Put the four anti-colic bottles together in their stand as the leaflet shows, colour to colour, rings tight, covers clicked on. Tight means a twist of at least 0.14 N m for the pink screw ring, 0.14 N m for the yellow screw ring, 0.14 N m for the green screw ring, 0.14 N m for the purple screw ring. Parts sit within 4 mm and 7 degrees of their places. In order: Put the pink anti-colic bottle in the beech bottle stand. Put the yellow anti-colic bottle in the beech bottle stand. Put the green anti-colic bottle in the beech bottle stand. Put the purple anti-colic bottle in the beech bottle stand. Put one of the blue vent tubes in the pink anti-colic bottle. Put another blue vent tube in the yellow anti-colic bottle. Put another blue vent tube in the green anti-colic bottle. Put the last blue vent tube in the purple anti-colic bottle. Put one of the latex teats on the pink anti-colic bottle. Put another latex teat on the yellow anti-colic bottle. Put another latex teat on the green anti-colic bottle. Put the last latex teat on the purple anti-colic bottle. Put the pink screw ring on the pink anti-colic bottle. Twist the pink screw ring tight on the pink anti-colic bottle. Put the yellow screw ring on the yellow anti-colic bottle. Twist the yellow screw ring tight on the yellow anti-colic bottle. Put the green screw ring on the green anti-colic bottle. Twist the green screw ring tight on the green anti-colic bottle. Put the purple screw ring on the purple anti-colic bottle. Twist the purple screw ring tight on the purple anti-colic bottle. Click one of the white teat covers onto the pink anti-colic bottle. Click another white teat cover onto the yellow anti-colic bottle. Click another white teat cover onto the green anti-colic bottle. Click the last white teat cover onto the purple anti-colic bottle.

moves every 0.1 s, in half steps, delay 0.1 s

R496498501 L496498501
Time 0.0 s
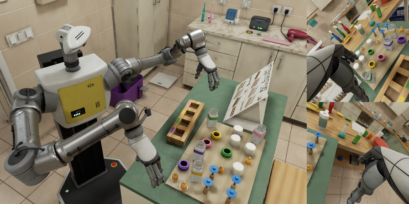C539 R492682383500600500559500419104t509490633i525612635m507613635r489613631e400651367 L565676513500600500441500581104t509510633i525388635m507387635r489387631e523682595

R496496501 L496494501
R497486499e503490501 L497486499e502486499
R497474499e503478501 L498474501e502474499
R497462502e503464501 L497462502e500462500
R497454502e503458501 L496452501e502454499
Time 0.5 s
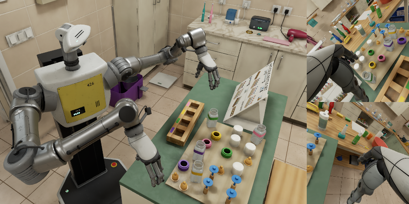C539 R492679383500600500559500419104t509490633i525612635m507613635r489613631e400649368 L565674513500600500441500581104t509510633i525388635m507387635r489387631e523680595

R496444501e504448502 L496442501e503446498
R496444501e504450502 L496442501e503446498
R497444499e504450502 L496444501e503448498
R497450499e504454502 L497450499e502450499
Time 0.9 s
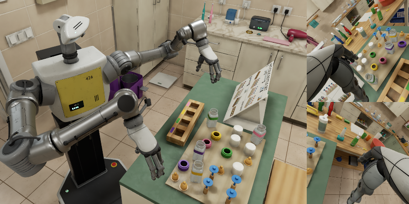C539 R492669384500600500559500419104t509490633i525612635m507613635r489613631e400639368 L565663513500600500441500581104t509510633i525388635m507387635r489387631e523670595

R497454499e503456501 L498452501e502452499
R496450501e503454501 L497450502e502452499
R497450502e503452501 L496450501e502452499
R497452502e503454501 L496452501e500452500
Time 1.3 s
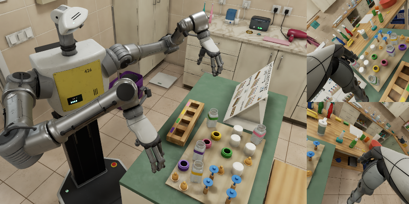C539 R492659383500600500559500419104t509490633i525612635m507613635r489613631e400629368 L565653513500600500441500581104t509510633i525388635m507387635r489387631e524660595

R496450501e503454501 L496450501e500450500
R496450501e503454501 L496448501e502450499
R496450501e503452501 L496450501e502450499
R497450499e503454501 L496450501e502450499
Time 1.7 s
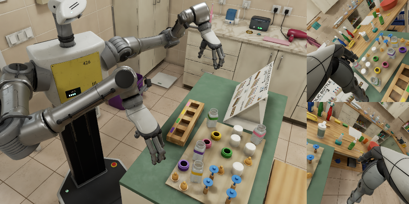C539 R492649384500600500559500419104t509490633i525612635m507613635r489613631e400619368 L565643513500600500441500581104t509510633i525388635m507387635r489387631e524650595

R497450499e504454502 L496450501e502450499
R496456501e503458501 L497454499e502454499
R496460501e503460501 L498460501e498458501
R496468501e503466501 L497466502e497462502
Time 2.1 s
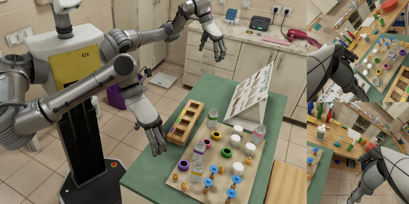C539 R492639383500600500559500419104t509490633i525612635m507613635r489613631e400610368 L565634513500600500441500581104t509510633i525388635m507387635r489387631e524640595

R497478502e503478501 L496478501e498474501
L496490501
hold
hold
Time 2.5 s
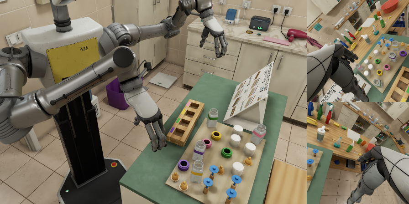C539 R492635384500600500559500419104t509490633i525612635m507613635r489613631e400604367 L565629513500600500441500581104t509510633i525388635m507387635r489387631e523635595

hold
hold
hold
Lr500503500
L496496501r499526500
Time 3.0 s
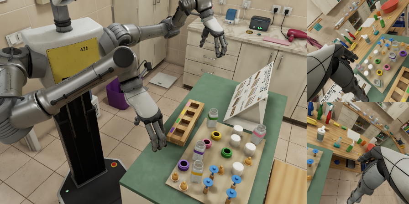C539 R492635384500600500559500419104t509490633i525612635m507613635r489613631e400605367 L565629513500600500441500581104t509510633i525388635m507387635r489387631e523635595

Li501500500r499558482
Lr500562454
Lr501538446
Lr502513464
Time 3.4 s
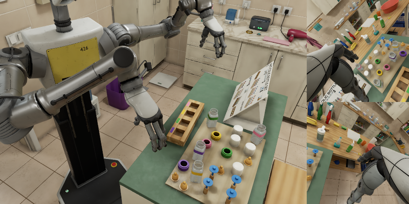C539 R492635384500600500559500419104t509490633i525612635m507613635r489613631e400605368 L565629513500600500441500581104t509510633i526388635m507387635r488452599e523635595

hold
Lr501501493
L501502497t501496501i500503501m500502500r500499495
L515516490500494500500t501493501i500506501m500506500
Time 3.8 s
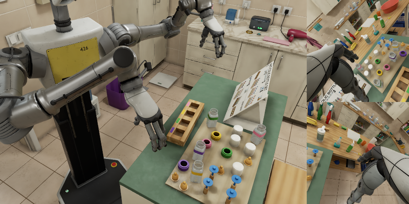C539 R492635384500600500559500419104t509490633i525612635m507613635r489613631e400605368 L565629513500600500441500581104t509510633i526388635m507387635r490457573e523635595

L534534479500488500500t502490500i500509500m500509500
L554554470500482500500t502490500i500510500m500510500
L566566462499478498500t502490500i500509499m500510500
L571572458501476497500t502490500i500510500m500511500
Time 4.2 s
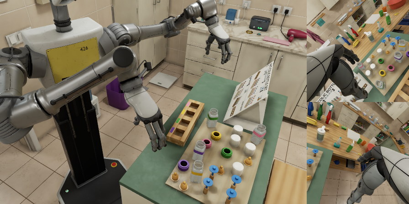C539 R492635384500600500559500419104t509490633i525612635m507613635r489613631e400604368 L574638508499600500434499575083t511498634i526399636m506398635r489456571e524635594

L570574456499476496500t502490500i500510500m500511500
L570574456499476496500t501496500i500505500m500510500
L569574459498476497500t501496500i500505500m500505500
L569574459498476497500t500499500i500501500m501500500
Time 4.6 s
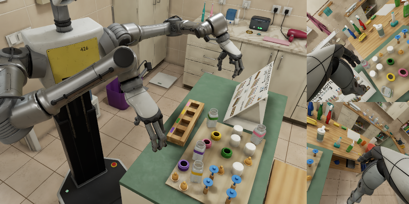C539 R492635384500600500559500419104t509490633i525612635m507613635r489613631e400604368 L589653499499600501422498563062t512488634i526409635m506411635r489456571e528631590

L569574459498476497500t500490500i500505500m500503500r500500498
L569576459498478497500t500499500i500501500m500502500r500501500
L569576459498478497500t500497500i500502500r500500501
L567578460498476497500t500503500r500500501
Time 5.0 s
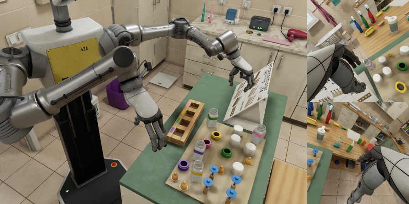C539 R492635384500600500559500419104t509490633i525612635m507613635r489613631e400604368 L604669491499600501413498550054t513483634i526413636m507414635r489457571e535630581

L567578460499476496500
R496498501 L565578460499478496500
L565578457499478496500
L565580457499478496500
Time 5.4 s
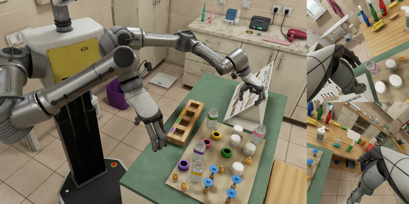C539 R493635384500600500559500419104t509490633i525612635m507613635r489613631e400604368 L619686483499600501406499535056t513485634i526413636m507414635r489457571e541642566

L564580458501478497500
L560576461501480497500
L554570465499482496500
L542556473499484496500
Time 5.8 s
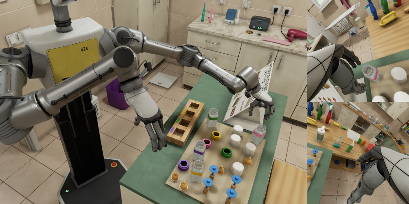C539 R492635383500600500559500419104t509490633i525612635m507613635r489613631e400604367 L632702475498600501402498521056t513485634i526413636m507414635r489457571e544654546

L528538481499488496500
L512516489
hold
hold
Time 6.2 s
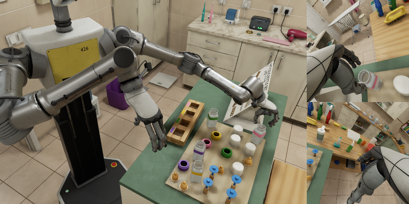C539 R492635383500600500559500419104t509490633i525612635m507613635r489613631e400604367 L638710471500600500401500515056t513485634i526413636m507414635r489457571e544658534

L496498501
L497498499
hold
L496502501
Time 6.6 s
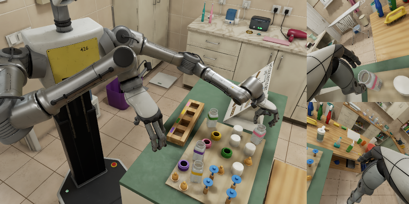C539 R492635384500600500559500419104t509490633i525612635m507613635r489613631e400604367 L638710471500600500401500515056t513485634i526413636m507414635r489457571e544658534

L494514502
L494524502
L494528502
L496526501
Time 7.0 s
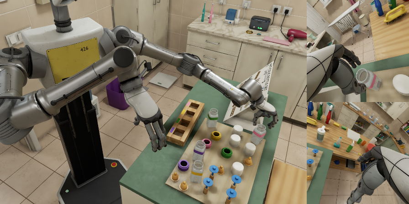C539 R492635384500600500559500419104t509490633i525612635m507613635r489613631e400604367 L638714471500600500401500515056t513485634i526413636m507414635r489457571e544660533

L496518501
L496508501
hold
hold
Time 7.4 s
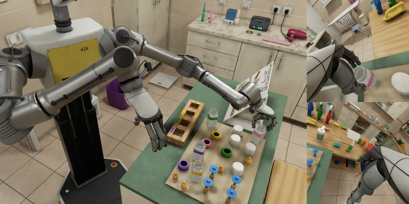C539 R492635383500600500559500419104t509490633i525612635m507613635r489613631e400604367 L638717471500600500401500515056t513485634i526413636m507414635r489457571e543662532

Lt500498500i500502500m500502500
Lt501495500i500505500m500505500
Li500505500m500505500
Lt501495500i500505500m500505500
Lt501496500i500505500m500505500
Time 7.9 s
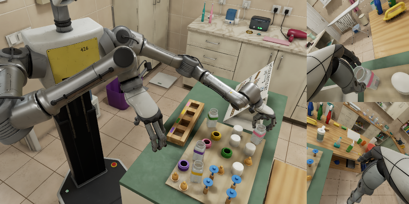C539 R492635383500600500559500419104t509490633i525612635m507613635r489613631e400604367 L638717471500600500401500515048t513481634i526418636m507418635r489457571e543662532

Lt501496500i500505500m500505500
Lt501496500i500506500m500505500
Lt501496500i500506500m500505500
Lt500501500i500501500m500505500
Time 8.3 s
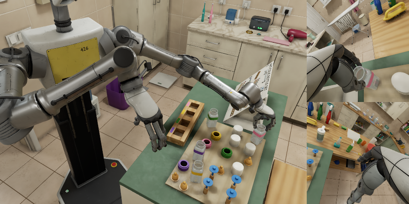C539 R492635383500600500559500419104t509490633i525612635m507613635r489613631e400604367 L638717471500600500401500515038t514477634i526423636m507423635r489457571e543662532

Lt500495499i499503499m500502499
Lt501486497i499506498m500504498r500500497
Lt502479495i499509498m500506497
L496494501t501484497i499507499m500506498r500500497
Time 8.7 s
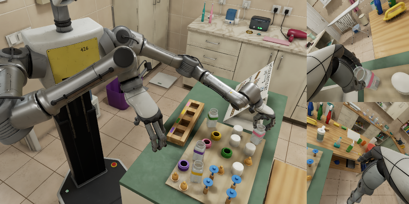C539 R492635383500600500559500419104t509490633i525612635m507613635r489613631e400604367 L638717471500600500401500515036t514477634i525425635m507425635r489457571e543662532

L496484501t501484497i499508498m500507498r500500497
L497474502t501485497i499509498m500508498r500500497
L497466502t501484497r500500497
L496466501t501484497i499509498r500499497
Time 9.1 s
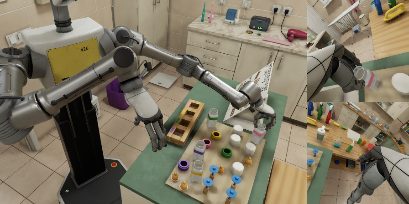C539 R492635383500600500559500419104t509490633i525612635m507613635r489613631e400604367 L638715471501600500401500515034t514476634i526425635m507425635r489456566e543661533

L497478499t501483496r500499497
Lt501483496m500508497r500499497
L496496501t501482496i498510498r500499497
Lt501482496m499509497
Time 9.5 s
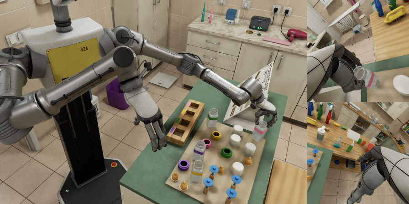C539 R492635384500600500559500419104t509490633i525612635m507613635r489613631e400604367 L638711471500600500401500515034t514476634i526425635m507425635r489455563e544659534

Lt501481496r500499499
Lt501481496r500499499
Lt501481495i499511497
L496494501t501480495
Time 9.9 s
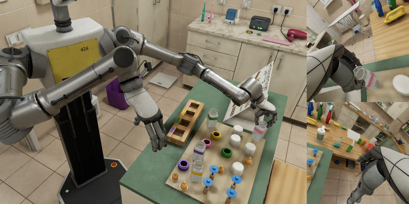C539 R492635383500600500559500419104t509490633i525612635m507613635r489613631e400604367 L638711471500600500401500515034t514475634i525425636m506425635r489454560e544659534

L494494502t501480495m500510497
L494494502t501479495
Lt501479494m500510496
Lt501479494
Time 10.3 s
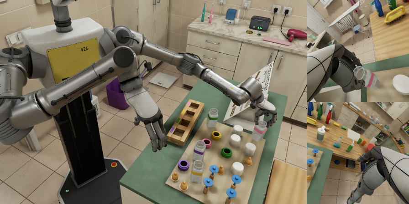C539 R492635383500600500559500419104t509490633i525612635m507613635r489613631e400604367 L637711471500600500401500515034t514475634i526425636m506426635r489454560e544659534

L496496501t501479494i498511497
L492490503t501479495
L485470510500498500500t501479495
L475444520500496500500t501479495
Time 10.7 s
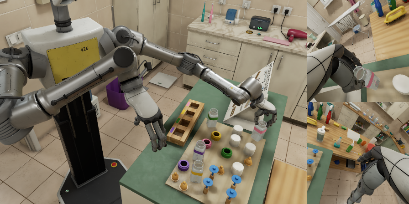C539 R492635383500600500559500419104t509490633i525612635m507613635r489613631e400604367 L637710471500600500401500515034t514475634i526425635m506426635r489454560e544659535

L465416530500494500500t501479495e506468547
L457398537498492501500t501479495e506458557
L454392539499490503500t501479495e505454553
L451394541501490502500t501479495e504454548
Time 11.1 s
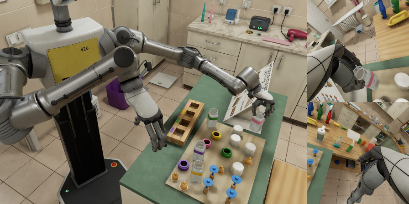C539 R492635384500600500559500419104t509490633i525612635m507613635r489613631e400604367 L631696477501600500401501510034t514476634i526426635m506426635r489454560e544654546

L449398543501490502500t501479495m500509497
L444406546501490502500t501479495
L439432552501488502500t501479495
L433462558501488502500t501479495
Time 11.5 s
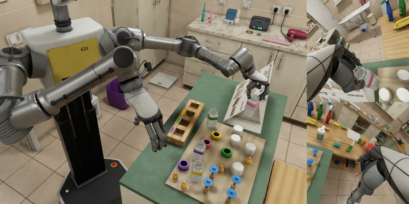C539 R492635383500600500559500419104t509490633i525612635m507613635r489613631e400604367 L622676485501600500400501503034t514476634i526426635m506426635r489454560e544644558

L425498567502486503500t501479495
L417522573502484503500t501479495
L413538575501482502500t500479495
L413542575501482502500t500479495
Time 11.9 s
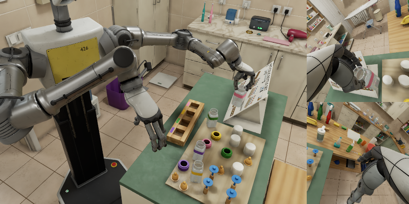C539 R492635384500600500559500419104t509490633i525612635m507613635r489613631e400604367 L607673498501600500400501493034t514476634i526426635m506426635r489454560e537642573

L413542575502482503500t500479495e446526566
L413544575502484503500t500479495e442526564
L415548574501484502500t500479495e439528559
L417554573501482502500t500479494
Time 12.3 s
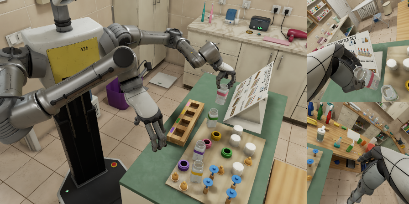C539 R492635383500600500559500419104t509490633i525612635m507613635r489613631e400604367 L590682513501600500402501481034t514476634i526426635m506426635r489454560e525648588

L420562570501484502500t500479494
L422568566502484503500t500479495
L427568563502486503500t500479495
L434562556501486502500t500479495e433524537
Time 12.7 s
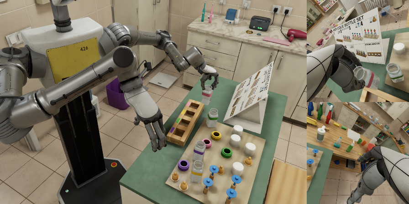C539 R492635384500600500559500419104t509490633i525612635m507613635r489613631e400604367 L574695527501600500404501470034t514475634i526426635m506426635r489454560e510656600

L446550545502490499500t500479495
L461534535503492501500t500479495
L478516518t500479495
Lt500479495
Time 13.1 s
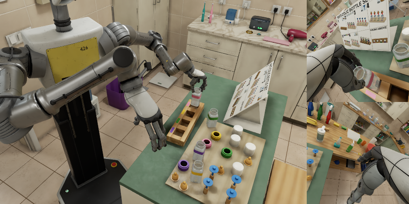C539 R492635384500600500559500419104t509490633i525612635m507613635r489613631e400604368 L563705537501600501407501463034t514476634i526426635m506426635r489454560e497660606

Lt500479495
Lt500479495
Lt500479494
Lt499479494
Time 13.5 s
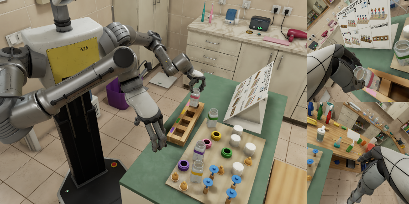C539 R493635383500600500559500419104t509490633i525612635m507613635r489613631e400604368 L563706537500600502407501463034t514476634i526426635m506426635r489454560e497660606

L498504501499500498500t499479495
L500516500t499479495
L502524499t499479495
L499528498t499479495
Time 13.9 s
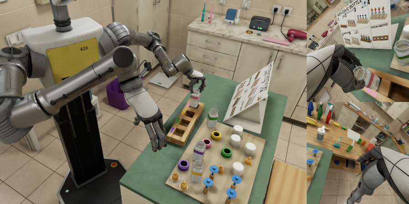C539 R492635384500600500559500419104t509490633i525612635m507613635r489613631e400604368 L563708537501600501407501463034t514476634i526426635m506426635r489454560e496661606

L497528499t499479494
L496528501499502498500t499479494e496508498
L497524502t499479494
L497518502t499479495
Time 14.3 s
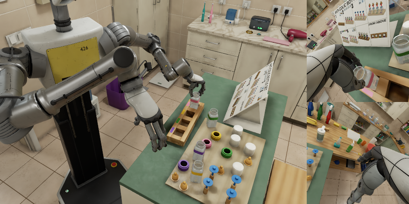C539 R492635383500600500559500419104t509490633i525612635m507613635r489613631e400604368 L563714537501600501407501463034t514475634i526426635m506426635r489454560e495664605

L497510499t499479495
Lt499479495
Lt499479495
Lt499479495
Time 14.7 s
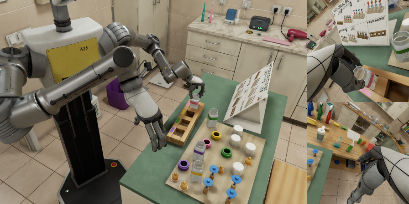C539 R492635383500600500559500419104t509490633i525612635m507613635r489613631e400604368 L563717537501600501407501463034t514476634i526426635m506426635r489454560e494665605

Lt499480495
Lt499490498i499505499m500504499
Lt500501500i500499500m500500501
Lm500499500
Li500499500
Lt500501500m500499499
Li500499500m500498500
Lt499505500i500494500m500494500r500501501
L497498502t499508500i500490500m500490500r500502505
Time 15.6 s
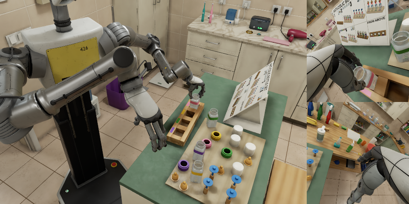C539 R492635383500600500559500419104t509490633i525612635m507613635r489613631e400605368 L563717537501600501407501463039t514478634i526423636m506424635r489454560e494665605

Li500491500r500502508
Lt499503500m501495500r500501508
Lr500501506
hold
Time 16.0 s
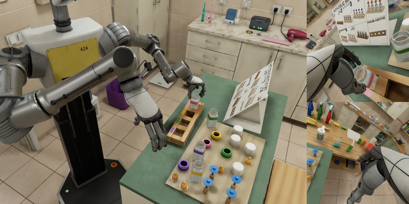C539 R492635384500600500559500419104t509490633i525612635m507613635r489613631e400605368 L563717537501600501407501463056t513485634i526414636m506414635r489456567e494665605

L497490499r500500502
L497476499
L497458499
L496440501
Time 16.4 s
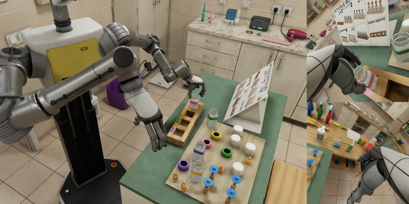C539 R492635383500600500559500419104t509490633i525612635m507613635r489613631e400605368 L563715537501600501407501463056t513485634i526413636m507414635r489456571e495664606

L497426502e523468501
L498416501e527464501
L497418499e526468499
L497426499e523474498
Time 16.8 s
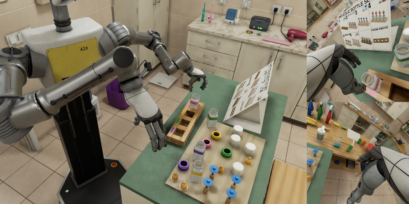C539 R492635384500600500559500419104t509490633i525612635m507613635r489613631e400604368 L563701537501600501407502463056t513485634i526413636m507414635r489456571e497658607

L496440501
L496452501
L497470499
L498486501
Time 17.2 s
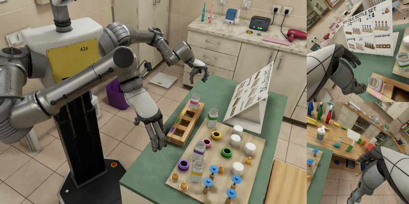C539 R492635383500600500559500419104t509490633i525612635m507613635r489613631e400605368 L563688537501600501407501463056t513485634i526413636m507414635r489456571e500654607

hold
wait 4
L497498499
hold
hold
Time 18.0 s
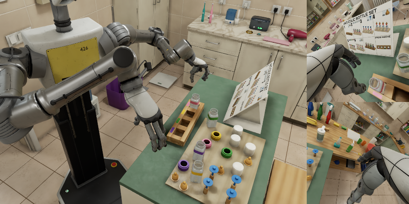C539 R492635383500600500559500419104t509490633i525612635m507613635r489613631e400605368 L563687537501600501407501463056t513485634i526413636m507414635r489456571e501654607

hold
B500500502
B500500509
B500500518
B500500527
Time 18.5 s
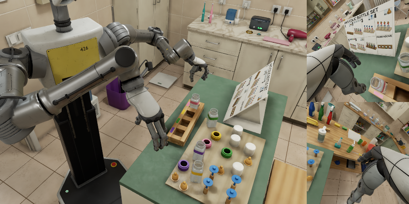C539 R494635385500600500560500420104t509490633i525612635m507613635r489613631e402605368 L563687540501600501408501462056t513485634i526413636m507414635r489456571e500654608

B500500536
B500500545
B500500553
B500500560
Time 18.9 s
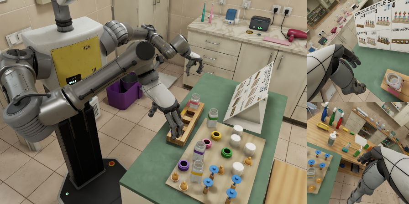C539 R507635397500600500568500427104t509490633i525612635m507613635r489613631e416605369 L558687558501600501412501452056t513485634i526413636m507414635r489456571e490654618

B500500567
B500500573
B500500578
B500500582
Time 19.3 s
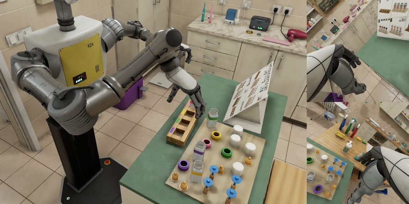C539 R527635420500600500581500442104t509490633i525612635m507613635r489613631e441605375 L545687589501600501423501436056t513485634i526413636m507414635r489456571e468654633

B500500584
L497498499 B500500586
B500500587
B500500587
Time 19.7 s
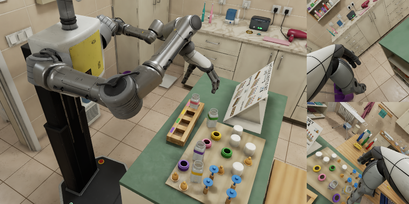C539 R544635454500600500593500463104t509490633i525612635m507613635r489613631e471605389 L522687622501600501441501419056t513485634i526413636m507414635r489456571e436654646

B500500585
B500500582
B500500580
B500500575
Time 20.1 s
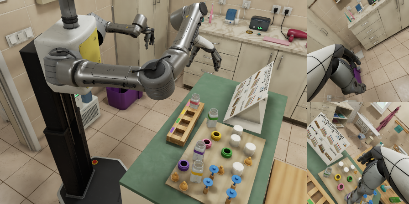C539 R552635491500600500599500486104t509490633i525612635m507613635r489613631e498605411 L491687649500600501462501407056t513485634i526413636m507414635r489456571e401654652

B500500570
B500500564
B500500557
B500500549
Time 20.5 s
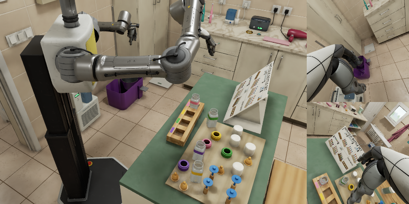C539 R553635522500600500600500506104t509490633i525612635m507613635r489613631e515605433 L461687665500600501481501402056t513485634i526413636m507414635r489456571e372654650

B500500541
B500500532
B500500523
B500500513
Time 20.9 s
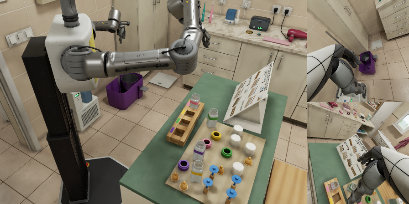C539 R550635539500600500599500517104t509490633i525612635m507613635r489613631e523605448 L444687671500600501492501400056t513485634i526413636m507414635r489456571e355654646

hold
hold
hold
hold
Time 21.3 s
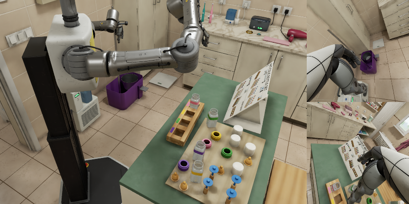C539 R550635541500600500598500518104t509490633i525612635m507613635r489613631e525605451 L441687671500600501493501400056t513485634i526413636m507414635r489456571e352654645

hold
hold
R496500498501500502500
R493504500506500505500
R485512506515500511500e502518492
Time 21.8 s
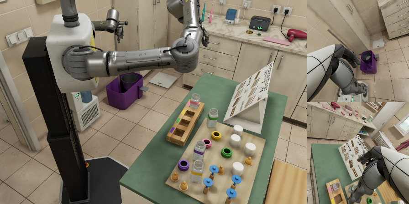C539 R550635541499600500598501518104t509490633i525612635m507613635r489613631e525605451 L441687672500600501493501400056t513485634i526413636m507414635r489456571e352654645

R476518512524500517500e501526484
R467520518534500525500e501536477
R454520522543502534500e500544466
R447514525551504542500e499556460
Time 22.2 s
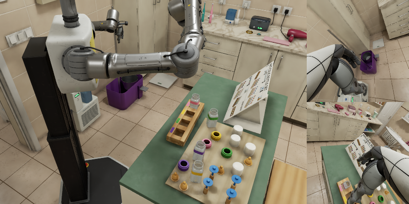C539 R545638545488598515598509519104t509490633i525612635m506613635r489613631e525610448 L441687671500600501493501400056t513485634i526413636m507414635r489456571e352654645

R439504525559508554500e494568453
R436490520567514565500e489578442
R437464515572520576500e483580437
R448444502578526587500e476586434
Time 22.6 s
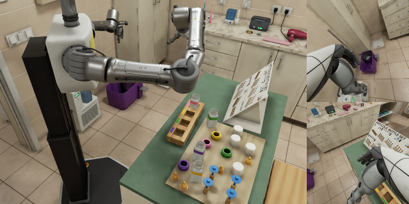C539 R532638552458575552591535522104t509490633i525612635m506613635r489613631e524622438 L441687671500600501493501400056t513485634i526413636m507414635r489456571e352654645

R467420484580532598500e467590428
R496404459583536608500e456596423
R531394432583540620500e446596418
R568400402583544630500e436594418
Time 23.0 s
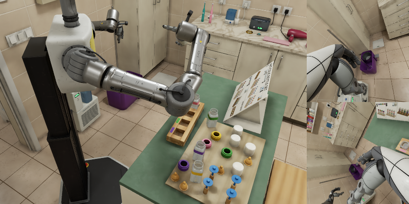C539 R525621552448502585560572535104t509490633i525612635m506613635r489613631e518638423 L441687671500600501493501400056t513485634i526413636m507414635r489456571e352654645

R604420369583546637500e425590416
R634454339585548643500e415586416
R650498313586550645500e408580420
R651546293585552643500e401572425
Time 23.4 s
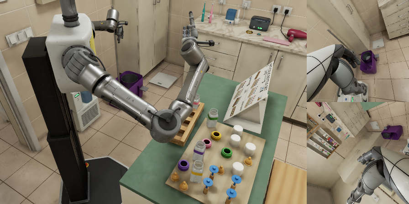C539 R547601527512431572503573569104t509490633i525612635m506613635r489613631e504654405 L441687671500600501493501400056t513485634i526413636m507414635r489456571e352654645

R635590287584554639500e400560430
R607624289580556629500e403548438
R568654304572558621500e409536446
R529666324562558610500e416526453
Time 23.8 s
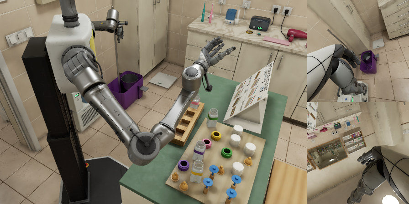C539 R578618483590460516489514598104t509490633i525612635m506613635r489613631e484664389 L441687671500600501493501400056t513485634i526413636m507414635r489456571e352654645

R491672343554558606500e425516459
R459670360550558604500e433510464
R432656374548558601500e438502467
R411640386553562597500e442496469
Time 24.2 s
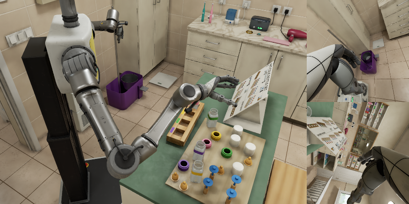C539 R580655449591535477531481593104t509490633i525612635m506613635r489613631e468667379 L441687671500600501493501400056t513485634i526413636m507414635r489456571e352654645

R405612398555568586500e449490472
R415578413553570570500e458488475
R433548428549566553500e467488481
R447530442543560541500e474488484
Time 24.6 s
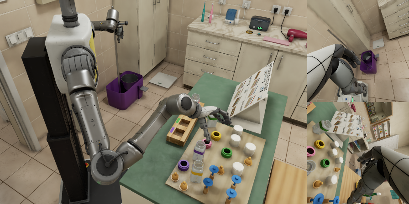C539 R560681427541587472578483561104t509490633i525612635m506613635r489613631e456666373 L441687671500600501493501400056t513485634i526413636m507414635r489456571e352654645

R457518452537554533500e479490488
R465508461532548524500e482490488
R473504468525542519500e487492492
R479502473519534514500e491492494
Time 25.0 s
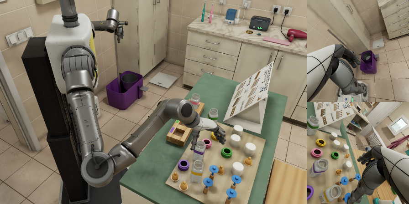C539 R550687418510599489597493523104t509490633i525612635m506613635r489613631e450664370 L442687671500600501493501400056t513485634i526413636m507414635r489456571e352654645

R484500480515526511500e494494495
R488498486510518508500e498496497
R493498493505510504500
hold
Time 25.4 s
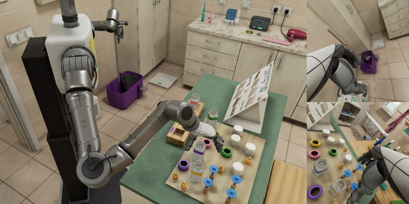C539 R546687414501600500600499503104t509490633i525612635m506613635r489613631e448663369 L441687671500600501493501400056t513485634i526413636m507414635r489456571e352654645

hold
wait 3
R496498498
hold
hold
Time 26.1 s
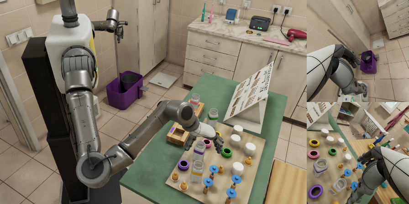C539 R546687414500600500600500501104t509490633i525612635m506613635r489613631e448663369 L442687671500600501493501400056t513485634i526413636m507414635r489456571e352654645

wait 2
Rr499489501
Rr499455493
Ri501500500r500437468
Rr501447444
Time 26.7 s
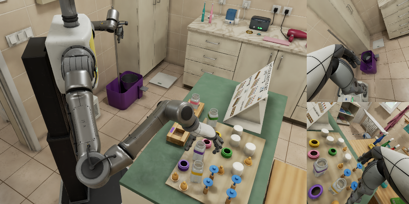C539 R546687413500600500600500502104t509490633i525612635m506613635r487582629e448663369 L441687671500600501493501400056t513485634i526413636m507414635r489456571e352654645

Rr502476450
hold
Rr500500492
Rt500502501i500499500r500500498
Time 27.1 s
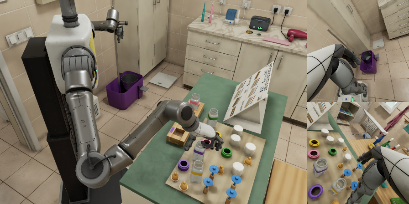C539 R546687413500600500600500502104t509490633i526612635m506613635r489543573e448663369 L441687671500600501493501400056t513485634i526413636m507414635r489456571e352654645

R497514499500498500500t501506501i500496501m500496500
R497540499500492500500t501509501i500493501m500493500
R497570499500488500500t502510500i500490500m500490500
R498590501500484500500t501507500i500489500m500489500
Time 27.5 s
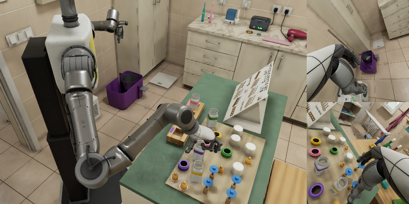C539 R546692414500600500600500505094t510496634i526606636m506607635r489543572e447665369 L441687671500600501493501400056t513485634i526413636m507414635r489456571e352654645

R497586499500484500500i500491499m500489500
R497568499500488500500t500502499i500491500m500489500
R499542498500494500500t501506500i500490500m500489500
Rt501509500i500495500m500495500
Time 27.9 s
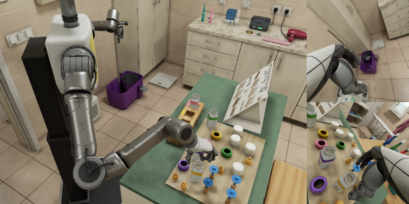C539 R546708414499600500599501515074t511503634i526593635m506593635r489543572e443671372 L441687671500600501493501400056t513485634i526413636m507414635r489456571e352654645

Rt502510500i500495500m500495500
Rt500501500i500498500r500500499
Rt500499500i500499500m501500500
Rt500501500i500499500m500499500
R500506500t501504500
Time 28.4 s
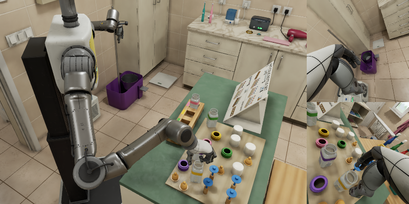C539 R546710414499600500599501515061t512510634i526587636m507587635r489543571e442672372 L441687671500600501493501400056t513485634i526413636m507414635r489456571e352654645

R502516503499498498500m500499500
R504526502t500508499i500496499m500496499
R501530502t501517498i499491499m500491498r500500497
R499526498t500500499i500501500m500501500r500500501
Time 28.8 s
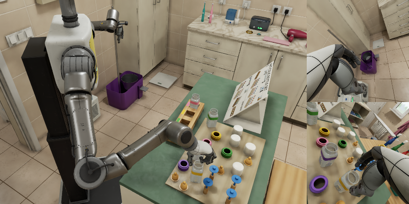C539 R547713414500600499599500516055t513515634i526586635m507586635r489543571e442673373 L441687671500600501493501400056t513485634i526413636m507414635r489456571e352654645

R497518499t499495501r500500501
R497510499
R497504499
Rt500499500
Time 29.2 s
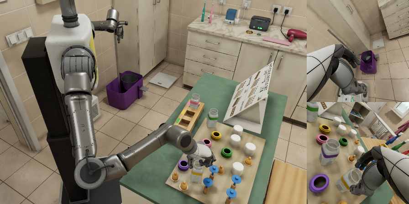C539 R547717414500600499599500516054t513516634i526586635m507587635r489543571e442675375 L441687671500600502493501400056t513485634i526413636m507414635r489456571e352654645

Rt500502499
Rt501505500i500496500m500496500
Rt501505500i500495500m500495500
Rt501504500i500495500
Rt501504500i500495500m500495500
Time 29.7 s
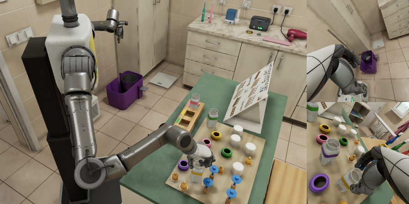C539 R547717414500600499599500516047t513520634i526583635m507583635r489543571e441676375 L441687671500600501493501400056t513485634i526413636m507414635r489456571e352654645

Rt501504500i500495500m500495500
Ri500495500
Rt501504500i500495500m500495500
Rt500499500i500495500m500495500
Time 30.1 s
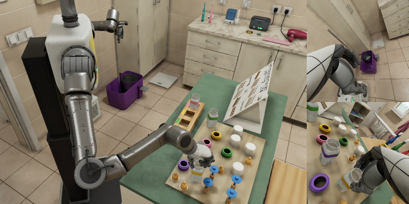C539 R547717414500600499599500516038t514523634i526577635m507578635r489543571e441676375 L441687671500600501493501400056t513485634i526413636m507414635r489456571e352654645

R499492498i500501500m500499500
R499482498t501509498i499497499m500498499r500500499
R499472498t502520496i499494498m500495498r500500497
R497466499t502524494i499489497m500491497
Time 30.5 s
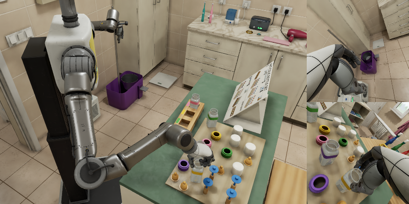C539 R547715414500600499599500516036t514523634i525576635m507576635r489543571e442675374 L442687671500600501493501400056t513485634i526413636m507414635r489456571e352654645

R497472499t502521495r500500497
Rt501520495i499488498m500490497r500500497
Rt501520495r500500497
Rt501521495r500501497
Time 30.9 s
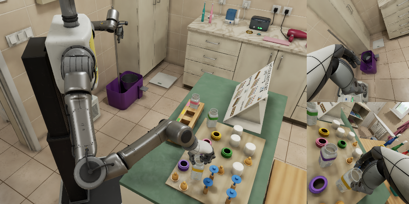C539 R547711414500600499599500516034t514525634i526576635m507576635r489543567e442673373 L441687671500600501493501400056t513485634i526413636m507414635r489456571e352654645

Rt501521495r500501497
R498484508502498499500t502521495r500501497
R499464520502494499500t502521495r500501497
R501438536500488500500t502521495
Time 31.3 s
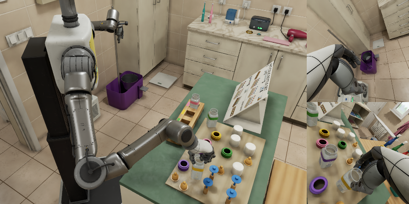C539 R547709415500600500599500517034t514525634i526575636m507576635r489545563e443672373 L442687671500600502493501400056t513485634i526413636m507414635r489456571e352654645

R501420548500482500500t502521495r500501498
R503410557500478500500t502521495r500501499
R503410561503478501500t502521495r500501499
R503426571503474501500t502521495
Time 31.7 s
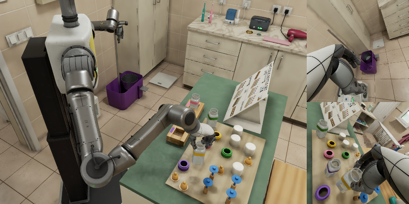C539 R548693425501600500596499529034t514525634i526575636m507576635r489546561e450665371 L441687671500600502493502400056t513485634i526413636m507414635r489456571e352654645

R502450584501468502500t502521495i498488497
R503474595501464502500t502521495
R505490601503462501500t502521495
R507504605504462499500t502521495
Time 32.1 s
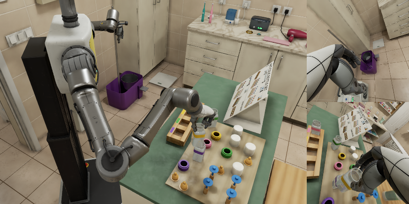C539 R548685443500600500587500550034t514525634i526575636m507576635r489546560e462660373 L441687671500600502493502400056t513485634i526413636m507414635r489456571e352654645

R506512603503462498500t502521495
R505520606502462499500t502521495
R503528605503462501500t502521495
R504532604503462501500t502521495e556534566
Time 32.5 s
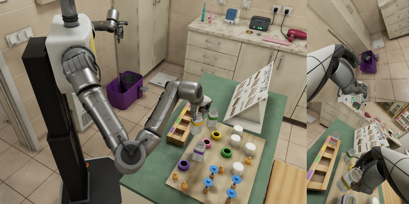C539 R550688464500600500571500571034t514525634i526575636m507576635r489546560e475664382 L441687671500600502493502400056t513485634i526413636m507414635r489456571e352654645

R504534604503462501500t502521495
R507534605503462501500t502521495
R506534603503462498500t502521495
R503534603503462498500t502521495
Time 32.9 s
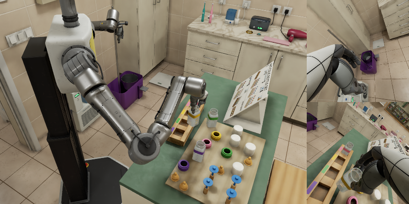C539 R551695486498600501549500587034t514525634i526575636m507576635r489546560e487669396 L442687671500600502493502400056t513485634i526413636m507414635r489456571e352654645

R503534603503462501500t502521495
R504532600503464501500t502521495
R505532594502466499500t502521495
R504526580502470499500t502521495
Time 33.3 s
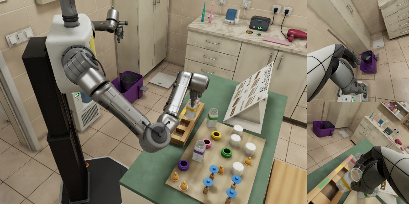C539 R552703507498600502524499597034t514525634i526575636m507576635r489546560e497672411 L442687671500600501493501400056t513485634i526413636m507414635r489456571e352654645

R502520559502478499500t502521495
R500510534502486499500t502521495
Rt502521495
Rt502521495
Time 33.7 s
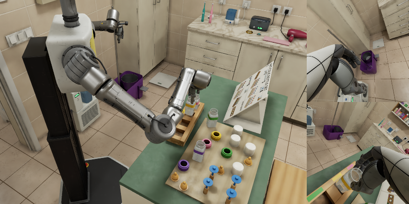C539 R553706518498600501510499599034t514525634i526575636m507576635r489546560e503672423 L442687672500600501493501400056t513485634i526413636m507414635r489456571e352654645

Rt502521495
Rt502521495
R502506499t502521495
R503516501t502521495
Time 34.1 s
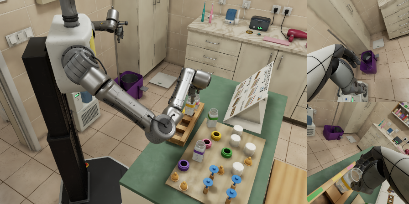C539 R553706518498600502510498599034t514525634i526575636m507576635r489546560e503672423 L441687671500600501493501400056t513485634i526413636m507414635r489456571e352654645

R502524499t502521495
R501528497t502521495
R499530496t502521495
R498528497500500500500t502521495
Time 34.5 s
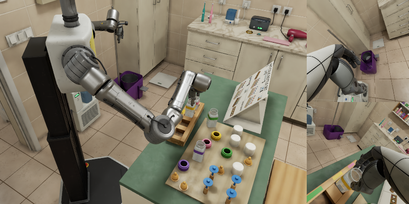C539 R554712518498600502510498599034t514525634i526575636m507576635r489546560e502674424 L441687671500600501493501400056t513485634i526413636m507414635r489456571e352654645

R498524497t502521495
R499518498t502521495
R499510498t502521495
Rt502521495
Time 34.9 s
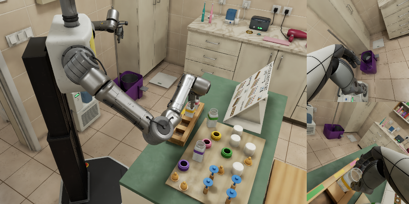C539 R554716518498600502510498599034t514525634i526575636m507576635r489546560e501676424 L441687671500600501493501400056t513485634i526413636m507414635r489456571e352654645

Rt502521495
Rt502521495
Rt502520495i498489497
Rt501510498i499495499m500496499
Rt500499500i500500501m500500501
Ri500501500m500501500
hold
Rt500499500i500501499m500501499
Ri500502500m500502500
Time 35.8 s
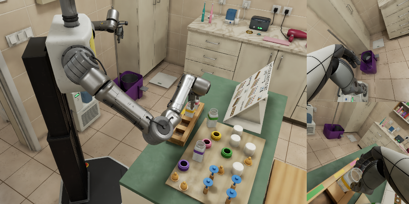C539 R554717518498600502510498599038t514523634i526577636m507577635r489546560e501676425 L441687671500600501493501400056t513485634i526413636m507414635r489456571e352654645

Rt499495500i500506500m500506500r500499501
Rt499492500i500509500m500509500r500498505
Ri499508500r500499506
Rr500499506
Rt500499500r500499506
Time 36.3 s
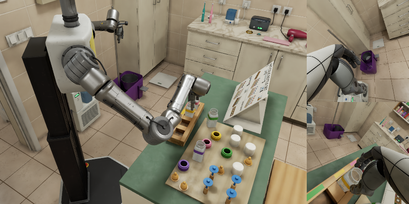C539 R554717518498600502510499599054t513516634i526586636m507586635r489545564e501676424 L441687671500600501493501400056t513485634i526413636m507414635r489456571e352654645

hold
R498482497r500499503
R499456496
R513442491500504500500
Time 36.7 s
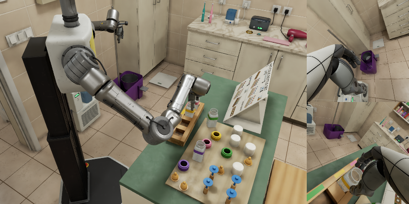C539 R554716518498600502510499599056t513515634i525587636m507587635r489543570e501675424 L441687671500600501493501400056t513485634i526413636m507414635r489456571e352654645

R531444481500510500500
R553464468500520500500
R577488456499528498500
R591506449499532498500
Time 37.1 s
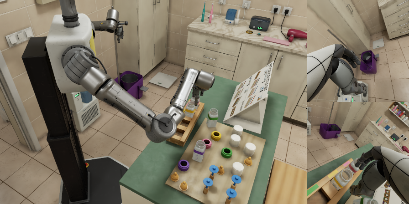C539 R560706515498600502517499599056t513515634i525587636m507587635r489543571e504670423 L441687671500600501493501400056t513485634i526413636m507414635r489456571e352654645

R593514448498534497500
R578514455498530497500
R561510465498522497500
R537506479501514497500
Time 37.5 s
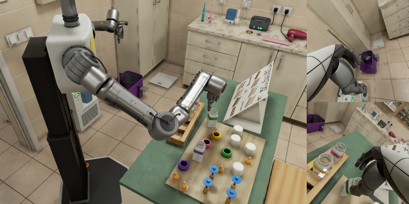C539 R578708506499600501539500592056t513515634i525587636m507587635r489543571e506668424 L442687671500600501493501400056t513485634i526413636m507414635r489456571e352654645

R515502490
hold
R496498498499500498500
hold
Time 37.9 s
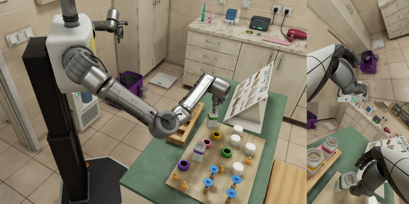C539 R583709503499600501544499590056t513515634i525587636m507587635r489543571e506668425 L441687671500600501493501400056t513485634i526413636m507414635r489456571e352654645

hold
R501506497
R502518499499500498500
R502528499
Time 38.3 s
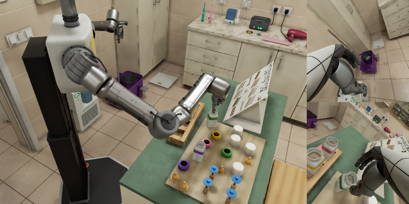C539 R583709503500600501544500590056t513515634i525587636m507587635r489543571e506668425 L441687671500600501493501400056t513485634i526413636m507414635r489456571e352654645

R499532498
R498528497
R498520497
R499510498
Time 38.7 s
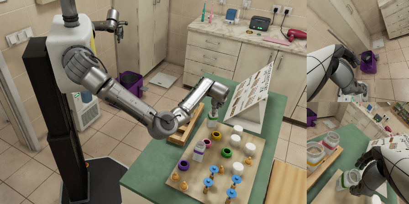C539 R584716503500600500544500590056t513515634i525587636m507587635r489543571e505670426 L441687671500600501493501400056t513485634i526413636m507414635r489456571e352654645

hold
hold
hold
Rt501504500i500496500m500496500
R498500497t501505500i500495500m500495500
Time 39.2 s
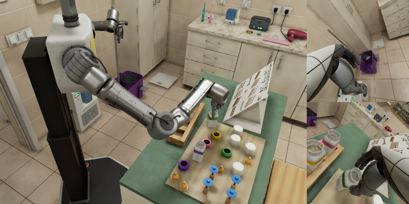C539 R584717503500600500544500590056t513515634i525587636m507587635r489543571e505671427 L441687671500600501493501400056t513485634i526413636m507414635r489456571e352654645

Rt501505500i500495500
Rt501504500i500495500m500495500
Rt501504500i500494500m500495500
Ri500494500
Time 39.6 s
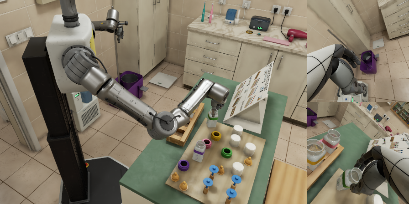C539 R584717503500600500544500590043t514521634i525580636m507580635r489543571e505671427 L441687671500600501493501400056t513485634i526413636m507414635r489456571e352654645

Rt501504500i500494500m500495500
Rt501504500i500494500m500496500
Rt500499500i500499499m500496500
Ri500500499m500495500
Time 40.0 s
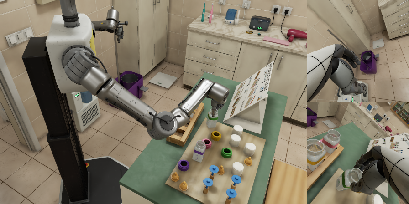C539 R584717503500600500544500590036t514523634i526575636m507575635r489543571e505671427 L441687671500600501493501400056t513485634i526413636m507414635r489456571e352654645

R498490497t501507499i500495499m500498500
R498480497t502516497i499491499m500496499r500501498
R499470498t501515497i499492499m500497498r500500497
R497466499t501516497i499491498m499495498r500500497
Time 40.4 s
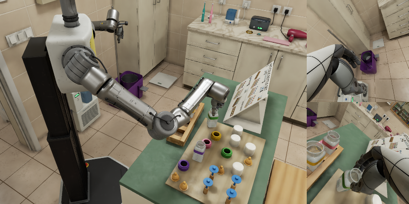C539 R584715503500600500544500590034t514523634i526574636m507574636r489544570e505670426 L442687671500600501493501400056t513485634i526413636m507414635r489456571e352654645

R499472498t501516497r500500497
Rt501515497i499490498r500500497
Rt501515497m500494498r500500497
Rt501515497r500501497
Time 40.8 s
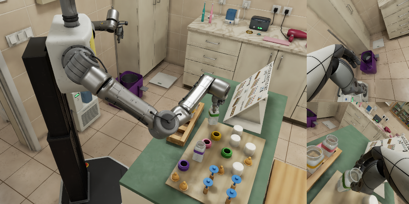C539 R584711503500600500544500590034t514524634i526574636m506574635r489543566e506669426 L441687671500600501493501400056t513485634i526413636m507414635r489456571e352654645

R498498497t501515497r500501497
Rt501515497r500501497
Rt501515497
R497498495t501515497r500501498
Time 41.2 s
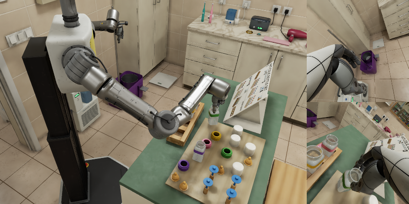C539 R584711503500600500544500590034t514524634i526574636m507574635r489545562e506669426 L441687671500600501493501400056t513485634i526413636m507414635r489456571e352654645

Rt501515497i498490497
Rt501515497m500495498r500502499
Rt501515497
Rt501516497
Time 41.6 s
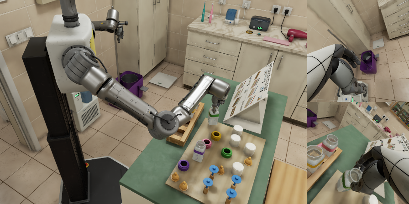C539 R584711503500600500544500590034t514524634i526574636m507573635r489546560e506669425 L441687671500600501493501400056t513485634i526413636m507414635r489456571e352654645

R493494497500502500500t501516497
R476480497501508502500t501516497
R457462494501516502500t501516497
R434444492501526502500t501517496m500495498
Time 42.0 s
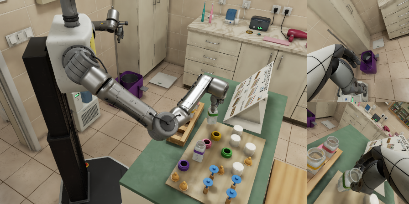C539 R581709503500600500548500588034t514524634i526574635m507573635r489547560e505669424 L442687672500600501493501400056t513485634i526413636m507414635r489456571e352654645

R417436489502532503500t501519495i499489497m500494498
R408434491502534503500t501521495i499488497m500493498
R410440490502534503500t501522495i498487497m500492498
R415466491502532503500t501522495e467530484
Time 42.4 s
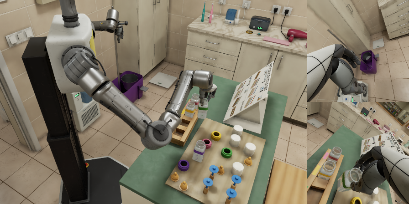C539 R564696501499600502566499575033t514524634i526574635m507573635r489547560e499672415 L441687671500600501493501400056t513485634i526413636m507414635r489456571e352654645

R424498492503530505500t501521495m499492497
R432538494502526503500t501521495
R439560493502522503500t501521495
R454562493501516502500t501521494
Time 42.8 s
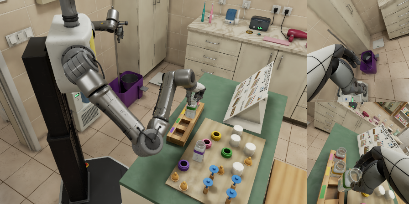C539 R550698500499600504580499560033t514524634i525574636m506573635r489547560e490680412 L441687671500600501493501400056t513485634i526413636m507414635r489456571e352654645

R469546494501510502500t501521494
R484524499t501521494
R494508499t501521495
Rt501521495
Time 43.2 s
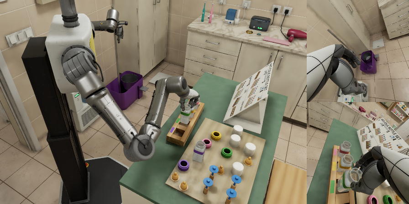C539 R544706500498600506584499555033t514524634i525574636m506573635r489547560e482688412 L441687671500600501493501400056t513485634i526413636m507414635r489456571e352654645

R498500497t501521495i499486496
Rt501521495
Rt501521495
R498504497t501521495
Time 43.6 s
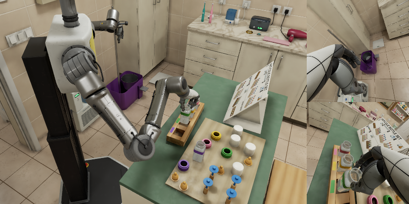C539 R544706499498600505584499555033t514524634i526574636m506573635r489547560e482688412 L441687671500600501493501400056t513485634i526413636m507414635r489456571e352654645

R495514493502500499500t501522495
R494524495503500498500t501522495
R495528496t501522495
R498530497t501522495
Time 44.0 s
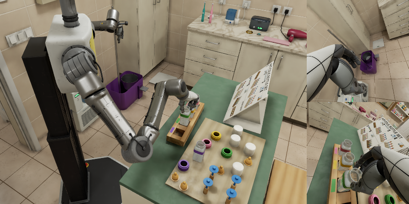C539 R544710499499600507584498555033t514524634i526574635m506573635r489547560e480689411 L441687671500600501493501400056t513485634i526413636m507414635r489456571e352654645

R499530498t501522495
R499526498t501522495
R498520497t501522495
R498510497t501522494
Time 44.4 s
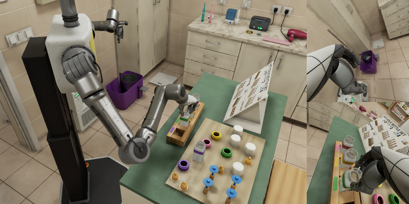C539 R544716499499600507584498555033t514524634i526574635m506573635r489547560e477691411 L441687671500600501493501400056t513485634i526413636m507414635r489456571e352654645

Rt501522494
Rt501522495m500493498
Rt501521495
Rt501520495
Rt500510498i499494499m500497499
Rt500500499i500501500m499500500
Rt500499500m500501500
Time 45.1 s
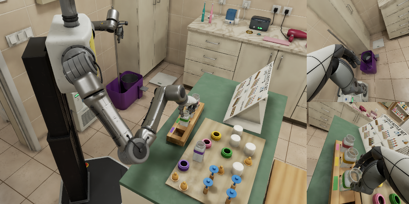C539 R544717499499600507584497555034t514524634i527574636m507573635r489547560e476692411 L441687671500600501493501400056t513485634i526413636m507414635r489456571e352654645

hold
Rt500500501i500501500m500501500
Rt500499500m500502500
Rt499496500i500506500m500506500r500499501
Rt499493500i499509500m500509500r500498505
Rt499493500i499509500m500510500r500497507
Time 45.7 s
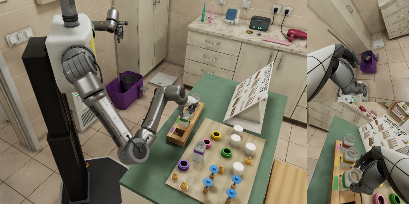C539 R544717499499600507584498555040t514521634i527578636m506577635r489547560e476692411 L441687671500600501493501400056t513485634i526413636m507414635r489456571e352654645

Rt499496500r500498507
Rr500499506
hold
R499482496
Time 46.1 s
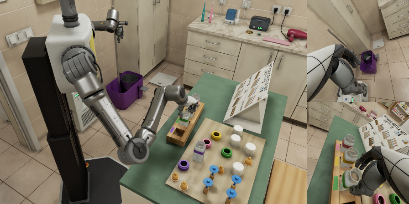C539 R544717499499600507584497555056t513514634i526586636m507587635r489544569e476692411 L441687671500600501493501400056t513485634i526413636m507414635r489456571e352654645

R498458494t500501500r500500501
R502444482
R505444465498502501500
R510462437498506501500
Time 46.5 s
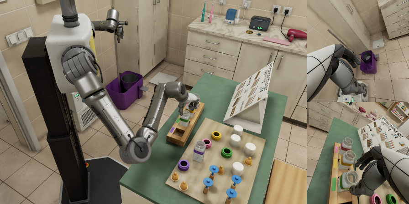C539 R544710498499600507584497555056t513515634i526586636m507587635r489543571e478689410 L441687671500600501493501400056t513485634i526413636m507414635r489456571e352654645

R515482409497510499500
R517502391497512499500
R518508385494512499500
R519510387494512499500
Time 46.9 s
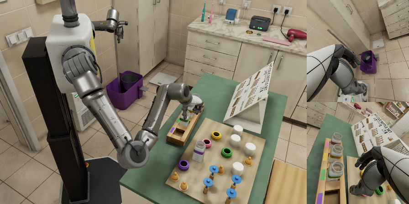C539 R547706481499600505587498550055t513515634i526586636m507587635r489543571e475684399 L441687671500600501493501400056t513485634i526413636m507414635r489456571e352654645

R521512386494512499500
R520512389496512501500
R518510393496512501500
R515508409497510499500
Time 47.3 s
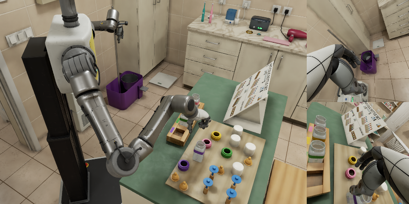C539 R551708458500600502591500542055t513515634i526586636m507587635r489543571e467678387 L441687671500600501493501400056t513485634i526413636m507414635r489456571e352654645

R510506430497508499500
R505502458
R502500482
R499500496499500498500
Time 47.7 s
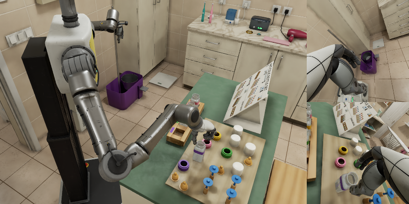C539 R554710443500600500593500537055t513515634i526586636m506587635r489543571e462674381 L441687671500600501493501400056t513485634i526413636m507414635r489456571e352654645

hold
hold
R498506501
R499516503
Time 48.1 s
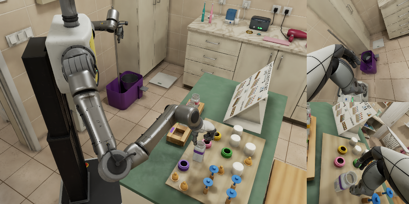C539 R554710443500600500593500537055t513515634i526586636m506587635r489543571e461674381 L442687671500600501493501400056t513485634i526413636m507414635r489456571e352654645

R499526503
R498530501
R497526499
R496520498
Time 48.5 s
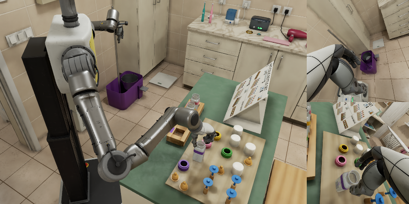C539 R555714444500600500593500537055t513515634i526586636m506587635r489543571e461677382 L442687671500600501493501400056t513485634i526413636m507414635r489456571e352654645

R499510498
R499504498
hold
Ri500499500
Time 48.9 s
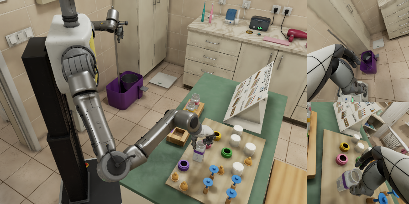C539 R555717444500600500593500537055t513515634i526586636m506587635r489543571e460678383 L441687671500600501493501400056t513485634i526413636m507414635r489456571e352654645

Rt501504500i500496500m500496500
Rt501505500i500495500m500495500
Rt501505500i500494500m500495500
Rt501505500i500494500m500495500
Rt501504500i500494500m500495500
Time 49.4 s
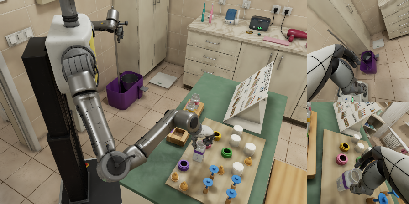C539 R554717443500600500593500537046t513519634i526581636m506582635r489543571e460678383 L441687671500600501493501400056t513485634i526413636m507414635r489456571e352654645

Rt501504500i500494500m500495500
Rt501504500i500494500m500495500
Rt500500499i500499499m500495500
R497492499m500495500
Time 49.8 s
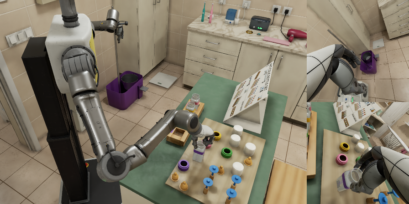C539 R554717443500600500593500537037t514522635i526576636m506576635r489543571e460678383 L441687671500600501493501400056t513485634i526413636m507414635r489456571e352654645

R497480499t501507499i499495499m500499499
R499470498t502516498i499491499m500497499r500500497
R499468498t501516498m500497498
R499474498t501516497i499490498m500494498r500500497
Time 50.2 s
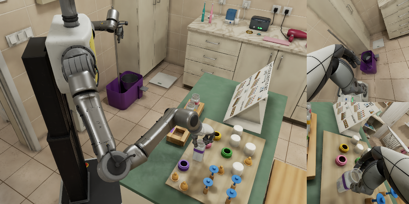C539 R554714444500600500593500537035t514523634i526575636m506575635r489544571e461677382 L441687671500600501493501400056t513485634i526413636m507414635r489456571e352654645

Rt501516496i499489497r500500497
Rt501516496m500493498r500500497
Rt501517496i498489497r500500497
Rt501518497r500501497
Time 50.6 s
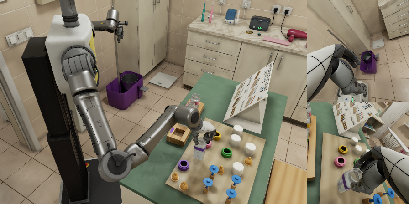C539 R555711444500600500593500537034t514524634i527574636m507574635r489544566e461675381 L441687671500600501493501400056t513485634i526413636m507414635r489456571e352654645

Rt501518496r500501497
Rt502519496r500501497
R498498501t502519496
Rt502520495i498488497r500501498
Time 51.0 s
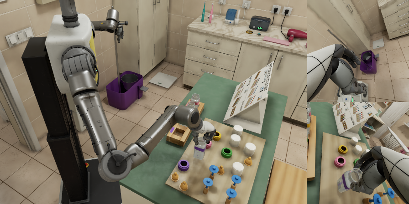C539 R555711444500600500593500537034t514524634i526574636m507574635r489545562e461675381 L441687671500600501493501400056t513485634i526413636m507414635r489456571e352654645

Rt502520495m500493497
Rt502520495r500502499
Rt502520495
R497496502t502521495i498487497
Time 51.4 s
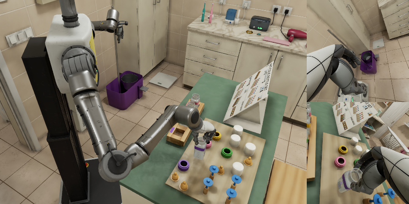C539 R555711444500600500593500537034t514524634i526574636m507574635r489546560e462675382 L441687671500600501493501400056t513485634i526413636m507414635r489456571e352654645

R486490519t502522495m500492498
R474480543503500501500t502522495
R461472566t502522494
R451470580503502501500t502522494i498486496
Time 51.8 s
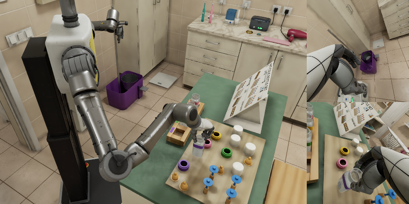C539 R552709448500600500593500537034t514524634i526574636m507574635r489547560e462676383 L442687671500600502493501400056t513485634i526413636m507414635r489456571e352654645

R446476591504502502500t502522494
R445486592506500501500t502522494
R448498587506500501500t502522494
R453506579504500502500t502522494
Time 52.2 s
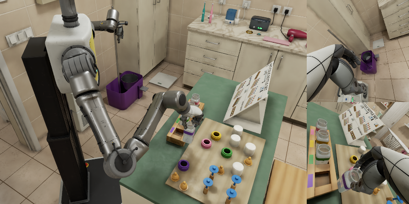C539 R542705466500600503593499536034t514524634i526574636m507574635r489547560e465682390 L441687671500600501493501400056t513485634i526413636m507414635r489456571e352654645

R463508562t502522494
R474506543503500501500t502522494
R485502520503500501500t502522494
Rt502522494
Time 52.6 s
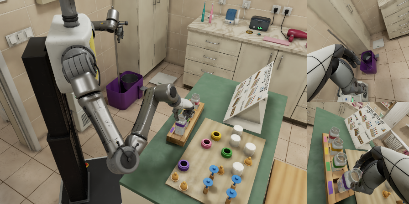C539 R534706480499600505593499536034t514524634i526574636m507574635r489547560e467689398 L442687671500600501493501400056t513485634i526413636m507414635r489456571e352654645

Rt502522494
Rt502522495
Rt502522495
Rt502522495
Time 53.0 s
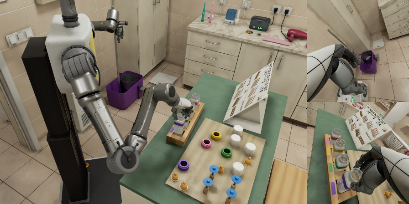C539 R534706480499600506593499536034t514524634i526574636m507574635r489547560e467690399 L441687671500600501493501400056t513485634i526413636m507414635r489456571e352654645

R499504498t502522494
R496514498501500497500t502522494
R496524498t502522494
R496530498t502522494
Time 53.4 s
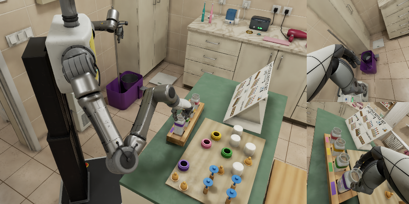C539 R534708481500600506593498536034t514524634i526574636m507574635r489547560e466690399 L442687671500600501493501400056t513485634i526413636m507414635r489456571e352654645

R499530498t502522494
R499530498t502522494
R499526498t502522495
R498520497t502522495
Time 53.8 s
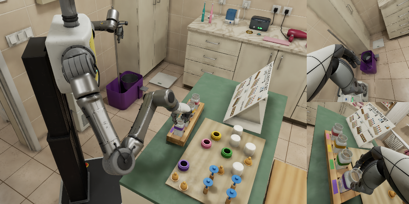C539 R534715481500600506593498536034t514524634i526574636m507574635r489547560e462692399 L441687671500600501493501400056t513485634i526413636m507414635r489456571e352654645

R498510497t502522495
Rt502522494
Rt502522494
Rt502522494
Rt502521495
Rt501510499i499493499m500496499
Rt500499500i500501500m500500501
Rm500501500
Ri500501500
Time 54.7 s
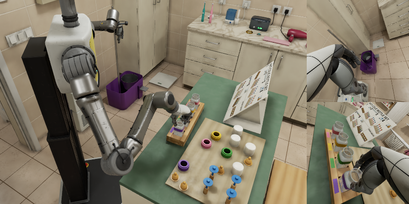C539 R534717481500600506593498536036t514523634i527575636m507575636r489547560e461693399 L441687671500600501493501400056t513485634i526413636m507414635r489456571e352654645

Rt500500499i500501500m500501500
Rt500499500i500501500m500502500
Rt499495500i500506500m500506500r500499501
Rt499492500i499509499m500509499r500498505
Ri499509500m500509500r500497507
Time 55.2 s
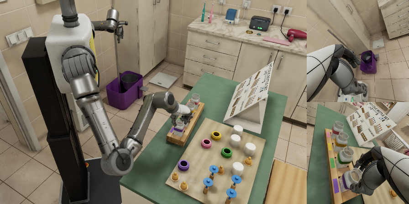C539 R534717480500600506593498536044t513519634i527580636m507579635r489546561e461693399 L441687671500600501493501400056t513485634i526413636m507414635r489456571e352654645

Rt500497500r500497507
Ri500502500r500499506
hold
R499494498
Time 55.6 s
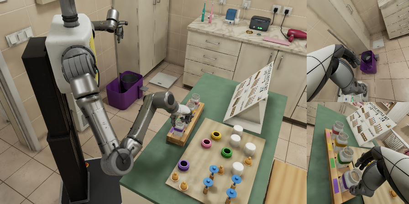C539 R534717480500600506593498536056t513515634i526587636m507587635r489543570e461693399 L441687671500600501493501400056t513485634i526413636m507414635r489456571e352654645

R499486498r500500501
R498478497
R496474498
R496480498
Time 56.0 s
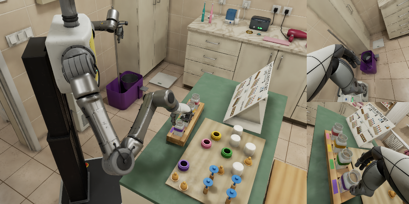C539 R534714480500600506593498536056t513515634i526587635m507587635r489543571e462693399 L441687671500600501493501400056t513485634i526413636m507414635r489456571e352654645

R499488498
hold
hold
hold
Rt500499500i499502500m500499499
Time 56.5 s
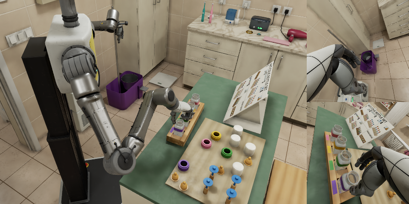C539 R534712480500600506593498536056t513515634i526587635m507587635r489543571e463692399 L441687671500600501493501400056t513485634i526413636m507414635r489456571e352654645

Rt499493501i498509501m499485493
Rt497485501i494517501m499468476
Rt497479499i494521499m500464456
Rt497483498i493513498m500477459
Ri498508498m501493476
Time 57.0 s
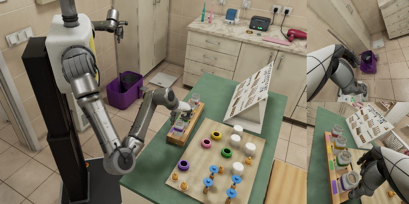C539 R534712480500600506593498536063t510500635i521604636m505554610r489543571e463692399 L441687671500600501493501400056t513485634i526413636m507414635r489456571e352654645

Ri497503499m501500488
Rm500500494
hold
hold
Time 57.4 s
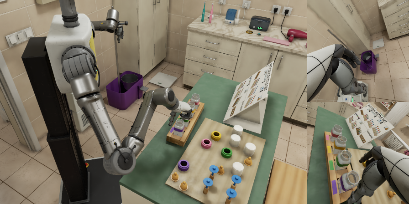C539 R534712480500600506593498536073t509490633i516612634m507547582r489543571e463692399 L441687671500600501493501400056t513485634i526413636m507414635r489456571e352654645

Rm500500499
Ri501500500
R499498496t500504501i500495501
R508496477t501507501i500491501
R517494454499502498500t502510501i500489501
R527492427t502511500i500490500
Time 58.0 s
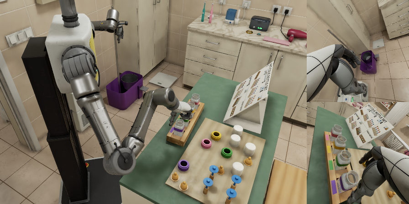C539 R534712479500600506593498536067t509494634i516606635m506547580r489543571e463691398 L441687671500600501493501400056t513485634i526413636m507414635r489456571e352654645

R537492409497500499500t502509500i500490500
R541492401t502509500i500490500
R542494400t502509500i500489500
R540498399497500499500t502510500i500489500
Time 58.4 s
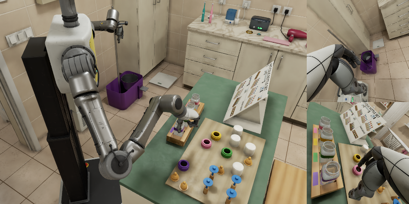C539 R542710463500600504593498536047t511506634i516593636m506547580r489543571e460683388 L441687671500600501493501400056t513485634i526413636m507414635r489456571e352654645

R541498401t502510500i500489500
R541500401t502510500i500489500
R541504401497502499500t501508500
R542506400t501507500i500494500
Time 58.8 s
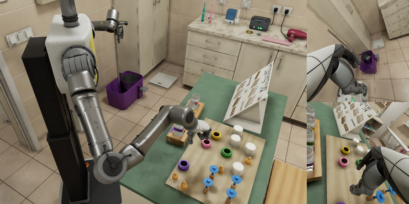C539 R551710442500600503593499536028t513519634i516579636m506547580r489543571e457674379 L441687671500600501493501400056t513485634i526413636m507414635r489456571e352654645

R541506401497500499500t501508500i500496500
R537508406t500502499i501493499
R534510416497500499500t500499500i500498500
R528508432t500501500
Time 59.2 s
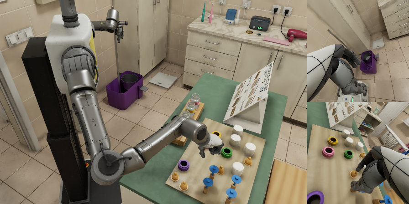C539 R559712422500600502593500536016t515527634i517572636m506547580r489543571e457666373 L442687671500600501493501400056t513485634i526413636m507414635r489456571e352654645

R520504452t500504499i500497499
R509500474t501512498i501488497m500500497r500500498
R500500490t500501500i499501500m500500501r500500501
Rt500501500i499500500m500500501r501500500
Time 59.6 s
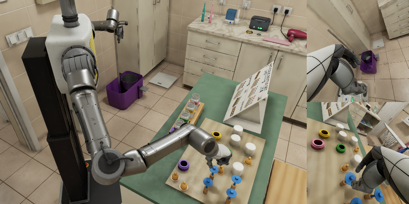C539 R564713412500600501593500536010t515530633i517567634m506547579r489543571e458663372 L442687671500600502493501400056t513485634i526413636m507414635r489456571e352654645

R497498499499500498500t499496501i499507501r500500501
hold
hold
R501512504
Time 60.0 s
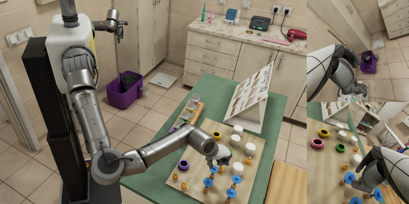C539 R564713411500600500593500536013t515530634i517570635m507547580r489543571e458663372 L441687671500600501493501400056t513485634i526413636m507414635r489456571e352654645

R503524505498500501500
R503528505
R499520503
R497510499
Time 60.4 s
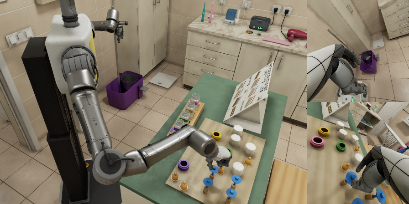C539 R565717412500600499593500536014t515529634i517571635m507547580r489543571e459665374 L441687671500600501493501400056t513485634i526413636m507414635r489456571e352654645

R496502498
hold
Rt500501500
Rt501504500i500497500
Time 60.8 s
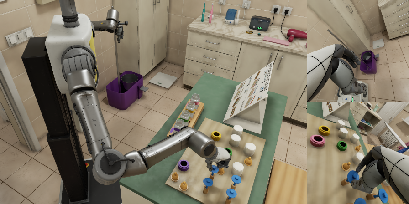C539 R565719412500600499593500536014t515529634i517571635m507547580r489543571e458666374 L441687671500600502493501400056t513485634i526413636m507414635r489456571e352654645

hold
Rt501504500
Ri500497500
Rt500503501
Ri500497500
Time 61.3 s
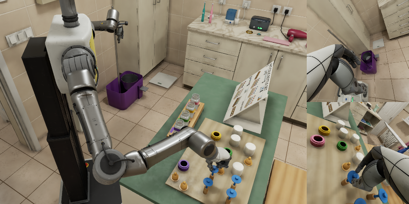C539 R565719412500600499593500536007t516534634i517568635m507547580r489543571e458666374 L442687671500600502493501400056t513485634i526413636m507414635r489456571e352654645

Rt501504500i500497500
Rt501505500i500497501
Rt501505500i500496501
R497496499t500501499i500499499
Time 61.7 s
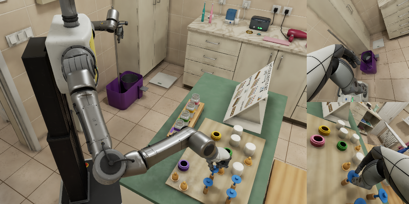C539 R565719412500600499593500536003t516537635i517566636m507547580r489543571e458666374 L441687671500600501493501400056t513485634i526413636m507414635r489456571e352654645

R497484499t500505498i501494497m500500498r500500499
R499470498t500507497i501493497m500500496r500500497
R500458500t501508498
R498454501t501507498m500500497r500500497
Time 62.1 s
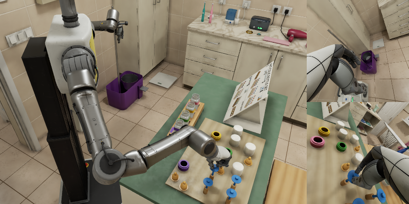C539 R565716412500600499593500536001t516538634i517564635m507547578r489543570e459664373 L442687671500600502493501400056t513485634i526413636m507414635r489456571e352654645

R498452501t500507498m500500497r500500497
R499456498t500507498m500500497r500500497
R497472499
Rt500506498m500500497r500501497
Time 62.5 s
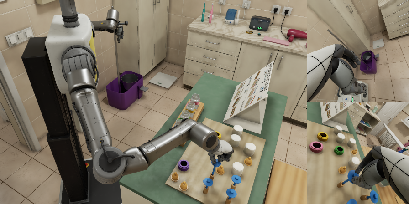C539 R565707412500600499593500536001t517539634i517564635m507547575r489543566e459660371 L441687671500600502493501400056t513485634i526413636m507414635r489456571e352654645

hold
Rt500506498m500500497r500501498
R499498503
R499492523500498500500t500507498m500501498r500501499
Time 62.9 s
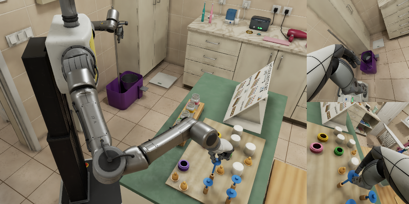C539 R565706412500600499593500536001t517538634i517564635m507548571r489545563e459659371 L442687671500600502493501400056t513485634i526413636m507414635r489456571e352654645

R498484550502494499500
R497476580502490499500
R497472597500486500500
R497470607500486500500t500507498
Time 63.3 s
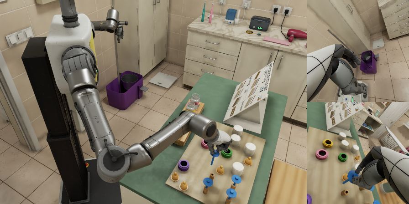C539 R565703424500600500592500540002t517538634i517564635m507549570r489545562e463660373 L441687671500600502493502400056t513485634i526413636m507414635r489456571e352654645

R498472609502486499500t500507498
R496474610502486499500t500506498
R496476610502486499500t500506498
R496476610500486500500t500506498
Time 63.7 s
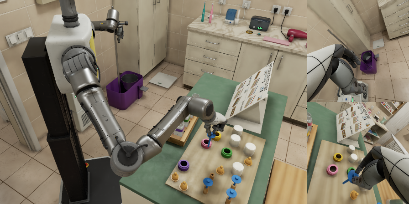C539 R564698447501600500587499549002t517538634i517564635m507549570r489545562e472664380 L442687671500600502493502400056t513485634i526413636m507414635r489456571e352654645

R498478609500484500500t500506498
R498478609503484501500t500507498
R498480609503486501500t500506498
R496480610502486499500t500506499
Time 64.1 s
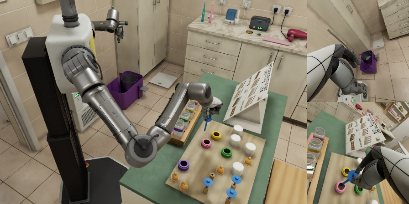C539 R564693469500600500581499558002t517538634i517564635m507549570r489545562e484666391 L442687671500600502493502400056t513485634i526413636m507414635r489456571e352654645

R496482610502486499500t500506499
R496484610502486499500t500507498
R498486609502486499500t500507498
R498488609502484499500t500507498
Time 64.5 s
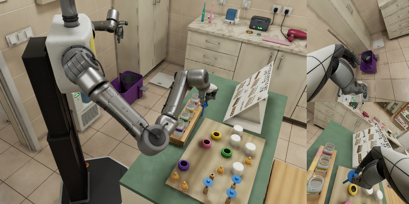C539 R564690493501600501575499566002t517538634i517564635m507549570r489545562e495668405 L441687671500600502493501400056t513485634i526413636m507414635r489456571e352654645

R496488610502484499500t500506498
R495490608502486499500t500506498
R497490607502486499500t500506498
R497492604502486499500t500506498
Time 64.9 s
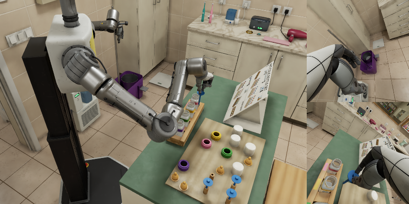C539 R563689516501600501568499574002t517538634i517564635m507549570r489545562e505668422 L442687671500600501493501400056t513485634i526413636m507414635r489456571e352654645

R499494596502488499500t499506498
R498496574502490499500t499506498
R498498553502492499500t499506498
R498498526t499506499
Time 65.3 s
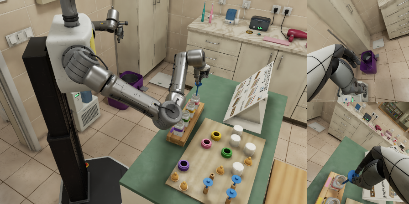C539 R563688534501600501561499579002t517538634i517564635m507549570r489545562e510667438 L442687672500600501493501400056t513485634i526413636m507414635r489456571e352654645

R497498507t499506499
Rt499507498
Rt499507498
R498498497502500499500t499507498
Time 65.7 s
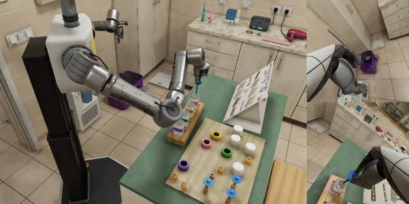C539 R563688537501600502560498580002t517538634i517564635m507549570r489545562e511666441 L441687671500600501493501400056t513485634i526413636m507414635r489456571e352654645

Rt499506498
R498504497t499506498
R498514497498500501500t499506498
R497528495t499507498
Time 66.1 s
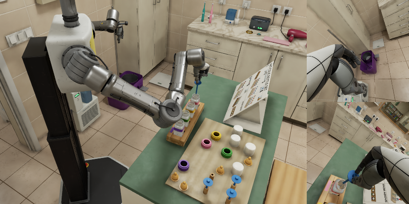C539 R563689537501600502560498580002t517538634i517564635m507549570r489545562e511667440 L441687671500600501493501400056t513485634i526413636m507414635r489456571e352654645

R498540497t499507498
R498548497t499506498
R499550498t499506498
R496552498t499506498
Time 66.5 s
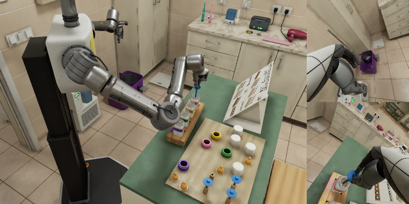C539 R563697537501600501560499580002t517538634i517564635m507549570r489545562e509670440 L441687671500600501493501400056t513485634i526413636m507414635r489456571e352654645

R496550498t499507498
R498546497t499507498
R499538498t499506498
R499526498t499506498
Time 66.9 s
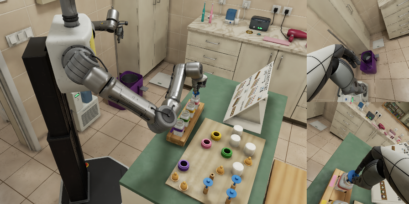C539 R563708537501600501560499580002t517538634i517564635m507549570r489545562e505675440 L441687671500600501493501400056t513485634i526413636m507414635r489456571e352654645

R498514497t499506498
R498506497t499506499
Rt499506499
Rt499507498
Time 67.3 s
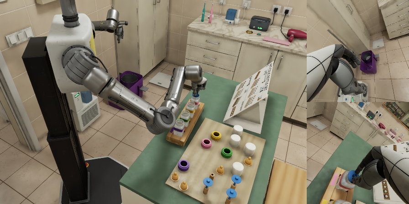C539 R563711537501600501560499580002t516538634i517564635m507549570r489545562e504677441 L441687671500600501493501400056t513485634i526413636m507414635r489456571e352654645

Rt499507498
Rt499507498
Rt500503499i501497499
Rt500499500i500499500
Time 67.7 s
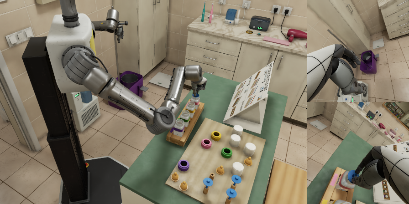C539 R563711537501600501560499580002t517538634i517564635m507549570r489545562e504677441 L441687671500600501493501400056t513485634i526413636m507414635r489456571e352654645

Ri500501500
Rt500499500
Ri500501500
Rt500499500i500502500
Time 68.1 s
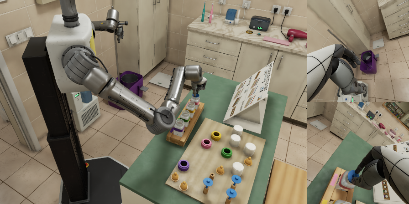C539 R563711537501600501560499580004t516536634i517565635m507549570r489545562e504677441 L441687671500600501493501400056t513485634i526413636m507414635r489456571e352654645

Rt499495500i499505500m500500501
Rt499493500i499507500m500498504r500499504
Ri499505500m500499504r500499506
Rm500497505r500498507
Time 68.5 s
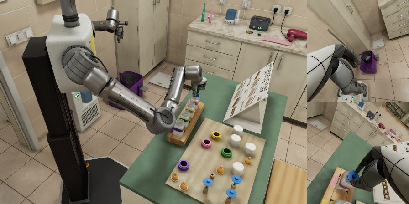C539 R563711537501600501560499580012t515531634i516571635m507547572r489545564e504677441 L441687671500600501493501400056t513485634i526413636m507414635r489456571e352654645

Rm500498504r500499505
Rm500499504
R498486494
R499462491m500501502r500500501
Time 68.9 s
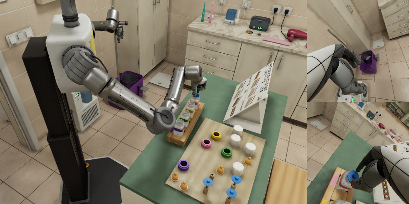C539 R563711537501600501560499580013t515529634i516573635m507545577r489543570e504677441 L441687671500600501493501400056t513485634i526413636m507414635r489456571e352654645

R497448475500504500500m500501502
R495450455500506500500
R493468427501508502500
R492488401501512502500m500501501
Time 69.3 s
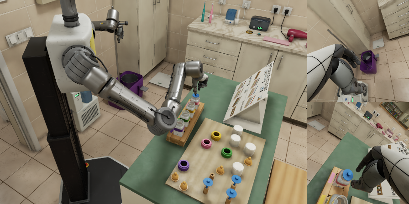C539 R563701531501600502563498578014t515529634i516573635m507546579r489543571e505674437 L441687672500600501493501400056t513485634i526413636m507414635r489456571e352654645

R492502386498514501500
R489508383498514501500
R491510385498514501500
R491510385500514500500
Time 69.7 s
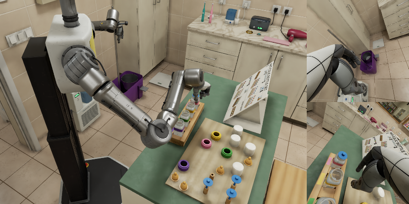C539 R561702508501600501570498572014t515529634i516573635m507547580r489543571e499675420 L441687671500600501493501400056t513485634i526413636m507414635r489456571e352654645

R491510385500514500500
R492510384498514501500
R492510384498514501500
R491510382498514501500e446476423
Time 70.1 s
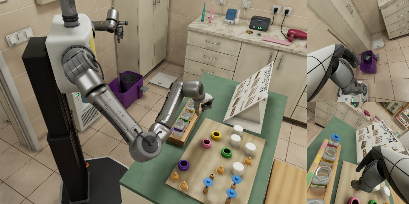C539 R560704485501600501577498564014t515529634i516573635m507547580r489543571e488675402 L441687671500600501493501400056t513485634i526413636m507414635r489456571e352654645

R489510383500514500500
R491510385500514500500
R491510385500514500500
R491510385498514501500
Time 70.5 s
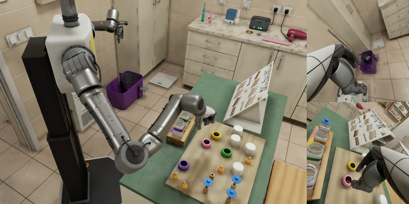C539 R558706461501600501583498556014t515529634i516573635m507547580r489543571e476670387 L441687671500600501493501400056t513485634i526413636m507414635r489456571e352654645

R491510385498514501500
R491510385498514501500
R491508385500516500500
R492508386500514500500
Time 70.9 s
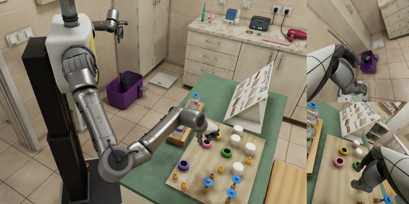C539 R557708438501600501588499548014t515529634i516573635m507547580r489543571e464664375 L441687671500600501493501400056t513485634i526413636m507414635r489456571e352654645

R492510386500514500500
R491512385498514501500
R490512388498514501500
R491512392500514500500
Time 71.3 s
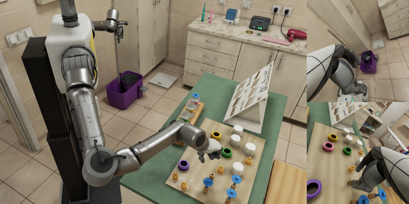C539 R555711414500600501592499539014t515529634i516573635m507547580r489543571e453656367 L441687671500600501493501400056t513485634i526413636m507414635r489456571e352654645

R492512408500512500500
R493510430497510499500
R495506457
R496502481
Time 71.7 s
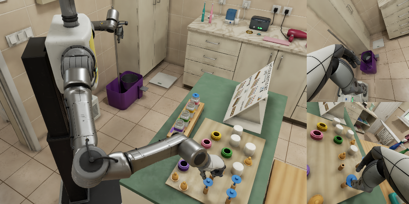C539 R554713397501600501595499531014t515529634i516573635m507547580r489543571e447651364 L441687671500600502493501400056t513485634i526413636m507414635r489456571e352654645

R499498496500500500500
hold
hold
hold
hold
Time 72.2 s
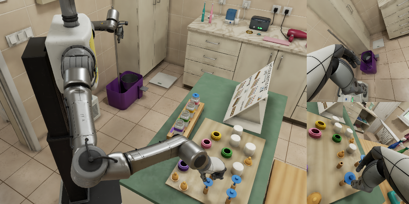C539 R554714395500600500595499531014t515529634i516573635m507547580r489543571e446651363 L442687671500600502493502400056t513485634i526413636m507414635r489456571e352654645

hold
R497498502
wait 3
R501512502
R504524502
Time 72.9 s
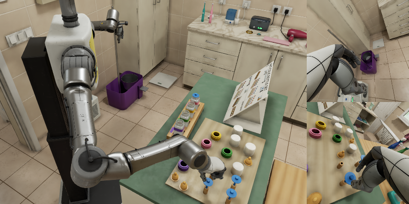C539 R554713396500600500595499531014t515529634i516573635m507547580r489543571e446651363 L441687671500600502493501400056t513485634i526413636m507414635r489456571e352654645

R503526501
R500520500
R498510501
hold
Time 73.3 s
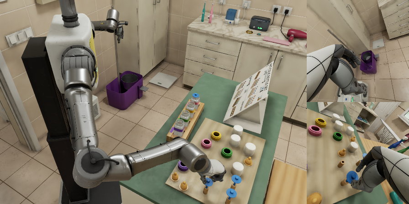C539 R555718396500600501595500531014t515529634i516573635m507547580r489543571e447654365 L442687671500600502493501400056t513485634i526413636m507414635r489456571e352654645

R497498499
Rt500502500i500498500
Rt501505500i500495500
Rt501505500
Rt501505500i501495500
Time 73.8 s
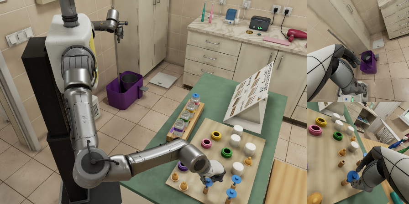C539 R555719396500600500595499531011t515531634i516571635m507547580r489543571e447655365 L441687671500600502493501400056t513485634i526413636m507414635r489456571e352654645

Rt501504500i501495500
Rt501504500i501495500
Rt501504500i500495500
Rt500501500i500499500
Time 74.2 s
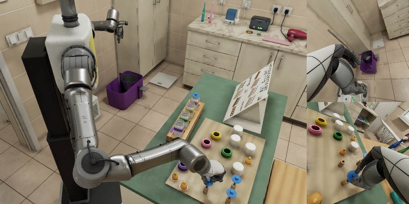C539 R555719396500600500595499531003t516537634i517565636m507547580r489543571e447655365 L441687671500600502493501400056t513485634i526413636m507414635r489456571e352654645

Rt500505498i500495498m500500499r500500499
Rt500507497i501493497m500500496r500500497
R497496499t500507498
R497484499t500508498i501493498m500500496r500500497
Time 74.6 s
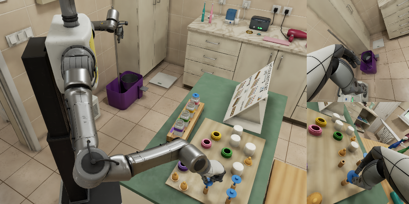C539 R555719396500600500595499531001t516537634i517563635m507547578r489543569e447655365 L442687671500600502493501400056t513485634i526413636m507414635r489456571e352654645

R497468499t500508498m500500497r500500497
R498458501t500508498m500500497r500500497
R498454501t500507498m500500497r500501497
R498454501
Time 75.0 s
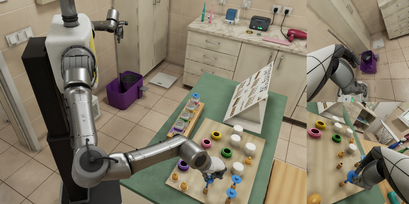C539 R555713396501600500595499531001t516538634i517563635m507547574r489544566e447651364 L441687671500600502493502400056t513485634i526413636m507414635r489456571e352654645

R499456498t500507498m500500497r500501497
R497472499
hold
hold
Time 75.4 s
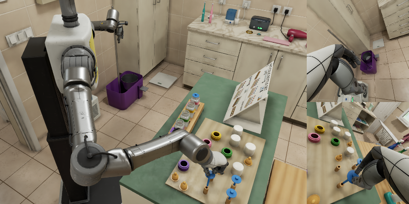C539 R555706396501600500595499531001t516538634i517563635m507547571r489545562e447646362 L441687671500600502493501400056t513485634i526413636m507414635r489456571e352654645

hold
R499492523500498500500t500507498m500501499r500501499
R498484550500494500500t500507498
R498478577498490501500t500507498r500501500
R497474597501486502500t500507498
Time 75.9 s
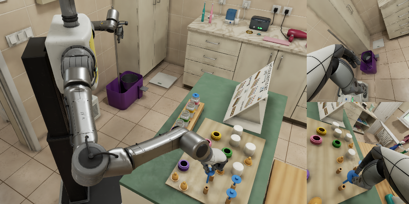C539 R555705401500600500595499533002t516538634i517563635m507548570r489546561e448646363 L441687671500600502493502400056t513485634i526413636m507414635r489456571e352654645

R498470606501486502500t500507498
R498472609501486502500t500507498
R497474607500484500500t500507498
R497474607502484499500t500507498
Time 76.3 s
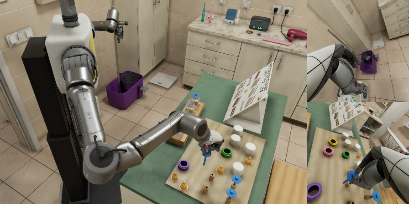C539 R555699421499600500591501541002t516538634i517563635m507548570r489546562e456650366 L442687671500600502493502400056t513485634i526413636m507414635r489456571e352654645

R497476607502486499500t500507498
R498478609501486502500t500507498
R499478608501484502500t499507498
R499478608503484501500t499507498
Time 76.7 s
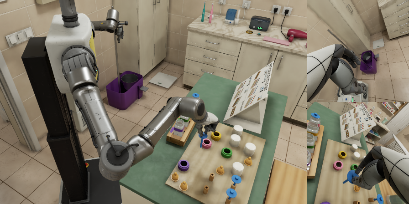C539 R554695444499600500586501551002t516538634i517563635m507548570r489546562e467655373 L441687671500600502493502400056t513485634i526413636m507414635r489456571e352654645

R498482609502486499500t499507498
R498484609502486499500t499507498
R498484609502484499500t499507498
R497484607501484502500t499507498
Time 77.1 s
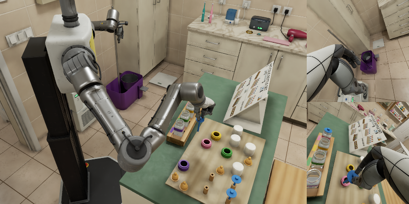C539 R554692466499600500580501560002t516538634i517563635m507548570r489546562e480660384 L442687671500600502493502400056t513485634i526413636m507414635r489456571e352654645

R497486607501484502500t499507498
R497488607502486499500t499507498
R498490609502486499500t499507498
R497490607500486500500t499507498
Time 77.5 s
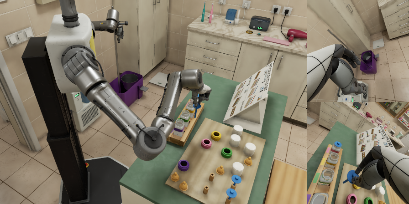C539 R554689489499600500573501568002t516538634i517563635m507548570r489546562e493664398 L442687671500600502493502400056t513485634i526413636m507414635r489456571e352654645

R498492602500486500500t499507498
R497494594502486499500t499507498
R498496574502488499500t499507498
R498496553502492499500t499507498
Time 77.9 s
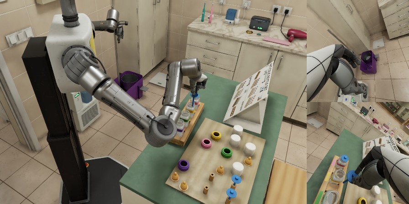C539 R554688511498600500566501575002t516538634i517563635m507548570r489546562e503665415 L442687672500600501493501400056t513485634i526413636m507414635r489456571e352654645

R497498527t499507498
Rt499507498
Rt499507498
Rt499507498
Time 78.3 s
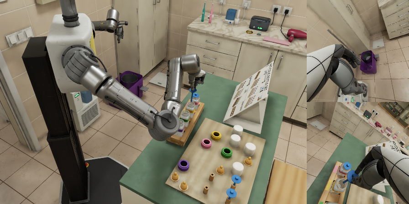C539 R554688518499600500563501577002t516538634i517563635m507548570r489546562e506665421 L441687671500600501493501400056t513485634i526413636m507414635r489456571e352654645

Rt499507498
Rt499507498
R499498496t499507498
R498498494t499507498
Rt499507498
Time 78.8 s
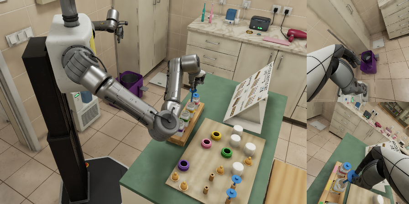C539 R554688518499600500563501577002t516538634i517563635m507548570r489546562e506665421 L441687672500600501493501400056t513485634i526413636m507414635r489456571e352654645

Rt499507498
Rt499507498
Rt499507498
R499504498t498507498
R500514500499500503500t498507498
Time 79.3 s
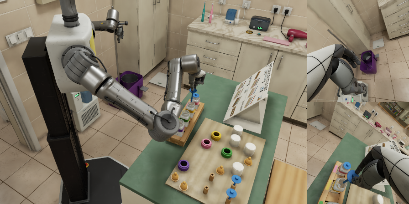C539 R554688518499600500563501577002t516538634i517563635m507548570r489546562e506665421 L441687671500600501493501400056t513485634i526413636m507414635r489456571e352654645

R500528500t498507498
R499540498498500501500t498507498
R498550497t498507498
R499550498t498507498
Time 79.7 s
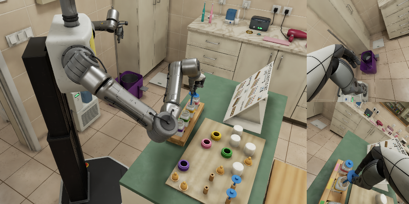C539 R554695518497600499564503577002t516538634i517563635m507548570r489546562e505668421 L441687671500600501493501400056t513485634i526413636m507414635r489456571e352654645

R499552498t498507498
R499552498t498507498
R498546497t498507498
R498538497t498507498
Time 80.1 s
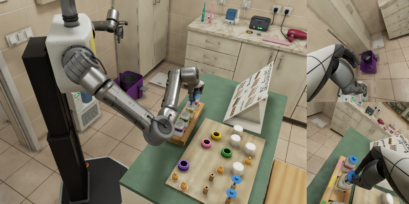C539 R554706518497600499563503577002t516538634i517563635m507548570r489546562e501673422 L441687671500600501493501400056t513485634i526413636m507414635r489456571e352654645

R498526497t498507498
R496516498t498507498
Rt498507498
R499500498t498507498
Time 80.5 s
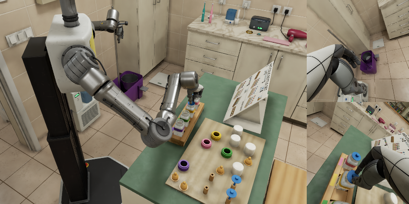C539 R554711518497600499563502577002t516538634i517563635m507548570r489546562e499676422 L441687671500600501493501400056t513485634i526413636m507414635r489456571e352654645

Rt498507498
Rt498507498
Rt498507498
Rt499504499i501496499
Rt500501500i500499500
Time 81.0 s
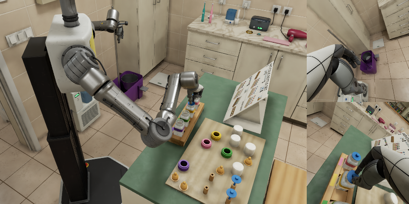C539 R554711518497600499563502577002t516538634i517563635m507548570r489546562e499676422 L441687671500600501493501400056t513485634i526413636m507414635r489456571e352654645

Rt500499500i500501500
hold
R498500497t500499500i500501500
Rt500499500i500501500
Rt499495500i499505500m500500501
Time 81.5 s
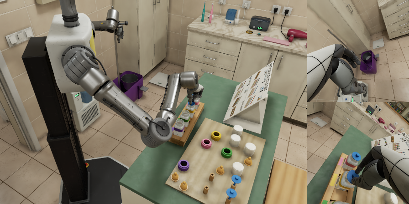C539 R554711518497600499563502577004t516536634i517565635m507548570r489546562e499676422 L441687671500600501493501400056t513485634i526413636m507414635r489456571e352654645

Rt499493500i499507500m500499505r500498504
Rm499500505r500499506
Rm499501504r500499506
Rm499499505r500499505
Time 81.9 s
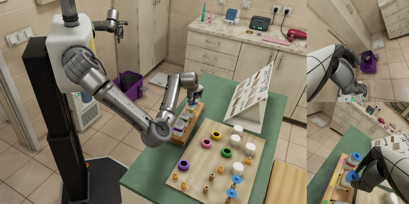C539 R554711518497600499563502577014t515529634i516571636m507548574r489544567e499676422 L441687671500600501493501400056t513485634i526413636m507414635r489456571e352654645

hold
R499484496m500499504r500499502
R500462493r500500501
R504450481500502500500
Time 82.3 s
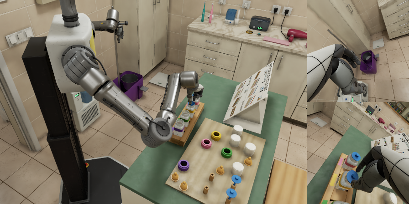C539 R554709518497600499564502577014t515529634i516572636m507547579r489543571e499676422 L441687671500600501493501400056t513485634i526413636m507414635r489456571e352654645

R507452461500504500500m500500501
R513468435500508500500
R519486411500512500500
R524502398500514500500
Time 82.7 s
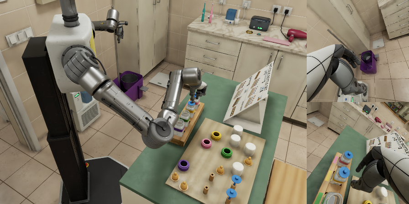C539 R557701509498600499567502575014t515529634i516572636m507547580r489543571e500671416 L441687672500600501493501400056t513485634i526413636m507414635r489456571e352654645

R527508391500514500500
R526512390500514500500
R527510391502514499500
R525510392499514498500
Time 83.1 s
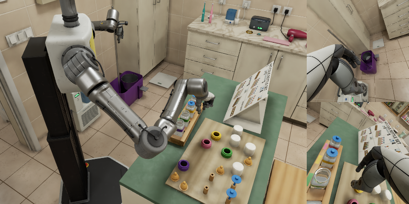C539 R562703487498600500574502567014t515529634i516572636m507547580r489543571e493668402 L441687671500600501493501400056t513485634i526413636m507414635r489456571e352654645

R525512392499514498500
R524512391500514500500
R526510390500514500500
R527510391499514498500
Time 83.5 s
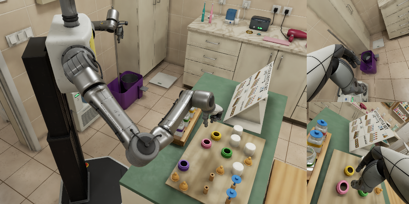C539 R568705465498600500580501560014t515529634i516572636m507547580r489543571e485665391 L441687671500600501493501400056t513485634i526413636m507414635r489456571e352654645

R525512392499516498500
R526510394499516498500
R525510392500514500500
R525510392499514498500
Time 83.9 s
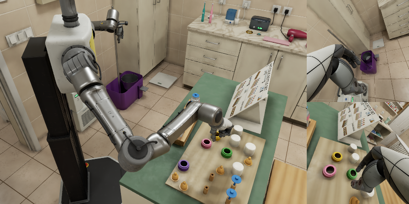C539 R574708443499600500586501551014t515529634i516572636m507547580r489543571e479661383 L441687671500600501493501400056t513485634i526413636m507414635r489456571e352654645

R525512392499514498500
R527510391499514498500
R525512392499514498500
R525510395499514498500
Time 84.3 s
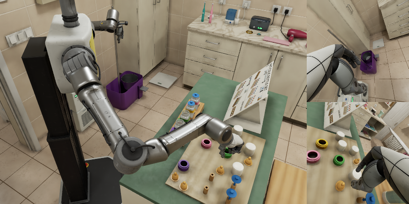C539 R580710421499600500590501543014t515529634i516572636m507547580r489543571e476657379 L441687671500600501493501400056t513485634i526413636m507414635r489456571e352654645

R524510401499514498500
R519510416499512498500
R514508436499510498500
R507504461
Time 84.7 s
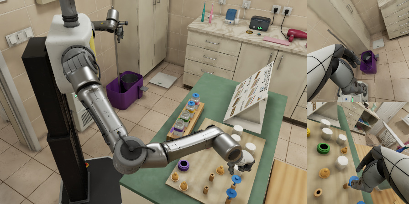C539 R585713402499600500594500534014t515529634i516572636m507547580r489543571e475655377 L442687671500600501493501400056t513485634i526413636m507414635r489456571e352654645

R502500482
hold
hold
hold
hold
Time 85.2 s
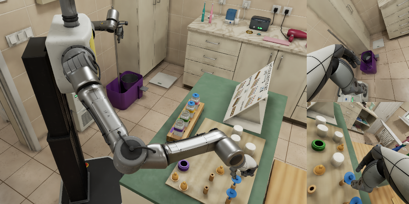C539 R586713398500600500594500533014t515529634i516572636m507547580r489543571e476655378 L441687671500600502493501400056t513485634i526413636m507414635r489456571e352654645

R498498501
R498498504
hold
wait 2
R500510500
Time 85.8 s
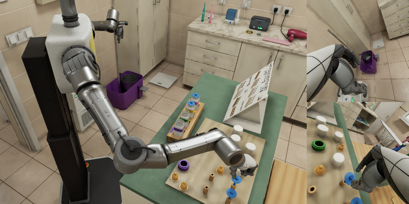C539 R586713399500600500594500533014t515529634i516572636m507547580r489543571e476655378 L442687671500600502493501400056t513485634i526413636m507414635r489456571e352654645

R501524502
R501526502
R498520501
R497510499
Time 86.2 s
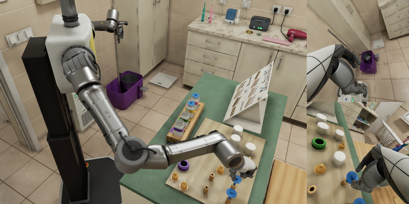C539 R586718399500600500594500533014t515529634i516572636m507547580r489543571e476657379 L442687671500600502493501400056t513485634i526413636m507414635r489456571e352654645

hold
hold
Rt500502500i500498500
Rt501506500i500494500
hold
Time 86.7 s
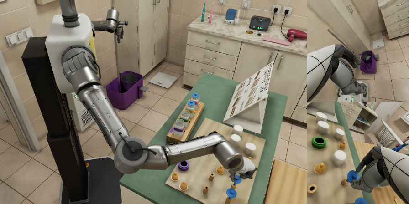C539 R586719399500600500594500533013t515530634i516571636m507547580r489543571e476658379 L441687671500600502493501400056t513485634i526413636m507414635r489456571e352654645

Rt501505500i501494500
Rt501505500i501494500
Ri501494500
Rt501504500i501494500
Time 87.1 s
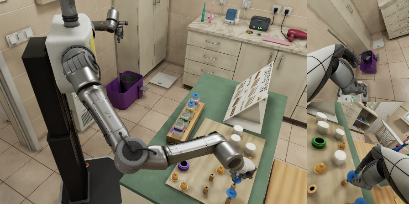C539 R586719399500600500594500533003t516536635i517564636m507547580r489543571e476658379 L442687671500600502493501400056t513485634i526413636m507414635r489456571e352654645

Rt500503499i500496499
Rt501508497i501492497m500500497r500500497
Rt501508497
R497496499t501510497i501491497m500500496r500500497
R497484499t501510498m500500497r500500497
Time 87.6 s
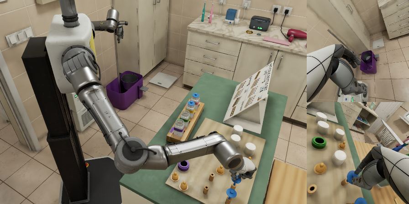C539 R586719399500600500594500533002t516537634i517562636m507547578r489543569e476658379 L442687671500600501493501400056t513485634i526413636m507414635r489456571e352654645

R497468499t501509498m500500497r500500497
R498456501t501509498m500500497r500500497
R498452501t501509498m500500497r500501497
R497452499
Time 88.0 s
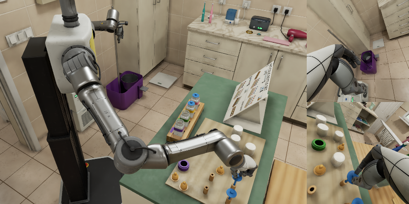C539 R586714399500600500594500533001t516537635i517562636m507547574r489544565e476655378 L442687671500600502493502400056t513485634i526413636m507414635r489456571e352654645

R499456498t501509497m500500497r500501498
R499472498
hold
hold
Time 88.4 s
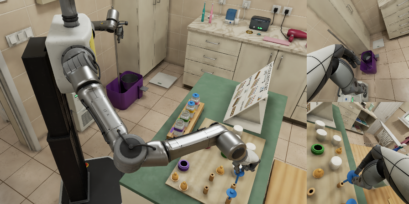C539 R586706399500600500594500533001t516537634i517562636m507547571r489545562e476652376 L441687671500600502493501400056t513485634i526413636m507414635r489456571e352654645

hold
R489492522500498500500
R479484546500496500500
R469476571500492500500
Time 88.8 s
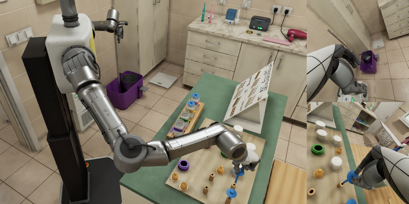C539 R585706401500600500594500533001t516537634i517562636m507547571r489545562e476652376 L442687671500600502493502400056t513485634i526413636m507414635r489456571e352654645

R460472586501488502500
R457470596499486503500t500509498m500501499r500501499
R458472597499488503500
R459474599501488502500
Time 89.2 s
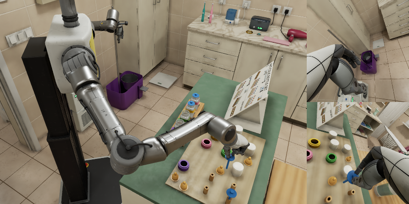C539 R578700417499600499592501540002t516537634i517562636m507548570r489545562e474651375 L441687671500600502493502400056t513485634i526413636m507414635r489456571e352654645

R458474600501486502500
R456474598501486502500
R458476597501486502500t500509497
R458480600501488502500t500509497
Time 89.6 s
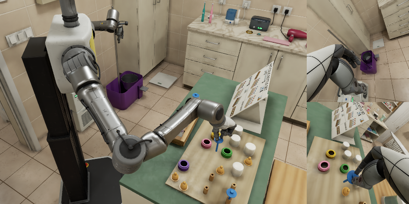C539 R570695437499600499588501548002t516537635i517562636m507548570r489546561e475653376 L442687671500600502493502400056t513485634i526413636m507414635r489456571e352654645

R458482600501488502500t500509497
R456482598499486503500t500509498
R456484598499486503500t500509498
R456484598501486502500t500509498
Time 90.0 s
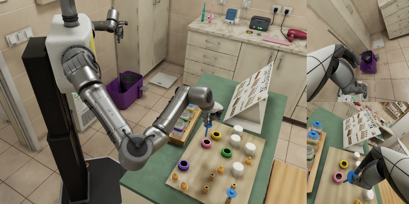C539 R561692458498600499583502556002t516537634i517562636m507548570r489546561e481656382 L441687671500600502493502400056t513485634i526413636m507414635r489456571e352654645

R456486598501488502500t500509497
R456486598501488502500t500509497
R456488598501486502500t500509497
R459490595501486502500t500509498
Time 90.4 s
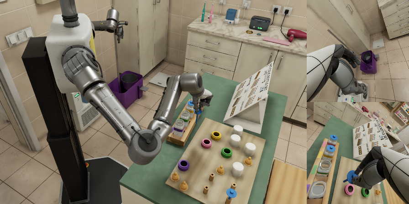C539 R553689478497600498578503563002t516537635i517562636m507548570r489546561e489660391 L441687671500600502493502400056t513485634i526413636m507414635r489456571e352654645

R461492588499488503500t500509498
R469496568501492502500t500509498
R477498548501494502500t500509497
R487498524t500508498i501493498
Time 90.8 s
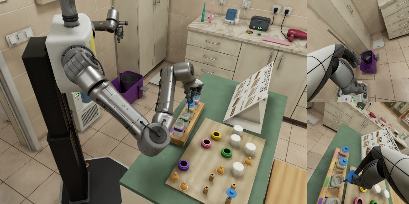C539 R545688496496600498572504569002t516537635i517562636m507548570r489546561e496664402 L442687672500600501493501400056t513485634i526413636m507414635r489456571e352654645

R495498506500498500500t500506498i501495499m500499501r500500502
R498498497t500507498m500499502
Rt500507498m500499503r500499503
Rt500506498i501494498
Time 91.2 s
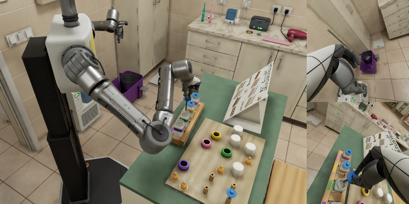C539 R544688500496600498571504570002t516537635i517563636m507548571r489546563e498664404 L441687671500600501493501400056t513485634i526413636m507414635r489456571e352654645

Rt500506498
Rt500506498
R499498496t500507498
Rt500507498
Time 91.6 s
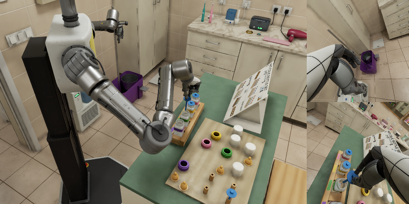C539 R544688500496600498571504570002t516537634i517562636m507547573r489545565e498664404 L441687671500600501493501400056t513485634i526413636m507414635r489456571e352654645

Rt500507498m500500501
R498500497t500507498
Rt500507498
R498504497t500507498
R498512497501500497500t500507498
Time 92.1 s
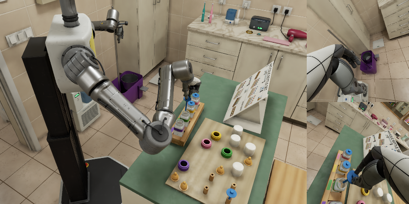C539 R544688499496600498571504570002t516537634i517562636m507547574r489545565e497664404 L441687671500600501493501400056t513485634i526413636m507414635r489456571e352654645

R498528497t500506498r500500501
R496542498t500506498
R498550497t500506498
R498552497t500507499
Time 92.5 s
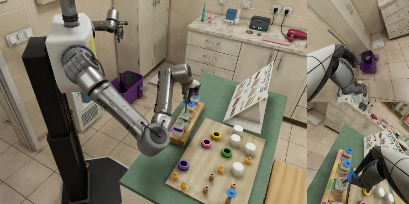C539 R544693499497600498571503570002t516537634i517562636m507547574r489545565e495667404 L441687671500600501493501400056t513485634i526413636m507414635r489456571e352654645

R498552497t500507499
R498552497t500507499
R496548498t500507498
R498538497t500507498
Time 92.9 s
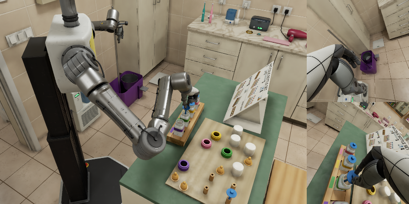C539 R544704499497600498571504570002t516537635i517562636m507547574r489545566e491673404 L441687671500600501493501400056t513485634i526413636m507414635r489456571e352654645

R498526497t500507498
R499516498t500506498
Rt500506498
R499502498t500506498
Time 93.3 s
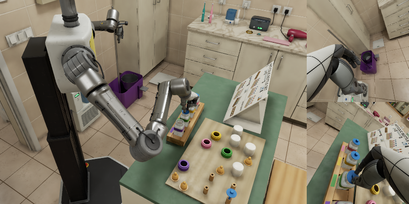C539 R544710499497600498571504570001t516537635i517562636m507547574r489545566e489676404 L441687671500600501493501400056t513485634i526413636m507414635r489456571e352654645

Rt500507498
Rt500507498
R498500497t500507498
Rt500503499i500497499
Rt500499500i500499500
Ri500501500
Rt500499500
Rt500499500i500501500
Rt500499500i500501500
Rt499496500i499506500
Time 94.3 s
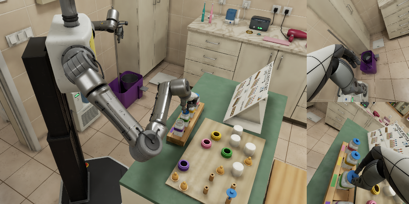C539 R544711499497600498571503570004t516535635i517564636m507547574r489545566e489676404 L441687671500600501493501400056t513485634i526413636m507414635r489456571e352654645

Rt499493500i499511499m500500502r500499503
Rt499494500i499511499r500499504
Rt500497500i499508499m500500502r500499504
Ri499500500m500500502r500500503
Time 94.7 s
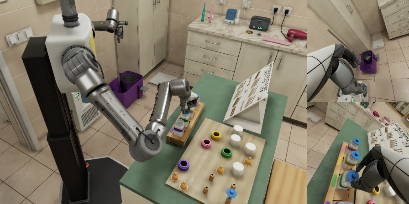C539 R544711499497600498571503570016t515529635i516574635m507547576r489544569e489676404 L441687671500600501493501400056t513485634i526413636m507414635r489456571e352654645

Rm500500502r500500502
R499484496i500497501m500500502
R500462490m500500502
R505450475499504498500i500498500m500500502
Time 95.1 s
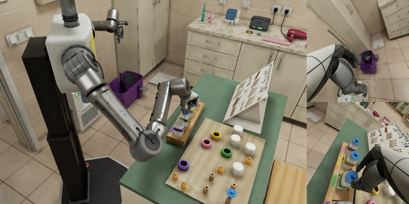C539 R544709499497600498571503570015t515529635i516574636m507547578r489544571e489676404 L441687671500600501493501400056t513485634i526413636m507414635r489456571e352654645

R510454452499508498500m499500502
R517472427500512500500
R525492402503514501500
R527506389502518499500
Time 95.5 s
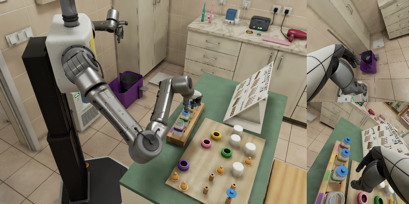C539 R547702488498600498575503566015t515529635i516572636m506547580r489544571e488670398 L441687671500600501493501400056t513485634i526413636m507414635r489456571e352654645

R528510383500518500500e453468433
R528512386500518500500
R529512385499518498500
R528512386499520498500
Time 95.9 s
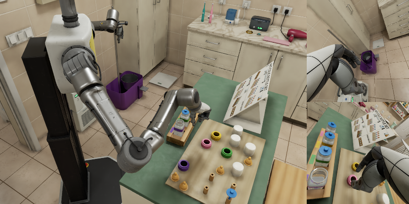C539 R553704465498600499583503555015t515529635i516572636m506547580r489544571e479664384 L441687671500600501493501400056t513485634i526413636m507414635r489456571e352654645

R528510386501518497500
R528512386501518497500
R529512385500518500500
R528512386500520500500
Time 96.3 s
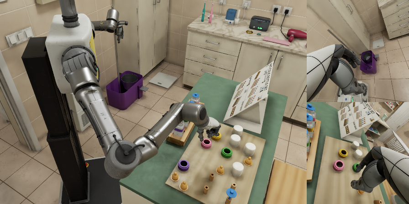C539 R559706442499600500590501544015t515529635i516572636m506547580r489544571e470658375 L441687671500600501493501400056t513485634i526413636m507414635r489456571e352654645

R529510387499520498500
R528512386499518498500
R528510386499518498500
R528510386501518497500
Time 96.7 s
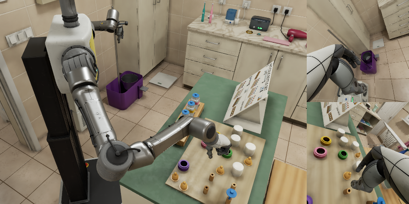C539 R566709418498600500595501532015t515529635i516572636m506547580r489544571e464653371 L441687671500600501493501400056t513485634i526413636m507414635r489456571e352654645

R527512389499518498500
R527512391499518498500
R527512396499518498500
R524510408499516498500
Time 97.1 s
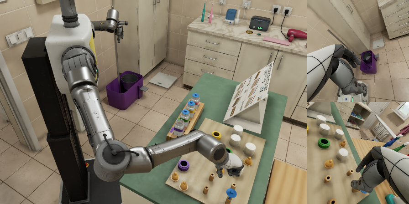C539 R572712395499600501598501520015t515529635i516572636m506547580r489544571e463651369 L441687671500600501493501400056t513485634i526413636m507414635r489456571e352654645

R517508430499512498500
R509504457499508498500
R502502482
hold
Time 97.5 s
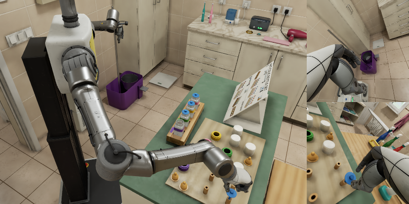C539 R576714382500600501599500512015t515529635i516572636m506547580r489544571e464650369 L442687671500600502493502400056t513485634i526413636m507414635r489456571e352654645

hold
hold
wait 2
R499498503
hold
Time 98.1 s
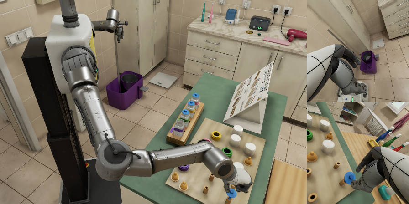C539 R576714382500600500599500512015t515529635i516572636m506547580r489544571e464651369 L442687671500600502493501400056t513485634i526413636m507414635r489456571e352654645

hold
hold
R498510501499500498500
R501522502
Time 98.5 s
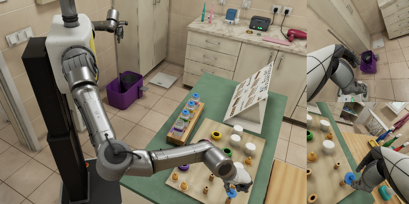C539 R576714383500600500599500512015t515529635i516572636m506547580r489544571e464651369 L442687671500600502493502400056t513485634i526413636m507414635r489456571e352654645

R501524502
R500516500
R498510501
hold
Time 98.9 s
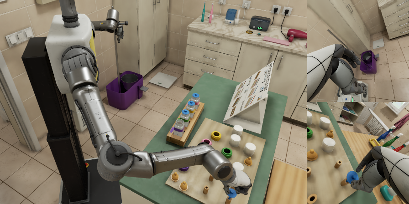C539 R576719383500600500599500512015t515529635i516572636m506547580r489544571e465653371 L442687671500600502493502400056t513485634i526413636m507414635r489456571e352654645

R497498499
Rt500503500i500497500
Rt501506500i501494500
hold
Rt501505500i501494500
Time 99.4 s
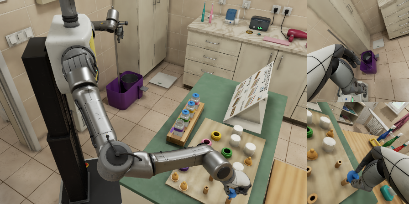C539 R576719383501600500599499512009t516532635i517569636m506547580r489544571e464654371 L441687671500600502493501400056t513485634i526413636m507414635r489456571e352654645

Rt501505500i500494500
Rt501505500i500494500
Rt501505500i500494500
Rt501504498i501495498
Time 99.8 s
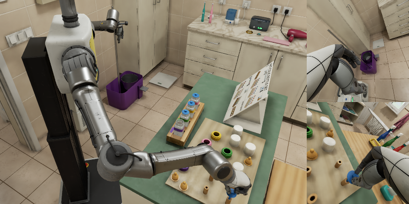C539 R576719383501600500599499512002t516536635i517563636m506547580r489544571e464654371 L442687671500600502493502400056t513485634i526413636m507414635r489456571e352654645

Rt501508497i502492497m501500497r500500497
Rt500508497
R498496501t501510498i501491498m500500496r500500497
R498482501t501509498m500500497r500500497
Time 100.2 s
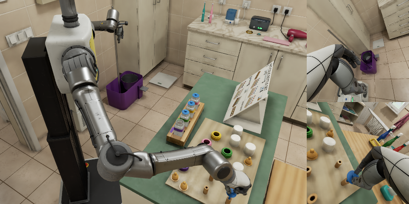C539 R576719383501600500599499512001t516537634i518562636m507547577r489544569e464654371 L442687671500600502493501400056t513485634i526413636m507414635r489456571e352654645

R497468499t501509498i501491497m500500497r500500497
R497458499t501509498m500500497r500500497
R497454502t501509498m500500497r500501497
R498452501
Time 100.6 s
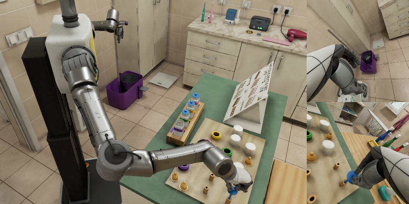C539 R576713383501600500599499512001t516537635i517562636m507547573r489544565e464651370 L441687671500600502493502400056t513485634i526413636m507414635r489456571e352654645

R498456501t501509497m500500497r500501498
R499472498
hold
hold
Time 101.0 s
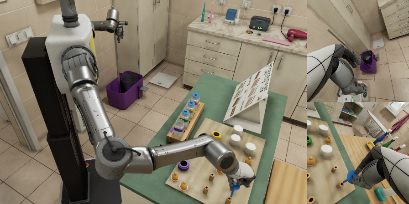C539 R576706383501600500599499512001t516537635i517562636m507547570r489545563e464647368 L441687671500600502493501400056t513485634i526413636m507414635r489456571e352654645

R487490524500496500500
R475482552500494500500
R463474579498490501500
R456470594499486503500e489482491
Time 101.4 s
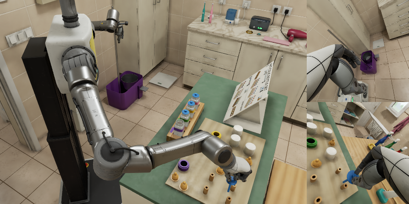C539 R573704390501600500599499515001t516537635i517562636m507547570r489545563e462646367 L442687671500600502493502400056t513485634i526413636m507414635r489456571e352654645

R454468602501484502500
R454470605501486502500
R452472606501486502500
R452474606499484503500
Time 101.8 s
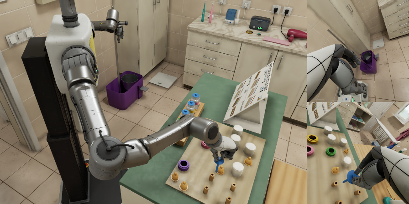C539 R564698411500600499597500525001t516537635i517562636m507547570r489545563e460644366 L441687671500600502493501400056t513485634i526413636m507414635r489456571e352654645

R452476606499484503500
R453476608501484502500
R453478608501484502500
R452480606501484502500
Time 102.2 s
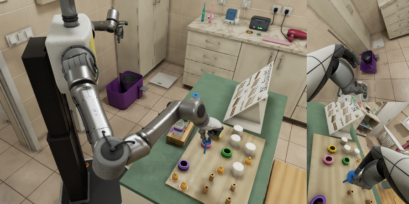C539 R555693433500600498594501535001t516537635i517562636m507547570r489545563e462645367 L441687671500600502493502400056t513485634i526413636m507414635r489456571e352654645

R452482606501486502500
R452484609501484502500
R452486606501484502500
R454486605501484502500
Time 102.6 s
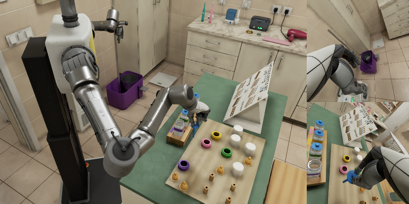C539 R545690455499600498589501545001t516537635i517562636m507547570r489545563e469651372 L441687671500600502493502400056t513485634i526413636m507414635r489456571e352654645

R454488602498486501500
R457490596498486501500
R464494578501488502500
R473498555501492502500
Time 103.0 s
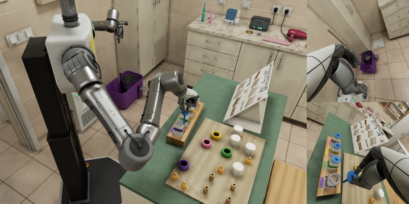C539 R536688475499600497584502554001t516537635i517562636m507547570r489545563e480658382 L442687671500600502493501400056t513485634i526413636m507414635r489456571e352654645

R485498527
R493498507
hold
hold
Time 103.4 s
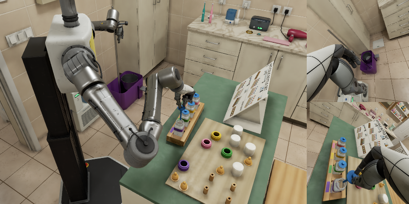C539 R534688481499600497583503555001t516537635i517562636m507547570r489545563e484661387 L441687671500600501493501400056t513485634i526413636m507414635r489456571e352654645

hold
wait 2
R499500496
hold
hold
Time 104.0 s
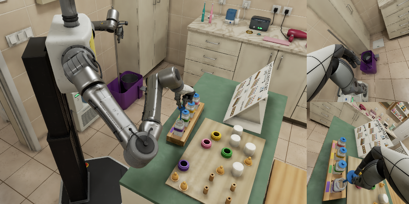C539 R534688481499600497583503555001t516537635i517562636m507547570r489545563e484661387 L441687671500600501493501400056t513485634i526413636m507414635r489456571e352654645

hold
R499508498499500503500
R499520498501500504500
R499536498501500504500
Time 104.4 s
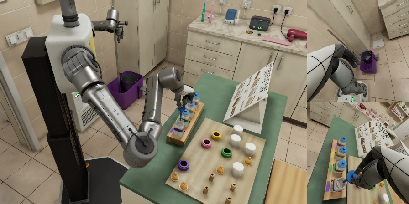C539 R534689480497600497583504555001t516537635i517562636m507547570r489545563e484661387 L441687671500600501493501400056t513485634i526413636m507414635r489456571e352654645

R499546498
R498550497
R497550499
R496552498
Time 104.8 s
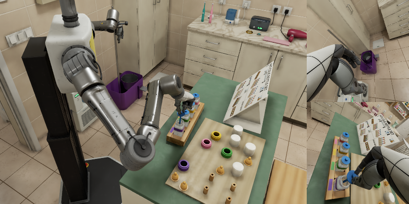C539 R534698480496600497583505555001t516537635i517562636m507547570r489545563e481665388 L442687671500600501493501400056t513485634i526413636m507414635r489456571e352654645

R499550498
R499544498
R499534498
R498520497
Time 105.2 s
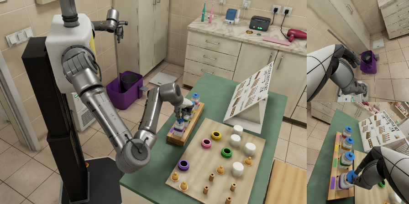C539 R534708481495600497583505555001t516537635i517562636m507547570r489545563e478671389 L441687671500600501493501400056t513485634i526413636m507414635r489456571e352654645

R498510497
hold
R497500499
hold
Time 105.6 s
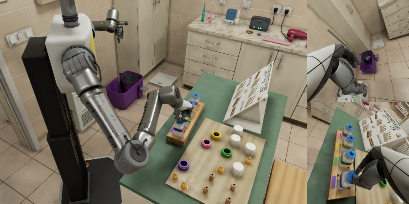C539 R534711480496600497583505555001t516537635i517562636m507547570r489545563e476672389 L441687671500600501493501400056t513485634i526413636m507414635r489456571e352654645

hold
Rt501507498i501494498m500501499r500501499
Rt500502499i500498499m500501500r500501500
Rt500499500i500501500m500499500r500499500
Rm500499500r500499501
Rt500499500i500501500
Ri500501500
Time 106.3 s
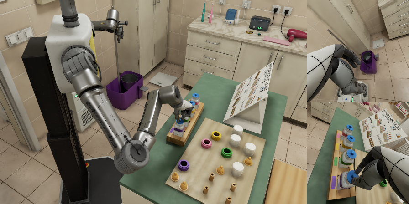C539 R534711480496600497583505555004t516535635i517564636m507547570r489545563e476673389 L441687671500600501493501400056t513485634i526413636m507414635r489456571e352654645

Rt500497500i500503500
Rt499495500i499507500m500500502r500500502
Rt499494500i499508500r500499505
Rm500500507r500499506
Rt500498500r500499505
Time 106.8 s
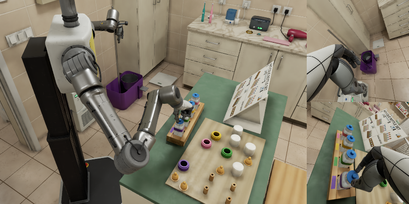C539 R534711480496600497583505555013t515530635i517571636m507547572r489544566e476673389 L441687671500600501493501400056t513485634i526413636m507414635r489456571e352654645

Rr500500503
R499496498m500500502r500500502
R501478494m500500502
R505458489m499500502
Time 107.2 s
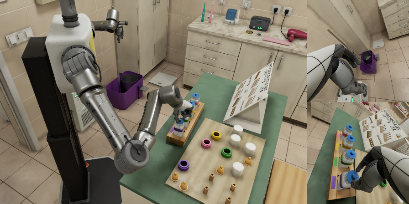C539 R534710480496600497583505555015t515529635i516572636m507547577r489544571e476673389 L441687671500600501493501400056t513485634i526413636m507414635r489456571e352654645

R514456478m499500502
R525470463500504500500
R541496443502506499500m500500501
R551516426502508499500
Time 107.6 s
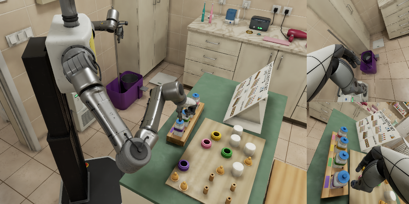C539 R538703475496600497584505554015t515528635i517573636m506547579r489544571e478667386 L441687671500600501493501400056t513485634i526413636m507414635r489456571e352654645

R557530417501508497500
R558532416501508497500
R559534417501508497500
R559532417502510496500
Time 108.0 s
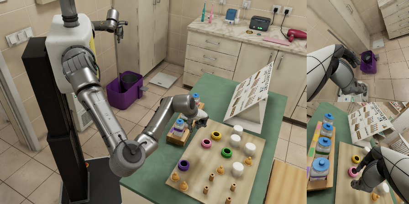C539 R550709459497600498587504550015t515529635i517573636m507547580r489544571e473663380 L441687671500600501493501400056t513485634i526413636m507414635r489456571e352654645

R559534417502510496500
R558534416501508497500
R559534417499508496500
R559532417499510496500
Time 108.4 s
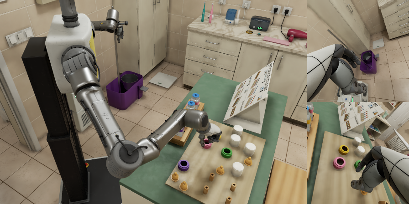C539 R563716442498600499590502544015t515529635i517573636m507547580r489544571e471661378 L441687671500600501493501400056t513485634i526413636m507414635r489456571e352654645

R556532422501510497500
R552528427501508497500e513494505
R539522444501506497500
R529514461499504496500
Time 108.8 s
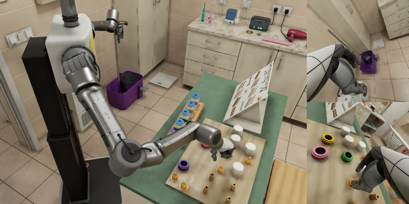C539 R575723427499600500592501539015t515529635i517573636m507547580r489544571e473660378 L442687671500600501493501400056t513485634i526413636m507414635r489456571e352654645

R514508478
hold
hold
hold
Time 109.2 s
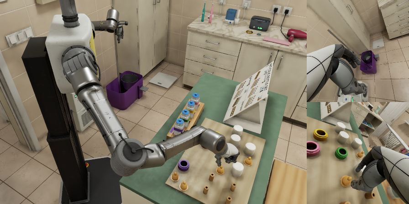C539 R578725423500600500593500538015t515529635i517573636m507547580r489544571e474660379 L441687671500600502493501400056t513485634i526413636m507414635r489456571e352654645

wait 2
R497498502
hold
R498498501
hold
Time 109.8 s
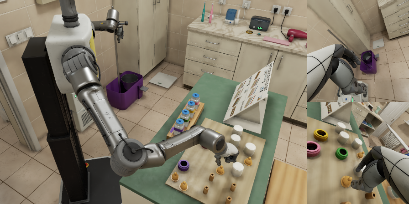C539 R578725423500600500593499538015t515529635i517573636m507547580r489544571e474660379 L442687671500600501493501400056t513485634i526413636m507414635r489456571e352654645

hold
R500512500
R502526499499500503500
R500536500
R502536499
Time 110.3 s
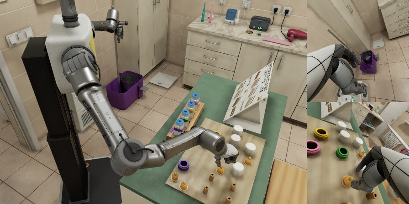C539 R578727423500600500593500538015t515529635i517573636m507547580r489544571e475661380 L441687671500600501493501400056t513485634i526413636m507414635r489456571e352654645

R499530498
R497520499
hold
hold
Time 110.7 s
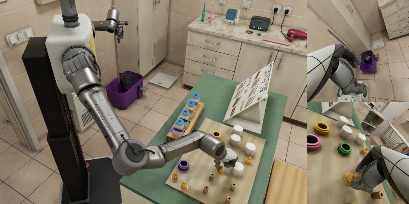C539 R578734423499600500593501538015t515529635i517573636m507547580r489544571e475665382 L442687671500600501493501400056t513485634i526413636m507414635r489456571e352654645

hold
Rt501505500i500495500
Rt501506500i500493500
Rt501506500i500493500
Rt501505500i501493500
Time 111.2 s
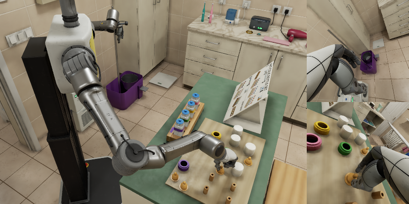C539 R578734423499600500593501538009t515532635i517569636m507547580r489544571e475665382 L441687671500600501493501400056t513485634i526413636m507414635r489456571e352654645

Rt501505500i501493500
Rt501505500i501493500
Rt500501499i500496499
Rt501506498i501493497m500500499r500500499
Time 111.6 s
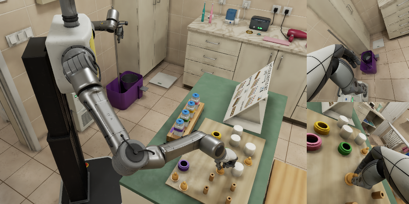C539 R578734423499600500593501538001t516537635i517562637m507547580r489544571e475665382 L441687671500600501493501400056t513485634i526413636m507414635r489456571e352654645

Rt501508497i501491496m500500496r500500497
Rt501509497i501493497
R497494499t501509498i501493498m500500497r500500497
R497482499t500508498i501492498m500500497r500500497
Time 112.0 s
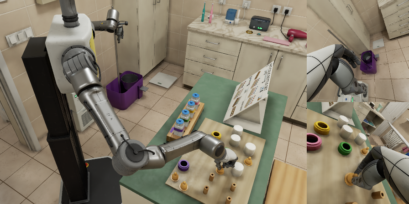C539 R578734423499600500593501538001t516537634i517561636m507547577r489544568e475665382 L442687671500600501493501400056t513485634i526413636m507414635r489456571e352654645

R499472498t500508498m500500497r500500497
R499466498
R498472501t500508498m500500497r500501497
hold
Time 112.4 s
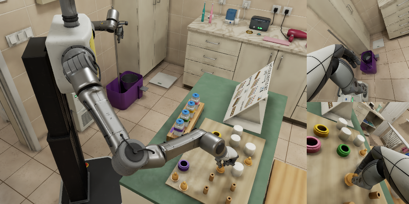C539 R578730423499600500593501538000t516537634i517561636m507547574r489544565e475663381 L441687671500600502493501400056t513485634i526413636m507414635r489456571e352654645

R499494498
Rt500508498m500501498r500501499
hold
hold
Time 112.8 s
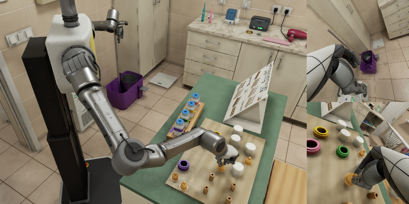C539 R578728423499600500593501538001t516537634i517561636m507548571r489545562e475662381 L442687671500600501493501400056t513485634i526413636m507414635r489456571e352654645

R495488525502496499500
R490478553502494499500
R488468581500490500500
R486464600500486500500
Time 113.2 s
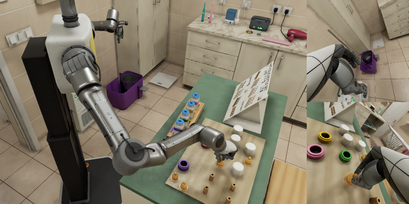C539 R577725430500600500591500540001t516537635i517561636m507548570r489545562e476662381 L441687671500600502493502400056t513485634i526413636m507414635r489456571e352654645

R486460610500484500500
R483462609500484500500
R483464609500486500500
R485466608502486499500
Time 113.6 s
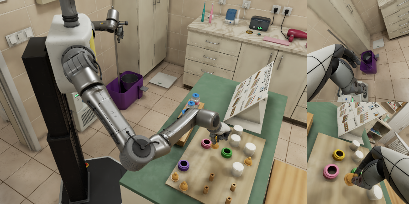C539 R574718452500600500587500550001t516537635i517561636m507548570r489545562e481664386 L442687671500600502493501400056t513485634i526413636m507414635r489456571e352654645

R484466611503484501500
R484466611503484501500t500508497
R486468610500484500500t500508497
R483470609500484500500t500508498
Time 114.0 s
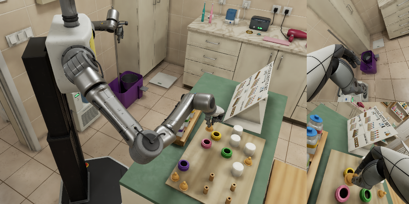C539 R572711475500600501581500559001t516537634i517561636m507548570r489545562e489666395 L442687671500600502493502400056t513485634i526413636m507414635r489456571e352654645

R484470611502484499500t500508498
R483472609503486501500t500508498e547500565
R483472609503486501500t500508498
R483470609500484500500t500508498
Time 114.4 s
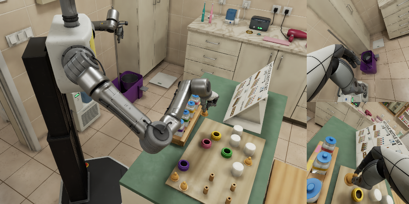C539 R569706498500600501574500567001t516537634i517561636m507548570r489545562e498667408 L441687671500600501493501400056t513485634i526413636m507414635r489456571e352654645

R484470611500484500500t500508498
R483472609502484499500t500508498
R484480606502486499500t500508498
R485486598502486499500t500508498
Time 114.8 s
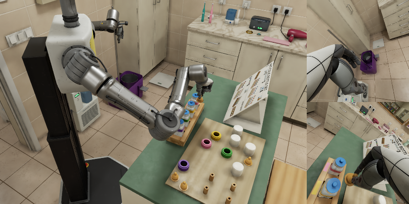C539 R566700521500600501566499575001t516537634i517561636m507548570r489545562e507666423 L442687672500600501493501400056t513485634i526413636m507414635r489456571e352654645

R489496578502488499500t500508498
R490500556502492499500t500508498
R493500529t500508498
Rt500508498
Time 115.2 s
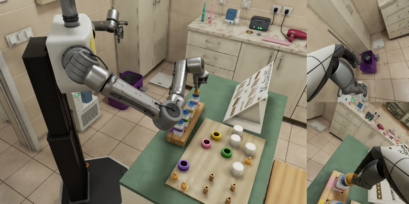C539 R564700537500600501560499580001t516537635i517561636m507548570r489545562e511666437 L442687672500600501493501400056t513485634i526413636m507414635r489456571e352654645

Rt500508497
Rt500508497
Rt500508498
Rt500508498
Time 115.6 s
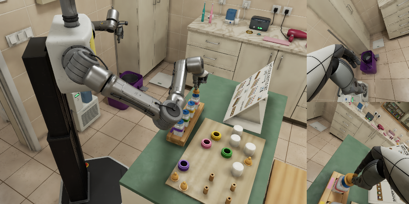C539 R564700537500600501561499580001t516537634i517561636m507548570r489545562e511666438 L441687671500600501493501400056t513485634i526413636m507414635r489456571e352654645

R498500497t500508498
R498498494t500508498
R498498494t500508498
Rt500508498
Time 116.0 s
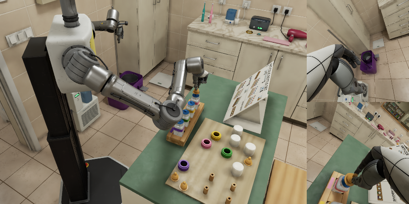C539 R564700537500600501561499580001t516537634i517561636m507548570r489545562e511666438 L441687671500600501493501400056t513485634i526413636m507414635r489456571e352654645

Rt500508498
Rt500508498
R499502498t500508498
R500510500t500508498
R500516500t500508498
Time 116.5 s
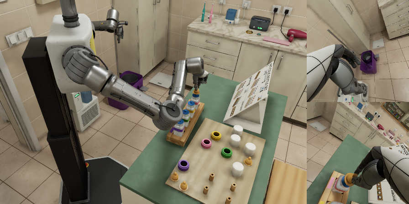C539 R564700537500600501561499580001t516537634i517561636m507548570r489545562e511666437 L441687671500600501493501400056t513485634i526413636m507414635r489456571e352654645

R500518500t500508498
R499518498t500508498
R498516497t500508497
R498508497t499508497
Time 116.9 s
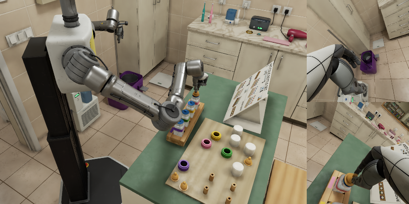C539 R564705537500600501561499580001t516537635i517561636m507548570r489545562e510668438 L441687671500600501493501400056t513485634i526413636m507414635r489456571e352654645

Rt499508498
R499500498t499508498
Rt499508498
Rt499508498
Rt500504499i501496499
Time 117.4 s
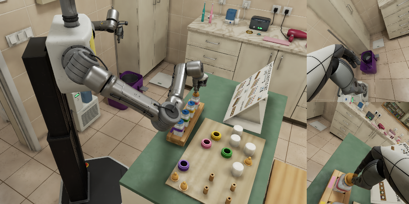C539 R564705537500600501561499580003t516536635i517561636m507548570r489545562e509669438 L441687671500600501493501400056t513485634i526413636m507414635r489456571e352654645

Rt500501500i500499500
Rt500499500i500501500
hold
Rt500499500i500501500
Rt500499500i500502500
Rt499495500i499506500m500500501
Rt499493499i499510499m500500502r500499504
Ri499509499m500497505r500499506
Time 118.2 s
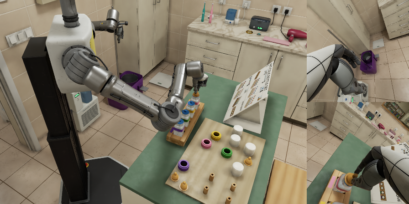C539 R564705537500600501561499580006t516534635i517563636m507548570r489545562e509669438 L442687671500600501493501400056t513485634i526413636m507414635r489456571e352654645

Rm500498505r500499506
Rt500500501m500500503r500499505
Rt500501500m500500502
R498484497t500501500m500500502
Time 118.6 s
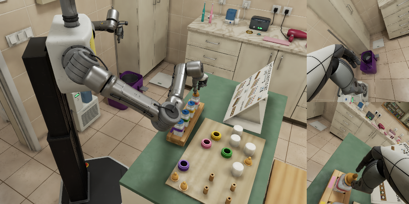C539 R564705537500600501561499580015t515528634i516572635m507546575r489544569e509669438 L441687671500600501493501400056t513485634i526413636m507414635r489456571e352654645

R497460495r500500501
R497444485m500500502
R497444471500504500500m500500502
R494464446500506500500m500500502
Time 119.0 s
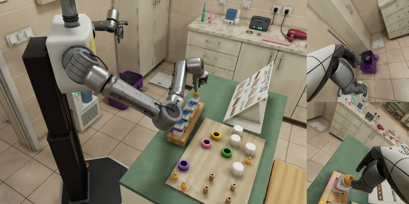C539 R564699536501600501561499580014t515529634i516573635m507546577r489544571e511666437 L441687671500600501493501400056t513485634i526413636m507414635r489456571e352654645

R491488421500510500500m500501502
R486510400500512500500e470504418
R484522392500512500500
R482528390499512503500
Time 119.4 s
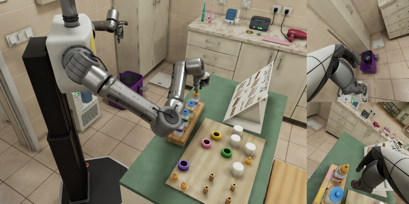C539 R562696522501600501566498575014t515529634i516573635m507546580r489544571e507666424 L441687671500600501493501400056t513485634i526413636m507414635r489456571e352654645

R481530392499514503500
R477528394498514501500
R475528393498514501500
R474528392498514501500
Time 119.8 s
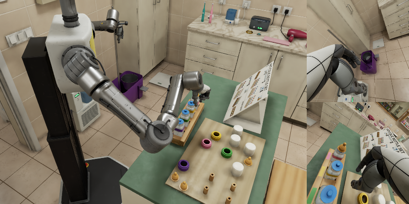C539 R559701500501600501573499569014t515529634i516573635m507547580r489544571e497668406 L441687671500600501493501400056t513485634i526413636m507414635r489456571e352654645

R471528391500514500500
R467528394500514500500
R464530396498514501500
R464530396498514501500
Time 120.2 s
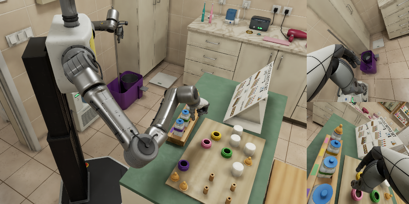C539 R553707478501600501579499561014t515529634i516573635m507547580r489544571e482667390 L441687671500600501493501400056t513485634i526413636m507414635r489456571e352654645

R461530398498514501500
R458528398498514501500
R456528399500514500500
R452528399500514500500
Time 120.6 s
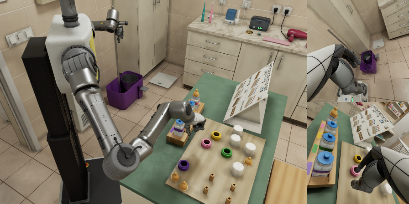C539 R545713457500600500585499553014t515529634i516573635m507547580r489544571e466664376 L441687671500600501493501400056t513485634i526413636m507414635r489456571e352654645

R450528401498514501500
R450528403498512501500
R448530404498512501500
R446530408500514500500
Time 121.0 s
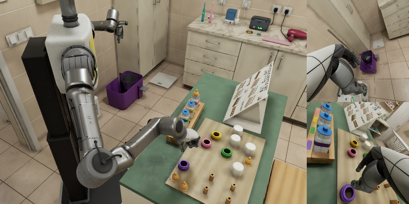C539 R536719437500600500589500545014t515529634i516573635m507547580r489544571e449657366 L441687671500600501493501400056t513485634i526413636m507414635r489456571e352654645

R447528413500514500500
R451524427498512501500
R463518443498508501500
R476512466
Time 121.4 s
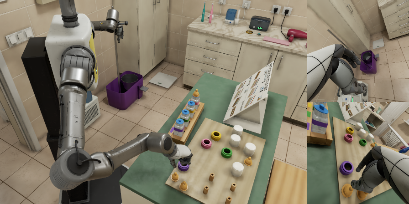C539 R525725419500600500593500536014t515529634i516573635m507547580r489544571e433650361 L441687671500600501493501400056t513485634i526413636m507414635r489456571e352654645

R489504484
hold
hold
R498498501500502500500
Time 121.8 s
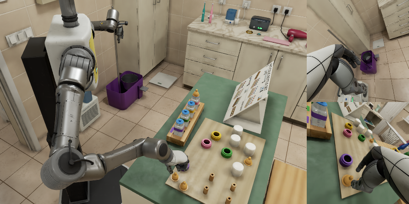C539 R522727415500600500594500535014t515529634i516573635m507547580r489544571e429648360 L441687671500600501493501400056t513485634i526413636m507414635r489456571e352654645

hold
hold
R502510499
R504522499
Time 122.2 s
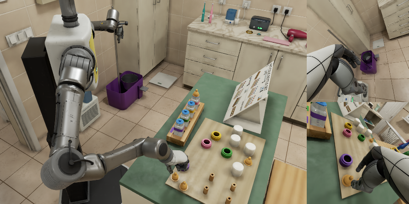C539 R522727415500600500594500534014t515529634i516573635m507547580r489544571e429648360 L441687671500600502493501400056t513485634i526413636m507414635r489456571e352654645

R503528501
R500528500
R498522501
R497516499
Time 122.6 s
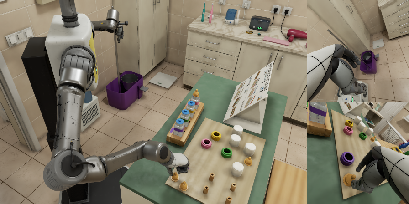C539 R523732415500600500594500534014t515529634i516573635m507547580r489544571e429653361 L442687671500600501493501400056t513485634i526413636m507414635r489456571e352654645

R497508499
hold
hold
Rt500501500
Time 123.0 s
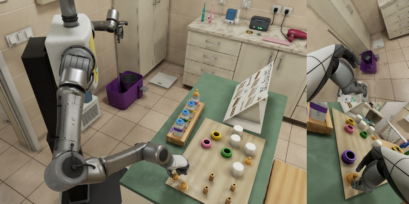C539 R523734415500600500594500534014t515529634i516573635m507547580r489544571e429655362 L441687671500600501493501400056t513485634i526413636m507414635r489456571e352654645

Rt501504500i500496500
hold
Rt501504500
Rt500503500i500496500
Rt500503500
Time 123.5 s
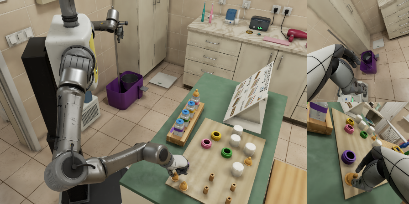C539 R523734415500600500594500534008t516533634i516569635m507547580r489544571e429655362 L441687671500600501493501400056t513485634i526413636m507414635r489456571e352654645

Rt500503500i500496500
Rt500503500i500496500
Rt500503500i500496500
Rt501503500i501496500
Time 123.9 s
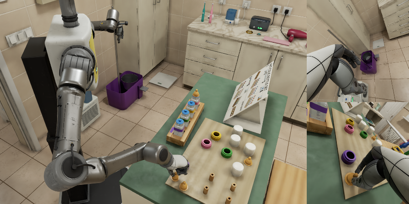C539 R523734415500600500594500534002t516537634i517564635m507547580r489544571e429655362 L441687671500600501493501400056t513485634i526413636m507414635r489456571e352654645

Rt500499500i501495500
Rt500503499i500497499
Rt501507498i501494498m500500497r500500497
Rt501509498
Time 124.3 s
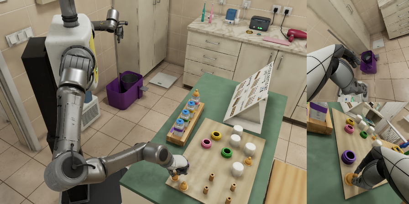C539 R523734415500600500594500534002t516536634i517562636m507547580r489544571e429655362 L441687671500600501493501400056t513485634i526413636m507414635r489456571e352654645

R497496499t501508498i501494498m500500496r500500497
R497488499t501507498m500500497r500500497
R497478499t501507498m500500497r500500497
R500470500t501507498m500500497r500500497
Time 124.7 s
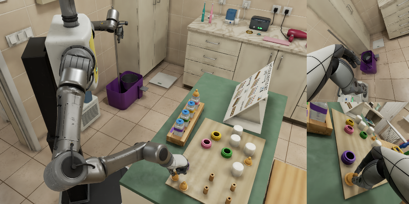C539 R523733415500600500594500534000t517538634i517562635m507547575r489544567e429654362 L441687671500600502493501400056t513485634i526413636m507414635r489456571e352654645

R500468500t501507498i501493498m500500497r500501497
R498478501
Rt501507498m500500497r500501498
hold
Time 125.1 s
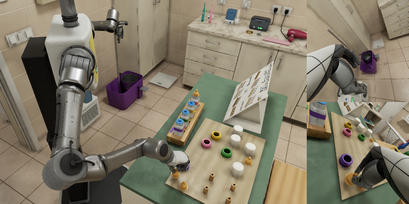C539 R523728415500600500594500534000t517538634i517562636m507547572r489545563e430650361 L441687671500600502493501400056t513485634i526413636m507414635r489456571e352654645

hold
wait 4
R510486518500496500500
R525474539499494498500
R542464564501490497500
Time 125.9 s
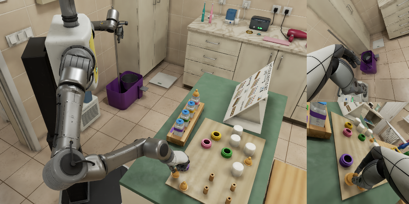C539 R524727416500600500594500535000t517538634i517562636m507547570r489545563e431650361 L441687671500600502493502400056t513485634i526413636m507414635r489456571e352654645

R549462581502488499500
R551460591502486499500
R549462592500486500500
R546464595502486499500
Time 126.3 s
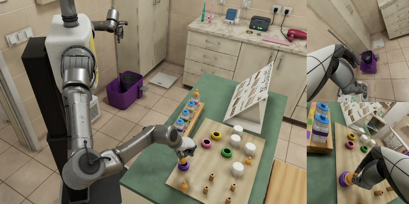C539 R533720432501600500591499542000t517538634i517562636m507547570r489545563e444654364 L442687671500600502493502400056t513485634i526413636m507414635r489456571e352654645

R543464597502486499500
R537466599502484499500
R535464600502484499500
R532466599502486499500
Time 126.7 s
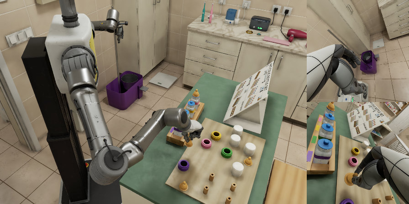C539 R543713452501600500586499551000t517538634i517562636m507547570r489545563e461661372 L442687671500600502493502400056t513485634i526413636m507414635r489456571e352654645

R531466600502486499500
R526466601502486499500
R522464602502486499500
R519464604502484499500
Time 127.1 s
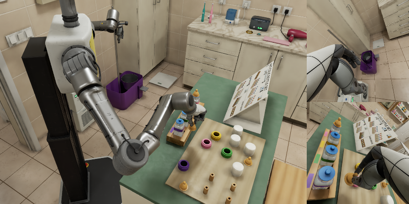C539 R549707472501600501580499560000t517538634i517562636m507547570r489545563e478665385 L442687671500600502493502400056t513485634i526413636m507414635r489456571e352654645

R516466603502484499500
R513472606502486499500
R508478606502486499500
R504486604502486499500e554504577
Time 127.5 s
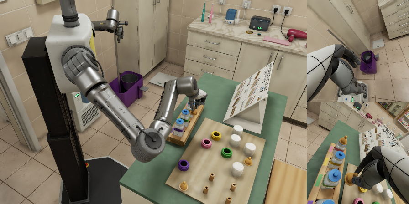C539 R553701494501600502573498568000t517538634i517562636m507547570r489545563e492667400 L441687671500600502493502400056t513485634i526413636m507414635r489456571e352654645

R501494597502488499500
R499502576502490499500
R498504553502492499500
R497502524
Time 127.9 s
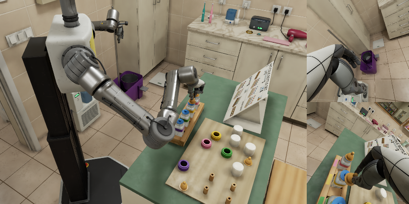C539 R554699515501600502567498574000t517538634i517562636m507547570r489545563e502669415 L442687672500600501493501400056t513485634i526413636m507414635r489456571e352654645

hold
R498498497
hold
R499500498502500499500
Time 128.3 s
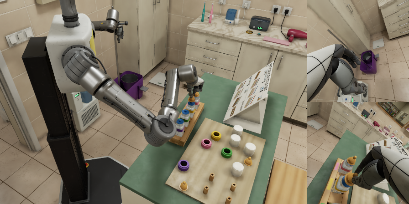C539 R554700518501600502566497575000t517538634i517562636m507547570r489545563e502669418 L441687671500600501493501400056t513485634i526413636m507414635r489456571e352654645

R499508498503500498500
R501514497
R501518497
R498520497
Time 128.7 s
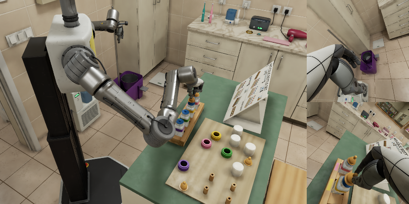C539 R554701518502600504566496575000t517538634i517562636m507547570r489545563e501670418 L441687672500600501493501400056t513485634i526413636m507414635r489456571e352654645

R498518497
R499512498
R499504498502500499500
hold
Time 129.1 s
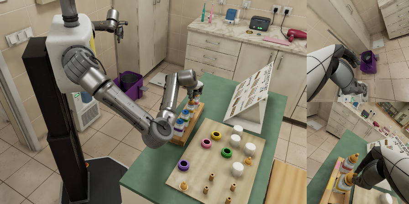C539 R554705518502600504565496575000t517538634i517562636m507547570r489545563e500672418 L441687671500600501493501400056t513485634i526413636m507414635r489456571e352654645

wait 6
R498498497t500503499i500496499
Rt500499500i500499500
Ri500501500
hold
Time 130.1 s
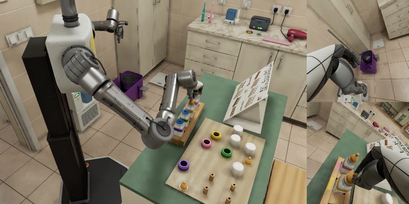C539 R554705518503600504565495575001t516537634i517562636m507547570r489545563e500673418 L441687671500600501493501400056t513485634i526413636m507414635r489456571e352654645

Rt500499500i500501500
Ri500502500
Rt499495500i499506500m500500501
Rt499493500i499509500m500500505r500499504
Ri499507500r500499506
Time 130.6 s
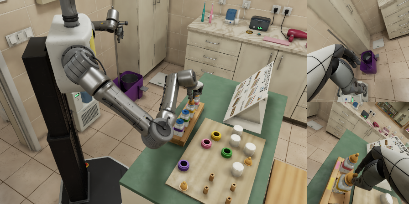C539 R554705518503600504565495575005t516535634i517565636m507547570r489545563e500673418 L441687671500600501493501400056t513485634i526413636m507414635r489456571e352654645

Rm499500504r500499506
Rm499501504r500500505
Rm500500502r500500503
R499486496m500500502
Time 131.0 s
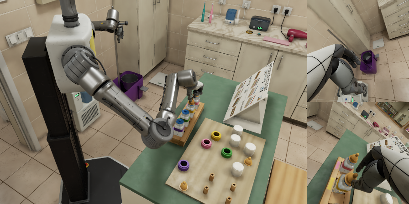C539 R554705518503600504565495575014t515529634i516572636m507547576r489544569e500673418 L441687671500600501493501400056t513485634i526413636m507414635r489456571e352654645

R499464496m500500502
R505450489m500500502
R512450479500502500500m500500502
R526468460498506501500
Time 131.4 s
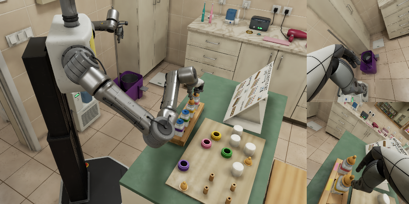C539 R555700517503600504565495575015t515529634i516573636m507547579r489544571e502670417 L441687671500600501493501400056t513485634i526413636m507414635r489456571e352654645

R541492440499510503500
R552514425501512502500
R558526416500512500500
R559530413498512501500
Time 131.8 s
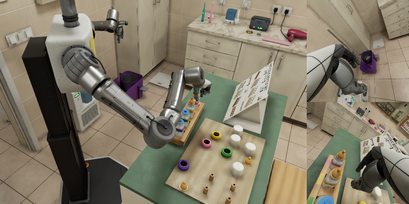C539 R563697507502600504570496571014t515529634i516573636m507547580r489544571e501666411 L441687671500600501493501400056t513485634i526413636m507414635r489456571e352654645

R560530415497512499500
R560530415499514498500
R560532415500514500500
R559530413500514500500
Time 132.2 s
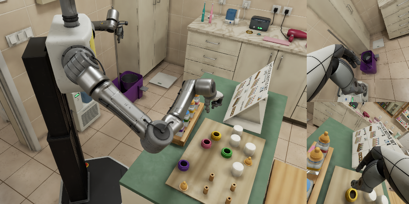C539 R575704490502600503576497565014t515529634i516573636m507547580r489544571e498664405 L441687671500600501493501400056t513485634i526413636m507414635r489456571e352654645

R560530415499512498500
R560532415497512499500
R560530415497514499500
R559528417500514500500
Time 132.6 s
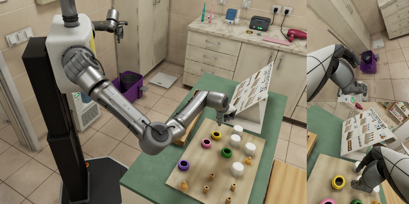C539 R588711472501600502581498558014t515529634i516573636m507547580r489544571e497663403 L441687671500600501493501400056t513485634i526413636m507414635r489456571e352654645

R560530415499514498500
R560530415499514498500
R560530415499512498500
R558528418499512498500
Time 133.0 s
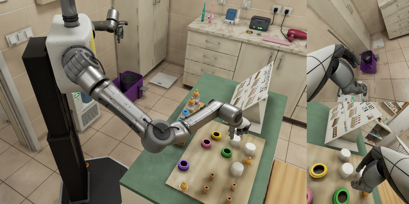C539 R601717455500600502587499550014t515529634i516573636m507547580r489544571e499662405 L441687671500600501493501400056t513485634i526413636m507414635r489456571e352654645

R556528422497512499500
R548522435497512499500
R536516450
R522510468499506498500
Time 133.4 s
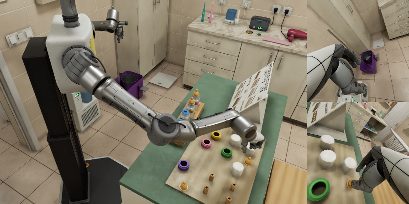C539 R613723439500600501590500543014t515529634i516573636m507547580r489544571e505659412 L442687671500600502493502400056t513485634i526413636m507414635r489456571e352654645

hold
hold
hold
hold
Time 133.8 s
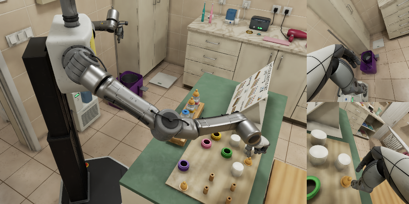C539 R616725435500600501592499540014t515529634i516573636m507547580r489544571e507658415 L442687671500600501493501400056t513485634i526413636m507414635r489456571e352654645

hold
hold
R498498501
hold
hold
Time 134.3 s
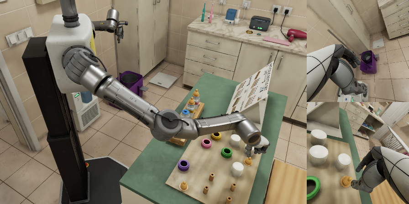C539 R616725436500600501592499540014t515529634i516573636m507547580r489544571e507659415 L442687671500600501493501400056t513485634i526413636m507414635r489456571e352654645

hold
R499512498498500501500
R499526498
R497534499
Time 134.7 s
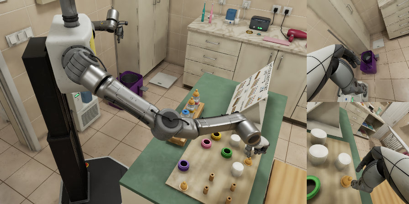C539 R616727436500600500592500540014t515529634i516573636m507547580r489544571e508659416 L441687671500600501493501400056t513485634i526413636m507414635r489456571e352654645

R497534499
R497528499
R497520499
hold
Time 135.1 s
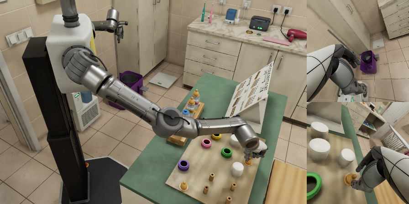C539 R616733436500600500592500540014t515529634i516573636m507547580r489544571e509660421 L442687671500600501493501400056t513485634i526413636m507414635r489456571e352654645

hold
hold
Rt500501500i500497500
Rt501505500i501494500
Ri501493500
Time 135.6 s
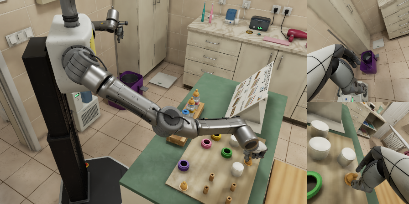C539 R616734436500600500592500540013t515529634i516571636m507547580r489544571e509661422 L441687671500600501493501400056t513485634i526413636m507414635r489456571e352654645

Rt501504500i501493499
Rt500504500i500494499
Ri500495500
Rt501504500i500496500
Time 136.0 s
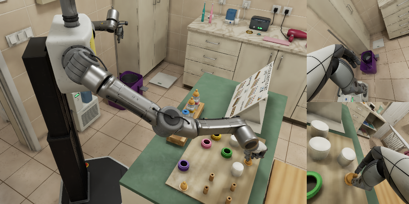C539 R616734436500600500592500540003t516535634i517563635m507547580r489544571e509661422 L441687671500600501493501400056t513485634i526413636m507414635r489456571e352654645

Rt500499500
Rt500504499i500497499
Rt500506498i501495498m500500497r500500497
Rt501508498i501494498
R496488498t501507498m500500496r500500497
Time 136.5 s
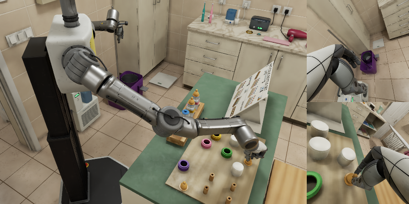C539 R616734436500600500592500540002t516536634i517561635m507547579r489544570e509661422 L441687671500600501493501400056t513485634i526413636m507414635r489456571e352654645

R496476498t500507498m500500497r500500497
R496468498t500506499i501494498m500500497r500500497
R497468499t500506499i501493498m500500497r500500497e500484483
R497476499m500500497r500501497
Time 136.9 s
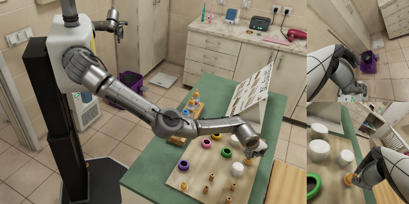C539 R616731436500600500592500540001t516537634i517561635m507547575r489544566e508660419 L442687671500600501493501400056t513485634i526413636m507414635r489456571e352654645

Rt500507498m500500497
hold
Rt500507498m500501498r500501499
R494496502500498500500
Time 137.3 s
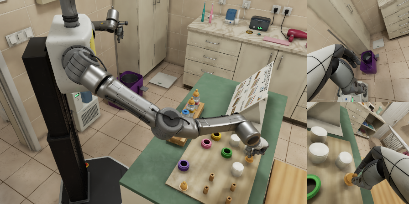C539 R616728436500600500592500540001t516537634i517561636m507548571r489545563e508658417 L441687671500600501493501400056t513485634i526413636m507414635r489456571e352654645

R480488514
R462480529500496500500
R440468547500492500500
R427462560502488499500
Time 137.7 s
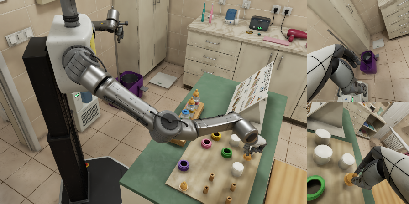C539 R613726439500600500591500542001t516537634i517561636m507549570r489546562e505660412 L442687671500600501493501400056t513485634i526413636m507414635r489456571e352654645

R420458568503488501500
R419460569503488501500
R420462568501490502500
R419466569501488502500
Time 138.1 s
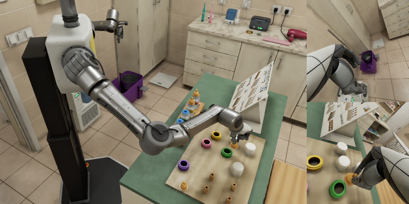C539 R598718452501600500587499549001t516537634i517561636m507549570r489546562e496661400 L441687671500600501493501400056t513485634i526413636m507414635r489456571e352654645

R420466570502488503500
R420464570502488503500
R420464570501488502500
R420466570501488502500
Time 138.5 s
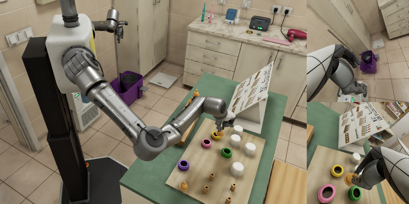C539 R581711466501600500583499555001t516537634i517561636m507549570r489546562e492663396 L441687671500600501493501400056t513485634i526413636m507414635r489456571e352654645

R418466571501488502500
R418466571501488502500
R417466570501488502500
R419470569502488503500
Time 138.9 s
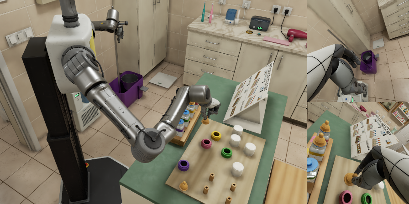C539 R565704481501600500579499562001t516537634i517561636m507549570r489546562e490664395 L441687671500600501493501400056t513485634i526413636m507414635r489456571e352654645

R422476566501488502500
R427484563501490502500
R441494551501492502500
R456502535501494502500
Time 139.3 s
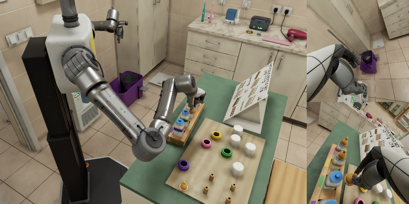C539 R549699494501600501574499567001t516537634i517561636m507549570r489546562e492667399 L441687671500600501493501400056t513485634i526413636m507414635r489456571e352654645

R477504519501496502500
hold
hold
hold
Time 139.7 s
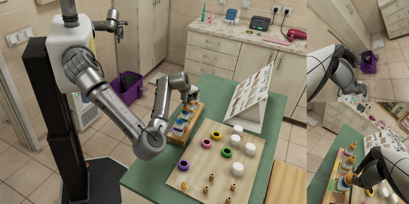C539 R543700500500600501572499569001t516537634i517561636m507549570r489546562e492669401 L441687671500600501493501400056t513485634i526413636m507414635r489456571e352654645

hold
R498498497
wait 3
R499508496499500498500
R501516497499500496500
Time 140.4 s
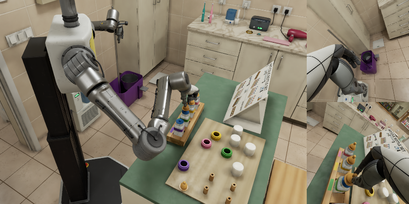C539 R544700499500600501572499570001t516537634i517561636m507549570r489546562e492669401 L441687671500600501493501400056t513485634i526413636m507414635r489456571e352654645

R499520498499500496500
R499518498
R498516497
R498514497
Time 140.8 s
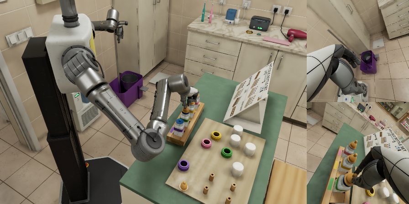C539 R544704499502600501572498570001t516537634i517561636m507549570r489546562e490671401 L441687671500600501493501400056t513485634i526413636m507414635r489456571e352654645

hold
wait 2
Rt500505498i501495498
Rt500502500i500498500
Rt500499500i500501500
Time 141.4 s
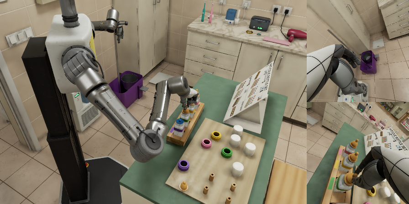C539 R544705499502600501572498570003t516536634i517562636m507549570r489546562e490672401 L441687671500600501493501400056t513485634i526413636m507414635r489456571e352654645

hold
Rt500499500i500501500
Rt500499500i500501500
Rt499497500i499504500
Rt499494500i499508500m500500502r500499503
Rt499494500i499509500r500499505
Rm500498505r500499506
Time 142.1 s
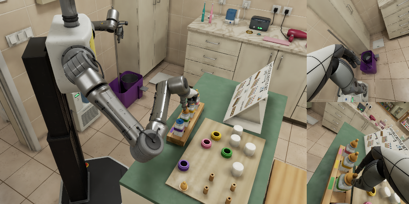C539 R544705499502600501572498570010t515531634i517567636m507549571r489545564e490672401 L441687671500600501493501400056t513485634i526413636m507414635r489456571e352654645

Rt500499500m500499504r500499505
Rm500501504r500499504
R499494498m499501504
R499472496m499500502
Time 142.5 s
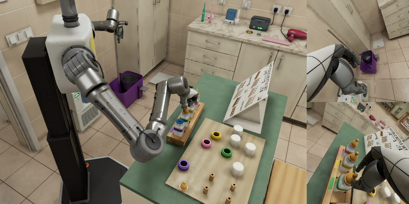C539 R544705499502600501572498570015t515529634i516572636m507548576r489543570e490672401 L441687671500600501493501400056t513485634i526413636m507414635r489456571e352654645

R499450491m500500502
R502446479500504500500m500500502
R505458462500508500500e502466472
R511486432500516500500m500499501
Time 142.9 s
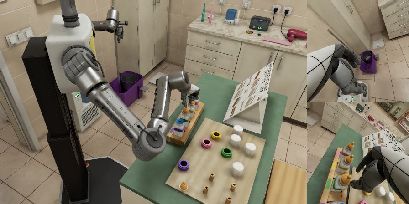C539 R544697497502600501573498568014t515529634i516572636m507548579r489543571e491668400 L441687672500600501493501400056t513485634i526413636m507414635r489456571e352654645

R511512407500520500500m500499501
R510530391499524503500
R507536388499524503500
R504538387500526500500
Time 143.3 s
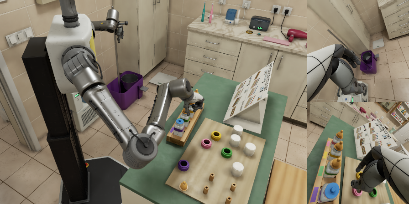C539 R547700478501600501582499557014t515529634i516572636m507547580r489543571e484665389 L441687671500600501493501400056t513485634i526413636m507414635r489456571e352654645

R498538389499526498500
R493538388500526500500
R488538389498526501500
R484538389498526501500
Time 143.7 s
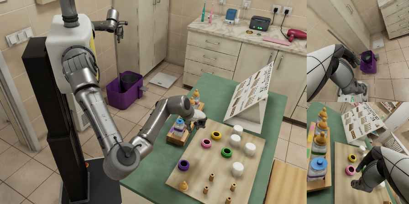C539 R547708455501600501591499541014t515529634i516572636m507547580r489543571e469663377 L441687671500600501493501400056t513485634i526413636m507414635r489456571e352654645

R481538392498526501500
R476538392500526500500
R472538393500526500500
R467536394497524499500
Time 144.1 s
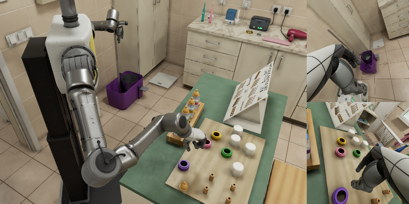C539 R543715433501600501597499523014t515529634i516572636m507547580r489543571e453659369 L441687671500600501493501400056t513485634i526413636m507414635r489456571e352654645

R463536394497524499500
R459536399500524500500
R461534408500524500500e436486486
R467528428498518501500
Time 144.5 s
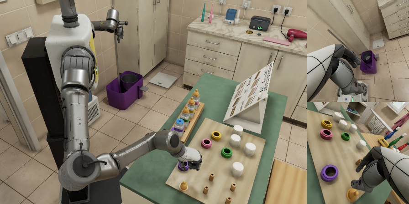C539 R536723412500600501600500506014t515529634i516572636m507547580r489543571e438656364 L441687671500600501493501400056t513485634i526413636m507414635r489456571e352654645

R473520448498512501500
R486510473
R493502490
R497498499499502498500
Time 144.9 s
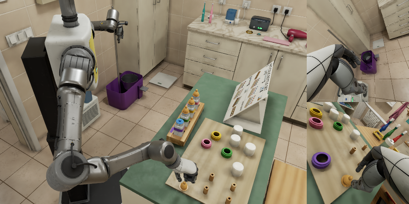C539 R531727402500600500600500499014t515529634i516572636m507547580r489543571e430654362 L441687671500600501493501400056t513485634i526413636m507414635r489456571e352654645

hold
hold
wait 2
R498500501
R499500503
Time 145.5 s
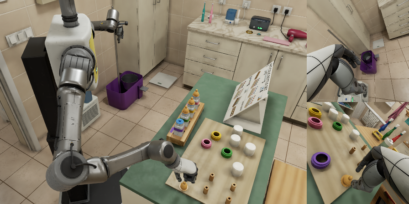C539 R531727402500600500600500498014t515529634i516572636m507547580r489543571e430655362 L441687671500600502493501400056t513485634i526413636m507414635r489456571e352654645

hold
hold
hold
R499508498501500502500
R500520500
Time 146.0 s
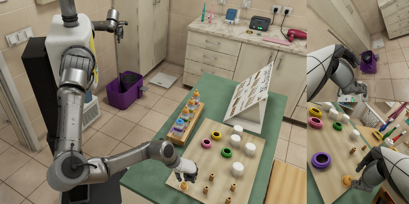C539 R532727403500600500600500498014t515529634i516572636m507547580r489543571e430655362 L442687671500600502493501400056t513485634i526413636m507414635r489456571e352654645

R500526500
R498528501
R497522499
R497514499
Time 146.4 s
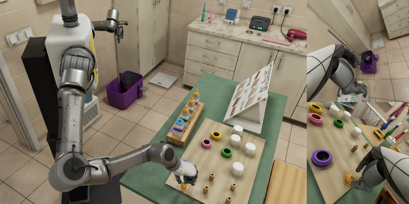C539 R532732403499600500600501498014t515529634i516572636m507547580r489543571e430658364 L442687671500600501493501400056t513485634i526413636m507414635r489456571e352654645

R499506498
hold
hold
Rt500502500i500498500
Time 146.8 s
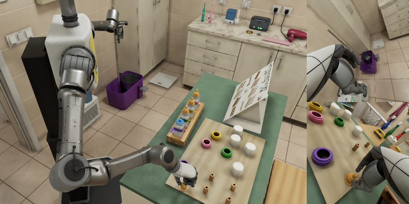C539 R532734403500600500600500498014t515529634i516572636m507547580r489543571e430660364 L441687671500600501493501400056t513485634i526413636m507414635r489456571e352654645

Rt501505500i500494500
Rt501505500
Rt501505500i501494500
Rt501504500i501494500
Rt501504500i501494500
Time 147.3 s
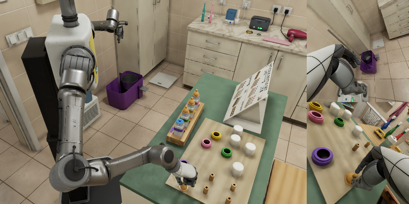C539 R532734403500600500600500498006t516534634i517566636m507547580r489543571e430660365 L441687671500600502493501400056t513485634i526413636m507414635r489456571e352654645

Rt501504500i501494500
Rt500502499i500497499
Rt501506498i501494497m500500498r500500499
Rt501508498i501492497m500500496r500500497
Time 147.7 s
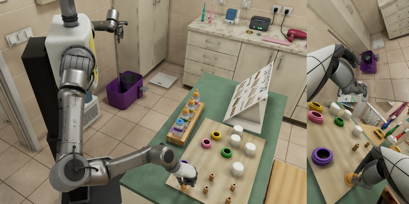C539 R532734403500600500600500498001t516537635i518562636m507547580r489543571e430660364 L441687671500600501493501400056t513485634i526413636m507414635r489456571e352654645

R497498499t501508498
R497488499t501508498m500500497r500500497
R497476499t501507498m500500497r500500497
R498468501t501507498m500500497r500500497
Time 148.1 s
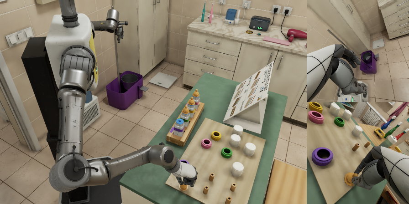C539 R532733403500600500600500498001t516537634i518561636m507547576r489543568e430660364 L442687671500600502493501400056t513485634i526413636m507414635r489456571e352654645

R500468500
R500478500t501507498m500500497r500501497
hold
Rt501507498m500500497
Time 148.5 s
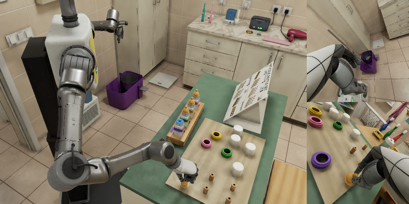C539 R532728403500600500600500498001t516537634i517561636m507547573r489544565e431656363 L441687671500600502493501400056t513485634i526413636m507414635r489456571e352654645

Rt500507498m500501498r500501499
R499498503500498500500
R505488518500494500500
R515478539500488500500
R525468563500482500500
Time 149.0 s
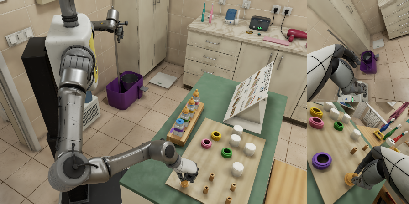C539 R532727404500600500600500500001t516537634i517561636m507548570r489545562e432655363 L441687671500600502493502400056t513485634i526413636m507414635r489456571e352654645

R530460582500476500500
R528456593500472500500
R523456593502472499500
R517456595502472499500
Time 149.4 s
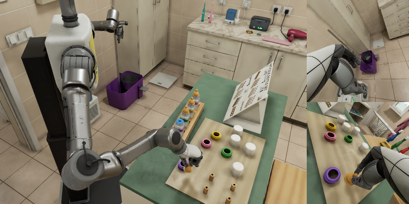C539 R538720420500600500599500516001t516537634i517561636m507548570r489545562e443655364 L442687671500600502493502400056t513485634i526413636m507414635r489456571e352654645

R511456597502472499500
R507458598502472499500
R501458597502472499500
R497458597502470499500
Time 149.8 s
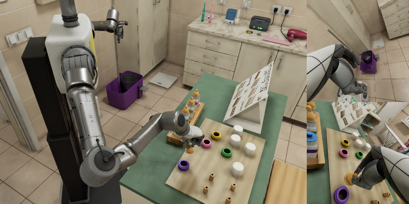C539 R541711440500600500594500535001t516537634i517561636m507548570r489545562e455656368 L441687671500600502493502400056t513485634i526413636m507414635r489456571e352654645

R490458597503470501500t500506498i501494498
R484458596503472501500t500507498i501493498
R479460595502472499500t500507498
R475470593502472499500t500507498
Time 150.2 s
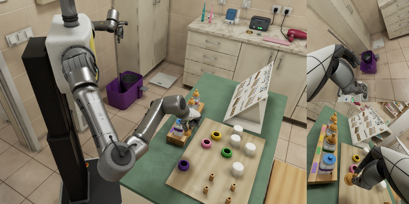C539 R540703460501600500585499553001t516537634i518561636m507548570r489545562e467658374 L442687671500600502493502400056t513485634i526413636m507414635r489456571e352654645

R472482585501474502500t500506498
R475494566501480502500t500507498
R481500547502486499500t500506499
R487502524t500504499i500496498m500500501r500500501
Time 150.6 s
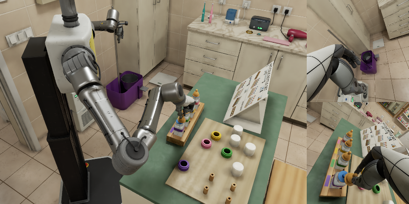C539 R535699477501600500574499567001t516537634i518561636m507548570r489545562e476661381 L442687671500600501493501400056t513485634i526413636m507414635r489456571e352654645

Rm500499502r500500502
R498500497501500502500t500505499
Rt500505499m500499502
R499498498
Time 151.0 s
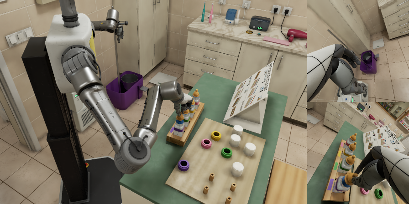C539 R533700481501600501572499570001t516537634i517562635m507547572r489545564e477663383 L441687671500600501493501400056t513485634i526413636m507414635r489456571e352654645

R500498500
R501506502498500501500
R503514501494500502500
R502518499494500502500
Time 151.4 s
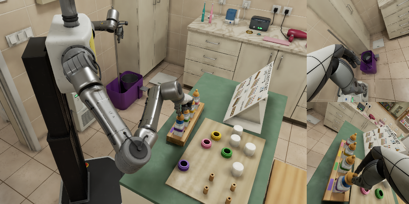C539 R534700481500600501572499570001t516537634i517562635m507547573r489545564e478663383 L441687671500600501493501400056t513485634i526413636m507414635r489456571e352654645

R499520498
R499518498
R497512499
hold
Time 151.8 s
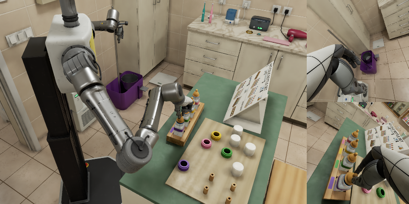C539 R534704481499600498572502569001t516537634i517562635m507547573r489545564e478665385 L442687671500600501493501400056t513485634i526413636m507414635r489456571e352654645

R498502497
hold
hold
Rt500503499i501496499
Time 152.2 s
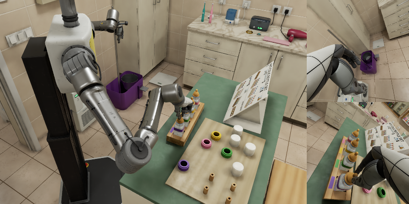C539 R534705481499600498572502569002t516537635i517563636m507547573r489545564e478665385 L441687671500600501493501400056t513485634i526413636m507414635r489456571e352654645

Rt500501500i500499500
Rt500499500i500501500
hold
Rt500499500i500501500
Rt500499500i500501500
Rt499497500i499504500
Rt499494500i499507500m500500502r500499502
Rt499494500i499508500r500499504
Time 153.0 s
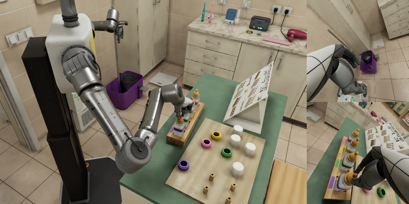C539 R534705481499600498572502569006t516534635i517565635m507547573r489545564e478665385 L441687671500600501493501400056t513485634i526413636m507414635r489456571e352654645

Rm500501504r500499505
Rm500500502r500499504
Rm500500502r500499503
R497496499m500500502
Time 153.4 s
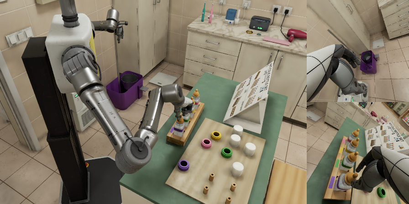C539 R534705481499600498572502569014t515529635i516572635m507547577r489544570e478665385 L441687671500600501493501400056t513485634i526413636m507414635r489456571e352654645

R497486499m500500502
R499476498m499500502
R499470498
R499472498m500500501
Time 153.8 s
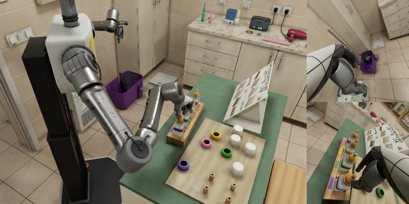C539 R534702481500600498572502570014t515529635i516572635m507547579r489543571e479664385 L441687671500600501493501400056t513485634i526413636m507414635r489456571e352654645

R499480498m500500501
hold
hold
hold
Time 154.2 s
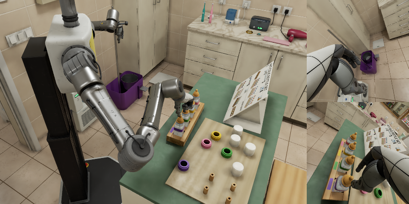C539 R534699481499600498572502569014t515529635i516572635m507547580r489543571e480662384 L441687671500600501493501400056t513485634i526413636m507414635r489456571e352654645

hold
hold
R498498497
hold
R498500497
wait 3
Rt499496500i500506501m500500504
Rt497484502i501516502m499505524
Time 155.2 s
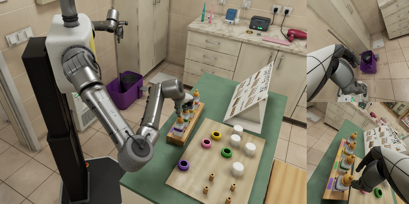C539 R534699481499600498572502569014t515529635i516572635m507547580r489543571e480662384 L441687671500600501493501400056t513485634i526413636m507414635r489456571e352654645

Rt495472501i504530501m498530547
Rt495469499i507529500m497557548
Rt496476496i506519498m501553528
Rt498487497i505511498m502536508
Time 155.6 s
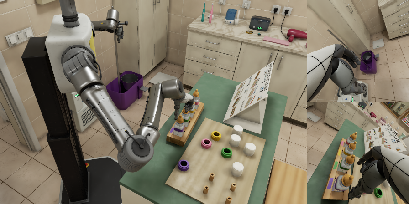C539 R534699481499600498572502569081t510499635i522605637m504587633r489543571e480662384 L441687671500600501493501400056t513485634i526413636m507414635r489456571e352654645

Rm503516500
hold
R501498497t501504501i501498501m500498500
R513502491500494500500t501508501i501494501m500492500
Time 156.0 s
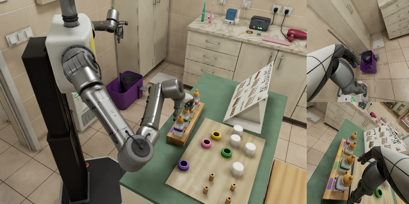C539 R534699481499600498572502570104t509490633i525612635m507612635r489543571e480662384 L441687671500600501493501400056t513485634i526413636m507414635r489456571e352654645

R527508483500486500500t502510501i500491501m500489500
R546518475502476499500t502510500i500490500m500489500
R560524468503470501500t502509500i500491499m500490500
R569528462503466501500t501508500i500491499m500495500
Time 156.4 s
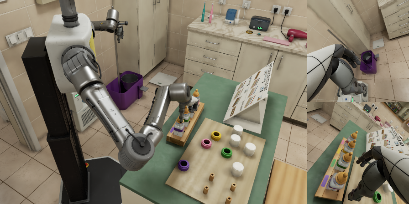C539 R541702477500600498563502578081t511502634i525600636m507599636r489543571e481658383 L441687671500600501493501400056t513485634i526413636m507414635r489456571e352654645

R571528463502466499500t501503500i500498500m500496500
R570530464502466499500t501503500i500497500
R568532465502468499500
R565534467502470499500t500505500i500495500m500497500r500501497
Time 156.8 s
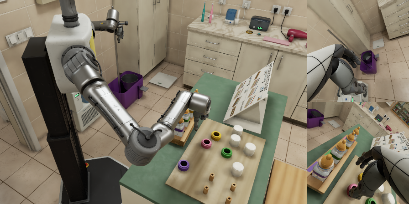C539 R556709470499600499542501591070t512508634i526594636m507594636r489543571e486652384 L442687671500600502493501400056t513485634i526413636m507414635r489456571e352654645

R560530471502472499500t500501500i500499500m500499500r500500501
R544524476502478499500r500500501
R530516484502484499500
R515508490
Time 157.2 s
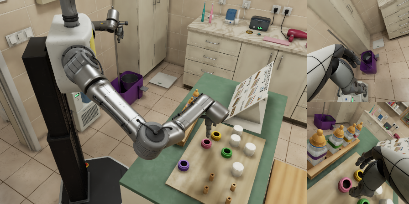C539 R567715465499600501525500597066t512510634i526592636m507592636r489543571e492652390 L442687671500600501493501400056t513485634i526413636m507414635r489456571e352654645

R504500495499496498500
hold
hold
R501514502
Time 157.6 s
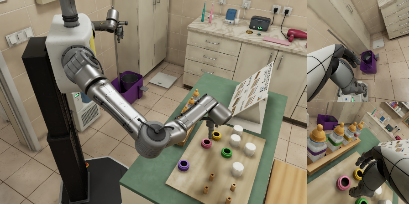C539 R569715464500600500522500598066t512510634i526592635m507592636r489543571e494652391 L441687671500600501493501400056t513485634i526413636m507414635r489456571e352654645

R502528503
R501540502
R499542498
R496546498
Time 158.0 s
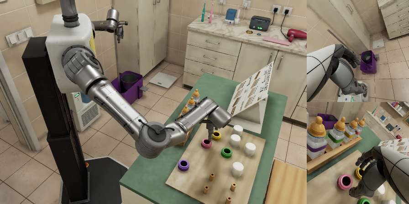C539 R569722465500600500522500597066t512510634i526592635m507592636r489543571e494655393 L442687671500600501493501400056t513485634i526413636m507414635r489456571e352654645

R498544497
R497546499
R497546499
R497542499e503516515
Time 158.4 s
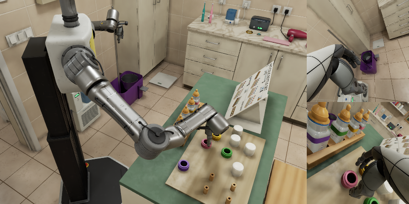C539 R569731465500600500522500598066t512510634i526592635m507592636r489543571e494660396 L441687671500600501493501400056t513485634i526413636m507414635r489456571e352654645

R499538498
R499526498
R497518499
hold
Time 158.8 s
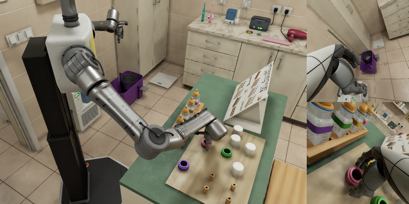C539 R569739465500600500522500597066t512510634i526592635m507592636r489543571e494663398 L442687671500600501493501400056t513485634i526413636m507414635r489456571e352654645

R499502498
hold
Rt500502500i500497500m500496500
Rt501504500i500495500m500495500
Rm500495500
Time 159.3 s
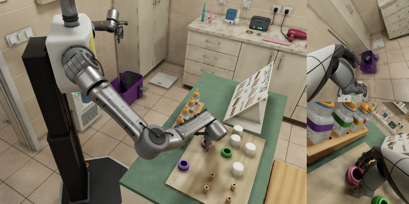C539 R569739465500600500522500597064t512510634i526591635m507590636r489543571e494664399 L441687671500600501493501400056t513485634i526413636m507414635r489456571e352654645

Rt501504500i500495500m500495500
Rt501504500i500495500m500495500
Rt501504500i500495500m500494500
Rt501504500i500495500m500494500
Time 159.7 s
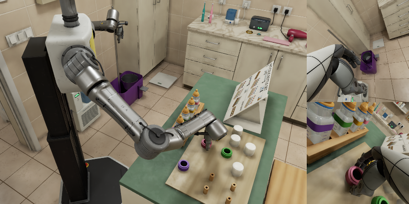C539 R569739465500600500522500597052t513516634i526584636m507584636r489543571e494664399 L441687671500600501493501400056t513485634i526413636m507414635r489456571e352654645

Rt501504500i500495500m500494500
Rt500499500i500495500m500498500
Rt500504500i500498500m500498499
Rt501512498i499497499m500496498r500500497
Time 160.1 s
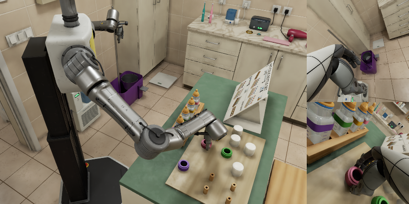C539 R569739465500600500522500597048t513516634i526580636m507579636r489543571e494664399 L441687671500600501493501400056t513485634i526413636m507414635r489456571e352654645

Rt502520497i499494499m500493498
R497492499t501519497i499493499r500500497
R497482499t501518497i499490498m500490497r500500497
R499472498t501517497r500500497
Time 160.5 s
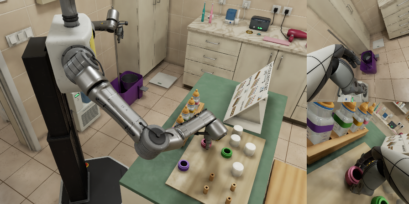C539 R569739465500600500522500597045t513519634i526581636m507580635r489543568e494664399 L442687671500600501493501400056t513485634i526413636m507414635r489456571e352654645

R499468498t501517497r500500497
R499472498t501518497r500501497
Rt501518497m500491498r500501497
R497494499t501518497r500501497
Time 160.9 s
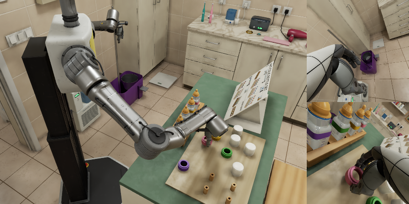C539 R569733465500600500522500597045t513519634i525581635m507579635r489544564e494661397 L441687671500600501493501400056t513485634i526413636m507414635r489456571e352654645

Rt501518497
Rt501518497r500501498
R497490509500496500500t501518497
R495474528500488500500t501518497r500502499
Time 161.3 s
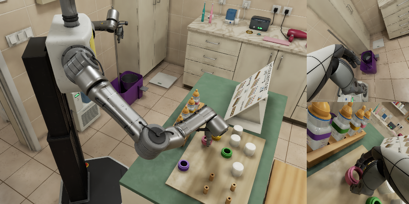C539 R569733465500600500522500598045t513518634i526580635m507579635r489545561e494661397 L442687671500600501493501400056t513485634i526413636m507414635r489456571e352654645

R495456552500476500500t501518497
R493440573498466501500t501518497
R492430586498462501500t501518497
R491426589498462501500t501518497
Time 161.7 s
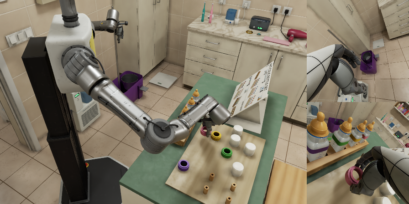C539 R568723477500600500504500600045t513518634i526580635m507579635r489547560e499658401 L441687671500600502493502400056t513485634i526413636m507414635r489456571e352654645

R490426587500460500500t501518497
R490426587500460500500t501518497e552466568
R491426589500460500500t501518497m499491498e552462576
R493428588500462500500t501518497
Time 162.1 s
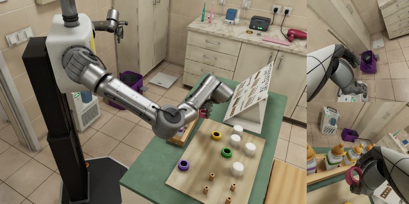C539 R567709495501600499476501597045t513518634i526580635m507579635r489547560e509653413 L441687671500600502493501400056t513485634i526413636m507414635r489456571e352654645

R492438586500460500500t501518497
R490452587500460500500t501518497
R490468587498462501500t501518497
R490482587498462501500t501518497
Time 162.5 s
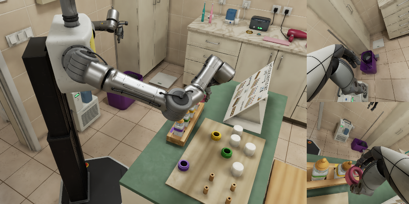C539 R565698514501600499450501586045t513518634i525580635m506579636r489547560e518646431 L441687671500600501493501400056t513485634i526413636m507414635r489456571e352654645

R491492585500462500500t501518497
R490500580501464497500t501518497
R491504567499468498500t500518497
R493506549499476498500t500518497
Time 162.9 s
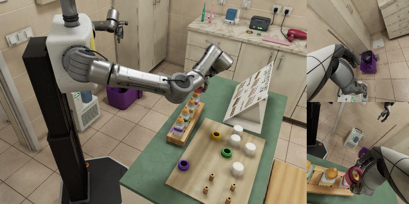C539 R564697531501600499429502570045t513518634i525580635m506579636r489547560e522643453 L442687672500600501493501400056t513485634i526413636m507414635r489456571e352654645

R496504529500486500500t500518497
R497502509502494499500t500518497
Rt500518497
Rt500518497
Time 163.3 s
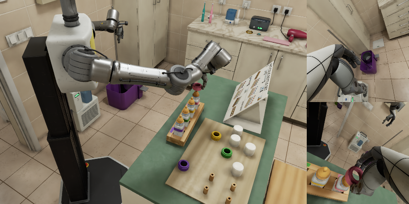C539 R563698537501600499422502563045t513518634i525580635m506579636r489547560e522641465 L441687672500600501493501400056t513485634i526413636m507414635r489456571e352654645

R498498497499500498500t500518497
R497498499t500518497
Rt500518497
R497502499t500518497
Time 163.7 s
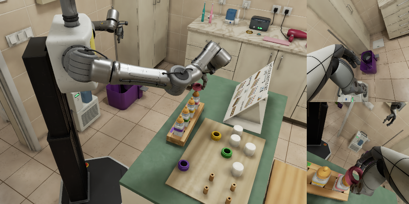C539 R563698537502600499422502563045t513518634i525580635m506579636r489547560e522642465 L441687671500600501493501400056t513485634i526413636m507414635r489456571e352654645

R498512501503500501500t500518497
R497524502504500499500t500518497
R498532501t500518497
R499534498t500518497e496508515
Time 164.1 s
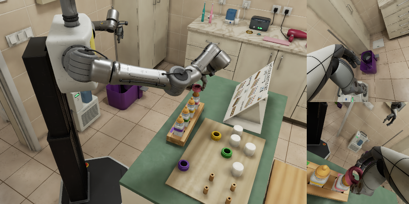C539 R563702538502600500422501563045t513518634i525580635m506579636r489547560e521643466 L441687671500600501493501400056t513485634i526413636m507414635r489456571e352654645

R499532498t500518497
R498532497t499518497
R496530498t499518497
R498526497t499518497
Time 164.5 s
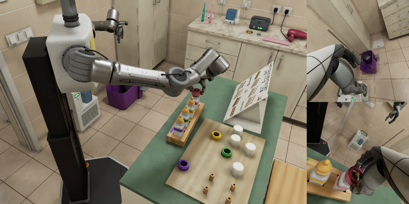C539 R563709538502600500422501563045t513518634i525580635m506579636r489547560e520645468 L441687671500600501493501400056t513485634i526413636m507414635r489456571e352654645

R498516497t499518497
R497508495t499518497
R496502498t499518497
Rt499518497
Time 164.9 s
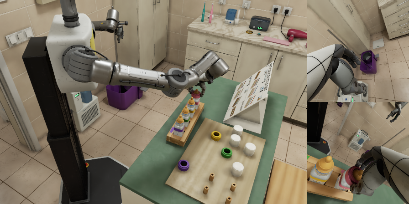C539 R563712538502600501422501563045t513518634i525580635m506579636r489547560e519647469 L441687671500600501493501400056t513485634i526413636m507414635r489456571e352654645

Rt499518497
Rt499518497
R498500497500524500500t499518497
R499500498499568498500t499518497i500492499
R499500496499602498500t499517497m500492498e491542375
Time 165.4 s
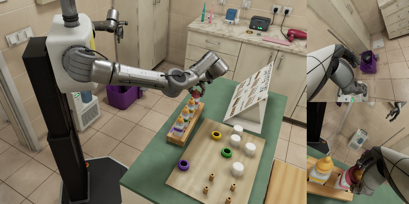C539 R563712539502600500426502567045t513518634i525580635m506579635r489547560e519648467 L441687672500600501493501400056t513485634i526413636m507414635r489456571e352654645

R500502493502616499500t499517497i499492499
R499502496503616498500t499517497
R497500499503616498500t499517497m500492498
R496500501503616498500t499517497
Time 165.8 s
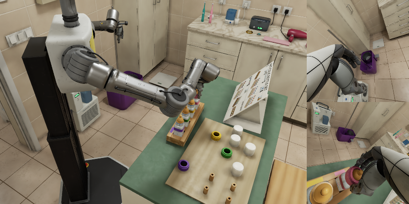C539 R564712538502600497493503600045t513518634i526580635m507579635r489547560e517656444 L441687671500600501493501400056t513485634i526413636m507414635r489456571e352654645

R497500499503616498500t499517497
R499500498503616498500t499517497
R499502498501616497500t499517497
R499502498501618497500t499517497
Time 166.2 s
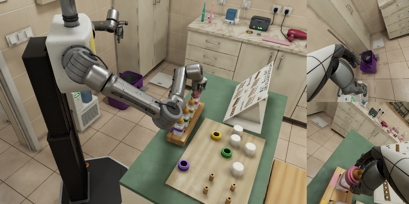C539 R564712538499600497568502574045t513518634i526580635m507578635r489547560e510669440 L441687671500600501493501400056t513485634i526413636m507414635r489456571e352654645

R500500500499618498500t499517497
R500500500499616498500t499517497m500493498
R499500498496616498500t499517497e480512621
R498500497496618498500t498517497
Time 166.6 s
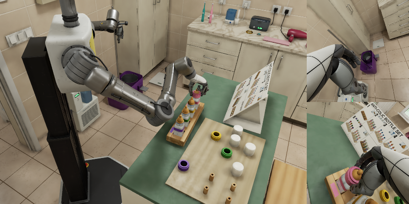C539 R564712538497600499600503501045t513518634i526580635m507578635r489547560e503679458 L441687671500600501493501400056t513485634i526413636m507414635r489456571e352654645

R496500498497618499500t499518497
R493500497497592499500t499509499i500496499m500496499
R493500497496548498500t500499500i500499500m500500501
Ri500501500m500501500
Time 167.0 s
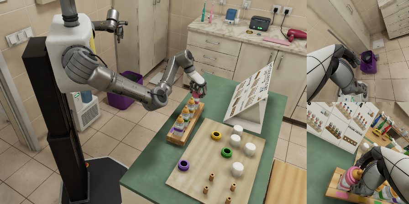C539 R564712538497600501573503431045t513518634i526580635m507579635r489547560e499678482 L441687672500600501493501400056t513485634i526413636m507414635r489456571e352654645

hold
R498500497t500500499i500501500m500501500
Rt500499500i500502500m500501500
Rt499496500i500505500m500506500
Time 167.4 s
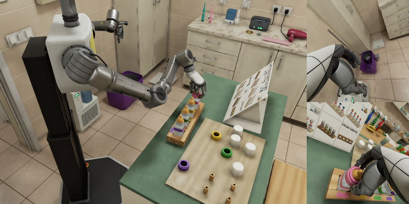C539 R564712537498600500568501427049t513516634i526581635m507580635r489547560e498677484 L441687671500600502493501400056t513485634i526413636m507414635r489456571e352654645

Rt499494500i500507500m500509500r500498505
Rt499497500r500497507
Rt500501500r500497507
Rt500502500m500501500r500499506
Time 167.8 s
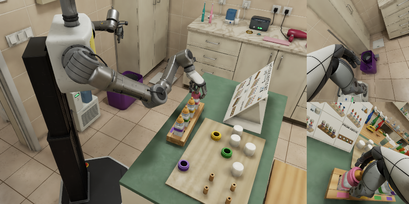C539 R564713538498600499568501427061t512511634i526588635m507588635r489545565e498677484 L441687672500600501493501400056t513485634i526413636m507414635r489456571e352654645

hold
R499498498501476502500e511500473
R499496498501432502500r500500501
R499496496500400500500
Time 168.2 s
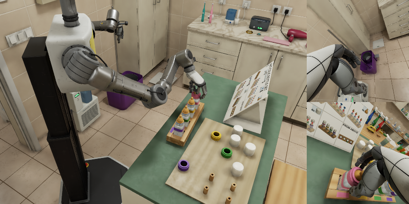C539 R564713538498600500572501431060t512513634i526589635m507589635r489544571e499677482 L441687672500600501493501400056t513485634i526413636m507414635r489456571e352654645

R498496494502386499500e524506376
R497496495503384501500
R498494497501384502500
R497496499503384501500e526464397
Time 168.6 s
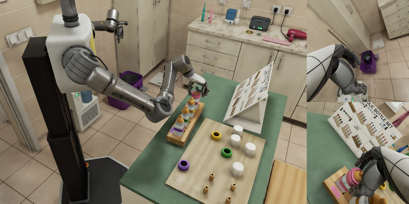C539 R564712538498600497600501499060t512513634i526589635m507589635r489544571e504679459 L441687671500600501493501400056t513485634i526413636m507414635r489456571e352654645

R497496499503384501500
R497496495504384502500
R498494494504382502500
R499496496504386502500
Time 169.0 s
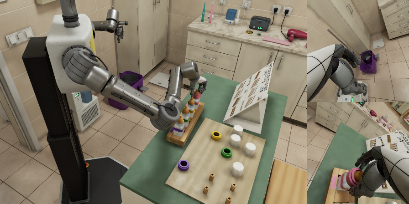C539 R563712538500600495569503572060t512513634i526589635m507589635r489544571e510669441 L441687671500600501493501400056t513485634i526413636m507414635r489456571e352654645

R502496496504388502500
R501496497502390503500
R501496497502388503500
R498496501502384503500
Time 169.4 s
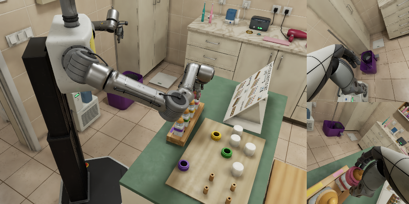C539 R564713537503600497496503600060t512513634i526589635m507589635r489544571e517654442 L441687671500600501493501400056t513485634i526413636m507414635r489456571e352654645

R498496501502382503500
R496494501501404502500
R493494500501448502500
hold
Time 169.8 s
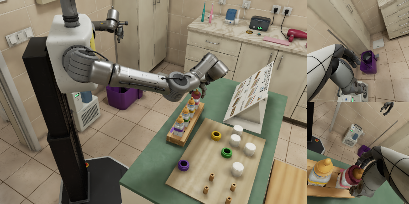C539 R564713538503600501427501569060t512513634i526589635m507589635r489544571e520647466 L442687672500600501493501400056t513485634i526413636m507414635r489456571e352654645

hold
Rt501503500i500497500m500497500
Rt501505500i500495500m500495500
Ri500495500m500495500
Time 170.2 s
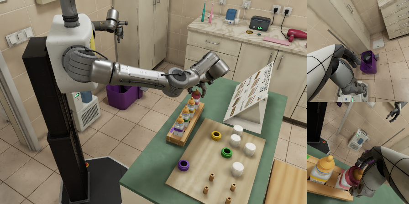C539 R564713538502600501423501564059t512513634i526588635m507588635r489544571e520646469 L441687671500600502493502400056t513485634i526413636m507414635r489456571e352654645

Rt501504500i500495500m500495500
Rt501504500i500495500m500495500
Rt500499500i500495500m500495500
Ri499500500m500495500
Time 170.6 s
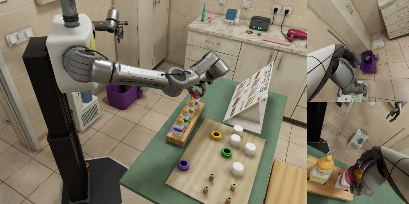C539 R564713538502600501423501564048t513517634i526583635m507582635r489544571e520646469 L441687672500600501493501400056t513485634i526413636m507414635r489456571e352654645

Rm500495500
R498498497t500503500i499498500m500499500
Rt501510499i500495499m500497498r500500499
Rt501516498i500492499m500495498r500500497
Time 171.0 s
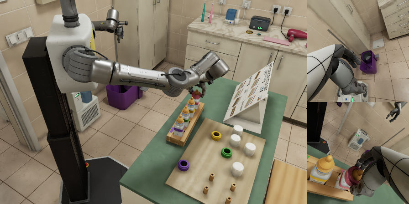C539 R564713538502600501423501564048t513516634i525581636m507578636r489544571e520646469 L441687671500600501493501400056t513485634i526413636m507414635r489456571e352654645

Rt501517498i500492499m500493498
Rt501517498i499491499m500492498r500500497
R497496495t501516498r500500497
Rt501516498r500500497
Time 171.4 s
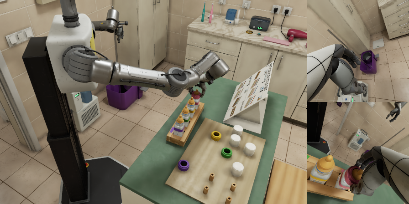C539 R564713538502600501423501564045t513518634i526581636m507578635r489544567e520646469 L441687671500600501493501400056t513485634i526413636m507414635r489456571e352654645

Rt501516497r500500497
Rt501517497r500501497
R496498498t501517497r500501497
R496498498500504500500t501516497r500501497
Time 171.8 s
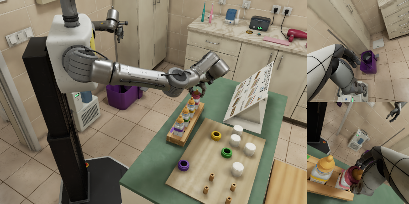C539 R564712538502600501423501564045t513518634i526580636m507578635r489544563e520646469 L441687671500600501493501400056t513485634i526413636m507414635r489456571e352654645

R498498497499540498500t501516497r500501498
R499498496499584498500t501516497
R497498492500610500500t501516497i499490498r500502499
R497498492502616499500t501516497e485526384
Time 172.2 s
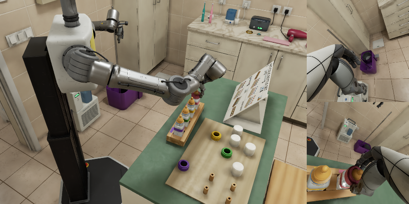C539 R564713538503600498452503588045t513518634i526580636m507578635r489545561e520650458 L442687672500600501493501400056t513485634i526413636m507414635r489456571e352654645

R495500496503614498500t501516497e476538412
R494500499503610498500t501517497e461568444
R494500502503612498500t501517497
R496500501502616499500t501517497
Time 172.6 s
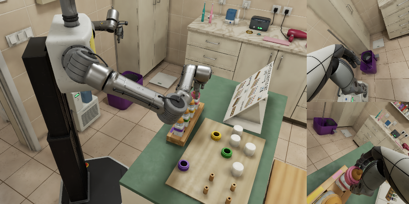C539 R564713537500600497529503596045t513518634i526580635m507578635r489547560e515658439 L441687671500600501493501400056t513485634i526413636m507414635r489456571e351654645

R497500499501616497500t501517497
R497500499501616497500t501517497
R498500501499616496500t501517497
R498500501498616497500t501517497
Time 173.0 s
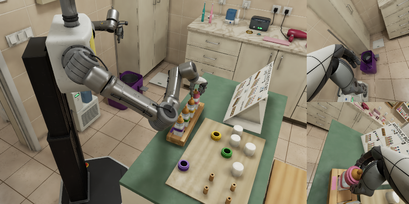C539 R564713537498600499590502544045t513518634i526580635m507578635r489547560e507674444 L441687671500600501493501400056t513485634i526413636m507414635r489456571e352654645

R497500499497618499500t501517497e486518612
R497500499497616499500t501517498
R499500498497616499500t501517498
R497500499497614499500t501514498i499492499m500494499e479480631
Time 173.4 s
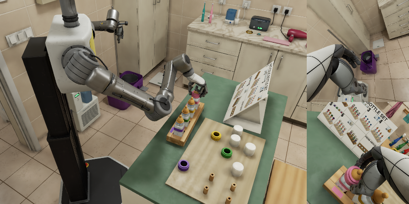C539 R564713537497600500593503464045t513518634i526580635m507577635r489547560e503679465 L441687671500600501493501400056t513485634i526413636m507414635r489456571e352654645

R494500499496580498500t500506499i499497499m500498499
R494500499496536498500t500500499i500501500m500501500
R496500498497508499500t500499500
Ri500501500m500501500
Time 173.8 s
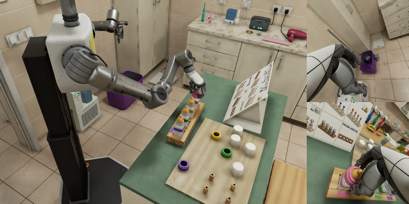C539 R564713538498600500568502427047t513516634i526581635m507579635r489547560e499677482 L441687672500600501493501400056t513485634i526413636m507414635r489456571e352654645

Rt500499500i500501500m500501500
Rt500498500i500502500m500502500
Rt499495500i500506500m500508500r500499502
Ri500506500m500509500r500498506
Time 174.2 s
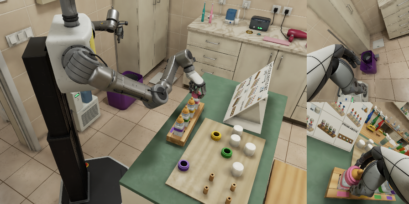C539 R563713538498600500568501427051t513515634i526583635m507581635r489547560e499677483 L441687671500600501493501400056t513485634i526413636m507414635r489456571e352654645

Rt500498500r500497507
R499498496500498500500t500501500r500498507
R499498496500464500500r500499505
R501496497500420500500
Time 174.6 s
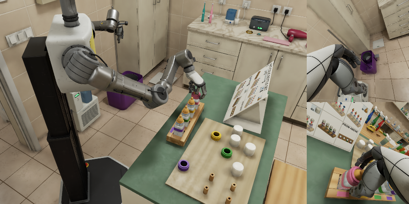C539 R564713538498600500570501428060t512512634i526588635m507589635r489544569e499677483 L441687671500600501493501400056t513485634i526413636m507414635r489456571e352654645

R498496497500392500500r500500502e523510382
R497496495501384502500
R497496495501382502500
R496496498503384501500e523472386
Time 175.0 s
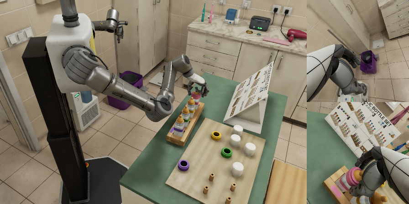C539 R564713537498600497600502495060t512513634i526588635m507589635r489544571e503678463 L441687671500600501493501400056t513485634i526413636m507414635r489456571e352654645

R497496499504384502500
R496496498504384502500
R498496497504382502500
R498496497504384502500
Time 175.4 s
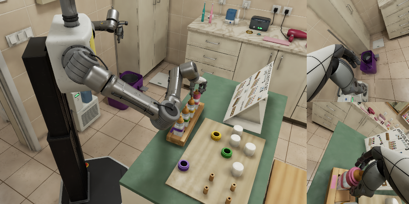C539 R563713538501600496572503569060t512513634i526588635m507589635r489544571e509671443 L441687671500600501493501400056t513485634i526413636m507414635r489456571e352654645

R499496496504386502500
R501496497502388503500
R501496497502388503500
R498494501502386503500
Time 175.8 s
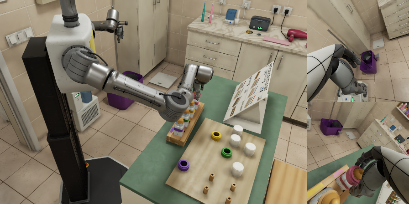C539 R564713537503600496500504600060t512513634i526588635m507589635r489544571e516655439 L441687671500600502493501400056t513485634i526413636m507414635r489456571e352654645

R498496501502384503500
R497496502502384503500
R493496500502416503500
R493494500499460503500
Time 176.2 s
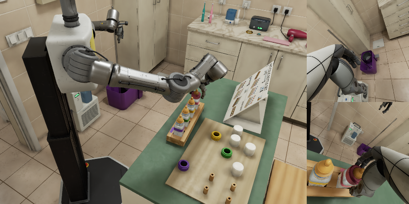C539 R564713538503600501428501570060t512513634i526588635m507589635r489544571e520648461 L442687671500600502493501400056t513485634i526413636m507414635r489456571e352654645

hold
Rt500501500i500499500
R497498495t501504500i500496500m500496500
Rt501505500i500495500
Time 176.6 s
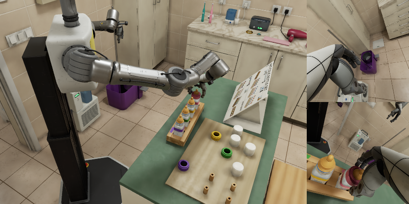C539 R564713537502600501422501563059t512513634i526588635m507589635r489544571e520646469 L441687671500600502493502400056t513485634i526413636m507414635r489456571e352654645

Rt501505500i500495500m500495500
Rt501504500i500495500m500496500
Rt501504500i500495500m500496500
Rt500499500i499500500m500496500
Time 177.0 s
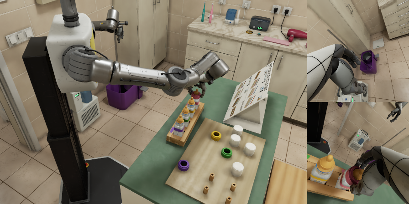C539 R564713538502600500422501563049t513517634i526583635m507583635r489544571e520646470 L441687672500600501493501400056t513485634i526413636m507414635r489456571e352654645

Rm500496500
Rt500501500i499499500m500501500
Rt501509499i500495499m500499499r500500499
Rt501515498i500492499m500496499r500500497
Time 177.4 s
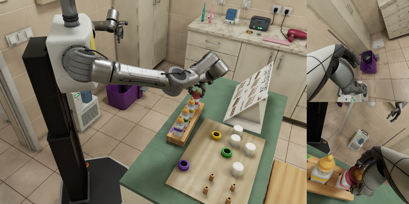C539 R564713538502600500422501563049t513516634i525583636m507581635r489544571e520646469 L441687671500600501493501400056t513485634i526413636m507414635r489456571e352654645

Rt501517498i499491499m500493499
R496498498500502500500t501516498r500500497
R498498497500534500500t501516497i499490498m499492498r500500497
R498498497499576498500t501516497r500500497
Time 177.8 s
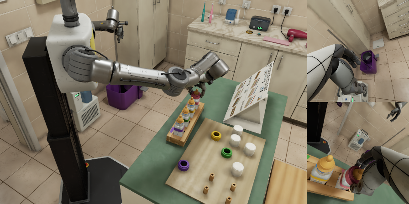C539 R564713538502600500424502565046t513519634i526582636m507581635r489544568e520646469 L441687671500600501493501400056t513485634i526413636m507414635r489456571e352654645

R497500492501606497500t501516497r500500497e496532364
R497500492502616499500t501516498m500494499r500501497
R495500496504616499500t501516497r500501497e476540402
R494500499504612499500t501516497r500501497e464566437
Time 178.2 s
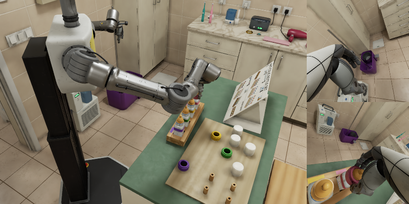C539 R564713537502600497486504599046t513519634i526582635m507580635r489544564e519651446 L441687671500600501493501400056t513485634i526413636m507414635r489456571e352654645

R494500502503612498500t501516497
R496500501502614496500t501516497m500493498r500501498
R496500501502614496500t501516497
R497500499501616497500t501516497r500502499
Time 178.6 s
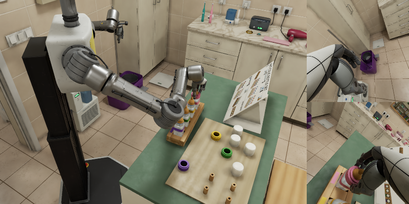C539 R564713537500600497562502579045t513519634i526581635m507580635r489545561e512664438 L441687671500600501493501400056t513485634i526413636m507414635r489456571e352654645

R498500501499616498500t501516497
R498500501499618498500t501516497
R497500499499618498500t501517497m500494499e483524609
R497500499498616497500t501517497
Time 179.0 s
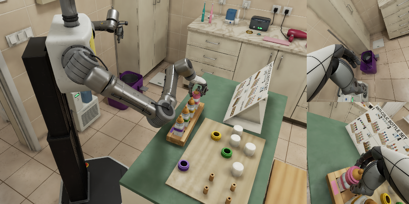C539 R564713537497600499600503509045t513519634i526581635m507580635r489547560e505677452 L441687671500600501493501400056t513485634i526413636m507414635r489456571e352654645

R499500498496616498500t501517497e484496628
R497500499497616499500t501517497
R496500501497594499500t501517497i498491499e486476610
R496498505497558499500t501517497e511460561
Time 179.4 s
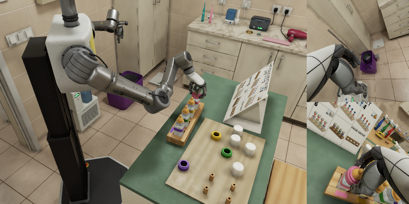C539 R564713538497600501575503434045t513519634i526581635m507580635r489547560e501678475 L441687671500600501493501400056t513485634i526413636m507414635r489456571e352654645

R497496507499534498500t501516497e560414502
R497500495497528499500t501516498e571398483
R498502487498528501500t501516498e543428499
R497500492501528504500t501516498e513464518
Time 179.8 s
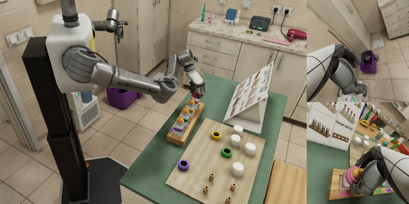C539 R564713538499600500556500417045t513519634i525581635m507580635r489547560e509664480 L441687671500600502493502400056t513485634i526413636m507414635r489456571e352654645

R498500497499526503500t501517497e502478528
R499500498501526502500t501517497e502478528
R499498498500526500500t501516498i499491499e501476526
R498500497500520500500t500507499i500496499m500497499
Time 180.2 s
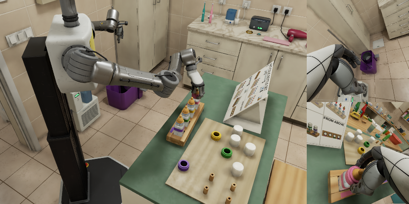C539 R564713538498600501539501408045t513519634i525581635m507580635r489547560e511658483 L441687672500600501493501400056t513485634i526413636m507414635r489456571e352654645

Rt500499500i500499500m500499500
Ri500501500m500501500
Rm500501500
R499498498t500500499i500501500m500502500
Rt500499500i500502500m500502500
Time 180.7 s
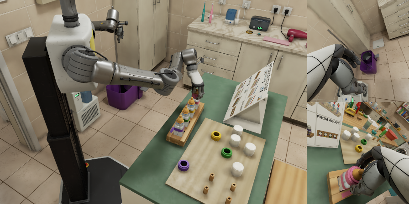C539 R563714538498600500533501406049t513517634i526583635m507581635r489547560e511657485 L441687671500600501493501400056t513485634i526413636m507414635r489456571e352654645

Rt499495500i500506500m500506500r500499501
R498498497i500506500m500507500r500498505
Rt500497500i500504500m500505500r500497507
Rr500497507
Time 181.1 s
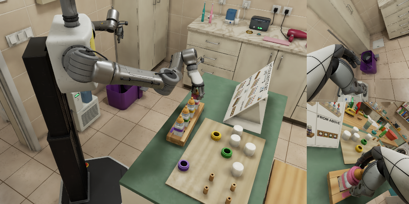C539 R564714538498600500533501406059t512513634i526588635m507588635r489545563e511657485 L441687671500600501493501400056t513485634i526413636m507414635r489456571e352654645

R499498498500472500500r500499506e513486476
R499496498500428500500
R499496496501396502500e536478397
R495498493501386502500r500500501
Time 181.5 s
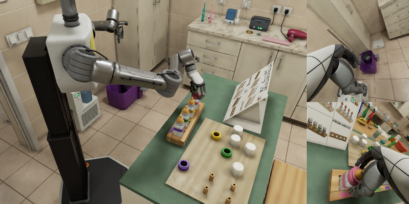C539 R564713538498600499561501421060t512512634i526589635m507589635r489544570e514655479 L441687672500600501493501400056t513485634i526413636m507414635r489456571e352654645

R497496495503384501500e528466390
R496496498503382501500
R496496498501384502500
R496498498501384502500e509458404
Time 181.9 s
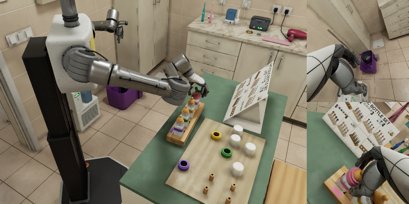C539 R564713538499600497600501491060t512512634i526589635m507589635r489544571e520649457 L441687671500600501493501400056t513485634i526413636m507414635r489456571e352654645

R498496497503384501500
R499496496504384502500
R498498497504388502500e509436460
R498496497504398502500
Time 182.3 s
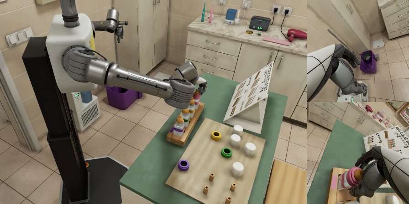C539 R563714538500600496575503566060t512512634i526589635m507589635r489544571e522640440 L441687671500600501493501400056t513485634i526413636m507414635r489456571e352654645

R499496498504408502500
R501496497504424502500
R505494497503438501500
R502494499502446499500e501512519
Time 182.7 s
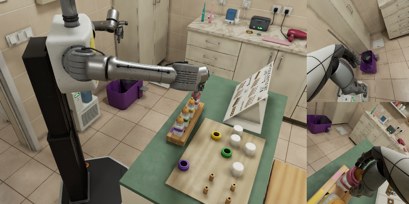C539 R563714537501600497523502597060t512512634i526589635m507589635r489544571e525622443 L441687672500600501493501400056t513485634i526413636m507414635r489456571e352654645

R497494499500444500500e495570503
R497498495499428503500e490602517
R498500497499410503500
R494500499501426502500
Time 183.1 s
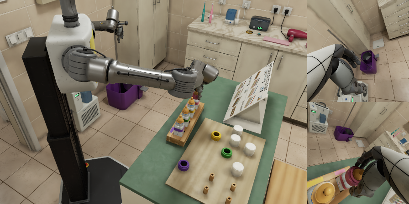C539 R564714537503600498478502597060t512512634i526589635m507589635r489544571e524631445 L441687671500600502493502400056t513485634i526413636m507414635r489456571e352654645

R495496503501462502500
hold
Rt500501500i500499500
R497498495t501505500i500496500m500496500
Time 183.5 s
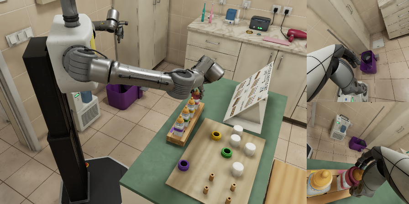C539 R564714538503600500454501589060t512512634i526589635m507589635r489544571e523637453 L441687672500600501493501400056t513485634i526413636m507414635r489456571e352654645

Ri500495500m500495500
Rt501505500i500495500
Rt501504500i500495500m500495500
Ri500495500m500495500
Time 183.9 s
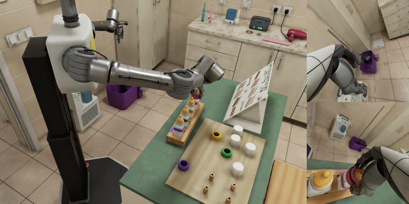C539 R564714538502600500454502589051t513517634i526584635m507584635r489544571e523637453 L442687671500600501493501400056t513485634i526413636m507414635r489456571e352654645

Rt500499500i499500500
Rt500504500i500499500m500499500
Rt501511499i500496499m500498499r500500498
Rt501518498i500492499m500495499r500500497
Rt501516497i499492499m500493498r500500497
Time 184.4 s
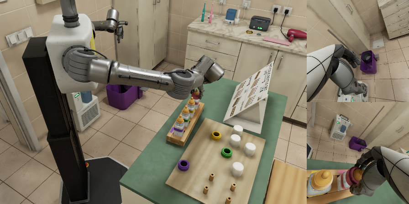C539 R563714538502600499454502589049t513517634i526582635m507582635r489544571e523637453 L441687671500600501493501400056t513485634i526413636m507414635r489456571e352654645

R499498498500502500500t501517497i499490499m500492498r500500497
R499498498500532500500t501516497m500491498r500500497
R501500497499572498500t501516497r500500497e504464446
R497498495502584499500t501516497r500501497e509428453
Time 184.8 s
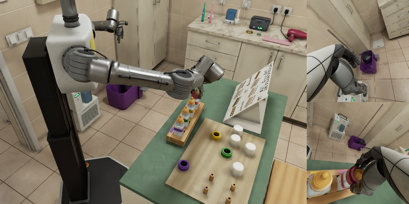C539 R564714538502600499461502592046t513519634i526582636m507581635r489544566e523637451 L442687672500600501493501400056t513485634i526413636m507414635r489456571e352654645

R495498496503568501500t501516497m499492498r500501497e510412486
R498500497502552499500t501517497r500501497e508414511
R501500497501546497500t501517497e505424521
R498498497502544499500t501517497r500501498
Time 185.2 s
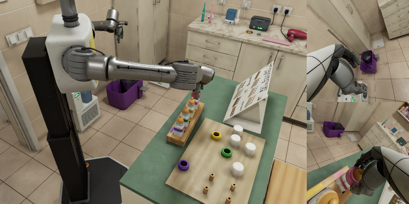C539 R564714538501600498510502599046t513518634i526581636m506581635r489545562e525621446 L441687671500600501493501400056t513485634i526413636m507414635r489456571e352654645

R493500497501550502500t501517497
R493500497501566502500t501517497r500501499
R497500495502578499500t501517497
R499500496501592497500t501517497i498491498e489590491
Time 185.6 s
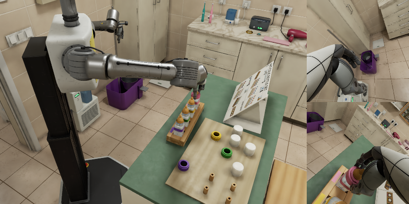C539 R563714538500600497545503589046t513518634i526581636m506581635r489546561e524622442 L442687671500600501493501400056t513485634i526413636m507414635r489456571e352654645

R501500497501604497500t501517497
R498500501501614497500t501517497e495558552
R497498499499616498500t501517498
R499498498497616499500t501517498m501493499e495540594
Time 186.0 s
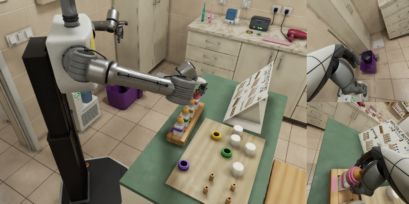C539 R564714537499600499592502538046t513518634i526581635m506581635r489546560e522638444 L441687671500600501493501400056t513485634i526413636m507414635r489456571e352654645

R501500497497614499500t501517498
R498500497497614499500t501517497e485536608
R496500498497614499500t501518497
R496500498496584501500t501518497
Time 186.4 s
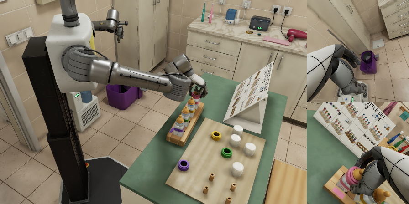C539 R564714538498600501591502460046t513518634i526581635m507580635r489546560e521646462 L441687671500600501493501400056t513485634i526413636m507414635r489456571e352654645

R494500499497540502500t501518497
Rt501517497
Rt501517497m499493498
R498498497498502501500t501515497i499493499m499494498
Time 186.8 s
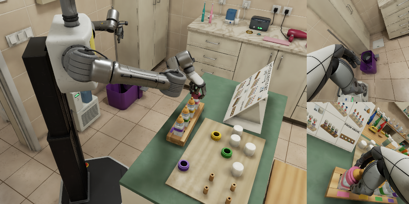C539 R564714538498600500571502430046t513518634i526580635m508581635r489546560e518649472 L442687671500600501493501400056t513485634i526413636m507414635r489456571e352654645

Rt501507499i499497500m500497499
Rt500499500i499500500m501500500
Ri500501500m500501500
Rt500499500
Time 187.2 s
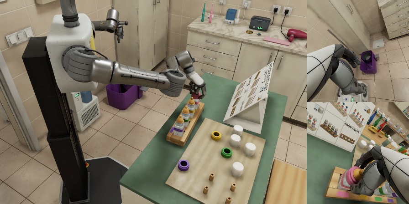C539 R564714538498600499571501429047t513518634i526581635m508581635r489546560e518649472 L441687671500600501493501400056t513485634i526413636m507414635r489456571e352654645

Ri500501500m500501500
Rt500498500i500502500m500502500
Rt499495500i500506500m500507500r500499502
Ri500506500r500498505
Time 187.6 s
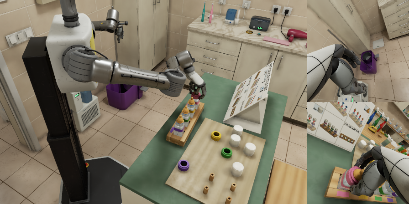C539 R564714538497600500570502429052t513516634i526583635m507584635r489546560e518649472 L441687671500600501493501400056t513485634i526413636m507414635r489456571e352654645

Rt500498500r500497507
Rr500498507
Rr500500505
Rr500500503
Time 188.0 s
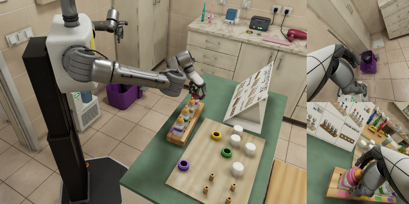C539 R564714538497600500570502429060t512512634i526589635m507589635r489543568e518649472 L441687671500600501493501400056t513485634i526413636m507414635r489456571e352654645

Rr500500502
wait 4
R499498498
hold
hold
R499498498502456499500e513482462
R499498498502410499500
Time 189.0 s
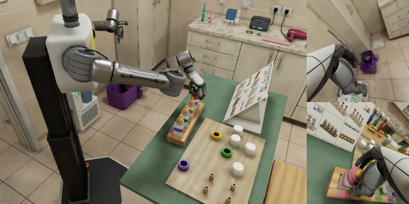C539 R564714538497600499570502429060t512513634i526589635m507589635r489543571e518649473 L441687671500600501493501400056t513485634i526413636m507414635r489456571e352654645

R498496494500386500500
R495498493501384502500e514464398
R497498495501382502500e511460407
R496500498503390501500
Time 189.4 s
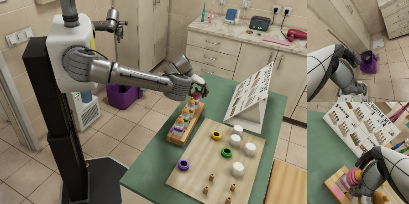C539 R564714538498600497600501491060t512513634i526589635m507589635r489543571e522643455 L441687671500600501493501400056t513485634i526413636m507414635r489456571e352654645

R497498499503428501500
hold
hold
R496498498503500501500t500502500i500498500m499498500
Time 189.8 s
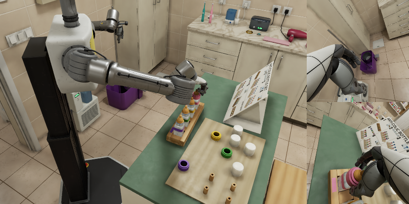C539 R564714538500600496591502542060t512513634i526589635m507589635r489543571e523638444 L441687671500600501493501400056t513485634i526413636m507414635r489456571e352654645

R498498497t501505500i500495500m499495500
Rm500495500
Rt501504500i500495500m500495500
Rt501504500i500495500m500495500
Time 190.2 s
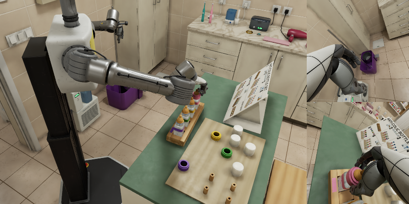C539 R564714538499600497591502542053t513516634i526585635m507585635r489543571e522638443 L441687671500600501493501400056t513485634i526413636m507414635r489456571e352654645

Rt500499500i500495500m500495500
Rt500500499i499500500m500499500
Rt500507499i499499500m500498499
Rt501515498i499497499m500496498r500500497
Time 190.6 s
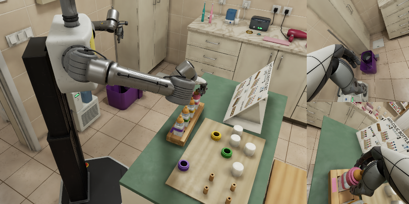C539 R564714538499600498591502542050t513515634i526581635m507581636r489543571e522638443 L441687671500600501493501400056t513485634i526413636m507414635r489456571e352654645

Rt501518498i500493499m500493498
Rt501516498r500500497
R499498498500504500500t501515498i499491499m500491498r500500497
R499498498500526500500t501515498r500500497e502504523
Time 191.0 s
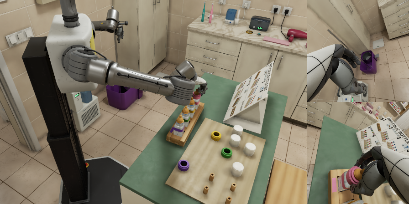C539 R564714538499600498591502542047t513519634i526582635m507582635r489543568e522638443 L441687671500600501493501400056t513485634i526413636m507414635r489456571e352654645

R499498498500548500500t501515498r500500497
R499498498500562500500t501516498m500493499r500501497
R497498499500562500500t501517497i499493499r500501497
R496498501499542498500t501517497r500501497
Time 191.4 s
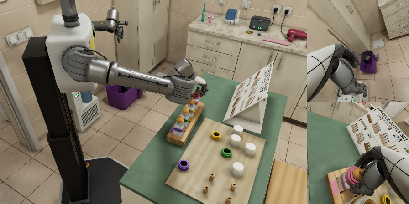C539 R564714537498600498599502516046t513518634i526580635m507579635r489543564e522641448 L441687671500600501493501400056t513485634i526413636m507414635r489456571e352654645

Rt501517497r500501498e500500522
Rt501518497
Rt501517497m499493498r500502499
Rt501513498i499495499m499495498r500501499
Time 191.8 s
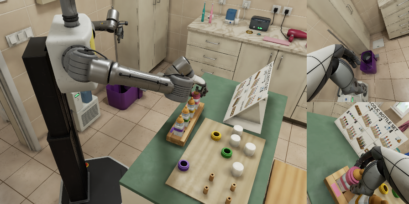C539 R564714538499600498600501499047t513518634i527580635m507581636r489545561e522642452 L441687672500600501493501400056t513485634i526413636m507414635r489456571e352654645

R499500498t500504500i500498500m500498500r500499500
Rt500499500i500501500m501500500
Rm501501500r500499501
Rt500499500i500501500
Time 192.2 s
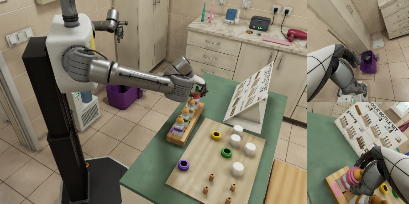C539 R564714538499600498600501498049t513516634i527581636m507582636r489545561e522642453 L441687671500600501493501400056t513485634i526413636m507414635r489456571e352654645

Ri500501500m500501500
Rt500497500i500503500m500503500
Rt499495500i500507500m500507500r500499503
Rt499496500i499506500r500499506
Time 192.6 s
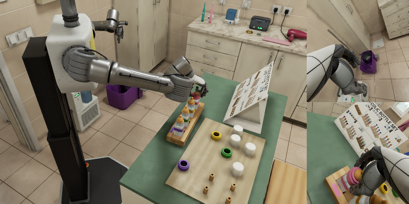C539 R564714538498600498600501498053t513514634i527584636m507584636r489545562e522642453 L441687671500600501493501400056t513485634i526413636m507414635r489456571e352654645

Rt500499500i499504500m499503500r500499506
Rr500500506
hold
Rt500501500r500500503
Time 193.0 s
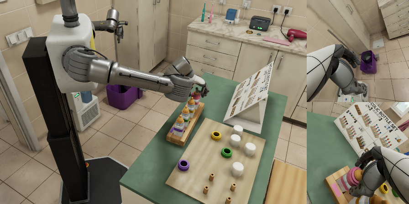C539 R564714538498600498600501498061t512512634i526589636m507589636r489543569e522642453 L441687671500600501493501400056t513485634i526413636m507414635r489456571e352654645

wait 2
Rt501503500i500497500m500496500
Rt501505500i500495500m500495500
Ri500495500m500495500
Rt501504500i500495500m500495500
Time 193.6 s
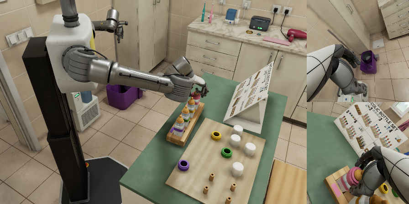C539 R564714538498600498600501498055t513515634i526586636m506586636r489543571e522642453 L441687671500600501493501400056t513485634i526413636m507414635r489456571e352654645

Rt501504500i500495500m500495500
Rt500499500i500495500m500499500
R499498498500524500500i500494500
R501498497500564500500t500506499i499498499m500497499
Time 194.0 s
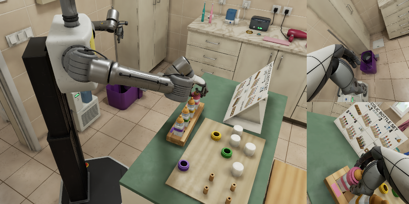C539 R564714538498600498600501498049t513516634i526581636m506582636r489543571e522642453 L441687671500600501493501400056t513485634i526413636m507414635r489456571e352654645

R497500499500572500500t502518498i499495499m500492498r500500497
R494500499500544500500t502527495i498492498m500488497e494512543
Rt502527495i498489498m500489497r500500497
Rt502526494i498487497m500487496r500500497
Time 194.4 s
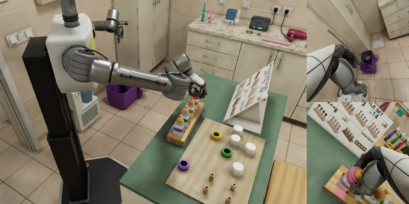C539 R564714538497600499592502461046t513518634i526580635m507581635r489543569e521646462 L441687672500600501493501400056t513485634i526413636m507414635r489456571e352654645

Rt502526494r500500497
Rt501513498i499494499m499493498r500500499
R499498498t500500501i500501500m499500500r500500502
Rt500499500m500501500
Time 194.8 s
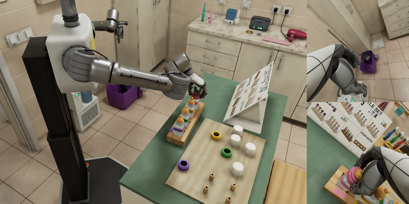C539 R564714538498600499592502461047t513517634i527580635m507581635r489543566e521646462 L442687671500600501493501400056t513485634i526413636m507414635r489456571e352654645

Ri500501500m500501500
Rt500500499i500501500m500501500
Ri500502500m500501500
Rt499496500i500505500m500505500
Rt499495500i499507500m500506500r500500502
Rt499496500
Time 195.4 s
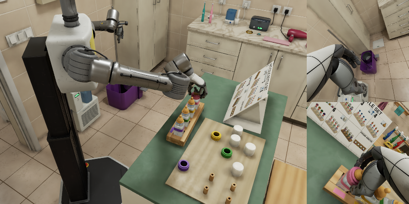C539 R564714538498600499592502460053t513515634i527583635m507584635r489543568e521646462 L441687671500600501493501400056t513485634i526413636m507414635r489456571e352654645

Rt500499500r500500502
Rt500501500
Rr500500501
Rt500501500
Rt500501500
hold
R499496498
R499492498
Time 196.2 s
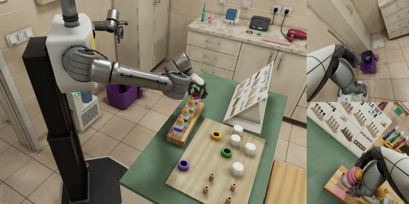C539 R564714538498600499592502460060t512512634i526589635m507589635r489543571e521646462 L441687671500600501493501400056t513485634i526413636m507414635r489456571e352654645

R499476496
R499456491500498500500
R504440478500492500500
R512436455500484500500
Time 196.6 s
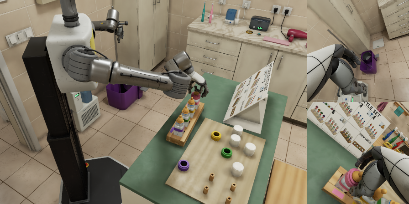C539 R564710537498600499592502461060t512513634i526589635m507589635r489543571e521644461 L442687672500600501493501400056t513485634i526413636m507414635r489456571e352654645

R524446430500476500500t499497500i500504500m500503500e509456415
R531464408502468499500m500504500e502458391
R533490397502464499500
R533520394500464500500
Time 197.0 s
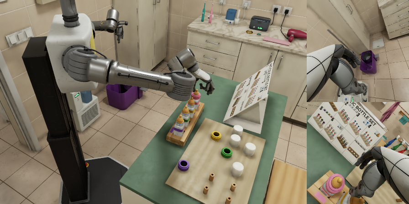C539 R568699525499600499597501476065t512511634i526592635m507591635r489543571e523635445 L441687671500600501493501400056t513485634i526413636m507414635r489456571e352654645

R532542400500466500500t500499500
R531554405503466501500e471508408
R531560408503466501500e468512420
R530562406502468499500e467514428
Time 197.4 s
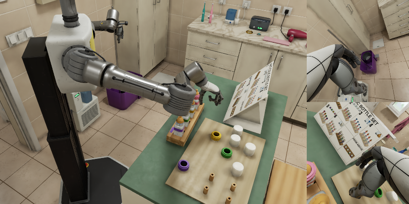C539 R576706505499600499600501501067t512509634i526592635m507593635r489543571e518635423 L441687671500600501493501400056t513485634i526413636m507414635r489456571e352654645

R528562407502468499500e468514437
R528558410503470498500e473510448
R524550422503474498500e477510460
R519538440502480499500
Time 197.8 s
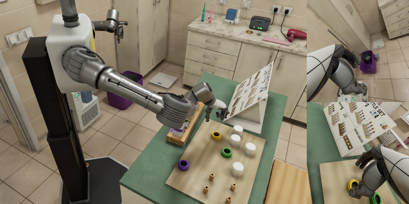C539 R582719487500600499597501524067t512509634i526592635m507593635r489543571e512637410 L441687671500600501493501400056t513485634i526413636m507414635r489456571e352654645

R511524463503486501500
R505512482
R500502493
hold
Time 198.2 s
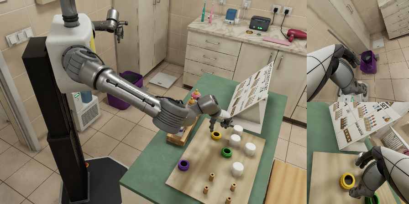C539 R585725478499600500594501534067t512509634i526592635m507593635r489543571e510638406 L442687671500600501493501400056t513485634i526413636m507414635r489456571e352654645

hold
R498498501e496518501
Re485546496
Re477566494
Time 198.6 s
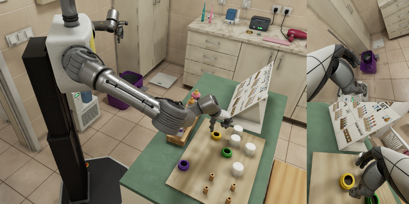C539 R585724479500600500594500534067t512509634i526592635m507593635r489543571e509639406 L441687671500600501493501400056t513485634i526413636m507414635r489456571e352654645

Re472576498
Re471578503
R499500498499500498500e468582510
Re468582517
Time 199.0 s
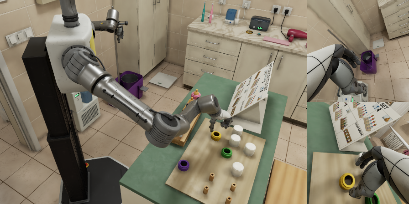C539 R585724479499600500594501534067t512509634i526592635m507593635r489543571e504653404 L441687671500600501493501400056t513485634i526413636m507414635r489456571e352654645

Re467584526
Re465584534
Re464584542
Re465580551
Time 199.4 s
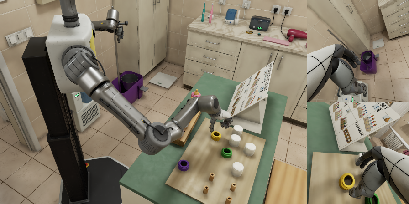C539 R585724479500600500594500534067t512509634i526592635m507593635r489543571e497670409 L441687671500600501493501400056t513485634i526413636m507414635r489456571e352654645

Re466576560
Re471568564
R497500499e482542544
Re495516521
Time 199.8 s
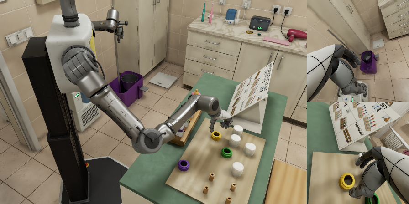C539 R585725479499600501594500534067t512509634i526592635m507593635r489543571e490685419 L441687671500600501493501400056t513485634i526413636m507414635r489456571e352654645

R499496498
hold
hold
R499512498
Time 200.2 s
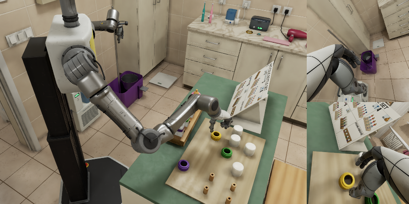C539 R585725478500600500594500534067t512509634i526592635m507593635r489543571e488688422 L441687671500600501493501400056t513485634i526413636m507414635r489456571e352654645

R499526498
R499540498
R499542498
R499544498
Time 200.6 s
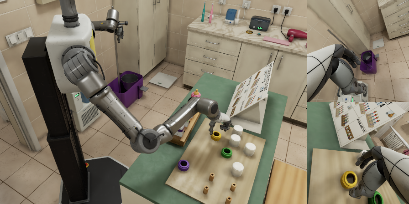C539 R585731478500600500594500534067t512509634i526592635m507593635r489543571e488689423 L441687671500600501493501400056t513485634i526413636m507414635r489456571e352654645

R497540499
R496532498
R498520497
hold
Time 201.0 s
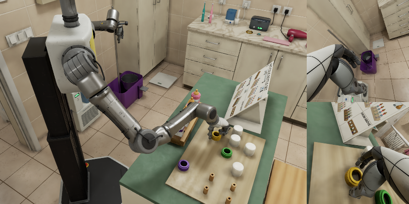C539 R585738479500600500594500534067t512509634i526592635m507593635r489543571e486691424 L441687671500600501493501400056t513485634i526413636m507414635r489456571e352654645

R499500498
hold
Rt501503500i500496500m500496500
Rt501505500i500495500m500495500
Ri500495500m500495500
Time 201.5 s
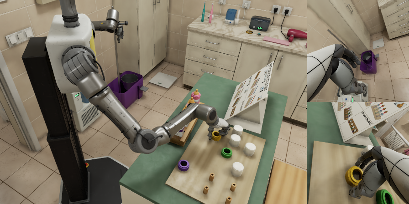C539 R585739478500600500594500534064t512511634i526590635m507591635r489543571e486691425 L441687671500600501493501400056t513485634i526413636m507414635r489456571e352654645

Rt501504500i500495500m500495500
Rt501504500i500495500m500495500
Rt501504500i500495500m500495500
Rt501504500i500495500m500495500
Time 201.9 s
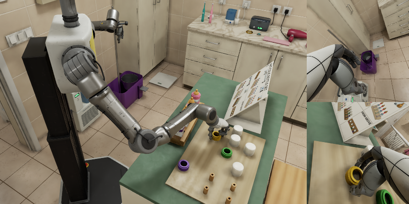C539 R585739479500600500594500534052t513516634i526584635m507584635r489543571e486691425 L441687671500600501493501400056t513485634i526413636m507414635r489456571e352654645

Rt501504500i500495500m500495500
R499494498t500499500i500501500m500495500
R499482498t500503500i500499500m500499500
R499472498t501511499i499496500m500497499r500500498
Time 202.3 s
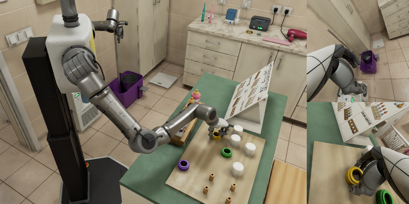C539 R585738479500600500594500534049t513516634i526582635m507580636r489543571e486691425 L441687671500600501493501400056t513485634i526413636m507414635r489456571e352654645

R498466497t501518498i499492499m500494498r500500497
R498472497t501518497i499491498m500492497r500500497
Rt501518497i499489498m500490497r500500497
Rt501518497r500500497
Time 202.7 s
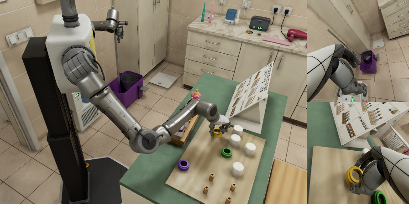C539 R585733478500600500594500534046t513519634i526581635m507580635r489543568e486690423 L441687671500600501493501400056t513485634i526413636m507414635r489456571e352654645

Rt501518497r500500497
Rt501519497r500500497
Rt501519497r500501497
Rt501519497r500501497
R494492502500494500500t501519497
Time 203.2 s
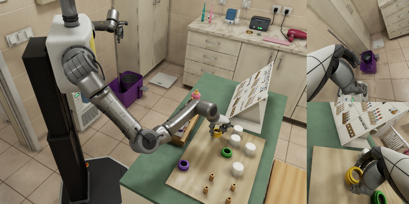C539 R585733479500600500594500534045t513518634i526581635m507580635r489544564e487690423 L441687671500600501493501400056t513485634i526413636m507414635r489456571e352654645

R490486507500484500500t501519496r500501498
R487478514500474500500t501519496
R484474519503466501500t501519496r500502499
R482470520503460501500t501519497
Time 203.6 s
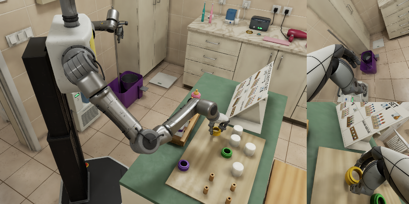C539 R583731480500600499590500543045t513519634i526581635m507580635r489545561e487688421 L441687671500600501493501400056t513485634i526413636m507414635r489456571e352654645

R480468521501458502500t501519497
R480466521501460502500t501519497
R480466521501460502500t501519497
R480466521501460502500t501519497
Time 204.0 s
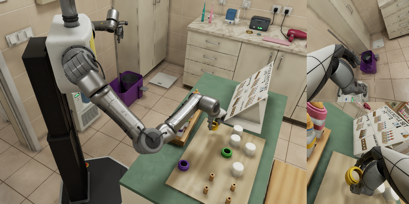C539 R580725485500600500574500567045t513518634i526581635m507580635r489547560e491683417 L441687671500600501493501400056t513485634i526413636m507414635r489456571e352654645

R480466521502458503500t501519497
R480468521502458503500t501519497
R480468521501458502500t501519496
R480468521501460502500t501519496
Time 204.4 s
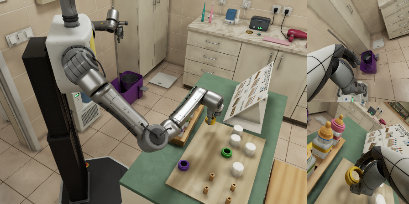C539 R576718490499600500552500585045t513518634i526581635m507580635r489547560e496676415 L441687671500600501493501400056t513485634i526413636m507414635r489456571e352654645

R480468521501460502500t501519496
R482466523501460502500t501519497
R482466523501458502500t501519497
R480468524501458504500t501519497
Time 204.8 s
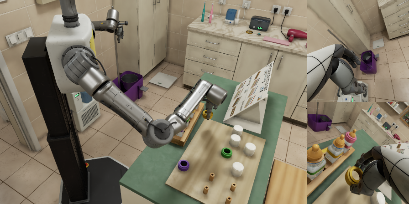C539 R572712495499600500526500597045t513519634i526581635m507580635r489547560e501670416 L441687671500600501493501400056t513485634i526413636m507414635r489456571e352654645

R479468522501460504500t501519497
R479468522499460503500t501519497
R480468521501460502500t501519496
R482468523501460502500t501519496
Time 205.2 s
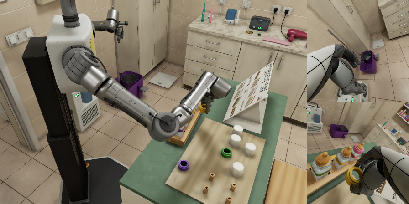C539 R569706500497600499497501600045t513519634i526581635m507580635r489547560e506665421 L442687671500600501493501400056t513485634i526413636m507414635r489456571e352654645

R482468523499460503500t501519496
R479472522498458501500t501519497
R479474522498458501500t501519497
R480478521498460501500t501519497
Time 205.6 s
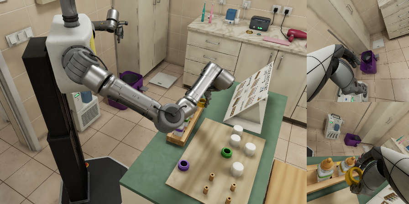C539 R565700505497600498468501595045t513519634i526581635m507580635r489547560e512660427 L441687671500600501493501400056t513485634i526413636m507414635r489456571e352654645

R482480523499460503500t501519496m499492498
R480486521499460503500t501519496
R479490522500460500500t501519496
R479494522500460500500t501518497
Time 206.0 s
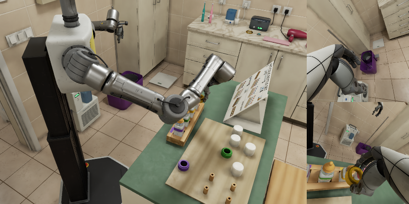C539 R561697510497600497442500582045t513519634i526581635m506580635r489547560e516655436 L441687671500600501493501400056t513485634i526413636m507414635r489456571e352654645

R479498522498460501500t500518497
R479500522498460501500t500518497
R482502523498460501500t500518497e513474550
R482504520498464501500t500519497e516464540
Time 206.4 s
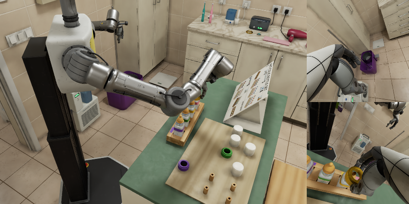C539 R557696515498600496421501562045t513519634i526581635m506580635r489547560e518653445 L441687671500600501493501400056t513485634i526413636m507414635r489456571e352654645

R484502516500468500500t500519497e516462533
R486502512500476500500t500519497e508474526
R490500507500484500500t500519496e505482521
Rt500519496e504488512
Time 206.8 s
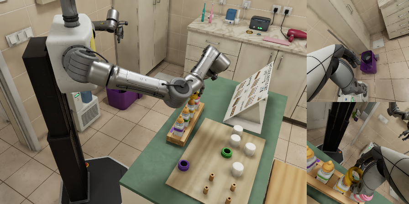C539 R554697519498600495409501542045t513519634i526581635m506580635r489547560e521647451 L441687672500600501493501400056t513485634i526413636m507414635r489456571e352654645

Rt500518496
Rt500518497
Rt500518497
R498500497t500518497
R496510498t500519497
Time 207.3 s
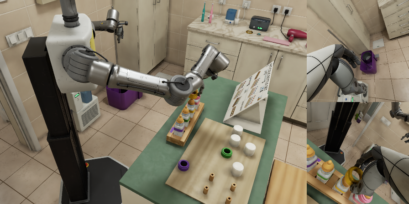C539 R554698519498600495408501539045t513519634i526581635m506580635r489547560e521645452 L441687671500600501493501400056t513485634i526413636m507414635r489456571e352654645

R496520501501500502500t500519497
R496528501t499519497
R498532497t499518496
R498534497t499518496
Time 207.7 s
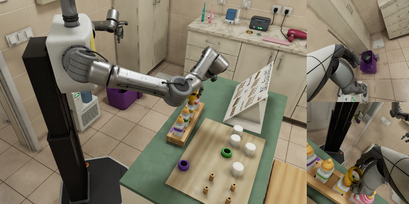C539 R554701520497600495408500539045t513519634i526581635m506580635r489547560e521647453 L441687671500600501493501400056t513485634i526413636m507414635r489456571e352654645

R498534497t499519496
R498534497t499518497
R498530497t499518497
R498522497t499518497
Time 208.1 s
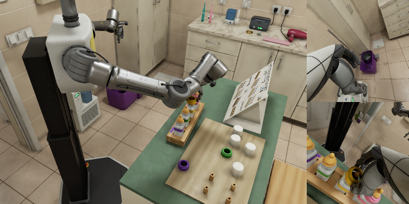C539 R554709519497600495408499539045t513519634i526581635m506580635r489547560e519651454 L441687671500600501493501400056t513485634i526413636m507414635r489456571e352654645

R498514497t499518497
Rt499519497
Rt499519497
Rt499519497
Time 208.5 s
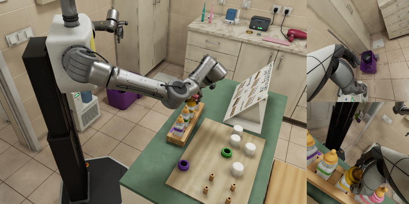C539 R554712519498600495408500539045t513518634i526580635m506579635r489547560e519652455 L441687671500600501493501400056t513485634i526413636m507414635r489456571e352654645

Rt499519497
R498504497500508500500t499522496i499489498m500491498
R499504498500546500500t499525495i499487498m500489498
R501504497500586500500t499526495e482530415
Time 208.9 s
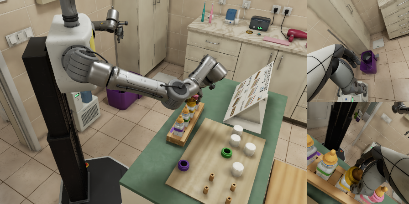C539 R554712519498600495410500544045t513518634i526580635m506579635r489547560e519652454 L441687672500600501493501400056t513485634i526413636m507414635r489456571e352654645

R502504496500610500500t499526494
R504504495502618499500t499526494
R503506493502618499500t499526494
R501506494502618499500t499526494m500489497
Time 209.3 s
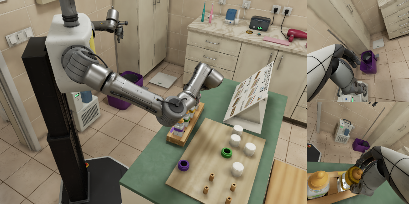C539 R554712519495600497465501594045t513519634i526580635m507579635r489547560e514659435 L441687671500600501493501400056t513485634i526413636m507414635r489456571e352654645

R501506494502616499500t499526494
R501506494503616498500t499526494
R498506494503616498500t499526494
R498506494502616499500t499526494e442594526
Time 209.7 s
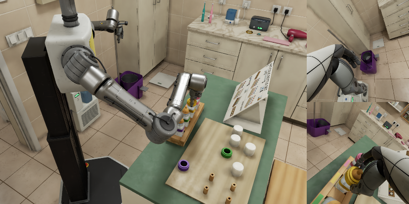C539 R555712519494600502545501589045t513519634i527580635m507579635r489547560e504668421 L441687671500600501493501400056t513485634i526413636m507414635r489456571e352654645

R498506494501616497500t499526494
R497504495501618497500t499526494
R497504495499618498500t499526494
R498504497499616498500t499526494
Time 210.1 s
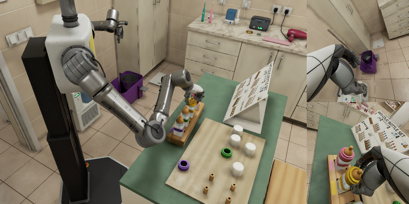C539 R555712518498600506596500528045t513519634i526580636m507579635r489547560e494686429 L441687671500600501493501400056t513485634i526413636m507414635r489456571e352654645

R497504495496616498500t499526494e485532625
R495504496496610498500t499520496i498491498m500492498
R496504498497572499500t500507499i499497499m500497499
R498504497497530499500t500500501i500501500m500501500
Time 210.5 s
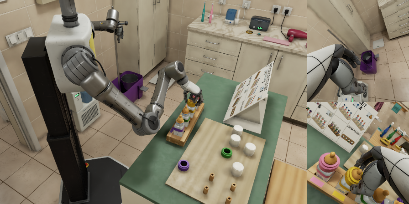C539 R554712518502600506589501454045t513518634i526580635m507579635r489547560e489694453 L441687672500600501493501400056t513485634i526413636m507414635r489456571e352654645

Rt500499500
R499502496i500501500m500501500
Ri500501500m500502500
Rt500499500i500503500m500503500
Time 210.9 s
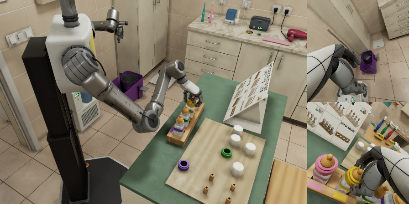C539 R555713517503600505586500448049t513515634i526581635m507580635r489547560e489694457 L442687671500600502493502400056t513485634i526413636m507414635r489456571e352654645

Rt499495500i500508500m500508500r500499503
Rt499494500m500508500r500499506
Rt499497500r500499506
Rr500499506
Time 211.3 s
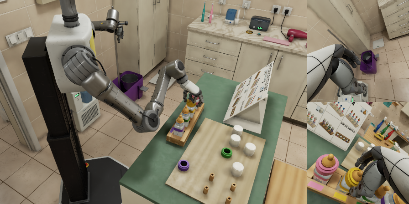C539 R555713518503600504586500448061t512511634i526588635m507588635r489545565e489694458 L441687672500600501493501400056t513485634i526413636m507414635r489456571e352654645

Rt500502500r500498505
R498498497500492500500t500502500
R499498498500454500500i499500500r500499502e510492447
R501498497500414500500
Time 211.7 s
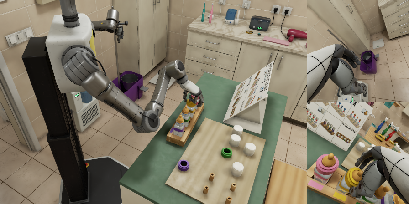C539 R554713518502600505588500453061t512512634i526589635m507589635r489543571e489694457 L441687672500600501493501400056t513485634i526413636m507414635r489456571e352654645

R498496494501390502500t500501500
R497496495503384501500e518460378
R498494497503384501500
R499494498503384501500
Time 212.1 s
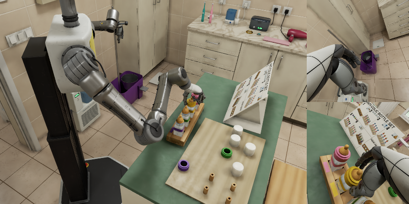C539 R554713518499600504596500527060t512512634i525589635m507589635r490543571e492689436 L441687671500600501493501400056t513485634i526413636m507414635r489456571e352654645

R498496501504384502500
R500496500504384502500
R501496497504384502500
R501496497504386502500
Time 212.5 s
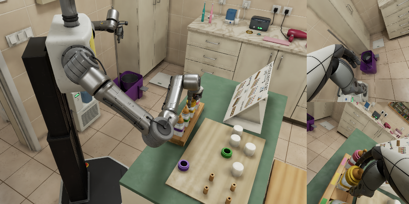C539 R554713518496600500546502589060t512513634i525589635m507589635r490543571e500673420 L441687671500600501493501400056t513485634i526413636m507414635r489456571e352654645

R499494498504386502500e556436546
R498496501502384503500
R497496502502384503500
R497496502502384503500
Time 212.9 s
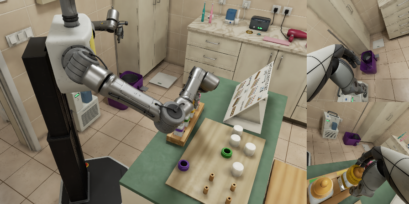C539 R554713518496600498467501594060t512513634i525589635m507589635r490543571e512659427 L441687671500600502493502400056t513485634i526413636m507414635r489456571e352654645

R496496501499384503500
R496496501498390501500
R496496501498430501500
R496496498498470501500
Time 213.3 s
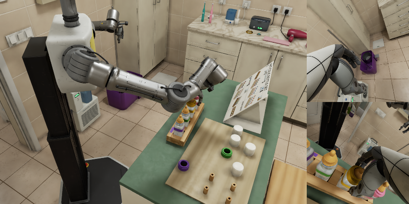C539 R554713519498600496410500544060t512513634i525589635m507589635r490543571e519652450 L442687672500600501493501400056t513485634i526413636m507414635r489456571e352654645

R497498495
Rt500502500i500498500m500498500
Rt501505500i500495500m500495500
hold
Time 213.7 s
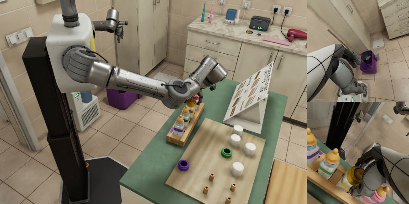C539 R554713518498600496408500539058t512513634i525588635m507588635r490543571e519651454 L441687671500600502493502400056t513485634i526413636m507414635r489456571e352654645

Rt501504500i500495500m500495500
Rt501504500i500495500m500495500
Ri500495500m500495500
Rt499500500i501500500m500499500
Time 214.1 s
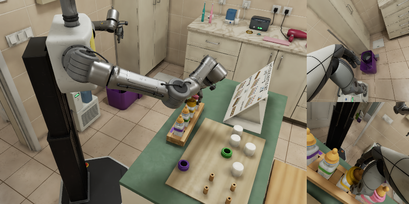C539 R554713519498600495408500539049t513517634i525582635m507582635r490543571e519651454 L441687672500600501493501400056t513485634i526413636m507414635r489456571e352654645

Rt501510499i500497500m500497499r500500499
Rt501519497i499492499m499493498r500500497
Rt502525495i499488498m499489497
Rt502523495r500500497
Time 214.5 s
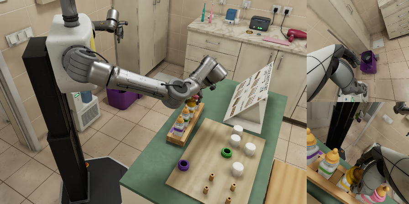C539 R554713518498600495408500539046t514520634i526582636m507582635r490543569e519651454 L441687671500600501493501400056t513485634i526413636m507414635r489456571e352654645

R498498497500508500500t502524494i499485497m500486496r500500497
R498498497500546500500t502524494r500500497
R499500496500588500500t502524494r500500497e486524410
R500500493500610500500t502524495m500487497r500501497
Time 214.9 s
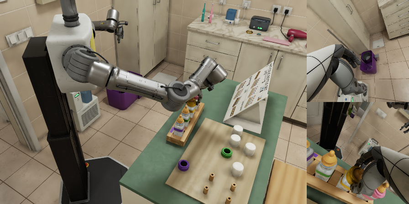C539 R554713519497600495418500557045t514520634i526581635m507581635r490543565e519652451 L442687672500600501493501400056t513485634i526413636m507414635r489456571e352654645

R500500493502616499500t502524495r500501497
R499500496502618499500t502525495r500501497
R499500496502618499500t502525495
R498500497503616498500t502525495i497487498r499501498
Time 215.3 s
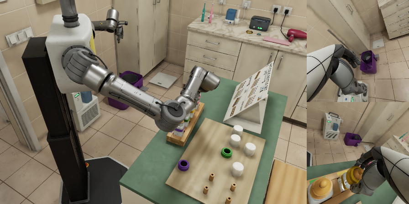C539 R554713518494600497485502599045t514520634i527581635m508581635r490545562e512658428 L441687671500600501493501400056t513485634i526413636m507414635r489456571e352654645

R496500498503616498500t502525495r499502499e441570458
R496502498503614498500t502525494
R496502498502614496500t502525494
R497500499499616496500t502525494m499488496
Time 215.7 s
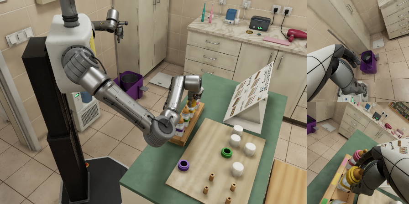C539 R554713518494600503562501579045t513519634i525581636m507581635r489547560e502670418 L441687671500600501493501400056t513485634i526413636m507414635r489456571e352654645

R497500499499618498500t502525494
R497500499499618498500t502525494
R497500499498618497500t502525494
R499500498498616497500t502525495m500489497
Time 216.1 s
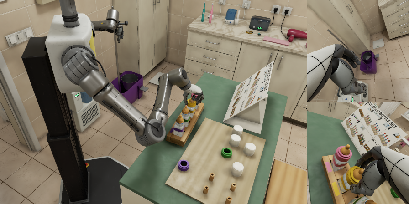C539 R554713518498600507600501508045t513519634i525581636m506580635r489547560e494687433 L441687671500600501493501400056t513485634i526413636m507414635r489456571e352654645

R497500499496608498500t501519497i499490499m500491498e489522627
R497500499496572498500t500507499i500497499m500497499
Rt500499500i500501500m500501500
hold
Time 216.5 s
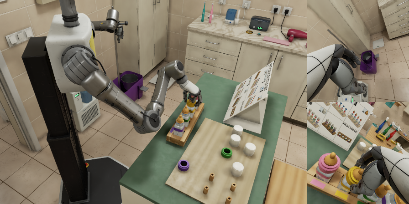C539 R554713519503600506586501449047t513518634i525581636m506581635r489547560e490693455 L441687672500600501493501400056t513485634i526413636m507414635r489456571e352654645

Ri500501500m500501500
Rt500501500i500501500m500501500
Rt500498500i500503500m500503500
Rt499495500i500506500m500507500r500499503
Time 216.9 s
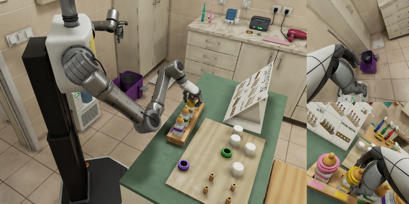C539 R554713518503600505586500449050t513516634i525583636m507582635r489547560e490693456 L441687671500600501493501400056t513485634i526413636m507414635r489456571e352654645

Rt499494500i500506500r500499506
Rt500497500
R498498497500494500500t500501500r500499506
R498498497500456500500t500501500r501499505
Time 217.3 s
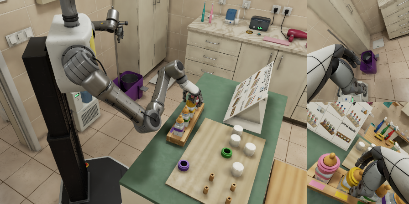C539 R554713518503600504586500449061t512511634i525589636m507589635r489545566e490693456 L441687671500600501493501400056t513485634i526413636m507414635r489456571e352654645

R501498497500414500500t500501500r501498504e514482400
R499496496501388502500
R498494494501384502500r500499501
R498494494503384501500e524442388
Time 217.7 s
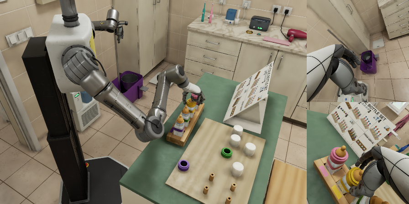C539 R554713519499600504600500506060t512513634i525589636m507589635r490543571e493689440 L441687671500600501493501400056t513485634i526413636m507414635r489456571e352654645

R499494498503382501500
R499494498504382502500
R499494498504384502500
R501496497504384502500
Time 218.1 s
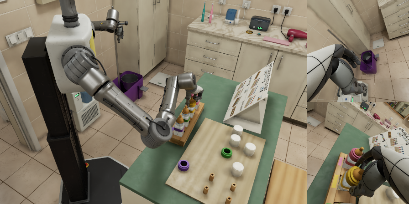C539 R554713519496600501563502578060t512513634i525589636m507589635r489543571e499676421 L441687671500600501493501400056t513485634i526413636m507414635r489456571e352654645

R502496496504386502500e556416514
R502494496504386502500
R498494501502384503500
R497492502502382503500
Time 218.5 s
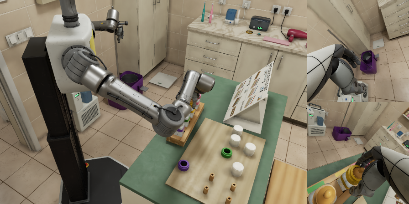C539 R554713518496600498487501599060t512513634i525589636m507589635r489543571e510659422 L442687671500600502493501400056t513485634i526413636m507414635r489456571e352654645

R497494502501382504500
R496496501499384503500
R496498501499384503500
R496498501498384501500
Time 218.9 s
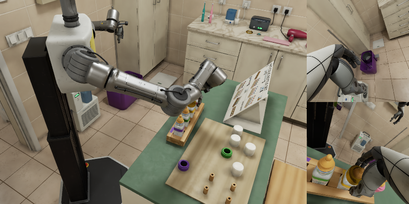C539 R554713518497600496418500558060t512513634i525589636m507589635r489543571e518652444 L442687672500600501493501400056t513485634i526413636m507414635r489456571e352654645

R496498501498390501500e509454625
R496496498497428499500
hold
hold
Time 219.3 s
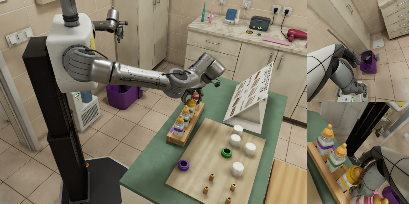C539 R554713519500600495400500500060t512513634i525589636m507589635r489543571e521645465 L441687672500600501493501400056t513485634i526413636m507414635r489456571e352654645

Rt500502500i500499500m500498500
Rt501505500i500495500m500495500
hold
Rt501504500i500495500m500495500
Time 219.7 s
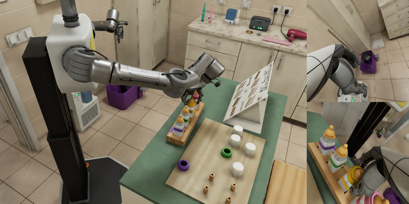C539 R554713518500600495400500500054t513515634i525586636m506586635r489543571e521645465 L442687671500600501493501400056t513485634i526413636m507414635r489456571e352654645

Rt501504500i500495500m500495500
Ri500495500m500495500
Rt499500500i500499500m500499500
Rt501510499i500496499m500496499r500500499
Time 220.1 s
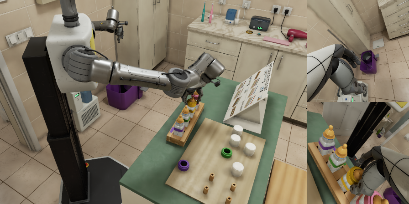C539 R554713519500600495400500500048t513517634i526582636m506582636r489543571e521645465 L441687671500600501493501400056t513485634i526413636m507414635r489456571e352654645

Rt501519497i499492499m500492498r500500497
Rt502526495i499488498m500489497
Rt502524495r500500497
R498498497500506500500t502525494i499486497m500486496r500500497
R498498497500544500500t502524494r500500497
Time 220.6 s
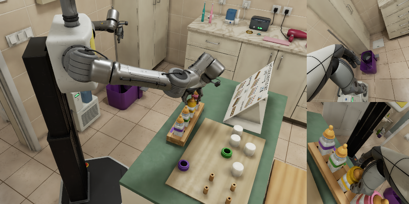C539 R554713519500600495400500500046t514520634i526582636m507582635r489543568e521645465 L442687671500600501493501400056t513485634i526413636m507414635r489456571e352654645

R498500497500588500500t502524494r500500497e501512421
R500500493500612500500t502525494r500501497
R500500493502616499500t502525495m499487497r500501497
R498500494503618501500t502525495e478522369
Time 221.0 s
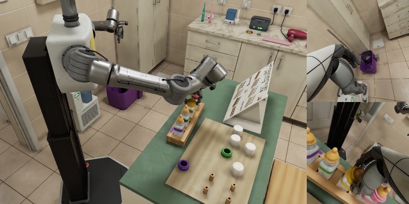C539 R554713519498600494412501547045t514520634i526581635m507581635r489544564e521647452 L441687671500600501493501400056t513485634i526413636m507414635r489456571e352654645

R499500496504618499500t502525495r500501498
R501500494503616498500t502525495
R498502494502612499500t502525494r500501499
R497502495503610498500t502525494r500502499e451550427
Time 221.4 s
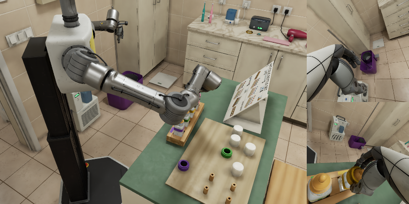C539 R554713518495600497475502597045t513519634i526581635m507581635r489545561e516650427 L441687671500600501493501400056t513485634i526413636m507414635r489456571e352654645

R495502496503608498500t502526494i498487498e442582452
R496502498503612498500t502526494
R496500498503614498500t502526494
R497500499502618496500t502526494
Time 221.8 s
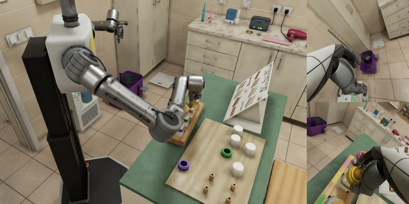C539 R554714518494600501550502587045t513519634i526581635m506581635r489547560e506663416 L441687671500600501493501400056t513485634i526413636m507414635r489456571e352654645

R497500499499618496500t502525494
R497502499498618497500t502525494m500488496
R497502499498616497500t502525494
R497500499498616497500t502525494
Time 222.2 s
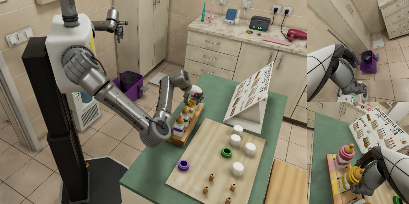C539 R554714518497600506597501522045t513519634i526581636m506581636r489547560e498681428 L441687671500600501493501400056t513485634i526413636m507414635r489456571e352654645

R499500498498614497500t502522496i498489498m500490497e488534630
R497500499496580498500t501509499i499496499m500496499
R496500498496536498500t500501500i500501500m500501500
Rt500499500
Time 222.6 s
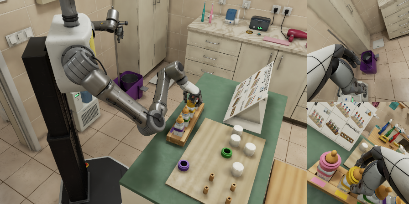C539 R554714519502600506588501452046t513518634i526581636m507581635r489547560e495689451 L441687672500600501493501400056t513485634i526413636m507414635r489456571e352654645

Ri500501500m500501500
Ri500501500m500501500
Rt500499500i500503500m500502500
R500498500t499495500i500506500m500506500r500499502
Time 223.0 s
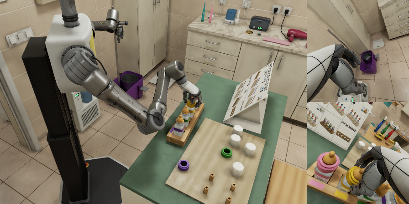C539 R554714518503600505586500449050t513516634i526582636m507582635r489547560e494689452 L441687671500600502493502400056t513485634i526413636m507414635r489456571e352654645

Rt499494500i500506500m500506500r500498506
Rt499497500r500497507
R498498497500498500500r500498507
R498498497500464500500t500501500r500499505
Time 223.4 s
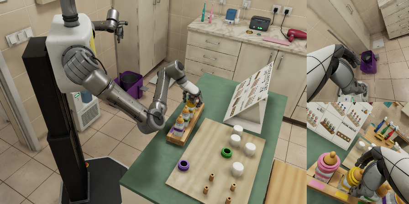C539 R554714519503600504586500449061t512512634i526589636m507588635r489545566e495689452 L441687672500600501493501400056t513485634i526413636m507414635r489456571e352654645

R501498497500420500500e512478409
R501496494501392502500r500500502
R498496494503384501500e516450377
R498496494503384501500
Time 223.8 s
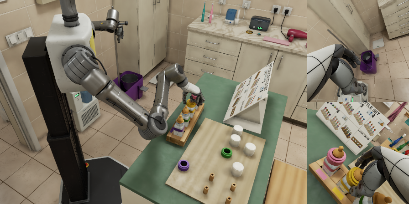C539 R554714519500600504600500492060t512512634i526589636m507589635r489544571e497685438 L441687672500600501493501400056t513485634i526413636m507414635r489456571e352654645

R498494497503384501500
R499492498504384502500
R499494498504384502500
R501496497504386502500
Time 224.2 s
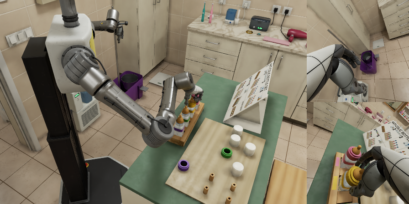C539 R554714519497600502573501568060t512512634i526589636m507589635r489544571e502671419 L441687671500600501493501400056t513485634i526413636m507414635r489456571e352654645

R502496496504390502500
R502494496502388503500
R502494499502386503500
R498492501502384503500
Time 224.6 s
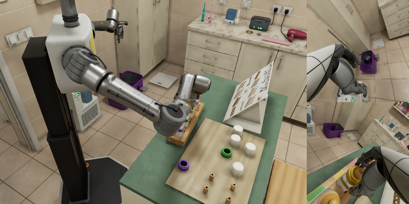C539 R554714518495600498503502600060t512512634i526589636m507589635r489544571e512652420 L441687671500600502493501400056t513485634i526413636m507414635r489456571e352654645

R497494502502384503500
R496496501501384502500
R496498501499384503500
R496498501498382501500
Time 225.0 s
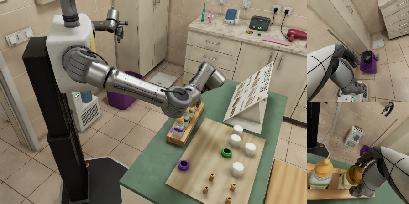C539 R554714518497600497429500571060t512512634i526589636m507589635r489544571e519649441 L442687671500600501493501400056t513485634i526413636m507414635r489456571e352654645

R494498499496384501500
R496498498496416501500
R496496498496460501500
hold
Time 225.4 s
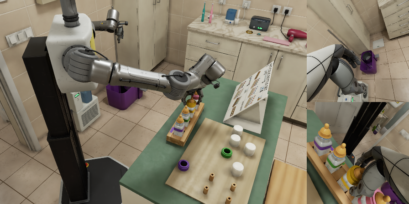C539 R554714519500600495400500504060t512512634i526589636m507589635r489544571e521646464 L441687672500600501493501400056t513485634i526413636m507414635r489456571e352654645

Rt500501500i500499500m500499500
R498498497500500500500t501504500i500496500m500496500
Rt501505500i500495500m500495500
Rt501505500i500495500m500495500
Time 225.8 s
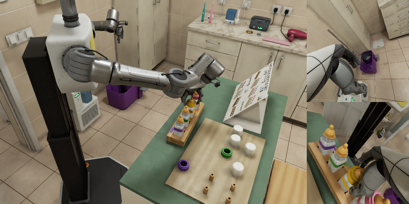C539 R554714518500600494400500499058t512513634i526588636m507588635r489544571e520645466 L441687671500600502493502400056t513485634i526413636m507414635r489456571e352654645

Rt501504500i500495500m500495500
Rt501504500i500494500m500495500
Rt500501500i500499500m500499500
Rt501511499i499496499m500496499r500500499
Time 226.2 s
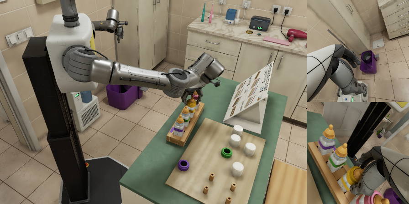C539 R554714519500600494400500499049t513517634i526582636m507582636r489544571e520645466 L441687672500600501493501400056t513485634i526413636m507414635r489456571e352654645

Rt501520496i499492498m500492497r500500497
Rt502525495i499488498m500489497
Rt502523495m500489497r500500497
R498498497t502524495i498486498m500487497r500500497
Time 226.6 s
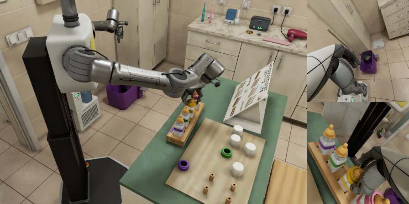C539 R554714519500600494400500499046t514520634i526582635m507582635r489544568e520645466 L442687671500600501493501400056t513485634i526413636m507414635r489456571e352654645

Rt502524495r500500497
R498498497500512500500t502524495r500500497e501494497
R498498497500548500500t502525494r500501497
R499498496502584499500t502525494r500501497
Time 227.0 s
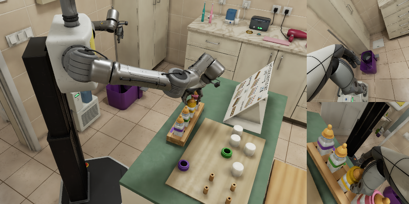C539 R554714519499600494400500506045t513520634i526581636m507581635r489544565e521645466 L441687672500600501493501400056t513485634i526413636m507414635r489456571e352654645

R501500494502602499500t502525494r500501497e496520396
R500500493502604499500t502525494
R499500496502604499500t502524494r500501498
R499500496503604501500t502524494e476516385
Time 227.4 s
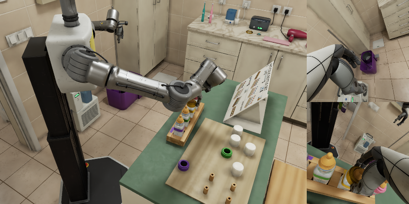C539 R554714518496600495427501568045t514520634i526581636m507581635r489545561e520648447 L441687671500600501493501400056t513485634i526413636m507414635r489456571e352654645

R499500496503604501500t502524494r499502499
R498500494502604499500t502524494
R498500494502604496500t501524495
R497500495503604498500t501524495e459536434
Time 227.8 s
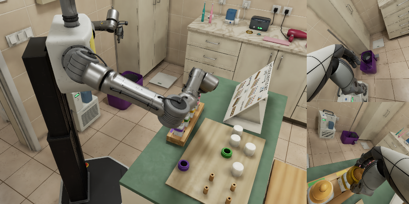C539 R554714518494600498492502600045t514520634i526581636m507581635r489547560e515650425 L441687671500600501493501400056t513485634i526413636m507414635r489456571e352654645

R495500496503604498500t501524495
R494500499503604498500t502525494
R496500501502604496500t502525494
R497500499501604497500t502525494
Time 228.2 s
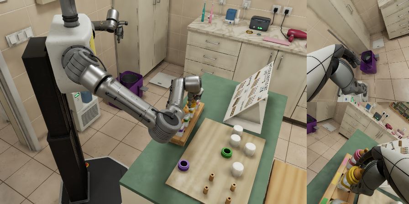C539 R554714518495600503560501580045t513520634i526581636m507581635r488547560e507660415 L441687671500600501493501400056t513485634i526413636m507414635r489456571e352654645

R499500498501606497500t502525494
R499500498501594497500t502525494
R496500501501558497500t502525495m499490497
Rt502525494m499495498
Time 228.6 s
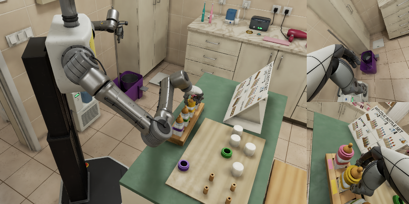C539 R554714518498600506597500526042t514520634i526580636m507576634r488547560e500676424 L442687671500600501493501400056t513485634i526413636m507414635r489456571e352654645

Rt502524495i498487497m499496499
Rt502524495
Rt501516497i499491498m500498499
Rt500504500i499498500m500499500
Rt500499500i499500500m500501500
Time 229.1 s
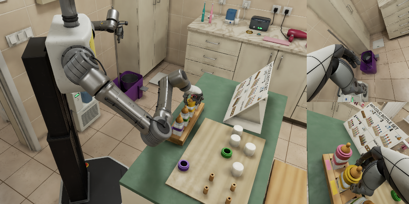C539 R554714518499600505597500523042t514520634i527581635m506576634r488547560e499678426 L441687671500600502493501400056t513485634i526413636m507414635r489456571e352654645

Ri499501500
Rt500500499i500501500m500501500
Ri500502500m500502500
Rt500498500i500504500m500504500
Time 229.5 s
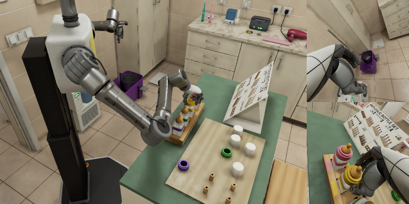C539 R554714519499600506597500522046t513517633i526582636m506577634r488547560e499678427 L441687672500600501493501400056t513485634i526413636m507414635r489456571e352654645

Rt499494501i500507500m500510501r500498504
Rt499493501m500510501r501497507
Rt499497500r501497507
Rt500501500i499501500r500499506
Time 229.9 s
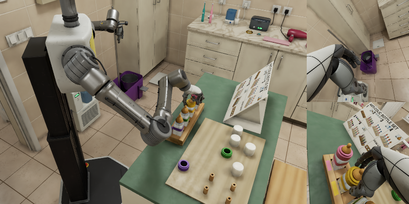C539 R554714519499600506598500522060t512511634i526589636m506587635r489544565e499679427 L441687671500600501493501400056t513485634i526413636m507414635r489456571e352654645

Rr500500504
Rr500500503
hold
hold
R501494497
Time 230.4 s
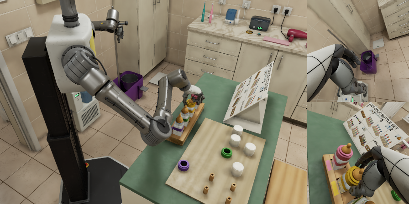C539 R554714518499600506598500522060t512513634i525589636m506588635r489544571e499679427 L441687671500600501493501400056t513485634i526413636m507414635r489456571e352654645

R499486496
R501466494
R502450489
R511446473
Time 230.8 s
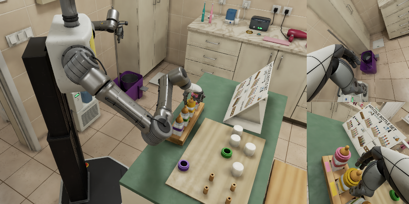C539 R554710518499600506598500522060t512513634i525589636m506588635r489544571e500678427 L441687671500600501493501400056t513485634i526413636m507414635r489456571e352654645

R521458454498498501500
R536484429e501468448
R545506410497496499500t500498500i500501500m500503500
R550524400497496499500t499496500i500503500m500504500
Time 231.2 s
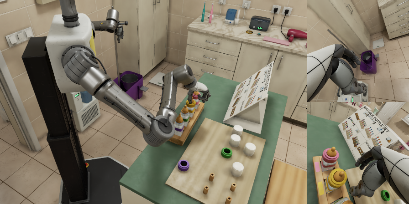C539 R560704507499600505597500523060t512513634i525589636m506588635r489544571e501672420 L441687672500600501493501400056t513485634i526413636m507414635r489456571e352654645

R550530400499496498500
R550534400499496498500
R550534400
R551534401497498499500e484478455
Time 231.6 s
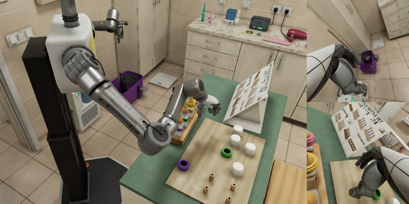C539 R571711487499600503596500526067t512509634i525592636m506592635r489544571e497669407 L441687671500600501493501400056t513485634i526413636m507414635r489456571e352654645

R551534401497496499500
R551534401
R548534401499496498500
R548532404
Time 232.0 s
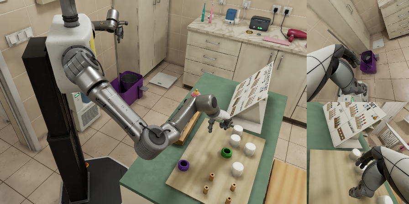C539 R582718467499600501596501528067t512509634i525592636m506592635r489544571e493664399 L441687671500600501493501400056t513485634i526413636m507414635r489456571e352654645

R545530410498498497500
R535524427
R523516450499498498500
R512508472
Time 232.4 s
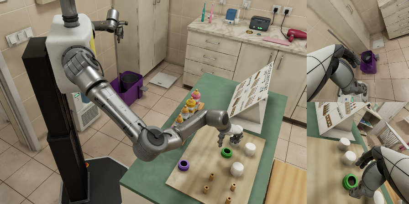C539 R590724451499600500595501530067t512509634i525592636m506592635r489544571e492662396 L442687671500600501493501400056t513485634i526413636m507414635r489456571e352654645

hold
hold
hold
hold
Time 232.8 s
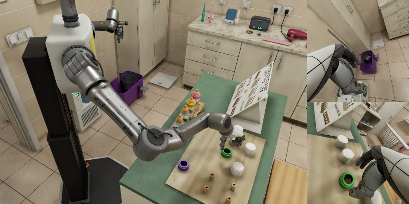C539 R592725448500600500595500531067t512509634i525592636m506592635r489544571e492661395 L441687671500600501493501400056t513485634i526413636m507414635r489456571e352654645

hold
R498500501
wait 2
R497498499
hold
R497500499
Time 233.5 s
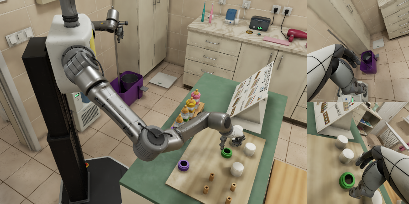C539 R592725449500600500595500531067t512509634i525592636m506592635r489544571e492662396 L441687671500600501493501400056t513485634i526413636m507414635r489456571e352654645

R500512500
R500526500
R500536500
R499540498
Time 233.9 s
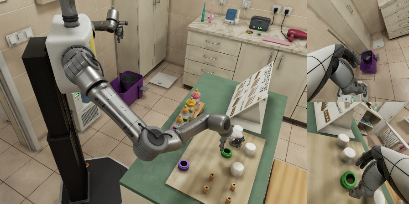C539 R592729449500600500595500531067t512509634i525592636m506592635r489544571e492663397 L441687671500600501493501400056t513485634i526413636m507414635r489456571e352654645

R499542498e500516514
R497540499
R499528498
R497520499
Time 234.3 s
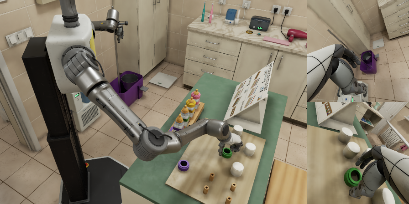C539 R592737449499600500595501531067t512509634i525592636m506592635r489544571e492667399 L442687671500600501493501400056t513485634i526413636m507414635r489456571e352654645

hold
R497502499
hold
Rt500502500i500499500m500498500
Rt501505500i500496500m500495500
hold
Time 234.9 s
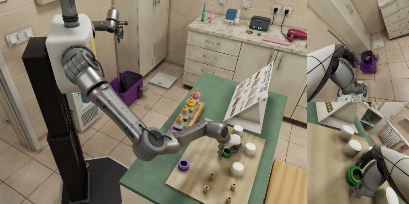C539 R592739449500600500595500531066t512509634i525592636m506592635r489544571e492668400 L441687671500600501493501400056t513485634i526413636m507414635r489456571e352654645

Rt501504500i500496500m500495500
Rt501504500i500495500m500495500
Rt501504500i500495500m500495500
Rt501504500i500495500m500495500
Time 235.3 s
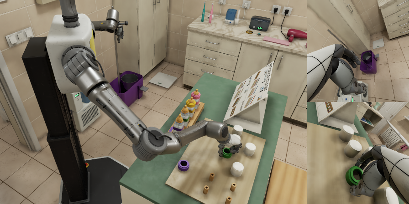C539 R592739449500600500595500531055t513515634i525587636m506585635r489544571e492668400 L441687671500600501493501400056t513485634i526413636m507414635r489456571e352654645

Rt501504500i500495500m500495500
R499496498t500499500i500495500m501500500
R499488498t500503500i500498500m500499500
R499476498t501511499i500497499m500496499r500500498
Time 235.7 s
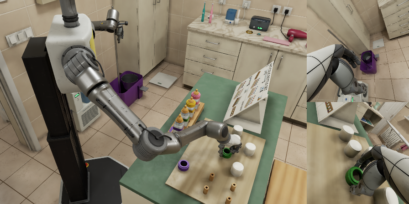C539 R592739449500600500595500531050t513515634i526581636m507582635r489544571e492668400 L441687671500600501493501400056t513485634i526413636m507414635r489456571e352654645

R497468499t501518497i499494498m500492498r500500497
R497468499t501518497i499492499r500500497
R499478498t501518497i499490499m500490498r500500497
Rt501517497r500500497
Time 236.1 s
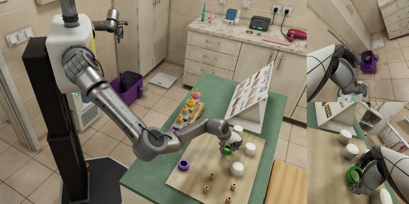C539 R592733449500600500595500531047t513519634i526582635m507582635r489544568e492666398 L441687671500600501493501400056t513485634i526413636m507414635r489456571e352654645

Rt501517497r500500497
Rt501518497r500501497
R494496502500498500500t501518497r500501497
R481484515500492500500t501518497r500501497
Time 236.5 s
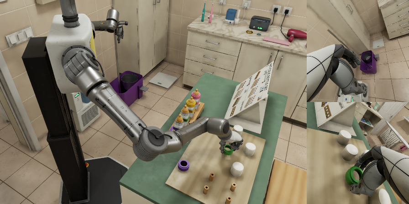C539 R592733449500600500595500531047t513518634i526581636m507581636r489544564e492665398 L442687671500600501493501400056t513485634i526413636m507414635r489456571e352654645

R467470533500482500500t501518497
R449452550500472500500t501518497r500501498
R437442563500466500500t501518497
R431436570500464500500t501518497r500502499
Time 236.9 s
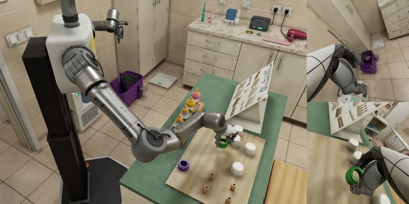C539 R584726457500600499590500544047t513518634i526581636m507581636r489545561e491662395 L442687671500600501493501400056t513485634i526413636m507414635r489456571e352654645

R430436571501462502500t501518497e506458481
R429436569501462502500t501518497e511454485
R430438571501462502500t501518497
R430436571501462502500t501518497
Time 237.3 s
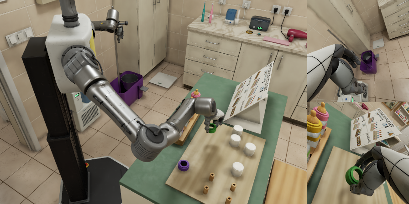C539 R570713471501600499575500566047t513518634i526581636m507581636r489547560e491655390 L441687671500600501493501400056t513485634i526413636m507414635r489456571e352654645

R430436571499460503500t501518497
R430436571499460503500t501518497
R428440572501460502500t501518497
R429458569501462502500t501518497m500491497
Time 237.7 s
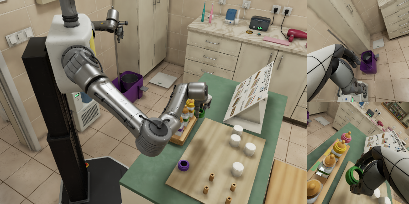C539 R556701486501600499555500584047t513518634i526581636m507581636r489547560e495648390 L441687671500600501493501400056t513485634i526413636m507414635r489456571e352654645

R434476566501464502500t501518497
R446496555501470502500t501518497
R460506540500470500500t501518497
R477508519498444501500t501518497
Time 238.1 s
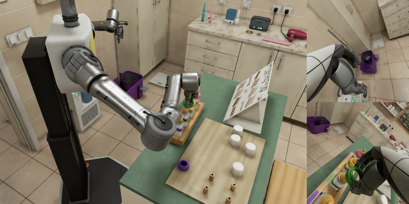C539 R544697499501600499534500594046t513518634i526581636m507581635r489547560e499646394 L441687671500600501493501400056t513485634i526413636m507414635r489456571e352654645

R491504504499410503500t501518497
R501496497501390502500t501518497
R499496498501384502500t501518497
R498494501501384502500t501518497
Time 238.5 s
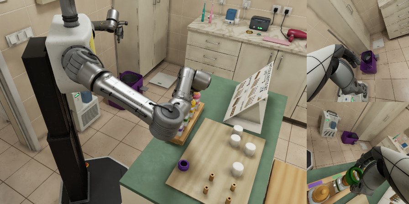C539 R543698500502600499472501596046t513518634i526581636m507581635r489547560e506640401 L441687671500600502493502400056t513485634i526413636m507414635r489456571e352654645

R497494499499384503500t501518497
R497494499499384503500t501518497
R499496498498390501500t501518497
R499498498498428501500t501518497
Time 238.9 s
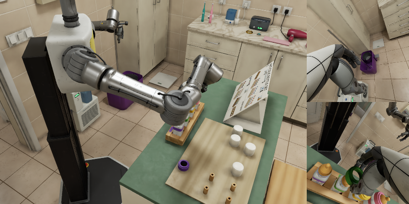C539 R542698500501600502411500545046t513518634i526581636m507581635r489547560e516640418 L442687671500600501493501400056t513485634i526413636m507414635r489456571e352654645

Rt501518497
Rt501518497
R498498494497500499500t501518497
Rt501518497
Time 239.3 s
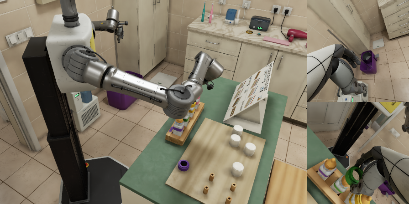C539 R542698500500600502403500525046t513518634i526581636m507581635r489547560e519640427 L441687671500600501493501400056t513485634i526413636m507414635r489456571e352654645

R499500498t501518497
R498508501497500499500t501518497
R498518501496500501500t501518497
R497528499t501518497
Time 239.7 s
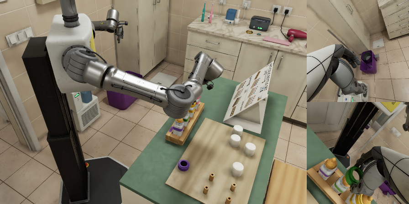C539 R542699501501600500403501524046t513518634i526581636m507581635r489547560e519640428 L441687672500600501493501400056t513485634i526413636m507414635r489456571e352654645

R499532498t501518497
R498536497t501518497
R498536497t501518497
R496534498t501518497
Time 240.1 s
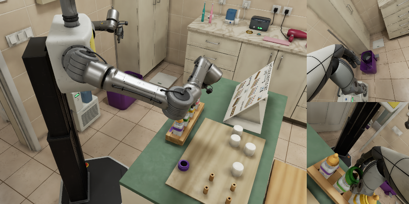C539 R542706501500600499403500524046t513518634i526581636m507581635r489547560e518643429 L441687671500600501493501400056t513485634i526413636m507414635r489456571e352654645

R499528498t501518497e498512508
R499522498t501518497e499506506
R498512497t501518497
Rt501518497
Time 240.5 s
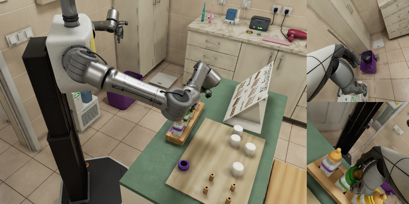C539 R542712501500600499403500524046t513518634i526581636m507581635r489547560e518646431 L441687671500600501493501400056t513485634i526413636m507414635r489456571e352654645

R498502497t501518497
Rt501518497
Rt502518497
R498502497500508500500t502519497
R499502498500546500500t502520496i499490498
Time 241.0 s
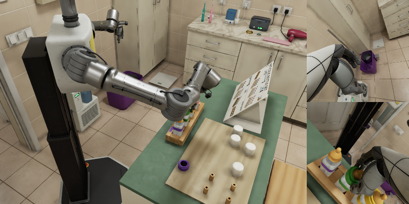C539 R542712501500600499403500525046t513518634i526581636m507580635r489547560e518646431 L441687671500600501493501400056t513485634i526413636m507414635r489456571e352654645

R499504498502586499500t502520496
R501502497502610499500t502520496e461510405
R502502496502618499500t502520496
R503502498502618499500t502520497
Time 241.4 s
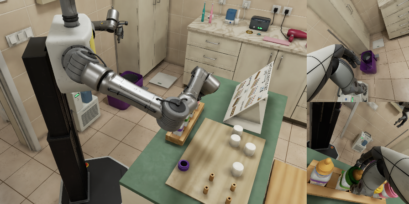C539 R543712501500600498434502575046t513518634i526581635m507580635r489547560e513648418 L441687671500600501493501400056t513485634i526413636m507414635r489456571e352654645

R502504496502616499500t502520497
R502504496502614499500t502520496
R499502496503612498500t502520497
R498502497503612498500t502520497e440580473
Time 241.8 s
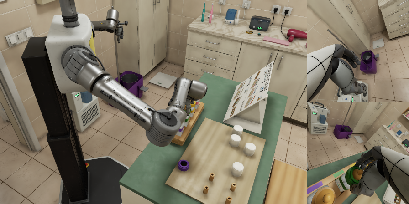C539 R544712501498600497509503600046t513518634i526581635m507580635r489547560e504649402 L441687672500600501493501400056t513485634i526413636m507414635r489456571e352654645

R499502496502614496500t502520497
R501502494502618496500t502520497
R502502496501618497500t502520497
R501502497501618497500t502520497
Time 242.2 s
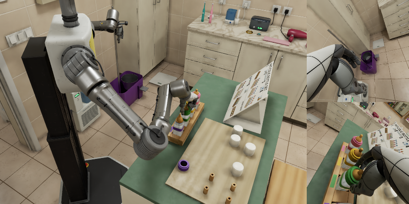C539 R544712500498600500578502562046t513518634i526580635m507580635r489547560e493667401 L441687671500600501493501400056t513485634i526413636m507414635r489456571e352654645

R499502496498612497500t502517498i499493499m500494499
R499502496498576497500t501506500i499497500m500498500
R501502497498534497500t500500499i500501500m500501500
Rt500500499
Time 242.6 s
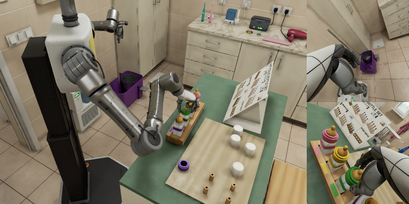C539 R544712500499600501600501504048t513516634i526581635m507580635r489547560e490683416 L441687672500600501493501400056t513485634i526413636m507414635r489456571e352654645

Rt500501500i500501500m500501500
Rt500500501i500502500m500502500
R499498498500500500500t500499501i500503500m500503500
Rt499496500i500507500m500507500r500499503
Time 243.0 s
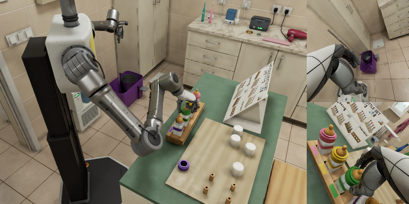C539 R544713500499600501600500502051t513515634i526582635m507582635r489547560e490684418 L442687671500600501493501400056t513485634i526413636m507414635r489456571e352654645

Rr500499505
Rt500498499r500499506
R498498497500494500500r500499506
R498498497500458500500t500501500r500498505e506470457
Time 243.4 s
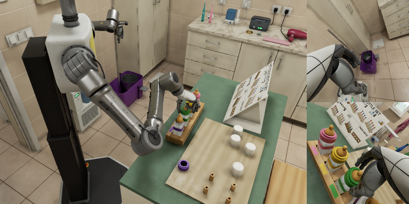C539 R544712500499600501600501503061t512511634i526589635m507588635r489546566e490684418 L441687671500600501493501400056t513485634i526413636m507414635r489456571e352654645

R498498497500416500500r500498504
R497496495500392500500
R497494495503386501500
R498494497504384502500t500501500r500500501
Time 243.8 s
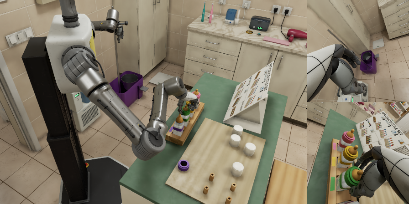C539 R544713500499600498582502557060t512512634i526589635m507588635r489544571e491674406 L441687671500600501493501400056t513485634i526413636m507414635r489456571e352654645

R499494498504384502500
R501494497504386502500
R501496497504388502500
R501494497501390502500
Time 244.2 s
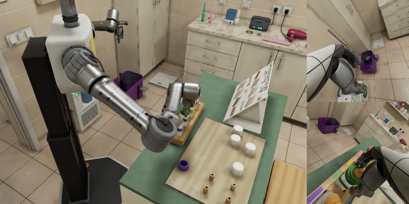C539 R544713500500600498514502599060t512513634i526589635m507588635r489544571e500652399 L441687671500600501493501400056t513485634i526413636m507414635r489456571e352654645

R497494499501386502500
R496494501502384503500
R494496502501384504500
R496498501499384503500
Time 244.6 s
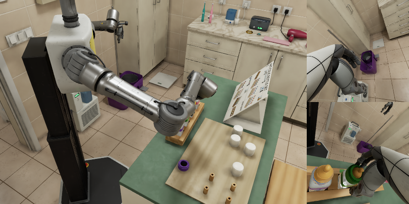C539 R544712500501600499439501579060t512513634i526589635m507588635r489544571e511645411 L442687671500600502493501400056t513485634i526413636m507414635r489456571e352654645

R496498501498382501500
R497498499498382501500e538486610
R497498499496386501500e530480603
R497498499496420501500e520478571
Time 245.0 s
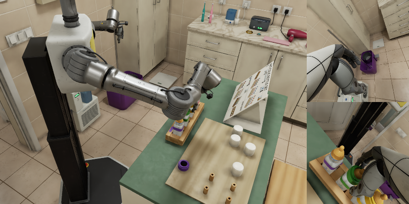C539 R544713500501600501400501509060t512513634i526589635m507588635r489544571e518645431 L442687672500600501493501400056t513485634i526413636m507414635r489456571e352654645

hold
R497498495498492501500
R498498494t500501500i500499500m500499500
Rt501505500i500495500m500496500
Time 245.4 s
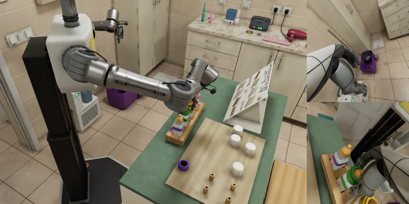C539 R543712500500600500401500484060t512513634i526589635m507588635r489544571e521642439 L441687671500600501493501400056t513485634i526413636m507414635r489456571e352654645

hold
Rt501505500i500495500m500496500
Rt501504500i500495500m500496500
Ri500495500m500499500
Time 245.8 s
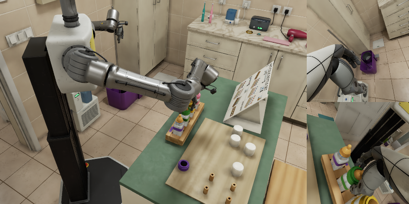C539 R543712501500600499401500484050t513517634i526584635m507584635r489544571e521642439 L441687672500600501493501400056t513485634i526413636m507414635r489456571e352654645

Rt500501500i499499500
Rt500508499i499497499m499497499r500500498
Rt501516498i499494499m499493499r500500497
Rt501519497i499491499m499491499r500500497
Rt501518497i499491499r500500497
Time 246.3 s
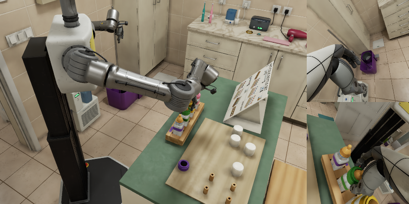C539 R543712500500600500401500484048t513519634i526582635m507583635r489544570e521642439 L441687671500600501493501400056t513485634i526413636m507414635r489456571e352654645

Rt501519497i499489499m500490498r500500497
Rt501519496i499489498r500500497
Rt501519496r500500497
R498500494t501519496r500501497
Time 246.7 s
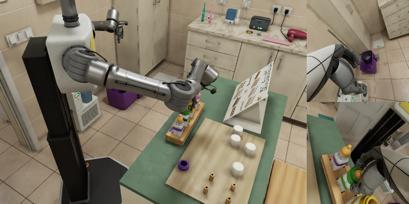C539 R543712500500600500401500484046t513519634i526581636m507583635r489544566e521642439 L441687671500600501493501400056t513485634i526413636m507414635r489456571e352654645

Rt501519496i499490498r500501497
Rt501519496r500501497
Rt500519496r500501498
Rt500519496r500501498
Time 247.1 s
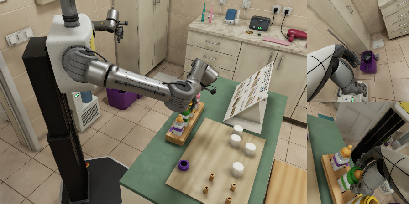C539 R543713500500600500401500484046t513519634i526581635m507583635r489545562e521642439 L441687671500600501493501400056t513485634i526413636m507414635r489456571e352654645

R499498498500518500500t500519496r500501499
R499500498499558498500t500519497r500501499
R498500497500596500500t500519497e483504429
R498500494502614499500t500519497
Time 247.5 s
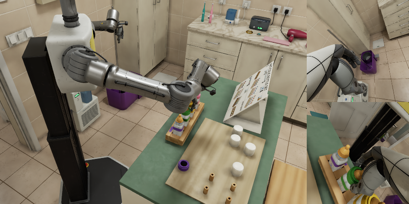C539 R543713500501600499400501500046t513519634i526581635m507583635r489546560e520642436 L441687672500600501493501400056t513485634i526413636m507414635r489456571e352654645

R499500496502618499500t500519497
R499500496502616499500t500519496
R501500497504616499500t500519496e453502401
R502502496503618498500t500519496
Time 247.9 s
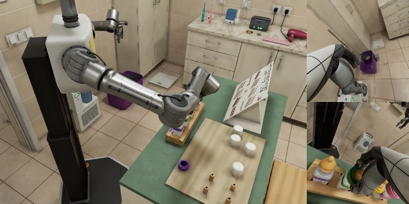C539 R543713500500600497431502572046t513519634i526581635m507583635r489546560e514643417 L441687671500600501493501400056t513485634i526413636m507414635r489456571e352654645

R501502494502616499500t500519496
R497504495503610498500t500519497e446538436
R496502498503606498500t500519497e434588454
R496502498502610496500t499519496
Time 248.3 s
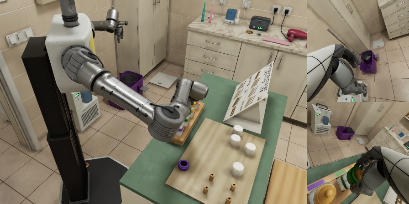C539 R543713500498600498505502600046t513519634i526581635m507583635r489546560e504645400 L441687672500600501493501400056t513485634i526413636m507414635r489456571e352654645

R499502498501616497500t500519496
R499502498501616497500t499519496
R499502498501618497500t499519496
R499502498499618496500t499519497
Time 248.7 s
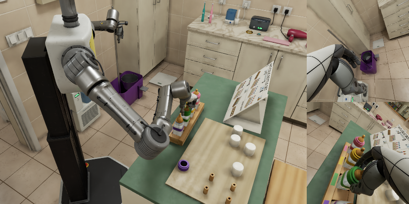C539 R543713500497600500574502567046t513519634i526581635m507583635r489546560e493666400 L441687671500600501493501400056t513485634i526413636m507414635r489456571e352654645

R499502498498606497500t499513498i499493499m500493498
R497502499498566497500t500504500i500498500m500498500
R499502498496526498500t500500499i500501500m500501500
Rt500500499
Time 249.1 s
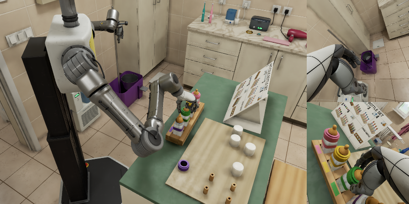C539 R543713500499600502600501505047t513518634i526581635m507582635r489546560e490683416 L441687672500600501493501400056t513485634i526413636m507414635r489456571e352654645

Rt500500499i500501500m500501500
Rt500500501i500501500m500501500
Rt500497501i500504500m500504500
Rt499495501i499507500m500506500r500499504
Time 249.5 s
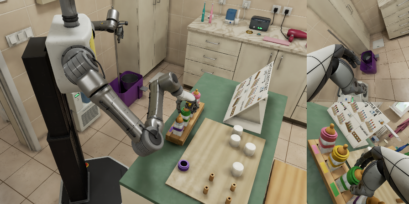C539 R543713500499600500600501503050t513517633i526583635m507584635r489546560e490683417 L442687671500600502493501400056t513485634i526413636m507414635r489456571e352654645

Ri499505500m500504500r500497507
Rt500498500r500498508
R498498497502490499500r500499506
R498498497502450499500r500500504
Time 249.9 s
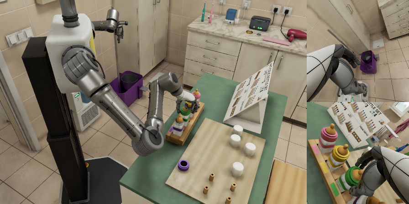C539 R543713500499600500600501503060t512512634i525588635m507589635r489544567e490683417 L441687671500600501493501400056t513485634i526413636m507414635r489456571e352654645

R498498497500410500500
R499496496501390502500r500500502
R499494496501384502500e525394424
R501494497504384502500
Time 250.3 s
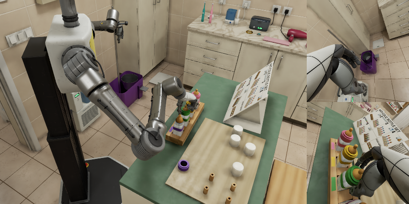C539 R543713500499600498585502552060t512513634i525588635m507589635r489544571e491673404 L441687671500600501493501400056t513485634i526413636m507414635r489456571e352654645

R499494498504386502500
R501494497504388502500
R502494496504388502500
R502494499502388503500e554458557
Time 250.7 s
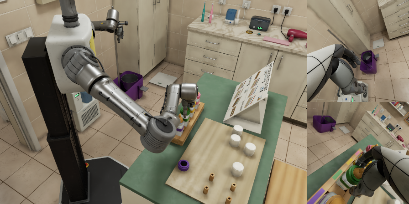C539 R543713500500600497520503598060t512513634i525588635m507589635r489544571e501650398 L441687671500600501493501400056t513485634i526413636m507414635r489456571e352654645

R498492501502386503500
R497494502502384503500
R496496501499382503500
R496498501499382503500
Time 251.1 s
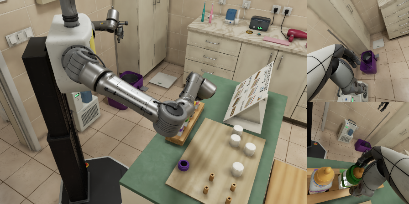C539 R544713500501600499444501583060t512513634i525589635m507589635r489544571e511645411 L442687671500600502493502400056t513485634i526413636m507414635r489456571e352654645

R496498501498384501500e543490611
R497498499498384501500
R497498499496390501500
R497498499496428501500
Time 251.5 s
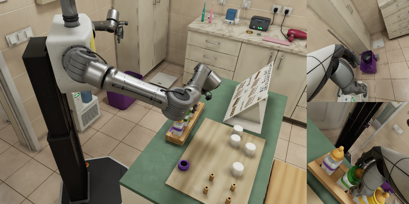C539 R543713500501600501401501516060t512513634i525589635m507589635r489544571e519644431 L442687672500600501493501400056t513485634i526413636m507414635r489456571e352654645

R499496498497470499500
R498498497
Rt500501500i500498500m500498500
Rt501505500i500495500m500495500
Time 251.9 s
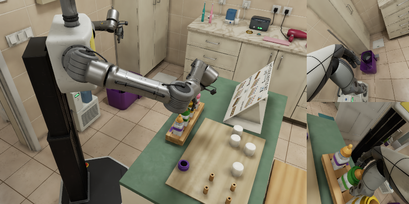C539 R543713500501600500401501483060t512513634i525589635m507589635r489544571e520643439 L441687671500600501493501400056t513485634i526413636m507414635r489456571e352654645

Rm500495500
Rt501505500i500495500m500495500
Rt501504500i500495500m500495500
Rt500499500i500495500m500499500
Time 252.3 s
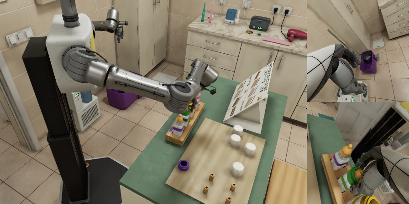C539 R543713500501600500401501484051t513517634i525584635m507584635r489544571e521643439 L441687672500600501493501400056t513485634i526413636m507414635r489456571e352654645

Rt500501500i501500500m500499500
Rt501509499i500498500m500497499r500500499
Rt501517497i499495499m500493498r500500497
Rt502520496i499492498m500491497
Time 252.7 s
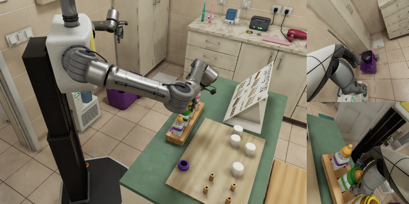C539 R543713500501600500401501484049t513517634i526582635m507583636r489544571e521643439 L441687671500600501493501400056t513485634i526413636m507414635r489456571e352654645

Rt501518497i499491499m500490498r500500497
Rt501519497i499489499m499489498r500500497
R498498497500508500500t501518497r500500497
R498498497500546500500t501519496i499490498r500500497e496498473
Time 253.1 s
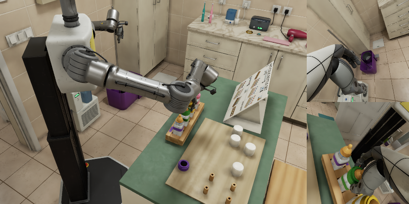C539 R543713500501600500401501484046t513519634i526581636m507583635r489544567e520643439 L441687671500600501493501400056t513485634i526413636m507414635r489456571e352654645

R498500497500588500500t501520496r500501497
R499500496502610499500t501520496m500490497r500501497
R499500496502616499500t501519496r500501497
R499500496503616501500t501519496r500501497e461502398
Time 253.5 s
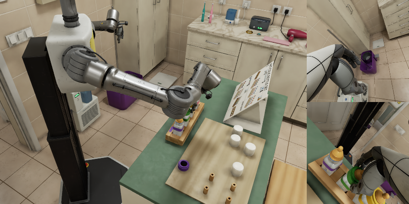C539 R543713500501600498406501533046t513519634i526581635m506582636r489545563e518644428 L441687672500600501493501400056t513485634i526413636m507414635r489456571e352654645

R499500496503616501500t501519496
R501500494502616499500t501519497r500501499
R501502494501616497500t501519497
R497502495503612498500t501519497e444526427
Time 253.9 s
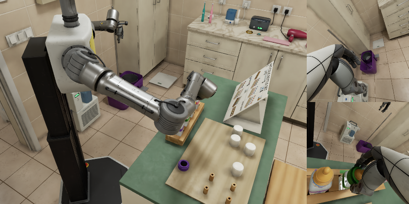C539 R543713500499600497460502592046t513519634i526581635m507582635r489546561e510644409 L441687671500600501493501400056t513485634i526413636m507414635r489456571e352654645

R496502498503608498500t501519497e436570447
R496502498503610498500t501520496
R499502498502614496500t501520496
R497502499501616497500t501520496
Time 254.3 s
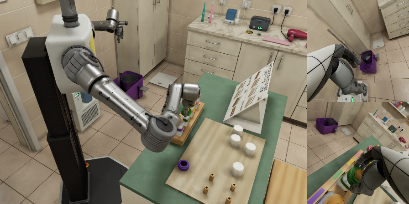C539 R543713500498600499536502593046t513519634i526580635m507582635r489546560e498655398 L441687671500600501493501400056t513485634i526413636m507414635r489456571e352654645

R497502499501618497500t501520497
R499502498498618497500t501519497
R499502498498616497500t501519497e494586599
R499502498498616497500t501520497e504568611
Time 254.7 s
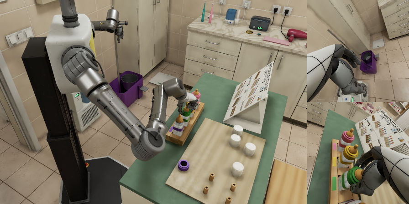C539 R543713500498600501593502537046t513519634i526580635m507582635r489546560e491676407 L441687671500600501493501400056t513485634i526413636m507414635r489456571e352654645

R499502498496614498500t501517497i498492499m500492498
R498502497496580498500t500507499i499497499m500497499
R496500498496536498500t500501500i500501500m500501500
Rt500499500
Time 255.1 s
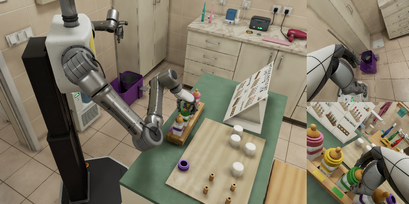C539 R543714500499600502594502466047t513518634i526580635m507582635r489546560e490688428 L441687672500600501493501400056t513485634i526413636m507414635r489456571e352654645

Ri500501500m500501500
Ri500501500m500501500
R499500498t500499500i500503500m500503500
Rt499495500i500507500m500506500r500499502
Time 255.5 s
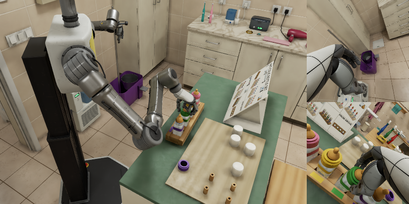C539 R543714500500600501593501463050t513516634i526582635m507583635r489546560e491689429 L441687671500600502493502400056t513485634i526413636m507414635r489456571e352654645

Ri500506500m500505500r500499505
Rt500497500r500497507
R499498498500498500500r500498507
R499498498500464500500t500501500r500499505e506478459
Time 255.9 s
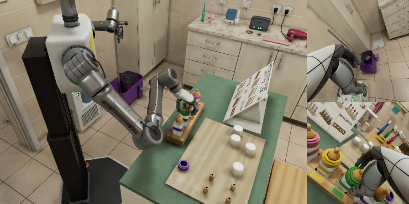C539 R543714500500600500593501463061t512512634i526589635m507589635r489545565e491689429 L441687671500600501493501400056t513485634i526413636m507414635r489456571e352654645

R499498498500420500500r500500503
R498496494500392500500r500500502
R498496494503384501500e502420384
R498494497504384502500
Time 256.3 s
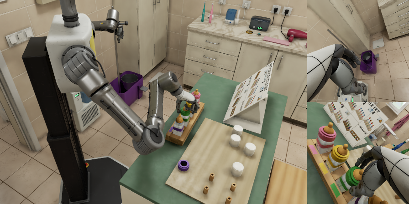C539 R543714500499600499600501508060t512513634i526589635m507589635r489543571e491681415 L441687671500600501493501400056t513485634i526413636m507414635r489456571e352654645

R498494497504384502500
R499494498504384502500
R498494497504384502500
R499494496504388502500
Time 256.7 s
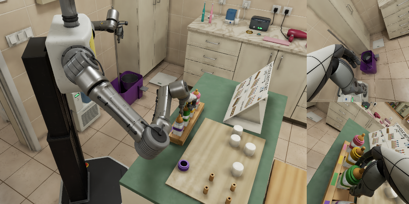C539 R543714500499600497562503578060t512513634i526589635m507589635r489543571e495662399 L441687671500600501493501400056t513485634i526413636m507414635r489456571e352654645

R501496494504394502500
R502496496504394502500
R500494500502388503500
R497494502502384503500
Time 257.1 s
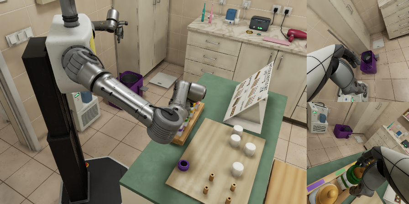C539 R543714499501600498490502599060t512513634i526589635m507589635r489543571e506643402 L442687671500600502493502400056t513485634i526413636m507414635r489456571e352654645

R497494502501382504500
R497496499499384503500
R497498499498382501500
R496500501498382501500e536494611
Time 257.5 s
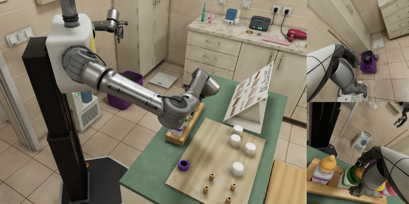C539 R543714500501600500420501560060t512513634i526589635m507589635r489543571e515643420 L442687671500600501493501400056t513485634i526413636m507414635r489456571e352654645

R497500499497384499500
R497498499496412501500
R498498497496456501500
R498498497
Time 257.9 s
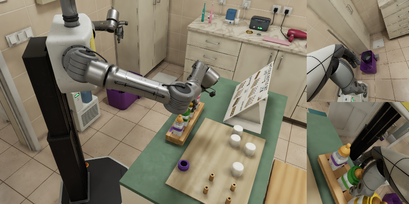C539 R543714500501600501401501489060t512513634i526589635m507589635r489543571e521642438 L441687672500600501493501400056t513485634i526413636m507414635r489456571e352654645

Ri500499500
Rt501504500i500496500m500496500
Rt501505500i500495500m500495500
Ri500495500m500495500
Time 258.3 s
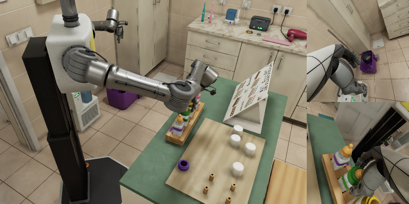C539 R543714500501600499401501484058t512513634i526588635m507588635r489543571e521642439 L441687671500600501493501400056t513485634i526413636m507414635r489456571e352654645

Rt501504500i500495500m500495500
Rt501504500i500495500m500495500
Rt500499500i500495500m500501500
Rt500503499i499499500m500498499
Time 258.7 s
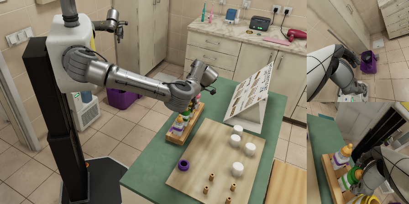C539 R543714500501600499401501484049t513517634i526582635m507583636r489543571e521642440 L441687672500600501493501400056t513485634i526413636m507414635r489456571e352654645

Rt501511499i499497500m500495499r500500498
Rt502519497i499494499m500491498r500500497
Rt501520497i499492499m500491498r500500497
Rt501519496i499490498m500489497r500500497
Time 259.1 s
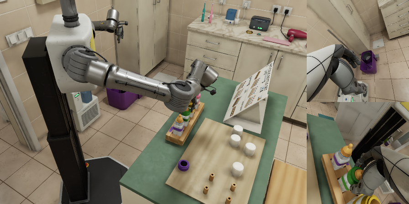C539 R543714500501600499401500484047t513519634i526581635m507583635r489543569e521642439 L441687671500600501493501400056t513485634i526413636m507414635r489456571e352654645

R498498497502528499500t501519496r500500497
R498498497502572499500t501519496r500500497e490502451
R499498496500604500500t501519497r500501497
R499498496501614502500t501519497r500501497
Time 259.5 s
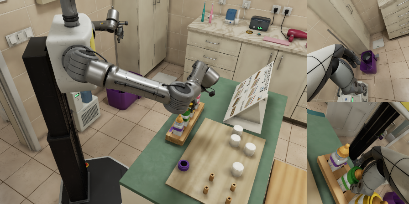C539 R543714500501600499400501506046t513519634i526580635m507582635r489543566e520643435 L442687672500600501493501400056t513485634i526413636m507414635r489456571e352654645

R499500496503616501500t501519497r500501497e464506399
R499500496502616499500t501519497r500501497
R499500496502618499500t501519497
R501502494503618498500t501519496r500501499
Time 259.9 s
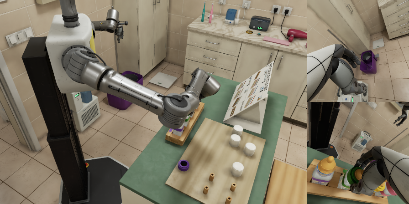C539 R543714500500600498435502576046t513519634i526580635m507582635r489545562e514643416 L441687671500600501493501400056t513485634i526413636m507414635r489456571e352654645

R501502494502614496500t501519496r500502499
R498502497503608498500t501519496e441552439
R496502498503606498500t501519496e432598462
R496502498503610498500t501519496
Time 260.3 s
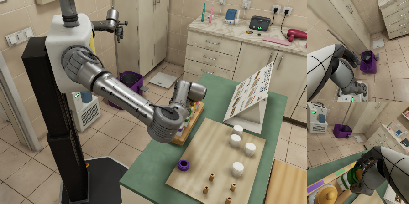C539 R543714500499600498509502600046t513519634i526580635m507582635r489547560e504646400 L441687671500600501493501400056t513485634i526413636m507414635r489456571e352654645

R498500497501614497500t501519496
R499500498499618496500t501519496
R499502498499618496500t501519497
R497502499498618497500t501519497
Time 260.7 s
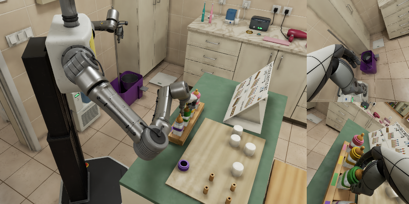C539 R543714500498600500577502563046t513519634i526580635m507582635r489547560e492668401 L441687671500600501493501400056t513485634i526413636m507414635r489456571e352654645

R499500498499596498500t501519497
R499500498498554497500t501520496m499490498
Rt501520496
Rt501520496i498494499
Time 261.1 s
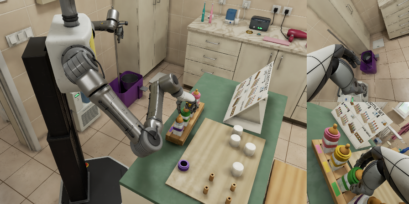C539 R543714501499600502600501506045t513519634i527578635m508582635r489547560e489683416 L441687672500600501493501400056t513485634i526413636m507414635r489456571e352654645

Rt501520496
Rt500511499i499496500m499494499
Rt500501500i500499500m500499500
R498500494500504500500t500499500i500500499m500501500
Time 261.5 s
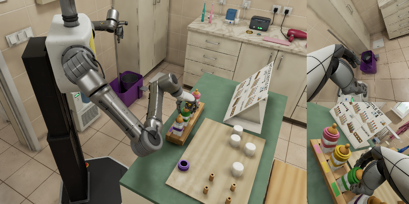C539 R543714500500600501600500505046t513519634i527579635m508583635r489547560e489684416 L441687671500600501493501400056t513485634i526413636m507414635r489456571e352654645

Ri500501500
R499500496t500500499m500501500
Rt500499500i499501500m500501500
Rt499496500i499504500m500504500
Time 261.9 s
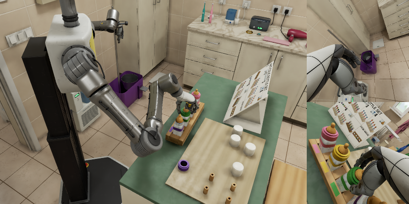C539 R543714500499600501600501504050t513517634i527581635m508584636r489547560e489684416 L442687671500600501493501400056t513485634i526413636m507414635r489456571e352654645

Rt499494500i499509500m499506500r500498505
Rt499497500m499504500r500497507
Ri499504500r500497507
Rt500501500r500499506
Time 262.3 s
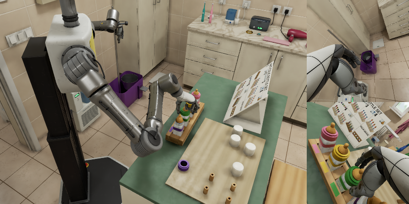C539 R543714500499600501600501504061t512512634i526589635m507589636r489544566e489684416 L442687671500600501493501400056t513485634i526413636m507414635r489456571e352654645

hold
Rr500500503
hold
hold
R499494498
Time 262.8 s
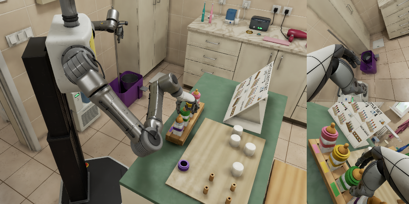C539 R543714500499600501600501504060t512513634i525589635m507589636r489544571e489684416 L441687671500600501493501400056t513485634i526413636m507414635r489456571e352654645

R498488497
R499468496
R501446487500498500500e521474492
R507432468500496500500
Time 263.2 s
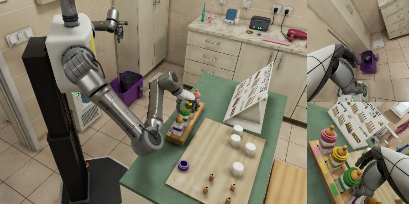C539 R543710500500600501600500504060t512513634i525589635m507589636r489544571e490683417 L441687671500600501493501400056t513485634i526413636m507414635r489456571e352654645

R513434445500492500500
R517450420500488500500
R516474401500484500500t500498500i500502500m500501500
R512504392500484500500t499496500i500504500m500504500
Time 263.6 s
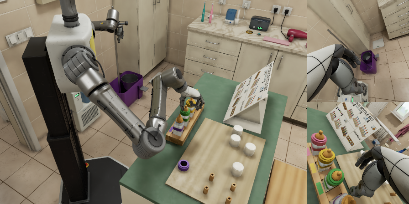C539 R547699488500600500599500511060t512513634i525589635m507589636r489544571e492675407 L442687671500600501493501400056t513485634i526413636m507414635r489456571e352654645

R506530393500484500500e434464402
R499548396500484500500i500502500
R491554399500484500500
R482556400502484499500
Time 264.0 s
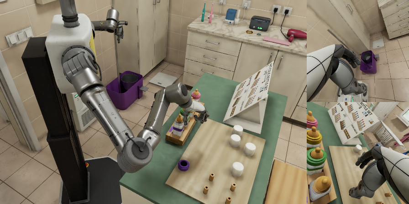C539 R548705466499600500597501522068t512509634i525593635m507593635r489544571e479667387 L441687671500600501493501400056t513485634i526413636m507414635r489456571e352654645

R476554402502484499500
R470554404500484500500
R464554406500486500500
R460552411500486500500
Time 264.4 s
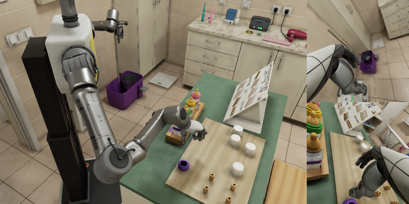C539 R543717447499600500594501534068t512509634i525593635m507593635r489544571e462660373 L441687671500600501493501400056t513485634i526413636m507414635r489456571e352654645

R459550419500488500500
R465538439502490499500
R472528456502492499500
R484514477500496500500
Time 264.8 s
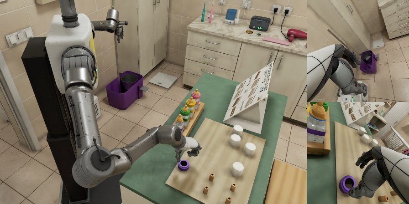C539 R536726432500600501591500542068t512509634i525593635m507593635r489544571e450653365 L441687671500600501493501400056t513485634i526413636m507414635r489456571e352654645

hold
hold
hold
hold
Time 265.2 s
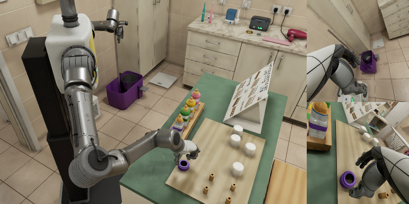C539 R535727430500600501591500542068t512509634i525593635m507593635r489544571e448651364 L442687671500600501493501400056t513485634i526413636m507414635r489456571e352654645

hold
hold
R498498501
hold
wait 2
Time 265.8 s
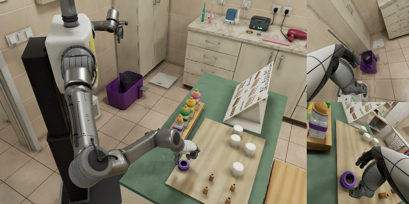C539 R534727430500600501591500542068t512509634i525593635m507593635r489544571e448651364 L441687671500600501493501400056t513485634i526413636m507414635r489456571e352654645

R498512501
R499524503499500498500
R501534502
R500536500
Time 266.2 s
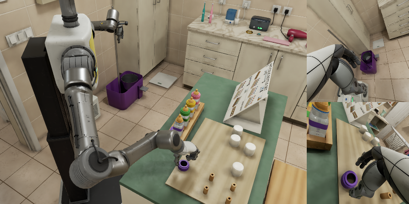C539 R535730431500600500591500542068t512509634i525593635m507593635r489544571e447654365 L441687671500600501493501400056t513485634i526413636m507414635r489456571e352654645

R497536499
R497532499
R497524499
R497516499
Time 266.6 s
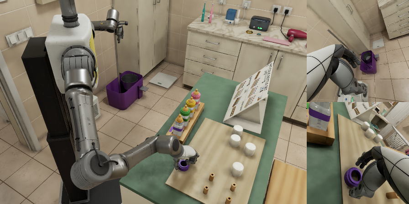C539 R535738431500600500591500542068t512509634i525593635m507593635r489544571e447660367 L441687671500600501493501400056t513485634i526413636m507414635r489456571e352654645

hold
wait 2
Rt501504500i500496500m500496500
Rt501505500i500495500m500495500
Rt501505500i500495500m500495500
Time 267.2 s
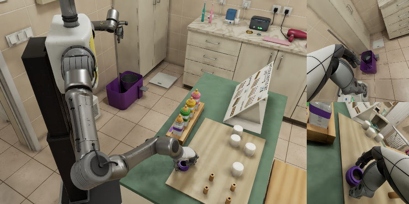C539 R535739431500600500591500542066t512509634i525592635m507592636r489544571e446661368 L441687671500600501493501400056t513485634i526413636m507414635r489456571e352654645

Rt501504500i500495500m500495500
Rt501504500i500495500m500495500
Rt501504500i500495500m500495500
Rt501504500i500495500m500495500
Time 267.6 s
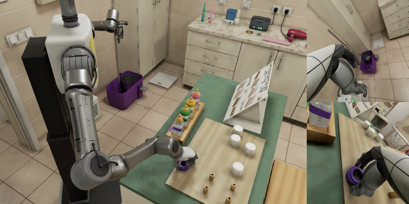C539 R535739431500600500591500542054t513515634i525585635m507585636r489544571e446661368 L441687671500600501493501400056t513485634i526413636m507414635r489456571e352654645

Rt501504500i500495500m500495500
R499494498t500499500i500501500m500494500
R499484498t500504500i500499500m500498499e507480493
R499472498t501512498i500496499m499496498r500500498e509474492
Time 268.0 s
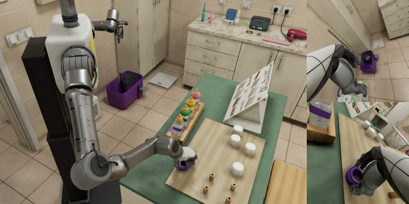C539 R535739431500600500591500542049t513516634i526582635m507581636r489544571e446661367 L441687671500600501493501400056t513485634i526413636m507414635r489456571e352654645

R499466498t502520497i499492499m499494498r500500497
R498472501t501518497i499492499m500493498r500500497
Rt501518497i499490499m500491498r500500497
Rt501517497r500500497
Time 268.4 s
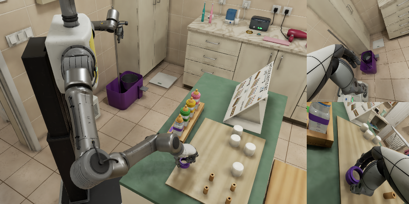C539 R535733431500600500591500542046t513519634i526582635m507581635r489544568e447656366 L441687671500600502493501400056t513485634i526413636m507414635r489456571e352654645

Rt501517497r500500497
Rt501517497m500491498r500500497
R498488508500496500500t501518497r500501497
R498472526500490500500t501518497r500501497
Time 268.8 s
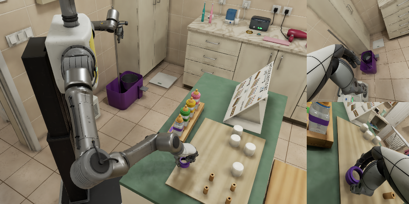C539 R535733431500600500591500542046t513519634i526581636m507581635r489544565e447656366 L442687671500600501493501400056t513485634i526413636m507414635r489456571e352654645

R496452547500482500500t501518497
R496436564501476502500t501518497r500501498
R496424576501472502500t501518497
R497420580501472502500t501518497r500501499
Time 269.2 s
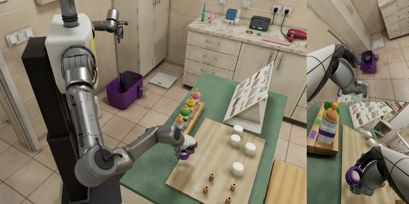C539 R534725439500600500585500552046t513519634i526581636m507580635r489545562e453651365 L441687671500600502493502400056t513485634i526413636m507414635r489456571e352654645

R495420581502472503500t501518497r500501499
R495420581504470502500t501518497
R495420581504470502500t501518497
R497422583501470502500t501518497
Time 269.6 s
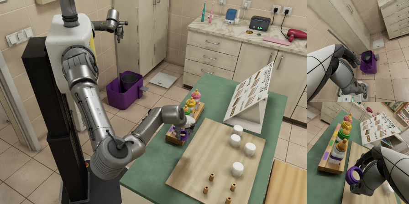C539 R534709456499600501573500568046t513519634i526581636m507580635r489546560e464644368 L442687671500600502493502400056t513485634i526413636m507414635r489456571e352654645

R497436583501470502500t500518497
R497460583502468503500t500518497
R496484576502472503500t500518497
R496500561501478502500t500518497
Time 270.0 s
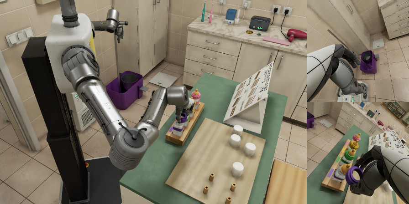C539 R533697473498600501557501582046t513519634i526581636m507580635r489546560e478642374 L441687671500600502493502400056t513485634i526413636m507414635r489456571e352654645

R497508538501462502500t500518497
R499506516501426502500t500518497
R500500500500398500500t500518497
R499496498503386501500t500518497
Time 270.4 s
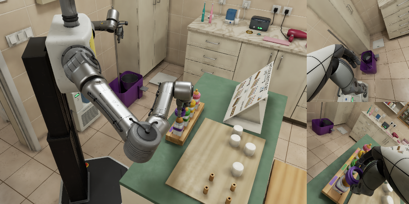C539 R533698482496600499528502596046t513519634i526581636m507580635r489546560e487641381 L441687671500600501493501400056t513485634i526413636m507414635r489456571e352654645

R498494501503384501500t500518497
R499494503501384502500t500518497
R498496501499384503500t500518497
R497496499499382503500t500518497
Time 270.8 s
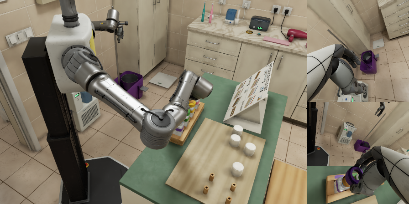C539 R533698482498600498450501587046t513519634i526581636m507580635r489546560e500639392 L442687671500600502493502400056t513485634i526413636m507414635r489456571e352654645

R496498498498382501500t500518497
R496498498497384499500t500518497e557490592
R499498498497410499500t500518497e546474573
R499496498496452501500t500518497
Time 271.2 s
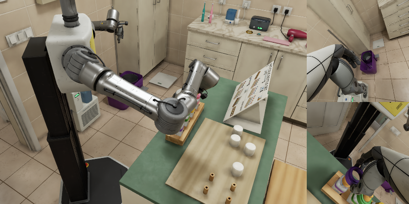C539 R533698482500600498402500522046t513519634i526581636m507580635r489546560e512640410 L442687671500600502493501400056t513485634i526413636m507414635r489456571e352654645

Rt500518497
R498500494t500518497
Rt500518497
Rt500518497
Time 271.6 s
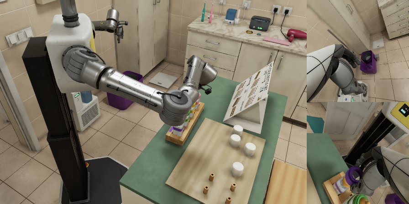C539 R533698482500600496400500501046t513519634i526581636m507580635r489546560e515637415 L441687671500600501493501400056t513485634i526413636m507414635r489456571e352654645

R497500499t500518497
R496510501t500518497
R496520501t500518497
R494528499t500518497
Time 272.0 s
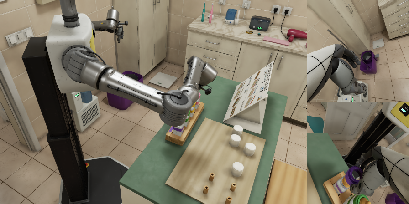C539 R533698482500600496400500501046t513519634i526581636m507580635r489546560e515637415 L441687672500600501493501400056t513485634i526413636m507414635r489456571e352654645

R496532498t500518497
R498536497t500518497
R499536498502500499500t500518497
R498534497t500518497
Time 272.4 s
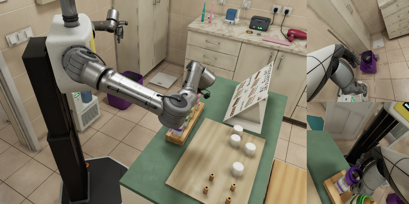C539 R532705483500600496400500501046t513519634i526581636m507580635r489546560e514641416 L441687671500600501493501400056t513485634i526413636m507414635r489456571e352654645

R498530497t500518497e499512506
R498522497t500518497e502504506
R499514498t500518497m500492498e501504504
Rt500518497
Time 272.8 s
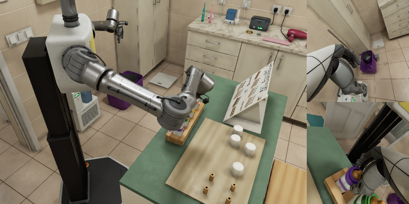C539 R532712483500600496400500501046t513519634i526581636m507580635r489546560e514644417 L441687671500600501493501400056t513485634i526413636m507414635r489456571e352654645

Rt500518497
Rt500518497
Rt500518497
R498504497500508500500t500519497
R499504498500546500500t500519497i498490498m500491498
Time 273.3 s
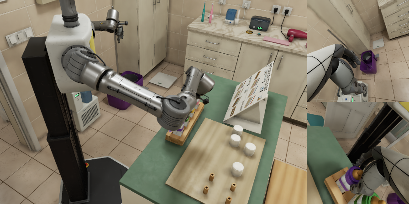C539 R532712483500600496400500501046t513519634i526581636m507580635r489546560e514644417 L441687671500600501493501400056t513485634i526413636m507414635r489456571e352654645

R499504498500588500500t500519497
R501504497502610499500t500519496
R502504496502616499500t500520496m500492498e447500413
R502504496502616499500t500520496
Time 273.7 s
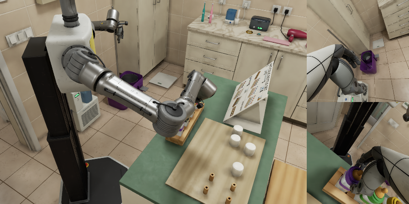C539 R533712483499600496413501549046t513518634i525580635m507580635r489546560e508645407 L441687671500600501493501400056t513485634i526413636m507414635r489456571e352654645

R502504496502618499500t500520496
R501504494502618499500t500520496
R501504494503616498500t500520496
R499504496503614498500t500519496e424544446
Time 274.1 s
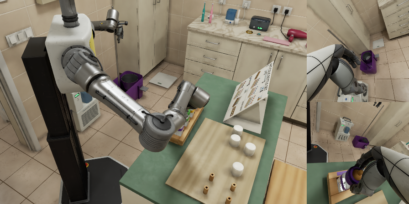C539 R533712483496600497477502597045t513519634i525581635m507580635r489546560e496644390 L441687671500600501493501400056t513485634i526413636m507414635r489456571e352654645

R497504495503612498500t500519496e418586467
R497504495503614498500t500520496
R499504496502616496500t500520496
R499502496501616497500t500520496
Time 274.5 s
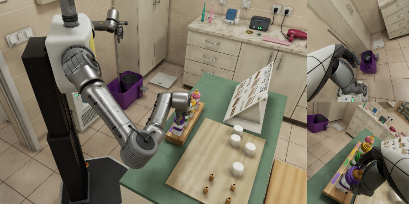C539 R533712482495600501553502585045t513518634i525580635m507580635r489546560e482657383 L441687671500600501493501400056t513485634i526413636m507414635r489456571e352654645

R498502497499618498500t499519497
R498504497499618498500t499520496
R496502498498614497500t499520496e510592605
R496502498496586498500t499520497
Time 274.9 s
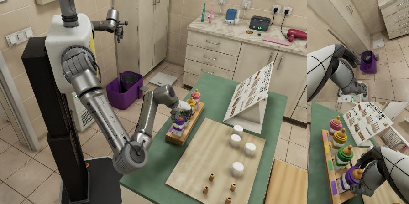C539 R534712482498600505598501519046t513518634i525580635m507580635r489546560e474680395 L441687671500600501493501400056t513485634i526413636m507414635r489456571e352654645

R499502498497554499500t499520496
R499502498497534499500t499520496
R498502497497530499500t499520496i499491498
R498502497497528499500t499520497
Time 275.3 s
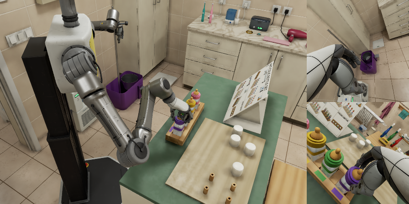C539 R534712482501600504597501474045t513518634i525580635m507580635r489546560e476690408 L442687672500600501493501400056t513485634i526413636m507414635r489456571e352654645

R498502497500528500500t499520497e512506528
R499500503500528500500t499520497e537478511
R501500512502526499500t499519497i499491499m499493499e598396473
R501502497500522500500t500509499i500496500m500497500e615358455
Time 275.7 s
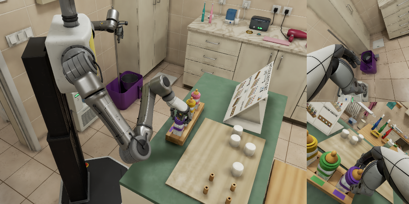C539 R533712482501600504590501456046t513518634i525580635m507580635r489546560e479690413 L441687671500600501493501400056t513485634i526413636m507414635r489456571e352654645

R499504484t500499500i500499500m501500500e569400466
R496502488499506503500i500500499m501500500e521466488
R497502495i500501500m500501500
Rt500501500i500502500m500502500
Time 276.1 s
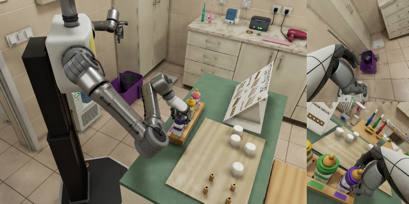C539 R533712482502600503585500447048t513516634i526581635m508580635r489546560e494672407 L442687671500600501493501400056t513485634i526413636m507414635r489456571e352654645

Rt500499500i500502500m500502500
Rt499495500i500505500m500506500r500499501
Rt499494500i500506500m499507500r500498505
Rt499497500r500499507
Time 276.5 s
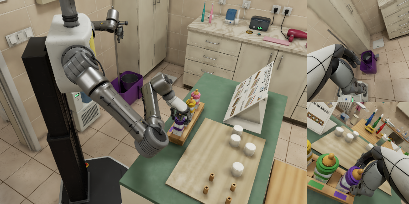C539 R533713482502600503585500447053t513514634i526584635m508583635r489546560e494672407 L441687671500600501493501400056t513485634i526413636m507414635r489456571e352654645

Rr500500507
R499498498500470500500t500502500r500499506
R499498498500426500500
R499496496500396500500r500499503e479412400
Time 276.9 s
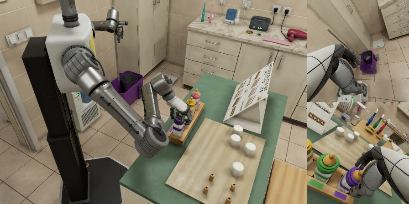C539 R533713482501600503588500453061t512511634i526588635m507589635r489545569e494670405 L441687672500600501493501400056t513485634i526413636m507414635r489456571e352654645

R497494495503386501500
R498494497503384501500
R497494499503382501500e479394432
R499496498503382501500
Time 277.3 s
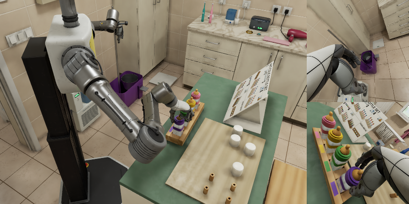C539 R533713482498600502596501526060t512512634i526588635m507589635r489544571e490653387 L441687671500600501493501400056t513485634i526413636m507414635r489456571e352654645

R499496498504384502500
R499496498506398501500
R502494499506418501500
R502494499504432502500
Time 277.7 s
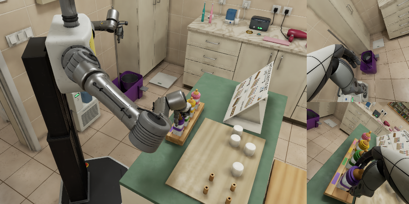C539 R533713482497600500548502588060t512513634i526588635m507589635r489544571e492631383 L441687671500600502493501400056t513485634i526413636m507414635r489456571e352654645

R502494496501438502500
R503496498500438500500e544446550 Le501498502
R498496501500436500500e530506533
R495496503499434503500e520538522
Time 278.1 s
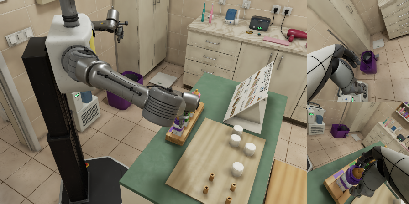C539 R534713481497600499504501600060t512513634i526588635m507589635r489544571e502614391 L442687671500600502493502400056t513485634i526413636m507414635r489456571e352654645

R496496501499424503500
R497496499499406503500
R497498502498390501500
R498500504498384501500e553526587
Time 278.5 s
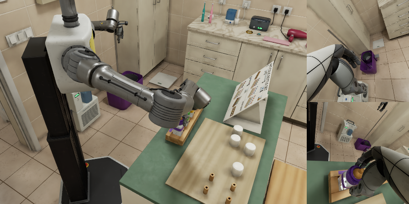C539 R533712481498600498452501588060t512513634i526588635m507589635r489544571e507622398 L441687671500600502493502400056t513485634i526413636m507414635r489456571e352653645

R497500502498382501500
R497498502498382501500e546510595
R496500501498384501500
R497500499497384499500e536494590
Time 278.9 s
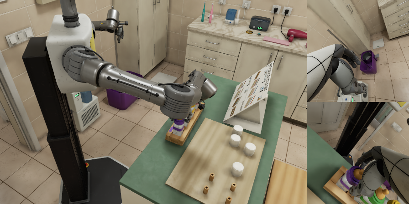C539 R533713482500600498403501524060t512513634i526588635m507589635r489544571e516627414 L442687672500600501493501400056t513485634i526413636m507414635r489456571e352654645

R497500499496404501500
R499498498497446499500
hold
hold
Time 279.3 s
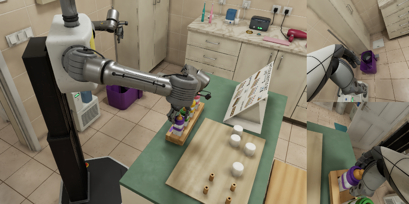C539 R533713483501600497407500462060t512513634i526588635m507589635r489544571e521626427 L441687672500600501493501400056t513485634i526413636m507414635r489456571e352654645

Rt501503500i500497500m500497500
Rt501505500i500495500m500495500
Ri500495500m500495500
Rt501504500i500495500m500495500
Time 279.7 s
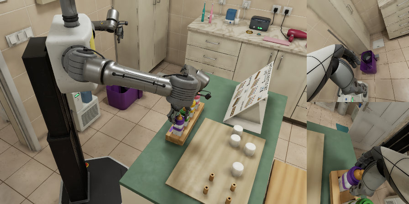C539 R533713482502600497408500461055t513515634i526586635m507586635r489544571e521626427 L441687671500600501493501400056t513485634i526413636m507414635r489456571e352653645

Rt501504500i500496500m500495500
Rt500499500i500496500m500499500
Rt500505499i500499500m500498499r500500499
Rt501513498i499496499m500495498r500500497
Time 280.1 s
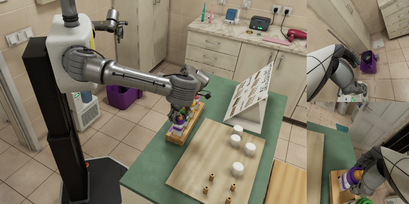C539 R533713482502600497408500461049t513517634i526582635m507583636r489544571e521626427 L441687671500600501493501400056t513485634i526413636m507414635r489456571e352654645

Rt502521497i499493499m500492498
Rt501519497i499492499m500491498r500500497
Rt501519497i499490499m500490498r500500497
Rt501518497m500489498r500500497
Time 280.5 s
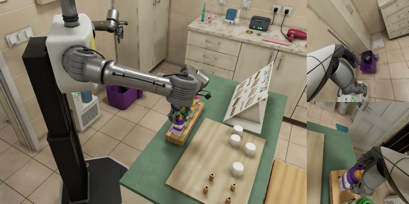C539 R533713482502600497408500461046t513520634i526582635m507583635r489544568e521626427 L442687671500600501493501400056t513485634i526413636m507414635r489456571e352654645

Rt501518497r500500497
Rt501518497r500501497e493536490
Rt501519496r500501497e487564485
R498500497t501519496r500501497e481578484
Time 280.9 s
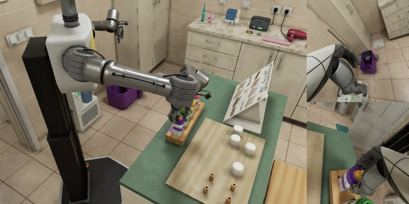C539 R533713482502600497408500461046t513519634i526581635m507582635r489544564e520628426 L441687671500600501493501400056t513485634i526413636m507414635r489456571e352654645

Rt501519496e480576489
Rt501519496r500501498e478582496
Rt501519496e481566501
Rt501519496r499502499
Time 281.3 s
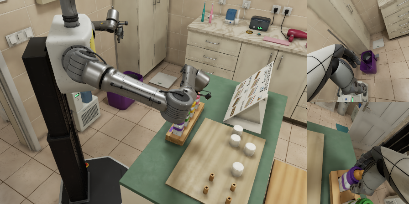C539 R533713482501600497408500461046t513519634i526581635m507582636r489545561e516644423 L441687671500600501493501400056t513485634i526413636m507414635r489456571e352654645

Rt501519496
Rt501519496
Rt501519497
Rt501519497
R499498498500524500500t501519497e503484493
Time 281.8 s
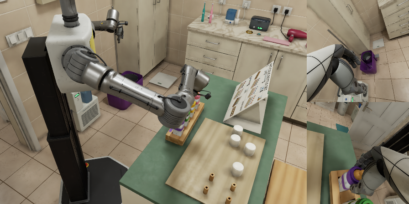C539 R533713482502600497408500461046t513519634i526581635m507582636r488547560e515648423 L441687671500600501493501400056t513485634i526413636m507414635r489456571e352653645

R499500498500566500500t501519496e502456472
R501500497500602500500t501519496e491460448
R499500496502616499500t501519496
R499500496502616499500t501519496e453514415
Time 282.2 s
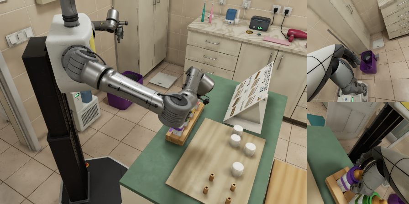C539 R533713483500600495401501510046t513519634i526581635m507582636r488547560e515642417 L441687672500600501493501400056t513485634i526413636m507414635r489456571e352653645

R499500496503616501500t501519496
R499500496503616501500t501519496
R499500496502618499500t501519497m499490497
R498502494502616499500t501518497e433488415
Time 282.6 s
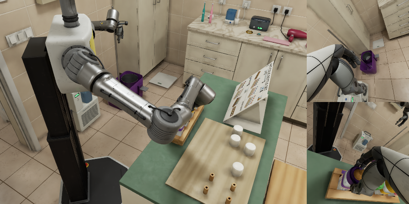C539 R533713482497600496439501579046t513519634i526581635m507582636r488547560e505643400 L441687671500600501493501400056t513485634i526413636m507414635r489456571e352654645

R498502494503614498500t501518497
R497502495503610498500t501519497e428524438
R496502498503610498500t501519497e422564454
R496502498502612499500t501519497
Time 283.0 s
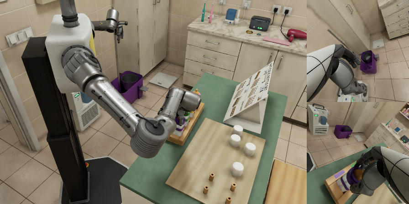C539 R533713482495600499514502599046t513519634i526581635m507582635r488547560e492643385 L441687671500600501493501400056t513485634i526413636m507414635r489456571e352653645

R496502498502614496500t501519497
R497502499501616494500t501519497
R497502499499616496500t501519497
R499502498499616498500t501519497
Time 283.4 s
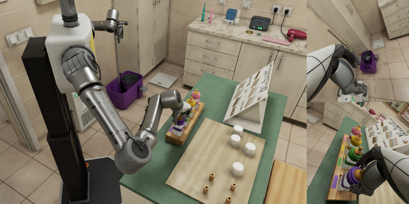C539 R533713482497600503581501558046t513519634i526580635m506582635r488547560e478663384 L441687671500600501493501400056t513485634i526413636m507414635r489456571e352653645

R499502498499618498500t501519497m500491498
R499502498498604497500t501519497
R497500499498572497500t501519497
R496500498497542499500t501519497
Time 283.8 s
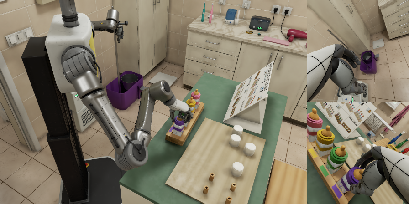C539 R533713482500600505599501487046t513519634i526580635m507582635r488547560e475686402 L441687672500600501493501400056t513485634i526413636m507414635r489456571e352653645

R498500497497528499500t501519497
R498500497497526499500t501519497
R499500498497526499500t501519497
R499500498499524498500t501519497e512508528
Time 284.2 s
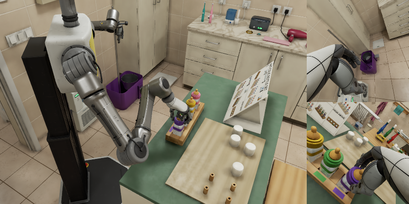C539 R533713482501600504594501466046t513519634i526580635m507582635r488547560e475692411 L441687671500600501493501400056t513485634i526413636m507414635r489456571e352653645

R500500500500524500500t501519497e523494516
R500496514502520499500t500519497e582426482
R499500503500522500500t500514498i499494499m500494499e631346450
R500502486498516501500t500504500i500498500m500498500e600364455
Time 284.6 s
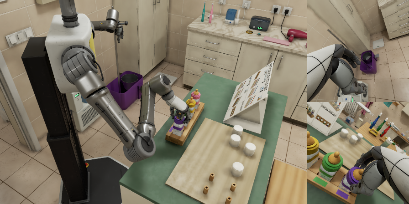C539 R533713484503600504588500452046t513519634i526580635m507582635r488547560e483688413 L441687671500600501493501400056t513485634i526413636m507414635r489456571e352654645

R499502481499510503500t500499500i500501500m500501500e538434478
hold
Rt500500499i500501500m500501500
Ri500501500m500501500
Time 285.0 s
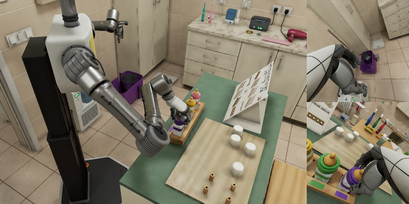C539 R533713482502600503585500447050t513516634i526582636m507583635r488547560e495671407 L441687671500600501493501400056t513485634i526413636m507414635r489456571e352653645

Rt500497500i500504500m500504500
Rt499494500i500507500m500506500r500498503
Rt499496500r500499505
Rt500499500r501499506
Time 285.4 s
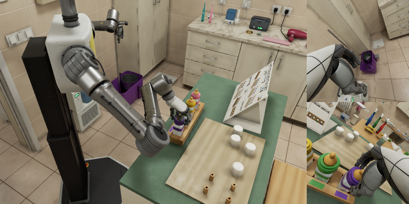C539 R533713482502600503585500447059t512512634i526587636m507588635r488546562e495671407 L442687671500600501493501400056t513485634i526413636m507414635r489456571e352653645

R496498498500488500500r501499506
R499498498500450500500r500499505
R501498497500410500500r500498504
R499496496500388500500e475404398
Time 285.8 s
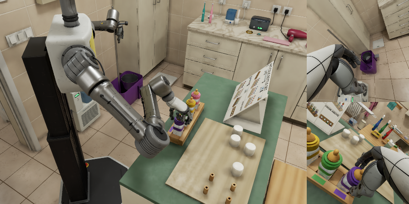C539 R533713483501600503594500467060t512513634i526589636m507589635r489545569e495668404 L442687672500600501493501400056t513485634i526413636m507414635r489456571e352653645

R497494495503384501500
R498494497504382502500r500500501
R499496498504382502500e486396444
R499496498504384502500
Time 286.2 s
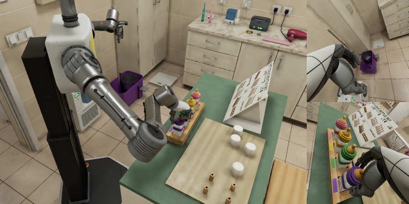C539 R533713482497600501588502547060t512513634i526589636m507589635r489543571e490649386 L441687671500600501493501400056t513485634i526413636m507414635r489456571e352653645

R499494498506390501500
R502494499506412501500e543388519
R503494498504432499500
R502494499503444501500
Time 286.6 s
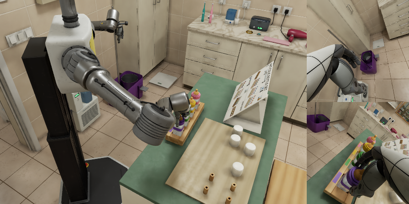C539 R533714482497600500537501593060t512513634i526589636m507589635r489543572e495627384 L442687671500600502493502400056t513485634i526413636m507414635r489456571e352654645

R502494496501446502500e550414555
R503496498498444501500e539456546 Le502498499
R500496500498442501500e525514529
R495500503499438503500e514552513
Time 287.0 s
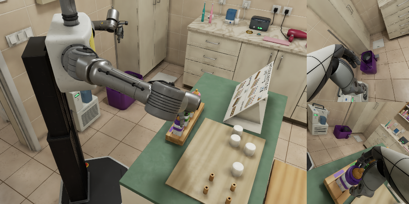C539 R533713482497600499499501600060t512513634i526589636m507589635r489543572e503612393 L441687671500600501493501400056t513485634i526413636m507414635r489456571e352653645

R496494501501432502500
R496498501501414502500
R498496501498396501500
R498498504498386501500e553536587
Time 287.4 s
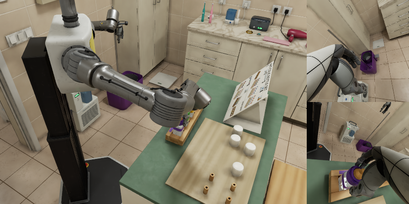C539 R533713482498600498448500585060t512513634i526589636m507589635r489543572e506621397 L441687671500600502493502400056t513485634i526413636m507414635r489456571e352654645

R498498504498384501500
R497500502498384501500e550516599
R497500499498382501500
R497500499497382499500e538498593
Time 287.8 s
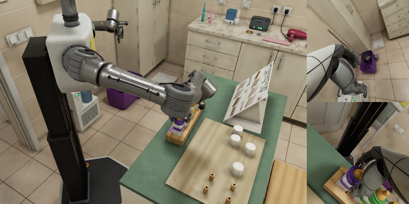C539 R533713482500600498402500521060t512513634i526589636m507589635r489543572e516627413 L442687672500600501493501400056t513485634i526413636m507414635r489456571e352653645

R497500499497394499500e529486577
R499498498496434501500
R499496498497474499500
hold
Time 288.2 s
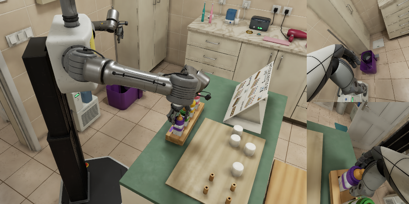C539 R533713482501600497408500462060t512513634i526589636m507589635r489543572e521625427 L441687672500600501493501400056t513485634i526413636m507414635r489456571e352654645

Rt500502500i500498500m500498500
Rt501505500i500495500m500495500
Rm500495500
Rt501505500i500495500m500495500
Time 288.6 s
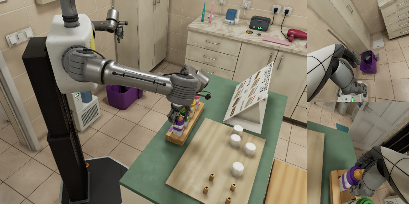C539 R533713482502600497408500461054t513516634i526586636m507586635r489543572e521625427 L441687671500600501493501400056t513485634i526413636m507414635r489456571e352654645

Rt501504500i500495500m500495500
Rt500499500i500495500m500499500
Rt500501500i499499500m500499500
Rt501509499i499497499m500496499r500500498
Rt501518498i499494499m500493498r500500497
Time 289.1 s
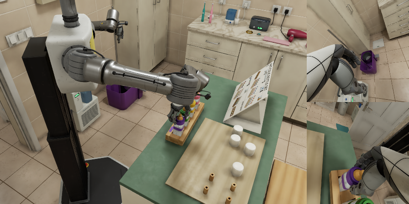C539 R533713482502600497408500461050t513516634i526582636m507583636r489543571e521625428 L441687671500600501493501400056t513485634i526413636m507414635r489456571e352654645

Rt501520497i499491499m500491498r500500497
Rt501518497i499491499r500500497
Rt501519496i499489498m500489497r500500497
Rt501519496r500500497e495524493
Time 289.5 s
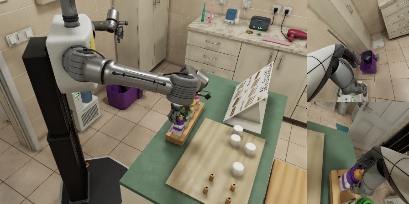C539 R533713482502600497408500461046t513519634i526582636m507583635r489544568e521625428 L441687671500600501493501400056t513485634i526413636m507414635r489456571e352654645

Rt501519496r500500497e491544487
Rt501519497r500501497e488556486
R498500497t501519497r500501497e491546494
Rt501519497r500501497
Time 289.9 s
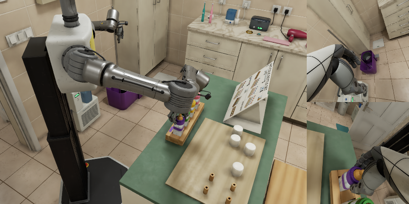C539 R533713482502600497408500461046t513519634i526581635m507582635r489544564e520632425 L441687671500600501493501400056t513485634i526413636m507414635r489456571e352654645

Rt501520497m500490498r500501498
Rt501520497i499491499r500501498
Rt501520496r500502499
Rt501520496
R498500497500520500500t501519496
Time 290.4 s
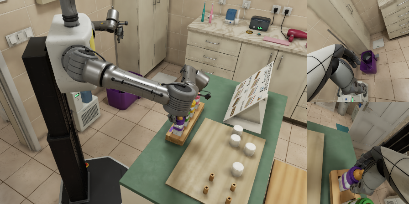C539 R533713482502600497408500461046t513519634i526581636m507582635r489546560e519635424 L441687672500600501493501400056t513485634i526413636m507414635r489456571e352654645

R498500497500562500500t501519496
R499500496500598500500t501519496
R499500496500614500500t501519496e470500428
R499500496502616499500t501519496
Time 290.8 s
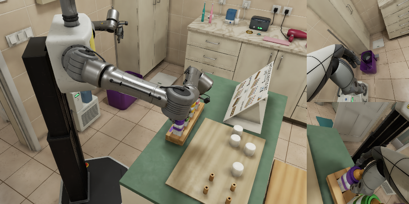C539 R533713482501600496400501498046t513519634i526581636m507582636r489547560e517636419 L442687672500600501493501400056t513485634i526413636m507414635r489456571e352654645

R501500497502616499500t501519496i498490498
R499502496503618501500t501519496e447490410
R499502496504616499500t501519496
R501502494503612498500t501519496
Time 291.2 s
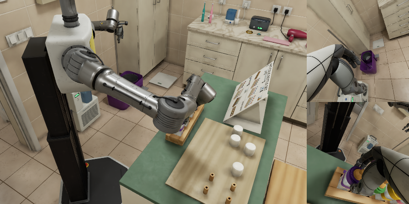C539 R533714482497600495430501572046t513519634i526581636m507582635r489547560e508634402 L441687671500600501493501400056t513485634i526413636m507414635r489456571e352654645

R501502494503604498500t501519496
R499502496502596499500t501519496
R496502498502592499500t501519496e442534448
R494502499503592498500t501519496e426590454
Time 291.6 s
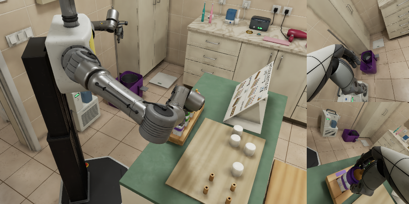C539 R533714482496600498498502600046t513519634i526581635m507582635r489547560e498630388 L441687671500600501493501400056t513485634i526413636m507414635r489456571e352654645

R496502498502598496500t501519497
R496502498501606497500t501519497
R497502499501612497500t501519497
R499502498499616496500t501519496
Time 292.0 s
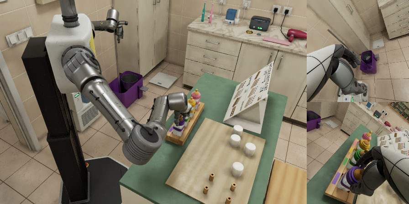C539 R533714482495600501562502579046t513519634i526581635m507582635r489547560e485650382 L441687671500600501493501400056t513485634i526413636m507414635r489456571e352654645

R499502498499618496500t501520496
R497502499499618496500t501520496
R497502499499608498500t501519497e518590600
R497502499497586499500t501519497
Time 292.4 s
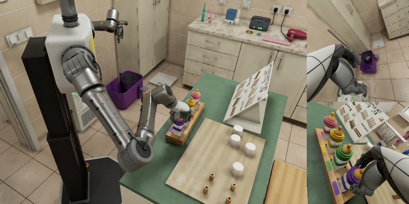C539 R533714482498600505600501508046t513519634i526581635m507582635r489547560e480674393 L441687671500600501493501400056t513485634i526413636m507414635r489456571e352654645

R499500498496570498500t501519497
R498500501497562499500t501519497i499491499m499491498e539512560
R497500499497546499500t500509499i500496500m500496499e561464528
Rt500500499i500501500m501500500
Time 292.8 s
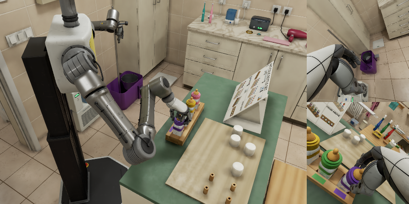C539 R533714482501600505590501456046t513519634i526581635m507582635r489547560e484684408 L441687671500600501493501400056t513485634i526413636m507414635r489456571e352654645

R499500496497506499500t500499500m501501500
Rm500501500
Rt500500501i500501500m500501500
R499500498t500499500i500502500m500502500
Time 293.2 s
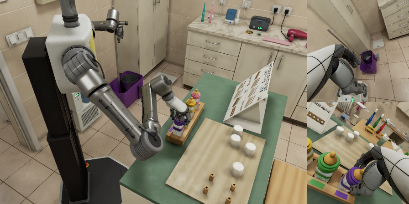C539 R533714482502600503585500447050t513516634i526582635m507583635r489547560e489679409 L442687671500600501493501400056t513485634i526413636m507414635r489456571e352654645

Rt499496500i500506500m500505500r500499501
Rt499495500i500506500m500505500r500498505
Rt500497500r500499506
Rr500499506
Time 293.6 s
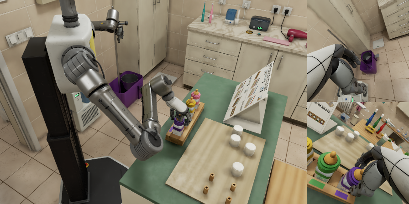C539 R533714482502600503585500447058t512513634i526587635m507587636r489546562e490679410 L441687671500600501493501400056t513485634i526413636m507414635r489456571e352654645

R499498498500472500500t500501500r500499505e503470469
R499498498501428502500r500498504
R499496496501396502500r500499503
R497496495503384501500e478398391
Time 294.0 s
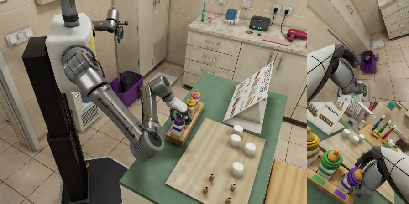C539 R533714483501600503594500467060t512512634i526588635m507589635r489544569e490674403 L442687672500600501493501400056t513485634i526413636m507414635r489456571e352654645

R497496495503382501500r500500501
R498498497503384501500
R499498498503384501500e502386450
R499498498504384502500m500499500
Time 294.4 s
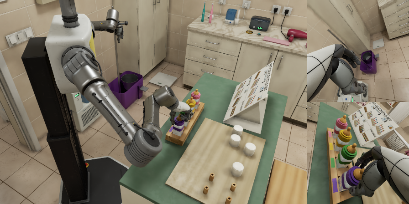C539 R533714482498600501589502546060t512513634i526588635m507589635r489543571e487653385 L441687671500600501493501400056t513485634i526413636m507414635r489456571e352654645

R501496497506414501500t501504500i500496500m500496500
R503494498507458500500t501505500i500495500m500495500
Rt501505500i500495500m500495500
Rt501504500i500495500m500495500
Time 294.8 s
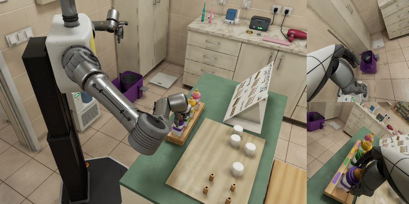C539 R533714482497600501547501588054t513515634i526585635m507585636r489543571e491635382 L442687671500600501493501400056t513485634i526413636m507414635r489456571e352654645

Rt500499500i500495500m500495500
R499498498500500500500t500501500i499499500m500499500
Rt501509499i499498500m499497499r500500499
Rt501518497i499495499m499495498r500500497
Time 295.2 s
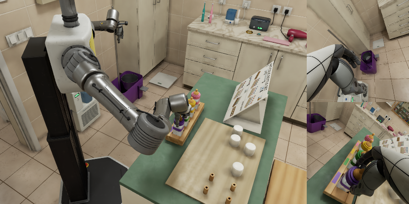C539 R533714482497600502547500588050t513515634i526581636m507581636r489543571e491635382 L441687671500600501493501400056t513485634i526413636m507414635r489456571e352654645

Rt502521496i499492498m500492497
Rt501518497r500500497
Rt501519497i499489499m500489498r500500497
Rt501519497i499489499r500500497
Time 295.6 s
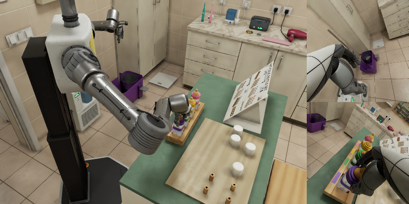C539 R533714482497600501547500588047t513519634i526582635m507582635r489543568e491635382 L441687671500600501493501400056t513485634i526413636m507414635r489456571e352654645

Rt501519497r500500497
Rt501519496m500490497r500501497
Rt501520496r500501497
R497500499500528500500t501520496r500501497
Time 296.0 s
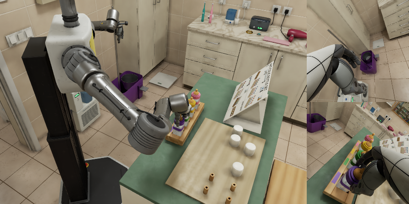C539 R533714482497600501547500588047t513518634i526581636m507581636r489544564e491635382 L441687671500600501493501400056t513485634i526413636m507414635r489456571e352654645

R496500498498572501500t501520496r500501498
R496500498500604500500t501520496r500501498
R496500498501614497500t501520496r500502499e484612533
R497500499501616497500t501520496
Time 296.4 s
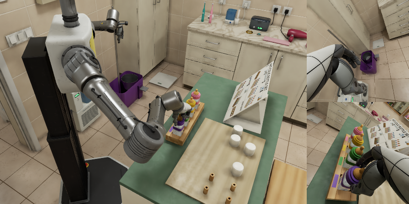C539 R533714482496600502579501562046t513518634i526581636m507581635r489545561e486648382 L441687671500600501493501400056t513485634i526413636m507414635r489456571e352654645

R498500501499616498500t501520496
R498498501497588499500t501520496i498491498
R497498502497544499500t501520496m499493498e516538545
R498498501497514499500t500519496
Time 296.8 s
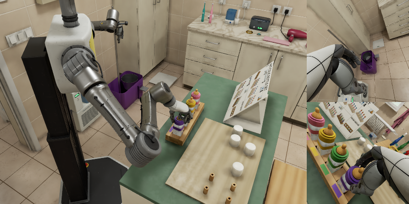C539 R533714482499600505600501492045t513519634i527580636m507579635r489547560e487668394 L442687671500600501493501400056t513485634i526413636m507414635r489456571e352654645

Rt501520497
Rt500519497m500494499
Rt500509499i499496500m500497500
Rt500500499i500500501m501500500
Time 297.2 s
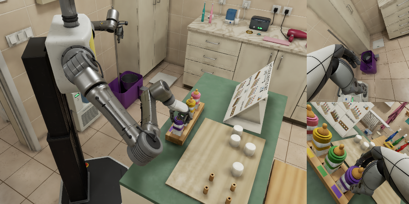C539 R533714482500600504599501488045t513518634i527580635m507579635r489547560e488668396 L441687671500600501493501400056t513485634i526413636m507414635r489456571e352654645

Rt500499500i500501500m500501500
hold
Rt500500501i500501499m499501499
Rt500499500i500502500m500502500
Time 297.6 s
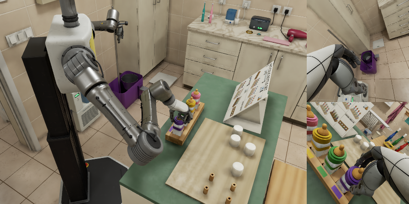C539 R533714482500600503599501487049t513516634i527582635m507580635r489547560e488669397 L441687671500600501493501400056t513485634i526413636m507414635r489456571e352654645

Rt499496500i500506500m500507500r500499501
Rt499495499i499506500m500507500r500498505
Rt500497500i499505500m500506500r500499506
Rr500499506
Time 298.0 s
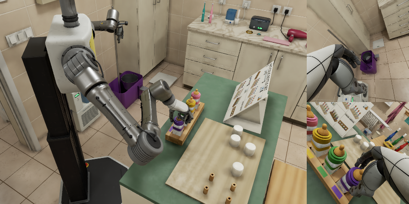C539 R533714482500600503599501486059t512512634i526587635m507587635r489545563e488669397 L441687671500600501493501400056t513485634i526413636m507414635r489456571e352654645

Rt500501500r500499505
Rr500498504
Rt500501500r500499503
hold
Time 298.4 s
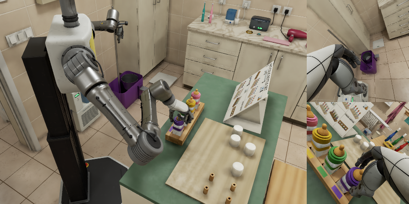C539 R533714482500600503599501486060t512512634i526589635m507589635r489543570e488669397 L441687671500600501493501400056t513485634i526413636m507414635r489456571e352654645

Rr500500501
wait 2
R498496497
R499486498
R501466497
R506446498
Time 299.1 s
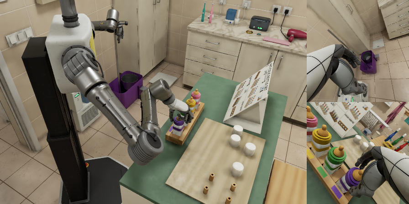C539 R533713482500600503599501486060t512513634i526589635m507589635r489543571e489668397 L441687671500600501493501400056t513485634i526413636m507414635r489456571e352654645

R519428499
R538424498e536454507
R560442499e536454509
R578470500e532466514
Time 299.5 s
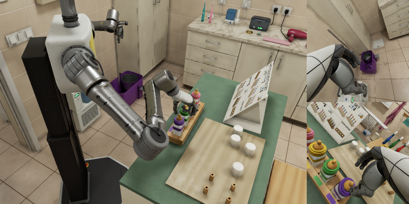C539 R539699482500600503599500486060t512513634i526589635m507589635r489543571e493662397 L441687671500600501493501400056t513485634i526413636m507414635r489456571e352654645

R592498499497500499500e528482522
R599514499t500498500i500502500m500502500e527490528
R605520500t499497500i500504500m500504500e524496532
R602522500e524498534
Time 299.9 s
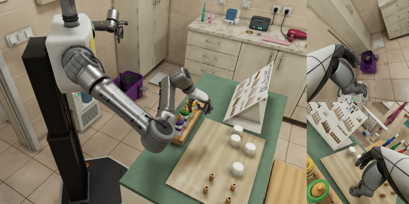C539 R558699483499600502599501486062t512512634i526590635m507590635r489543571e500657401 L442687671500600501493501400056t513485634i526413636m507414635r489456571e352654645

R603524501501502497500e527498539
R604524499t500499500
R604524499499500498500
R605524500
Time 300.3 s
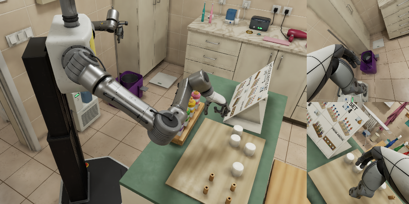C539 R580704483498600501599502486067t512510634i526593635m507593635r489543571e505656409 L441687671500600501493501400056t513485634i526413636m507414635r489456571e352654645

R603524501499500496500
R602524500e530496567
R597522499499500496500e531490573
R588520497498502497500e528490575
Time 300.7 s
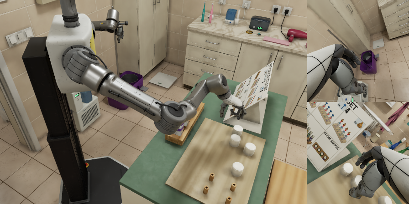C539 R601709484498600501599502486067t512509634i526593635m507593635r489543571e512655422 L442687671500600501493501400056t513485634i526413636m507414635r489456571e352654645

R568516499
R548510499
R522504497
R507502495
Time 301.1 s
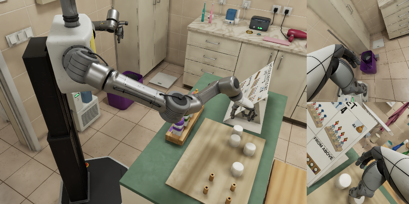C539 R615712484498600500599502485067t512509634i526593635m507593635r489543571e517653435 L442687672500600501493501400056t513485634i526413636m507414635r489456571e352654645

hold
hold
hold
hold
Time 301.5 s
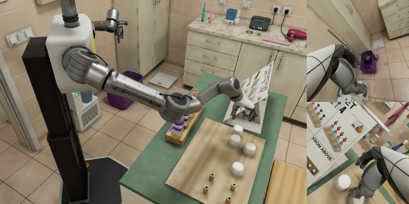C539 R615712484499600500599501485067t512509634i526593635m507593635r489543571e517653436 L441687671500600501493501400056t513485634i526413636m507414635r489456571e351654645

hold
hold
R499514498
R500530500
R498544501
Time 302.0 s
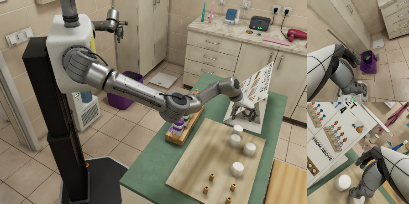C539 R615713484500600500599500485067t512509634i526593635m507593635r489543571e517654437 L441687671500600501493501400056t513485634i526413636m507414635r489456571e352654645

R499546498
R498550497
R498548497501500497500
R498546497
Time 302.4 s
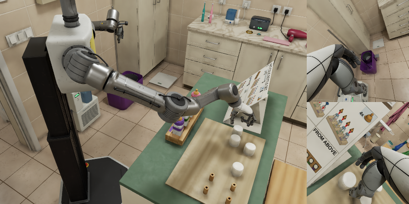C539 R615723485499600500599501485067t512509634i526593635m507593635r489543571e515658441 L442687671500600501493501400056t513485634i526413636m507414635r489456571e352654645

R496544498
R498534497
R497520499
R499508498
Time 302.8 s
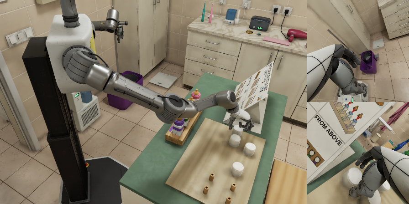C539 R615732485500600500599500485067t512509634i526593635m507593635r489543571e514663445 L441687671500600501493501400056t513485634i526413636m507414635r489456571e352654645

hold
R498498497
Rt500502500i500498500m500498500
Rt501505500i500495500m500495500
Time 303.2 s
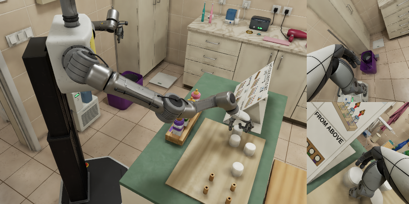C539 R616733485500600500599500485067t512509634i526593635m507593635r489543571e514663446 L441687671500600501493501400056t513485634i526413636m507414635r489456571e352654645

hold
Rt501504500i500495500m500495500
Rt501504500i500495500m500495500
Rt501504500i500495500
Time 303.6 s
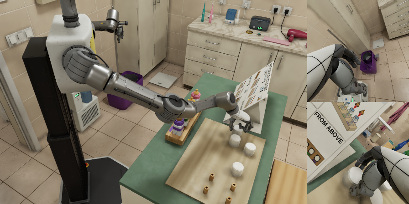C539 R616733485500600500599500485057t513514634i526588635m507588635r489543571e514663445 L441687671500600501493501400056t513485634i526413636m507414635r489456571e352654645

Rt501504500i500495500m500496500
Rt501504500i500495500m500496500
Rt501504500i500495500m500496500
Rt500499500i499500500m500496500
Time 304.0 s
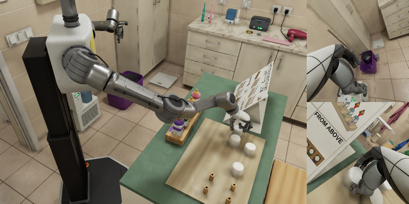C539 R616733485500600500599500485048t513518634i526582636m507582635r489543571e514663445 L441687671500600501493501400056t513485634i526413636m507414635r489456571e352654645

R496496498i500501500m500496500
R496488498t500506499i500496499m500499499
R498476497t502519497i499490498m500495498r500500497
R498468497t503529494i499486497m500490497e509480492
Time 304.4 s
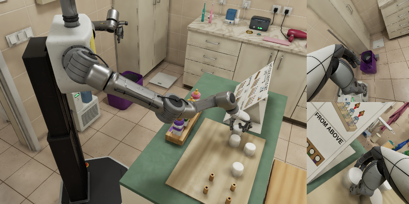C539 R615733485500600500599500485047t513517634i526581635m507579635r489543571e514663445 L441687671500600501493501400056t513485634i526413636m507414635r489456571e352654645

R498468497t503530493i498485497m500488497r500500497
R499478498t502529493i498484497m499487497r500500497
Rt502528493r500500497
Rt502528493r500500497
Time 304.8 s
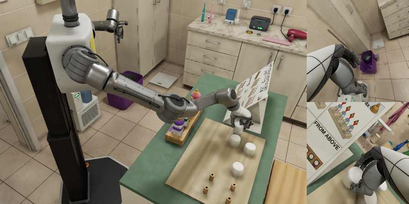C539 R615727485501600500599499485043t514520634i526580635m507579635r489543567e515660442 L441687671500600501493501400056t513485634i526413636m507414635r489456571e351654645

Rt502529493r500501497
Rt502529493r500501497
Rt502529493r500501497
R497496495t502529493
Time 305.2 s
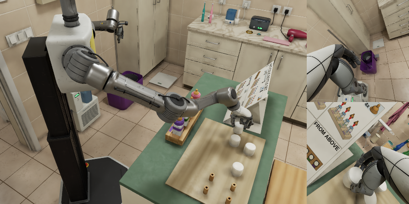C539 R616727485500600500599500485043t514520634i526580635m506579635r489544563e515660442 L442687671500600501493501400056t513485634i526413636m507414635r489456571e351654645

Rt502529493r500501498
Rt502529493
R496498498t502529493r500502499
Rt502529493
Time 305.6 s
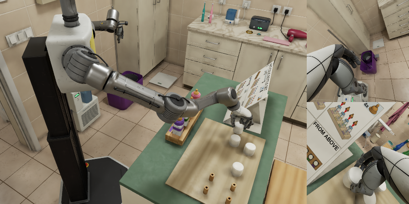C539 R615727485500600500599500485043t514520634i526580635m506579635r489546560e515660442 L441687671500600501493501400056t513485634i526413636m507414635r489456571e351654645

Rt502529493
R494484499t502529493
R489460505500498500500t501529493
R485432513t501529493
R478408520501498502500t501529493
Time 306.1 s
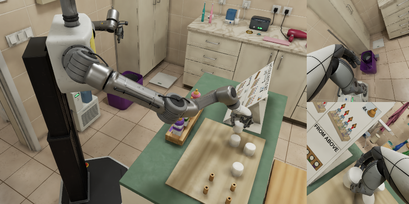C539 R615723485500600500599500486043t514520634i526580635m506579635r489547560e515659440 L442687671500600501493501400056t513485634i526413636m507414635r489456571e351654645

R471396528503498501500t501529493e512460472
R462400533501496502500t501529493e511460478
R452422546501494502500t501529493e508472487
R437444563501492502500t501529493e504488499
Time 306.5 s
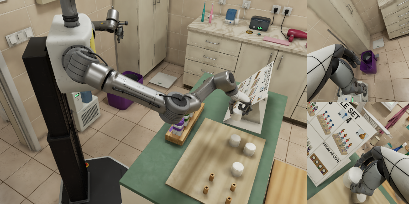C539 R609705491501600500599499487043t514520634i526580635m506579635r489547560e516652433 L441687671500600501493501400056t513485634i526413636m507414635r489456571e351654645

R426464576501492502500t501529493e501500509
R421474579502492503500t501529493m501488496e503504518
R419476580504492502500t501529493e503506522
R418476581504492502500t501529493e504508531
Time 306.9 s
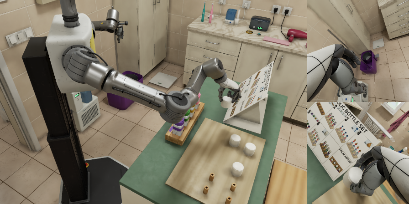C539 R595696505501600502600499492043t514520634i526580635m506579635r489547560e517651433 L441687671500600501493501400056t513485634i526413636m507414635r489456571e352654645

R418478581502492503500t501529492e505506535
R419478583501492502500t501529492m499488496e507502541
R421482582501490502500t501529493e505506545
R424488577501492502500t501528493e501510548
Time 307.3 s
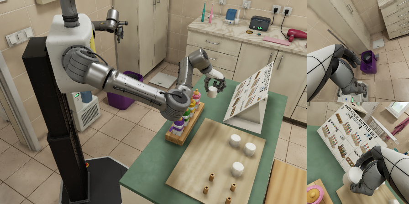C539 R579692522500600503600500498043t514520634i526580635m507579635r489547560e517652439 L441687671500600501493501400056t513485634i526413636m507414635r489456571e352654645

R434498566502492503500t501528493e499514544
R448504548t501528492e498514536
R466506528501496502500t501528492e499510523
R484504511t500528492e499504513
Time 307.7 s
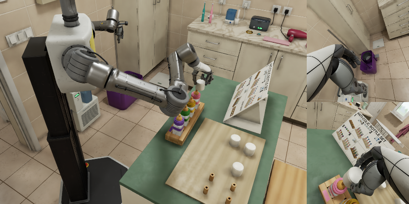C539 R566691536499600504600501503043t514520634i526580635m507579635r489547560e517655447 L441687672500600501493501400056t513485634i526413636m507414635r489456571e352654645

Rt500528493e501500504
Rt500528493
Rt500528493
R498502497502500499500t500528493
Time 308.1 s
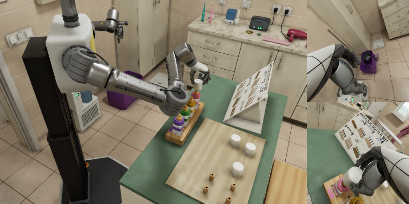C539 R564692538499600505600501504043t514520634i526580635m507579635r489547560e517656448 L442687671500600501493501400056t513485634i526413636m507414635r489456571e352654645

R495514496503500498500t500528493
R494526495t500528493
R495534493502500499500t500528493
R498536497t500528493
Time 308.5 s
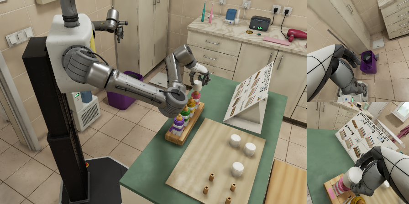C539 R564694537500600506600500504043t514520634i526580635m507579635r489547560e516658447 L441687671500600501493501400056t513485634i526413636m507414635r489456571e352654645

R499538498t500528493
R499532498t500528493
R498522497t500528493
R498510497t500528493
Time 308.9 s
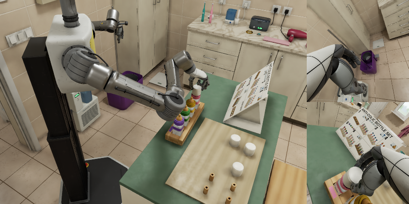C539 R564702537500600506600500504043t514520634i526580635m507579635r489547560e514662447 L441687671500600501493501400056t513485634i526413636m507414635r489456571e352654645

R498506497t500528493
R498502497t500528493
R498498497t500528493
R499490498t500528493
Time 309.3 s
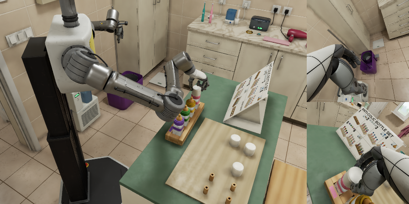C539 R563703537500600506600499504043t514520634i526580635m507579635r489547560e514662447 L441687671500600501493501400056t513485634i526413636m507414635r489456571e352654645

R499484498t500528493e507486503
R498482497t500528493i498484496
Rt500528493
Rt499528493
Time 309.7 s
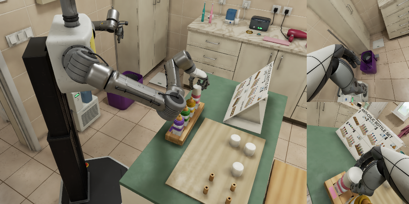C539 R564701537500600506600500504043t514520634i526580635m507578635r489547560e515661447 L442687672500600501493501400056t513485634i526413636m507414635r489456571e352654645

Rt499528493i498484497
Rt499529493
R499502498t499529493
R498510497t499528493
R498514497t499515498i499492499m500494499
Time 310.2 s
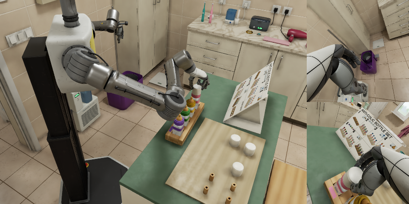C539 R564701537500600506600500504043t514520634i526580635m507578635r489547560e515661447 L442687671500600501493501400056t513485634i526413636m507414635r489456571e352654645

Rt500501500i500501500m500499500
Rt500499500m500501500
Ri500501500
Ri500501500m500501500
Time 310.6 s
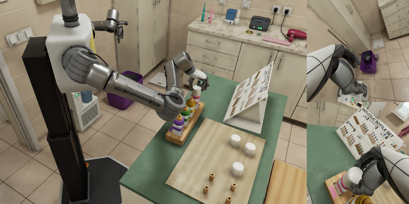C539 R564703537500600506600500504047t513517634i526582636m507580635r489547560e514662447 L441687671500600501493501400056t513485634i526413636m507414635r489456571e352654645

Rt500500499i500501500m500501500
Rt499496500i500505500m500505500
Rt499493500i500508500m500510500r500498505
Rt499491500i500510500m500511500r500497507
Rt499495500i500506500r500497507
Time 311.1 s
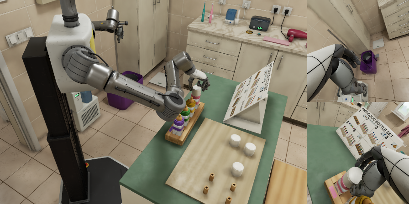C539 R564703537500600506600500504059t512513634i526588636m507587635r489545563e514662447 L441687671500600501493501400056t513485634i526413636m507414635r489456571e352654645

Rr500499506
hold
R498484497r500500503
R498460497
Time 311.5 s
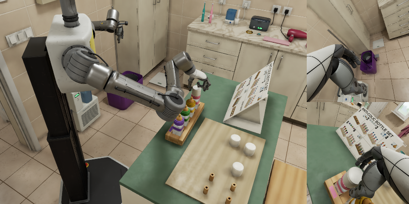C539 R564703537500600506600500504067t512509634i526592636m507592635r489544570e514662447 L441687671500600501493501400056t513485634i526413636m507414635r489456571e352654645

R503442491
R511440478
R522462458499500498500
R536494436497498499500e501482453
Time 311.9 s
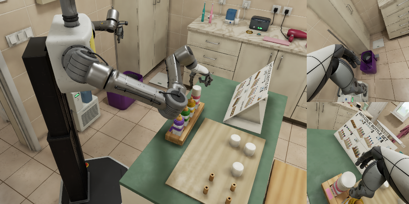C539 R565692535500600506600500504067t512509634i526592636m507592635r489543571e516658445 L441687672500600501493501400056t513485634i526413636m507414635r489456571e352654645

R546522419e493492441
R552536410498496501500e487500436
R551544409e482506439
R551546409499496498500e483506444
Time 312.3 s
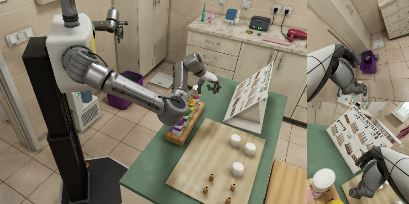C539 R575697519500600504600500506067t512509634i526592636m507592635r489543571e515656434 L442687671500600501493501400056t513485634i526413636m507414635r489456571e352654645

R551546409e482506449
R553546407497498499500e484504455
R553546407497498499500e484504463
R553546407499498498500e486502466
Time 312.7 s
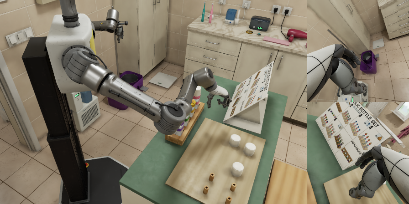C539 R586707500500600503600500508067t512509634i526592636m507592635r489543571e512656423 L441687671500600501493501400056t513485634i526413636m507414635r489456571e352654645

R553546407499496498500
R553544407
R552544410499498498500
R548542415499498498500
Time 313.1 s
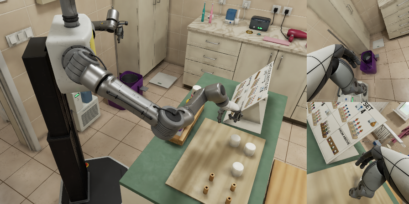C539 R598717482500600501599500510067t512509634i526592636m507592635r489543571e509657416 L441687671500600501493501400056t513485634i526413636m507414635r489456571e352654645

R542538427499498498500
R531528442
R519516465
R506506484499500498500
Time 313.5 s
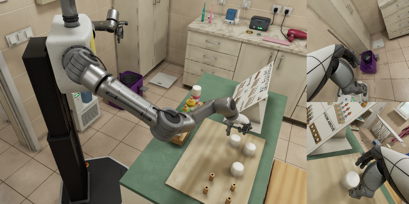C539 R606724468500600501599500512067t512509634i526592636m507593635r489543571e508657415 L442687671500600501493501400056t513485634i526413636m507414635r489456571e352654645

hold
R497498499
hold
hold
hold
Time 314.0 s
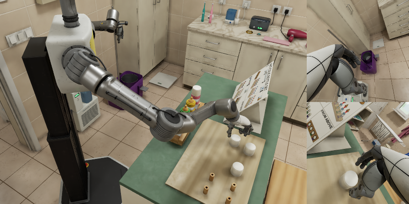C539 R607725467500600500599500512067t512509634i526592636m507593635r489543571e508658415 L441687671500600501493501400056t513485634i526413636m507414635r489456571e352654645

R500498500
hold
hold
hold
R498512497e503500508
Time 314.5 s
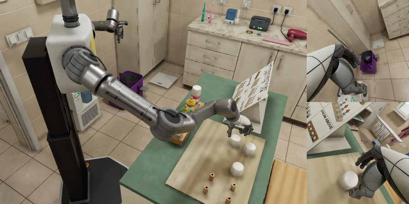C539 R607725467500600500599500512067t512509634i526592636m507593635r489543571e508658416 L441687671500600501493501400056t513485634i526413636m507414635r489456571e352654645

R498524497
R498532497
R498532497
R499526498
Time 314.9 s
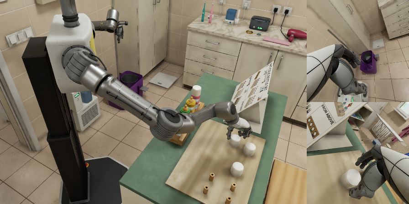C539 R607730467500600500599500512067t512509634i526592636m507593635r489543571e508659417 L441687671500600501493501400056t513485634i526413636m507414635r489456571e352654645

R497518499
R498508497
R498502497
hold
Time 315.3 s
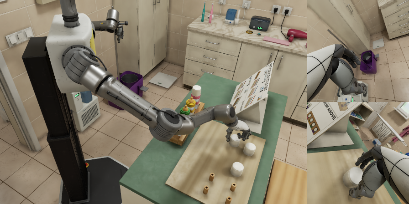C539 R607733467500600500599500512067t512509634i526592636m507593635r489543571e507661419 L441687671500600501493501400056t513485634i526413636m507414635r489456571e352654645

Rt500502500i500499500m500498500
Rt501506500i500496499m500495500
Ri500496499
Rt501505500i500495500m500495500
Rt501504500i500495500m500495500
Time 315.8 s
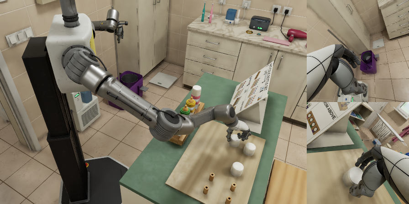C539 R607733467500600500599500512058t513514634i526589635m507588635r489543571e507661419 L441687671500600501493501400056t513485634i526413636m507414635r489456571e352654645

Rt501504500i500495500m500495500
Rt501504500i500495500m500495500
Rt501503500i500495500m500496500
Rt501504500m500496500
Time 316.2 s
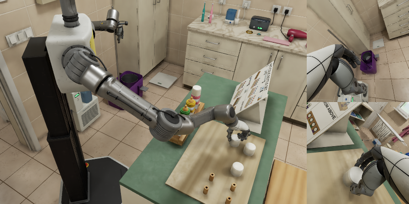C539 R607733467500600500599500512048t513518634i526582635m506582635r489543571e507661419 L441687671500600501493501400056t513485634i526413636m507414635r489456571e352654645

Rt500499500i500501500m500495500
Rt500506500i499498500m500498500
Rt501517497i499493499m500494498r500500497
Rt502528494i499487498m500490496
Rt502528493i499486498m500487496r500500497
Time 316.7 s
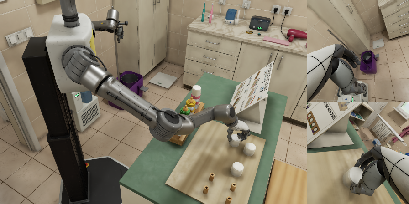C539 R607733467500600500599500512044t514520634i526581635m506580635r489543570e507661419 L441687671500600501493501400056t513485634i526413636m507414635r489456571e352654645

R498496497t502528493i498484497m500485496r500500497
R498486497t502528493r500500497
R498476497t502528493r500500497
R499468498t502528493r500501497
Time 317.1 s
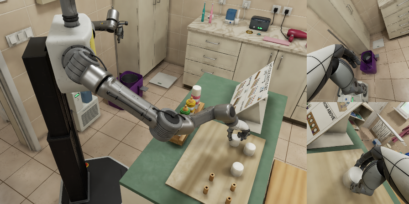C539 R607732467500600500599500512043t514521634i526580635m507579635r489543566e507661418 L442687671500600501493501400056t513485634i526413636m507414635r489456571e352654645

R497468499t502529493r500501497
R497478499t502529493r500501497
Rt502529493r500501497
Rt502529493
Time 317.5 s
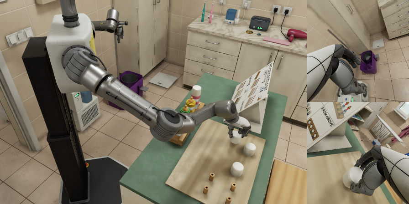C539 R607727467500600500599500512043t514521634i526580635m507579635r489545562e508659416 L441687671500600501493501400056t513485634i526413636m507414635r489456571e352654645

Rt502528493r500501499
R496496501t502528493r500502499
R481484515t502528493
R464468532t502529493
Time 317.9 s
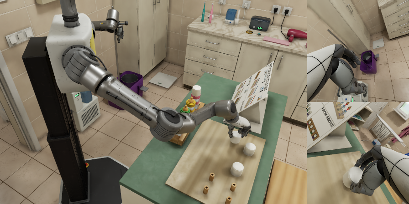C539 R606726468500600500599500512043t514521634i526580635m507579635r489547560e508659416 L442687671500600501493501400056t513485634i526413636m507414635r489456571e352654645

R445454550t502529493e496488481
R431444562t502528493
R424440570t502528493
R424438570501498502500t502528493
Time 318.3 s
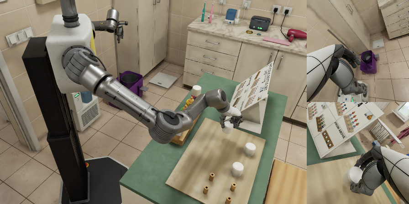C539 R595717479501600500599499512043t514521634i526580635m507579635r489547560e507657412 L441687671500600501493501400056t513485634i526413636m507414635r489456571e351654645

R424440570t502528493
R424438570501500502500t502528493
R424438572501500502500t502528493e515486519
R425438571t502528493
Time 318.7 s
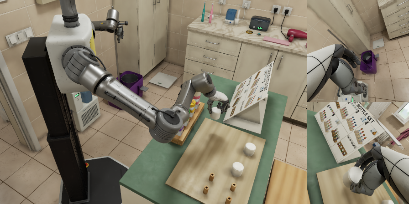C539 R580704493501600501599498512043t514521634i526580635m507579635r489547560e507656412 L441687671500600501493501400056t513485634i526413636m507414635r489456571e352654645

R424438572t502528493
R424442572501500502500t502528493
R424452572t502528493
R426470569t502528493e519502552
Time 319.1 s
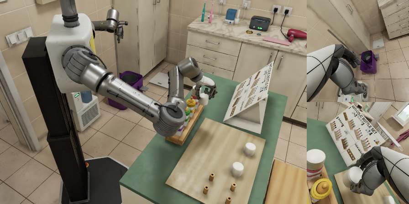C539 R565693508502600502599498512043t514521634i526580635m507579635r489547560e511654418 L441687671500600501493501400056t513485634i526413636m507414635r489456571e352654645

R438490558t502528493e515506546
R454504542t502528493
R473508521t502528493
Rt502528493
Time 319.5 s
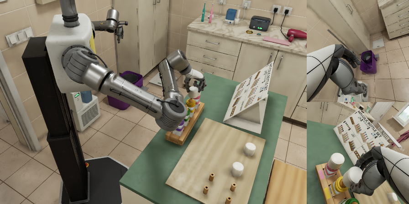C539 R553691519501600502599499512043t514521634i526580635m507579635r489547560e513656427 L441687672500600501493501400056t513485634i526413636m507414635r489456571e352654645

Rt502528493
Rt501528493
Rt501528493
Rt501528493
R499504498502498499500t501528493i499485497
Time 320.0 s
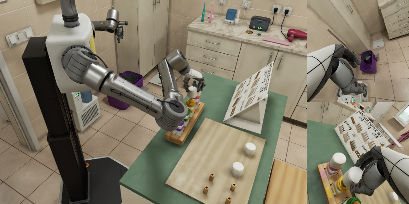C539 R553691519501600501599499512043t514521634i526580635m507579635r489547560e513656428 L441687671500600501493501400056t513485634i526413636m507414635r489456571e352654645

R499516496504498499500t501528493
R498528494504500499500t501528493
R498534494t501528493
R498536497t501528493
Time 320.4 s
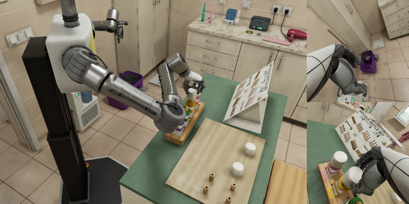C539 R553696519501600503599499512043t514521634i527580635m507579635r489547560e512658426 L441687671500600501493501400056t513485634i526413636m507414635r489456571e352654645

R497536499t501528493
R497532499t501528493
R498522497t502528493
R498512497t502528493
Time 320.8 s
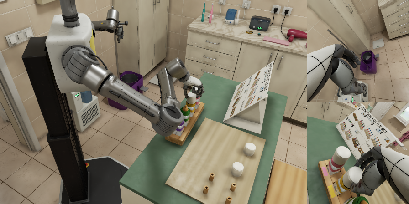C539 R553703519501600503599498512042t514521634i527580635m507579635r489547560e510662426 L441687672500600501493501400056t513485634i526413636m507414635r489456571e352654645

Rt502528493m499487496
R499504498t502528493
R499498498t502528493
R499492498t502528493
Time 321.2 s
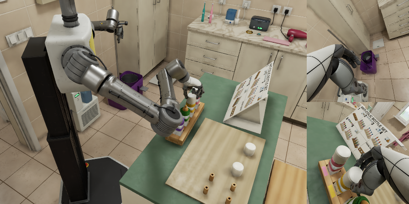C539 R553703519501600504599498512042t514521634i527580635m507579635r489547560e509663426 L441687671500600501493501400056t513485634i526413636m507414635r489456571e352654645

R498484497t502528493
R498482497t502528493e507486500
Rt502528493
Rt502528493
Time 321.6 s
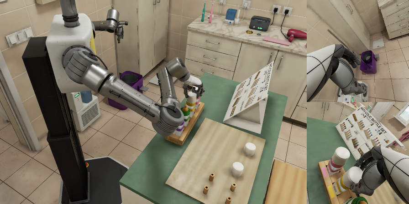C539 R553701519501600504599498512042t514521634i527580635m506579635r489547560e510662426 L442687671500600501493501400056t513485634i526413636m507414635r489456571e352654645

Rt502528493
Rt502528493
Rt502528493
Rt502528493
R498496497t502528493
Rt502528493
Rt502528493
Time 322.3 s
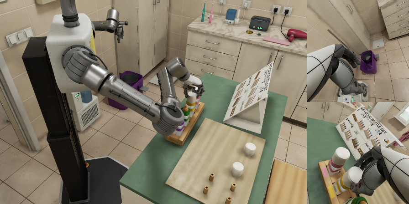C539 R553701519501600504599498512042t514521634i527580635m506579635r489547560e510661426 L441687671500600501493501400056t513485634i526413636m507414635r489456571e352654645

R498498497t502528493
Rt502528493
Rt502528493
R498506497t502528493
R498514497t501522495i498489498m500490497
R498512497t500507499i499496499m500497499
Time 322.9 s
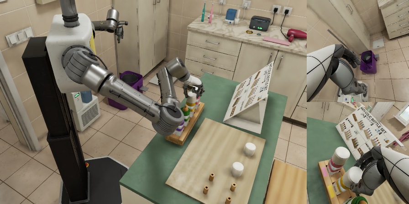C539 R553701519501600504599498512042t514521634i527580635m506579635r489547560e510661426 L441687671500600501493501400056t513485634i526413636m507414635r489456571e352654645

Rt500499500i500501500m500501500
hold
Ri500501500
Rt500500499i500501500m500501500
Rt500498500i500503500m500503500
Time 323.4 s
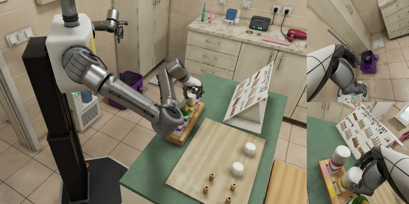C539 R553703519501600504599498512047t513518634i526582635m507581635r489547560e510662426 L441687671500600501493501400056t513485634i526413636m507414635r489456571e352654645

Rt499494500i500506500m500508500r500498503
Rt499491500i500508500m500510500r500499505
Ri499508500m500509500r500499506
Rr500499506
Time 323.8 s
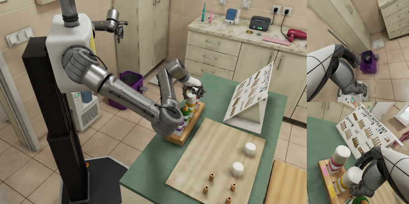C539 R553703519501600504599498512062t512511634i526589635m507590635r489546564e510662426 L441687671500600501493501400056t513485634i526413636m507414635r489456571e352654645

R499500498m500502500r500499505
Rr500498504
Rr500499503
R498494497
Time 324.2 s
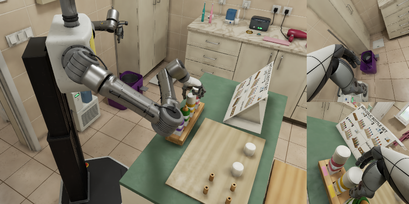C539 R553703519501600504599498512068t512509633i526593635m507593635r489544570e510662426 L441687671500600501493501400056t513485634i526413636m507414635r489456571e352654645

R498472497
R501448494
R511440485
R525448473
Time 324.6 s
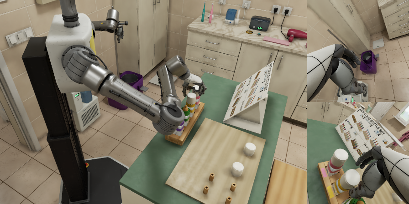C539 R554696518501600504599498512068t512509633i526593635m507593635r489544571e511660426 L441687671500600501493501400056t513485634i526413636m507414635r489456571e352654645

R543476453e503468469
R559504437498500501500
R570526425
R573536423
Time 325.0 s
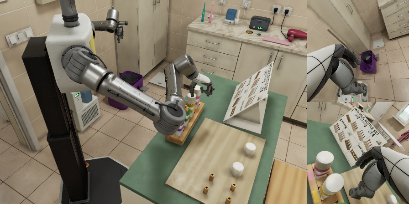C539 R564693509501600503599499512068t512509633i526593635m507593635r489544571e511654420 L441687671500600501493501400056t513485634i526413636m507414635r489456571e352654645

R574540421
R576542423499500498500
R576540423e491494477
R574540421
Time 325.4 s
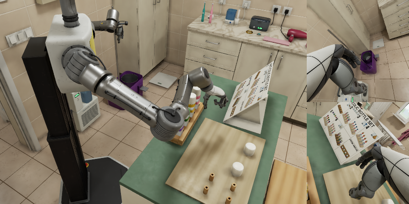C539 R579702493500600502599500513068t512509633i525593635m507593635r489544571e508654412 L441687671500600501493501400056t513485634i526413636m507414635r489456571e352654645

R575540419
R574542421
R574542421499500498500
R574542421
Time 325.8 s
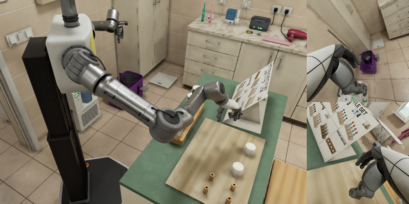C539 R595710478500600502599500513068t512509633i525593635m507593635r489544571e507653410 L441687671500600501493501400056t513485634i526413636m507414635r489456571e352654645

R574540424
R572540425499500498500e517498532
R571540427e521496541
R567536429
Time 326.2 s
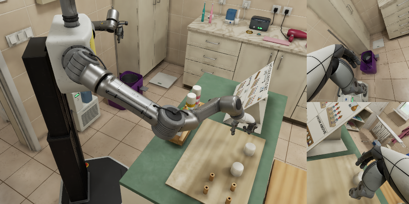C539 R611719462499600501599501513068t512509633i525593635m507593635r489544571e509653414 L441687671500600501493501400056t513485634i526413636m507414635r489456571e352654645

R553530443
R538518459498502497500
R517508479
R504502492
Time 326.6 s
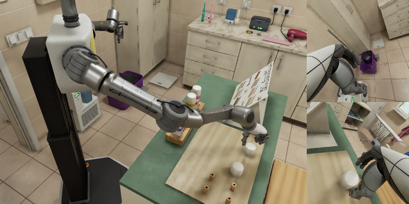C539 R621724452500600501599500513068t512509633i525593635m507593635r489544571e513653423 L442687671500600501493501400056t513485634i526413636m507414635r489456571e352654645

hold
hold
R497498499500500500500
hold
R497506499
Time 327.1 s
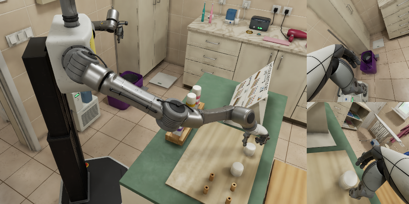C539 R622725452500600500599500512068t512509633i526593635m507593635r489544571e513653424 L441687671500600501493501400056t513485634i526413636m507414635r489456571e351654645

R498518501
R498528501501500502500
R500532500
R497530499
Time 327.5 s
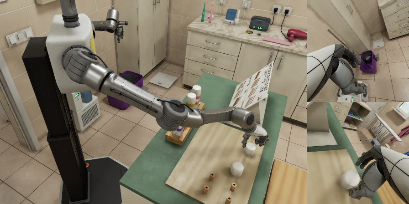C539 R622728452500600501599500512068t512509633i526593635m507593635r489544571e514655427 L441687671500600501493501400056t513485634i526413636m507414635r489456571e351654645

R496522498
R496512498
hold
hold
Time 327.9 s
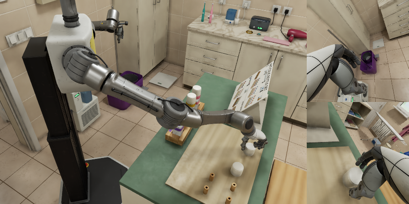C539 R622733452499600501599501512068t512509633i526593635m507593635r489544571e514657431 L442687671500600501493501400056t513485634i526413636m507414635r489456571e351654645

hold
R496498498t501505501i500497500m500497500
Rt501506501i500495500m500495500
Ri500495500m500495500
Rt501504500i500495500m500495500
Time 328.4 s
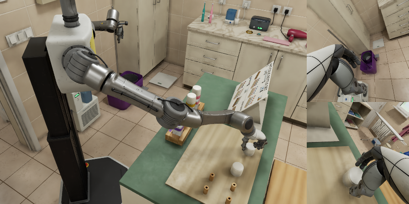C539 R622733452499600501599500512060t512513634i525589635m507589635r489544571e514657431 L441687671500600501493501400056t513485634i526413636m507414635r489456571e351654645

Ri500495500m500495500
Rt501503500i500495500m500495500
Rt501504500i500495500m500495500
Rt501504500i500495500m500495500
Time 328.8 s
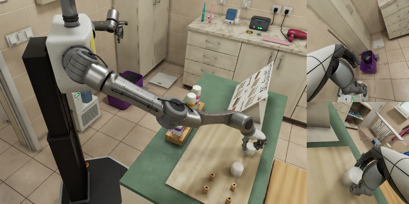C539 R622733452499600501599500512050t513517634i525583635m507583635r489544571e514657431 L441687671500600501493501400056t513485634i526413636m507414635r489456571e351654645

Rt501504500i500495500m500495500
Rt500499500i500500499m500498500
R497492499t501511498i500496499m500496498r500500499
R496482498t502522495i499491498m500492497r500500497
R496472498t503531493i499486498m500488496
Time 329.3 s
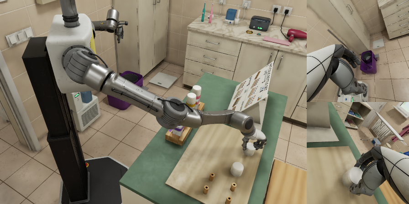C539 R622733452499600501599500512046t513518634i526581635m507580635r489544571e514657431 L441687671500600501493501400056t513485634i526413636m507414635r489456571e351654645

R496466498t502528493m500487496r500500497
R497472499t502528493i498484497m500485496r500500497
R498484497t502527493r500500497
Rt502528493r500500497
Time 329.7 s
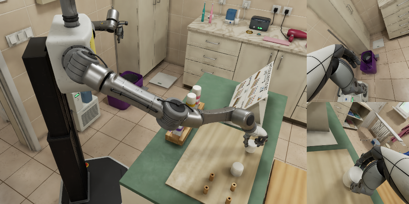C539 R622727452500600500599500512043t514521634i526580635m507580635r489544567e514655427 L441687671500600501493501400056t513485634i526413636m507414635r489456571e351654645

Rt502528493m499486496r500501497
R497498499t502528493r500501497
Rt502529493r500501497
Rt502529493
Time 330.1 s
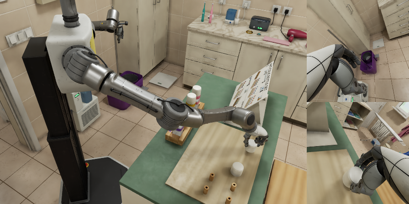C539 R622727452499600501599500512043t514520634i526580635m506579635r489545563e514654427 L442687671500600501493501400056t513485634i526413636m507414635r489456571e352654645

R494498499t502529493r500501498
Rt502529493
Rt502529493r500501499
Rt502529493
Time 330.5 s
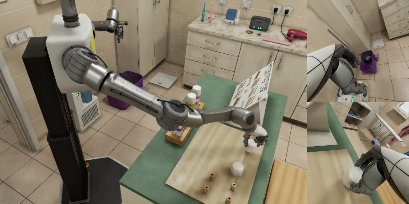C539 R622727452500600500599500512043t514521634i526580635m506579635r489546560e514655426 L441687671500600501493501400056t513485634i526413636m507414635r489456571e351654645

Rt502529493
R494496502t502528493
R478486510t502528493
R459474521t502529493
R437462532500502500500t502529493e476490434
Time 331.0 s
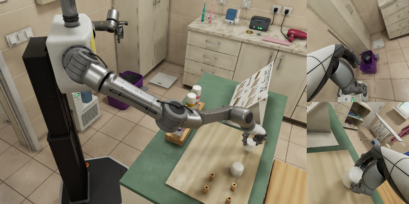C539 R619725454500600500599500512043t514520634i526580635m506579635r489546560e513655424 L442687671500600501493501400056t513485634i526413636m507414635r489456571e352654645

R420456543t502528493
R411452550500502500500t502528493
R410454553t502528493
R412454552499502503500t502529493
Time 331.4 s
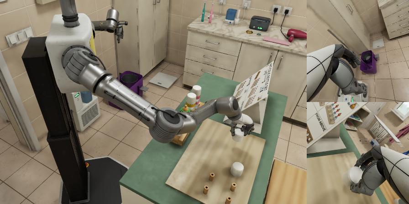C539 R604716463501600500599499511043t514520634i526580635m506579635r489546560e507653410 L441687671500600501493501400056t513485634i526413636m507414635r489456571e351654645

R413454550t502529493
R412454552501502502500t502528493
R410454553501502502500t501528493e494490485
R411454550t501528493e502486492
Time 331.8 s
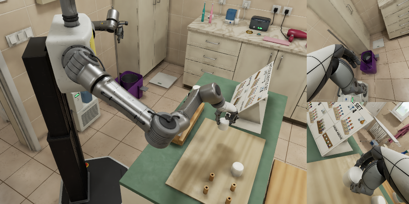C539 R586707474502600500600498509043t514520634i526580635m506579635r489546560e503653403 L442687671500600501493501400056t513485634i526413636m507414635r489456571e352654645

R411454550499502503500t501529493
R410454553t501529493
R411454554499502503500t501528493
R410454553499502503500t501528493
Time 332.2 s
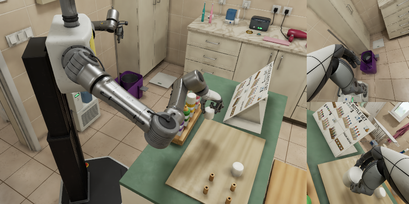C539 R568698485501600500600499508043t514521634i526580635m506579635r489546560e503651401 L441687671500600501493501400056t513485634i526413636m507414635r489456571e352654645

R410456553499502503500t501528493
R413468550499502503500t501529493m500487496e518506533
R417482548499502503500t501529493e519510538
R433498540t501528493e514514534
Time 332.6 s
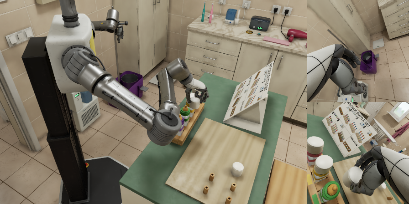C539 R550690496501600500600499506043t514521634i526580635m506579635r489546560e505652406 L441687671500600501493501400056t513485634i526413636m507414635r489456571e352654645

R451506527t501528493
R473506514t501528493
Rt501528493
Rt501528493
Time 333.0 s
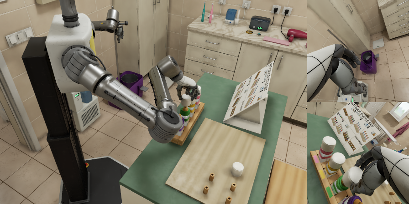C539 R542691501500600500600500506043t514520634i526580635m506579635r489546560e507655411 L441687671500600501493501400056t513485634i526413636m507414635r489456571e352654645

Rt501528493
Rt501528493
Rt501528493
Rt501528493
R499500496t501528493
Rt501528493
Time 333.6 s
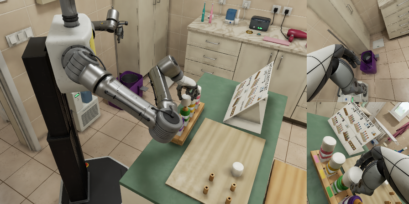C539 R542691501500600500600500506043t514520634i526580635m506579635r489546560e507655411 L441687671500600501493501400056t513485634i526413636m507414635r489456571e352654645

Rt501528493
Rt501528493
Rt501528493
R499504498t500528493
R501516497t500528493
R499528496503500501500t500528493
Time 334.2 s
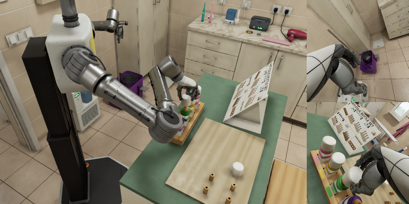C539 R542692501500600500600500506043t514520634i526580635m506579635r489546560e507656411 L441687671500600501493501400056t513485634i526413636m507414635r489456571e352654645

R499534496t500528493
R498536497t500528493
R499536498t500528493
R498532497t500528493
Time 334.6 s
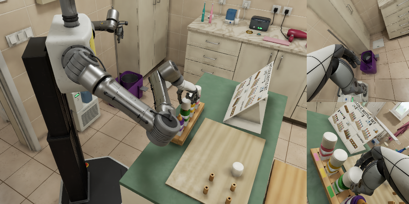C539 R543698501500600501600500506043t514520634i526580635m506579635r489546560e504659410 L441687671500600501493501400056t513485634i526413636m507414635r489456571e352654645

R496522498t500528493
R499512498t500528493
Rt500528493
R498502497t500528493
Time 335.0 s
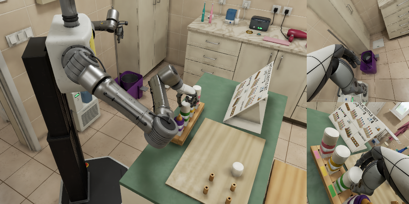C539 R543703501500600501600500506043t514520634i526580635m506579635r489546560e503662410 L441687671500600501493501400056t513485634i526413636m507414635r489456571e352654645

R498498497t500529493
R498492497t500528493
R498484497t500528493
R496482498t500528493e508486502
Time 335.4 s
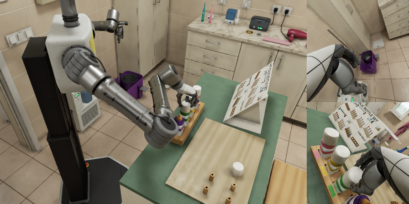C539 R543702500500600501600500506043t514520634i526580635m506579635r489546560e503662410 L442687671500600501493501400056t513485634i526413636m507414635r489456571e352654645

Rt500529493
R499494498t500529493
Rt500528493
Rt500528492
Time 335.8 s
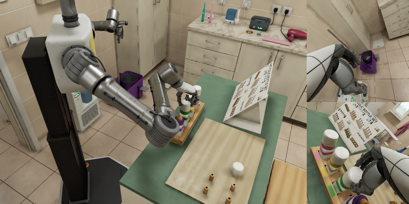C539 R543700501500600501600500506043t514520634i526580635m506579635r489546560e504660410 L441687671500600501493501400056t513485634i526413636m507414635r489456571e352654645

Rt500528492
R498502497t500528493
R496512498t500528493
R496514498t499515497i499492498m500493498
R498508497t500501500i500500501m500499500
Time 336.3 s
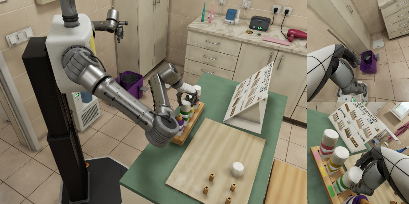C539 R543702500500600501600500506043t514520634i526580635m506579635r489546560e504660410 L441687671500600501493501400056t513485634i526413636m507414635r489456571e352654645

Rt500499500i500501500m500501500
hold
Rt500500499i500501500m500501500
Ri500501500m500501500
Rt499496500i500505500m500505500r500500501
Rt499492501i500508500m500510500r500498505
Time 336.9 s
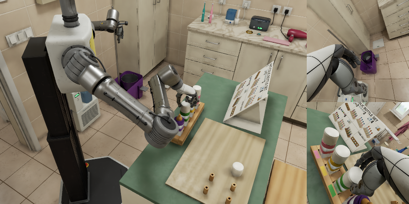C539 R543703500500600501600500506047t513518633i526582636m506581635r489546560e503661410 L441687671500600501493501400056t513485634i526413636m507414635r489456571e352654645

Rt498490500i500510500m500511500r500499506
Rt499494500i500506500r500499506
Rt500498500r500499506
hold
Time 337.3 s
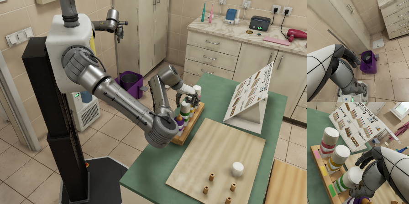C539 R543703500500600501600500506067t512509634i526592636m506592635r489545566e503661410 L441687671500600501493501400056t513485634i526413636m507414635r489456571e352654645

R499486498r500499503
R501460497
R505444489r500500501
R513442476
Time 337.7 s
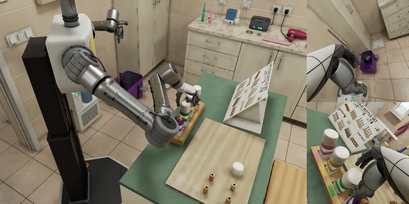C539 R543700500500600501600500505067t512509634i526592636m506593635r489543571e504660410 L441687671500600501493501400056t513485634i526413636m507414635r489456571e352654645

R525462456
R540490435e483468451
R551518419e469478441
R555532411500502500500e463482440
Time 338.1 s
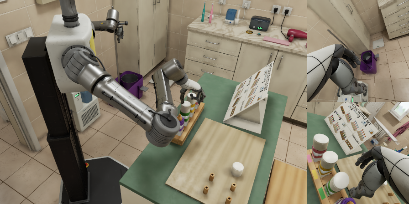C539 R548692493500600501600500506067t512509634i526592636m506593635r489544571e503653404 L441687672500600501493501400056t513485634i526413636m507414635r489456571e352654645

R557538410e462486446
R559540410e464488452
R559542410e466492458
R558542408e470492465
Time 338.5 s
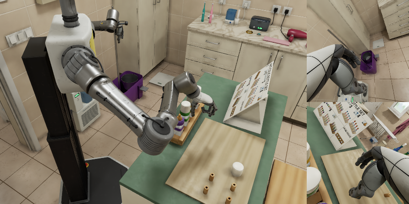C539 R560700475499600501600501505067t512509634i526592636m506593635r489544571e496650392 L441687671500600501493501400056t513485634i526413636m507414635r489456571e352654645

R558540408
R558540408499500498500
R558542408
R558542408
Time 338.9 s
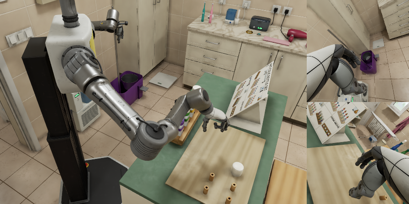C539 R573708457499600500600501505067t512509634i526592636m506593635r489544571e491648386 L441687671500600501493501400056t513485634i526413636m507414635r489456571e352654645

R557542410
R559540410e502502503
R557538414e508502509
R556538415e511506512
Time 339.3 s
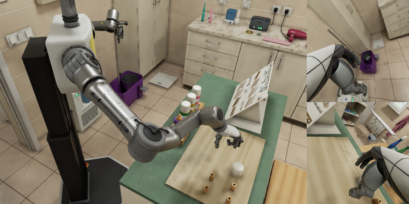C539 R585717439499600500600501505067t512509634i526592636m506593635r489544571e489648385 L441687671500600501493501400056t513485634i526413636m507414635r489456571e352654645

R545534428e513510515
R534524444e510508515
R522514465498502497500e508506511
hold
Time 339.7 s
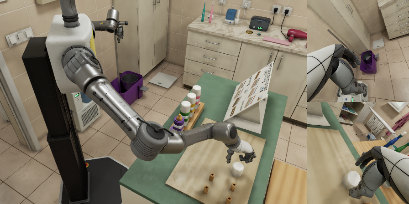C539 R595724424499600500600501505067t512509634i526592636m506593635r489544571e492649387 L442687671500600502493502400056t513485634i526413636m507414635r489456571e352654645

hold
hold
hold
hold
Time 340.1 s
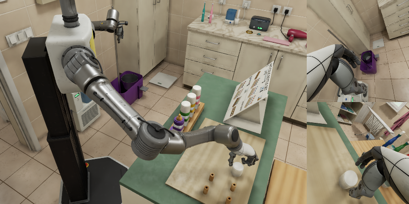C539 R596724422500600500600500504067t512509634i526592636m506593635r489544571e492649388 L441687671500600501493501400056t513485634i526413636m507414635r489456571e352654645

hold
R498500501
hold
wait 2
R500510500502500499500
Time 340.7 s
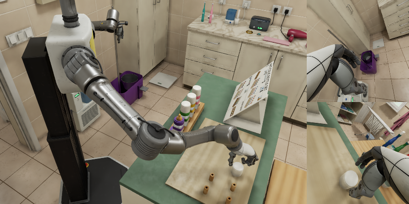C539 R596725422500600499600500504067t512509634i526592636m506593635r489544571e492649388 L442687671500600501493501400056t513485634i526413636m507414635r489456571e352654645

R502522499
R500532500
R499530498
R497526499
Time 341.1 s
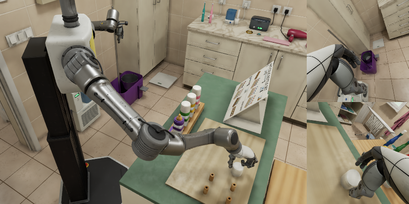C539 R597730422500600500600500504067t512509634i526592636m506593635r489544571e492652389 L442687671500600501493501400056t513485634i526413636m507414635r489456571e352654645

R497516499
R497508499500500500500
hold
hold
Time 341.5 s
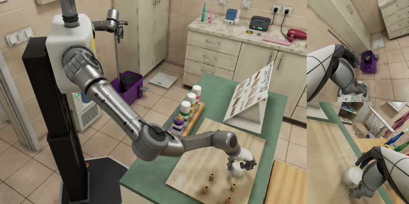C539 R597733422500600500600500504067t512509634i526592636m506593635r489544571e492654391 L441687671500600501493501400056t513485634i526413636m507414635r489456571e352654645

Rt500501500i500499500m500498500
Rt501505500i500496500m500495500
hold
R499498498t501504500i500495500m500495500
Rt501504500i500495500m500495500
Rt501504500i500495500m500495500
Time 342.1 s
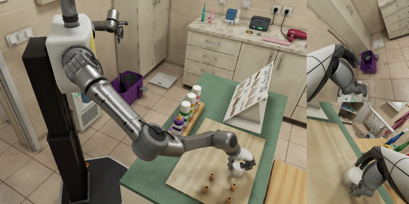C539 R597733422500600500600500504058t512513634i526588636m506588635r489544571e492654391 L441687671500600501493501400056t513485634i526413636m507414635r489456571e352654645

Rt501504500i500495500m500495500
Rt501504500i500494500m500495500
Rt501504500i500494500m500495500
Rt500499500i500499500m500495500
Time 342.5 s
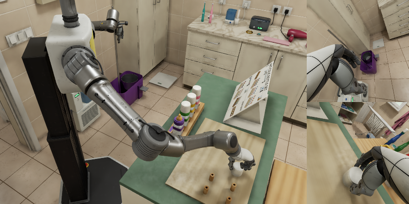C539 R597733422500600500600500504048t513517634i526582636m506582635r489544571e493654391 L441687671500600501493501400056t513485634i526413636m507414635r489456571e352654645

Rt500506499i499497499m500498499
R497498499t501518497i499492498m500494498r500500497
Rt503529493i498487497m500490496
Rt502530493i498486497m500488496r500500497
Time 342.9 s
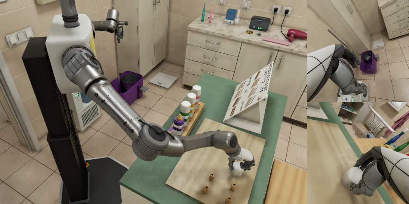C539 R597733422500600500600500504045t513518634i526580635m506580635r489544570e492654391 L442687671500600501493501400056t513485634i526413636m507414635r489456571e352654645

R497496499t502529493i498484497m500486496r500500497
R497486499t502529493r500500497
R499476498t502529493r500500497
R499468498t502529493m500487496r500501497
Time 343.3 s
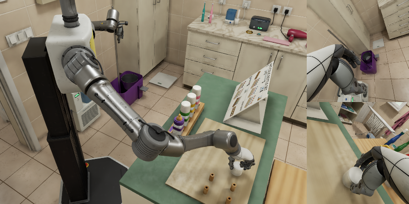C539 R597732422500600500600500504044t513519634i526580635m506579635r489544566e492654391 L442687671500600501493501400056t513485634i526413636m507414635r489456571e352654645

R499468498t502529493r500501497
R497478499t502529493r500501497
Rt502529493
Rt502529493r500501498
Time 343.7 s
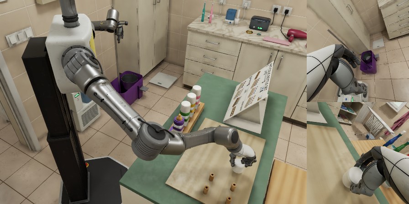C539 R597727422500600500600500504044t513519634i526579635m506579635r489545562e492651389 L441687671500600501493501400056t513485634i526413636m507414635r489456571e352654645

Rt502529493
R495496503t502529493r500501499
R480486516t502529493
R461472532500502500500t502529493
R442458550t502529493
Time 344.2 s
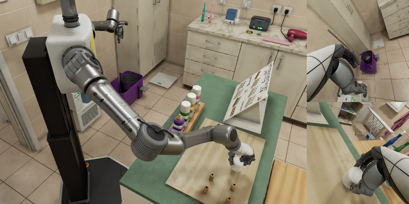C539 R595725424500600500600500504044t513519634i526579635m506579635r489546560e491651388 L442687671500600501493501400056t513485634i526413636m507414635r489456571e352654645

R428450565501504502500t502529493
R421448572501504502500t502529493e481480477
R419448573501504502500t502529493e487480482
R419448573501504502500t502529493
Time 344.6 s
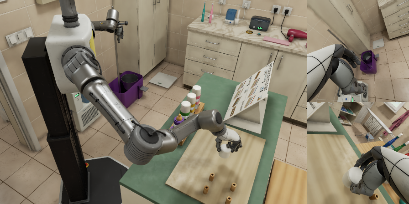C539 R580715437501600500600499501044t513519634i526579635m506579635r489546560e486648382 L441687671500600501493501400056t513485634i526413636m507414635r489456571e352654645

R421448572t502529493
R419448573501502502500t502529493
R419448573501504502500t502529493
R419448573t502529493
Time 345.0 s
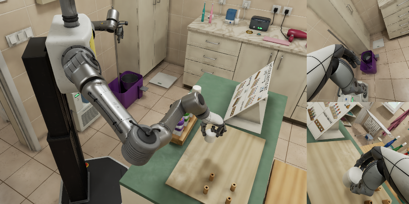C539 R564705452501600501600499499044t513519634i526579635m506579635r489546560e485646380 L441687671500600501493501400056t513485634i526413636m507414635r489456571e352654645

R420448575499504503500t502529493e525498519
R420448575t502529493
R420450575499504503500t501529493
R419464573t501529493
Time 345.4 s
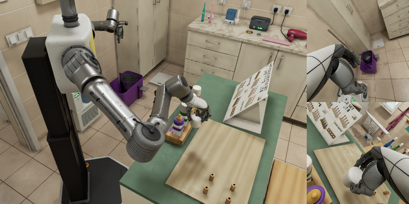C539 R548694467501600501600499496044t513519634i526579635m506579635r489546560e488646383 L441687671500600501493501400056t513485634i526413636m507414635r489456571e352654645

R423476568499504503500t501529493
R438492555t501529493
R455504541t501529493e525524539
R474508523t501529493e513514522
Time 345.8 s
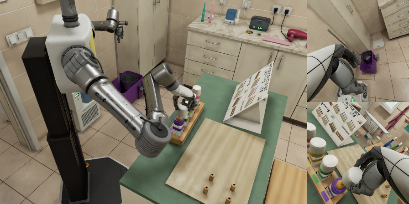C539 R534691480500600501600500493043t513519634i526579635m506578635r489546560e495652392 L441687671500600501493501400056t513485634i526413636m507414635r489456571e352654645

R490502507501500502500t501529493e506502508
Rt501529493
R498498497t501529493
Rt501529493
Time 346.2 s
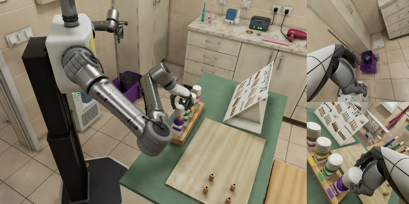C539 R532691482500600501600500493043t513519634i526579635m506578635r489546560e497654395 L441687671500600501493501400056t513485634i526413636m507414635r489456571e352654645

Rt501529493
R498498497t501529493
Rt501529493
Rt501529493
R498500497t501529493
Rt501529493
Rt501529493
R498504497t501529493
R499516496t501529493
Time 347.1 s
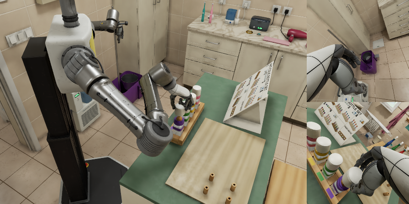C539 R532691482499600501600501493043t513519634i526579635m506578635r489546560e496654395 L441687671500600501493501400056t513485634i526413636m507414635r489456571e352654645

R501528494t501529493
R501534497t501529493
R499536498t501529493
R498538497t501529493
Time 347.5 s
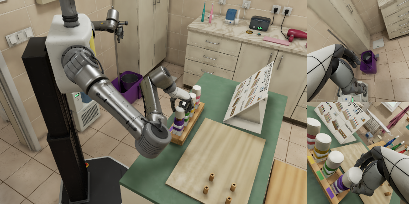C539 R533696482499600501600501493043t513519634i526580635m506578635r489546560e495656394 L441687671500600501493501400056t513485634i526413636m507414635r489456571e352654645

R498532497t501529493
R496522498t501529493
R499512498t501529493
R498508497t501529493m500488497
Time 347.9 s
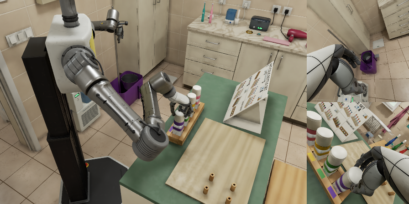C539 R533703482500600501600500493043t513519634i526579635m506578635r489546560e493660394 L441687671500600501493501400056t513485634i526413636m507414635r489456571e352654645

R498506497501500502500t501529493
R498500497t501529493
R498494497t501529493
R498486497t500529493
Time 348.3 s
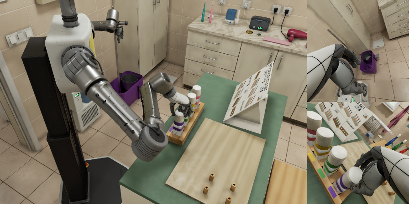C539 R532703482499600502600501493043t513519634i526579635m506578635r489546560e492660394 L441687671500600501493501400056t513485634i526413636m507414635r489456571e352654645

R499484498t500529493
Rt500529493
Rt500529493
Rt500529493
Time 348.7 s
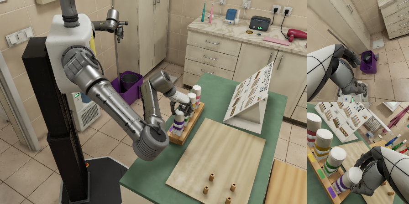C539 R533701482499600502600501493043t513519634i526579636m506578635r489546560e493659394 L441687671500600501493501400056t513485634i526413636m507414635r489456571e352654645

Rt500529493
R498502497t500529493
R498510497t500529492
R498514497t500515498i499492499m500494499e497502499
Rt500499500i500499500m500499500
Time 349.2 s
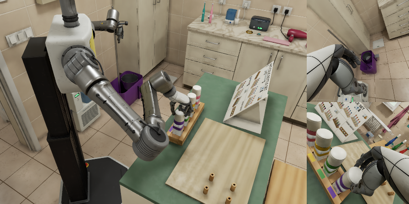C539 R533702481499600502600501493043t513519634i526580636m506578635r489546560e493659394 L441687671500600501493501400056t513485634i526413636m507414635r489456571e352654645

Ri500501500m500501500
hold
Rt500501500i500501500m500501500
Rt500499500i500501500m500501500
Rt499496500i500505500m500505500r500500501
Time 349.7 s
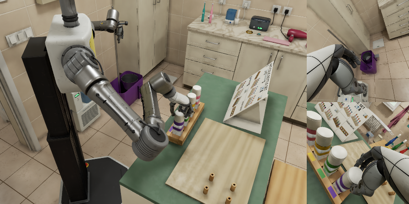C539 R533703481499600502600501493048t513517634i527581636m506580635r489546560e493659394 L441687671500600501493501400056t513485634i526413636m507414635r489456571e352654645

Rt499493500i499509500m500509500r500498505
Rt499492500i499510500m500511500r500497507
Rt499495500r500498507
Rt500498500r500499506
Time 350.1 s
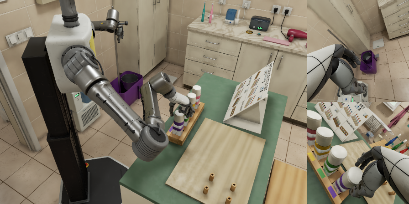C539 R533703481499600502600501493065t512509634i526591636m506590635r489543566e493659394 L441687671500600501493501400056t513485634i526413636m507414635r489456571e352654645

Rr500500504
R497484499m501501500
R497456499t500501500
R501424494
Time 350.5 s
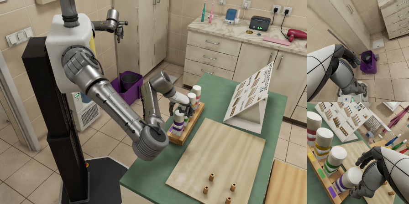C539 R532701482499600502600501493068t512508634i526593636m507593635r489543571e493659394 L441687671500600501493501400056t513485634i526413636m507414635r489456571e352654645

R507402485e523438491
R516400467e512424475
R529410441e489420452
R540430421e467424438
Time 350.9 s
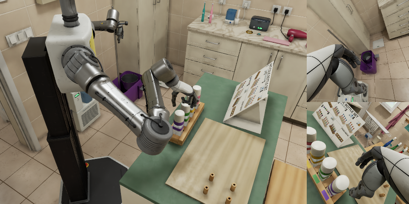C539 R535682477499600502600501493067t512509634i526593636m507593635r489543571e496648392 L442687672500600501493501400056t513485634i526413636m507414635r489456571e352654645

R548446411e454430437
R542458417e453438447
R533470436e463452460
R520480459
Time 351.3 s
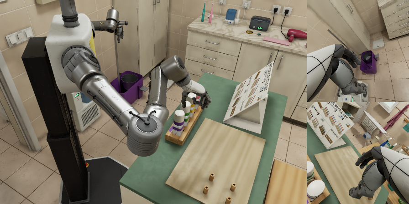C539 R544672461499600502600501494067t512509634i526593636m507593635r489543571e488633379 L441687671500600501493501400056t513485634i526413636m507414635r489456571e352654645

hold
hold
R497500499
hold
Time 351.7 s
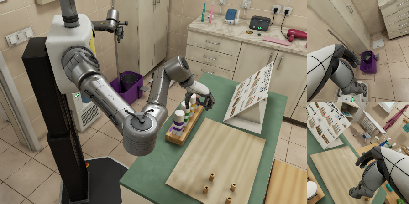C539 R546670458499600502600501494067t512509634i526593636m507593635r489543571e485629376 L442687671500600501493501400056t513485634i526413636m507414635r489456571e352654645

hold
hold
hold
hold
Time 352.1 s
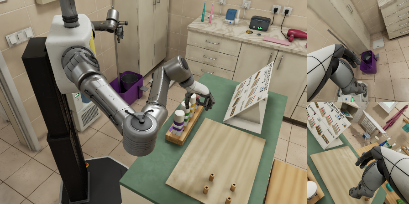C539 R546670458499600502600501493067t512509634i526593636m507593635r489543571e485629376 L441687671500600501493501400056t513485634i526413636m507414635r489456571e352654645

hold
hold
hold
hold
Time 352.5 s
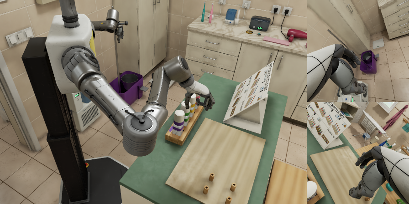C539 R546670458499600502600501493067t512509634i526593636m507593635r489543571e485629376 L441687671500600501493501400056t513485634i526413636m507414635r489456571e352654645

done
